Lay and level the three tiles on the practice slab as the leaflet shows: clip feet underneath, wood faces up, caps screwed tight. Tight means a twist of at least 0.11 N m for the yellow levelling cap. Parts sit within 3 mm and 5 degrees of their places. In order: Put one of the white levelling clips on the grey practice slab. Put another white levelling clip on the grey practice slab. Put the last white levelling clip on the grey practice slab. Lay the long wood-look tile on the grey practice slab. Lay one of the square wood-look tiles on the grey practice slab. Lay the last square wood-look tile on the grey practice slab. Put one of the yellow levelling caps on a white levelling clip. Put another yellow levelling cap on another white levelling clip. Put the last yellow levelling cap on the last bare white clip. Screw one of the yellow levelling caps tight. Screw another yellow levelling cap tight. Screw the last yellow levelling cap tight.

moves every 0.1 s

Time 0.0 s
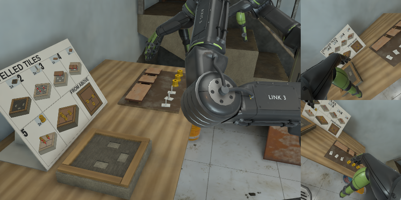C528 R572557489499600500407499537096t515488623i521606624m504606625r487607622l472604602e616538548 L516557430500600500592500462096t515512623i521394624m504394625r487393622l472396602e530553358

R501499500 L501499500
R501496500 L501496500
R501489499e500491500 L501489500e500491500
R501481499e500483500 L502481499e500483500
R501476499e499479500 L502476499e500478501
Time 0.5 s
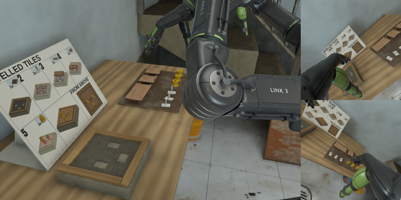C528 R572551489499600500407499537096t515488623i521606624m504606625r487607622l472604602e616534548 L516551430500600500592500462096t515512623i521394624m504394625r487393622l472396602e530549358

R501476500e499479500 L501476500e500478501
R501479500e500480500 L501479500e500479500
R501487500e501484502 L501486500e500485498
L501494499
hold
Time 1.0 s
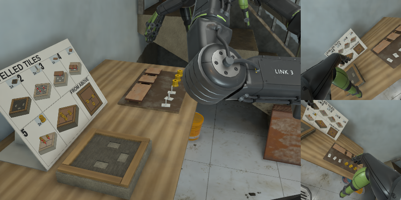C528 R572544489499600500407499537096t515488623i521606624m504606625r487607622l472604602e616525549 L516544430500600500592500461096t515512623i521394624m504394625r487393622l472396602e530540358

R502499499
hold
hold
B501499497
B504493487
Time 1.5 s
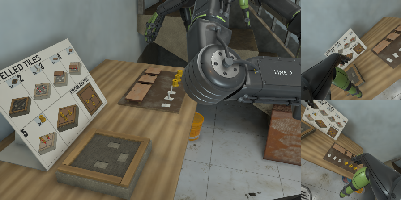C528 R573544490499600500408499538096t515488623i521606624m504606625r487607622l472604602e616525549 L516544431500600501592500461096t515512623i521394624m504394625r487393622l472396602e530540359

B509483472
B515473456
B519466444
B521460435
B521458431
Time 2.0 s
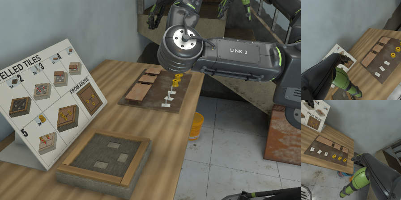C528 R585544521500600500417500555096t515488623i521606624m504606625r487607622l472604602e637526567 L518544474500600500583500444096t515512623i521394624m504394625r487393622l472396602e519540395

B521459432
B520463437
B517469447
B512477461
B507486477
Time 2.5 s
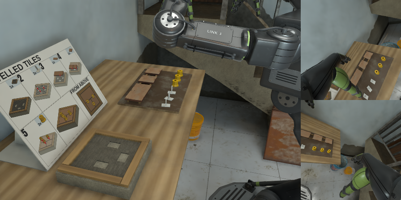C528 R604544548499600500429500570096t515488623i521606624m504606625r487607622l472604602e666525584 L529544515500600500570500429096t515512623i521394624m504394625r487393622l472396602e514540441

hold
hold
R498499496
hold
hold
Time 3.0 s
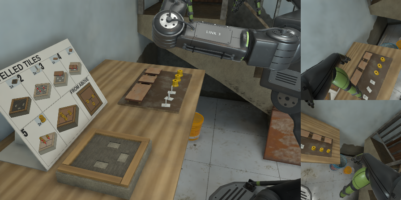C528 R604544547499600500429499571096t515488623i521606624m504606625r487607622l472604602e668525585 L529544514500600501570500429096t515512623i521394624m504394625r487393622l472396602e514540443

hold
hold
hold
hold
hold
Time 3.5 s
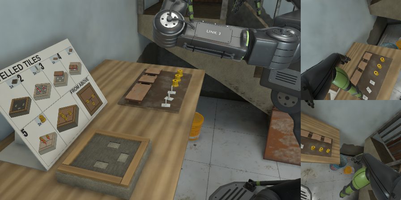C528 R604544548499600500429499571096t515488623i521606624m504606625r487607622l472604602e668525585 L529544515500600500570500428096t515512623i521394624m504394625r487393622l472396602e514540444

hold
Li499500500m500513500r500505501
Li496500500m500539491r500528499l501515506
Li495500500m501557468r501560478l505546502
Li495500500m502547453r502559452l507564478
Lm502524459r504536447l506548454
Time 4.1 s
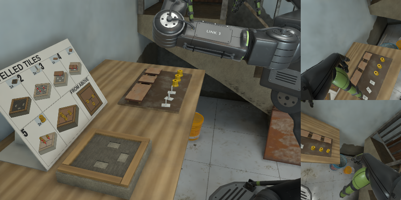C528 R604544548499600500429500571096t515488623i521606624m504606625r487607622l472604602e668525585 L529544515500600500570500428074t515512623i516395624m505450596r488451601l475441604e514540444

Ll503521458
Ll500500478
Lr500499497l500499493
Lr500500499l500499497
Ll501500498
hold
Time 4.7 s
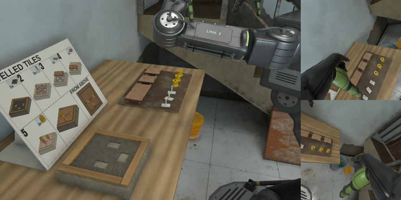C528 R604544548499600500429499571096t515488623i521606624m504606625r487607622l472604602e668525585 L529544515500600500570500428072t515512623i515395624m506457575r490460566l478461560e514540444

R502499500 L501500499t500496501i500507501
R508499506e515501500 L499509494500496500500t500488502i500517502e498499489
R517500514e532502499 L496521487500491500500t500489501i500516501e498498476
R526499522e550504496 L493533479500486500500t500487500i500513500e497498465
R533499529e561508491 L492542474500483500500t500490500i500511500e499499460
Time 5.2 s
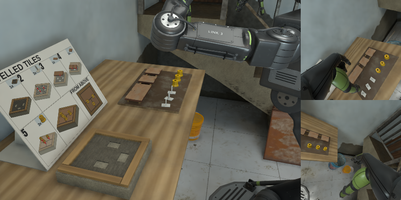C528 R610544554499600500429499571096t515488623i521606624m504606625r487607622l472604602e680526585 L527553510500600500578500437050t515500625i515412625m506457575r490460566l479461560e513539435

R539499534e562518488 L490549471500481500500t500488500i500513500e500505462
R541499536e555526487 L489553470500479500500t500487500i500512500e500514469
R537499535e545525486 L489554469500479500500t500489500i500512500
R532500531 L488554469500479500500t500490500i500511500
R526500523 L488554469499479500500t500491500i500505500
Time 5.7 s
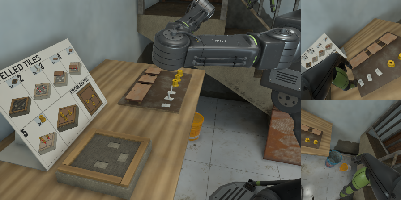C528 R630544573499600500429499571096t515488623i521606624m504606625r487607622l472604602e708538578 L522582494500600501596500471024t515483625i515430625m506457575r490460566l479461560e514547417

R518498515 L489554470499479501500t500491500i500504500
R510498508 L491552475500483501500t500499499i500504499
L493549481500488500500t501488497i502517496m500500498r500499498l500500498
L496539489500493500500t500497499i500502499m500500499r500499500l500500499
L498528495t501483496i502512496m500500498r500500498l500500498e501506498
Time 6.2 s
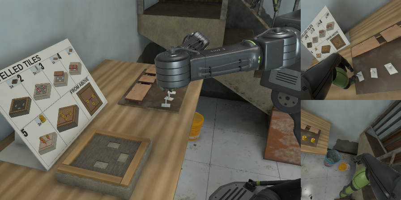C528 R635544578499600500429499571096t515488623i521606624m504606625r487607622l472604602e713541576 L517610483500600500600500498006t516471623i516442623m506457573r490459565l479461559e516558410

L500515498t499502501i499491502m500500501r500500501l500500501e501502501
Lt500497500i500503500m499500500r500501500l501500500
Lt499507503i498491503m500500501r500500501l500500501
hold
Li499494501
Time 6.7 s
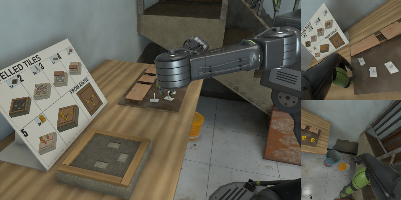C528 R635544578499600500429499571096t515488623i521606624m504606625r487607622l472604602e713541576 L517613483500600500600500498010t515471625i515437625m506456574r490460566l478461559e516559410

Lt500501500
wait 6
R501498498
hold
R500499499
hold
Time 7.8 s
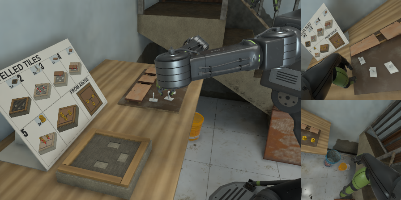C528 R635544578499600500429499571096t515488623i521606624m504606625r487607622l472604602e713540576 L517613483500600500600500498011t515472624i515435625m506456574r490460566l478461559e516559410

L497498502
L490498508
L483498515
L478498521500501500500
L478497521500502500500
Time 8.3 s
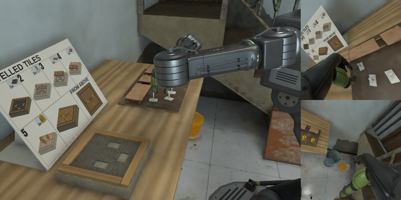C528 R635544578499600500429499571096t515488623i521606624m504606625r487607622l472604602e713540576 L511612489500600500600500498011t515472624i515435625m506456574r490460566l478461559e515559413

L482497517
L489498510
L496498504
hold
L500499499
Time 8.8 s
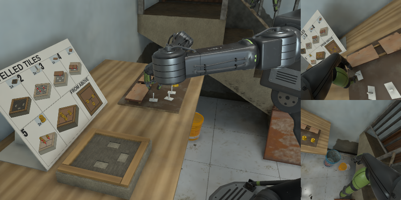C528 R634544578499600500429499571096t515488623i521606624m504606625r487607622l472604602e713540576 L505611494500600500600500496011t515472624i515435625m506456574r490460566l478461559e515559417

R501499499
hold
hold
L501509499
L501517499
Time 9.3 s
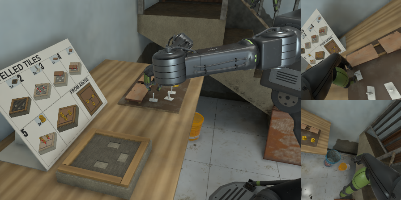C528 R635544578499600500429499571096t515488623i521606624m504606625r487607622l472604602e713540576 L505614494500600500600500496011t515472624i515435625m506456574r490460566l478461559e515560417

L500518499
L500513499e500502501
L500507499
hold
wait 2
Lt500495500i500504500
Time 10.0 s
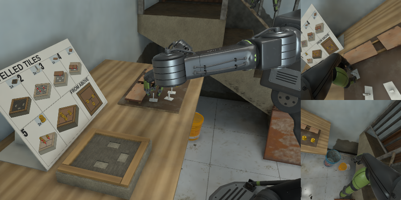C528 R635544578499600500429499571096t515488623i521606624m504606625r487607622l472604602e713541576 L505619494500600500600500496011t515472624i515435625m506456574r490460566l478461559e515561417

hold
Lt500495500i500504500
Lt500495500i501505500
Lt500496500
Lt500496500i501505500
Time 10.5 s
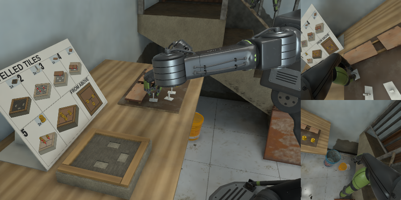C528 R635544578499600500429499571096t515488623i521606624m504606625r487607622l472604602e713541576 L505619494500600500600500496000t515464624i516442625m506457574r490460566l478461559e515561417

Lt500496500i500505500
Lt500496500
Lt500495500i500505500
Lt500499500i500503500
Lt500495498i501506498m500500499r500500499l501500499
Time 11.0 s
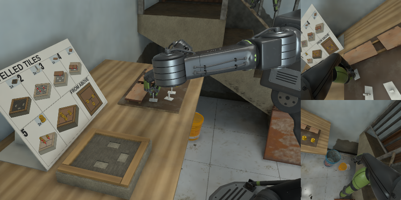C528 R635544578499600500429499571096t515488623i521606624m504606625r487607622l472604602e713541576 L505619494500600500600500496000t515461625i516446626m506457574r490460566l478461559e515561417

Lt501493497i502508497m500500497r500500497l501500497
Li501506497
Lt501489497i501506498m500500497r500500497
Lm500500497r500500497l500500498
Lm500500497l500500498
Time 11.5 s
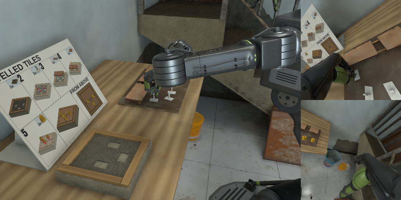C528 R635544578499600500429499571096t515488623i521606624m504606625r487607622l472604602e713541576 L505619494500600500600500496000t515462625i517449625m506456570r490460562l479461556e515561417

Lm500500497r500500497l501499498
Lm500500497l501499498
L501493499
L501480499m500499498r500499498l500499498
L498466493
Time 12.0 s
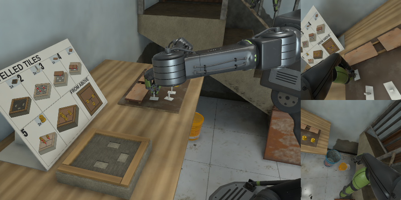C528 R634544578499600500429499571096t515488623i521606624m504606625r487607622l472604602e713541576 L505616494500600500600500496000t515462625i517449625m506456566r491460559l479460553e515560417

L494457483501501500500
L489462468t502488497m500500499r499499499
R501498498500500500500 L483478451502501499500
L479491440502502498500
R500499498 L478497436502502498500
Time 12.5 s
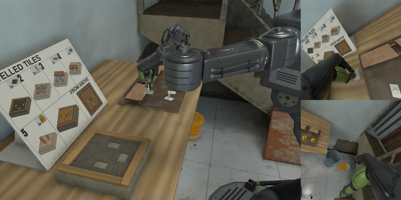C528 R635544578499600500429499571096t515488623i521606624m504606625r487607622l472604602e713541576 L498601474501600502600499494000t515462625i517449625m507456565r490458557l479459552e523553393

L478497438502502498500
L478497438502502499500
L478497439502501499500e545494454
L479497438502501499500e544497464
L479497439502502499500e541497471
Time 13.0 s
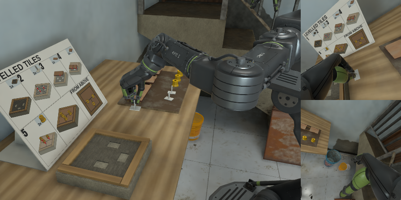C528 R635544577499600500429499571096t515488623i521606624m504606625r487607622l472604602e713541576 L488600444504600506600497491000t515462625i517449625m507456564r490458557l479459552e547549367

L478497438502502499500e536497478
L477497438502502499500e531498483
L478497439502502499500e524499488
L478497440501502499500e517501492
L478497440501502499500e509503496
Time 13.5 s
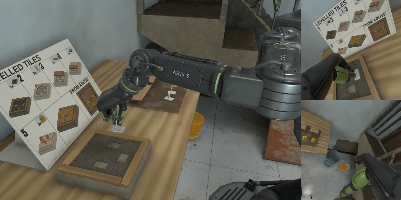C528 R635544577499600500429499571096t515488623i521606624m504606625r487607622l472604602e713541576 L475599407506599510599495487000t515462625i517449625m507456564r490458557l479459552e562548359

L480500443502502499500e502505499
L482505449e499506500
L486512462500501500500t503488496i501505498r500499500
L492518481500501500500
L498517494
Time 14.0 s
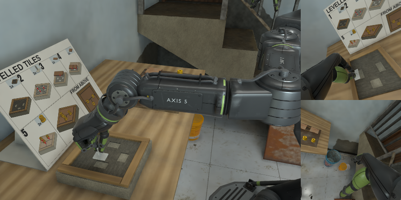C528 R635544577499600500429499571096t515488623i521606624m504606625r487607622l472604602e713541576 L467604383508599512599494485000t515461625i517449626m507456564r490458557l479459552e562551360

L500508499
hold
hold
hold
hold
L500499502
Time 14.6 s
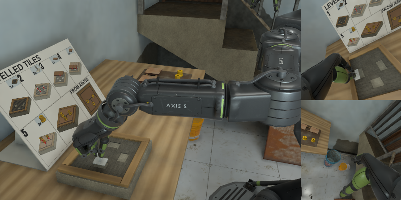C528 R635544577499600500429499571096t515488623i521606624m504606625r487607622l472604602e713541576 L467606383508599512599494485000t516461625i517449626m507456564r490458557l479459552e562552360

L500499503
hold
hold
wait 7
L501503504500500499500
L501508507500499498500
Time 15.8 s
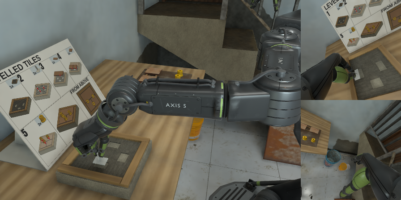C528 R635544577499600500429499571096t515488623i521606624m504606625r487607622l472604602e713541576 L467607384509599512599493485000t516461625i517449626m507456564r490458557l479459552e561552360

L501510508
L500508508499500499500
L500506505499500499500
L499503502
L498501499
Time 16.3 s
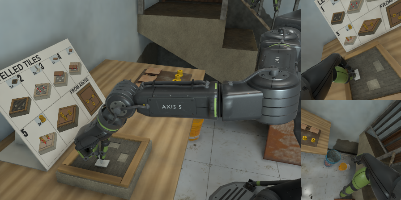C528 R635544577499600500429499571096t515488623i521606624m504606625r487607622l472604602e713541576 L467611386511599511599491486000t516461625i517449626m507456564r490458557l479459552e559551361

L498501499
L498501500
L498501500
L499502501497500504500
L500503502494500507500
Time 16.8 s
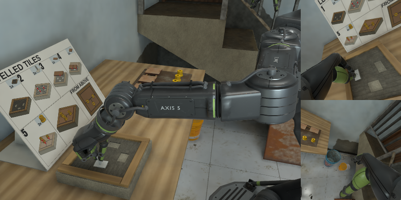C528 R635544577499600500429499571096t515488623i521606624m504606625r487607622l472604602e713541576 L466612386508599510599493486000t516462625i517449625m507456564r490458557l479459552e559551361

L502503503493500508500
L503503503493500508500
L502503502495500506500
hold
hold
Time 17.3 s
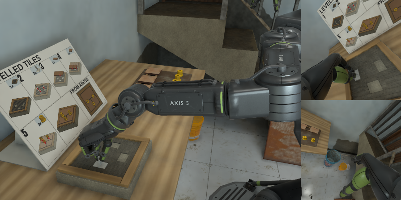C528 R635544577499600500429499571096t515488623i521606624m504606625r487607622l472604602e713541576 L467612387497600501599503486000t516462625i517450625m507456564r490458557l479459552e563549359

L500501500t501490497i500503499
Lt500497499i500501500
L500500499t500501500i500499500
L500499499t500503500i500497501
L500496500t500505500i499495501
L500492500t500514499i498481500m500501504r500502503l500501503
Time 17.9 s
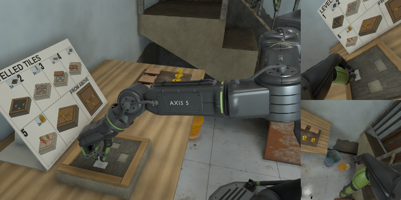C528 R635544577499600500429499571096t515488623i521606624m504606625r487607622l472604602e713541576 L466612386497600501599503486000t516465626i517448626m507456564r490458557l479459552e563549359

L500486501t500511499i498481500m500500506r500503504
L501483501t500504499i499489499m500500506r500501506
L501488501i499499499m500500502r500500505l500500502
Lt500497500m500500502
Lm500500502r500500502l500500502
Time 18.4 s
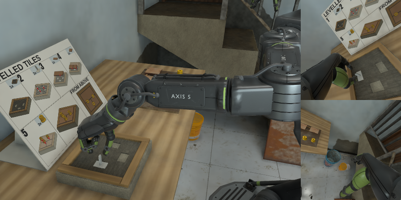C528 R635544577499600500429499571096t515488623i521606624m504606625r487607622l472604602e713541576 L467606386497600501599503486013t516473624i515434626m507456570r490460564l478460556e564548359

Lr500500502
L500497501m500500502l500500502
L500485502m500500502e502504499
L502474505e503501499
L511474521500502500500l501500501e503496499
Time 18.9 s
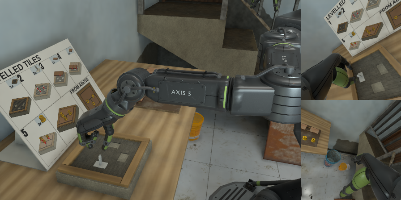C528 R635544577499600500429499571096t515488623i521606624m504606625r487607622l472604602e713541576 L467601387497600501599503486012t515472625i515434626m507456574r490460566l478460558e564549359

L520481540500503499500e503496499
L525491553500504499500e500498500
L528499559500505499500l500501501e497498501
L529503561500505500500e491498504
L529504561500505499500e485501506
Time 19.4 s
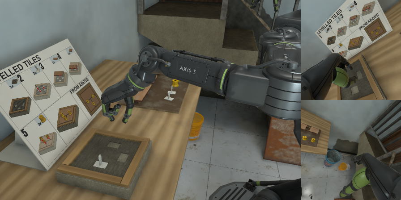C528 R635544577499600500429499571096t515488623i521606624m504606625r487607622l472604602e713541576 L480597414498600501598502478012t515472625i515434626m507456574r490460566l479461560e563547359

L529504560500505499500e479501510
L529504561500505499500e473503513
L530504560500505499500
L530502559500505500500
L531505559500505500500
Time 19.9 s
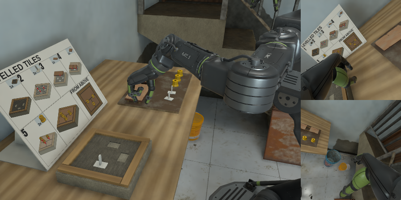C528 R635544577499600500429499571096t515488623i521606624m504606625r487607622l472604602e713541576 L495599446499600500595502470012t515472625i515434626m507456574r490460566l478461560e548549367

L531504560500505499500
L530503559500505499500
L531504559500505500500
L532504559500505500500
L531504558500505499500e464507564
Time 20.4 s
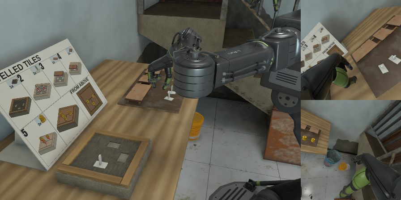C528 R635544578499600500429499571096t515488623i521606624m504606625r487607622l472604602e713541576 L510602476499600501592501462012t515472625i515434626m507456574r490460566l478461560e524554392

L528509552500505499500
L524514543500504500500
L515520525
L506522509500501500500
L502515501
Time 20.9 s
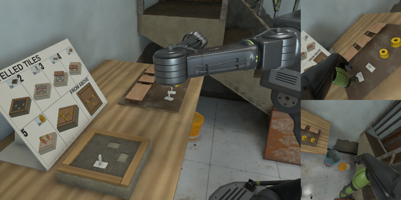C528 R635544578499600500429499571096t515488623i521606624m504606625r487607622l472604602e713541576 L521610498500600500590500456012t515472625i515434626m507456574r490460566l478461560e515559415

hold
hold
hold
hold
hold
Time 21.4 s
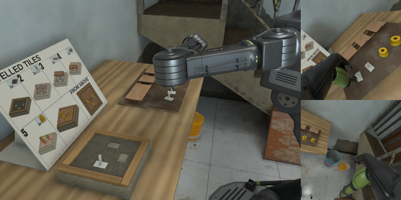C528 R635544578499600500429499571096t515488623i521606624m504606625r487607622l472604602e713541576 L521612498500600500590500456012t515472625i515434626m507456574r490460566l478461560e515559415

hold
L500499497
hold
hold
hold
L501508498
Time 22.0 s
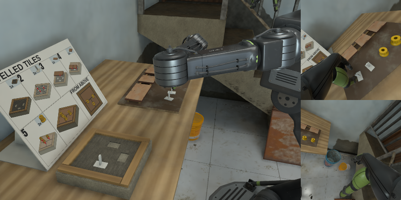C528 R635544578499600500429499571096t515488623i521606624m504606625r487607622l472604602e713541576 L521612497500600500590500456012t515472625i515434626m507456574r490460566l478461560e515559414

L502516496500499500500
L502517496
L501513498
L500507499
hold
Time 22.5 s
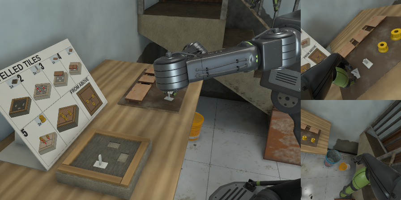C528 R635544578499600500429499571096t515488623i521606624m504606625r487607622l472604602e713541576 L522619497500600500590500456012t515472625i515434626m507456574r490460566l478461560e516563414

hold
Lt500494500i501506500
hold
Li501506500
Lt499495500i500506500
Lt499495500i500505500
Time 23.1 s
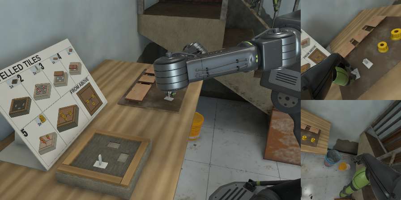C528 R635544578499600500429499571096t515488623i521606624m504606625r487607622l472604602e713541576 L522619497500600500590500456003t516467625i516440626m507456574r490460566l478461560e516563414

Lt500495500i501506500
Lt500495500i501506500
Lt500494500
Lt500498499i500503499
Lt501494497i501507497m500500499r500500498l501500499
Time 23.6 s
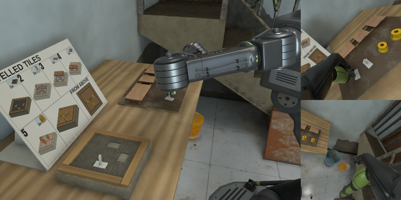C528 R635544578499600500429499571096t515488623i521606624m504606625r487607622l472604602e713541576 L522619497500600500590500456000t515461625i516446626m507456574r490460566l478461560e516562414

Lt501493497i501508497m500500497r500500497l501500497
Lt501491497i501508497
Lm500500497r500500497l501500497
Lm500500497r500500497l501500497
L500497499t501492498m500500497
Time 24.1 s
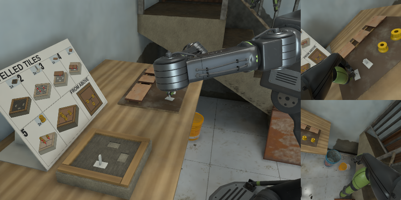C528 R635544578499600500429499571096t515488623i521606624m504606625r487607622l472604602e713541576 L522619497500600500590500456000t515461624i516447626m507456569r490460562l479461555e516563414

L500486500m500500497r500500497l500500498
L500473498
L495461490500499500500m500500497r500499498l500499498
L487456480501498499500e506478473
L476469464502497499500e516481454
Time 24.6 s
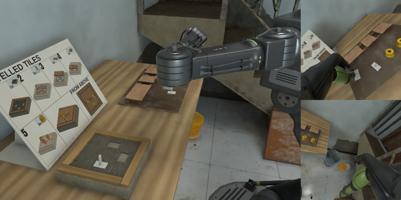C528 R635544578499600500429499571096t515488623i521606624m504606625r487607622l472604602e713541576 L519604493500600501591500458000t515461625i516447626m507456566r490459559l479460553e517556408

L467487451502495498500m500499499r499499499l500499499
L464496444502495498500
L464496443502495498500
L465496444502495498500r500499499
L466497444502495498500
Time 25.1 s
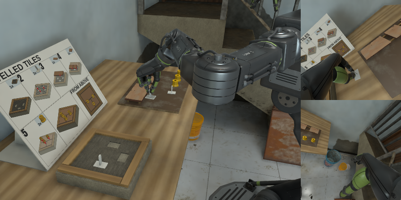C528 R635544577499600500429499571096t515488623i521606624m504606625r487607622l472604602e713541576 L499600461504600505594498467000t515461625i516447626m507455565r490458558l479459552e536550377

L467497443502494498500e539495464
L468496442502494499500e537498471
L470496442502495499500
L471497442502495498500
L471497441502495498500
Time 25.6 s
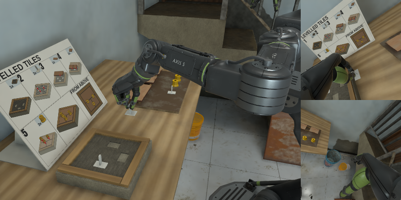C528 R635544577499600500429499571096t515488623i521606624m504606625r487607622l472604602e713541576 L483599429507599510597496477000t515461625i516447626m507455565r490458557l479459552e555548363

L473499442501495498500e517501491
L478507449501495499500
L482516459501496499500
L490521477
L496522493
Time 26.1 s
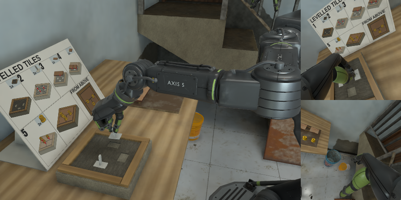C528 R635544577499600500429499571096t515488623i521606624m504606625r487607622l472604602e713541576 L474604408508599513598494483000t515461625i516447626m507455565r490458557l479459552e560548360

L500514501
hold
hold
L501499500
hold
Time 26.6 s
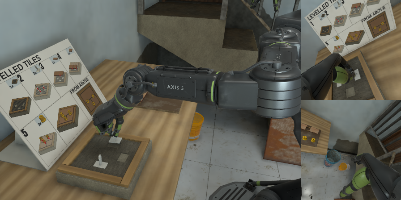C528 R635544577499600500429499571096t515488623i521606624m504606625r487607622l472604602e713541576 L474608408508599512598494483000t515461625i516447626m507455565r490458557l479459552e560548360

hold
hold
hold
L500499502
L500499503
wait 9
L500503499500500499500
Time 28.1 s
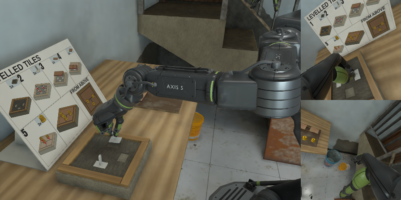C528 R635544577499600500429499571096t515488623i521606624m504606625r487607622l472604602e713541576 L474608409508599512598494483000t515461625i516447626m507455565r490458557l479459552e560548360

L499507498
L498507498
L498504499
L498502500
L498501500
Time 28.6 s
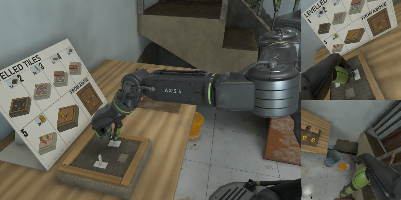C528 R635544577499600500429499571096t515488623i521606624m504606625r487607622l472604602e713541576 L473611408509599512598493482000t515461625i516447626m507455565r490458557l479459552e558548361

L498501500
L498501500
L499501501497500504500
L501502502494500507500
L503503503493500509500
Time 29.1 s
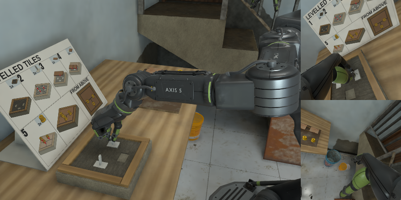C528 R635544577499600500429499571096t515488623i521606624m504606625r487607622l472604602e713541576 L472612408504600508598498483000t515461625i517448625m507455565r490458557l479459552e559548361

L503503503493500508500
L501502502495500505500
L500502501498500502500
hold
hold
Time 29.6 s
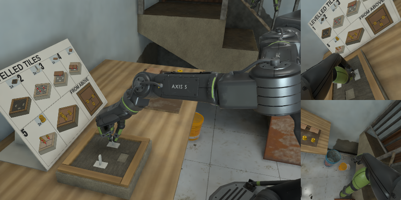C528 R635544577499600500429499571096t515488623i521606624m504606625r487607622l472604602e713541576 L473612408496600501598504483000t515461625i517448625m507455565r490458557l479459552e560547360

L499501500t501495498i501503499
L499500500t500501500i500501500
Lt500502500i500498500
L499499500t500504500i499496500
L500495501t500509499i499489499m500501502r500500502l500500502e503503498
L500490501t500510500i498488500m500502504r500500503l500501502
L500486501t500507500i499491500m500500503r500501504l500502505
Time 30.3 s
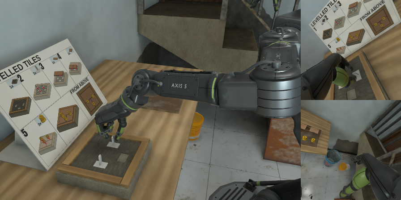C528 R635544577499600500429499571096t515488623i521606624m504606625r487607622l472604602e713540576 L473610408496600501598504483009t515471624i515437625m507457567r490458560l478460554e560548360

L501484501t500502500m500502504r500500504l500501503
L501488501m500501504l500500503
Lr500500502l500500503
Lr500500502l501501502
Lm499500502l501500502
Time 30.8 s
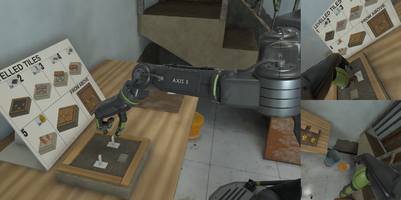C528 R635544577499600500429499571096t515488623i521606624m504606625r487607622l472604602e713541576 L473606408496600501598504482011t515472624i515435625m507458572r490458564l478461559e561547360

L500497501r500501501
L500487501m500499502r500501501l500500501
L502476504m500499501
L509474519m500499501r500501501
L516480537
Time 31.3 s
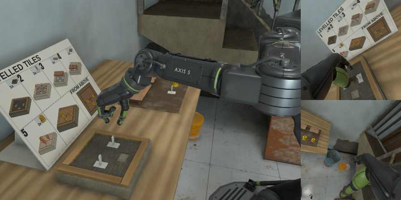C528 R635544577499600500429499571096t515488623i521606624m504606625r487607622l472604602e713541576 L475598413496600501598504483011t515472624i515434625m506457574r490460566l478461560e561547360

L521490550500499499500e484504507
L525499556e477505512
L526503558e471504517
L527504558499499499500e465504522
L527503558e461506528
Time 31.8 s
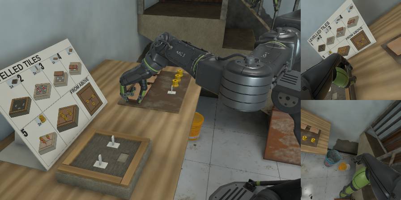C528 R635544577499600500429499571096t515488623i521606624m504606625r487607622l472604602e713541576 L487597440497600501599503484011t515472624i515434625m506457574r490460566l478461560e548548367

L528504558500499499500
L529504557500499499500
L530504557500499499500
L530504556500499499500
L531503555500499499500e464507561
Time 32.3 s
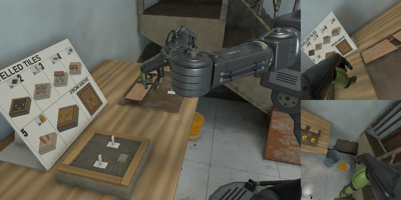C528 R635544578499600500429499571096t515488623i521606624m504606625r487607622l472604602e713541576 L502600471498600501599502486011t515472624i515434625m506457574r490460566l478461560e525553390

L531503554
L532503555499499500500
L533504555499499499500
L533505553500499499500
L530510546e498502563
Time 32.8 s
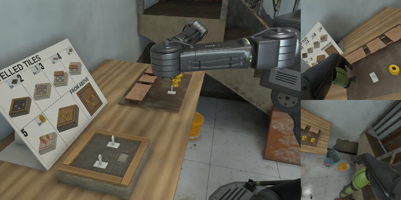C528 R635544578499600500429499571096t515488623i521606624m504606625r487607622l472604602e713541576 L520603504500600500599500488011t515472624i515434625m506457574r490460566l478461560e513558428

L524516537e501492549
L514519522e502493530
L506520508e501499512
L501513500
hold
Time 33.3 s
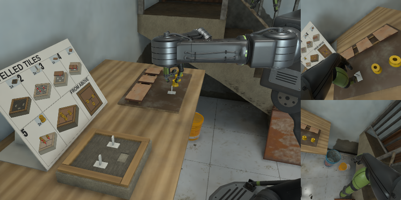C528 R635544578499600500429499571096t515488623i521606624m504606625r487607622l472604602e713541576 L526612512500600500599500488011t515472624i515434625m506457574r490460566l478461560e513556442

L499499498500499500500
hold
hold
hold
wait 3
L500499498
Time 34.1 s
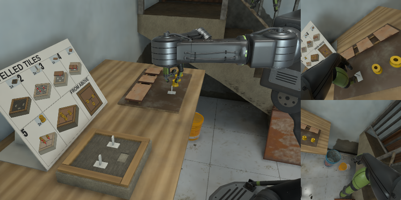C528 R635544578499600500429499571096t515488623i521606624m504606625r487607622l472604602e713541576 L525612512499600500599501489011t515472624i515434625m506457574r490460566l478461560e513557442

L500499497
hold
hold
hold
L501509498
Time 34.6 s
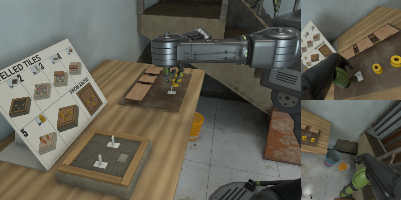C528 R635544578499600500429499571096t515488623i521606624m504606625r487607622l472604602e713541576 L525612512499600500599501489011t515472624i515434625m506457574r490460566l478461560e513557442

L501517497
L501518497500499500500
L501513498
L501507499
hold
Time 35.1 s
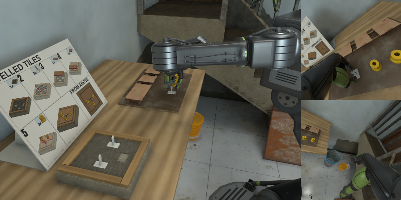C528 R635544578499600500429499571096t515488623i521606624m504606625r487607622l472604602e713541576 L526619511500600500600500490011t515472624i515434625m506457574r490460566l478461560e514561442

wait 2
Lt500495500i500504500
hold
Li500504500
Lt500496500i501505500
Lt500496500
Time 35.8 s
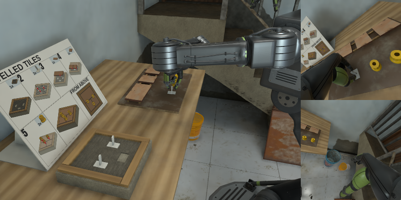C528 R635544578499600500429499571096t515488623i521606624m504606625r487607622l472604602e713541576 L526619511500600500600500490004t515467624i515438625m506457574r490460566l478461560e514561442

Lt500496500i501505500
Lt500496500i500505500
Lt500496500i500505500
Lt500496500i500505500
Lt500495500i501505500
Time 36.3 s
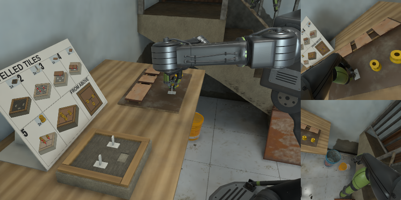C528 R635544578499600500429499571096t515488623i521606624m504606625r487607622l472604602e713541576 L526619511500600500600500490000t515461625i516445626m506457574r490460566l478461560e514561442

Lt500497499i501503499
Lt500493497i501507497m500500498r500499498l501499498
Lt501493497i501507497m500500497r500500497
Lt501488497i501507498m500500497l501500497
Lt501488497m500500497r500500497l500500497
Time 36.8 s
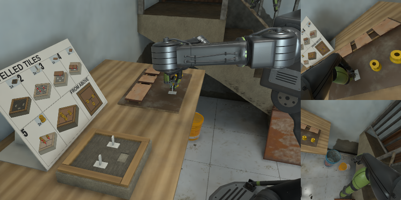C528 R635544578499600500429499571096t515488623i521606624m504606625r487607622l472604602e713541576 L526619511500600500600500490000t515463625i517449625m506457571r490460563l479460558e514561442

Lm500500497r500500497
L500493498
L500480499i501508497m500500497r500500497l500499498
L497467494501498500500
L491458485501494500500m500500497r500499498l500499498e497473487
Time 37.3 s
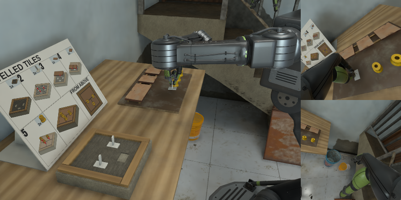C528 R635544578499600500429499571096t515488623i521606624m504606625r487607622l472604602e713541576 L525612511499600500600501491000t515460625i516447626m506457567r490460559l479460554e513558441

L482463472501489501500e496475475
L473478457501483501500e499488461
L467491447501479501500t502491497m500499499r500499499l500499499e500498451
L466496444501478501500e504499448
L467498443501478501500e508500449
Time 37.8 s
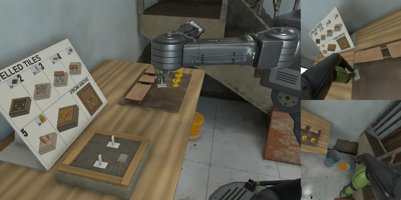C528 R635544578499600500429499571096t515488623i521606624m504606625r487607622l472604602e713541576 L511601488497600502597502523000t515460625i516447626m506456565r490458558l478459553e514551420

L469498443502478501500e512500449
L471497443502478501500
L473497441502478501500
L476497440502478501500
L478497439502478501500
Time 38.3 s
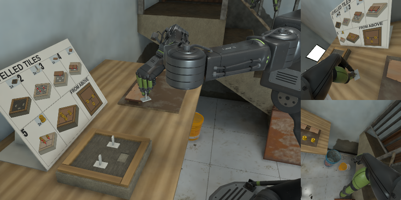C528 R635544578499600500429499571096t515488623i521606624m504606625r487607622l472604602e713541576 L496600456495600505580501560000t515460625i516447626m506456565r490458558l478458552e523551393

L480497439502478501500
L482497439502478501500
L485497439502478501500
L487498438502478501500
L489498437503479500500e528502473
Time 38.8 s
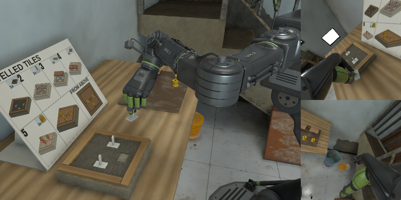C528 R635544577499600500429499571096t515488623i521606624m504606625r487607622l472604602e713541576 L487599423491599506549499587000t515460625i516447626m506456565r490458558l478458552e539551374

L490497437503479500500e527503477
L492502442503480500500e523503481
Re500500501 L493513452502483500500e518502487
L495521467501489500500
L498523486500495501500
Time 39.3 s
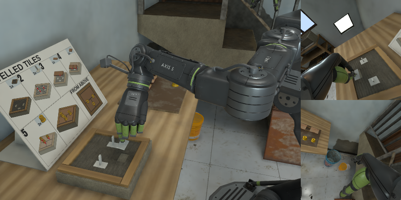C528 R635544577499600500429499571096t515488623i521606624m504606625r487607622l472604602e713541576 L483602396489599509520494598000t515460625i516447626m506456565r490458558l478458552e550552365

L500519497
L501508501
hold
hold
hold
hold
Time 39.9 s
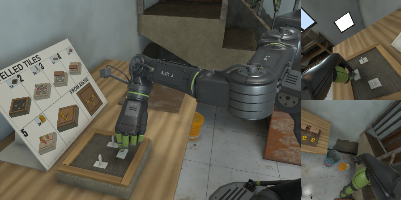C528 R635544577499600500429499571096t515488623i521606624m504606625r487607622l472604602e713541576 L483609394488599508517494598000t515460625i516447626m506456565r490458558l478458552e551552365

hold
L500499502
L500499503
hold
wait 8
L501502501499501501500
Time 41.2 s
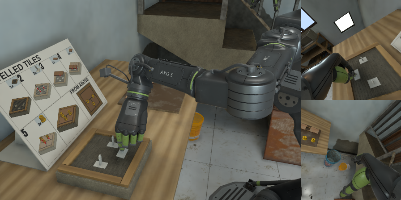C528 R635544577499600500429499571096t515488623i521606624m504606625r487607622l472604602e713541576 L483609394488599508518494598000t515460625i516447626m506456565r490458558l478458552e550552365

L501505501
L501505499499500501500
L501503498499500501500
L502502498
L502501498
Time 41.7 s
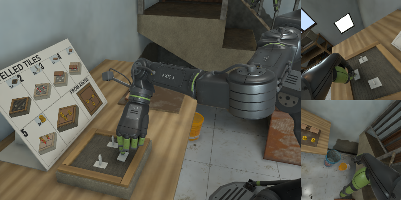C528 R635544577499600500429499571096t515488623i521606624m504606625r487607622l472604602e713541576 L483611394487599507519496598000t515460625i516447626m506456565r490458558l478458552e551552365

L501501498
L501501499499500499500
L500501500496500497500
L498502501493500494500
L497503502492500493500
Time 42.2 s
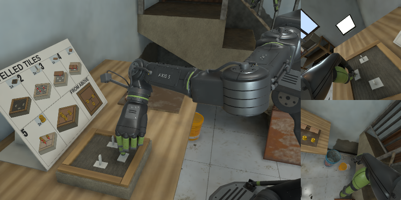C528 R635544577499600500429499571096t515488623i521606624m504606625r487607622l472604602e713541576 L483612393491600502519500598000t515461625i516447626m506456565r490458558l478458552e548551367

L497503503492500493500
L499502502494500496500
hold
hold
L501500499t502493498i501506498
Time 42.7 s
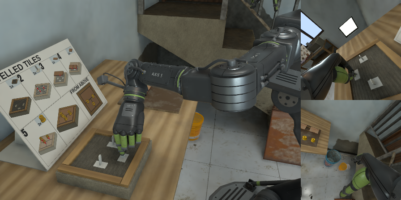C528 R635544578499600500429499571096t515488623i521606624m504606625r487607622l472604602e713541576 L483612394497600494519507598000t516461625i516447626m506456565r490458558l478458552e543551370

Lt500497499i500502499
L500499499t500501500i500499500
L500498499t500503500i500497500
L501495500t500505500i499495500
L501491500t500512499i499486499m500501503r500500502l500501502
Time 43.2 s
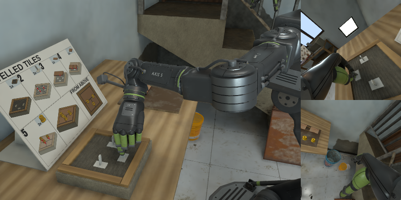C528 R635544577499600500429499571096t515488623i521606624m504606625r487607622l472604602e713541576 L483611394497600494519507598000t515465625i516444626m506456565r490458558l478458552e544551370

L500486501t500509500i499489500m500502504l501502505
L500484501m500502505r500501506l500501503
L501489501t499501500m500502504l500500503
Lt500499500m500500502r500501505l500500502
Li500501500m500500502
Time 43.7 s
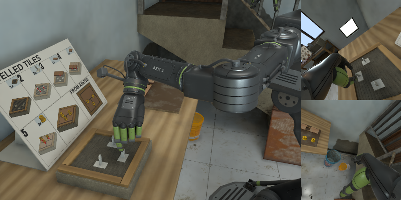C528 R635544577499600500429499571096t515488623i521606624m504606625r487607622l472604602e713541576 L483606394497600494519507598011t515472625i515434626m506458570r490460565l478460557e544551369

L500499500
Lm500498504l500500501
Lt500504501i500494501m500499507
Lt499516502i500481502m499494524
Lt500530501i502470501m497473544r500500501l501501501
Lt500535498i506468498m496447545
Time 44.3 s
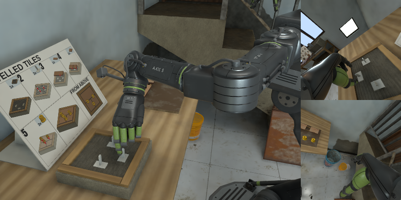C528 R635544577499600500429499571096t515488623i521606624m504606625r487607622l472604602e713541576 L483606394497600494519507598036t515486627i516416628m505452597r490460566l478460559e544551369

Lt501526496i506478496m500447529
Li506489497m503464508
Lm503482500
hold
hold
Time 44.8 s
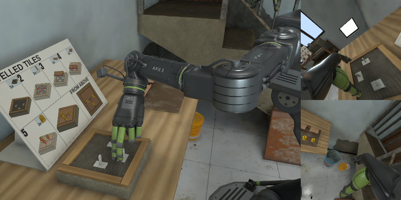C528 R635544577499600500429499571096t515488623i521606624m504606625r487607622l472604602e713541576 L483606394497600494519507598096t515512623i523398625m506395625r490460566l479461560e544551369

hold
hold
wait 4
L500486501t500495501i501502500m500505500
L500473505500502499500
L502473522500509499500
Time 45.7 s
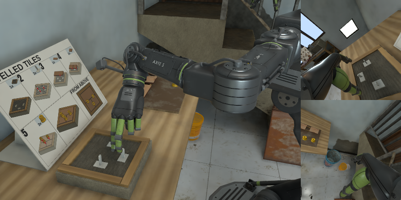C528 R635544577499600500429499571096t515488623i521606624m504606625r487607622l472604602e713541576 L483599395498600494521507597092t516508624i524403627m506398625r490460566l479461560e544551369

L504482541500516499500t499494501i500497499m501500500r500500499
L504493553500522499500t499500500i500500499m500501500r499500500
L504501559501525498500m500501500
L504504560501525498500t500502500i500500499m500501500
L505504560501525498500i500494498
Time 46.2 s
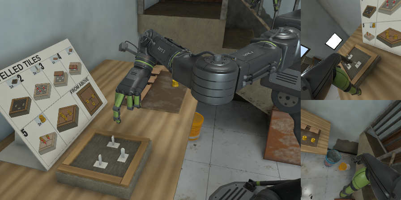C528 R635544578499600500429499571096t515488623i521606624m504606625r487607622l472604602e713541576 L484598425498600495560505580088t515507624i523408628m506399625r490460566l479461560e535551377

L505505559501525499500
L504505559501525499500
L504504559501525499500i501494498
L504504559501525499500
L505505559501526499500i500500499e482499530
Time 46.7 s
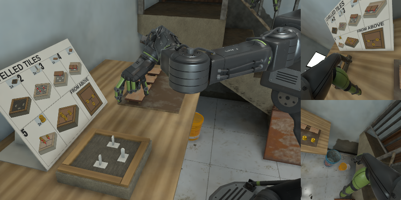C528 R635544578499600500429499571096t515488623i521606624m504606625r487607622l472604602e713541576 L486601457499600497590502544090t515507624i523404627m506399625r490460566l479461560e524552392

L505505559501526500500i500495498e483498532
L504504559502525500500i500500499e485498533
L504504559501525499500i501493498
L504503559501525500500
L505505557502525500500
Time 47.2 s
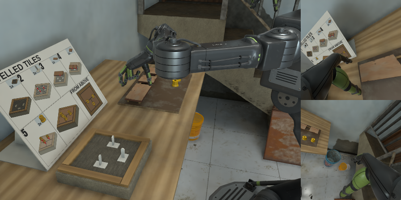C528 R635544578499600500429499571096t515488623i521606624m504606625r487607622l472604602e712541576 L488604487499600498600501502089t515507624i523405627m506399625r490460566l479461560e516552410

L504510553502523500500i500500499
L503516544501519500500i500495498
L502522527501512500500i500500499
L501522510501505500500i500493498
L500514500
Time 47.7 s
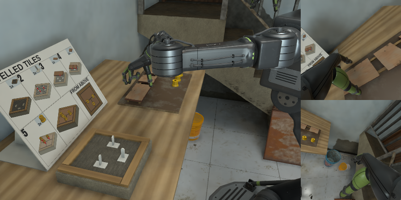C528 R635544578499600500429499571096t515488623i521606624m504606625r487607622l472604602e713541576 L489614507499600500596501473089t515507624i523407628m506399625r490460566l479461560e513556422

L500504498
Li501494498
hold
Li500500499
Li500495498
Li500500499
Li501493498
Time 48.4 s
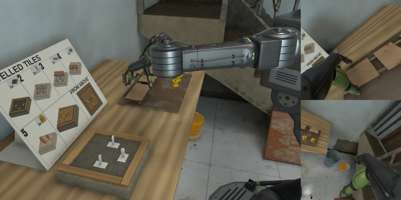C528 R635544578499600500429499571096t515488623i521606624m504606625r487607622l472604602e713541576 L489614506499600500596501473089t515507624i523407628m506399625r490460566l479461560e513557422

hold
hold
L500499498
Li500500499e500497498
L501499498i500495498
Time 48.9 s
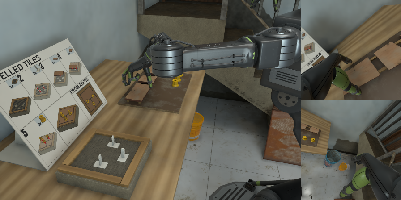C528 R635544578499600500429499571096t515488623i521606624m504606625r487607622l472604602e713541576 L489614506499600500596501473089t515507624i523406628m506399625r490460566l479461560e513556422

Li500500499
Li500493498
hold
L501504498
L502512497i500500499
L503517497i501495498
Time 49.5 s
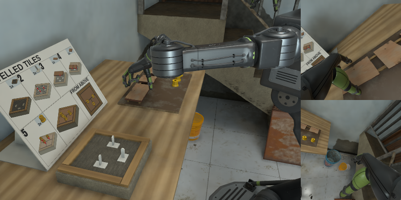C528 R635544578499600500429499571096t515488623i521606624m504606625r487607622l472604602e713541576 L489617506499600500596501473089t515507624i523405627m506399625r490460566l479461560e514557422

L502516498i500500499
L501510499i501493498
hold
L501500499i501492497
Li500498499
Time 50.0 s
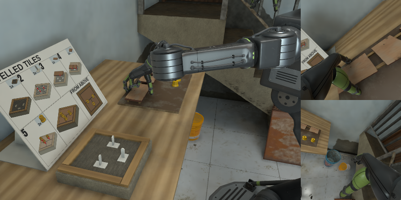C528 R635544578499600500429499571096t515488623i521606624m504606625r487607622l472604602e713541576 L490622505499600500596501473090t515507624i523405627m506399625r490460566l479461560e514559422

L500499499i500495498
Lt500495500i500497498m500505500
Li501491498
Lm500505500
Lt500496500m500505500
Lt500496500i500496499m500505500
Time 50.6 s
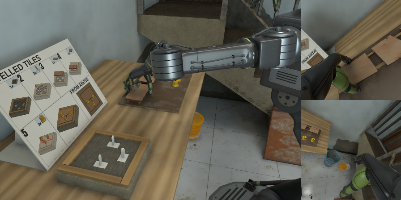C528 R635544578499600500429499571096t515488623i521606624m504606625r487607622l472604602e713541576 L490622505499600500596501473083t515500625i524398626m506406625r490460566l479461560e514559422

Lt500496500m500505500
Lt500496500m500500499
Lt500496500m500499500
Lt500496500
Lt500496500
Lt500495500i500503501m500504500r500500499
Lt501485500i500508502m500509500r500500497l500500498
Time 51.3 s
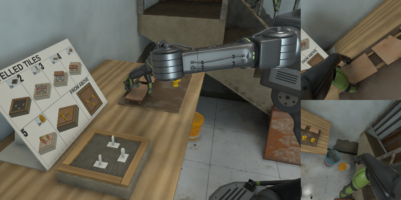C528 R635544578499600500429499571096t515488623i521606624m504606625r487607622l472604602e713541576 L490622505499600500596501473078t515495624i524397625m506407625r490460566l479461560e514559422

Lt501476498i499512503m500514499
Lt501475498i499511503m500514499r500500497l501500497
L500492499t501475497i499509501m500517498r500500497
L500479499m500518498l501499497
L499464493i500506501r500500497e500486491
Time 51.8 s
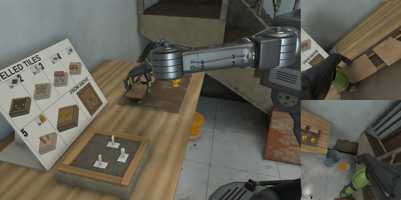C528 R634544578499600500429499571096t515488623i521606624m504606625r487607622l472604602e713541576 L489620505499600500596501473070t516492625i523406628m506408625r490460562l479461556e514558421

L496454481l500500498e502481479
L491461465501500501500t500474497m500516498r500499497l500500498e506484464
Re502497498 L485478448
L482493437500500501500r500499497l500499498
L480496435
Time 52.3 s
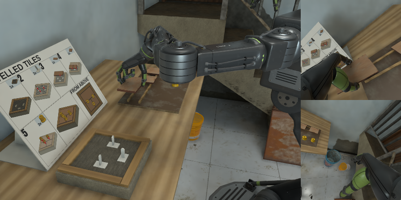C528 R635544578499600500429499571096t515488623i521606624m504606625r487607622l472604602e713540576 L483603484497600501596503474070t515492625i523407628m506408626r490459558l478460553e520552400

L481497436500501501500
L481496435501501501500r500499499l500499499
L482496435501500501500
L482496435
R501499500 L482495436500500502500i500504500r500498499
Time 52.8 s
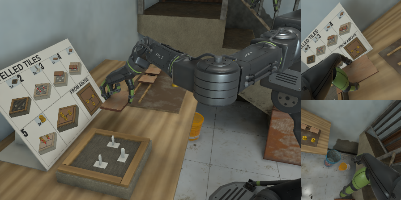C528 R634544578499600500429499571096t515488623i521606624m504606625r487607622l472604602e713540576 L474602452496600502596505473070t515492625i523407628m506408626r490458556l478459551e538551374

L482496437500500502500e532500473
L481496436e530502476
L481496436500500501500e527502482
L482497439501500502500e522501486
L484500443e516501490
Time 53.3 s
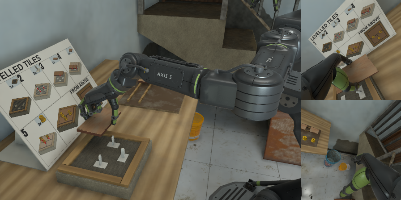C528 R634544577499600500429499571096t515488623i521606624m504606625r487607622l472604602e713541576 L464601417493600502596507473070t515492625i523407628m506408626r490457556l478458551e554551363

L488505456500500501500e510502495
L493513475
L497514490499500501500
L499507498
hold
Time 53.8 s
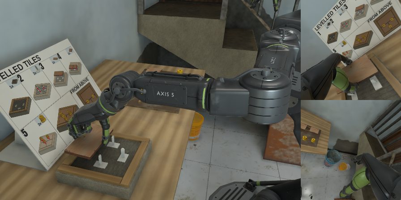C528 R634544577499600500429499571096t515488623i521606624m504606625r487607622l472604602e713541576 L460607400492600503596508473070t515492625i523407628m506408626r490457556l478458551e556552362

L501498501
hold
hold
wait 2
L501498503
hold
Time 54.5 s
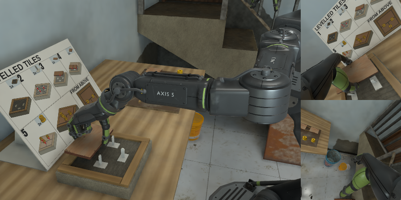C528 R634544577499600500429499571096t515488623i521606624m504606625r487607622l472604602e713541576 L460607401492600502596509473070t515492625i523407628m506408626r490457556l478458551e556552362

hold
hold
hold
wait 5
L503500500502500500500
L504503499503500500500
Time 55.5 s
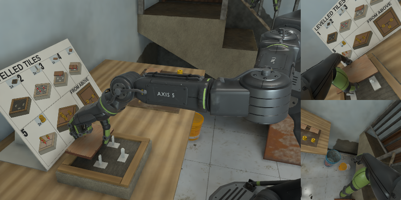C528 R634544577499600500429499571096t515488623i521606624m504606625r487607622l472604602e713541576 L460607401492600504596509473070t515492625i523407628m506408626r490457556l478458551e556552362

L504506499503500500500
L503509500
L503510500
L503509500
L502507500
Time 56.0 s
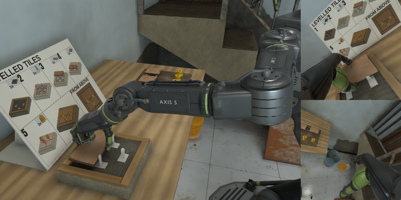C528 R634544577499600500429499571096t515488623i521606624m504606625r487607622l472604602e713541576 L461613401492599506596509473070t515492625i523407628m506408626r490457556l478458551e557552361

L502505500
L501503501
L501502501
L501501501
L500500501
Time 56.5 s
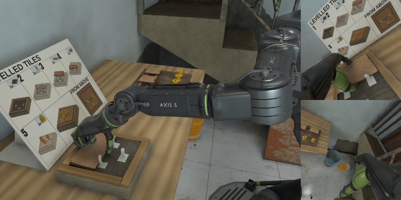C528 R635544577499600500429499571096t515488623i521606624m504606625r487607622l472604602e713541576 L462615401492599506596509473070t515492625i523407628m506408626r490457556l478458551e557552362

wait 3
Lt500487499i500502500m500508499
Lt500499500i500499500m500501500
L501498501t500502500i500498500m500498500
L501497500t500504500m500496500
L501493500t500504500m500495500
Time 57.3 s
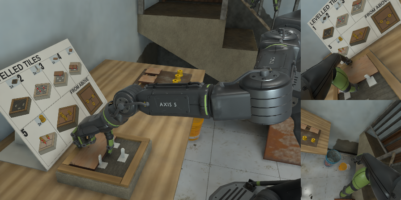C528 R635544577499600500429499571096t515488623i521606624m504606625r487607622l472604602e713541576 L462615401492599506596509473075t515496625i523406628m506405626r490457556l478458551e557552362

L501489500t500504500i500498499
L501484501t500508500i500495499r500501502l500501504
L500481501r500502506l500501503
L500487501i500496498r500502504l501502506
Li501496499r500502506
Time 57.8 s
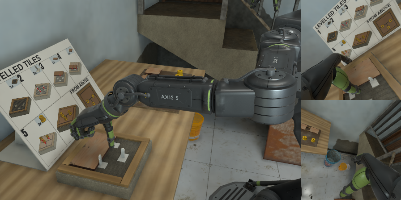C528 R635544577499600500429499571096t515488623i521606624m504606625r487607622l472604602e713541576 L462608400492599506596510473087t515504625i523404627m506402626r490459560l478460556e558552361

Li501497499r500501505l500500503
L500499501i501495498l500500502
L500497501t500502500i500498499m500497500l500500502
L501485502i500496499r500500501
L502474505i500495498r500500501e501502500
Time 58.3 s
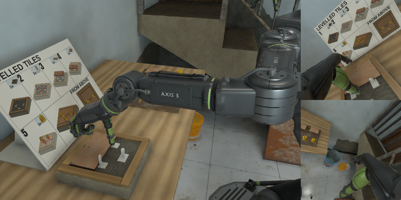C528 R634544577499600500429499571096t515488623i521606624m504606625r487607622l472604602e713541576 L462604401492599506596510473091t515507625i524402627m507400626r490460565l478461559e558551361

L506471520499500499500e497501501
L511476539i500499499e492498504
L514488554i500497499e486497507
L516498562499500499500e480498511
L517503564e475499515
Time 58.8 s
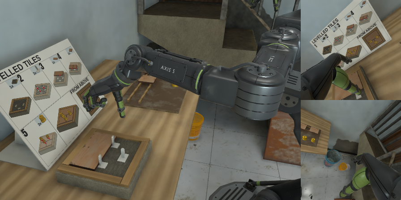C528 R635544577499600500429499571096t515488623i521606624m504606625r487607622l472604602e713540576 L468597426493600505596508473091t515507625i523402627m506399626r490460566l478461559e553551364

L518503564499500499500e471500519
L518504564
L518504564
L518504563500500499500
L518503564499500499500
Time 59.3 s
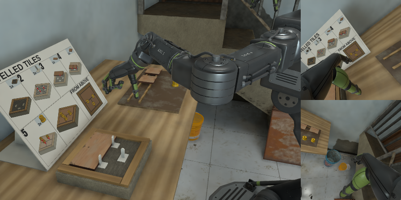C528 R635544577499600500429499571096t515488623i521606624m504606625r487607622l472604602e713540576 L477599460495600504596506473091t515507625i523401627m506399626r490460566l478461559e535551377

L518503564499500499500
L518503564e466502551
L518503563499500499500e470500556
L518503563e475501559
L519503563e480502562
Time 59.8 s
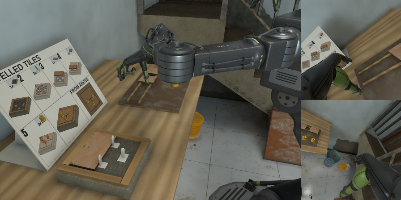C528 R634544578499600500429499571096t515488623i521606624m504606625r487607622l472604602e713540576 L485601491496600502596504473091t515507625i523401626m506399626r490460566l478461559e517552406

L519503563500500499500e485501564
L518503562
L518503562499500500500
L518502562
L519504561500501499500
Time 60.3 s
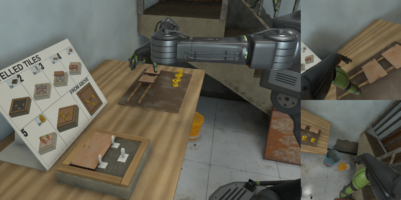C528 R635544578499600500429499571096t515488623i521606624m504606625r487607622l472604602e713541576 L495604529498600501596502473091t515507625i524401626m506399626r490460566l478461559e513554441

L517510555e513505558
L513515545500500500500e514505546
L508520527
L503523509
L500512500
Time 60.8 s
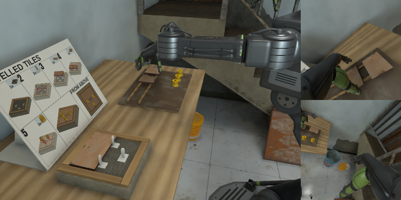C528 R635544578499600500429499571096t515488623i521606624m504606625r487607622l472604602e713541576 L500614546499600500596501473091t515507625i524401626m506399626r490460566l478461559e518558462

hold
hold
Li500498499
hold
hold
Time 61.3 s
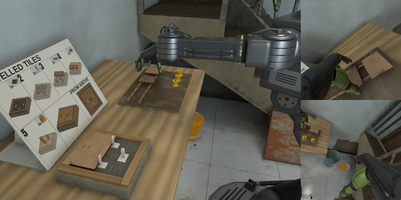C528 R635544578499600500429499571096t515488623i521606624m504606625r487607622l472604602e713541576 L500614546498600500596502473091t515507625i523403627m506399626r490460566l478461559e518559462

L499499498i500496499
Li501495498
hold
Li500499499
L500499498i500497499
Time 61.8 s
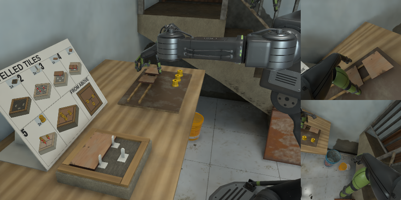C528 R635544578499600500429499571096t515488623i521606624m504606625r487607622l472604602e713541576 L500614546499600501596502473091t515507625i523403627m506399626r490460566l478461559e518559462

L500499497
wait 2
L500499498
hold
L500503498
L501511496
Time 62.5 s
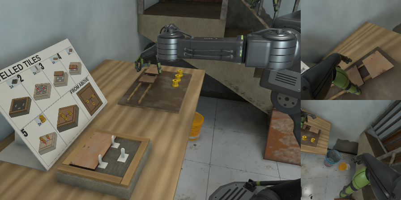C528 R635544578499600500429499571096t515488623i521606624m504606625r487607622l472604602e713541576 L500614546498600501596502473091t515507625i523402627m506399626r490460566l478461559e518559461

L501517495500499500500
L501516497
L501512499
L500505499
hold
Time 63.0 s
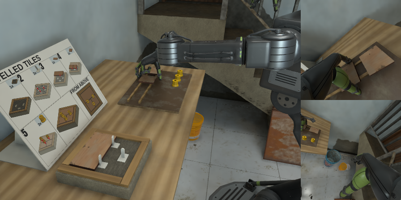C528 R635544578499600500429499571096t515488623i521606624m504606625r487607622l472604602e713541576 L500622545499600500596501474091t515507625i523401627m506399626r490460566l478461559e518563461

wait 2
Lt500496500i500499499m500504500
hold
Li500499499m500504500
Lt500497500m500504500
Lt500497500m500504500
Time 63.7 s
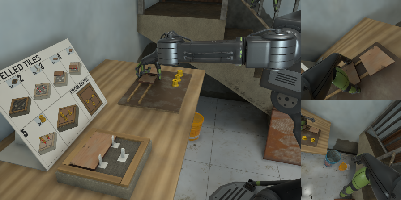C528 R635544578499600500429499571096t515488623i521606624m504606625r487607622l472604602e713541576 L500622545499600500596502474084t515503625i523405627m506403626r490460566l478461559e518563461

Lt500497500i501494498m500504500
Lt500497500i501491498m500505500
Lt500497500m500505500
Lt500497500i500493498m500499500
Lt500497500m500498500
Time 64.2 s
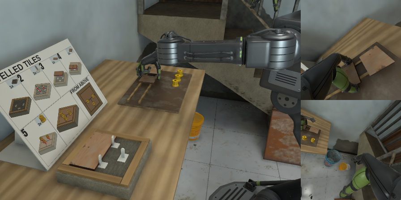C528 R635544578499600500429499571096t515488623i521606624m504606625r487607622l472604602e713541576 L500622545499600500596502474079t515498625i524399626m506409626r490460566l478461559e518563461

Lt500498500i500499500m500502500
Lt500488500i500506501m500509499r500500498l501500498
Lt501479499i499511503m500513498r500500497
Lt501475498i499512502m500514498l501500497
L500494499t501475498i499509502m500517498r500500497
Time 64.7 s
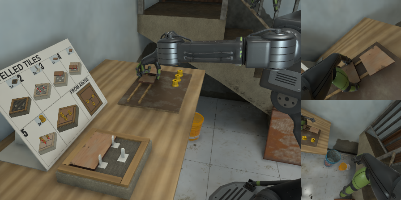C528 R635544578499600500429499571096t515488623i521606624m504606625r487607622l472604602e713541576 L500622545499600500596501474071t516493625i523406628m506408625r490460563l479461557e518563461

L500481499i500508501m500519498r500500497l501500498
L499466493i500507500m500520497l500500498
L498456480t500476497r500500497l500500498e491477480
L495460463i500505500l500500498e488480466
Re501499499 L492476446501500500500e487488447
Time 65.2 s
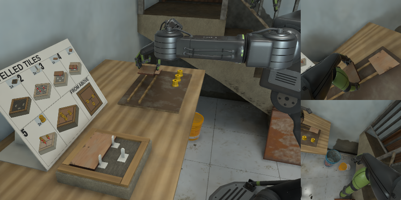C528 R635544578499600500429499571096t515488623i521606624m504606625r487607622l472604602e713541576 L499606537498600501596502474070t516493625i523408627m507409625r491460560l479461554e515555452

L490491434m499519498r500499498l500499498e489496435
L490497429501500499500e495499431
L490496430e501497428
L490498431501501499500t499476497r499499498l500499499
L490498431
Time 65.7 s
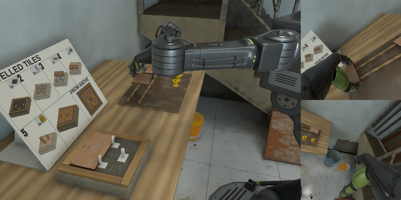C528 R635544578499600500429499571096t515488623i521606624m504606625r487607622l472604602e713541576 L494603501498600503596503473070t516493625i523407627m506409626r490459557l479459552e515553415

L490497430501500500500
L491497430
L491497431501500500500m500519497r500498499l500499499
L491497432
L491497432501500500500
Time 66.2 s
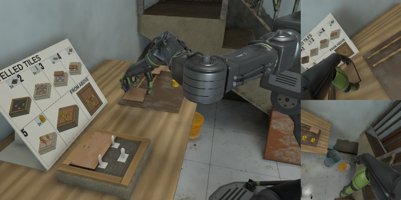C528 R634544578499600500429499571096t515488623i521606624m504606625r487607622l472604602e713541576 L490602463498600506596504473070t516493625i523407627m506409625r490457556l478458551e534553379

L491496432
L490496431501500500500e552498460
L490496431e552501467
L490497432501500500500
L490498432501500500500
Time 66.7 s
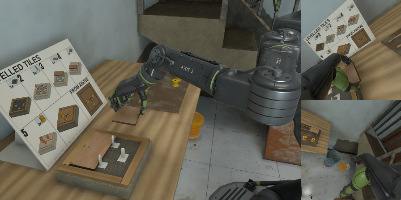C528 R635544577499600500429499571096t515488623i521606624m504606625r487607622l472604602e713540576 L485600426498600508596504473070t516493625i523407627m506409625r490457555l478458551e562552360

L490497432501500500500
L491497434501500500500e529504491
L491499439t498476497e521508494
L492505449
L495514468500500501500
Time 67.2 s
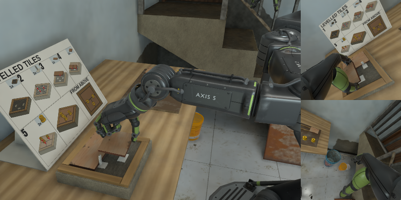C528 R635544577499600500429499571096t515488623i521606624m504606625r487607622l472604602e713541576 L481601393498599510596505473070t514493624i523407627m506408625r490457555l478458551e576553355

L498517485
hold
L500501501
hold
L500499501t501476498
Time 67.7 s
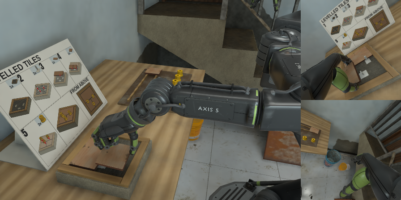C528 R635544577499600500429499571096t515488623i521606624m504606625r487607622l472604602e713541576 L480605389497599510596506473070t514493624i523408627m506408625r490457555l478458551e577555355

hold
L500499501
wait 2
L500499503
L500499504
hold
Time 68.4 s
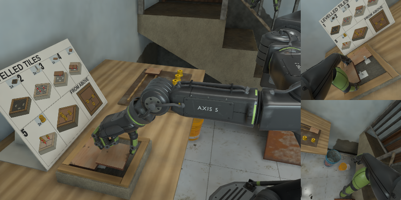C528 R635544577499600500429499571096t515488623i521606624m504606625r487607622l472604602e713541576 L480605389497599510596506473070t514493625i523408627m506409625r490457555l478458551e577554355

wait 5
Lt502475498
hold
hold
L500500501500501500500
L500502501
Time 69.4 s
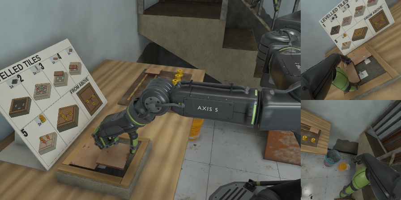C528 R635544577499600500429499571096t515488623i521606624m504606625r487607622l472604602e713541576 L480606389497599510596506473070t516493625i523408627m506409625r490457555l478458551e577555355

L500506501500501500500
L500510502
L499510503
L498509504500500500500
L499507504
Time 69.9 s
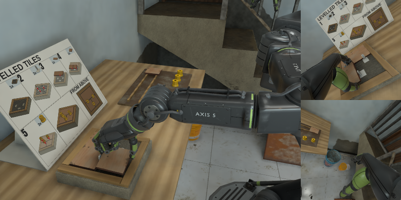C528 R635544577499600500429499571096t515488623i521606624m504606625r487607622l472604602e713541576 L479611390497599510596505472070t516493625i523408627m506409625r490457555l478458551e576555355

L499506503
L500504502t499476497
L500503501
L500502501
hold
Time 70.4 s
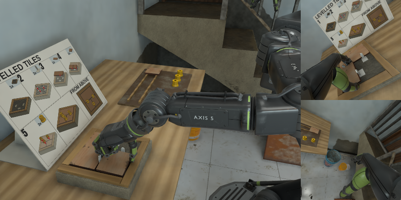C528 R635544577499600500429499571096t515488623i521606624m504606625r487607622l472604602e713541576 L479614390497599510596505472070t515493625i523408627m506409625r490457555l478458551e575556355

hold
hold
Lt500488499i500503500m500510499
Lt500500501i500501500m500501500
L500498501t500502500i500498500m500498500
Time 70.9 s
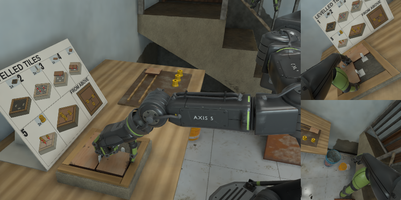C528 R635544577499600500429499571096t515488623i521606624m504606625r487607622l472604602e713541576 L479614391497599510596506472070t515494624i523408627m506409625r490457555l478458551e575556355

L501497501t500503500i500495500m500496500
L501493501t500510500i500492499m500493500r500501502l500501501
L500489501t500510500i500493499r500504504l501503503
L500484501t500507499i500497499m500497500r500501505l501502506
L500482500i500502500r500501504l501501504
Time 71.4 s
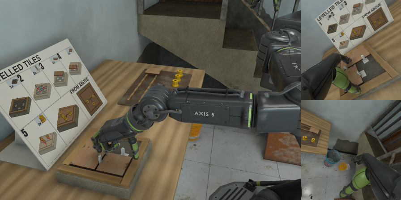C528 R635544577499600500429499571096t515488623i521606624m504606625r487607622l472604602e713541576 L479609391497599510596506472089t515505625i523400626m506401625r490460559l478460554e575555355

L500488500i500502500r500500506l500500502
Li501499499l500500502
L500498501i501497498r500500504
L500499501i501496498r500500502
L500497501t500502501i500492498m500498500l500500502e501505500
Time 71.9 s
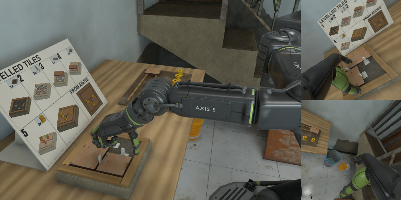C528 R635544577499600500429499571096t515488623i521606624m504606625r487607622l472604602e713541576 L479606390497599510596506472086t515505624i523406628m506402625r490460565l478460557e576554355

L500485502e500502500
L501473506i500494498
L504474525i500499499
L507483547l501501501
L509493562499500499500e481493505
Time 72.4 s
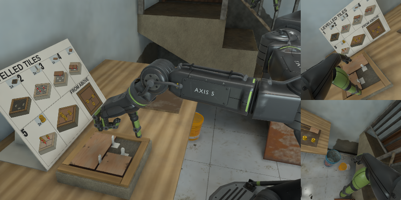C528 R635544577499600500429499571096t515488623i521606624m504606625r487607622l472604602e713540576 L481597400497599510596506472092t515507624i523400625m506400625r490460566l478460559e574552356

L510500567498500499500e475496507
L510503569e466499512
L511503568499500500500
L511503568499500500500
L511504569
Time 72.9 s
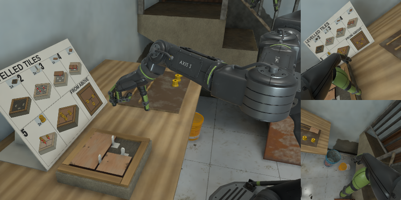C528 R635544577499600500429499571096t515488623i521606624m504606625r487607622l472604602e713540576 L486598437498600507596504472092t515507624i523400625m506400625r490460566l479461560e555550363

L511503568499499500500
L511503568
L511503568499500500500
L511503568
L511503568499500500500
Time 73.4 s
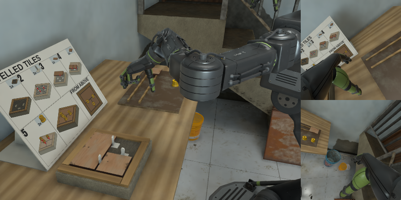C528 R635544578499600500429499571096t515488623i521606624m504606625r487607622l472604602e713540576 L491600470498600506596504472092t515507624i523400625m506400625r490460566l479461560e527553387

L511503567499500500500e466505566
Re497502502 L512503567499500500500e472502570
L512502568499500500500e480501572
L512503567499500500500
L512503566499500501500
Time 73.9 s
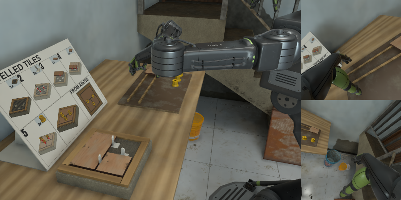C528 R634544578499600500429499571096t515488623i521606624m504606625r487607622l472604602e712541576 L496602511499600503596502473092t515507624i523400625m506400625r490460566l479461560e513555425

L513503566499500501500
L513502566
L512502566500500500500e515500567
L511504565499500500500e522500567
L510508560e526502559
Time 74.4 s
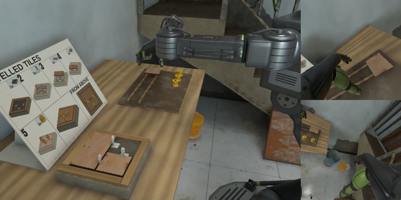C528 R635544578499600500429499571096t515488623i521606624m504606625r487607622l472604602e713541576 L502605547499600501596501473092t515507624i523400625m506400625r490460566l479461560e518556462

L509514550
L505520530
L501522511
L498514500
L499504498
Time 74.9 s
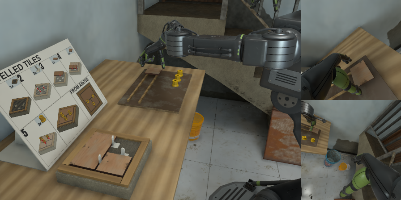C528 R635544578499600500429499571096t515488623i521606624m504606625r487607622l472604602e712541576 L505614562499600500596501473092t515507624i523400625m506400625r490460566l479461560e526561477

hold
hold
hold
hold
hold
hold
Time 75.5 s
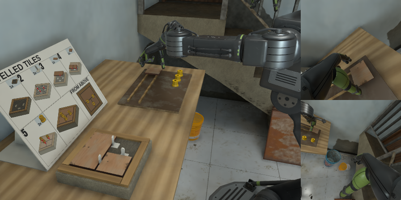C528 R635544578499600500429499571096t515488623i521606624m504606625r487607622l472604602e713541576 L505614562499600501596501473092t515507624i523400625m506400625r490460566l479461560e526561477

hold
L500499498
L499499496
hold
L500499497
hold
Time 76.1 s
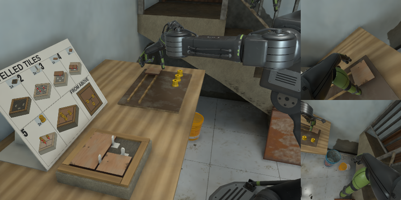C528 R635544578499600500429499571096t515488623i521606624m504606625r487607622l472604602e713541576 L504614561499600501596501473092t515507624i523400625m506400625r490460566l479461560e526561476

hold
L500508498
L501517497
L501519496
L501513497
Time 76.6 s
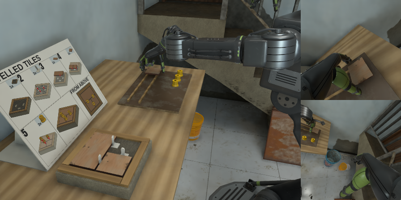C528 R635544578499600500429499571096t515488623i521606624m504606625r487607622l472604602e713541576 L505620561499600501596501473092t515507624i523400625m506400625r490460566l479461560e526564476

L501506498
hold
L500499498
hold
Lt500495500i500505500m500505500
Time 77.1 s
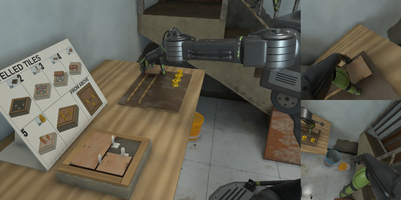C528 R635544578499600500429499571096t515488623i521606624m504606625r487607622l472604602e713541576 L505622560499600501596501473092t515507624i523400625m506400625r490460566l479461560e526565475

hold
Li500505500
Lt500497500i500505500m500505500
Lt500496500i500505500m500505500
Lt500496500i500505500m500505500
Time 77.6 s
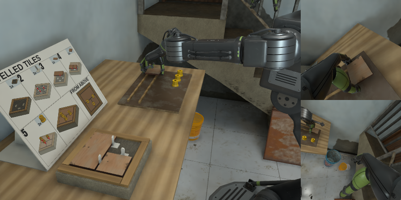C528 R635544578499600500429499571096t515488623i521606624m504606625r487607622l472604602e713541576 L505622560499600501596501473078t515501625i523408625m506407625r490460566l479461560e526565475

Lt500496500i500499500m500505500
L500499499t500496500m500505500
Lt500501500i500501500m500500499
Lt500491500i500507500m500504499r500500499l500500499
Lt501480500i500512500m500509499r500500497l500500497
Lt501472498i499514500m500513499l501500497
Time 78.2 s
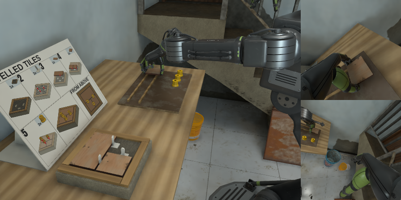C528 R635544578499600500429499571096t515488623i521606624m504606625r487607622l472604602e713541576 L505622561499600501596501473070t515496625i524411625m506411625r490460564l479461558e526565476

L500496499i499513500r500500497
L500485499t501473498i499514500m500514499r500500497l501499497
L500472497e496483498
L498460487r500500497
L496456474r500500497l500500498
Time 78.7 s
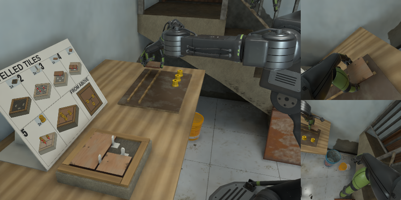C528 R635544578499600500429499571096t515488623i521606624m504606625r487607622l472604602e712541576 L504609557498600501596502473069t515496625i524411625m507412625r490460560l479460554e524559473

L493468455499500500500
L491486441m499514498r500499497l500500498
L490496434499500500500e479496442
L490497433499500501500
L490497433r499499499l500499499
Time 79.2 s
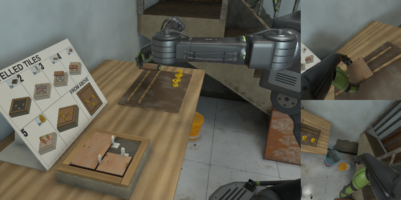C528 R634544578499600500429499571096t515488623i521606624m504606625r487607622l472604602e713541576 L500603526497600500596503473069t515496625i523411625m506412625r490459557l479460552e514555445

L490497434498500500500
L490497434
L490498434r500498499l500499499
L490498433499500500500e512494434
L491497434
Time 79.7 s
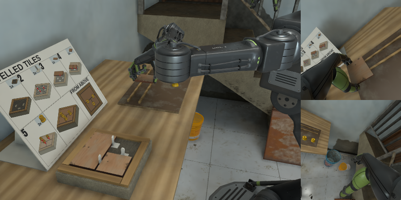C528 R634544578499600500429499571096t515488623i521606624m504606625r487607622l472604602e713541576 L495602490496600498596503472069t515496625i523411625m506412625r490457556l478458551e516554410

L491496435499500500500
L491497435
L491497435499500501500
L491496435
L491496435499500500500
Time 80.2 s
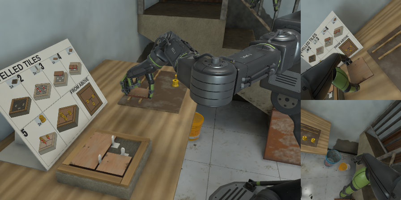C528 R634544578499600500429499571096t515488623i521606624m504606625r487607622l472604602e712541576 L490601455495600497596504472069t515496625i523411625m506412625r490457556l478458551e535552378

L491497434498500500500
L491497436
L490497436499500501500e549499469
L490497436e547502475
L491497437
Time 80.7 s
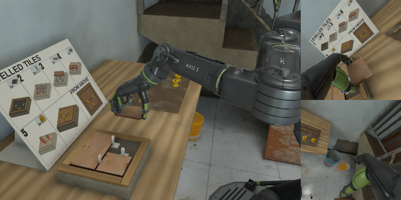C528 R635544577499600500429499571096t515488623i521606624m504606625r487607622l472604602e713541576 L486599420494600495596504472069t515496625i523411625m506412625r490457556l478458551e562551359

L492500442499500501500
L492503449
L495510466
L497516483
L499512495
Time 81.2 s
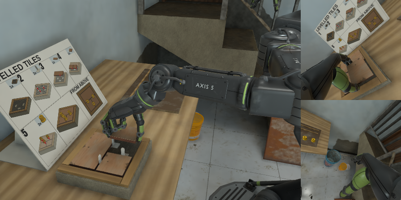C528 R635544577499600500429499571096t515488623i521606624m504606625r487607622l472604602e713541576 L483604400493600494596505472069t515496625i523411625m506412625r490457556l478458551e574550356

L500504500
hold
hold
hold
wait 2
L500499503
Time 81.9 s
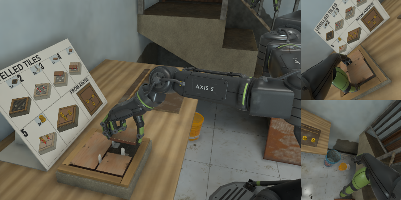C528 R635544577499600500429499571096t515488623i521606624m504606625r487607622l472604602e713541576 L483605400493600494596505472069t515496625i523411625m506412625r490457556l478458551e574550356

L500499504
hold
hold
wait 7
L499501500500502500500
L497503500501502499500
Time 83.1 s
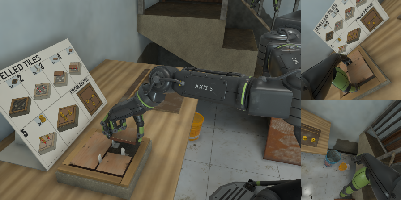C528 R635544577499600500429499571096t515488623i521606624m504606625r487607622l472604602e713541576 L483605401493600494596505471069t515496625i523411625m506412625r490457556l478458551e574550356

L497507500
L498510500500501500500e497505501
L498511500
L498510500
L498507500
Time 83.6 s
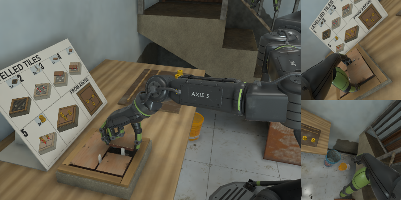C528 R635544577499600500429499571096t515488623i521606624m504606625r487607622l472604602e712541576 L482611400493600495595505469069t515496625i523411625m506412625r490457556l478458551e572551356

L499506500
L499504500
L500503501
hold
L500501501
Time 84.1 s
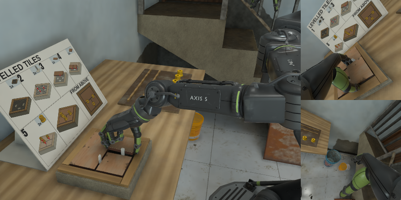C528 R635544577499600500429499571096t515488623i521606624m504606625r487607622l472604602e712541576 L481614400493600495595505469069t515496625i523411625m506412625r490457556l478458551e572552356

hold
hold
hold
Lt501486500i499507500m500507499
L500498501t500501500i500501500m500501500
L500497501t500502500i500498500m500498500
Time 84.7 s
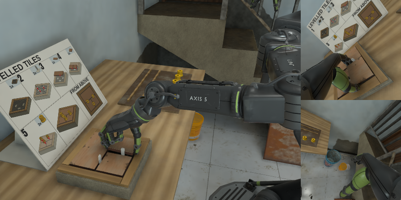C528 R635544577499600500429499571096t515488623i521606624m504606625r487607622l472604602e712541576 L481614400493600495595505469070t515496625i523411625m506412625r490457556l478458551e571552356

L501496501t500504500i500495500m500496500
L501493501t500507500i500491500m500490500r500501502l500501501
L500489501t500506500i500492500m500491500r500503503l501502505
L500485501m500494500r500501505l500501504
L500482500r500501503l501502504
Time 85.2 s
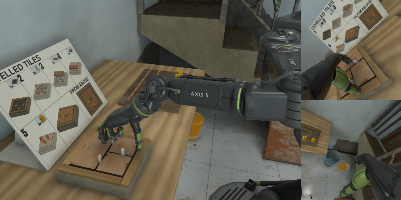C528 R635544577499600500429499571096t515488623i521606624m504606625r487607622l472604602e712541576 L481609400493600495595505469089t515505625i523401625m506401625r490459559l478460554e572551356

L500487500r500499505l500501505
Lr500501505
Lr500501505
hold
L500497502t500494500i500506500m500506500
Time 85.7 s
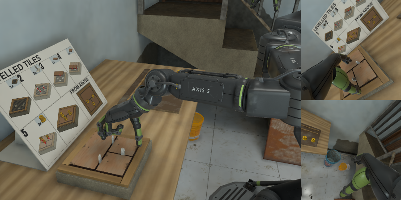C528 R635544577499600500429499571096t515488623i521606624m504606625r487607622l472604602e712541576 L481606400493600495595505469089t515505625i523401625m506401625r490460565l478461559e572550356

L500485502t500488500i500512500m500512500e500503500
L501474506m500512500
L505475525t500490500i500511500m500512500
L510484546500501499500t500490500i500511500m500511500
L513493559t500498500i500501500m500501500l501500500
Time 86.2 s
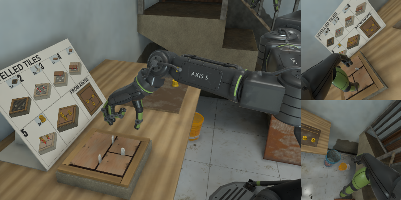C528 R635544577499600500429499571096t515488623i521606624m504606625r487607622l472604602e713541576 L483598407493600495595505469061t515492625i523415626m506416625r490460566l478461559e569550357

L515501564501501499500t500489499i500504500m500504499r500500498l501499499e467503513
L516504567501501499500t500497500i500503500m501503500r499500500l501500500
L517504566501502499500r500500501
L519504566t500496500m500503500r500500501
L520504565501501499500t501485498i500507499m500507499r500499498l500500498
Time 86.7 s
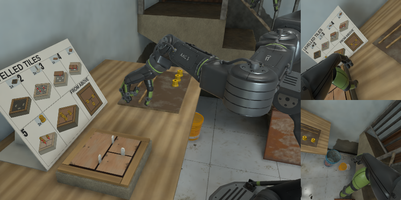C528 R635544577499600500429499571096t515488623i521606624m504606625r487607622l472604602e713541576 L491599441495600496594503467047t515485625i523422626m507422625r490460566l479461559e547550367

L521504565501501498500t500499500i501500500m499500500r500499500l500500501
L523504563t499504500m500498500l500500501
L524504563500502499500i500497500r500500501
L526504562
L528504561501501499500e467504565
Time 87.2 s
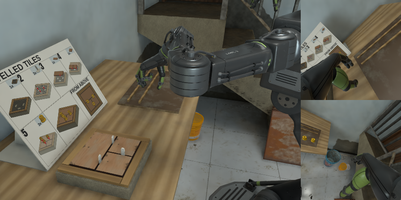C528 R635544578499600500429499571096t515488623i521606624m504606625r487607622l472604602e713541576 L502601476497600497594502465045t515483624i524423625m506422625r490459566l479461560e522554395

L529504561
L530503560501502500500
L532504559501502499500
L533504559501502499500
L533505558e502505569
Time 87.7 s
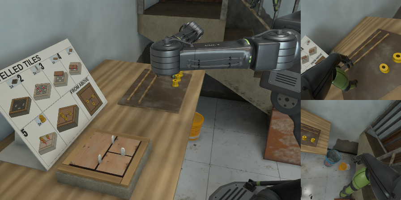C528 R635544578499600500429499571096t515488623i521606624m504606625r487607622l472604602e712541576 L520604513499600499593500463046t515484624i523423625m506422625r490459566l479461560e513557433

L531510552501501500500e508507562
L526515543502501500500e510509548
L516521525501501499500
L507522509
L501514500
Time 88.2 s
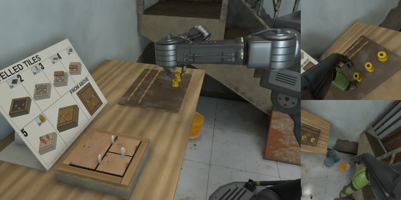C528 R635544578499600500429499571096t515488623i521606624m504606625r487607622l472604602e712541576 L531613532500600499592500461046t515484624i523423625m506422625r490459566l479461560e516562454

hold
hold
hold
hold
hold
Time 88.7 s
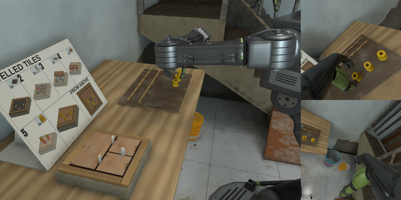C528 R635544578499600500429499571096t515488623i521606624m504606625r487607622l472604602e713541576 L531614532500600500592500461046t515484624i523423625m506422625r490459566l479461560e516563454

hold
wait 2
L500499498
L500499497
L500499497
hold
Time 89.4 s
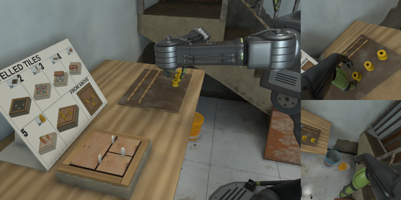C528 R635544578499600500429499571096t515488623i521606624m504606625r487607622l472604602e713541576 L531614532500600500592500461046t515484624i523423625m506422625r490459566l479461560e516563454

hold
L501507496
L502515494
L501515495
L500511497
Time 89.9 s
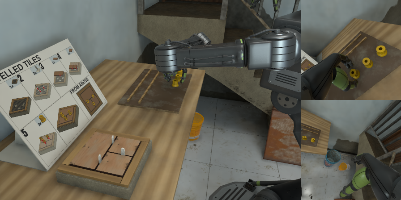C528 R635544578499600500429499571096t515488623i521606624m504606625r487607622l472604602e713541576 L531620530500600500592500461046t515484624i523423625m506422625r490459566l479461560e516566453

L500506498
hold
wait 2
Lt500494500i500504500m500505500
hold
Li500504500
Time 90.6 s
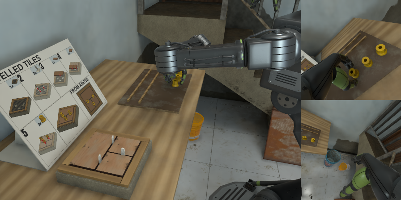C528 R635544578499600500429499571096t515488623i521606624m504606625r487607622l472604602e713541576 L531621530500600500592500461039t515480624i523426625m506426625r490459566l479461560e516567453

Lt500496500i500504500m500505500
Lt500496500i500504500
Li500504500m500504500
Lt500496500i500504500m500505500
Lt500496500i500504500
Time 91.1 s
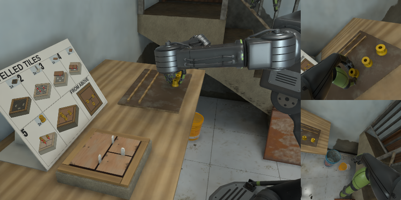C528 R635544578499600500429499571096t515488623i521606624m504606625r487607622l472604602e713541576 L531621530500600500592500461029t515475624i523431625m506431625r490459566l479461560e516567453

Lt500496500i500504500m500505500
Lt500496500i500504500m500505500
Lt500496500i500504500
Lt500501500i500499500m500505500
Lt500495498i500501499m500501499
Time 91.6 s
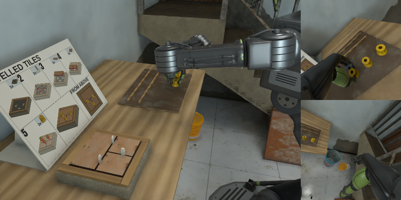C528 R635544578499600500429499571096t515488623i521606624m504606625r487607622l472604602e713541576 L531621530500600500592500461020t515472625i524435626m506437626r490459566l479461560e516567453

Lt501488497i499505499m500504498r500500498l500500498
Lt502483495i499507498m500505497r500500497l501500497
Lt501488497i499506499m500505498
L500492499i499507498m500506498r500500497l501499497
L500479499r500500497
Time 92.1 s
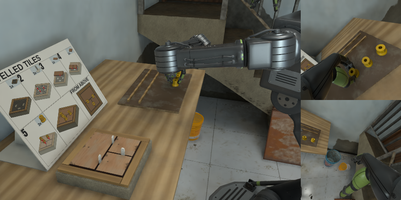C528 R635544578499600500429499571096t515488623i521606624m504606625r487607622l472604602e713541576 L531620530500600500592500461018t515469624i523435625m507438625r490460563l479461557e516566453

L495468492501499500500t501488497l500500498e496482494
L489462479500496500500r500500497l500500498e492478481
L480467464500493500500l500500498e491482467
L473480451500491500500t501486496i499508498m499506497r500499497l500499498e491489451
L469491443500489500500t501484495m499507497r500499497l500499498e494494442
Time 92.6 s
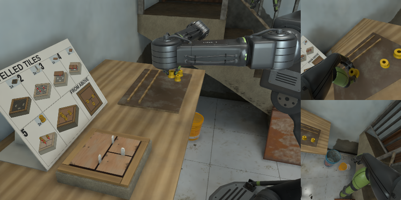C528 R635544578499600500429499571096t515488623i521606624m504606625r487607622l472604602e713541576 L525605520500600500595500468018t515470624i523435625m507438625r490460559l479460553e513558439

L467493441500489500500i499509498e500495441
L468494442499489500500r500499498e504494440
L469494442499489500500i499509497m500507497l500499499
L470494441500489500500
L471493441500488500500r499499499
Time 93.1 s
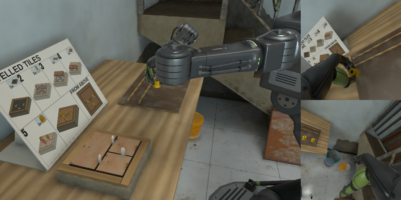C528 R635544578499600500429499571096t515488623i521606624m504606625r487607622l472604602e712541576 L506602485500600501600501490017t515469624i524436625m506438625r490458556l478459551e517555406

L472494441500489500500
L472493441500489500500
L472493440499489500500
L473493440499489500500
L474494440500488500500
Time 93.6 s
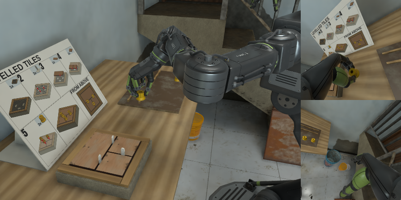C528 R635544578499600500429499571096t515488623i521606624m504606625r487607622l472604602e712541576 L493599456500600500600500509017t515469624i524436625m506438625r490457556l478458551e533552379

L474494440500488500500
L475493440500489500500e530498472
L475493440500489500500e528501477
L477496443500489501500
L479501447499490501500
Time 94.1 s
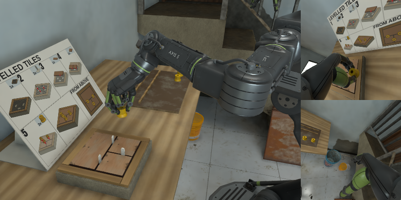C528 R635544577499600500429499571096t515488623i521606624m504606625r487607622l472604602e713541576 L478596420500600501595500532017t515469624i524436625m506438625r490457556l478458551e549551366

L484508460499493500500
L491516478499496500500
L496516492
L499508499500499501500
L501501501
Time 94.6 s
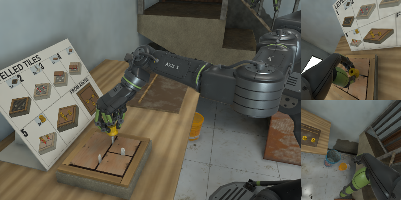C528 R635544577499600500429499571096t515488623i521606624m504606625r487607622l472604602e713541576 L474602408500600500592500539017t515469624i524436625m506438625r490457556l478458551e553550364

hold
hold
hold
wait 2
L500499502
L500499503
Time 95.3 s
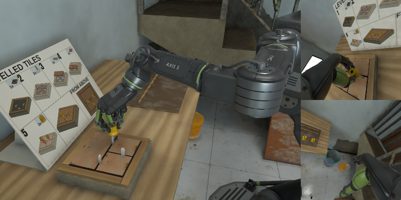C528 R635544577499600500429499571096t515488623i521606624m504606625r487607622l472604602e713541576 L474602408499600500592500539017t515469624i524436625m506438625r490457556l478458551e553550364

hold
hold
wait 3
Lt503484495i498509497m500506498
hold
hold
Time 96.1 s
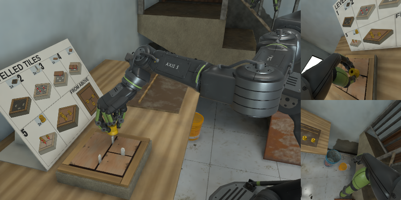C528 R635544577499600500429499571096t515488623i521606624m504606625r487607622l472604602e713541576 L474602409499600500592500539017t516469624i523436625m506438625r490457556l478458551e553550364

hold
hold
hold
L500501500
L500504500499500500500
L500505500
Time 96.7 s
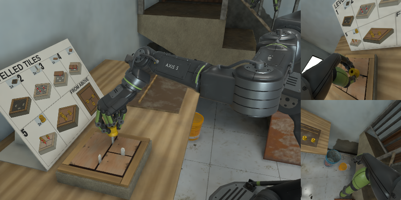C528 R635544577499600500429499571096t515488623i521606624m504606625r487607622l472604602e713541576 L474603408500600499592501539017t516469624i523436625m506438625r490457556l478458551e552550364

L500504500
L500504500
L500505500
L501506501t501485495i499510497
L501507501
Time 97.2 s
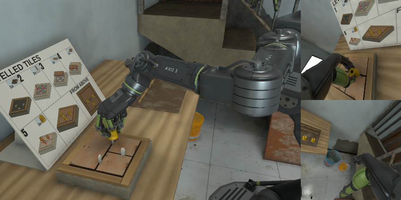C528 R635544577499600500429499571096t515488623i521606624m504606625r487607622l472604602e713541576 L474607408500600499592501539017t516469624i524436625m506438625r490457556l478458551e552550364

L500507501
L500506500500504501500
L500504500500523500500
L499501501500542500500e523487488
L499500500501544500500e517478493
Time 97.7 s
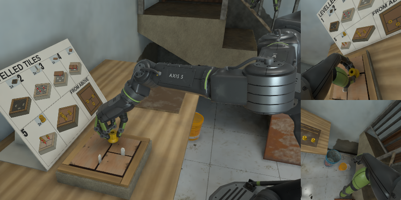C528 R635544577499600500429499571096t515488623i521606624m504606625r487607622l472604602e712541576 L474609408499600499600501499017t515470624i524436625m506439625r490457556l478458551e557547362

L499500501501537500500e508474499
L499500501500532500500e502478502
L499500501500531500500
L498500501500531500500
L499500502501531500500
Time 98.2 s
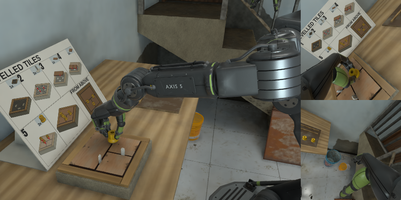C528 R635544577499600500429499571096t515488623i521606624m504606625r487607622l472604602e713541576 L473609408500600500582500443017t515470624i524436625m506439625r490457556l478458551e558541362

L500500502501532500500
L499500502500535500500
L499500503500541500500
L500500504500546500500
L500501504500551500500
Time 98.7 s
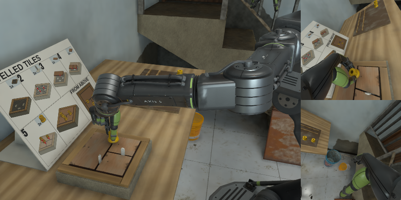C528 R635544577499600500429499571096t515488623i521606624m504606625r487607622l472604602e713541576 L473609409500600501523501403017t515470624i524436625m506439625r490457556l478458551e549550366

L500500504500553500500
L500500503500536500500
L501500503500514500500
hold
hold
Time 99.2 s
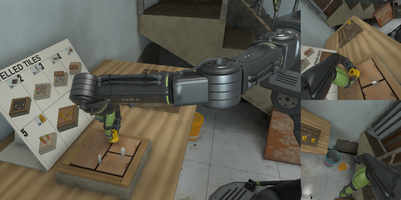C528 R635544577499600500429499571096t515488623i521606624m504606625r487607622l472604602e713541576 L473609409500600502481502402017t515470624i524437625m506439625r490457556l478458551e537552375

L500500501499502499500t500486496i499507498m500503498
L500500501499503499500t500495499i500503499m500501499
L501500502499503500500t500501500i500499500m500499500
L501497502499503500500t500503500i500497500m500497500
L501486501t500504500i500495500m500495500
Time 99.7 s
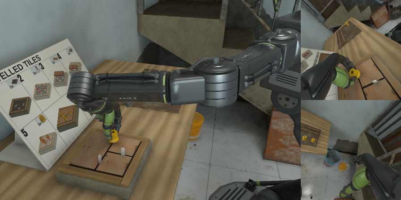C528 R634544577499600500429499571096t515488623i521606624m504606625r487607622l472604602e713541576 L473608410500600501476501403022t515474624i524435625m507437624r490457556l478458551e536552377

L502474504500500500500t500512500i500487501m500485501r500502503l500501501
L509468517500496500500t500513500i500489501r500502506l501502505
L517471533500491500500t500508500r500501504l500501504
L523484548499487500500r500499505l500501503
L526497557500484500500t500499500m500499500r500500505l501502503e513501487
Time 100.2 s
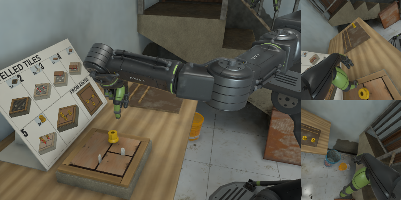C528 R635544577499600500429499571096t515488623i521606624m504606625r487607622l472604602e713541576 L480596426500600500490500400046t515485624i524423626m507423626r490459562l478460555e541551372

L528503560500483500500l501502503e509502492
L528504561500483500500r500501503e504501496
L528504561501483499500l500500501
L529505562501483499500l500499501
L529505561500483500500
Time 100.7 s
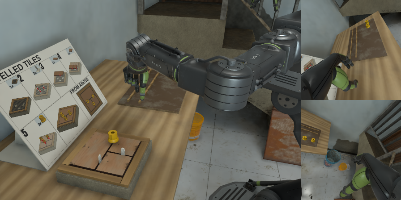C528 R635544577499600500429499571096t515488623i521606624m504606625r487607622l472604602e712541576 L495599459500600500522500402046t515484624i524423626m507423626r490460566l478462559e541551372

L529504561500483501500
L528504561501483500500l501500501
L529504562501482500500
L528504561500482500500
L529504560500482500500e465505560
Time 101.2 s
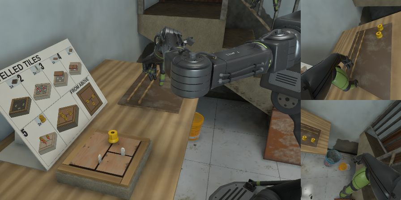C528 R635544578499600500429499571096t515488623i521606624m504606625r487607622l472604602e712541576 L509602492500600500551500414046t515484624i524423626m507423626r490460566l479461560e525554390

L529504560501483500500
L528503560501483501500
L529504559500483500500
L529504559500482500500
L530503559500483501500e502503585
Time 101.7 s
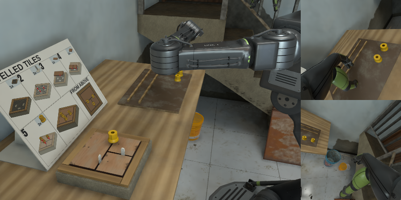C528 R634544578499600500429499571096t515488623i521606624m504606625r487607622l472604602e712541576 L522604521500600500574500432046t515484624i524423626m507423626r490460566l479461560e513558432

L530504558500484501500e511502581
L527509552501485501500e518506571
L523516543501487500500
L514521525500492500500
L505521509
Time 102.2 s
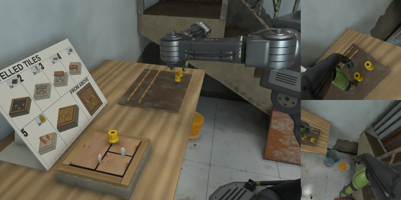C528 R635544578499600500429499571096t515488623i521606624m504606625r487607622l472604602e713541576 L535612547500600499588500453046t515484624i524423626m507423626r490460566l479461560e520562466

L500514500
hold
hold
hold
hold
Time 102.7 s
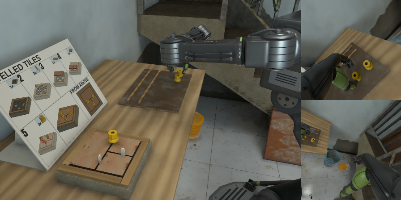C528 R635544578499600500429499571096t515488623i521606624m504606625r487607622l472604602e713541576 L535615547500600500588500452046t515484624i524423626m507423626r490460566l479461560e521564466

hold
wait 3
L500499498
L500499497
L500499497
hold
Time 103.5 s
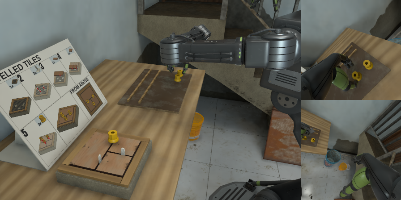C528 R635544578499600500429499571096t515488623i521606624m504606625r487607622l472604602e712541576 L535614547500600500588500452046t515484624i524423626m507423626r490460566l479461560e521564466

hold
L501507496
L501514494
L501515495
L500511497
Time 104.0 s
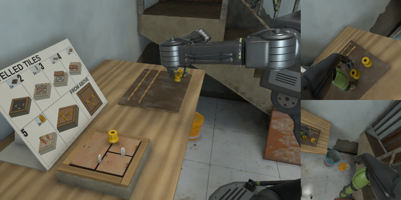C528 R635544578499600500429499571096t515488623i521606624m504606625r487607622l472604602e712541576 L535619546500600500588500452046t515484624i524423626m507423626r490460566l479461560e521567465

hold
L500501499
hold
hold
Lt500495500i500506500m500505500
hold
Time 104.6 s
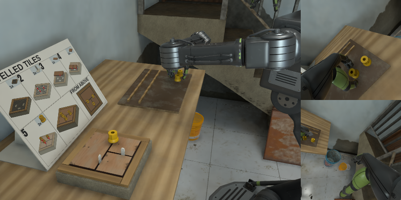C528 R635544578499600500429499571096t515488623i521606624m504606625r487607622l472604602e713541576 L535621546500600500588500452046t515484624i524423626m507423626r490460566l479461560e521568465

Lt500495500i500506500m500505500
Lt500496500i500507500m500506500
Lt500496500i500507500m500506500
Lt500496500i500507500m500506500
Lt500496500i500507500m500506500
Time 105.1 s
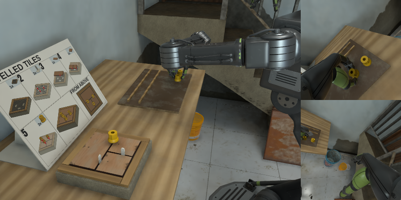C528 R635544578499600500429499571096t515488623i521606624m504606625r487607622l472604602e713541576 L535621546500600500588500452028t515477624i524434626m507432626r490460566l479461560e521568465

Lt500496500i500507500m500506500
Lt500495500i500507500m500506500
Lt499500500i499502499m500506500
Lm500506500
Lt500493499i499506498m500502499
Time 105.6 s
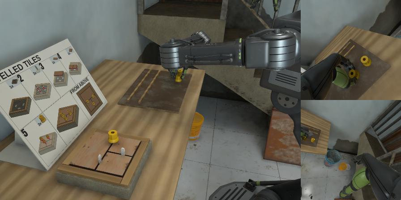C528 R635544578499600500429499571096t515488623i521606624m504606625r487607622l472604602e712541576 L535621546500600500588500452021t515476625i524440626m507441626r490460566l479461560e521567465

Lt501485497i499509498m499503498r500500498l500499498
Lt502482496i499509498m499504497r500500497l501500497
L500497498
L500486498i498509497r500500497l501500497e498490500
L499473497500499500500i498510497r500500497e497484500
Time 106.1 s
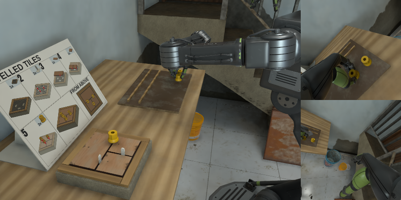C528 R635544578499600500429499571096t515488623i521606624m504606625r487607622l472604602e712541576 L535619545500600500588500452018t514474625i524440626m506441625r490460563l479461556e520566465

L493464486500496500500l500500498e493482491
L485463473500492500500m500505498r500500497l500500498e489482480
L477474458501487500500t503483495i498511496m500506497l500500498e487487469
L471486446500484500500t503481495i498512496m500507497r500499497l500499498
L469494442499483500500l500499498
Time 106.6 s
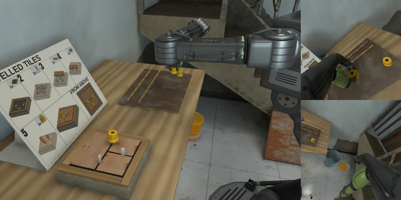C528 R635544578499600500429499571096t515488623i521606624m504606625r487607622l472604602e712541576 L526604529500600501595501469017t514473625i525441626m506441625r490460559l479461553e515559451

L469495442500482500500t503480495r500499498
L470495441500482500500t503480494i497512496r500499498l500499499
L471495440499483500500l500499499e498495449
L472495440499483500500e501492447
L472494440500482500500r500498499l500499499
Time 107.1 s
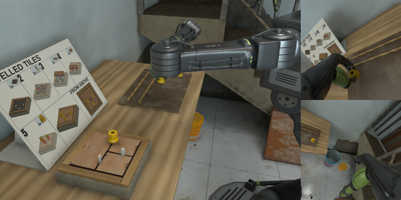C528 R635544578499600500429499571096t515488623i521606624m504606625r487607622l472604602e713541576 L511602497499600501600501501017t514473625i525440627m506441625r490459556l478459551e513557423

L474495439500482499500
L476494439499482500500
L478495439499482500500
L479495439499483500500
L480494438500483500500
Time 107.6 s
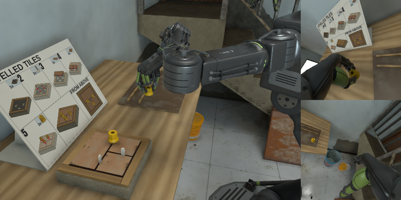C528 R634544578499600500429499571096t515488623i521606624m504606625r487607622l472604602e712541576 L498600464500600500594500534017t514473625i525440627m506441625r490457556l478458550e522555395

L481494438500482500500
L482494437499482500500
L483494438499483500500
L485494438500483500500
L486495437500482501500t504481494i497513495r499500500
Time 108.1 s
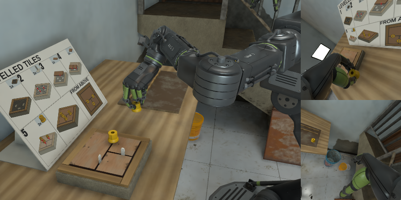C528 R635544578499600500429499571096t515488623i521606624m504606625r487607622l472604602e712541576 L489597430500600500578500562017t514473625i525440627m506441625r490457556l478458550e538551374

L486495437499482501500e528497475
L487495438499483500500e526501479
L488499443500484500500
L490505450500486500500
L494513468499491500500
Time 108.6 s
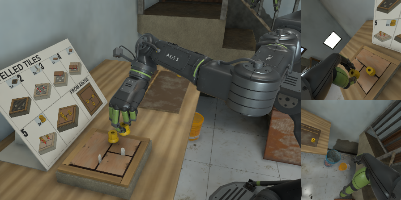C528 R635544577499600500429499571096t515488623i521606624m504606625r487607622l472604602e713541576 L483597398500600501556499583017t515473624i525440626m506441625r490457556l478458550e552550365

L497517486499496501500
L499512496
hold
hold
hold
hold
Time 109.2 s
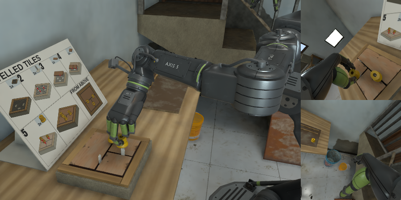C528 R635544577499600500429499571096t515488623i521606624m504606625r487607622l472604602e713541576 L482602394499600500553501585017t515473624i525440626m506441625r490457556l478458550e553549364

L500499502
L501499503
L501499503
hold
hold
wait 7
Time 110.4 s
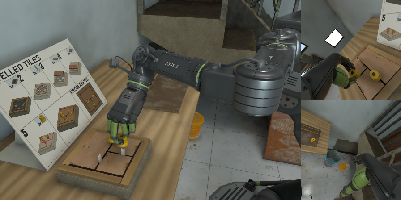C528 R635544577499600500429499571096t515488623i521606624m504606625r487607622l472604602e713541576 L482602394499600500553501585017t515473624i525440626m506441625r490457556l478458550e553549364

L500502500500500501500
L500505499500500502500
L500505499
L500504500
L500504500
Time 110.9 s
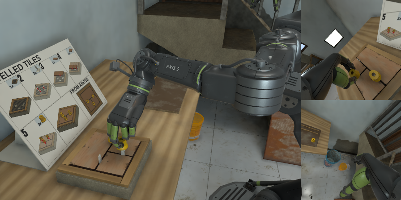C528 R635544577499600500429499571096t515488623i521606624m504606625r487607622l472604602e713541576 L482604394498600500553501585017t515473624i525440626m506441625r490457556l478458550e553549364

L500505500
L500506501
L500507501
L500507501
L500506500500504500500
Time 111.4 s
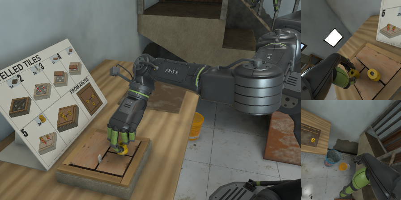C528 R635544577499600500429499571096t515488623i521606624m504606625r487607622l472604602e713541576 L482608394498600500553501585017t515473624i525440626m506441625r490457556l478458550e553549364

L499504500500524500500
L498501501500545500500e535496482
L499501501500553500500
L499501502501554501500
L499501502501547501500
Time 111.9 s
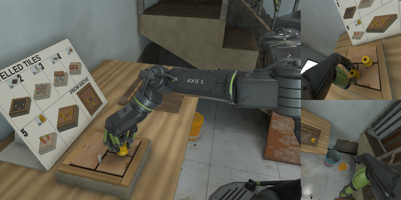C528 R635544577499600500429499571096t515488623i521606624m504606625r487607622l472604602e713541576 L481609394499600502598501519017t515473624i525441626m506442625r490457556l478458550e568546358

L498500502501539501500
L498500502500534500500
L498500503500533500500
L499500503500532500500
L499501503501532501500
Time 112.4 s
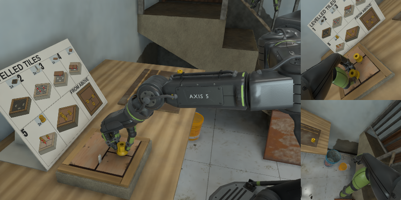C528 R635544577499600500429499571096t515488623i521606624m504606625r487607622l472604602e713541576 L481609395500600502591501458017t515474624i525441626m506442625r490457556l478458550e571544357

L499501503501533501500
L500501504500537500500m500504498
L500501504500544500500
L500501504500542500500
L499500504500525500500
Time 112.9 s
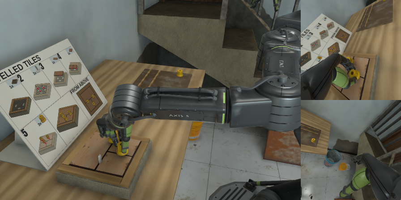C528 R635544577499600500429499571096t515488623i521606624m504606625r487607622l472604602e713541576 L481609396501600503544502410017t515474624i525441626m506442625r490457556l478458550e562554359

hold
hold
L501501502500502500500t502482495i497511496
L500501502500503500500t501492498i499505498m500502499
L500500502500503499500t500501500i500499500m500499500
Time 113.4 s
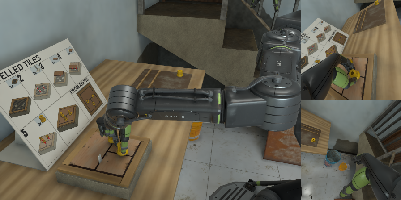C528 R635544577499600500429499571096t515488623i521606624m504606625r487607622l472604602e713541576 L481609396501600503539502408018t515475624i524441626m506443625r490457556l478458550e560554360

L499498502499503499500t500502500i500497500m500497500
L500487502499502500500t500504500i500495500m500495500
L501474505t500510499i500484499m500485500r500501502l500501501
L506468518500499500500t500513499i500483499m500483500r500502506l501502505
L510470535500497500500t500507500i499487500m500486501r500501505l501502504
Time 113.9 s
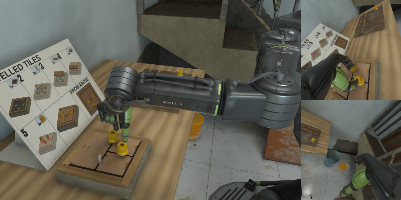C528 R635544577499600500429499571096t515488623i521606624m504606625r487607622l472604602e713541576 L482598401501600503538502407046t515487624i524425625m506427625r490459559l478460553e560553360

L514483550499494500500t500499500i499495500r500501503l501501506e503497499
L516496560499493500500r501502504
L517502563500493500500l500500504
L518503563500494500500r500501503l500500502
L519503563500494500500r500500502
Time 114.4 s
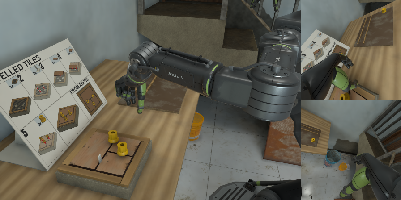C528 R635544577499600500429499571096t515488623i521606624m504606625r487607622l472604602e712541576 L490597433501600501548501412047t516484624i523422625m506423626r490461564l478461559e558550361

L519504564500493500500l501500501e475499514
L519503564501493500500r500499501e470502519
L520503563501493500500r500499501e466503524
L521504562500492500500
L521503563500492500500
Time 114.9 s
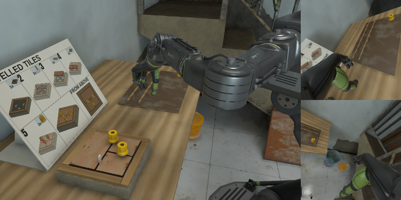C528 R635544577499600500429499571096t515488623i521606624m504606625r487607622l472604602e712541576 L500599464500600501558501419046t516484624i523422625m506423626r490460566l479460560e541551372

L522503563500493500500
L523503562500493500500
L523503561500493500500e462508560
L524503560500493500500e468507567
L525503560500493501500e474508572
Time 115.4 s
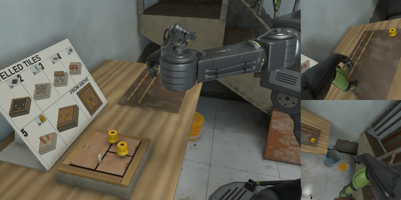C528 R634544578499600500429499571096t515488623i521606624m504606625r487607622l472604602e713541576 L512601501501600501569500428046t516484624i523422625m506423626r490460566l479460560e519555402

L526504560500493500500e481509574
L527503560500493500500e489507577
L527502559500493501500e497504576
L528503559500494501500e505504575
L528503558500494501500e512503572
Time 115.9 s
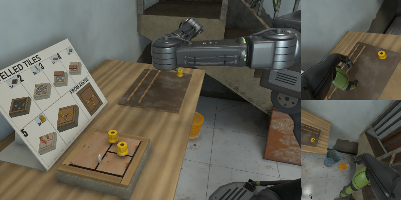C528 R635544578499600500429499571096t515488623i521606624m504606625r487607622l472604602e713541576 L526604534500600500578500437046t516484624i523422625m506423626r490460566l479460560e513559443

L529503558501493500500e519502570
L528503557501493500500
L525508551501495501500
L521515541500496501500
L512520525
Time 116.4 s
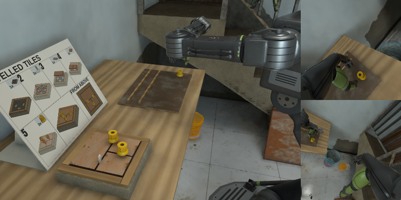C528 R635544578499600500429499571096t515488623i521606624m504606625r487607622l472604602e712541576 L538608560500600500584500445046t516484624i523422625m506423626r490460566l479460560e525561476

L505522509501499500500
L500514500
L499504498
hold
hold
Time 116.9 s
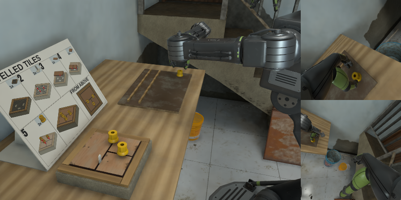C528 R635544578499600500429499571096t515488623i521606624m504606625r487607622l472604602e712541576 L539614563500600500584500446046t516484624i523422625m506423626r490460566l479460560e528565478

hold
hold
L500499498
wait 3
L500499498
L500499497
hold
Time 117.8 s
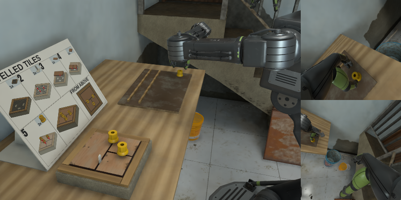C528 R635544578499600500429499571096t515488623i521606624m504606625r487607622l472604602e712541576 L539614563500600500584500446046t516484624i523422625m506423626r490460566l479460560e527565478

hold
L500499498
hold
L500502498
L501509496
L501514495e500505498
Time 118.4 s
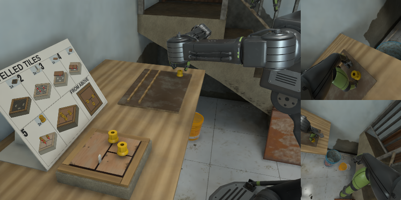C528 R635544578499600500429499571096t515488623i521606624m504606625r487607622l472604602e712541576 L539616562500600500584500446046t516484624i523422625m506423626r490460566l479460560e527566477

L500514496e500505498
L500510498e501504500
hold
hold
hold
L500499498t499496500i500505500m500506500
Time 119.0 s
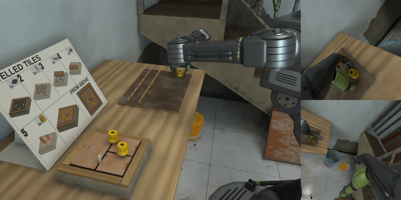C528 R635544578499600500429499571096t515488623i521606624m504606625r487607622l472604602e712541576 L540621561500600500584500446046t516484624i523422625m506423626r490460566l479460560e527568477

hold
Lt500496500i500505500
Lt500496500i500505500m500506499
Li500505500m500506500
Lt500497500i500505500
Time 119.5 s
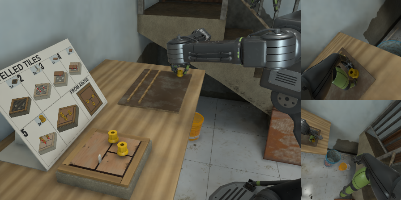C528 R635544578499600500429499571096t515488623i521606624m504606625r487607622l472604602e712541576 L540621561500600500584500446031t515478624i523431625m506433625r490460566l479460560e527568477

Lt500497500i500505500m500505500
Lt500496500i500505500m500505500
Li500505500m500505500
Lt500496500i500505500m500505500
Lt500496500i500505500m500505500
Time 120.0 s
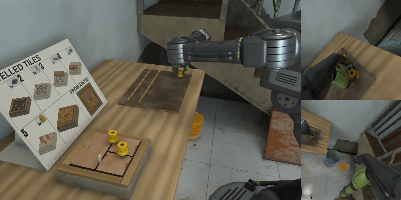C528 R635544578499600500429499571096t515488623i521606624m504606625r487607622l472604602e712541576 L540621561500600500584500446021t515475624i524438626m506439626r490460566l479460560e527568477

Lt500501500i500501500m500506500
Lt500495499i500502499m500502499
Lt501487497i499505498m500504497r500500497l500500498
L500499499t501484496i499506498
Lt501488497i499505498l500500497
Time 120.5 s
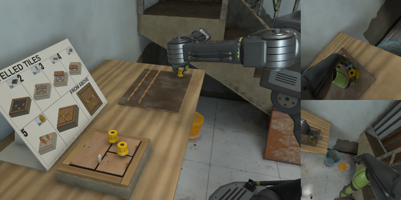C528 R635544578499600500429499571096t515488623i521606624m504606625r487607622l472604602e712541576 L540621561500600500584500446018t515473624i524439625m507440625r491460563l479460558e527568477

Lt501487497i499507498m499506498r500500497
Lm499507497l501500498
Lr500500497l501499498
Lt502487497i499508498r500500497l501499498
L500495499t502486497l500500498
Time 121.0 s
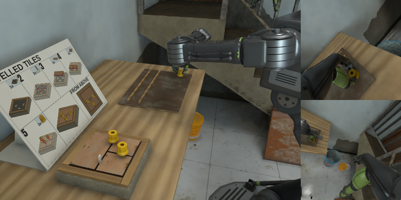C528 R635544578499600500429499571096t515488623i521606624m504606625r487607622l472604602e712541576 L540621561500600500584500446018t515473624i524439625m506441625r491460560l479460554e527568477

L500484499r499500497l500500498
L500472499r499499498l500500498
L500460498t502485496i498508497l500499498
L500454498i498509497r500499499
L500455499r500499499l500499499e500475504
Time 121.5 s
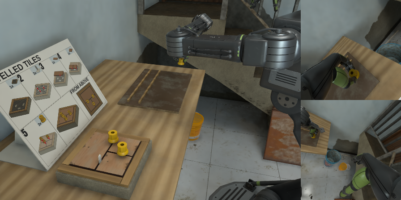C528 R635544578499600500429499571096t515488623i521606624m504606625r487607622l472604602e712541576 L539603561500600501584501446018t515473624i524439625m506441625r490459557l479459552e526561477

L501464499t502484495m500507497r500499499l500499499
L500480499r500499499
Lr500499499
Lr500499499
Lt502483495i499510497
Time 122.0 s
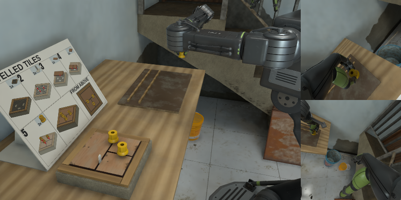C528 R635544578499600500429499571096t515488623i521606624m504606625r487607622l472604602e713541576 L539596561500600500584500446018t515473624i524439625m506441625r490458556l478458551e526555478

B500502502
B498511508
B496525518
B493539529
B491549537
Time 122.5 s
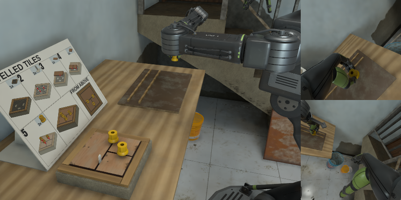C528 R621544568499600500425499566096t515488623i521606624m504606625r487607622l472604602e701540572 L527596545499600500587500451017t515472624i524439626m506441625r490457556l478458551e520555463

B489557543
B488559544
B488557543
B490551538
B492542532
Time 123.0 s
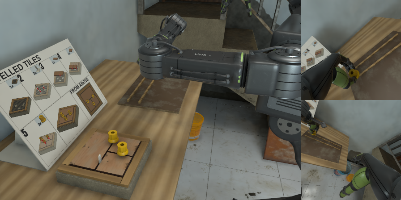C528 R589544537499600500416499554096t515488623i521606624m504606625r487607622l472604602e668541554 L499596500500600501594500465017t515472624i524439626m506441625r490457556l478458551e506555420

L502499502 B495530523
B497515512
hold
hold
hold
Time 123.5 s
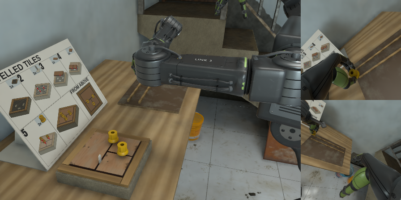C528 R584544532499600500414500551096t515488623i521606624m504606625r487607622l472604602e660541548 L496596492500600500595500468017t515472624i524439626m506441625r490457556l478458551e503555408

hold
hold
Lt503483495i497510496
hold
hold
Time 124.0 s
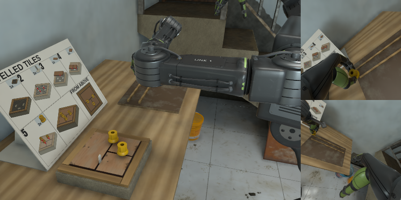C528 R583544531499600500414499551096t515488623i521606624m504606625r487607622l472604602e659541549 L495596491500600500595500468018t515473624i523439625m506441625r490457556l478458551e503555407

hold
L500499497500499500500
L496498485500493500500
L493497472500487500500
L490498461500481500500
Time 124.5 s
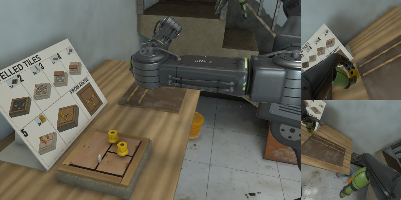C528 R583544531499600500414499551096t515488623i521606624m504606625r487607622l472604602e659541549 L493596484500600500598500481018t516473624i523439625m506441625r490457556l478458551e502555404

L488499454500477500500e493494478
L486499451500475500500e492482475
Re501499499 L486498450500474500500e494474474
L486498450500474500500e496473473
L487499450499474500500e498473473
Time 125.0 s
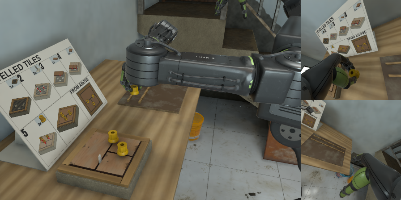C528 R583544531499600500414499551096t515488623i521606624m504606625r487607622l472604602e660540549 L486596458499600501596501528018t516473624i523439625m506441625r490457556l478458551e499547390

L487498450500474500500e501470475
L486499449500474500500e502473473
L486498450500474499500e504474475
L486498450499474499500e506473476
L487499450499474500500e506481476
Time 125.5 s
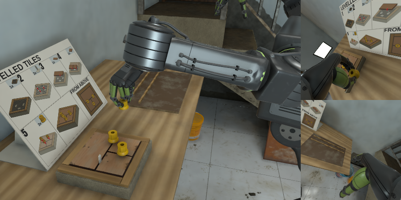C528 R583544531499600500414499551096t515488623i521606624m504606625r487607622l472604602e660540549 L480596434499600500575500566018t516473624i523439625m506441625r490457556l478458551e501532375

L487499450500474500500e505489475
L487500451500474500500e505493475
L486499450500474500500t501483495m500506498e505498474
L486499450499475500500e505503472
L487500450499475500500e505506473
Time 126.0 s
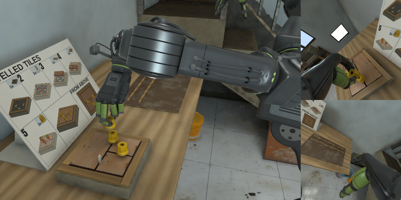C528 R583544531499600500414499551096t515488623i521606624m504606625r487607622l472604602e660540549 L472596404499600500531500595018t515472624i523439625m507441625r490457556l478458551e504530360

L487501451500475500500
L488504455500476500500
L492511467499483500500
L495516481499491500500
L498511493
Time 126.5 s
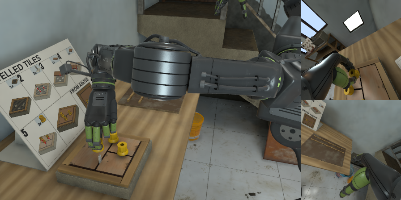C528 R583544531499600500414499551096t515488623i521606624m504606625r487607622l472604602e660540549 L467600387500600499501501600018t515472624i523439625m507441625r490457556l478458551e506535350

L501503498500499500500
hold
hold
hold
L500499500
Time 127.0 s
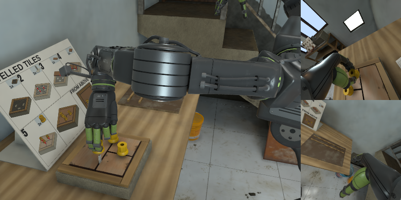C528 R583544531499600500414499551096t515488623i521606624m504606625r487607622l472604602e660540549 L467601387500600499500501600018t515472624i523439625m507441625r490457556l478458551e506535350

hold
hold
hold
hold
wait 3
L502503498
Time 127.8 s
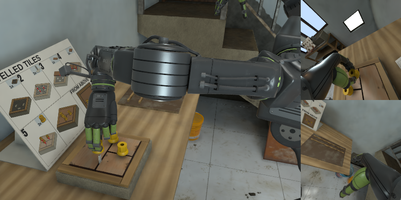C528 R583544531499600500414499551096t515488623i521606624m504606625r487607622l472604602e660540549 L467602387500600499500501600018t515472624i523439625m507441625r490457556l478458551e506535350

L503506497500500499500
L503506497
L502504498
L501504499
L500505500
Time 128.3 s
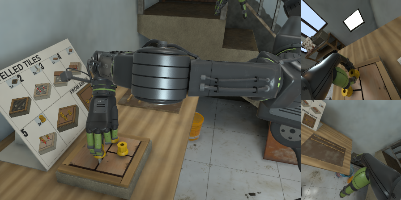C528 R583544531499600500414499551096t515488623i521606624m504606625r487607622l472604602e660540549 L468605386501600499500501600018t515472624i523439625m507441625r490457556l478458551e506537350

L500506500
L501507500
L501507499
L501506499500503500500t503483495i499510497m499507497
L500503499500521500500e504497491
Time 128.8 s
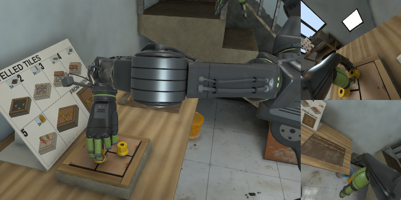C528 R583544531499600500414499551096t515488623i521606624m504606625r487607622l472604602e660540549 L468609386501600499506501600017t515472624i523439625m506441625r490457556l478458551e505538350

L499501499500540500500
L499500498500549500500
L499501499501551500500
L499501499501551500500e524520457
L498501500500551500500
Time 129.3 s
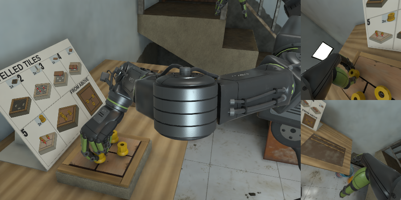C528 R583544531499600500414499551096t515488623i521606624m504606625r487607622l472604602e660540549 L467609386500600499583500556017t515472624i524439625m506441625r490457556l478458551e514541333

L498501500500551501500
L498501501501547501500
L499501500501529501500
L499501500501511500500
L499501500
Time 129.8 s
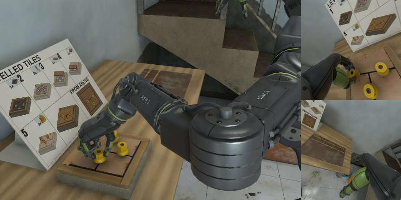C528 R583544531499600500414499551096t515488623i521606624m504606625r487607622l472604602e660540549 L467609386499600499600501504017t515473624i524439625m506442625r490457556l478458551e527549319

Lm500505498
L499501500500499500500
hold
hold
hold
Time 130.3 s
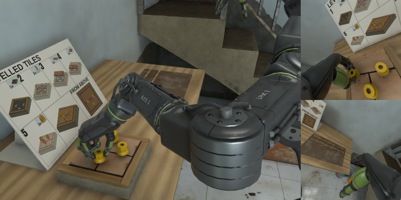C528 R583544531499600500414499551096t515488623i521606624m504606625r487607622l472604602e660540549 L467609386499600499600501504017t515473624i524439625m506442625r490457556l478458551e527549319

L501500500500518499500
L502499500501537498500
L501499500501543499500
L501500500501541500500
L500499500501540500500
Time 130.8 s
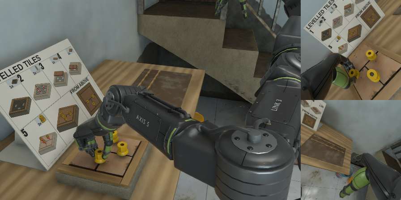C528 R583544531499600500414499551096t515488623i521606624m504606625r487607622l472604602e660540549 L467609387500600500582500443017t516473624i524439625m506442625r490457556l478458551e534553314

L500499501501538500500
L500499501501537500500
L500499501500538500500t501483495
L500499500500540500500
L500499501500539500500
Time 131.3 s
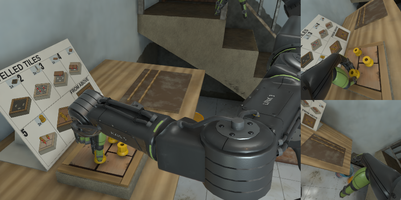C528 R583544531499600500414499551096t515488623i521606624m504606625r487607622l472604602e660540549 L467609387500600500525500403017t516473624i524439625m506442625r490457556l478458551e530551317

L500499501501525500500
hold
hold
hold
L502499499499521500500
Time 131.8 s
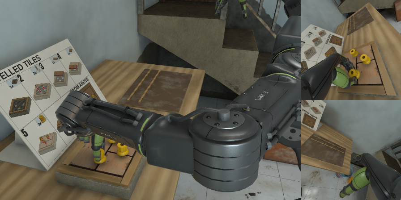C528 R583544531499600500414499551096t515488623i521606624m504606625r487607622l472604602e660540549 L467609387500600501507501400017t516472624i524439625m506442625r490457556l478458551e527550319

L503499500499542500500e474490527
L502499501500551500500
L501499501500551500500
L501499500500551500500e471495543
L502499500500551501500
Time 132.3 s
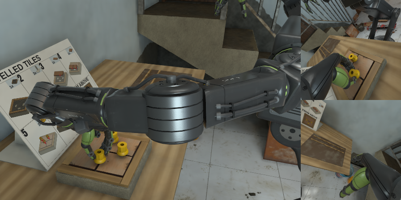C528 R583544531499600500414499551096t515488623i521606624m504606625r487607622l472604602e660540549 L468609387501600500430501428017t515472624i524439626m506441625r490457556l478458551e511546337

L502498500500551501500
L502499500499547500500e484496536
L501499500499530500500
hold
hold
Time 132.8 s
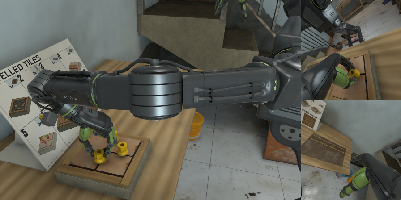C528 R583544531499600500414499551096t515488623i521606624m504606625r487607622l472604602e660540549 L468609387501600500401501484017t515472624i524439626m506441625r490457556l478458551e504545351

hold
hold
hold
L500498497500499500500t500487497i499508498m500504499
L500498495500494500500t500496499i500503499m500501499
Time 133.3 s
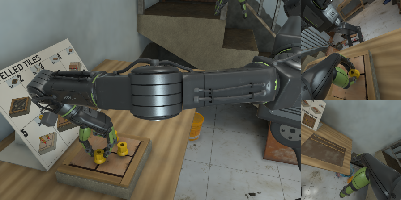C528 R583544531499600500414499551096t515488623i521606624m504606625r487607622l472604602e660540549 L468609387501600500402501482018t515472624i524438626m506441626r490457556l478458551e504545351

L500499496500475501500t500501500i500499500m500499500
L501499498500456501500t501503500i500497500m500497500
L501498498500447500500t501505500i499495500m500496500e520501460
L501499498500444500500t501506500i500492499m500490499r500500503l501502502
L501499500500444500500t500503500i500494500m500490499r500501503l500501503
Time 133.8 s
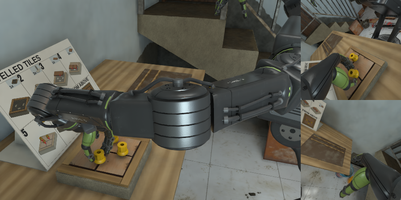C528 R583544531499600500414499551096t515488623i521606624m504606625r487607622l472604602e660540549 L468609386500600499448499415031t515478624i524432625m506432625r490458557l479459552e513546334

L502499501501445500500t500499500i500497500m500492499r500502507l501502506
L502498501501447500500m500499500r500501505l500501504
L502498501501450500500
L501499501500454501500m500503500r500500502l500500502
L501499501500459501500r500500502
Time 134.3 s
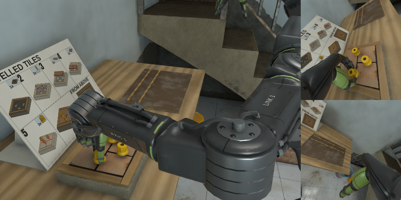C528 R583544531499600500414499551096t515488623i521606624m504606625r487607622l472604602e660540549 L468609386500600499537499407032t515477624i524430625m506430625r490459563l478460557e530551316

L501499501500461500500l500500502
L501499501500462500500r500500502
L500499501500462500500
L500499501500462500500
L500499501500460501500r500501501l501501501
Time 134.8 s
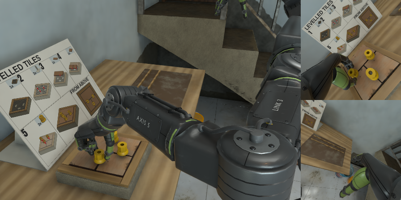C528 R583544531499600500414499551096t515488623i521606624m504606625r487607622l472604602e660540549 L468609387501600500588499453031t515477624i524430625m506430625r490459565l478460559e535553313

L499499501500458501500
L499499501500455500500
Re500501500 L499499500499451500500e469485527
L499499500499446500500
L499497499499444501500
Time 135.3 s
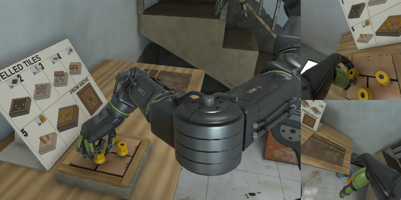C528 R583544531499600500414499551096t515488623i521606624m504606625r487607622l472604602e660540549 L468609387499600501592500540031t515477624i524430625m506430625r490460566l479461560e522547324

L501500499499444499500e465484546
L500499499499445499500
L500499498499444499500
L501500498499444499500
L501499499499453499500e486499530
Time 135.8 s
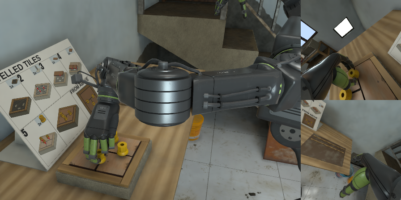C528 R583544531499600500414499551096t515488623i521606624m504606625r487607622l472604602e659541549 L467609386499600500523500597031t515477624i524430625m506430625r490460566l479461560e507544345

L501498500499474499500
hold
L502499499
hold
hold
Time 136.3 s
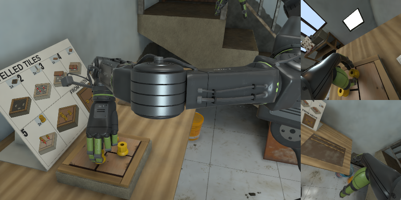C528 R583544531499600500414499551096t515488623i521606624m504606625r487607622l472604602e660541549 L468609386500600499500501600031t515477624i524430625m506430625r490460566l479461560e505543349

L501500499500502500500t500498500i500504500m500503500
L501500500500503500500t500496500i500505500m500504500
L501499500500504500500i500505500
L501498499500509500500t500497501i500506500m500504501
L501499499501526500500t500497501i500505500m500504501
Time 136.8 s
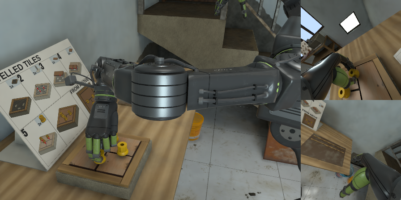C528 R583544531499600500414499551096t515488623i521606624m504606625r487607622l472604602e660541549 L468609387500600499513501599022t515473625i524437626m506435625r490460566l479461560e506543348

L501500500501544500500t500501500i500506500m500505500
L501500500500552500500i500501500m500506500
L501500500500554500500t500493498i500503499m500502499e523503461
L501500500501555500500t500485497i499505498m500503498r500500498l500499498
L501500501501555500500t501479495i498509497m500505497r500500497l501500497
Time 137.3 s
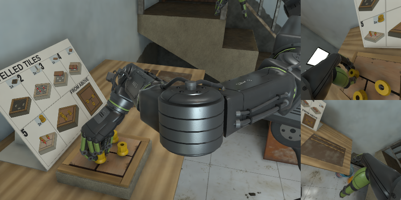C528 R583544531499600500414499551096t515488623i521606624m504606625r487607622l472604602e660540549 L468609387500600500590500544019t515472624i524438626m506438625r490460565l479461559e517545330

L501500500501554500500i498510497m499507497
L501500500501552500500i498511496r500500497l501500497
L501500500501548501500r500500497
L501500500501544500500i498512496l500500497
L501500499501542499500r500500497
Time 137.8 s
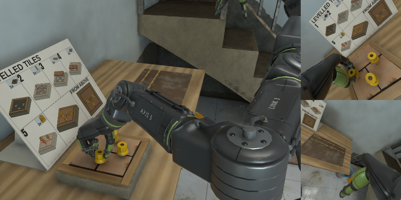C528 R583544531499600500414499551096t515488623i521606624m504606625r487607622l472604602e660540549 L468609387500600499590500457018t515471624i524437626m505438625r491460561l479461555e533552314

L501500499501539499500
L501500499501538500500r500500497l500499498
L500500500501538500500
L500500500501538500500
L501500499501539500500r499499499l500499499
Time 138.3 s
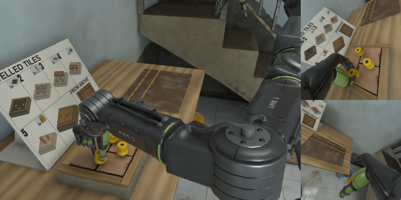C528 R583544531499600500414499551096t515488623i521606624m504606625r487607622l472604602e660540549 L468609387501600500540500408018t515471624i524437626m505438625r491460558l479460552e533552315

L501499499500542501500
L501500499500547501500
L500500500500550500500r500499499l500499499e468490531
Re498502501 L500500499500552500500
L500500499500554500500e466493543
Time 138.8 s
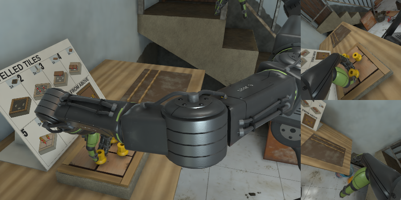C528 R583544531499600500414499551096t515488623i521606624m504606625r487607622l472604602e660540549 L468609386500600500453500412018t515471624i524437626m505438625r490459557l478459551e518548328

L501500499500555500500t501484496i499511497m501506498r500498499
L500499499500555500500t502483494i498512496m501507497
L500500499499554500500e478495544
L501500499499544500500i498512496
L500499498499523501500t502482495
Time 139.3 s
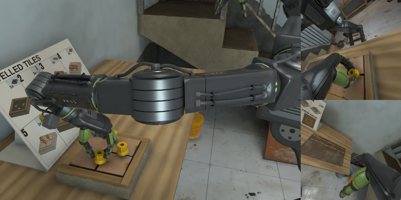C528 R583544531499600500414499551096t515488623i521606624m504606625r487607622l472604602e659541549 L468610387501600500402501482018t515471624i524438626m507438625r490457556l478458551e505546349

Lt501485496i499510497m499505498
L501499498500501500500t501488497i498509497m499504499
Lt502486496i498510497m499505498
L500500499t502487497i498509497m500504499
hold
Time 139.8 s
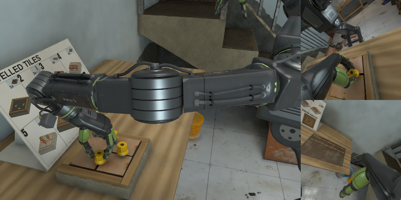C528 R583544531499600500414499551096t515488623i521606624m504606625r487607622l472604602e659541549 L468610386501600500401501484018t515471624i524438626m506438625r490457556l478458551e504546350

Lt502486496
L501500499500499501500t501492498i499505498m500503499
L501499499500498501500t500499500i500501500m500501500
L500498499500487500500t500502500i500498500m500498500e503496494
L500499499500467500500t500504500i500496500m500496500
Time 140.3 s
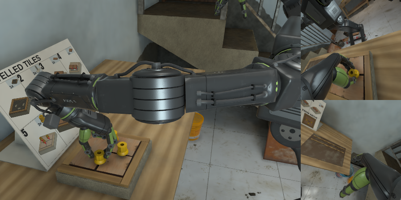C528 R583544531499600500414499551096t515488623i521606624m504606625r487607622l472604602e659541549 L468609386500600500405500470022t514473625i524436626m506436626r490457556l478458551e505546349

L501499499500451500500t501506500i500492500m500493500r500501502l500501501
L502499499500445500500t501504500m500493500r500501504l500501503
L501498500501445500500t501501500i500496500m500496500l500501503e529503455
L501498501501444500500t500499500r500501506l501501505
L502498502501446500500i500501500m500501500l500501504
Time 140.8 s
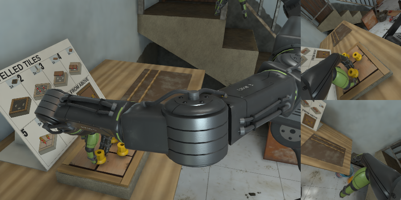C528 R583544531499600500414499551096t515488623i521606624m504606625r487607622l472604602e659541549 L468610386501600499474500403032t515477624i524429626m506429626r490459562l479460555e518548328

L502498502500448501500r500500504l500500503
L501498502500452501500r500500502l500500502
L501498501501456501500r500500502
L501498501501460501500l500500501
L501499501500462500500r500501501l500500501
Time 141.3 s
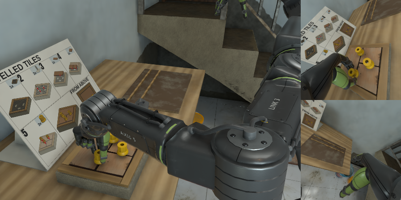C528 R583544531499600500414499551096t515488623i521606624m504606625r487607622l472604602e659541549 L468609387500600500554500416031t515476625i524430626m506430626r490459565l478460558e533553314

L500499501500462500500r500501501
L500499501500462500500
L500499501500461500500l501501501
L499499501500459501500
L499499501500458501500
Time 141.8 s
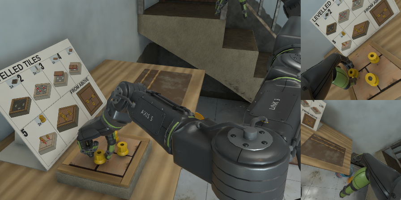C528 R583544531499600500414499551096t515488623i521606624m504606625r487607622l472604602e659541549 L468609387500600501596500473031t515476625i524430626m506430626r490460566l479461560e534553314

Re500501500 L499499501499453500500e473487521
L500499500499448500500
L499497499499445500500
L500499499499445500500e463485544
L500499499499445500500
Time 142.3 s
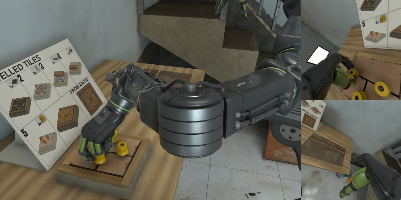C528 R583544531499600500414499551096t515488623i521606624m504606625r487607622l472604602e659541549 L468609387499600501577500564031t515476625i524430626m506430626r490460566l479461560e517546330

L501499499499444499500e472490544
L501500499499444499500
L501499499499445499500
L502499499499460499500
L501499500500483499500e496498510
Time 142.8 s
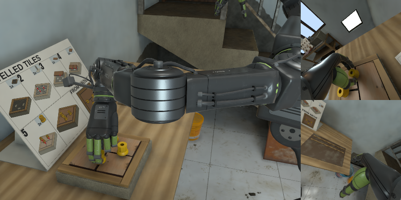C528 R583544531499600500414500551096t515488623i521606624m504606625r487607622l472604602e659541549 L468609387499600499501501600031t515476625i524430626m506430626r490460566l479461560e505545348

L501499499
L501498499500500500500
hold
Lt500497500i500504500m500503500
L501500500500501500500t500495500i500507500m500506500
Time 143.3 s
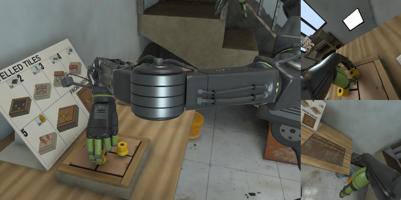C528 R583544531499600500414499551096t515488623i521606624m504606625r487607622l472604602e659541549 L468609387500600500500500600028t515475625i524432626m506432626r490460566l479461560e505544349

L501500499500503500500t500495500
L501499499500504500500t500495500i500507500m500506500
L501498499500506500500t500500499m500506500
L500499500500520500500t500498499i500503499m500501499
L500500500501540500500t501491498i499505498m500503498r500499499l500500499
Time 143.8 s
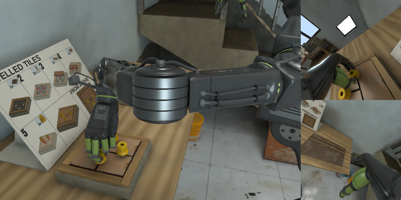C528 R583544531499600500414499551096t515488623i521606624m504606625r487607622l472604602e659541549 L467609387500600499524501597021t515473624i524438626m506437626r490460566l479461560e506544347

L501499500501551500500t501483496i499506497m500505497r500500497l500500497e517499467
L502499500500554500500t501482495i499508497m500507497l501500497
L501500500500554500500t501482495i498509497r500500497
L501500500501554500500m500508497r500500497l501499497
L501499500501554500500
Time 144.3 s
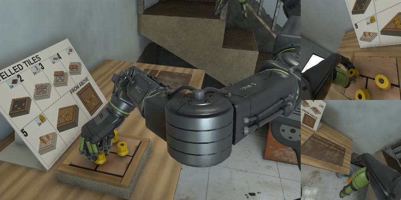C528 R583544531499600500414499551096t515488623i521606624m504606625r487607622l472604602e659541549 L468610387500600500595500532018t515470624i524438625m506437625r491460562l479461555e519547327

L501499500501553500500r500500497
L501500500501549500500r500500497l500500498
L501500499501544500500
L501500499501541500500r499499497l500500498
L501500499501539500500
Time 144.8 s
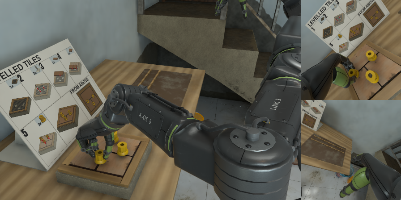C528 R583544531499600500414499551096t515488623i521606624m504606625r487607622l472604602e659541549 L468609387500600500586500449018t515470624i524438625m506437625r490460558l479460553e534553314

L501500499501538499500
L500500499501538499500r500499499l500499499
L500500500501538500500
L501500500500539500500
L501499499500540500500r500499499l500499499
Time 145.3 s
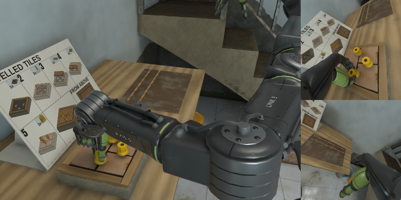C528 R583544531499600500414499551096t515488623i521606624m504606625r487607622l472604602e659541549 L468610387501600500532500405018t515470624i524438625m506437625r490459557l479459551e532552315

L500499499501544500500
L500499499501547500500e472491527
L501499499500550501500
L500499499500553501500
L500500500500555500500e466494546
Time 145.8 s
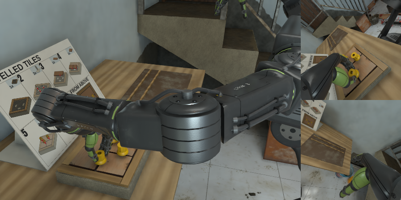C528 R583544531499600500414499551096t515488623i521606624m504606625r487607622l472604602e659541549 L468610386501600500444501417018t515470624i524438626m506437625r490458556l478458551e516549330

L500500499500555500500
L500499499500555501500
L501500499499552500500e482494540
L501500499499534500500
L500499499499514500500
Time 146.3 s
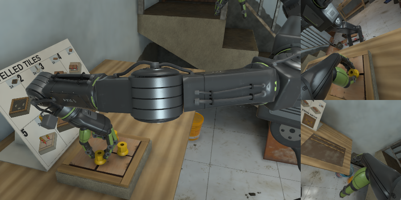C528 R583544531499600500414499551096t515488623i521606624m504606625r487607622l472604602e659541549 L468610387501600500402501482018t515470624i524438626m506437625r490458556l478458551e504546350

hold
Lt500484495r499499500
Lt500487496i499508497m500506497
L501499499500498501500t500495499i500503499m500503499r500499500
L501498499500495501500t501501500i500499500m500499500r501501500
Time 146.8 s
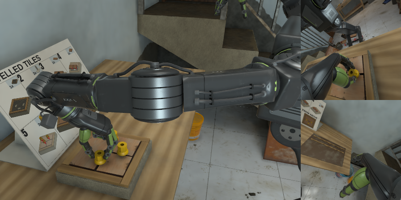C528 R583544531499600500414499551096t515488623i521606624m504606625r487607622l472604602e659541549 L468610386501600500402501482019t515471624i524438625m506437625r490457556l478458551e504546350

L501498499500478500500t501503500i500497500m500497500
L501499499500457500500t501504500i499495500m500495500e512502471
L501499499500447500500t500506500i499493500m500494500r500501502l500501501
L501498499500445500500t500503500r499501506l500502505
L502498500501444500500i500497500m500498500r499501505l500502504e531502455
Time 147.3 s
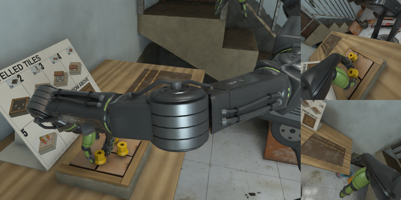C528 R583544531499600500414499551096t515488623i521606624m504606625r487607622l472604602e659541549 L468610386501600499446500416032t515477624i523430626m506430625r490459560l478460553e513547335

L502498501501444501500l501501506
L502499502501447501500i500501500r500500502
L501498502501450500500r500500502l501500504
L501498501500454500500r500500502l500500502
L501499501500459500500r500500502
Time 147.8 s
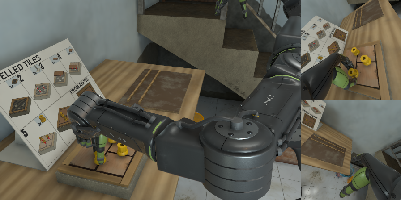C528 R583544531499600500414499551096t515488623i521606624m504606625r487607622l472604602e659541549 L468610386501600499535499406031t515477624i523430626m506430625r490460563l479461559e530551317

L501499501501461501500r500500502l500500501
L501499501500462501500r500500502
L500499501500462500500
L500499501500461500500r500500501
L500499501500460500500
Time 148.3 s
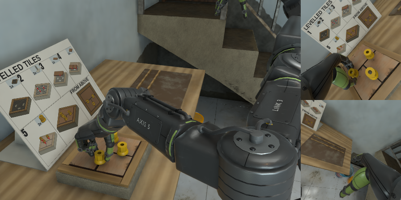C528 R583544531499600500414499551096t515488623i521606624m504606625r487607622l472604602e659541549 L468610387500600500588500452031t515477624i523430626m506430625r490460566l478461560e535553313

L499499501500459501500
L498498501500456501500
Re500501500 L499499500499451500500e469486526
L500499500499446500500
L499498499499444500500
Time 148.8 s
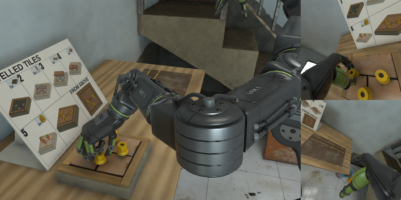C528 R583544531499600500414499551096t515488623i521606624m504606625r487607622l472604602e659541549 L468609387499600501592500538031t515477624i523430626m506430625r490460566l478461560e522548323

L500500499499445499500e465485545
L501499499499444499500
L501498499499444500500
L501499499499445499500
L501499499499451499500e485499532
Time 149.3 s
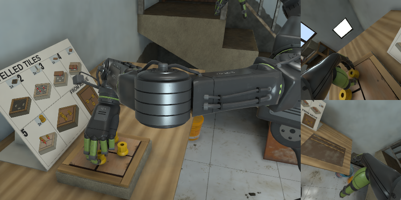C528 R583544531499600500414499551096t515488623i521606624m504606625r487607622l472604602e659541549 L467610387499600500516500599031t515477624i523430626m506430625r490460566l479461560e507544345

L501499500499472499500
hold
hold
hold
L501500499501501500500t500495500i500505500m500505500
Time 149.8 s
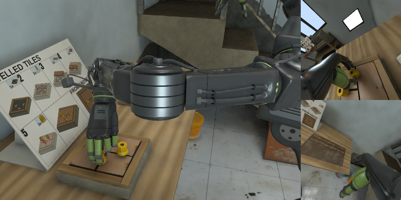C528 R583544531499600500414499551096t515488623i521606624m504606625r487607622l472604602e659541549 L468610387500600499501501600031t515476624i523431626m506430625r490460566l478461560e505544349

L501500500501503500500
L500500500500505500500i500506500m500505500
L500499500500509500500t500496500i500506500m500505500
L501499500500526500500t500496500i500506500m500505500
L501499500500544500500t500499500i500502500m500501500
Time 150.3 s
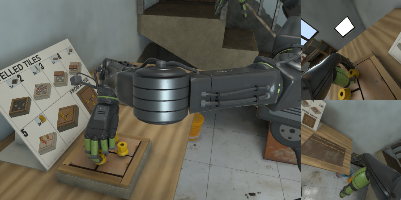C528 R583544531499600500414500551096t515488623i521606624m504606625r487607622l472604602e659541549 L467610387500600500530500596020t515472625i524438626m506437626r490460566l478461560e506544346

L501499499501553500500t500493498i500503498m500502498r500500499l500500499
L501500499501554500500t501486496i499506497m500505497r500500497l501500497e524502460
L501500500500554500500t501482494i499508497m500507497
L501499500500554500500m500507497r500500497
L501500499501554500500i498509498m500508497r500500497l501500498
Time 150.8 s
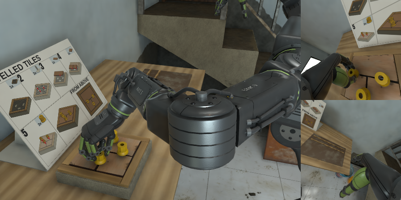C528 R583544531499600500414499551096t515488623i521606624m504606625r487607622l472604602e659541549 L468610387501600499597500526018t516470624i524438625m506436625r490460562l479461557e520547326

L501499499501552501500l501500498
L501499499501547501500r500500497l500500498
L501500499501543500500i499509497r500500497l500500498
L500500499501541499500
L500500499501539499500r500499497l500499498
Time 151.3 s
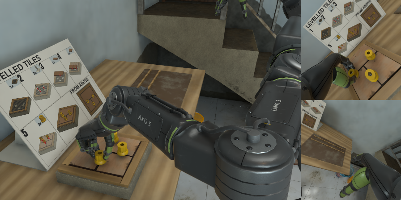C528 R583544531499600500414499551096t515488623i521606624m504606625r487607622l472604602e659541549 L468610387500600499583500445018t516470624i524438625m506437625r490460559l479461554e534553314

L500500499501538499500
L500499499501537499500
L500499499501538500500r500499499l500499499
L500500500501538500500
L500499500501541499500
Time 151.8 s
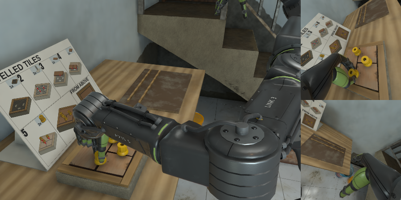C528 R583544531499600500414499551096t515488623i521606624m504606625r487607622l472604602e659541549 L468610387500600500527500404018t516470624i524438625m506437625r490458557l478459552e532552316

L500499499500545499500r499499499l500499499
L500499499500547500500e470490529
L500499499500551500500
L500499499500554500500
L500500500500555500500
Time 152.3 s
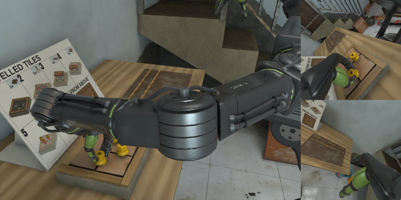C528 R583544531499600500414499551096t515488623i521606624m504606625r487607622l472604602e659541549 L468610386500600500439500421018t516470624i524438625m506437625r490458556l478458551e515548331

L500499500500555500500e472497546
L500499499499555500500
L500499499499548500500e483493538
L501499499499527500500
L501499499499509500500
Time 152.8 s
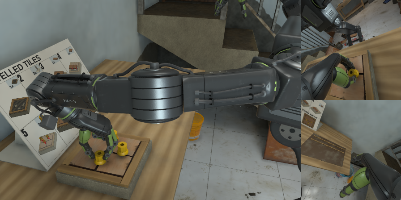C528 R583544531499600500414500551096t515488623i521606624m504606625r487607622l472604602e659541549 L468610386501600500401501484018t515470624i524439625m506437625r490458556l478458551e504546350

hold
hold
L501499499500499500500t501489497i499506498m500505498
L501498499500494500500t500497500i500501500m500501500
L501498500500475501500t500502500i500498500m500498500
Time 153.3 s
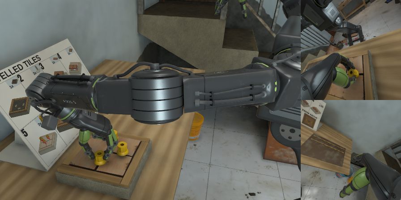C528 R583544531499600500414499551096t515488623i521606624m504606625r487607622l472604602e659541549 L468610386501600500403501476019t515471624i524438626m507436625r490458556l478458551e505546350

L501499500500456501500t500503500i500496500m500496500e515500468
L501499499500446500500t501505500i500492500m500495500r500500501l500500501
L501498499500444500500t500505500m500495500r500500503l501502503
L501498500501444500500t500502500m500497500r500501503l501503504
L501498501501445500500i499499500m500499500r500502507l500501503
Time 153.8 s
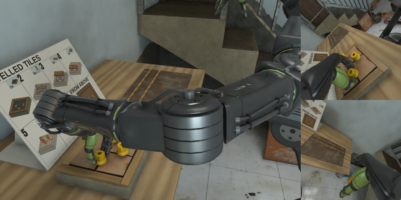C528 R583544531499600500414499551096t515488623i521606624m504606625r487607622l472604602e659541549 L468610386501600499457500410031t515476624i524430626m507430625r490458558l478460554e517548329

L501498502501448500500r500500504l500500502
L502499502500450501500r500500503l500500502
L501499501500454501500r500500502
L501498501501459501500r500501503l500500502
L501498501501461501500l501500502
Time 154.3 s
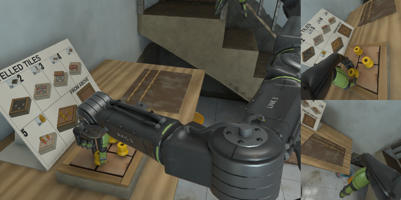C528 R583544531499600500414499551096t515488623i521606624m504606625r487607622l472604602e659541549 L468610386500600500549500413031t515476624i523430626m507430625r490460564l478460557e532552315

L501499501500462500500r500500502
L500499501500462500500l501500501
L500499501500461500500l500500501
L500499501500460500500
L499499501500458501500
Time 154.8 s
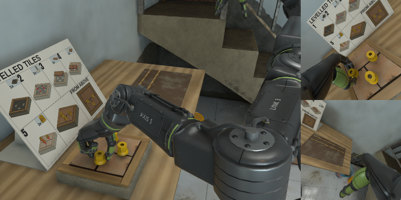C528 R583544531499600500414499551096t515488623i521606624m504606625r487607622l472604602e659541549 L468610387500600501594500467031t515476624i523430626m507430625r490460566l478460559e534553314

Re500500499 L499499501499455501500e477491518
L499499500499450500500l501501501
L498498500499447500500e463483536
L500500500499445500500
L500498500499444500500
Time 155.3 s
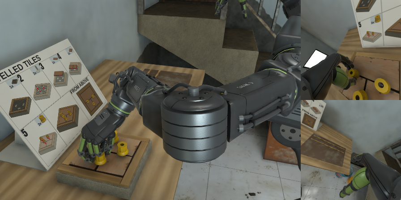C528 R583544531499600500414499551096t515488623i521606624m504606625r487607622l472604602e659541549 L468610387499600501587500549031t515476624i523430626m507430625r490460566l479461560e518547328

L501499499499444499500e470490545
L501499499499444499500
L501499499499444499500
L501500499499454499500e486501530
L501499500499475500500
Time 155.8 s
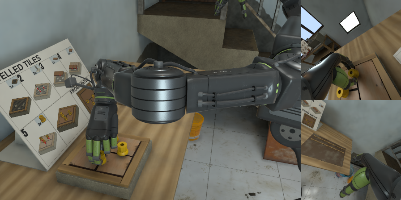C528 R583544531499600500414499551096t515488623i521606624m504606625r487607622l472604602e659541549 L467610387500600499503501600031t515476624i523430626m507430625r490460566l479461560e505545348

L501498500500492500500
L502499499
hold
hold
L500499499500501500500t500497500i500504500m500504500
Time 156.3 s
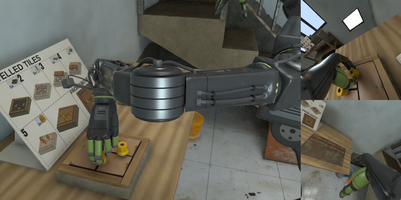C528 R583544531499600500414499551096t515488623i521606624m504606625r487607622l472604602e659541549 L468610387500600499500501600031t515476624i523430626m507430625r490460566l479461560e505545349

L501499499500503500500t500496500i500506500m500505500
L501499499500505500500i500506500m500505500
L501499499500509500500t500496500i500506500m500505500
L501499500500526500500i500506500m500505500
L501500500501544500500t500501500i500501499m500505500
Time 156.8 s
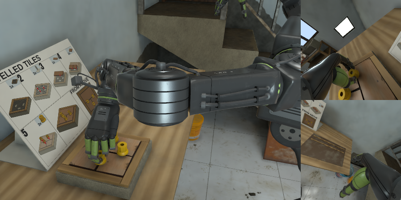C528 R583544531499600500414499551096t515488623i521606624m504606625r487607622l472604602e659541549 L468610387500600499530501595021t515473625i524437626m507437626r490460566l479461560e506544346

L501500500501552500500t500497499i500504499m500501499e518500466
L501500500500554500500t501489497i499506498m500503498r500500498l500499498
L501500500500554500500t501482495i499509497m499505497r500500497l501500497
L501500500501555500500t501482495i498510497m499507497
L501499500501553500500r500500497l501500497
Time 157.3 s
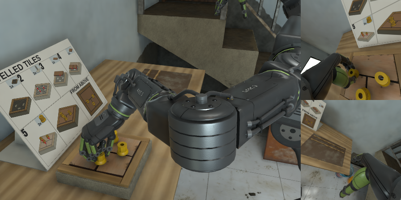C528 R583544531499600500414499551096t515488623i521606624m504606625r487607622l472604602e659541549 L468610387500600500594500535018t515471624i524437626m506438625r490460564l479461557e520548325

L501499500501552500500i498510497r500500497
L501499500501548500500l500500498
L501500499501543500500r500500497l500500498
L501500499501540500500
L501500499501539500500r500499497l500499498
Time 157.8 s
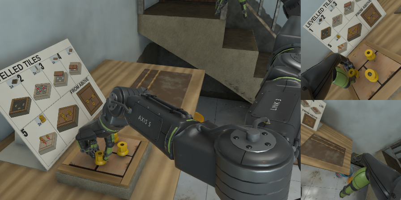C528 R583544531499600500414499551096t515488623i521606624m504606625r487607622l472604602e659541549 L468610387500600500584500445018t515470624i524437626m506438625r490460559l479461554e534553314

L500500499501538499500
L500500499501538499500
L500500499501538500500i498511497r500499498l500499498
L501499499500539500500
L501499499500541500500
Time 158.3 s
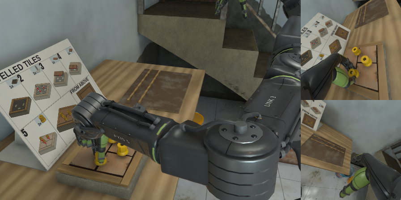C528 R583544531499600500414499551096t515488623i521606624m504606625r487607622l472604602e659541549 L468611387501600500527500404018t515470624i524437626m506438625r490459556l478459551e531552316

L500499500500544500500r499499499l500499500
L500499499501547501500e471492529
L500499499501551501500
L500499499500554501500
L500500500499555500500e468495546
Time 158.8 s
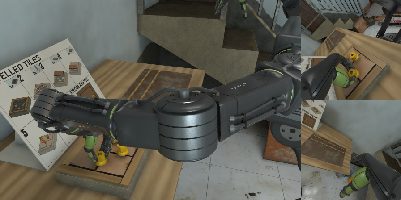C528 R583544531499600500414499551096t515488623i521606624m504606625r487607622l472604602e659541549 L468611386500600501439501420018t515470624i523437626m506438625r489458556l478458551e515549331

L500500499499555500500
L500500499500555500500e478495544
L501500499500548500500
L501499499499528501500
hold
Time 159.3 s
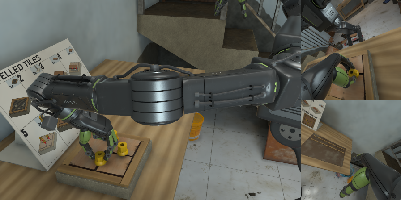C528 R583544531499600500414499551096t515488623i521606624m504606625r487607622l472604602e659541549 L468611386501600500401501484018t515471624i523437626m506438625r489458556l478458551e505547350

hold
hold
L500499499500499500500t501490498i499507498m500504499r500499500
L500499499500494500500t500498500i500502500m500501500r500499500
L500499499500475500500t500502500i500498500m500499500r500501500e506498486
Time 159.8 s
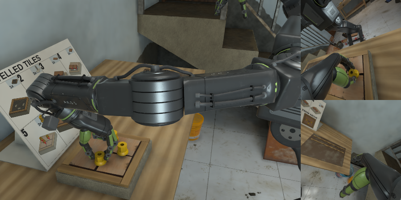C528 R583544531499600500414499551096t515488623i521606624m504606625r487607622l472604602e659541549 L468611386501600500403501476020t514472624i524437626m505437625r490457556l478458551e505547349

L501499499500456500500t500503500i500496500m500497500r500501500
L501499499500447500500t501505500i500492500m500494500r500501501l500500501
L501499500500445500500t501505500i500493499m500494500r500502503l501502503
L501498501500444500500t501502500i500497499r500501506l501503504e532503455
L502498501501445501500m501498500l500501504
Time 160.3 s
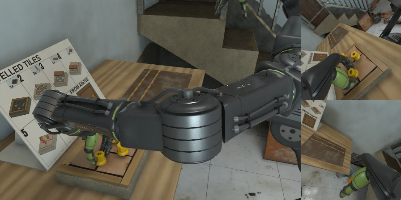C528 R583544531499600500414499551096t515488623i521606624m504606625r487607622l472604602e659541549 L468611386501600499466499406032t515477624i524429625m506430625r490460561l478461555e517548330

L502498501501447501500t500499500r500500503l500500503
L501498501501450500500r500500502l500500503
L501498501500454500500r500500502
L501499501500459501500r500500502
L501499502500462501500r500500502l501500501
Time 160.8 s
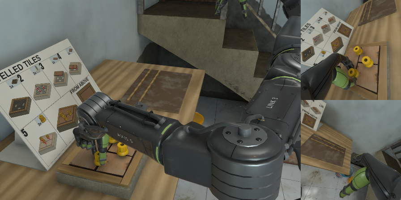C528 R583544531499600500414499551096t515488623i521606624m504606625r487607622l472604602e659541549 L468611386500600500549499413031t515476624i524430625m506430625r490460564l478461558e532552315

L501499501500462500500r500500502l501500501
L500499501500463500500
L500499501500462501500l500500501
L500499501500461501500
L499498501500459501500
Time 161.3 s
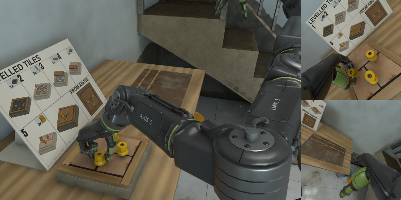C528 R583544531499600500414499551096t515488623i521606624m504606625r487607622l472604602e659541549 L468611387500600500594500466031t515476624i524430625m507430625r490460566l478461559e534553314

L499499500500456500500
Re500501500 L499499500500451500500e469487526
Re502498499 L500500500499446500500
L499498500499445500500
L500500500499444500500
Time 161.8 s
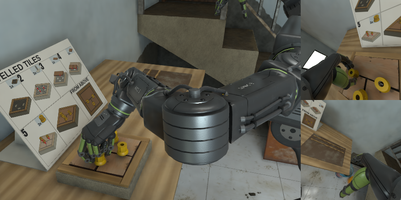C528 R583544531499600500414499551096t515488623i521606624m504606625r487607622l472604602e659541549 L468611387499600501583500556031t515476624i524430625m507430625r490460566l478461559e518547328

L501499499499444500500e469490546
L501499499499444499500
L501499499499444499500
L502500499499451499500
L502499500499472499500
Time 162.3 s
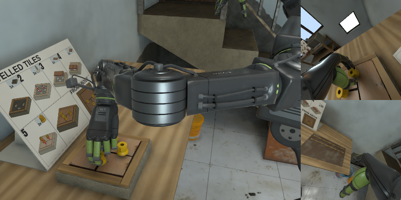C528 R583544531499600500414499551096t515488623i521606624m504606625r487607622l472604602e659541549 L468611387499600499503501600031t515476624i524430625m507430625r490460566l478461559e505546348

L501499499500491499500
L501499499
hold
hold
hold
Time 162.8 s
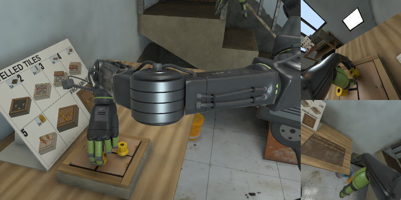C528 R583544531499600500414499551096t515488623i521606624m504606625r487607622l472604602e659541549 L468611387500600500500500600031t515476624i524430625m507430625r490460566l478461559e505546349

hold
L501499500
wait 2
L500499500500501500500t500498500i500502500m500502500
L500499500500503500500t500495500i500505500m500505500
L501500500500505500500
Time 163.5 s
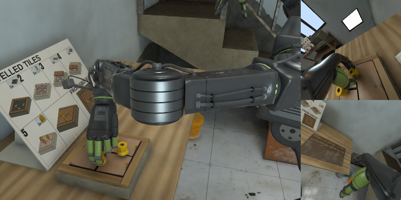C528 R583544531499600500414499551096t515488623i521606624m504606625r487607622l472604602e659541549 L468611387500600499501501600029t515475624i524431625m506431625r490460566l478461559e505546349

L501499499500509500500t500496500i500505500m500505500e502496496
L501499499500526500500t500496500i500505500m500505500
L501499499501544500500t500501500i500505500m499500500
L501499499501552500500t500498499i500501499m500501499e518499466
L501499500501554501500t500490497i499503498m500504498r500500498l501500499
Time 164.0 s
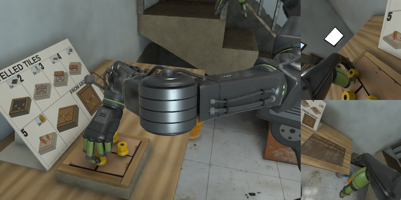C528 R583544531499600500414499551096t515488623i521606624m504606625r487607622l472604602e659541549 L468611387500600500557500583022t515473625i524437626m506435625r490460566l478461559e510545339

L501500500501554500500t501483495i499505498m500507497r500500497l501500497
L500500500500554500500t501482495i499507498m500508497
L500499500500554501500t501484495r500500497
L501499499501552500500i499507498r500500497l501500498
L500499499501548500500l501500498
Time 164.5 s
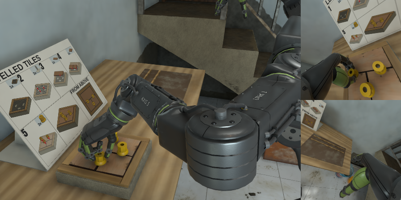C528 R583544531499600500414499551096t515488623i521606624m504606625r487607622l472604602e659541549 L468611387500600499600500497018t516470624i524437625m507436625r490460562l479461556e528551318

L500499499501543500500m499508497r500500497l500500498
L500499499501540500500l500500498
L500500499501538500500
L500499500501537500500r500499497l500499498
L500499500501537500500
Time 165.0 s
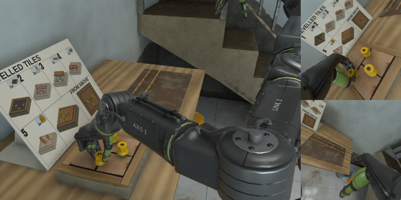C528 R583544531499600500414499551096t515488623i521606624m504606625r487607622l472604602e659541549 L468611387500600500571500430018t516470624i524437625m506436625r490460559l479460553e535553313

L500499500501537500500
L500499500500538500500t500485496r500499499l500499499
L500499500500539500500
Re500501500 L500499500501543500500e476490521
L500499500501547500500r500499499l500499499
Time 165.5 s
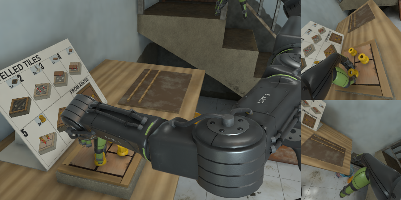C528 R583544531499600500414499551096t515488623i521606624m504606625r487607622l472604602e659541549 L468611387501600500507500400018t516470624i524437625m506436625r490458557l478459552e526550320

L500499500500551501500
L500500500500554500500
L500499500500555500500e466495546
L500499500499555500500
L501499500499556500500e476495546
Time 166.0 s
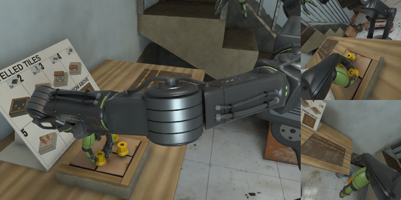C528 R583544531499600500414499551096t515488623i521606624m504606625r487607622l472604602e659541549 L468611386500600501421501439018t517470624i524436625m506436625r490458556l478458551e509547340

L501500500499552500500
L501499499499533500500t495485495r499499500
L502499498498513500500
Lt493486495i498510497m501505498
hold
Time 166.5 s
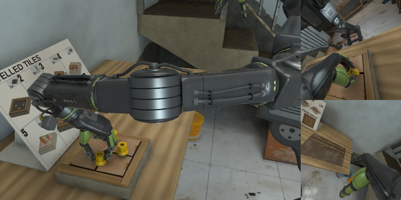C528 R583544531499600500414499551096t515488623i521606624m504606625r487607622l472604602e659541549 L468611387500600500401500484017t520469624i524436625m505439624r490457556l478458551e504546350

Lt494489497i499507498m501503499
L501499498499502500500t498496499i500502499m500501499
L501499498499503500500t500501500i500499500m500499500
Lt500503500i500497500m500497500
L502498498500496500500t500505500i500495500m500495500
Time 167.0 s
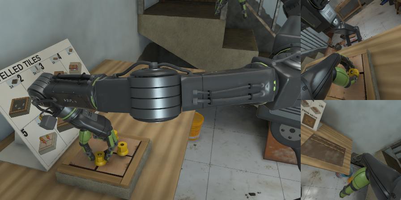C528 R583544531499600500414499551096t515488623i521606624m504606625r487607622l472604602e659541549 L468611387500600500401501487020t520471624i524434625m505437624r489457556l478458551e504546351

L502499498500476500500t497508500i500493500m501491500r500502503l501502503
L501499499499455500500t497506500i500495500m501491501r501503504l501503504e515500469
L501499499499445500500t496504500i500498500m501495501r500501505l500501504
L501498499500442500500r500501503l500501502
L501498500501441500500t498500500r500500502l500500502
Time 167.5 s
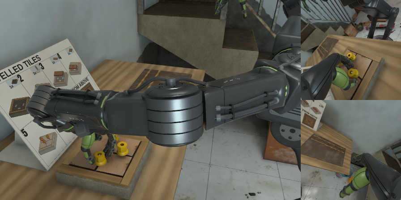C528 R583544531499600500414499551096t515488623i521606624m504606625r487607622l472604602e659541549 L468611386501600499430500429035t516478624i524428625m506428625r490459560l478460555e513548335

L501498501501443500500r500500502
L501499501500446500500r500500502l501500502
L501499501500450501500r500500502
L501498501501454501500r500500502l500500502
L501498501501459501500r500500502l500500502
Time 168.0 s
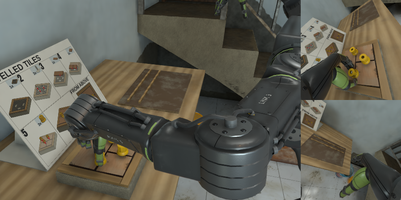C528 R583544531499600500414499551096t515488623i521606624m504606625r487607622l472604602e659541549 L468611387501600500530500405035t515478624i524428625m506428625r490460564l479461557e530552317

L501499501500462501500r500500502
L501499501500463500500
L500499501500463500500r500500501l501500501
L500499501500463500500
L500499501500462500500
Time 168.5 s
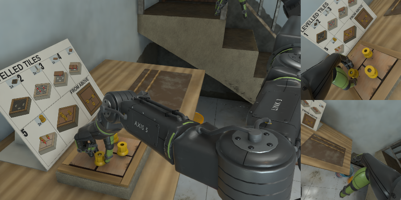C528 R583544531499600500414499551096t515488623i521606624m504606625r487607622l472604602e659541549 L468611387500600500584500445035t515478624i524428625m506428625r490460566l479461560e535553313

L500499501500459500500
L499499501500457501500
L499499500499470501500
L500499500499488500500
hold
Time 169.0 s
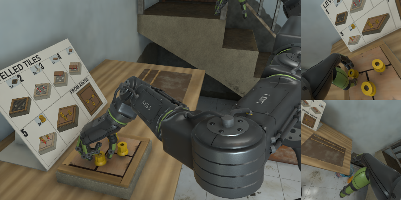C528 R583544531499600500414499551096t515488623i521606624m504606625r487607622l472604602e659541549 L468611387500600500600500499035t515478624i524428625m506428625r490459566l479461560e528551318

L500499499500500500500
hold
hold
Lt500497500i500503500m500503500
Lt500495500i500504500m500505500
L501499499i500504500
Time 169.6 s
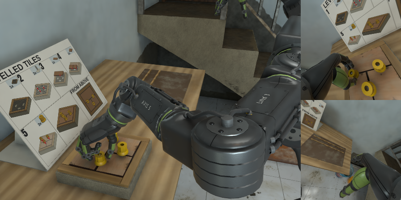C528 R583544531499600500414499551096t515488623i521606624m504606625r487607622l472604602e659541549 L468611387500600500600500499032t515477624i524430625m506429625r490459566l479461560e528551318

Lt500496500i500504500m500505500
Lt500496500i500504500m500505500
L501499500500503500500i500504500m500505500
L501500500500519500500t500501500i500504500m500505500
L501500500500536500500i500504500m501500500
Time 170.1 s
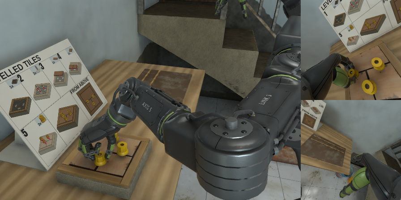C528 R583544531499600500414499551096t515488623i521606624m504606625r487607622l472604602e659541549 L468611387500600500599500487021t516473625i524436625m506437626r490459566l479461560e530552317

L501500499501541500500i500504500
L501500499501540500500t500492498i499503499m500504498
L502500500500538500500t501482495i498507497m499509496r500500497l500500497
L502499500500537500500t502474492i498512496m499513495
L502499501501537500500t501476492i498513496r500500497
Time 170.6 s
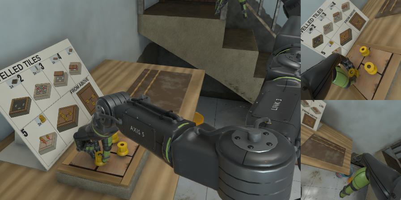C528 R583544531499600500414499551096t515488623i521606624m504606625r487607622l472604602e659541549 L468611387500600500566500425018t518470624i524437625m506438625r490460564l479461557e535553313

L501498501501532500500t498483495i499510497m500509497r500500497l501500498
L502498501501518500500t495481493i498511496m500509496l501499498
Lt493479492i498513495m500509495r500500497l501499498
Lt492477492m500509496r500500497l500500498
Lt491478492l500500498
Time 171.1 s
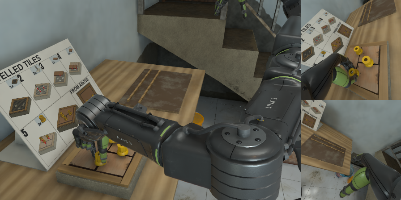C528 R583544531499600500414499551096t515488623i521606624m504606625r487607622l472604602e659541549 L468611387500600501542501409016t522469624i524437625m505440624r490460560l479460554e532552315

L502498501500501500500t495486496i499508498m501506498r500500499l500500499
L502498501499503500500t499498500i500501500m500501500r500500501l500500501
L502499501499504500500t501502500i500498500m500498500
L502499501500504500500t500504500i500496500m500496500
L502493500500499500500t499507500i500492500m500490500r500500502l501500501
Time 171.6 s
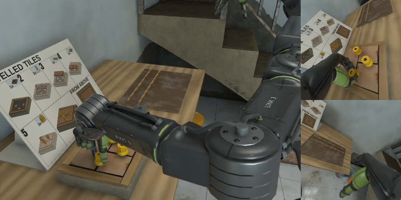C528 R583544531499600500414499551096t515488623i521606624m504606625r487607622l472604602e659541549 L468611387500600501538501407021t522472624i524435625m505437625r490460560l479460555e532552315

L501479500500487500500t495510500i500492500m501488500r500500503l501501502
L502471500500475500500t495506500m501491500r500499503l501501503
L505478502500467500500t495503500m501496500r500499503
L508489503499464500500t497500500r500500502l500500502
L509495505499462500500r500500502l500500502
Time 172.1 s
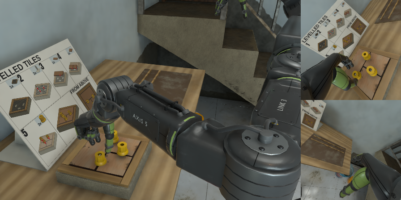C528 R583544531499600500414499551096t515488623i521606624m504606625r487607622l472604602e659541549 L470602387500600500575500434038t516480624i524427625m506426625r490459564l479461558e536552312

L508498505500461500500
L509500506500459500500t499500500l500500501
L510500506500455500500r500500501
Re500500499 L511500507500452500500e467492526
L511500507499451500500
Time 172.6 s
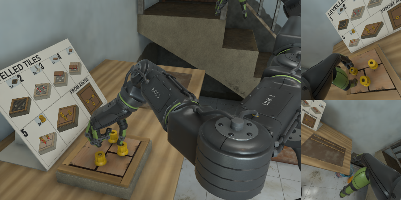C528 R583544531499600500414499551096t515488623i521606624m504606625r487607622l472604602e659541549 L475602391500600501600500507038t515480624i524427625m506426625r490459566l479461559e527551319

L511498506499451500500
L512501506499450500500
L512501506499450499500e468493545
L512501507499451499500e473485546
L511500506499457499500e482478536
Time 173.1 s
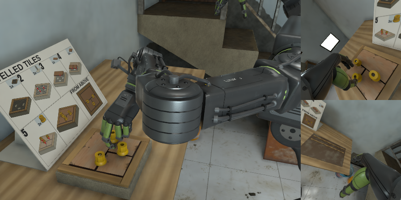C528 R583544531499600500414499551096t515488623i521606624m504606625r487607622l472604602e659541549 L481602394499600501555500583038t515480624i524427625m506426625r490459566l479461559e509545341

L507498503499475499500e491485522
hold
L501499499500499499500
hold
hold
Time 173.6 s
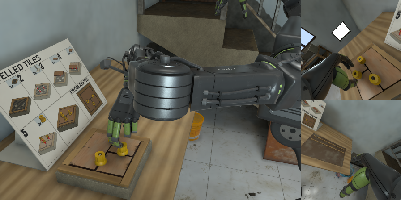C528 R583544531499600500414499551096t515488623i521606624m504606625r487607622l472604602e659541549 L482602395500600500535501594038t515480624i524427625m506426625r490459566l479461559e507541346

hold
L500506499e500498500
L499512497e500496501
L500514497e499500503
L501513498e499502502
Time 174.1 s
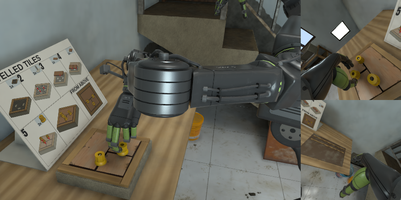C528 R583544531499600500414499551096t515488623i521606624m504606625r487607622l472604602e659541549 L482607394500600500535500594038t515480624i524427625m506426625r490459566l479461559e507541347

L501508499
hold
hold
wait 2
L500499499500501500500t500495500i500505500m500505500
L500499499500503500500
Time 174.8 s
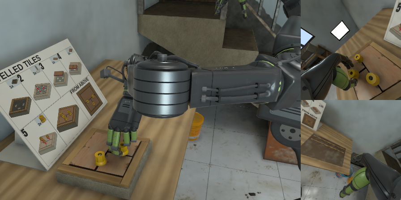C528 R583544531499600500414499551096t515488623i521606624m504606625r487607622l472604602e659541549 L482609394500600500536500593037t515479624i524428625m506427625r490459566l479461559e506541347

L501499499500504501500t500495500i500505500
L501499499500509501500t500496500i500505500m500505500
L501499499501527500500t500496500i500505500
L501499500501545499500t500496500i500505500m500505500
L501499499500554500500t500496500i500505500m500505500
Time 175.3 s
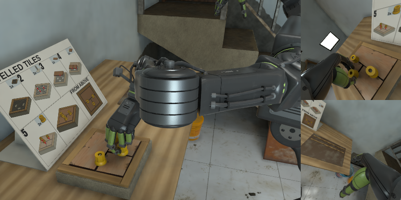C528 R583544531499600500414500551096t515488623i521606624m504606625r487607622l472604602e659541549 L482609394500600500569500572022t515473624i524436625m506435625r490459566l479461559e510542339

L501499499500555500500t500501500i500505500m500505500e531511454
L501500499501555500500t499501500i500505500m500499500
L501500499501554500500t499498500i500501500m500501500
L501500498501551501500t499490498i499502499m500503499r500500499
L501500498501547501500t500484496i499505498m500507498r500500497l500500498
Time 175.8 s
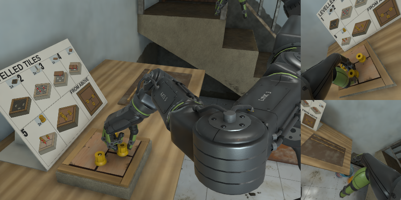C528 R583544531499600500414499551096t515488623i521606624m504606625r487607622l472604602e659541549 L482609395500600500598500481020t516473625i524439626m506437626r490459566l479461559e530551316

L500500498501544500500t500480494i498508497m500509496l501500497
L500500498501541499500t500482494i499509497r500500497
L499500498501539500500i498510497m499509496r499500497l501499497
L499500499501538500500
L499500498501538500500r500500497l500500498
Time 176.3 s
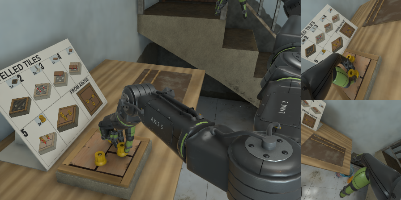C528 R583544531499600500414499551096t515488623i521606624m504606625r487607622l472604602e659541549 L483609394500600500558500418017t517471624i524439626m506438625r490459561l479460555e538554311

L499500499501539500500m500509497r500499497l500500498
L499500499501541499500
L498500498500544499500t499483495r500499497l500499498
L498500498500547500500
L498500499500551500500e466487531
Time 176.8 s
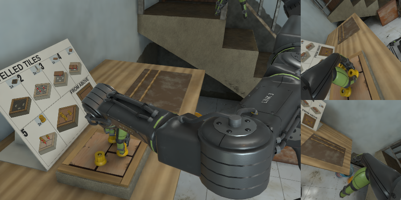C528 R583544531499600500414499551096t515488623i521606624m504606625r487607622l472604602e659541549 L483609394500600500492500400017t517470624i523439626m506437625r490459558l479460553e528550318

L498500499500555499500r499499499l500499499
L498500499500556499500e465488542
L499500499500556500500
L499499498499556500500e473492543
L499500499499549499500
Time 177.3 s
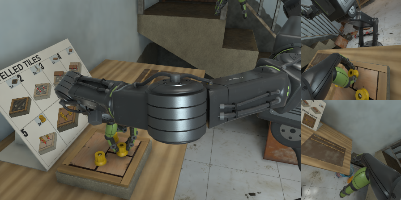C528 R583544531499600500414499551096t515488623i521606624m504606625r487607622l472604602e659541549 L482609393500600501411500454017t516470624i523439626m506437626r490458557l478459552e510545339

L499500500499529499500
hold
hold
L501499499500499501500t500485496i499509497r500499499
L501499500500494501500t500493499i500504499m500504499
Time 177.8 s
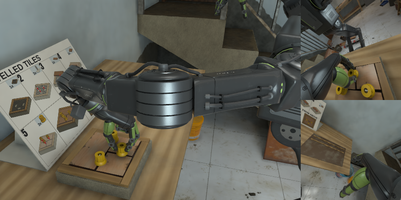C528 R583544531499600500414499551096t515488623i521606624m504606625r487607622l472604602e659541549 L482609393501600500401501489017t516470624i523439626m506437626r489458557l478459552e507544344

L501499500500474500500t500501500i500499500m500499500r500501500
L501499500500454500500t500502500i499497500m500497500r500501500e517501470
L500499499500445500500t500504500i500495500m500495500
L500499499500444500500t500506500i500491500m500494500r500501502l500501502
L501498500500444500500t500504500i500491499m500495499r500501506l500501503
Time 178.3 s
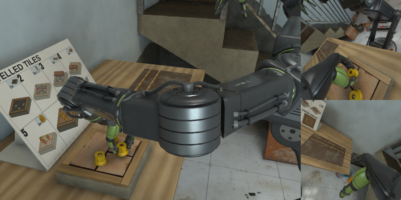C528 R583544531499600500414499551096t515488623i521606624m504606625r487607622l472604602e659541549 L482609393500600499438500422027t515475625i524434626m506431626r490458557l478459552e518547328

L501498501500445500500t500501500i500493499m500497499
L501498501501448500500i500499500m500500499l501502504
L501499501501452501500m500501500r500500502
L501499501500456501500i500502500r500500502l501501503
L501499501500459500500i500502500r500500502
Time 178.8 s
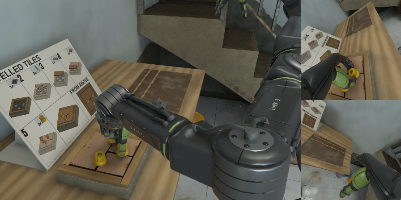C528 R583544531499600500414499551096t515488623i521606624m504606625r487607622l472604602e659541549 L482609394500600500526500404031t515476625i524429625m506430625r490459563l479461557e535553313

L501499501501461500500i500501500r500500502l500500502
L500499500500461500500r500500502
L500499500500461500500l500500502
L500499501500461500500
L499499501500459500500
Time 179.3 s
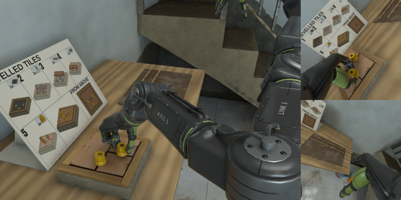C528 R583544531499600500414499551096t515488623i521606624m504606625r487607622l472604602e659541549 L483609394500600501583500445031t515476625i524430625m506430625r490459566l478461560e537554312

L499499501499456500500
L499499500499453500500e467488526
L499500500499448500500
L499500500499445500500e456483546
L500500501499444500500e458482552
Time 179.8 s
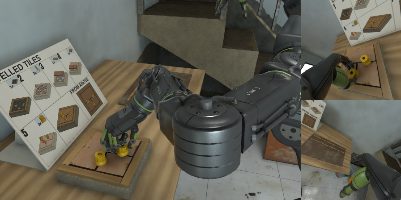C528 R583544531499600500414499551096t515488623i521606624m504606625r487607622l472604602e659541549 L482609394500600501595499531031t515476625i524430625m506430625r490459566l478461560e519548326

L500498500498443500500
L500499499498443500500
L501499499499449500500e481496536
L502499499499471499500
hold
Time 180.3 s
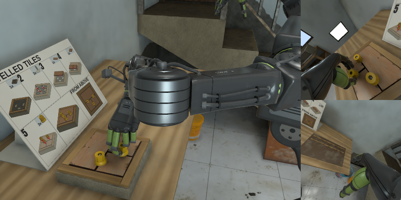C528 R583544531499600500414500551096t515488623i521606624m504606625r487607622l472604602e659541549 L482609394499600500536500593031t515476625i524430625m506430625r490459566l478461560e506544346

L501499499
L500499499500500500500
Lt500494500i500505500m500505500
L501500500500502500500
L502500500500504500500i500505500m500505500
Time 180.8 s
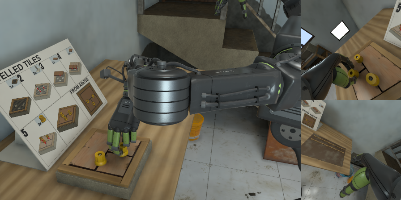C528 R583544531499600500414499551096t515488623i521606624m504606625r487607622l472604602e659541549 L482609394499600500536500593024t515472625i524434625m506433625r490459566l478461560e506544346

L502499499500505500500t499500500i500505500m500505500
L501499499500511500500i500505500m500505500
L500499499500530500500i500505500m500500499
L500500499501547500500i500506500m500499500
L501500499501555500500i500506500
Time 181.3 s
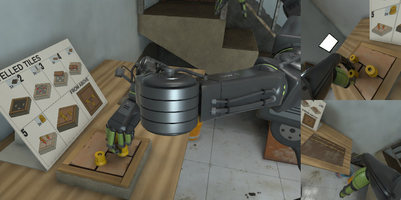C528 R583544531499600500414500551096t515488623i521606624m504606625r487607622l472604602e659541549 L482609395500600500565500576021t515474625i524439626m506436625r490459566l478461560e511545338

L501500498500556500500t500492498i499502499m500503499
L501500498500556500500t501485496i499504498m500507498r500500498l501499498
L501500498501554500500t501479494i498507497m500509497r500500497
L501500498501549500500i498509496l501500497
L500500498501545500500r500500497l501500497
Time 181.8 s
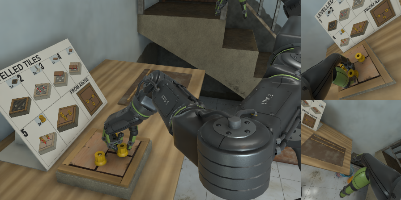C528 R583544531499600500414499551096t515488623i521606624m504606625r487607622l472604602e659541549 L482609395500600500597500477017t516471624i524440626m507437625r490459563l479460558e531552316

L500500498501542500500m499508497r500500497
L500500498501540500500l500500498
L499500498501539500500r500500497l500500498
L499500498501538499500
L498500498501538499500r500499497l500499498
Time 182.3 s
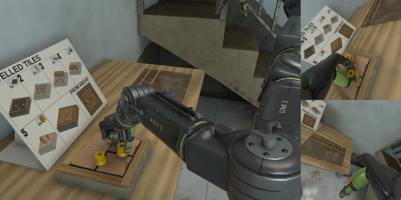C528 R583544531499600500414499551096t515488623i521606624m504606625r487607622l472604602e659541549 L483609394500600500555500416017t516471624i524440625m506437625r490460559l479460554e538553312

L498500498501538500500
L499500499501541500500
L499500499500545499500t499483495r500499498l500499498
Re500500499 L498500499500548499500e469488525
L498501499500552499500
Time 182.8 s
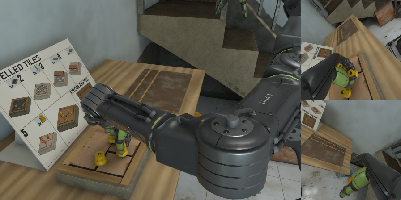C528 R583544531499600500414499551096t515488623i521606624m504606625r487607622l472604602e659541549 L483609394500600500479500402017t516470624i524440625m506437625r490458557l478459551e527550319

L498500498500555500500
L499501499500555499500
L499500499500556499500e469492543
L500500499500557500500
L500500500499545500500e481494534
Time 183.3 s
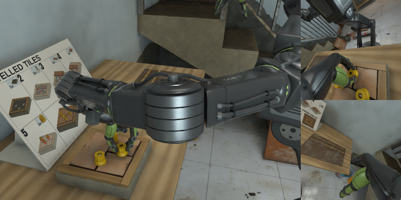C528 R583544531499600500414499551096t515488623i521606624m504606625r487607622l472604602e660540549 L482610393500600501409500459017t515470624i524440625m506437625r490458556l478459551e510546339

L500500501499523499500
L500499501499507500500
hold
hold
L500499500500498500500t500491498i499505499m500505498
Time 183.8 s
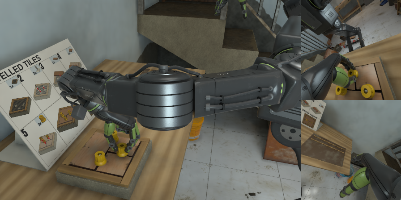C528 R583544531499600500414499551096t515488623i521606624m504606625r487607622l472604602e659541549 L482610393500600500401500489017t515470624i524440625m506437625r490458556l478459551e507545344

L501498501500493500500t500499500i500501500m500501500
L501498501500475500500t500502500i500498500m500498500
L500499500500455500500t500504500i500496500m500496500e517503470
L500499499500446500500t500506500i500492500m500494500r500501502l500501501
L501499499500443500500t500504500i500491500m500494500r500501504l500501503
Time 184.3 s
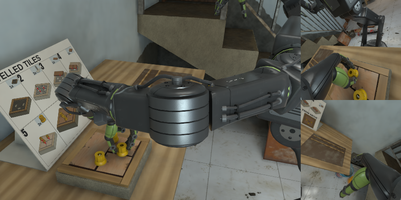C528 R583544531499600500414500551096t515488623i521606624m504606625r487607622l472604602e659541549 L482610394500600499416500445024t515473625i524436625m506433625r490458556l478459551e514546333

L501498499500443500500i500492500
L501498500501444500500i500497500m500499500r500501506l501501505
L501499501501448500500i500501500m500501500
L501499501500453500500r500500504l500500503
L501499500500456500500r500500502l500500502
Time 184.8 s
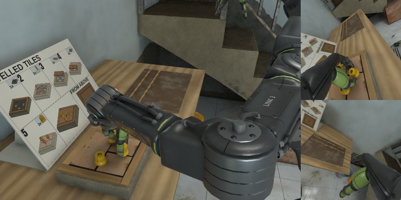C528 R583544531499600500414499551096t515488623i521606624m504606625r487607622l472604602e659541549 L482609394501600500510499401032t515477625i524430625m506429625r490460564l479460557e532552315

L501499500500459501500r500500502l500500502
L501499501500461501500
L501499501500461500500
L500499501500461500500
L499499500500460500500
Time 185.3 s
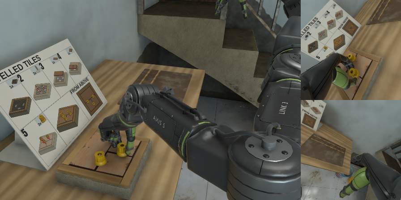C528 R583544531499600500414499551096t515488623i521606624m504606625r487607622l472604602e659541549 L483609394500600500575500434032t515477625i524430625m506430625r490460566l478460559e538554311

L499499500500459500500
L499499501500456501500
Re500501500 L499500501499453500500e466487526
L499500501499448500500
L499498500499445500500e456480547
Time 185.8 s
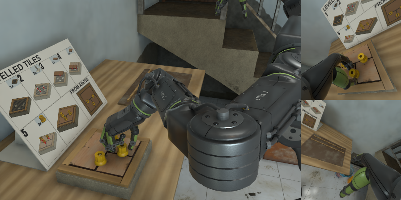C528 R583544531499600500414499551096t515488623i521606624m504606625r487607622l472604602e659541549 L482609394500600501599500511032t515477625i524430625m506430625r490460566l478460559e524549322

L501500500499443500500
L500499499498443500500
L501500499498443499500e472494547
L501499499499450499500
L501499500499471499500
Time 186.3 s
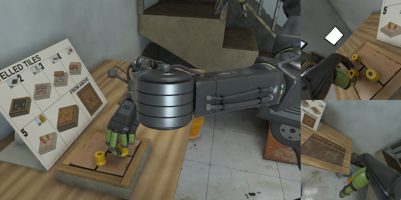C528 R583544531499600500414499551096t515488623i521606624m504606625r487607622l472604602e659541549 L482609394499600501550500587032t515477625i524430625m506430625r490460566l478460559e507544344

L502499499499491499500
hold
L501499499500500500500
hold
Lt500494500i500505500m501505500
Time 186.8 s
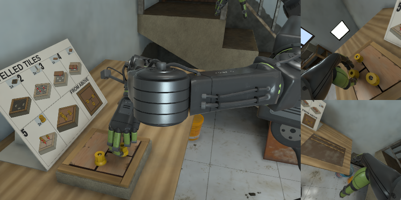C528 R583544531499600500414499551096t515488623i521606624m504606625r487607622l472604602e659541549 L482609394499600500535500594032t515477625i524430625m506430625r490460566l478460559e506544346

L501499499500502500500
L502499499500503500500i500506500m500505500
L501499499500505500500t500495500i500506500m500506500
L501499499500512500500t500500499i500506500
L500499499500530500500i500506500m500501500
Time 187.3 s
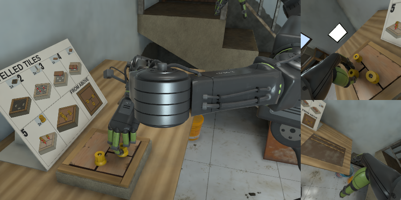C528 R583544531499600500414499551096t515488623i521606624m504606625r487607622l472604602e659541549 L482609394500600500545501590020t515472625i524438626m506436626r490460566l478460559e507544345

L500500499501547500500t500493498i499502499m500503498e519500466
L501500499501555500500t500485497i499503498m500504498r500500498l501500499
L501499499500556500500t501479495i499505498m499508497r500500497l501500497
L500499499500556500500t501480494i499508497
L500500499501554500500m499509496r500500497
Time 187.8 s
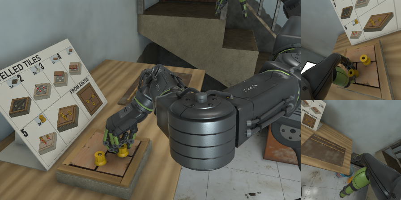C528 R583544531499600500414499551096t515488623i521606624m504606625r487607622l472604602e659541549 L482609395500600500597500524017t516470624i524439625m506437626r490460564l479460557e522549323

L499500498501550500500r500500497l500500498
L499500498501545500500t500482494l500500498
L500500498501542500500r500500497l500499498
L499500498501540500500
L499500498501539500500t499483495r500499497l500499498
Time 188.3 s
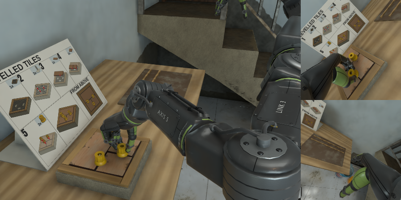C528 R583544531499600500414499551096t515488623i521606624m504606625r487607622l472604602e659541549 L483610394500600499581499441017t517470624i524439625m506437625r491460560l479460554e537554312

L499500498501538500500
L499500498501538499500
L498500499501538499500t498483495r499499499l500499498
L498500499501541499500
L499500499501545500500
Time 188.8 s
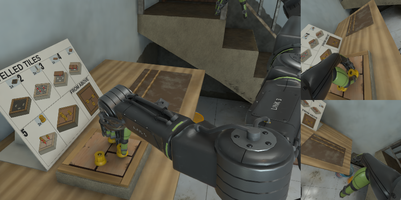C528 R583544531499600500414499551096t515488623i521606624m504606625r487607622l472604602e659541549 L483610394500600500514500401017t516470624i524439625m506437625r490459557l478458551e533552314

Re500501500 L499500499501548500500r500499499e470487525
L498500499500552499500
L498499499500555499500
L500500500500556499500
L500500500500556500500e469492543
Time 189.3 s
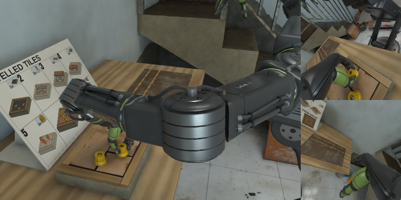C528 R583544531499600500414499551096t515488623i521606624m504606625r487607622l472604602e659541549 L483610394500600500433500425017t515469624i524439625m506436625r490458556l478458551e516547331

L500500500499556500500
L500499500499546499500
L500499501499524499500
hold
L501499500
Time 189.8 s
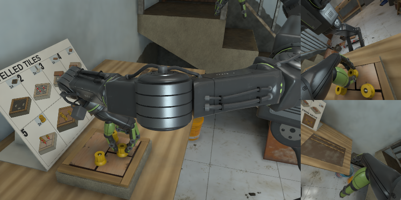C528 R583544531499600500414499551096t515488623i521606624m504606625r487607622l472604602e659541549 L482610394500600500401500489017t515470624i524439625m506436625r490458556l478458551e507545344

hold
Lt500490498i499504499m500505499
L501499500500498500500t500499500i500501500m500501500
L501498500500487500500t500502500i500498500m500498500e503497494
L501499500500466500500t500504500i500496500m500496500
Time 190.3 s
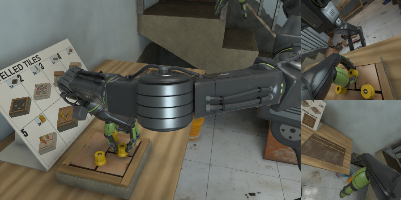C528 R583544531499600500414499551096t515488623i521606624m504606625r487607622l472604602e659541549 L482610394500600500402500481020t515471625i524438625m506435626r490458556l478458551e508545343

L501499499500450500500t500506500i500492500m500494500r500501502l500501501
L501499498500444500500t500505500i500492500m500494500r500501504l500502504
L500498499500443500500t500503500i500495500m501498500l500501503
L501498500501444500500r500501506l501501505
L501498500501445501500i499500500r500501505
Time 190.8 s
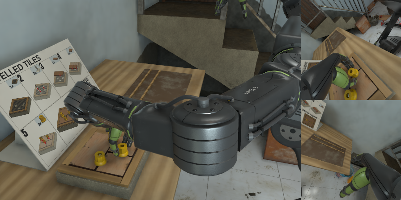C528 R583544531499600500414499551096t515488623i521606624m504606625r487607622l472604602e659541549 L482610394501600499462500407032t515477625i524430625m506429626r490459561l478460554e523549323

L501499500500449501500r500501505l500500503
L501499501500454500500t500499500r500500502l500500502
L501499501501457500500r500500502l500500502
L500499500500460500500
L500499500500461500500e512506493
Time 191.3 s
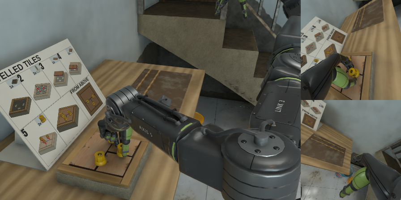C528 R583544531499600500414499551096t515488623i521606624m504606625r487607622l472604602e659541549 L482610394501600500545500411031t515476625i523430625m507430626r490460566l478460559e537553312

L500499501500460501500l500501501
L500499501500460501500
L500498501500460500500
L499499500500458500500
L499499501499456500500e471489521
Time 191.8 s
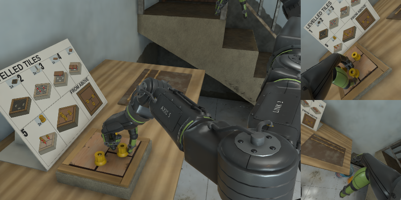C528 R583544531499600500414499551096t515488623i521606624m504606625r487607622l472604602e658542549 L482610394500600501590500457031t515476625i523430625m507430626r490460566l478461560e534553314

Re503499499 L499500501499452500500e462482531
L499500501499446500500
L499499499499443501500
L501499500499443500500e461486552
L501499499499444499500
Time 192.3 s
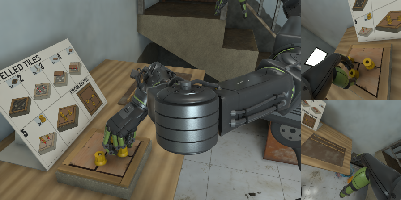C528 R583544531499600500414499551096t515488623i521606624m504606625r487607622l472604602e659541549 L482610394499600501581500558031t515476625i523430625m507430626r490460566l478461560e513545334

L501499499499444499500e476494544
L502500499499458499500
L502499500499480499500
hold
L501499499
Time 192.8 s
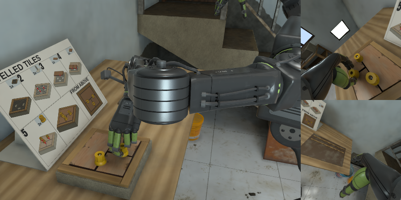C528 R583544531499600500414499551096t515488623i521606624m504606625r487607622l472604602e659541549 L482610394499600500535500594031t515476625i523430625m507430626r490460566l478461560e506544346

hold
hold
L501499500500502500500t500494500i500505500m500506500
L501499500500503500500
L500499499500504500500t500494500m500506500
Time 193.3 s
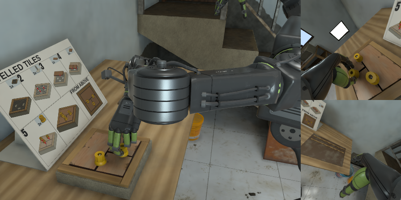C528 R583544531499600500414499551096t515488623i521606624m504606625r487607622l472604602e659541549 L482610394500600500537500593023t515472625i523433625m507434626r490460566l478461560e506544346

L500499499500509500500t500495500i500505500m500506500
L501500499500527500500t500500499i500505500m500501499
L500500499500545500500i500505500
L500500499501554500500t500493498i500501499m500504498e525504459
L501499499501555500500t501486497i500503498m499507498r500500498l501499498
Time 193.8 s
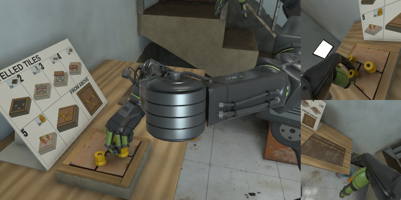C528 R583544531499600500414499551096t515488623i521606624m504606625r487607622l472604602e659541549 L482610395500600500583500556020t515473624i523439625m507436625r490460566l478461560e513545334

L501500498501556500500t501480495i499505498m499510497r500500497
L500500498501555500500t500480494i499507498m499510496l501499497
L500500498501551501500r500500497
L500500498501546501500r500500497l500500498
L499500498501543500500r500500497l500500498
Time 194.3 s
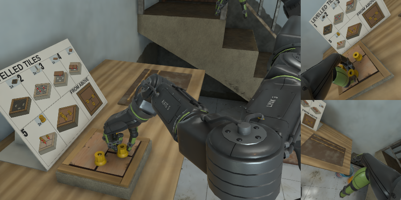C528 R583544531499600500414499551096t515488623i521606624m504606625r487607622l472604602e659541549 L483610395500600500593500464017t517470624i524439625m506437625r490460562l479460556e534553314

L499500498501540500500t498481494m500510496r500500497l500500498
L499500498501539500500
L499501498501538499500r500499497l500499498
L498500498501538499500
L498500498501538500500
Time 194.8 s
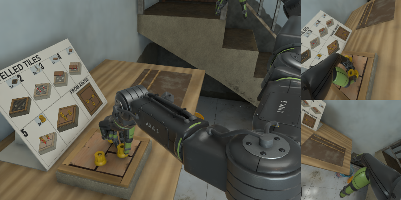C528 R583544531499600500414499551096t515488623i521606624m504606625r487607622l472604602e659541549 L483610394500600500545500411017t517470624i524439625m506437625r490459558l479459553e537553312

L498500499501540500500t497482494r500499498l500499498
L498500499501544499500
Re500501500 L498500499500547499500e470488524
L498500499500551500500m500511496r499499499
L498500499500554500500
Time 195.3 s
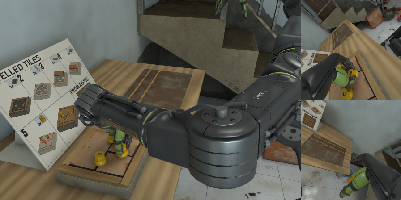C528 R583544531499600500414499551096t515488623i521606624m504606625r487607622l472604602e659541549 L483610394500600500474500404017t515469624i524439625m506436625r490459556l478458551e524549322

L499501500500556499500e464487543
L500500500500556499500
L500500501499556500500
L500500501499550499500
L500500501499529499500
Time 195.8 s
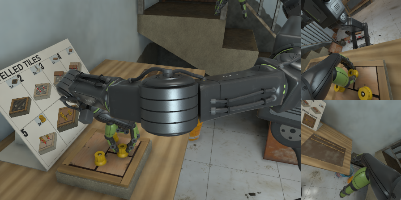C528 R583544531499600500414499551096t515488623i521606624m504606625r487607622l472604602e659541549 L482610393500600500404500473017t515469624i524439625m507436626r490458556l478458551e508545342

hold
hold
hold
L501499500500498500500t500489497i499504499m499508497r500499500
L501499501500493500500t500497500i500501500m500502500r500499500e501497498
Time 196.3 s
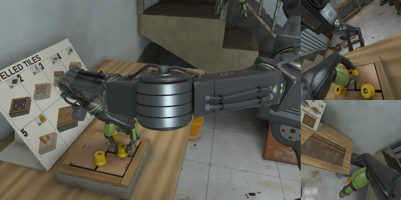C528 R583544531499600500414499551096t515488623i521606624m504606625r487607622l472604602e659541549 L482610394500600500401500488017t514469624i524439625m507436626r490458556l478458551e507545344

L501499501500474500500t500501500i500498500m500498500r500501500
L500499500500455500500t500503500i500496500m500496500r500501500
L500499499500445500500t500506500i500493500m500494500r500501501l500500501
L501498499500443500500i500493500m500495499r500501504l501502503e530505459
L501498500500443500500i500493500l501503504
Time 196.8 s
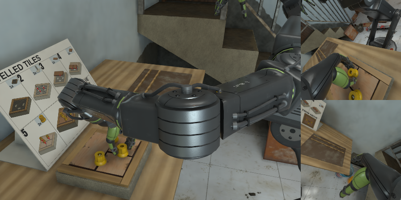C528 R583544531499600500414499551096t515488623i521606624m504606625r487607622l472604602e659541549 L482610394500600499437499422029t514475625i524432625m507430626r490459557l478459552e518547328

L501498501501444500500i500497501m500500499r500501507l501502505
L501498500501448500500i500500501l500501504
L501498500501452500500r500500504l500500503
L500499501501456500500t501500500r500500502
L501499501500459500500r500500502l500500502
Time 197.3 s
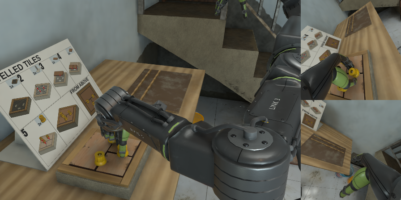C528 R583544531499600500414499551096t515488623i521606624m504606625r487607622l472604602e659541549 L482610394500600500526500403032t514477625i524430626m507429625r490460564l478461558e535553313

L501499501500462500500
L500499501500462500500
L499499500500461500500
L500499500500461500500
L500500501500459500500
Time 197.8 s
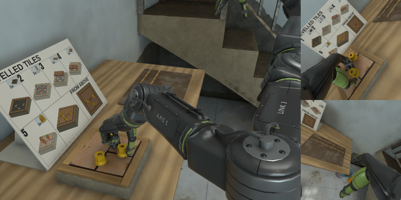C528 R583544531499600500414499551096t515488623i521606624m504606625r487607622l472604602e659541549 L482610394500600501579500438032t515477625i524430626m507429625r490460566l478461559e537554312

L499499501499457500500
L498499500499454500500
L499499500499449500500e461484535
L500500501499445500500
L500499500499443501500
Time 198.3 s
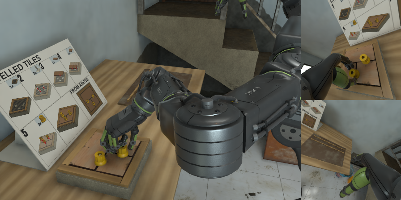C528 R583544531499600500414499551096t515488623i521606624m504606625r487607622l472604602e659541549 L482610394500600501598500519032t515477625i524430626m507429625r490460566l478461559e520548326

L501500500499443500500e464488552
L501499499498443499500
L501498499498448499500
L502500500499469499500
hold
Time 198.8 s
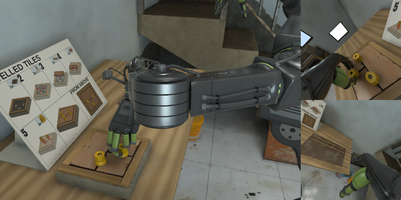C528 R583544531499600500414499551096t515488623i521606624m504606625r487607622l472604602e659541549 L482610394499600500538500592032t515477625i524430626m507429625r490460566l478461559e506545346

hold
hold
hold
Lt500498500i500503500
L500499499500501500500t500494500i500507500m499504501
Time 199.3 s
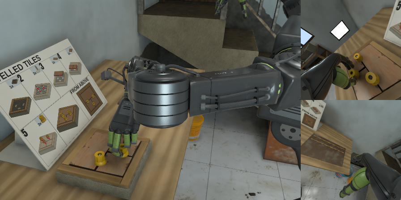C528 R583544531499600500414499551096t515488623i521606624m504606625r487607622l472604602e659541549 L482610394500600500535500594031t515476625i524431626m507429625r490460566l478461559e506545346

L501499499500503500500
L501499499500504500500t500494499i500507499m500505500
L501499499500508500500t500495500i500507500m500506500
L500499499500526500500t500500499i500502500m500506500e508496484
L500499499501545500500m500503500
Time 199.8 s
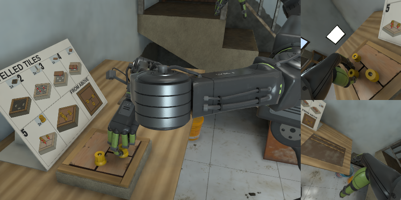C528 R583544531499600500414499551096t515488623i521606624m504606625r487607622l472604602e659541549 L482610394500600500546500589020t515472625i524439626m506435626r490460566l478461559e508545343

L501500499501554500500t500492497i499504498m500502498r500500499
L501500499501556500500t500484496i499508497m500504497r500500497l501500497
L500499499500556500500t501480495i498509497m500506497
L500499499500555500500r500500497
L500499499501551501500r500500497l501499497
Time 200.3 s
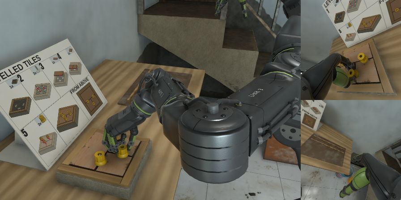C528 R583544531499600500414499551096t515488623i521606624m504606625r487607622l472604602e659541549 L482610395501600499600499498017t516470624i524440625m506437625r490460563l479461557e526550320

L500500498501546501500t500482494
L500500498501543500500t500483495i499509497r500500497
L499500498501540499500r500499497l500500498
L499500498501538499500e510505494
L499500498501538500500r500499497l500500498
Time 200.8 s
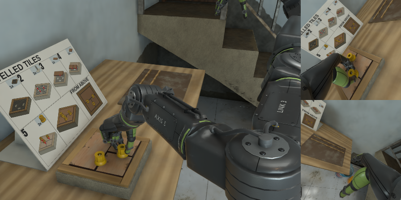C528 R583544531499600500414499551096t515488623i521606624m504606625r487607622l472604602e659541549 L483610394500600499574499432017t516470624i524439626m506437625r490459559l479460554e538554312

L499500498501538500500
L498500498501539499500
L498499499501541499500t499483495m499507497r499499499l500499499
L499499499501544500500e476491517
L499500499501547500500
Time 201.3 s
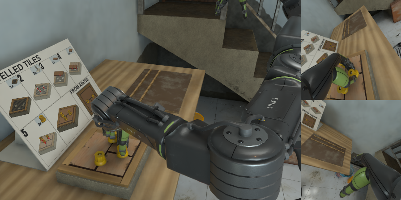C528 R583544531499600500414499551096t515488623i521606624m504606625r487607622l472604602e659541549 L483610394500600500500500400017t516469624i524439626m506436625r490458557l478459552e531552316

Re501499499 L499500499500551499500t500484495i498510497m500508497r500498499l500499499e465485531
L499500500500554499500
L499499500500556500500
L500500500500557499500
L500500500499556499500e472493544
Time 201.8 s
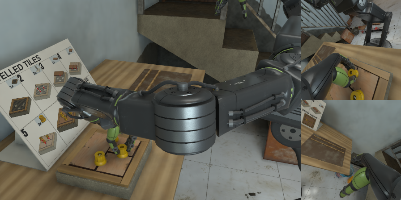C528 R583544531499600500414499551096t515488623i521606624m504606625r487607622l472604602e659541549 L482611394500600501416500446017t515469624i524439626m506436625r490457556l478458551e513547334

L501500501499548500500
L501499501499528500500
L501499500499510499500
hold
hold
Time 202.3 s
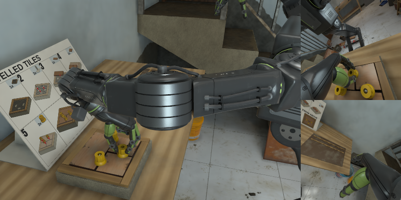C528 R583544531499600500414499551096t515488623i521606624m504606625r487607622l472604602e659541549 L482611394501600500401501489017t515469624i524439626m506436625r490457556l478458551e507545344

hold
L501499500500498500500t500490497i499506498m500505498
L501498500500493500500t500498500i500501500m500501500
L501498500500475501500t500501500i500498500m500498500e509500483
L501499499500455501500t500503500i500496500m500496500
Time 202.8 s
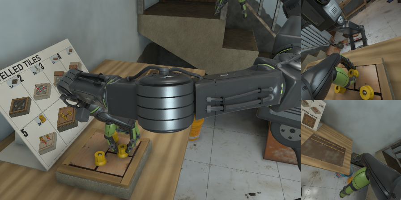C528 R583544531499600500414499551096t515488623i521606624m504606625r487607622l472604602e659541549 L482611394500600499404500473019t515471625i525439626m506435625r490457556l478458551e509545341

L501499499500445500500t500506500i500491500m500494500r500501501l500500501
L500499499501443500500t500506500i499491500m500494500r500502503l500501504e530505459
L500498499501443500500t500503500i499494500m500497500r500504505l501503504
L501498500501445500500i499499500m500501500r500502506l500501504
L501499501500448500500m500502500r500501504l500500502
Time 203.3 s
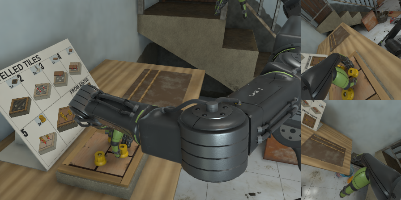C528 R583544531499600500414499551096t515488623i521606624m504606625r487607622l472604602e659541549 L482611393501600500475500403032t515476624i524429626m506429625r490460561l478461555e526549320

L501498501500453501500l500500502
L500498501500456501500r500500502
L500499501501460500500r500500502l501500502
L501500500501462500500r500500502
L500499500500462500500r500500502l501500502
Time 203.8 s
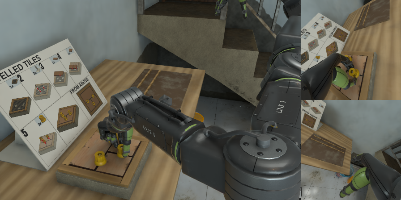C528 R583544531499600500414499551096t515488623i521606624m504606625r487607622l472604602e659541549 L482611394500600501552500415031t515476624i524430626m506430625r490460564l478460557e538554312

L500499501500462500500r500500502
L500499501500462500500
L499499501499460500500l500501501
L499499501499457500500
L499499501499455501500
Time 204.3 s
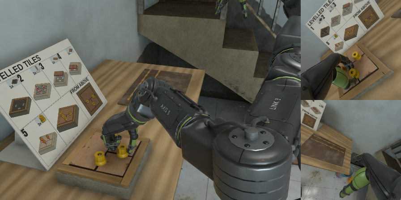C528 R583544531499600500414499551096t515488623i521606624m504606625r487607622l472604602e659541549 L482610394500600501596500471031t515476624i524430626m506430625r490460566l479461559e533552315

L500500500499449500500e461485535
L500500500500445500500e456480546
L499499500499443500500
L500499499498443500500
L501499500498443499500
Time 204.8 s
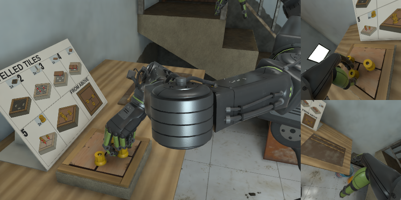C528 R583544531499600500414499551096t515488623i521606624m504606625r487607622l472604602e659541549 L482611394499600501577500564031t515476624i524430626m506430625r490460566l479461560e512545336

L502499500499446499500e479495539
L502499499499467499500
L501498499499488500500
hold
hold
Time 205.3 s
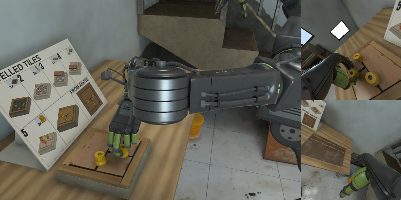C528 R583544531499600500414499551096t515488623i521606624m504606625r487607622l472604602e659541549 L482610394499600500535501594031t515476624i524430626m506430625r490460566l479461560e506544346

L501500499500501499500t500495500i500507500m500505500
L501500500500503500500
L500499500500505500500t500495500i500507499m500505500
L500499499500509500500t500495500i500507499m500505500
L501499499500526500500t501500500i500507500m500505500
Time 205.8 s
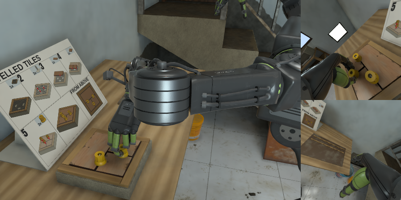C528 R583544531499600500414499551096t515488623i521606624m504606625r487607622l472604602e659541549 L482611394500600500543501590021t515472625i524438626m506435626r490460566l479461560e507544345

L501499499501545500500t501497499i500502499m500501499
L500500499501554500500t501489497i499503498m500503498r500500498l500499498
L500500499500555500500t501481494i499505497m500505497r500500497l501500497e531508455
L500499499500556500500t500481494i499507497m500506497l501499497
L500499499501555500500m499507498r500500497l501499497
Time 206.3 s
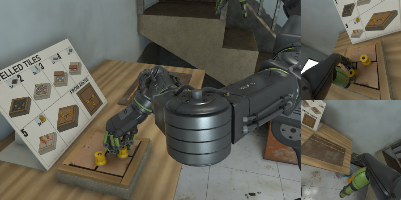C528 R583544531499600500414499551096t515488623i521606624m504606625r487607622l472604602e659541549 L482611395501600500598499519018t516471624i524439625m507437625r490460564l479461557e521548325

L500499498501551501500t500483495m499507497r500500497
L500499498501546501500i498507498l500500498
L499500499501543500500r500500497l500500498
L499500499501540499500e518508489
L499499498501539499500i499508498r500499497l500499498
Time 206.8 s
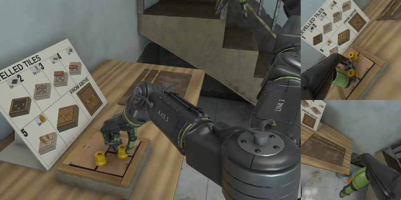C528 R583544531499600500414499551096t515488623i521606624m504606625r487607622l472604602e659541549 L483611394500600499578499438017t516470624i524439625m506437625r490460560l479460554e537554312

L499499498501538500500
L499500498501538500500
L499500499501538499500t499484495r500499498l500499498
L499499499501540499500
L499499499501542499500
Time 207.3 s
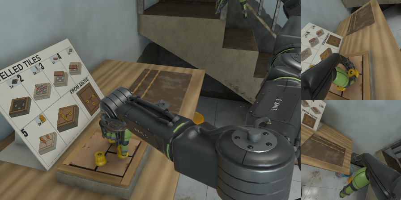C528 R583544531499600500414499551096t515488623i521606624m504606625r487607622l472604602e659541549 L483611394500600500517500401017t516470624i524438625m506436625r490459557l478458551e534553314

L499499499501545499500t498484495i498509497r499499499e472489523
L499499499500550500500
L499499500500554500500e464485538
L500500500500556499500
L499499500500557499500
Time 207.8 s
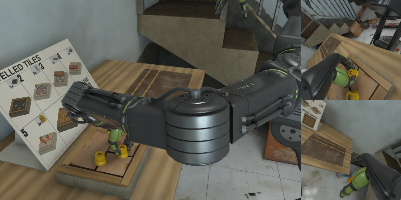C528 R583544531499600500414499551096t515488623i521606624m504606625r487607622l472604602e659541549 L483611393500600500431500428017t514469624i524439625m506436625r490458556l478458551e517547330

L500500501499556499500
L501499501499551500500e478492539
L501499501499531499500
L501499500499511499500
hold
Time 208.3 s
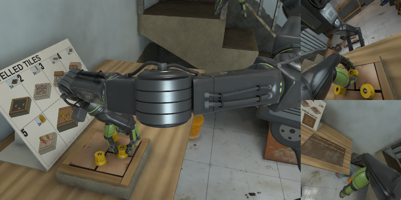C528 R583544531499600500414499551096t515488623i521606624m504606625r487607622l472604602e659541549 L482611394501600500401500488017t517470624i524438625m506437624r490458556l478458551e507544344

hold
L501499500500502500500t497489497i499506498m501505499r500499500
L501499500500503500500t499497499i500502499m500501499r500499500
Lt500501500i500499500m500499500r500501500
L501499500500496500500t499503500i500497500m499496500r500501500
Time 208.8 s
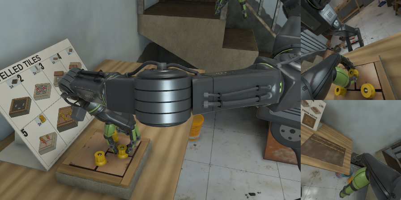C528 R583544531499600500414499551096t515488623i521606624m504606625r487607622l472604602e659541549 L482611394500600500400500491019t518471624i524437625m506436624r490458556l478458551e507544345

L501499500500477500500t499505500i500494500m500494500
L501499499500457500500t498508500i500490500m500492500r500501502l500501501
L501498498500448500500t498506500i500493500m501495500r500501506l501502505e523506461
L501498499500446500500t498503500r500501505l500502504
L500498500500445500500t499500500l501501506
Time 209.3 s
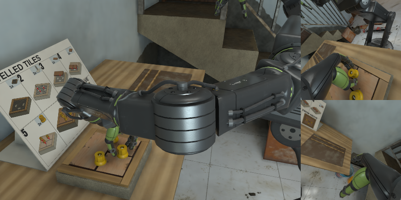C528 R583544531499600500414499551096t515488623i521606624m504606625r487607622l472604602e659541549 L482611394501600499432500427035t515479624i524428625m506428625r490460561l478460554e516547330

L500499500500446500500m500500501r500500502
L501498501501447501500r500500502l501500504
L501498501501449501500r500500502l500500502
L501499500501454501500r500500502
L501499500500459500500r500500502
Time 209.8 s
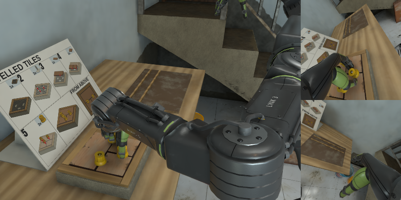C528 R583544531499600500414499551096t515488623i521606624m504606625r487607622l472604602e659541549 L482611394501600500512500401035t515478624i524428625m506428626r490460564l479461559e534552314

L500499501500461500500r500500502e515508491
L500499501500461500500
L500499501500462500500r500500501
L500499501500462501500
L500500501500460501500
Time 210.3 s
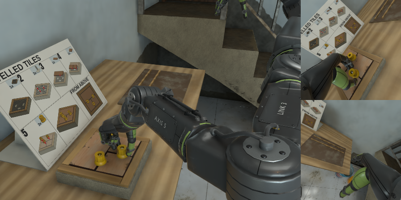C528 R583544531499600500414499551096t515488623i521606624m504606625r487607622l472604602e659541549 L482611394500600500579500439035t515478624i524428625m506428626r490460566l478461559e538554312

L499499501500459500500
L499498501500467500500
L499499500500483501500
hold
hold
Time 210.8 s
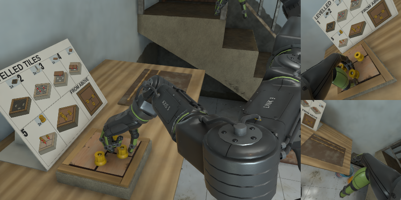C528 R583544531499600500414499551096t515488623i521606624m504606625r487607622l472604602e659541549 L482611394499600501598501480035t515478624i524428625m506428626r490460566l478461559e532553316

hold
L500499500
Lt500495500i500505500m500506500
L502499501
L504500501i500505500m500506500
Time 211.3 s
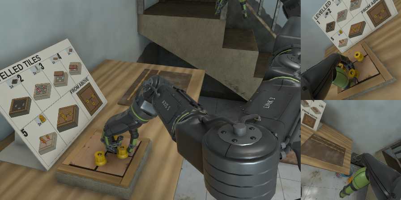C528 R583544531499600500414499551096t515488623i521606624m504606625r487607622l472604602e659541549 L482611394499600501598501479026t515474624i524432625m506434626r490460566l478461559e531553316

L504500500t500496500i500505500m500506500
Lt500496500i500505500m500506500
Lt500496500i500505500m500501499
L501499500499503499500t500496500i500499500
L501500500499517499500t500492498i499504499m500507497r500500499
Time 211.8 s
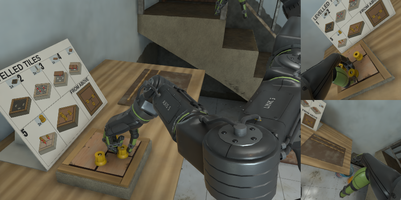C528 R583544531499600500414499551096t515488623i521606624m504606625r487607622l472604602e659541549 L483611395500600500597500474021t515471625i524435626m506434626r490460566l478461559e532553316

L501500499500533500500t501484495i498509497m500513496r500500497l501500498
L502500499501540500500t501487496i499508498m500511497
L502500500501540500500t499485495i499509497m500511496r500500497l501499497
L502499500501539500500t496484494i499510496m500512495r500500497
L502499500501538500500t495481493i499511496m500512495l500500498
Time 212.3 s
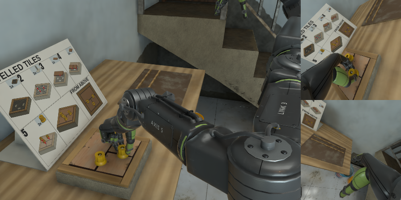C528 R583544531499600500414499551096t515488623i521606624m504606625r487607622l472604602e659541549 L483611394500600500557500418016t522468624i523436625m506438625r490460562l479460556e538554311

L502499500500539499500t494479492i498513496m500513495r500500497l500500498
L503499500500540499500t492479492m500512495l500500498
L503499501501536500500t489479492r500499497l500499498
L504499501501523500500t487480492m500510495r500499497l500499498
Lt485480492l500499498
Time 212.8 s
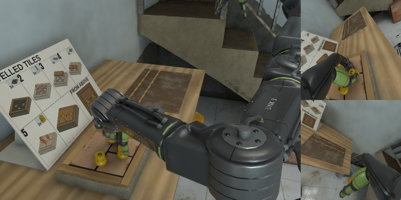C528 R583544531499600500414499551096t515488623i521606624m504606625r487607622l472604602e659541549 L483611394500600501507501400013t526467623i523437625m505440625r490459558l478459553e533553315

L503499500499503499500t483480492i499512496r500499498l500499498
L503499500
hold
Lt488486495i499508498m501507497r500499500
L503499500500503499500t496496499i499502499m501502499r500500501
L503499500500504499500t500501500i500498500m500499500
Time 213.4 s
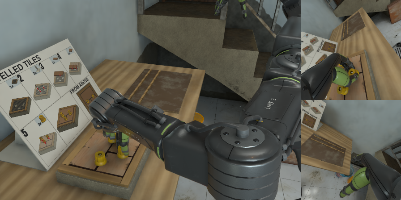C528 R583544531499600500414499551096t515488623i521606624m504606625r487607622l472604602e659541549 L483611394500600501504501400013t527467623i524437625m504440625r490458557l478458551e532553315

L503499500499505499500t500504500i500496500m500496500r500501500
L503495500499501500500t498506500i500495500m500493500l500500501
L502480500499488500500t493513501i500491500m501487500r500502503l501502503
L501469501500474500500t491510501m502488500r500501507l500501503
L499476503500464500500t492507501m502494500l501502505
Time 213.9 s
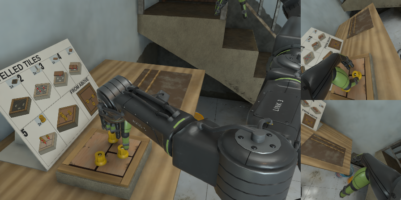C528 R583544531499600500414499551096t515488623i521606624m504606625r487607622l472604602e659541549 L483603394500600501527501404037t520479624i524428625m505425625r491460561l478460554e535553313

L497489505500460500500t495502500r500500504l500501503
L496496507500459500500t497500500m501502500r500500502
L496499507499460499500r500500502l500500502
L496500507499461499500
L496500508500459500500
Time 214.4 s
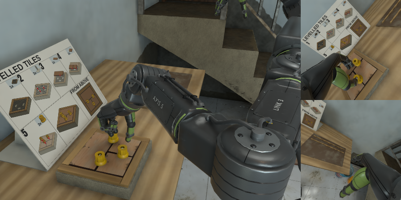C528 R583544531499600500414499551096t515488623i521606624m504606625r487607622l472604602e659541549 L481602398501600500585499448038t516480624i524427625m507427625r490460565l478460558e534552314

Re500500499 L495499508500456501500r500500501l500500502e472493522
L494499508500452501500e464488532
L494498509499449501500
L495500510499446500500
L494500510499444500500
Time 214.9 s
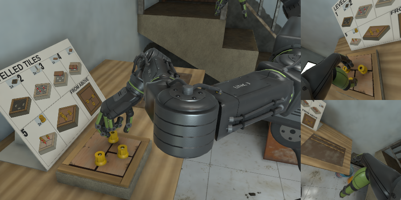C528 R583544531499600500414499551096t515488623i521606624m504606625r487607622l472604602e659541549 L478602403499600501593500537038t516479624i524427625m507427625r490460566l478461560e515547332

L494501510499444500500e467488559
L495501510499444499500e475478558
L496499509499445499500e483471556
L496498509499444500500e490469552
L496498507499451500500e495478543
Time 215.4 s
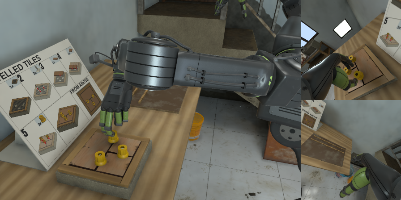C528 R583544531499600500414499551096t515488623i521606624m504606625r487607622l472604602e659541549 L474602408499600500517500599038t516479624i524427625m507427625r490460566l478461560e502536361

L497498504500472500500e498490524
hold
L501499498500499500500
hold
hold
hold
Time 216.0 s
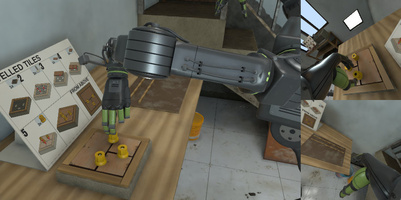C528 R583544531499600500414499551096t515488623i521606624m504606625r487607622l472604602e659541549 L474602408500600499501501600038t516479624i524427625m507427625r490460566l478461560e502533367

L499507499
L499514497
L500515497
L501512498
L501507499
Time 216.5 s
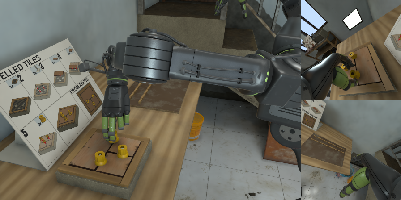C528 R583544531499600500414499551096t515488623i521606624m504606625r487607622l472604602e659541549 L474608408500600499501501600038t516479624i524427625m507427625r490460566l478461560e501536368

hold
hold
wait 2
L500499499500502500500t499496500i500504500m500505500
L500499499500503500500
L500499499501504500500t500496500i500504500m500505500
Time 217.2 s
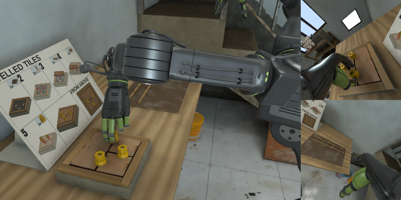C528 R583544531499600500414499551096t515488623i521606624m504606625r487607622l472604602e659541549 L474609408500600499503501600034t515478624i524428625m507429625r490460566l478461560e501537367

L501499499501509500500t500496500i500504500m500505500
L501499499500526500500t500496500i500504500m500505500
L500499499500544500500t500496500i500504500m500505500e506491479
L500499499500553500500t500501500i500504500m500505500
L500499499500555500500i500504500m500500499
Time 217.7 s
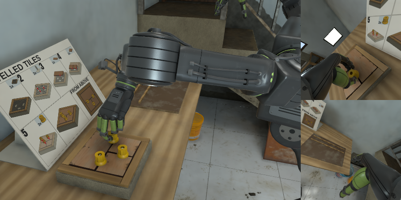C528 R583544531499600500414499551096t515488623i521606624m504606625r487607622l472604602e659541549 L473609408500600500558500582023t515473624i524435625m507436626r490460566l478461560e503534359

L500500499501556500500i500504500m500499500e515511451
L500500499501556500500i500504500e519523446
L500500498501555500500i500504500
L500500498501554500500i500505500
L501500498501550501500i500505500
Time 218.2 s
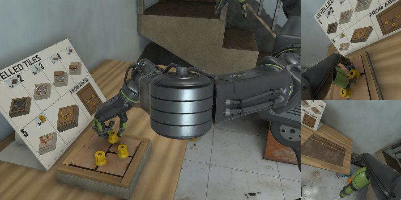C528 R583544531499600500414499551096t515488623i521606624m504606625r487607622l472604602e659541549 L473609408501600500600499502023t516476624i524440625m507435626r490460566l478461560e515543332

L501499498501545501500t499494499i499502499m500503499
L501500498501541500500t500487498i498505498m500506498r500499498l501500498
L500500498501538499500t501482495i497509496m499508496r500500497
L500500498501536499500i498511496m499507497l501500497
L499500498501535499500t501483495i498513495m499508497r500500497
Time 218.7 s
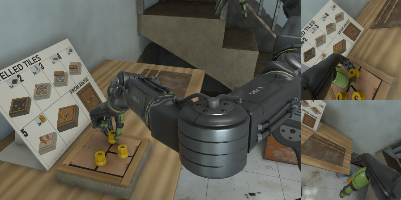C528 R583544531499600500414499551096t515488623i521606624m504606625r487607622l472604602e659541549 L474609408500600500566500425019t516472624i524438626m506439624r491460564l479460558e524548322

L499499498500535500500t501484496r500500497l500500498
L500499498500536500500m500507498l500500498
L500500498500537499500r499500497l500500498
L500500498501539499500
L500500498501542499500t501483495i498512496r500500497l500499498
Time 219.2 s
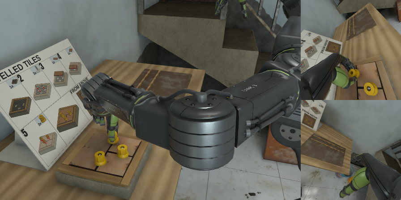C528 R583544531499600500414499551096t515488623i521606624m504606625r487607622l472604602e659541549 L474609408499600500503500400018t516473624i524439625m506439625r490460560l479460554e519548327

L500500498500547499500
L500500498499553499500
L500500499499555499500i497512496r500499499l500499498e473500546
L501500499500555499500
L501500498499555499500e479497550
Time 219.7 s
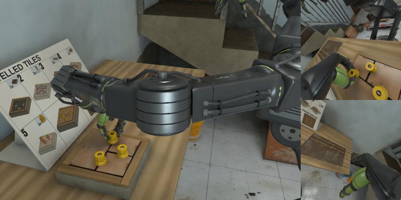C528 R583544531499600500414499551096t515488623i521606624m504606625r487607622l472604602e659541549 L474609408499600501420500440018t516473624i524439626m506439625r490459557l478459552e506548346

L500500498499555499500r499499499
L500500499499556499500
L500500499499555500500e491497538
L500500499498539500500r500498499
L500500499498517500500
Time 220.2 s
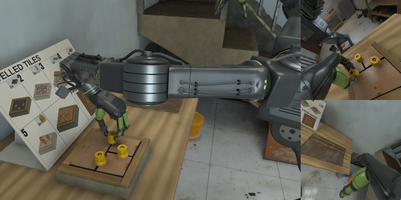C528 R583544531499600500414499551096t515488623i521606624m504606625r487607622l472604602e659541549 L474609408500600500405500530018t515472624i524439626m506439625r490458556l478459551e500546366

hold
hold
L500499498500498499500t502485496i498511496
L500499499500493499500t501493499i499505499m500503499
L500499499500474500500t500501500i500499500m500499500
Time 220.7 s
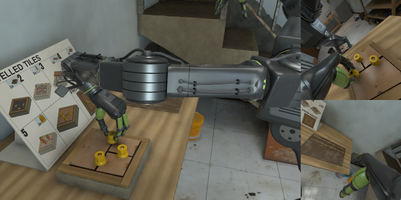C528 R583544531499600500414499551096t515488623i521606624m504606625r487607622l472604602e659541549 L474609408500600499404501530018t514472624i524440626m506438625r490457556l478459551e500546366

L500499499500454501500t501503500i500497500m500498500e505502474
L500500498500445500500t501504500i500495500m500496500
L500499498501443499500t501506500i500490500m500494500r500501502l500501502
L500499499501443499500t500502500i500493500m500494499r500500504l500501503e518499453
L500498500500443500500r500501504l501503504
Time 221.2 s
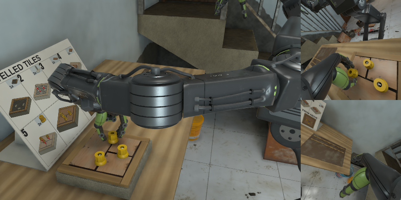C528 R583544531499600500414499551096t515488623i521606624m504606625r487607622l472604602e659541549 L474610407500600499414500449030t515477624i524432626m506432625r490458557l478459552e506547347

L501497501500443500500m500499500r500502506l501501505
L501497500501443500500t500499500r500502505
L501497500502448500500r500500503
L501498500502453500500m500501500r500500502l500500502e523499472
L501498501501457500500r500500502
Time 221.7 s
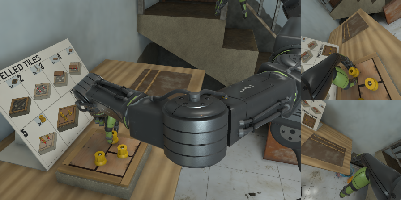C528 R583544531499600500414499551096t515488623i521606624m504606625r487607622l472604602e659541549 L473609407500600499504499400032t515477624i524430626m506430625r490459564l479461558e519548327

L501498502501461500500
L501500501501463500500l500500501
L501499500500464500500
L501499500500463500500
L500499500500462500500
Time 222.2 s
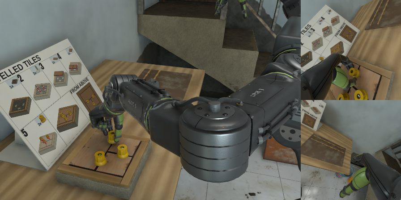C528 R583544531499600500414499551096t515488623i521606624m504606625r487607622l472604602e659541549 L474609408500600500568500426032t515477624i524430626m506430625r490459566l478461559e524549322

L499499500500461500500
L499499501500457500500
L499498501500453501500
L500499501499450501500
L500499501499446500500
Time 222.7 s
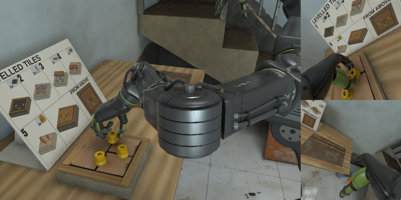C528 R583544531499600500414499551096t515488623i521606624m504606625r487607622l472604602e659541549 L473609408500600501599500489032t515477624i524430626m506430625r490459566l478461560e514546332

L500500500499444500500
L501500499499443500500
L502499499499444500500
L502499500499444499500e485495546
L502500500500444499500e490480545
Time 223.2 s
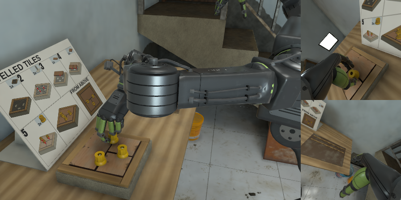C528 R583544531499600500414499551096t515488623i521606624m504606625r487607622l472604602e659541549 L473609408499600500551500586032t515477624i524430626m506430625r490459566l478461560e502545357

L502499499500446499500e495477537
L501498499500464500500
L501498499500486500500
L501499499
hold
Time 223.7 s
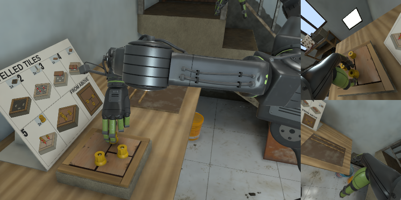C528 R583544531499600500414499551096t515488623i521606624m504606625r487607622l472604602e659541549 L474609408499600500501500600032t515477624i524430626m506430625r490459566l478461560e501539366

Lt500495500i500506500m500505500
L501499500500502500500
L501499500500503500500i500507500m500505500
L501499499500504500500t500496500i500507500m500505500
L501500499500507500500t500496500i500506500m500505500
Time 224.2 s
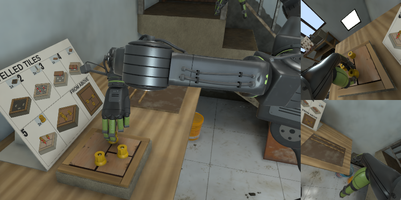C528 R583544531499600500414499551096t515488623i521606624m504606625r487607622l472604602e659541549 L474609408499600500505500600021t515472624i524437626m506435625r490459566l478461560e501539366

L500500499500524500500t500501500m501500500e503493490
L499500499500544500500t501493498i499503498m500502498
L500499499500553500500t501486496i498506497m500504497r500500497l501500497
L500499499500555500500t501481494i498507497m499508497e511498463
L500500498500555500500r500500497
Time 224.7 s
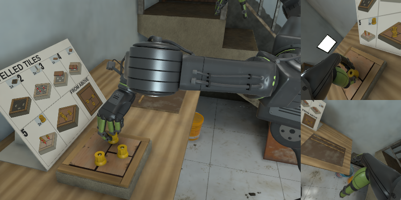C528 R583544531499600500414499551096t515488623i521606624m504606625r487607622l472604602e659541549 L473609408500600500572500569018t516471624i524439625m506437625r490459564l479461557e504537354

L500499498501555500500i499508498r500500497l501499498e520513448
L499499498501555500500l501499498
L499500497501554500500t500484495i499509497r500500497l500500498
L500500497501551501500i499508497r500500497l500500498
L500500498501545501500
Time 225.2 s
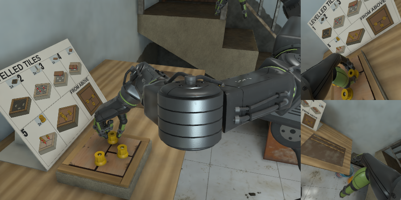C528 R583544531499600500414499551096t515488623i521606624m504606625r487607622l472604602e659541549 L474609408500600500599500484017t516471624i524440625m506438625r490459560l479460555e518544329

L499500498500541500500r500499497l500499498
L499500498500538499500
L499500497501536499500
L499500497501534500500r499499499l500499498
L498500497501534500500
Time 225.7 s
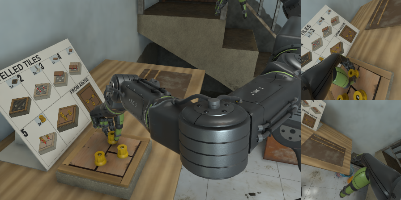C528 R583544531499600500414499551096t515488623i521606624m504606625r487607622l472604602e659541549 L474609408500600500562500422017t516471624i524440625m506437625r490459557l479459552e524548322

L498500497501534499500
L498500498500535499500t499484495r500499499
L499500498500538499500
L499500498500541499500
L499500498500546499500
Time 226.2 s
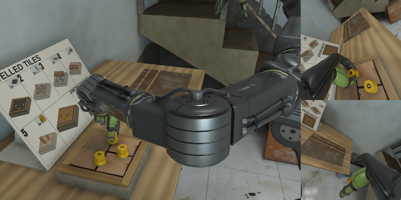C528 R583544531499600500414499551096t515488623i521606624m504606625r487607622l472604602e659541549 L474609408500600500492500400017t516471624i524439625m506437625r490457556l478458551e518548328

L499500499500551499500
L499500499500554499500e473497545
L499500499500555499500
L499500499500555500500
L500500500499555500500e482498549
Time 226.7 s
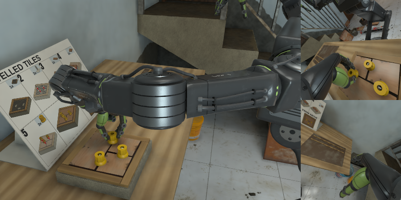C528 R583544531499600500414499551096t515488623i521606624m504606625r487607622l472604602e658542549 L474610408500600501412500452017t515470624i524439625m506437625r490457556l478458551e504548350

L500500500499556500500
L500500500499556499500
L501500500499544499500e495497528
L501499500499523500500
L501499499499507500500
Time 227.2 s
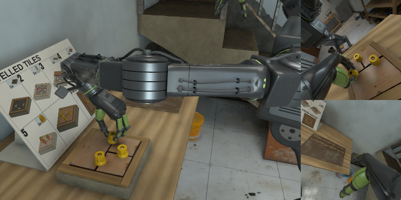C528 R583544531499600500414499551096t515488623i521606624m504606625r487607622l472604602e659541549 L474610408500600500405500532017t515470624i524440625m506437625r490457556l478458551e500546366

hold
hold
hold
hold
hold
L502500499
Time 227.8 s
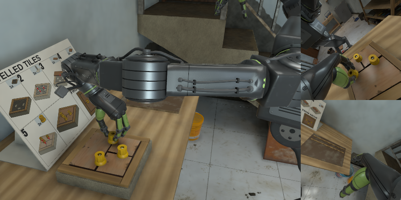C528 R583544531499600500414499551096t515488623i521606624m504606625r487607622l472604602e659541549 L474610408500600499405500533017t515470624i524440625m506437625r490457556l478458551e500546367

hold
hold
L501499499500499500500t500487497i498506499m500506498
L501499499500494500500t500495499i499502499m500502499
L501499499500475500500t500501500i500499500m500499500
L501499499500455500500t501503500i501497500m500497500
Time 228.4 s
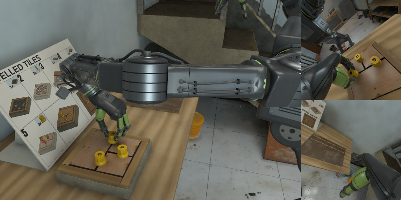C528 R583544531499600500414499551096t515488623i521606624m504606625r487607622l472604602e659541549 L474610408500600499403500525018t514471624i524440625m506436625r490457556l478458551e500546364

L500499499500446500500t501504500i501495500m500495500e509501465
L500499499501444500500t501505500i500491500m500495500r500502503l500501501
L500498499501444500500t501503500m500495500r500502506l500502505
L500498499500443500500t500501500m500498500r500501505l500501504e522501451
L500498499500444501500r500500503l501501506
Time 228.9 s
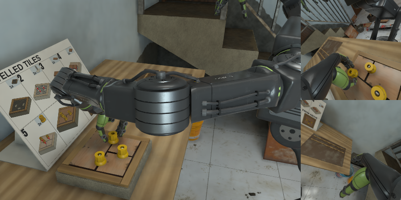C528 R583544531499600500414499551096t515488623i521606624m504606625r487607622l472604602e659541549 L474610407501600499435500424032t515477624i524430625m506429625r490459561l478460554e508547342

L501498500501445501500r500500502
L501498500501449501500r500500502l501501504e527499463
L500498500501454501500r500500502l500500502
L500498501501458501500r500500502
L501499501500462500500r500500502l500500501
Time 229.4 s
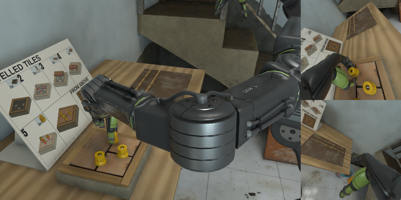C528 R583544531499600500414499551096t515488623i521606624m504606625r487607622l472604602e659541549 L474610407500600500513499401032t515476624i524430625m506429625r490459564l479461559e521548325

L501499501500464500500
L501499501500465500500
L501499500500465500500r500501501
L500499500500464500500
L500499500500462501500
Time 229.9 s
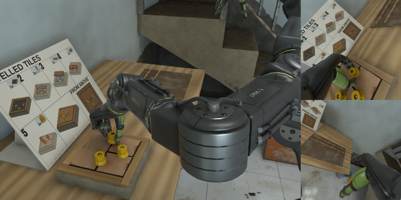C528 R583544531499600500414499551096t515488623i521606624m504606625r487607622l472604602e659541549 L474610407501600500576499435032t515476624i524430625m506429625r490460566l478461560e523549322

L499499500500459501500
L499498501500455501500
L500499501500450500500
L500499501500446500500
L500499500499445500500
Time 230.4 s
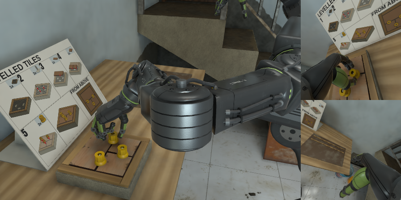C528 R583544531499600500414499551096t515488623i521606624m504606625r487607622l472604602e659541549 L474610408500600501600500505032t515476624i524430625m506429625r490460566l478461560e512546336

L501499500499443500500e474493551
L502500500499443500500
L502499500499444499500e484496547
L502500500499444498500e489486544
L502499499499445499500e493481541
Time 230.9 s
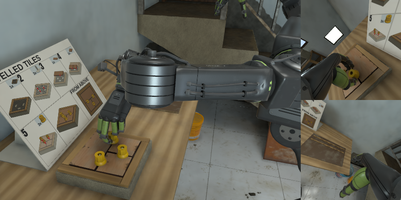C528 R583544531499600500414499551096t515488623i521606624m504606625r487607622l472604602e659541549 L474610408499600501537500593032t515477624i524430625m506429625r490460566l478461560e501542360

L502498499499460500500e497486527
L501498500500482500500
hold
hold
L500500499500502500500t500498500i500502500m501502500
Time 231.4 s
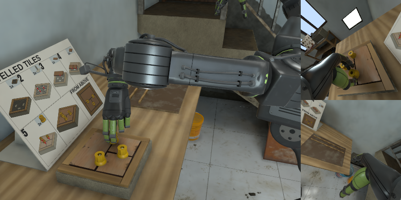C528 R583544531499600500414499551096t515488623i521606624m504606625r487607622l472604602e659541549 L474610408499600500501500600032t515477624i524430625m506429625r490460566l478461560e501539367

L500500500500503500500t500496500i500505500m501505500
L501499500500505500500m500505500
L501499499500509500500t500496500i500505500m500505500
L500499498500526500500t500497500i500505500m500505500
L500499498500545500500t500497500i500505500m500505500e506491478
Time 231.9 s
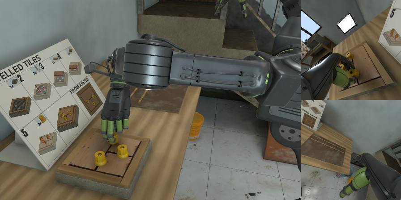C528 R583544531499600500414499551096t515488623i521606624m504606625r487607622l472604602e659541549 L474610408499600500522500597021t515472624i524436625m506436625r490460566l478461560e501538365

L500499498500553500500t500502500i500505500m500499500
L500499499500555500500t500501500i499505500
L500500499500555499500t500493498i499502499m500504498
L500500499501555499500t501485496i499504498m500508497r500500497l501500497
L500500498501555500500t501479494i499506497m499510497e526521443
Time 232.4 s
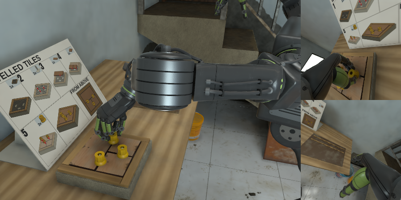C528 R583544531499600500414499551096t515488623i521606624m504606625r487607622l472604602e659541549 L474610408500600500591500542020t516473624i524439626m506437625r490460566l479461560e509538343

L500499497501554501500t501481495i499507498r500500497
L500499497501550501500t500482495r500500497l501500497
L500500498501546500500t500483495r500500497
L500501498501541499500i498508497
L500500497501538499500t499484495r500500497l500500498
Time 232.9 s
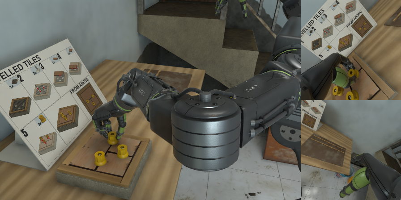C528 R583544531499600500414499551096t515488623i521606624m504606625r487607622l472604602e659541549 L474610408500600500584500445018t516471624i524439625m506438625r490460561l479461555e522547324

L499500497501536500500
L499500497501535500500
L499500497500534499500r500499498l500499498
L499500498500534499500
L499500498500535499500
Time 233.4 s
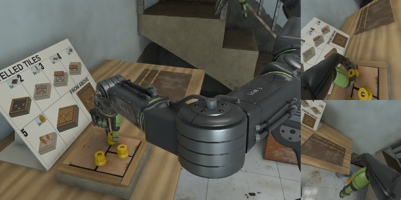C528 R583544531499600500414499551096t515488623i521606624m504606625r487607622l472604602e659541549 L474610408500600500532500405018t516471624i523439625m506438625r490460557l479460552e522548323

L499500497500538499500t498484496r499499499l500499499
L499500498501542499500
L499500498500547499500e476498531
L499500498500552499500t498484495r500498499l500499499
L500501499500554499500e473496546
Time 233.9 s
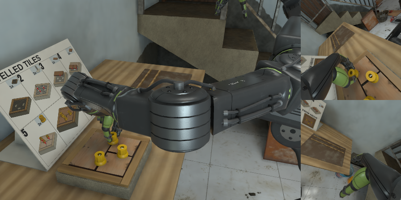C528 R583544531499600500414499551096t515488623i521606624m504606625r487607622l472604602e659541549 L474610407500600500452500412018t515470624i523438625m506437625r490459556l478459551e511548337

L500501500500555499500
L500500499499555500500t499485495m500510496
L500500499499555499500e483499549
L501500500499555499500
L501500500499555500500
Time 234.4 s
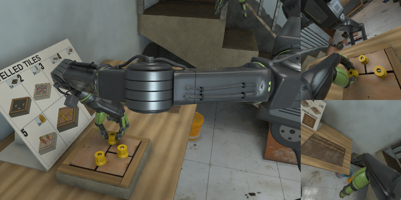C528 R583544531499600500414499551096t515488623i521606624m504606625r487607622l472604602e658541549 L474610407500600501400500496017t513471624i523440625m506437625r490457556l478458550e501547360

L501500500499541500500
L501499500499519499500t501484495i499506498
hold
L501500499
Lt502485496
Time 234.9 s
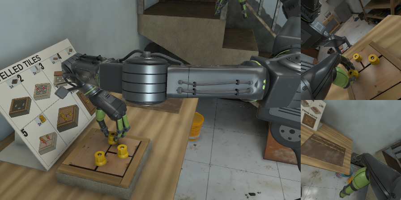C528 R583544531499600500414499551096t515488623i521606624m504606625r487607622l472604602e659541549 L474610408500600500405500533017t513471624i523440625m506437625r490457556l478458550e500547366

Lt501493498i500503499m500504498
L501499500500498500500t500501500i500499500m500499500e500496502
L501499500500483500500t500502500i500497500m500497500
L501499499500462500500t500504500i500495500m500496500
L500500498500448500500t501505500i500493500m500494500r500501502l500501502e507502468
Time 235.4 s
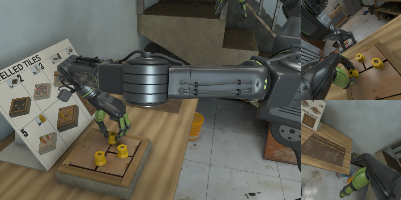C528 R583544531499600500414499551096t515488623i521606624m504606625r487607622l472604602e659541549 L474610408500600500400500506023t513474624i523437625m506434625r490457556l478458550e500547363

L500499498500444500500t501503500i500494500r500501504l500501503
L500498498500443500500t501501500m500497500r500503505l501502506
L501498499501443500500r500501506l501501503
L501498499501444500500e524498452
L500497499500444500500r500500504l500500502
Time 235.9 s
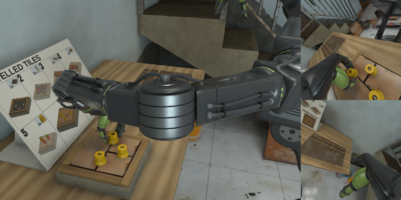C528 R583544531499600500414499551096t515488623i521606624m504606625r487607622l472604602e659541549 L474610407501600499445500417031t514477624i523431625m506430625r490460563l479460555e510547339

L500498500500447500500t501500500r500500502
L501498500501453501500i500499500r500500502
L501499500501456501500l500500502
L500498500500460501500r500500501
L501499501500464500500
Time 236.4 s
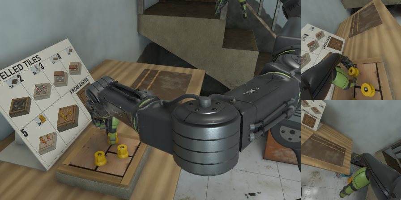C528 R583544531499600500414499551096t515488623i521606624m504606625r487607622l472604602e658542549 L474610407501600500522500402032t515477624i524430625m506430625r490460565l478460558e522549324

L501499501500465500500
L501499500500464500500
L500499500500464501500l501501501
L500499500500463501500
L500499501500460500500
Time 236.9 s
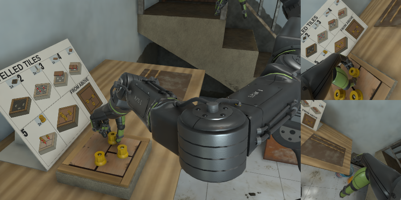C528 R583544531499600500414499551096t515488623i521606624m504606625r487607622l472604602e658542549 L474610407500600500577500436032t515477624i523430625m506430625r490460566l479461559e523549323

L499499501500456500500
L499499501500453501500
L499499501499448501500
L500499501499445500500e469490550
L501499500499444500500
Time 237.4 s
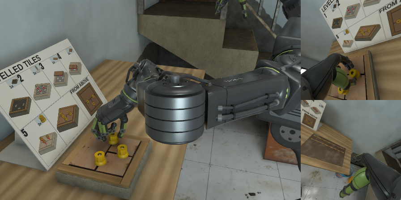C528 R583544531499600500414499551096t515488623i521606624m504606625r487607622l472604602e658541549 L473610408500600501598500518032t515477624i523430625m506430625r490460566l479461560e510545340

L502499500499444500500
L502500500499444499500e482499548
L502500500499444499500e487490546
L502500500500444499500e492482542
L502499500500452500500e496483534
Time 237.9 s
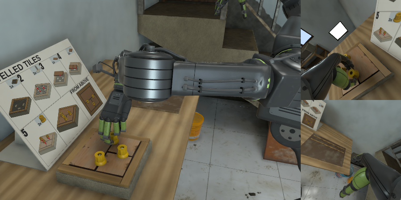C528 R583544531499600500414499551096t515488623i521606624m504606625r487607622l472604602e659541549 L474611408499600500525500597032t515477624i523430625m506430625r490460566l479461560e501541363

L501497500500474500500
L501498499500492500500
hold
hold
L500499499500502499500t500496500i500503500m500504500
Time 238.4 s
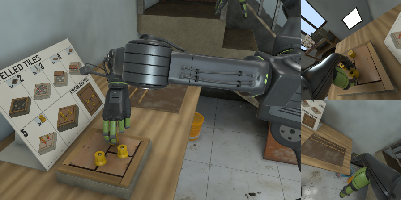C528 R583544531499600500414499551096t515488623i521606624m504606625r487607622l472604602e659541549 L474610408499600500501500600032t515477624i523430625m506430625r490460566l479461560e500539367

L500499499500503500500
L501499499500504500500t500496500m500504500
L501499499500509500500t500497500i500503500m500504500
L500499499500527500500t500497500i500503500m500504500e503493490
L500499499500545500500t500497500m500504500
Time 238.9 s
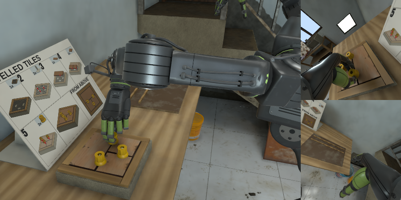C528 R583544531499600500414499551096t515488623i521606624m504606625r487607622l472604602e659541549 L474610408499600499514501599023t515472624i523434625m506435625r490460566l479461560e501537365

L500499499501553500500t500501500i500503500m500499500e509492467
L500500498501555500500i500503501
L500500498500555500500i500503501e515509451
L500500498500555500500t499500500i500504500
L500500498501555500500t500495499i500502499m500502499e526522444
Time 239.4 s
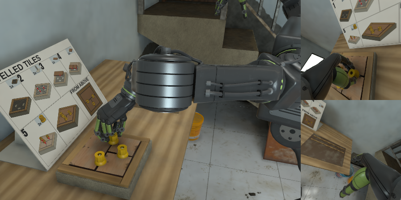C528 R583544531499600500414499551096t515488623i521606624m504606625r487607622l472604602e659541549 L474610408500600500591500542023t516474624i524437626m506435625r490460566l479461560e509539343

L500499498501554500500t500488497i499504498m500505498r500500498l500499498
L500499498501550500500t501481495i499506497m500508497r500500497l501500497
L500499498501545501500i499508497
L500499498501542500500m500507498r500500497l501500497
L500499498501538500500t500485496r500500497
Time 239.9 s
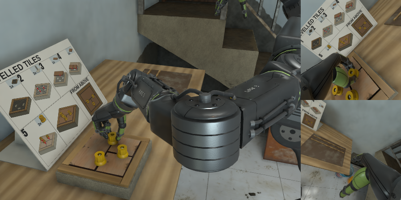C528 R583544531499600500414499551096t515488623i521606624m504606625r487607622l472604602e659541549 L474610408500600500584499445018t517470624i524437625m506437624r490460563l479461556e522547324

L500499498501535500500l500500498
L500499498501534500500i498509497r500500497l500500498
L499499498501534499500
L499499498501534499500r500499497l500499498
L500499498500535499500
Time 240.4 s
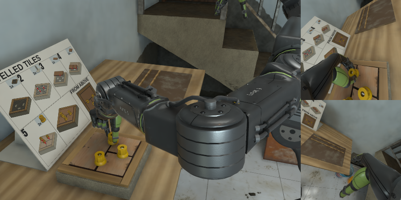C528 R583544531499600500414499551096t515488623i521606624m504606625r487607622l472604602e659541549 L474610408500600500534500406018t517470624i524437625m506437625r491460559l479460553e522548323

L500500498500538499500
L500500499501542499500t499486495r499499498l500499499e481494523
L500500499501546499500
L500499499500552500500
L501500499500554499500
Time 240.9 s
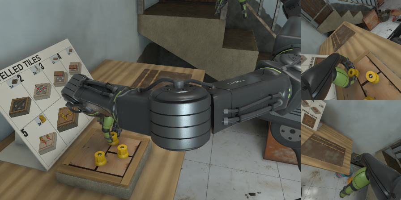C528 R583544531499600500414499551096t515488623i521606624m504606625r487607622l472604602e659541549 L474611408499600500454500411018t517470624i524437625m506437625r490458556l478459552e512547336

L501500499500555499500t499486496m500508497r500498499l500499499e475501548
L501500499499556499500
L501500499499555500500e483499548
L501500499499555500500
L501499499499555500500e492495538
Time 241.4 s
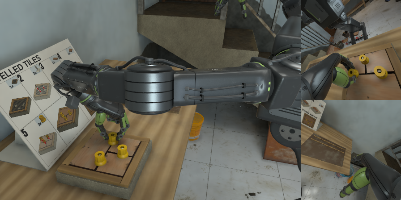C528 R583544531499600500414499551096t515488623i521606624m504606625r487607622l472604602e659541549 L474611408500600500400500494018t515471624i523438625m506437624r490457556l478458551e501547360

L501499499499543500500
L501499499500521500500
Lt502487497i499506499m500506498
Lt501490497i499505499m500505498
hold
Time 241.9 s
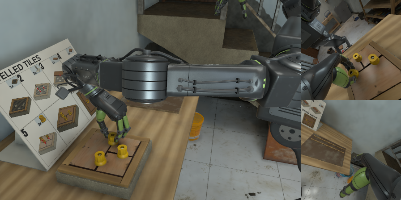C528 R583544531499600500414499551096t515488623i521606624m504606625r487607622l472604602e659541549 L474611408500600500405500532018t515471624i523439625m506437624r490457556l478458551e500546366

Lt501494499i500502499m500502499
L500499499500498500500t500499500i500500499m499500500
L500499499500485500500t500502500i500498500m500498500
L501499499500464500500t500504500i500496500m500496500
L501499498500449500500t500504500i500495500m501496500e506501470
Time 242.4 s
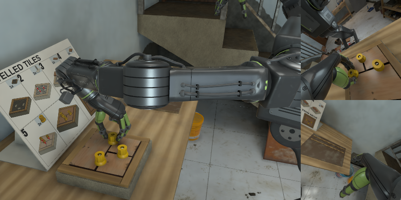C528 R583544531499600500414499551096t515488623i521606624m504606625r487607622l472604602e659541549 L474611408500600499400500497025t515474624i524436625m506434625r490457556l478458551e500547363

L500499498500445500500m500497500
L500498499501444500500i500497500r500501502l500501501
L501498500501444500500m500499500r500502504l500502503e519501452
L501498500501444500500r500502502l501502502
L500498500501444500500r500500502l501500501
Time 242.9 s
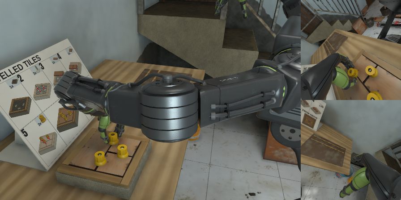C528 R583544531499600500414499551096t515488623i521606624m504606625r487607622l472604602e659541549 L474611407501600499451500413030t515476624i524432625m506431625r490459558l478460553e509547340

L500498499501447500500r500500501l501500501e527500460
L501498500500451501500r500500502
L501498500500455501500l500500502
L501498501501460501500l500500501
L501499501501463500500
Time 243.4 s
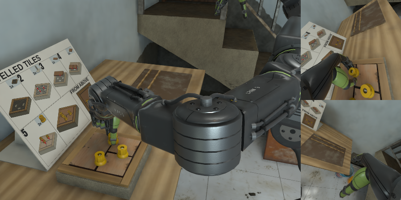C528 R583544531499600500414499551096t515488623i521606624m504606625r487607622l472604602e659541549 L474610407500600500533500406030t515477624i524431625m507431625r490459560l478460555e522548324

L501499500500465500500
L500499500500465500500i500499500r500500502l500500502
L500499500500464500500
L500499501500463500500
L500499501500461501500m500499500r500500502l501501502
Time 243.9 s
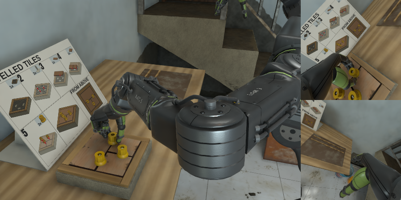C528 R583544531499600500414499551096t515488623i521606624m504606625r487607622l472604602e659541549 L474611408501600500584499446031t515477624i524430625m507431625r490459562l478460557e523548323

L499499501500456501500r500500502l501501502
L499499501500453501500r500500502l501501502
L500499501499449500500
L501499500499445500500r500501501l500500501
L501499500499444500500r500501501e472493553
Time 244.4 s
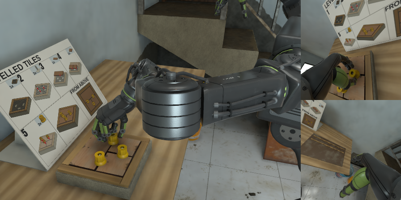C528 R583544531499600500414499551096t515488623i521606624m504606625r487607622l472604602e659541549 L474610408500600501597500525031t515477624i524430625m507430625r490459565l479461559e510546339

L501499500499443500500
L501499500499443500500r500500501e482498547
L503500500499444499500e487493544
L503500500500444499500e491486543
L502499500500450499500e495484534
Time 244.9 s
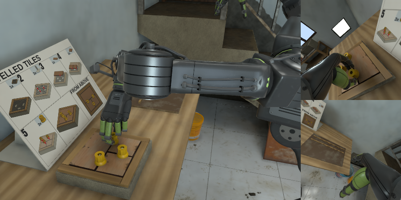C528 R583544531499600500414499551096t515488623i521606624m504606625r487607622l472604602e659541549 L474611408499600500518500598031t515477624i524430625m507430625r490460566l479461559e501542363

L501498499500471499500
L501498499500491500500
L501499499500499500500
hold
hold
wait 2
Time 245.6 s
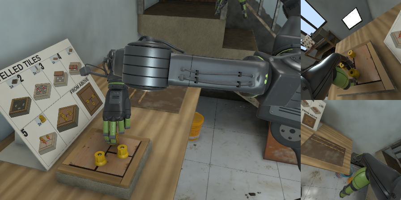C528 R583544531499600500414499551096t515488623i521606624m504606625r487607622l472604602e659541549 L474611408500600500501500600031t515477624i524430625m507430625r490459566l479461559e500540367

L500499499
hold
L500499499
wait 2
L500499499500502500500t500498500i500501500m500502500
L500499499500503500500t500495500i500504500m500504500
L501499499500504500500
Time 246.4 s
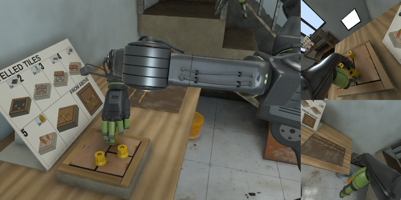C528 R583544531499600500414499551096t515488623i521606624m504606625r487607622l472604602e659541549 L474611408500600500504500600028t515475624i524431625m507432625r490459566l479461559e500540367

L501499499500509500500t500495500i500504500m500504500
L500499499500526500500t500496500i500504500m500504500e503494489
L500499499500544500500t500498500i500504500m500504500
L500500498500554500500t500501500i500504500m500499500e509492467
L500500498500555500500i500504500
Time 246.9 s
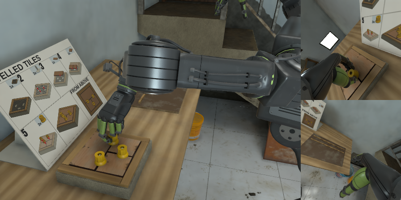C528 R583544531499600500414499551096t515488623i521606624m504606625r487607622l472604602e659541549 L473611408500600500567500575021t516473625i524438625m507435625r490459566l479461559e503537358

L500500498501555500500i500504500
L500500498501555500500i500505500e520516448
L500500498500555500500t499492498i499501499m500503499r500500499
L501500497500555500500t500484496i499503498m500506498r500500497l500500498
L501500497501551500500t500479494i498506497m499508497l501500497
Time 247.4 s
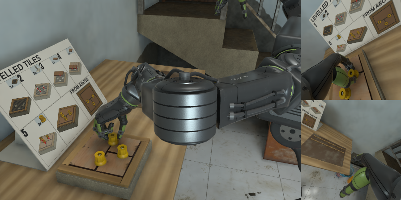C528 R583544531499600500414499551096t515488623i521606624m504606625r487607622l472604602e659541549 L474611408500600500600500492019t516472624i524439625m507436624r490459565l479461559e515543333

L499500497501545500500t500482495r500500497
L499500497501541500500i499509497r500500497l501499497
L499500497501537500500i499509497m500506498r500500497
L498500497501535499500r500500497l500500498
L498500497501534499500r500500497l500500498
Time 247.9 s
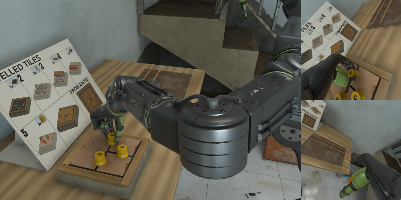C528 R583544531499600500414499551096t515488623i521606624m504606625r487607622l472604602e659541549 L474611408500600500561500421017t517470624i524439625m506437624r490460560l479460554e523548322

L498500497501534500500
L498500498500534500500t499484495r500499497l500499498
L498500498500535499500
L498500498500538499500
L498500498501542499500r499499499l500499499
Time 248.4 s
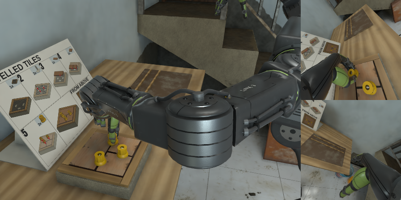C528 R583544531499600500414499551096t515488623i521606624m504606625r487607622l472604602e659541549 L474611408500600499498499400017t517470624i524439625m506436624r490459557l479459552e519548327

L498500498501546499500
L499500498500550499500e473498539
L499500499500553499500i498510497m500507498r500499499
L499500500500555500500
L500500500500556500500e478501550
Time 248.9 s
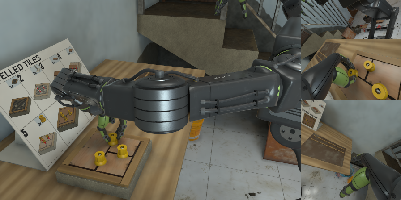C528 R583544531499600500414499551096t515488623i521606624m504606625r487607622l472604602e659541549 L474611407499600501416500445017t516469624i524439625m506436625r490458556l478458551e506548346

L500500500499555499500
L500500500499555499500e488497545
L501500500499555500500
L501499500499543500500
L501499500499522499500
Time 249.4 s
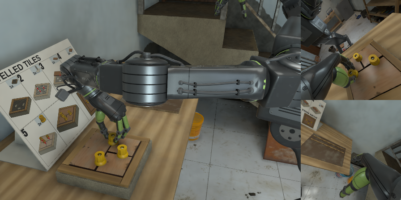C528 R583544531499600500414499551096t515488623i521606624m504606625r487607622l472604602e659541549 L474611408500600500404500528017t515470624i524439625m506436625r490457556l478458551e500547365

hold
Lt501490497i499506498m500505498
hold
Lr500499500
Lt501492498i499504499m500504499
L501499500500501500500t500497500i500501500m500501500r500500499
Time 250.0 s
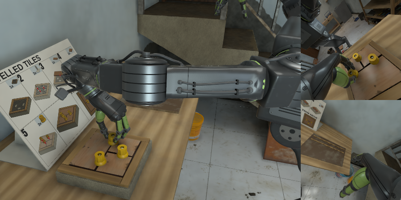C528 R583544531499600500414499551096t515488623i521606624m504606625r487607622l472604602e659541549 L474611408501600500405501533017t515471624i524440625m507436624r490457556l478458551e500547367

L501499499500503500500t500501500i500499500m500499500r500501500
L501499499t500503500i500497500m500497500
L501499500500496501500t500505500i500495500m500495500
L501499500500477501500t500507500i500490500m500492500r500501504l500501501e501500491
L501499498500457500500t500505500m500495500l501502505
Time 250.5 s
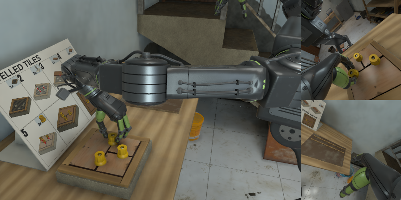C528 R583544531499600500414499551096t515488623i521606624m504606625r487607622l472604602e659541549 L474611408500600499402500521028t515476624i524434625m507431625r490458557l478459551e500547365

L500499497500448500500r500501507l500501504e508500467
L500499498500446500500m500500501l500501503
L500498499501445500500r500501504l500500502
L500499499501445500500r500500502e519501453
L500498499501445500500r500500502l500500502
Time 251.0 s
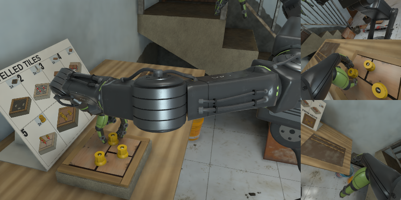C528 R583544531499600500414499551096t515488623i521606624m504606625r487607622l472604602e659541549 L474611407500600499429500430035t515479624i524428625m507428626r490460564l478460557e507548344

L501498499501446500500r500500502
L501499499501448500500l500500502
L501498500500451501500e524499469
L501499500500456501500l501500501
L501499501501461501500
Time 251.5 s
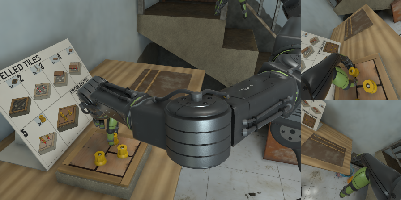C528 R583544531499600500414499551096t515488623i521606624m504606625r487607622l472604602e659541549 L473611407500600499513499401035t515479624i524428625m507428626r490460566l478460559e520548326

L501499500501464500500l501501501
L501499501500465500500
L500499501500465500500
L500499500500465500500
Re500499500 L500499500500463500500e496505504
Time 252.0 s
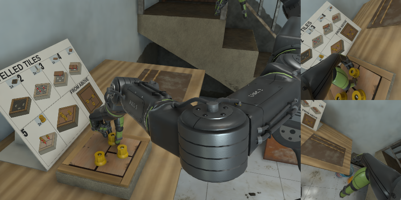C528 R583544531499600500414499551096t515488623i521606624m504606625r487607622l472604602e659541549 L474611407501600500571500429035t515479624i524428625m507428626r490460566l479461560e523549322

L499498500500460501500
L499499500500460501500e485505515
L499498501500474501500
L500499500500490500500
hold
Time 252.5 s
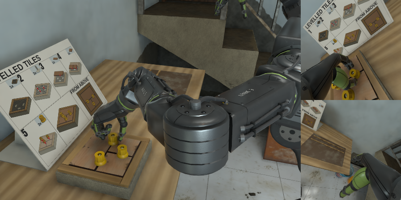C528 R583544531499600500414499551096t515488623i521606624m504606625r487607622l472604602e658542549 L473611408500600501596501474035t515479624i524428625m507428626r490460566l479461560e519551327

hold
hold
hold
L503501501t500495500i500505500m500506500
L504502502
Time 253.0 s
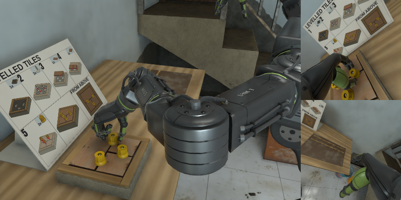C528 R583544531499600500414499551096t515488623i521606624m504606625r487607622l472604602e658542549 L474611408500600501597500474031t515477624i524430625m507431626r490460566l479461560e519551327

L503501501t500495500m500506500
Lt500496500i500505500m500506500
Lt499496500i500505500m500506500
L501499499500503500500t499496500m500503499
L501499499500517500500t499500500i500505500m500500499
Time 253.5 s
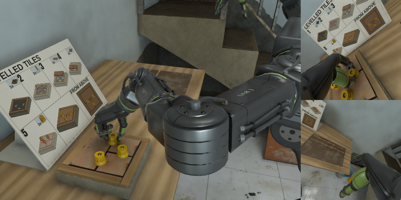C528 R583544531499600500414499551096t515488623i521606624m504606625r487607622l472604602e658542549 L474611408500600501596500472021t515473625i524436625m507437626r490460566l479461560e519551327

L502500499500533500500t500494498i499502499m499505498
L502500499500539500500t501485496i498506498m499510497r500500497l500500498
L501500498500538500500t502476492i498511496m499514495
L501499499501537500500t502475491i498513496m499515494r500500497l501500497
L501499499501537500500r500500497l501499497
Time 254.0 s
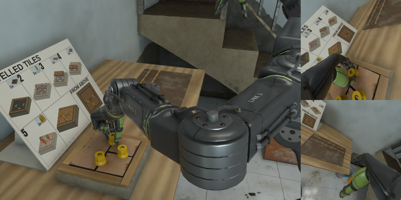C528 R583544531499600500414499551096t515488623i521606624m504606625r487607622l472604602e658542549 L474612408500600500554500416017t516470624i524437625m506437626r490460563l479461557e524552322

L501499499501536500500r500500497
L501499499500536500500r500500497l500500498
L501499499500536500500t500477492r500500497l500500498
L501499499501526500500
L501499500501512500500r500499497l500499498
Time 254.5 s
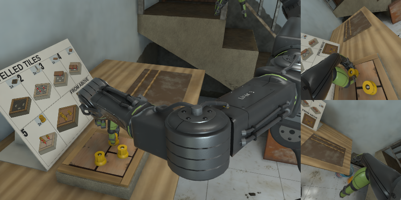C528 R583544531499600500414499551096t515488623i521606624m504606625r487607622l472604602e658542549 L474612408500600501501501400017t516470624i524437625m505437626r491460559l479460554e519552326

Lt499481494i499510497m501513495l500499498
Lt499484495i499509497m501511495
Lt499485496i499508498m500510496
L501499499499501500500t500493498i499503499m499505498
L501498499499502500500t501500500i500499500m499500500r500500501l500500501
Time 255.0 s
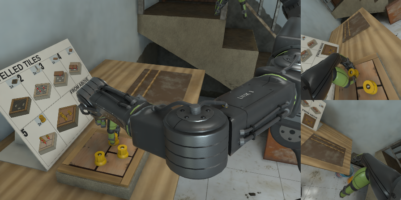C528 R583544531499600500414499551096t515488623i521606624m504606625r487607622l472604602e658542549 L474612408500600500499500400019t515471624i524437625m506437626r491459557l479459552e519552327

Lt501502500i500497500m499498500
Lt500504500i500496500m500496500
L501499499500488500500t500508500i500491500m500491499r500500502l500500502
L501499499500473500500t499506500i500493500r500500504
L501499499500464500500m501495499r500501503
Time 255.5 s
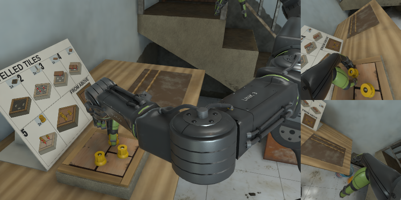C528 R583544531499600500414499551096t515488623i521606624m504606625r487607622l472604602e658542549 L474612408501600500517500402034t515478624i524429626m505429626r491459560l478459554e521552325

L501499500500463500500m501499500l500500502
L501499501500464500500r499500502
L501499501500464501500r499500502
L500499500500463501500r500500502l500500502e497498503
L500499500500461500500r500500502
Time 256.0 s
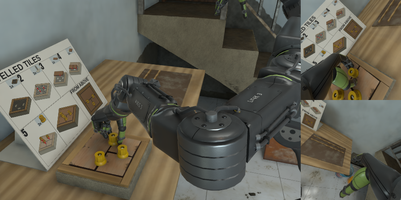C528 R583544531499600500414499551096t515488623i521606624m504606625r487607622l472604602e658541549 L475611408500600500580500440036t515479624i524428625m506428626r490460564l478460557e524552322

L500499501500458500500r500500502
L499499501500466501500t500499500r500500502l500500501
L499498501500483501500
L500499500500495500500
Ll501501502
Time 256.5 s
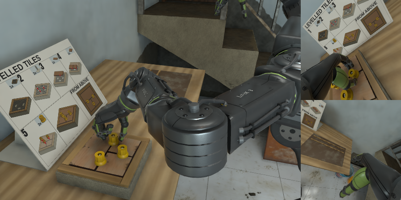C528 R583544531499600500414499551096t515488623i521606624m504606625r487607622l472604602e659541549 L474611408500600501597501475035t515478624i524428625m506428626r490460566l478460558e519552327

hold
Ll501501501
hold
Lt500495500i500505500m500506500
L501500499
L501501499t500495500i500505500m500506500
Lt500496500i500506500m500506500
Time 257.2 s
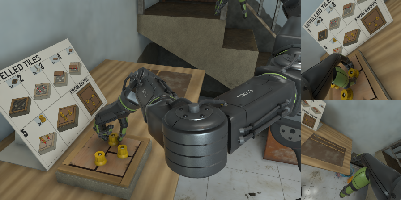C528 R583544531499600500414499551096t515488623i521606624m504606625r487607622l472604602e659541549 L474612408500600501597500474026t515474624i524433625m506433626r490460566l479461560e519552327

Lt500496500i500505500m500506500
Lt500496500i500506500m500506500
L501499500500510500500t500499499i499502499m500501499
L501499500500526500500t500492498i499504499m500503498r500500499l500500499
L501500499500537500500t501486496i498506498m500506497r500500497l500500497
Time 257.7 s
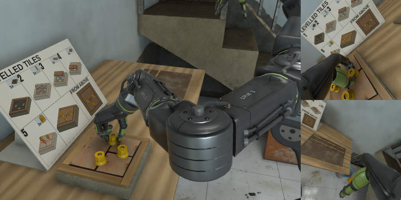C528 R583544531499600500414499551096t515488623i521606624m504606625r487607622l472604602e659541549 L474612408500600500591500458020t515472624i524436626m506437625r490460566l479461559e521552325

L502499499500539500500t501482495i499509498m500508497
L502499499500538500500i499510497r500500497
L501499499501537499500i499512496r500500497l501499498
Re500501500 L502499500501536499500t498485495m499508497l501499498e497497503
L503499500501536500500t496485495r500500497l501499498
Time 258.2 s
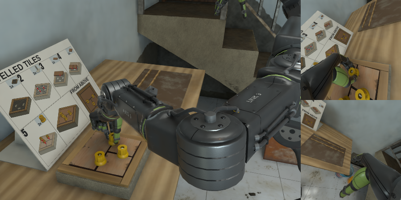C528 R583544531499600500414499551096t515488623i521606624m504606625r487607622l472604602e659541549 L474612408500600500543500410017t520469624i525435626m506439625r490460561l479460555e523552322

L504498500500537500500t494485495r500500497l500500498
L503499500500540500500
L504499500500548499500t492487495r500499497l500500498
L505499499500554499500t489487495l500499498
L506499499499558499500
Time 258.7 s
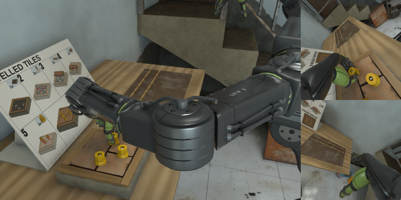C528 R583544531499600500414500551096t515488623i521606624m504606625r487607622l472604602e659541549 L473612408499600501466500406014t524467623i524434626m504442624r491460557l479459552e514553333

L507499499499561499500t485488496i498514496m502503498r499499499l500499499
L508500498499561499500e475501551
L507500496498555499500t496487496m501498500r499498499l500499499e481497547
L504499495498533499500t503487496i498514496m501498501
L503499493498512499500t507488497i498513496
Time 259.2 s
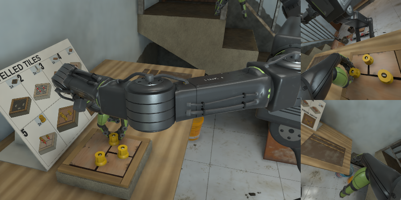C528 R583544532499600500414499551096t515488623i521606624m504606625r487607622l472604602e659541549 L475612410500600501404500472009t507465622i524438625m506444623r490458556l478458551e502553355

Lm500500501
Lt509488497m500502500r500499500
Lt507491498i499508498
L501499494498502500500t502497500i500502500m500500499r500500499
L501499493498503500500t500501500i500499500m500498500r500501500
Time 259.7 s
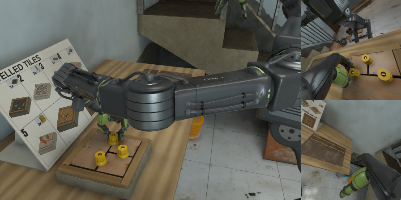C528 R583544531499600500414499551096t515488623i521606624m504606625r487607622l472604602e659541549 L475612410500600501403501475011t506467623i524438626m506443624r490457556l478458551e502553355

Lt500503500i500497500m500496500
L500499495499494500500t502505500i500495499m500493500l500500501
L500499496499472500500t508511501i500490499m500487500r500501504l500501501
L500499496499452500500t511512502i500492500m500486501l500502503e515498460
L500499497499442500500t510508501i500495500m500491501r500501507l501502506
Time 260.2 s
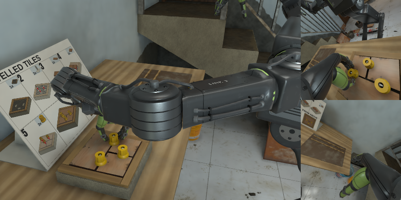C528 R583544531499600500414499551096t515488623i521606624m504606625r487607622l472604602e659541549 L475612408500600500418500443033t511477624i524429625m506430624r490459559l478459552e506553347

L500498499500441500500t504502501m500498501l501501503
L501498499500442500500t501498500r500501504l501502503
L501498500500445500500r500500502l501501503
L501498500501451500500m500501500r500500502
L501498500501459500500r500500502
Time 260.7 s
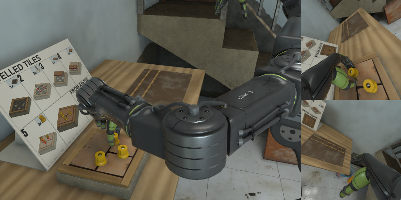C528 R583544531499600500414499551096t515488623i521606624m504606625r487607622l472604602e659541549 L474612408500600500505500400036t515478624i524428625m506428625r490460565l479461558e520553326

L501499500501462500500l500500501
L501499501500463500500l500500501
L501499501500464500500
L500499501500464500500e501497498
L500499500500463501500
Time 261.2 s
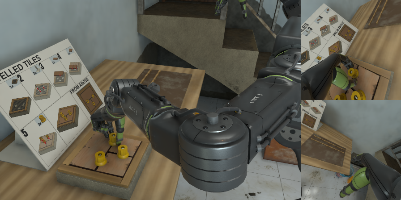C528 R583544531499600500414499551096t515488623i521606624m504606625r487607622l472604602e659541549 L475612408501600500567499426035t515478624i524428625m506428625r490460566l479461560e524552322

L499498500500460501500
L500500500500458500500
L500499501500468501500e487505515
L500499501500485501500
hold
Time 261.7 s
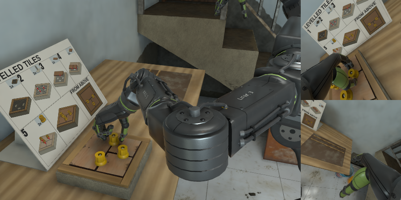C528 R583544531499600500414499551096t515488623i521606624m504606625r487607622l472604602e659541549 L474612408499600501596501473035t515478624i524428625m506428625r490460566l479461560e519554327

hold
hold
hold
Lm500501500
L501499499t500496500i500504500m500505500
L502500499
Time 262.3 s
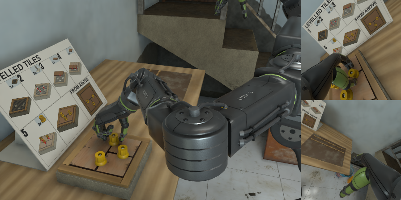C528 R583544531499600500414499551096t515488623i521606624m504606625r487607622l472604602e659541549 L474612408500600501597501474031t515477624i524430625m506431625r490460566l479461560e519553327

Lt500496500m500505500
Lt500496500i500504500m500505500
Lm500505500
L500499499499503500500t500497500i500504500m500505500
L500499499499518500500t500501500i500504500m500505500
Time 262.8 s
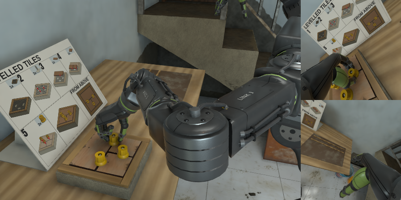C528 R583544531499600500414499551096t515488623i521606624m504606625r487607622l472604602e659541549 L475612408500600500595500469022t515473624i524435625m506437626r490460566l479461560e519553327

L501499499500534499500i500504500m500499500
L502500499501541499500i500502500m500499500
L502500499501540500500t500492498i499503499m500504498r500500499l500500499
L502499500501538500500t501482495i498508497m500510496r500500497l500500498
L502499500501537500500t502474491i498513495m500513494l501500497
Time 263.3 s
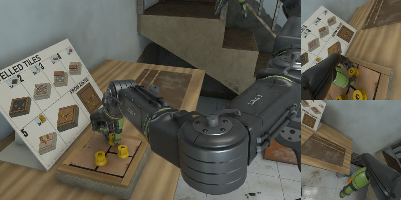C528 R583544531499600500414499551096t515488623i521606624m504606625r487607622l472604602e659541549 L474612408500600500552500415017t516469623i524434625m506439625r490460564l479461558e524553321

L503499501501537500500t502477492i498514495r500500497
L505498501501532499500t501480493r500500497l501499497
L506498502500519499500i498515495
Lt496481493m499510496r500500497l500500498
Lm500509496r500500497l500500498
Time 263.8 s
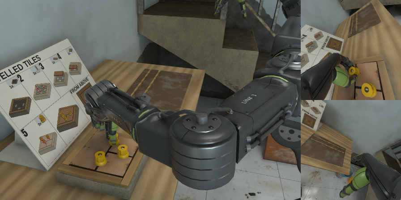C528 R582544531500600500414500551096t515488623i521606624m504606625r487607622l472604602e659541549 L473612408500600501519501402015t520468623i523434625m506441624r490460561l479460555e522554324

L507498501500502499500t494480492m500508496l500500498
hold
Lt493480493r500499498l500499498
Lt495487496i499510498m500506498r500499499l500499499
L507498501500503499500t499497499i500502499m500501499r500500501l500500501
L506498501499504499500t500502500i500499500m500498500r500501501
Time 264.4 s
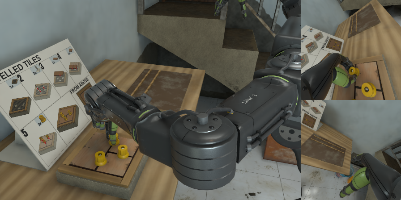C528 R583544531499600500414499551096t515488623i521606624m504606625r487607622l472604602e659541549 L473612408499600501517501402016t519468623i523433626m506441625r490459558l478460552e522554324

L506498501499505499500t501504500i500497500m500496500l500501501
L506493501500502499500t500507500i500494500m500491500r500500501l500500501
L504478501500494499500t498514501i500487500m501483500r500500503l500500502
L503463495500485499500t496511501i501491500m501483499r500500504
L506456478500477500500i501497500m501489500r500501503
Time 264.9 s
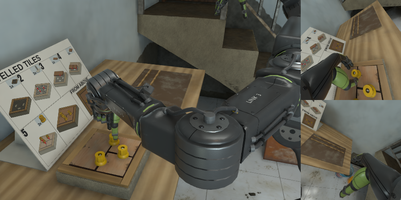C528 R583544531499600500414499551096t515488623i521606624m504606625r487607622l472604602e659541549 L475604407500600501524501403043t518481624i523421626m506424625r490460561l478460555e523553322

L509459460500472500500t497502500m500499500r500500502l500500502
L512468446500470500500r500500502
L513475440500471499500t499501500
Re501500500 L512480442500473499500r500500502l500500502e547509476
L510483450499476499500
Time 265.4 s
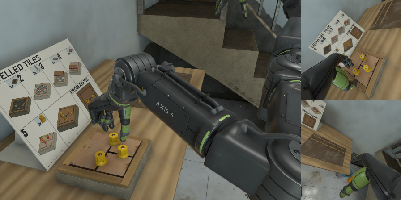C528 R583544531499600500414499551096t515488623i521606624m504606625r487607622l472604602e659541549 L481587380500600501570501429045t515483624i524423626m506423625r490460564l478460557e548553307

L508486462499482499500r500499502l501501503
L505491475499488499500
L502495488
hold
hold
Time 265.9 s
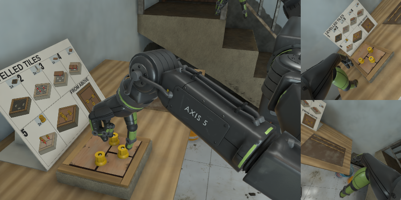C528 R583544531499600500414499551096t515488623i521606624m504606625r487607622l472604602e659541549 L484583368500600501583500444045t515483624i524423626m506423625r490460566l479461560e557555304

L500500501500500500500
hold
hold
hold
hold
L499499501
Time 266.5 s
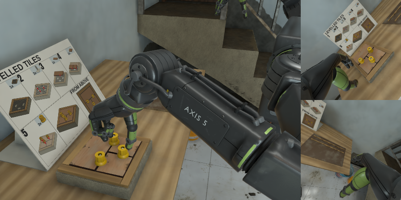C528 R583544531499600500414499551096t515488623i521606624m504606625r487607622l472604602e659541549 L484583368500600501583500444045t515483624i524423626m506423625r490460566l479461560e557555304

hold
hold
hold
hold
hold
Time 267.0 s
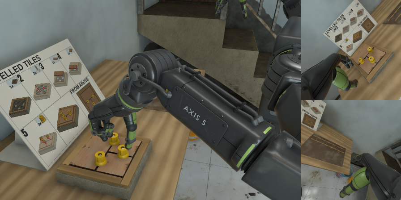C528 R583544531499600500414499551096t515488623i521606624m504606625r487607622l472604602e659541549 L483583368500600501583500444045t515483624i524423626m506423625r490460566l479461560e557555304

hold
hold
hold
hold
hold
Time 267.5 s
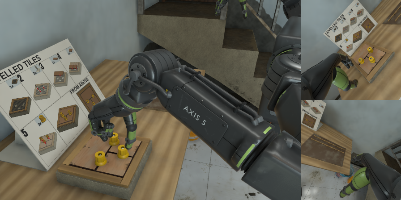C528 R583544531499600500414499551096t515488623i521606624m504606625r487607622l472604602e659541549 L483583368500600501583500444045t515483624i524423626m506423625r490460566l479461560e557555304

done
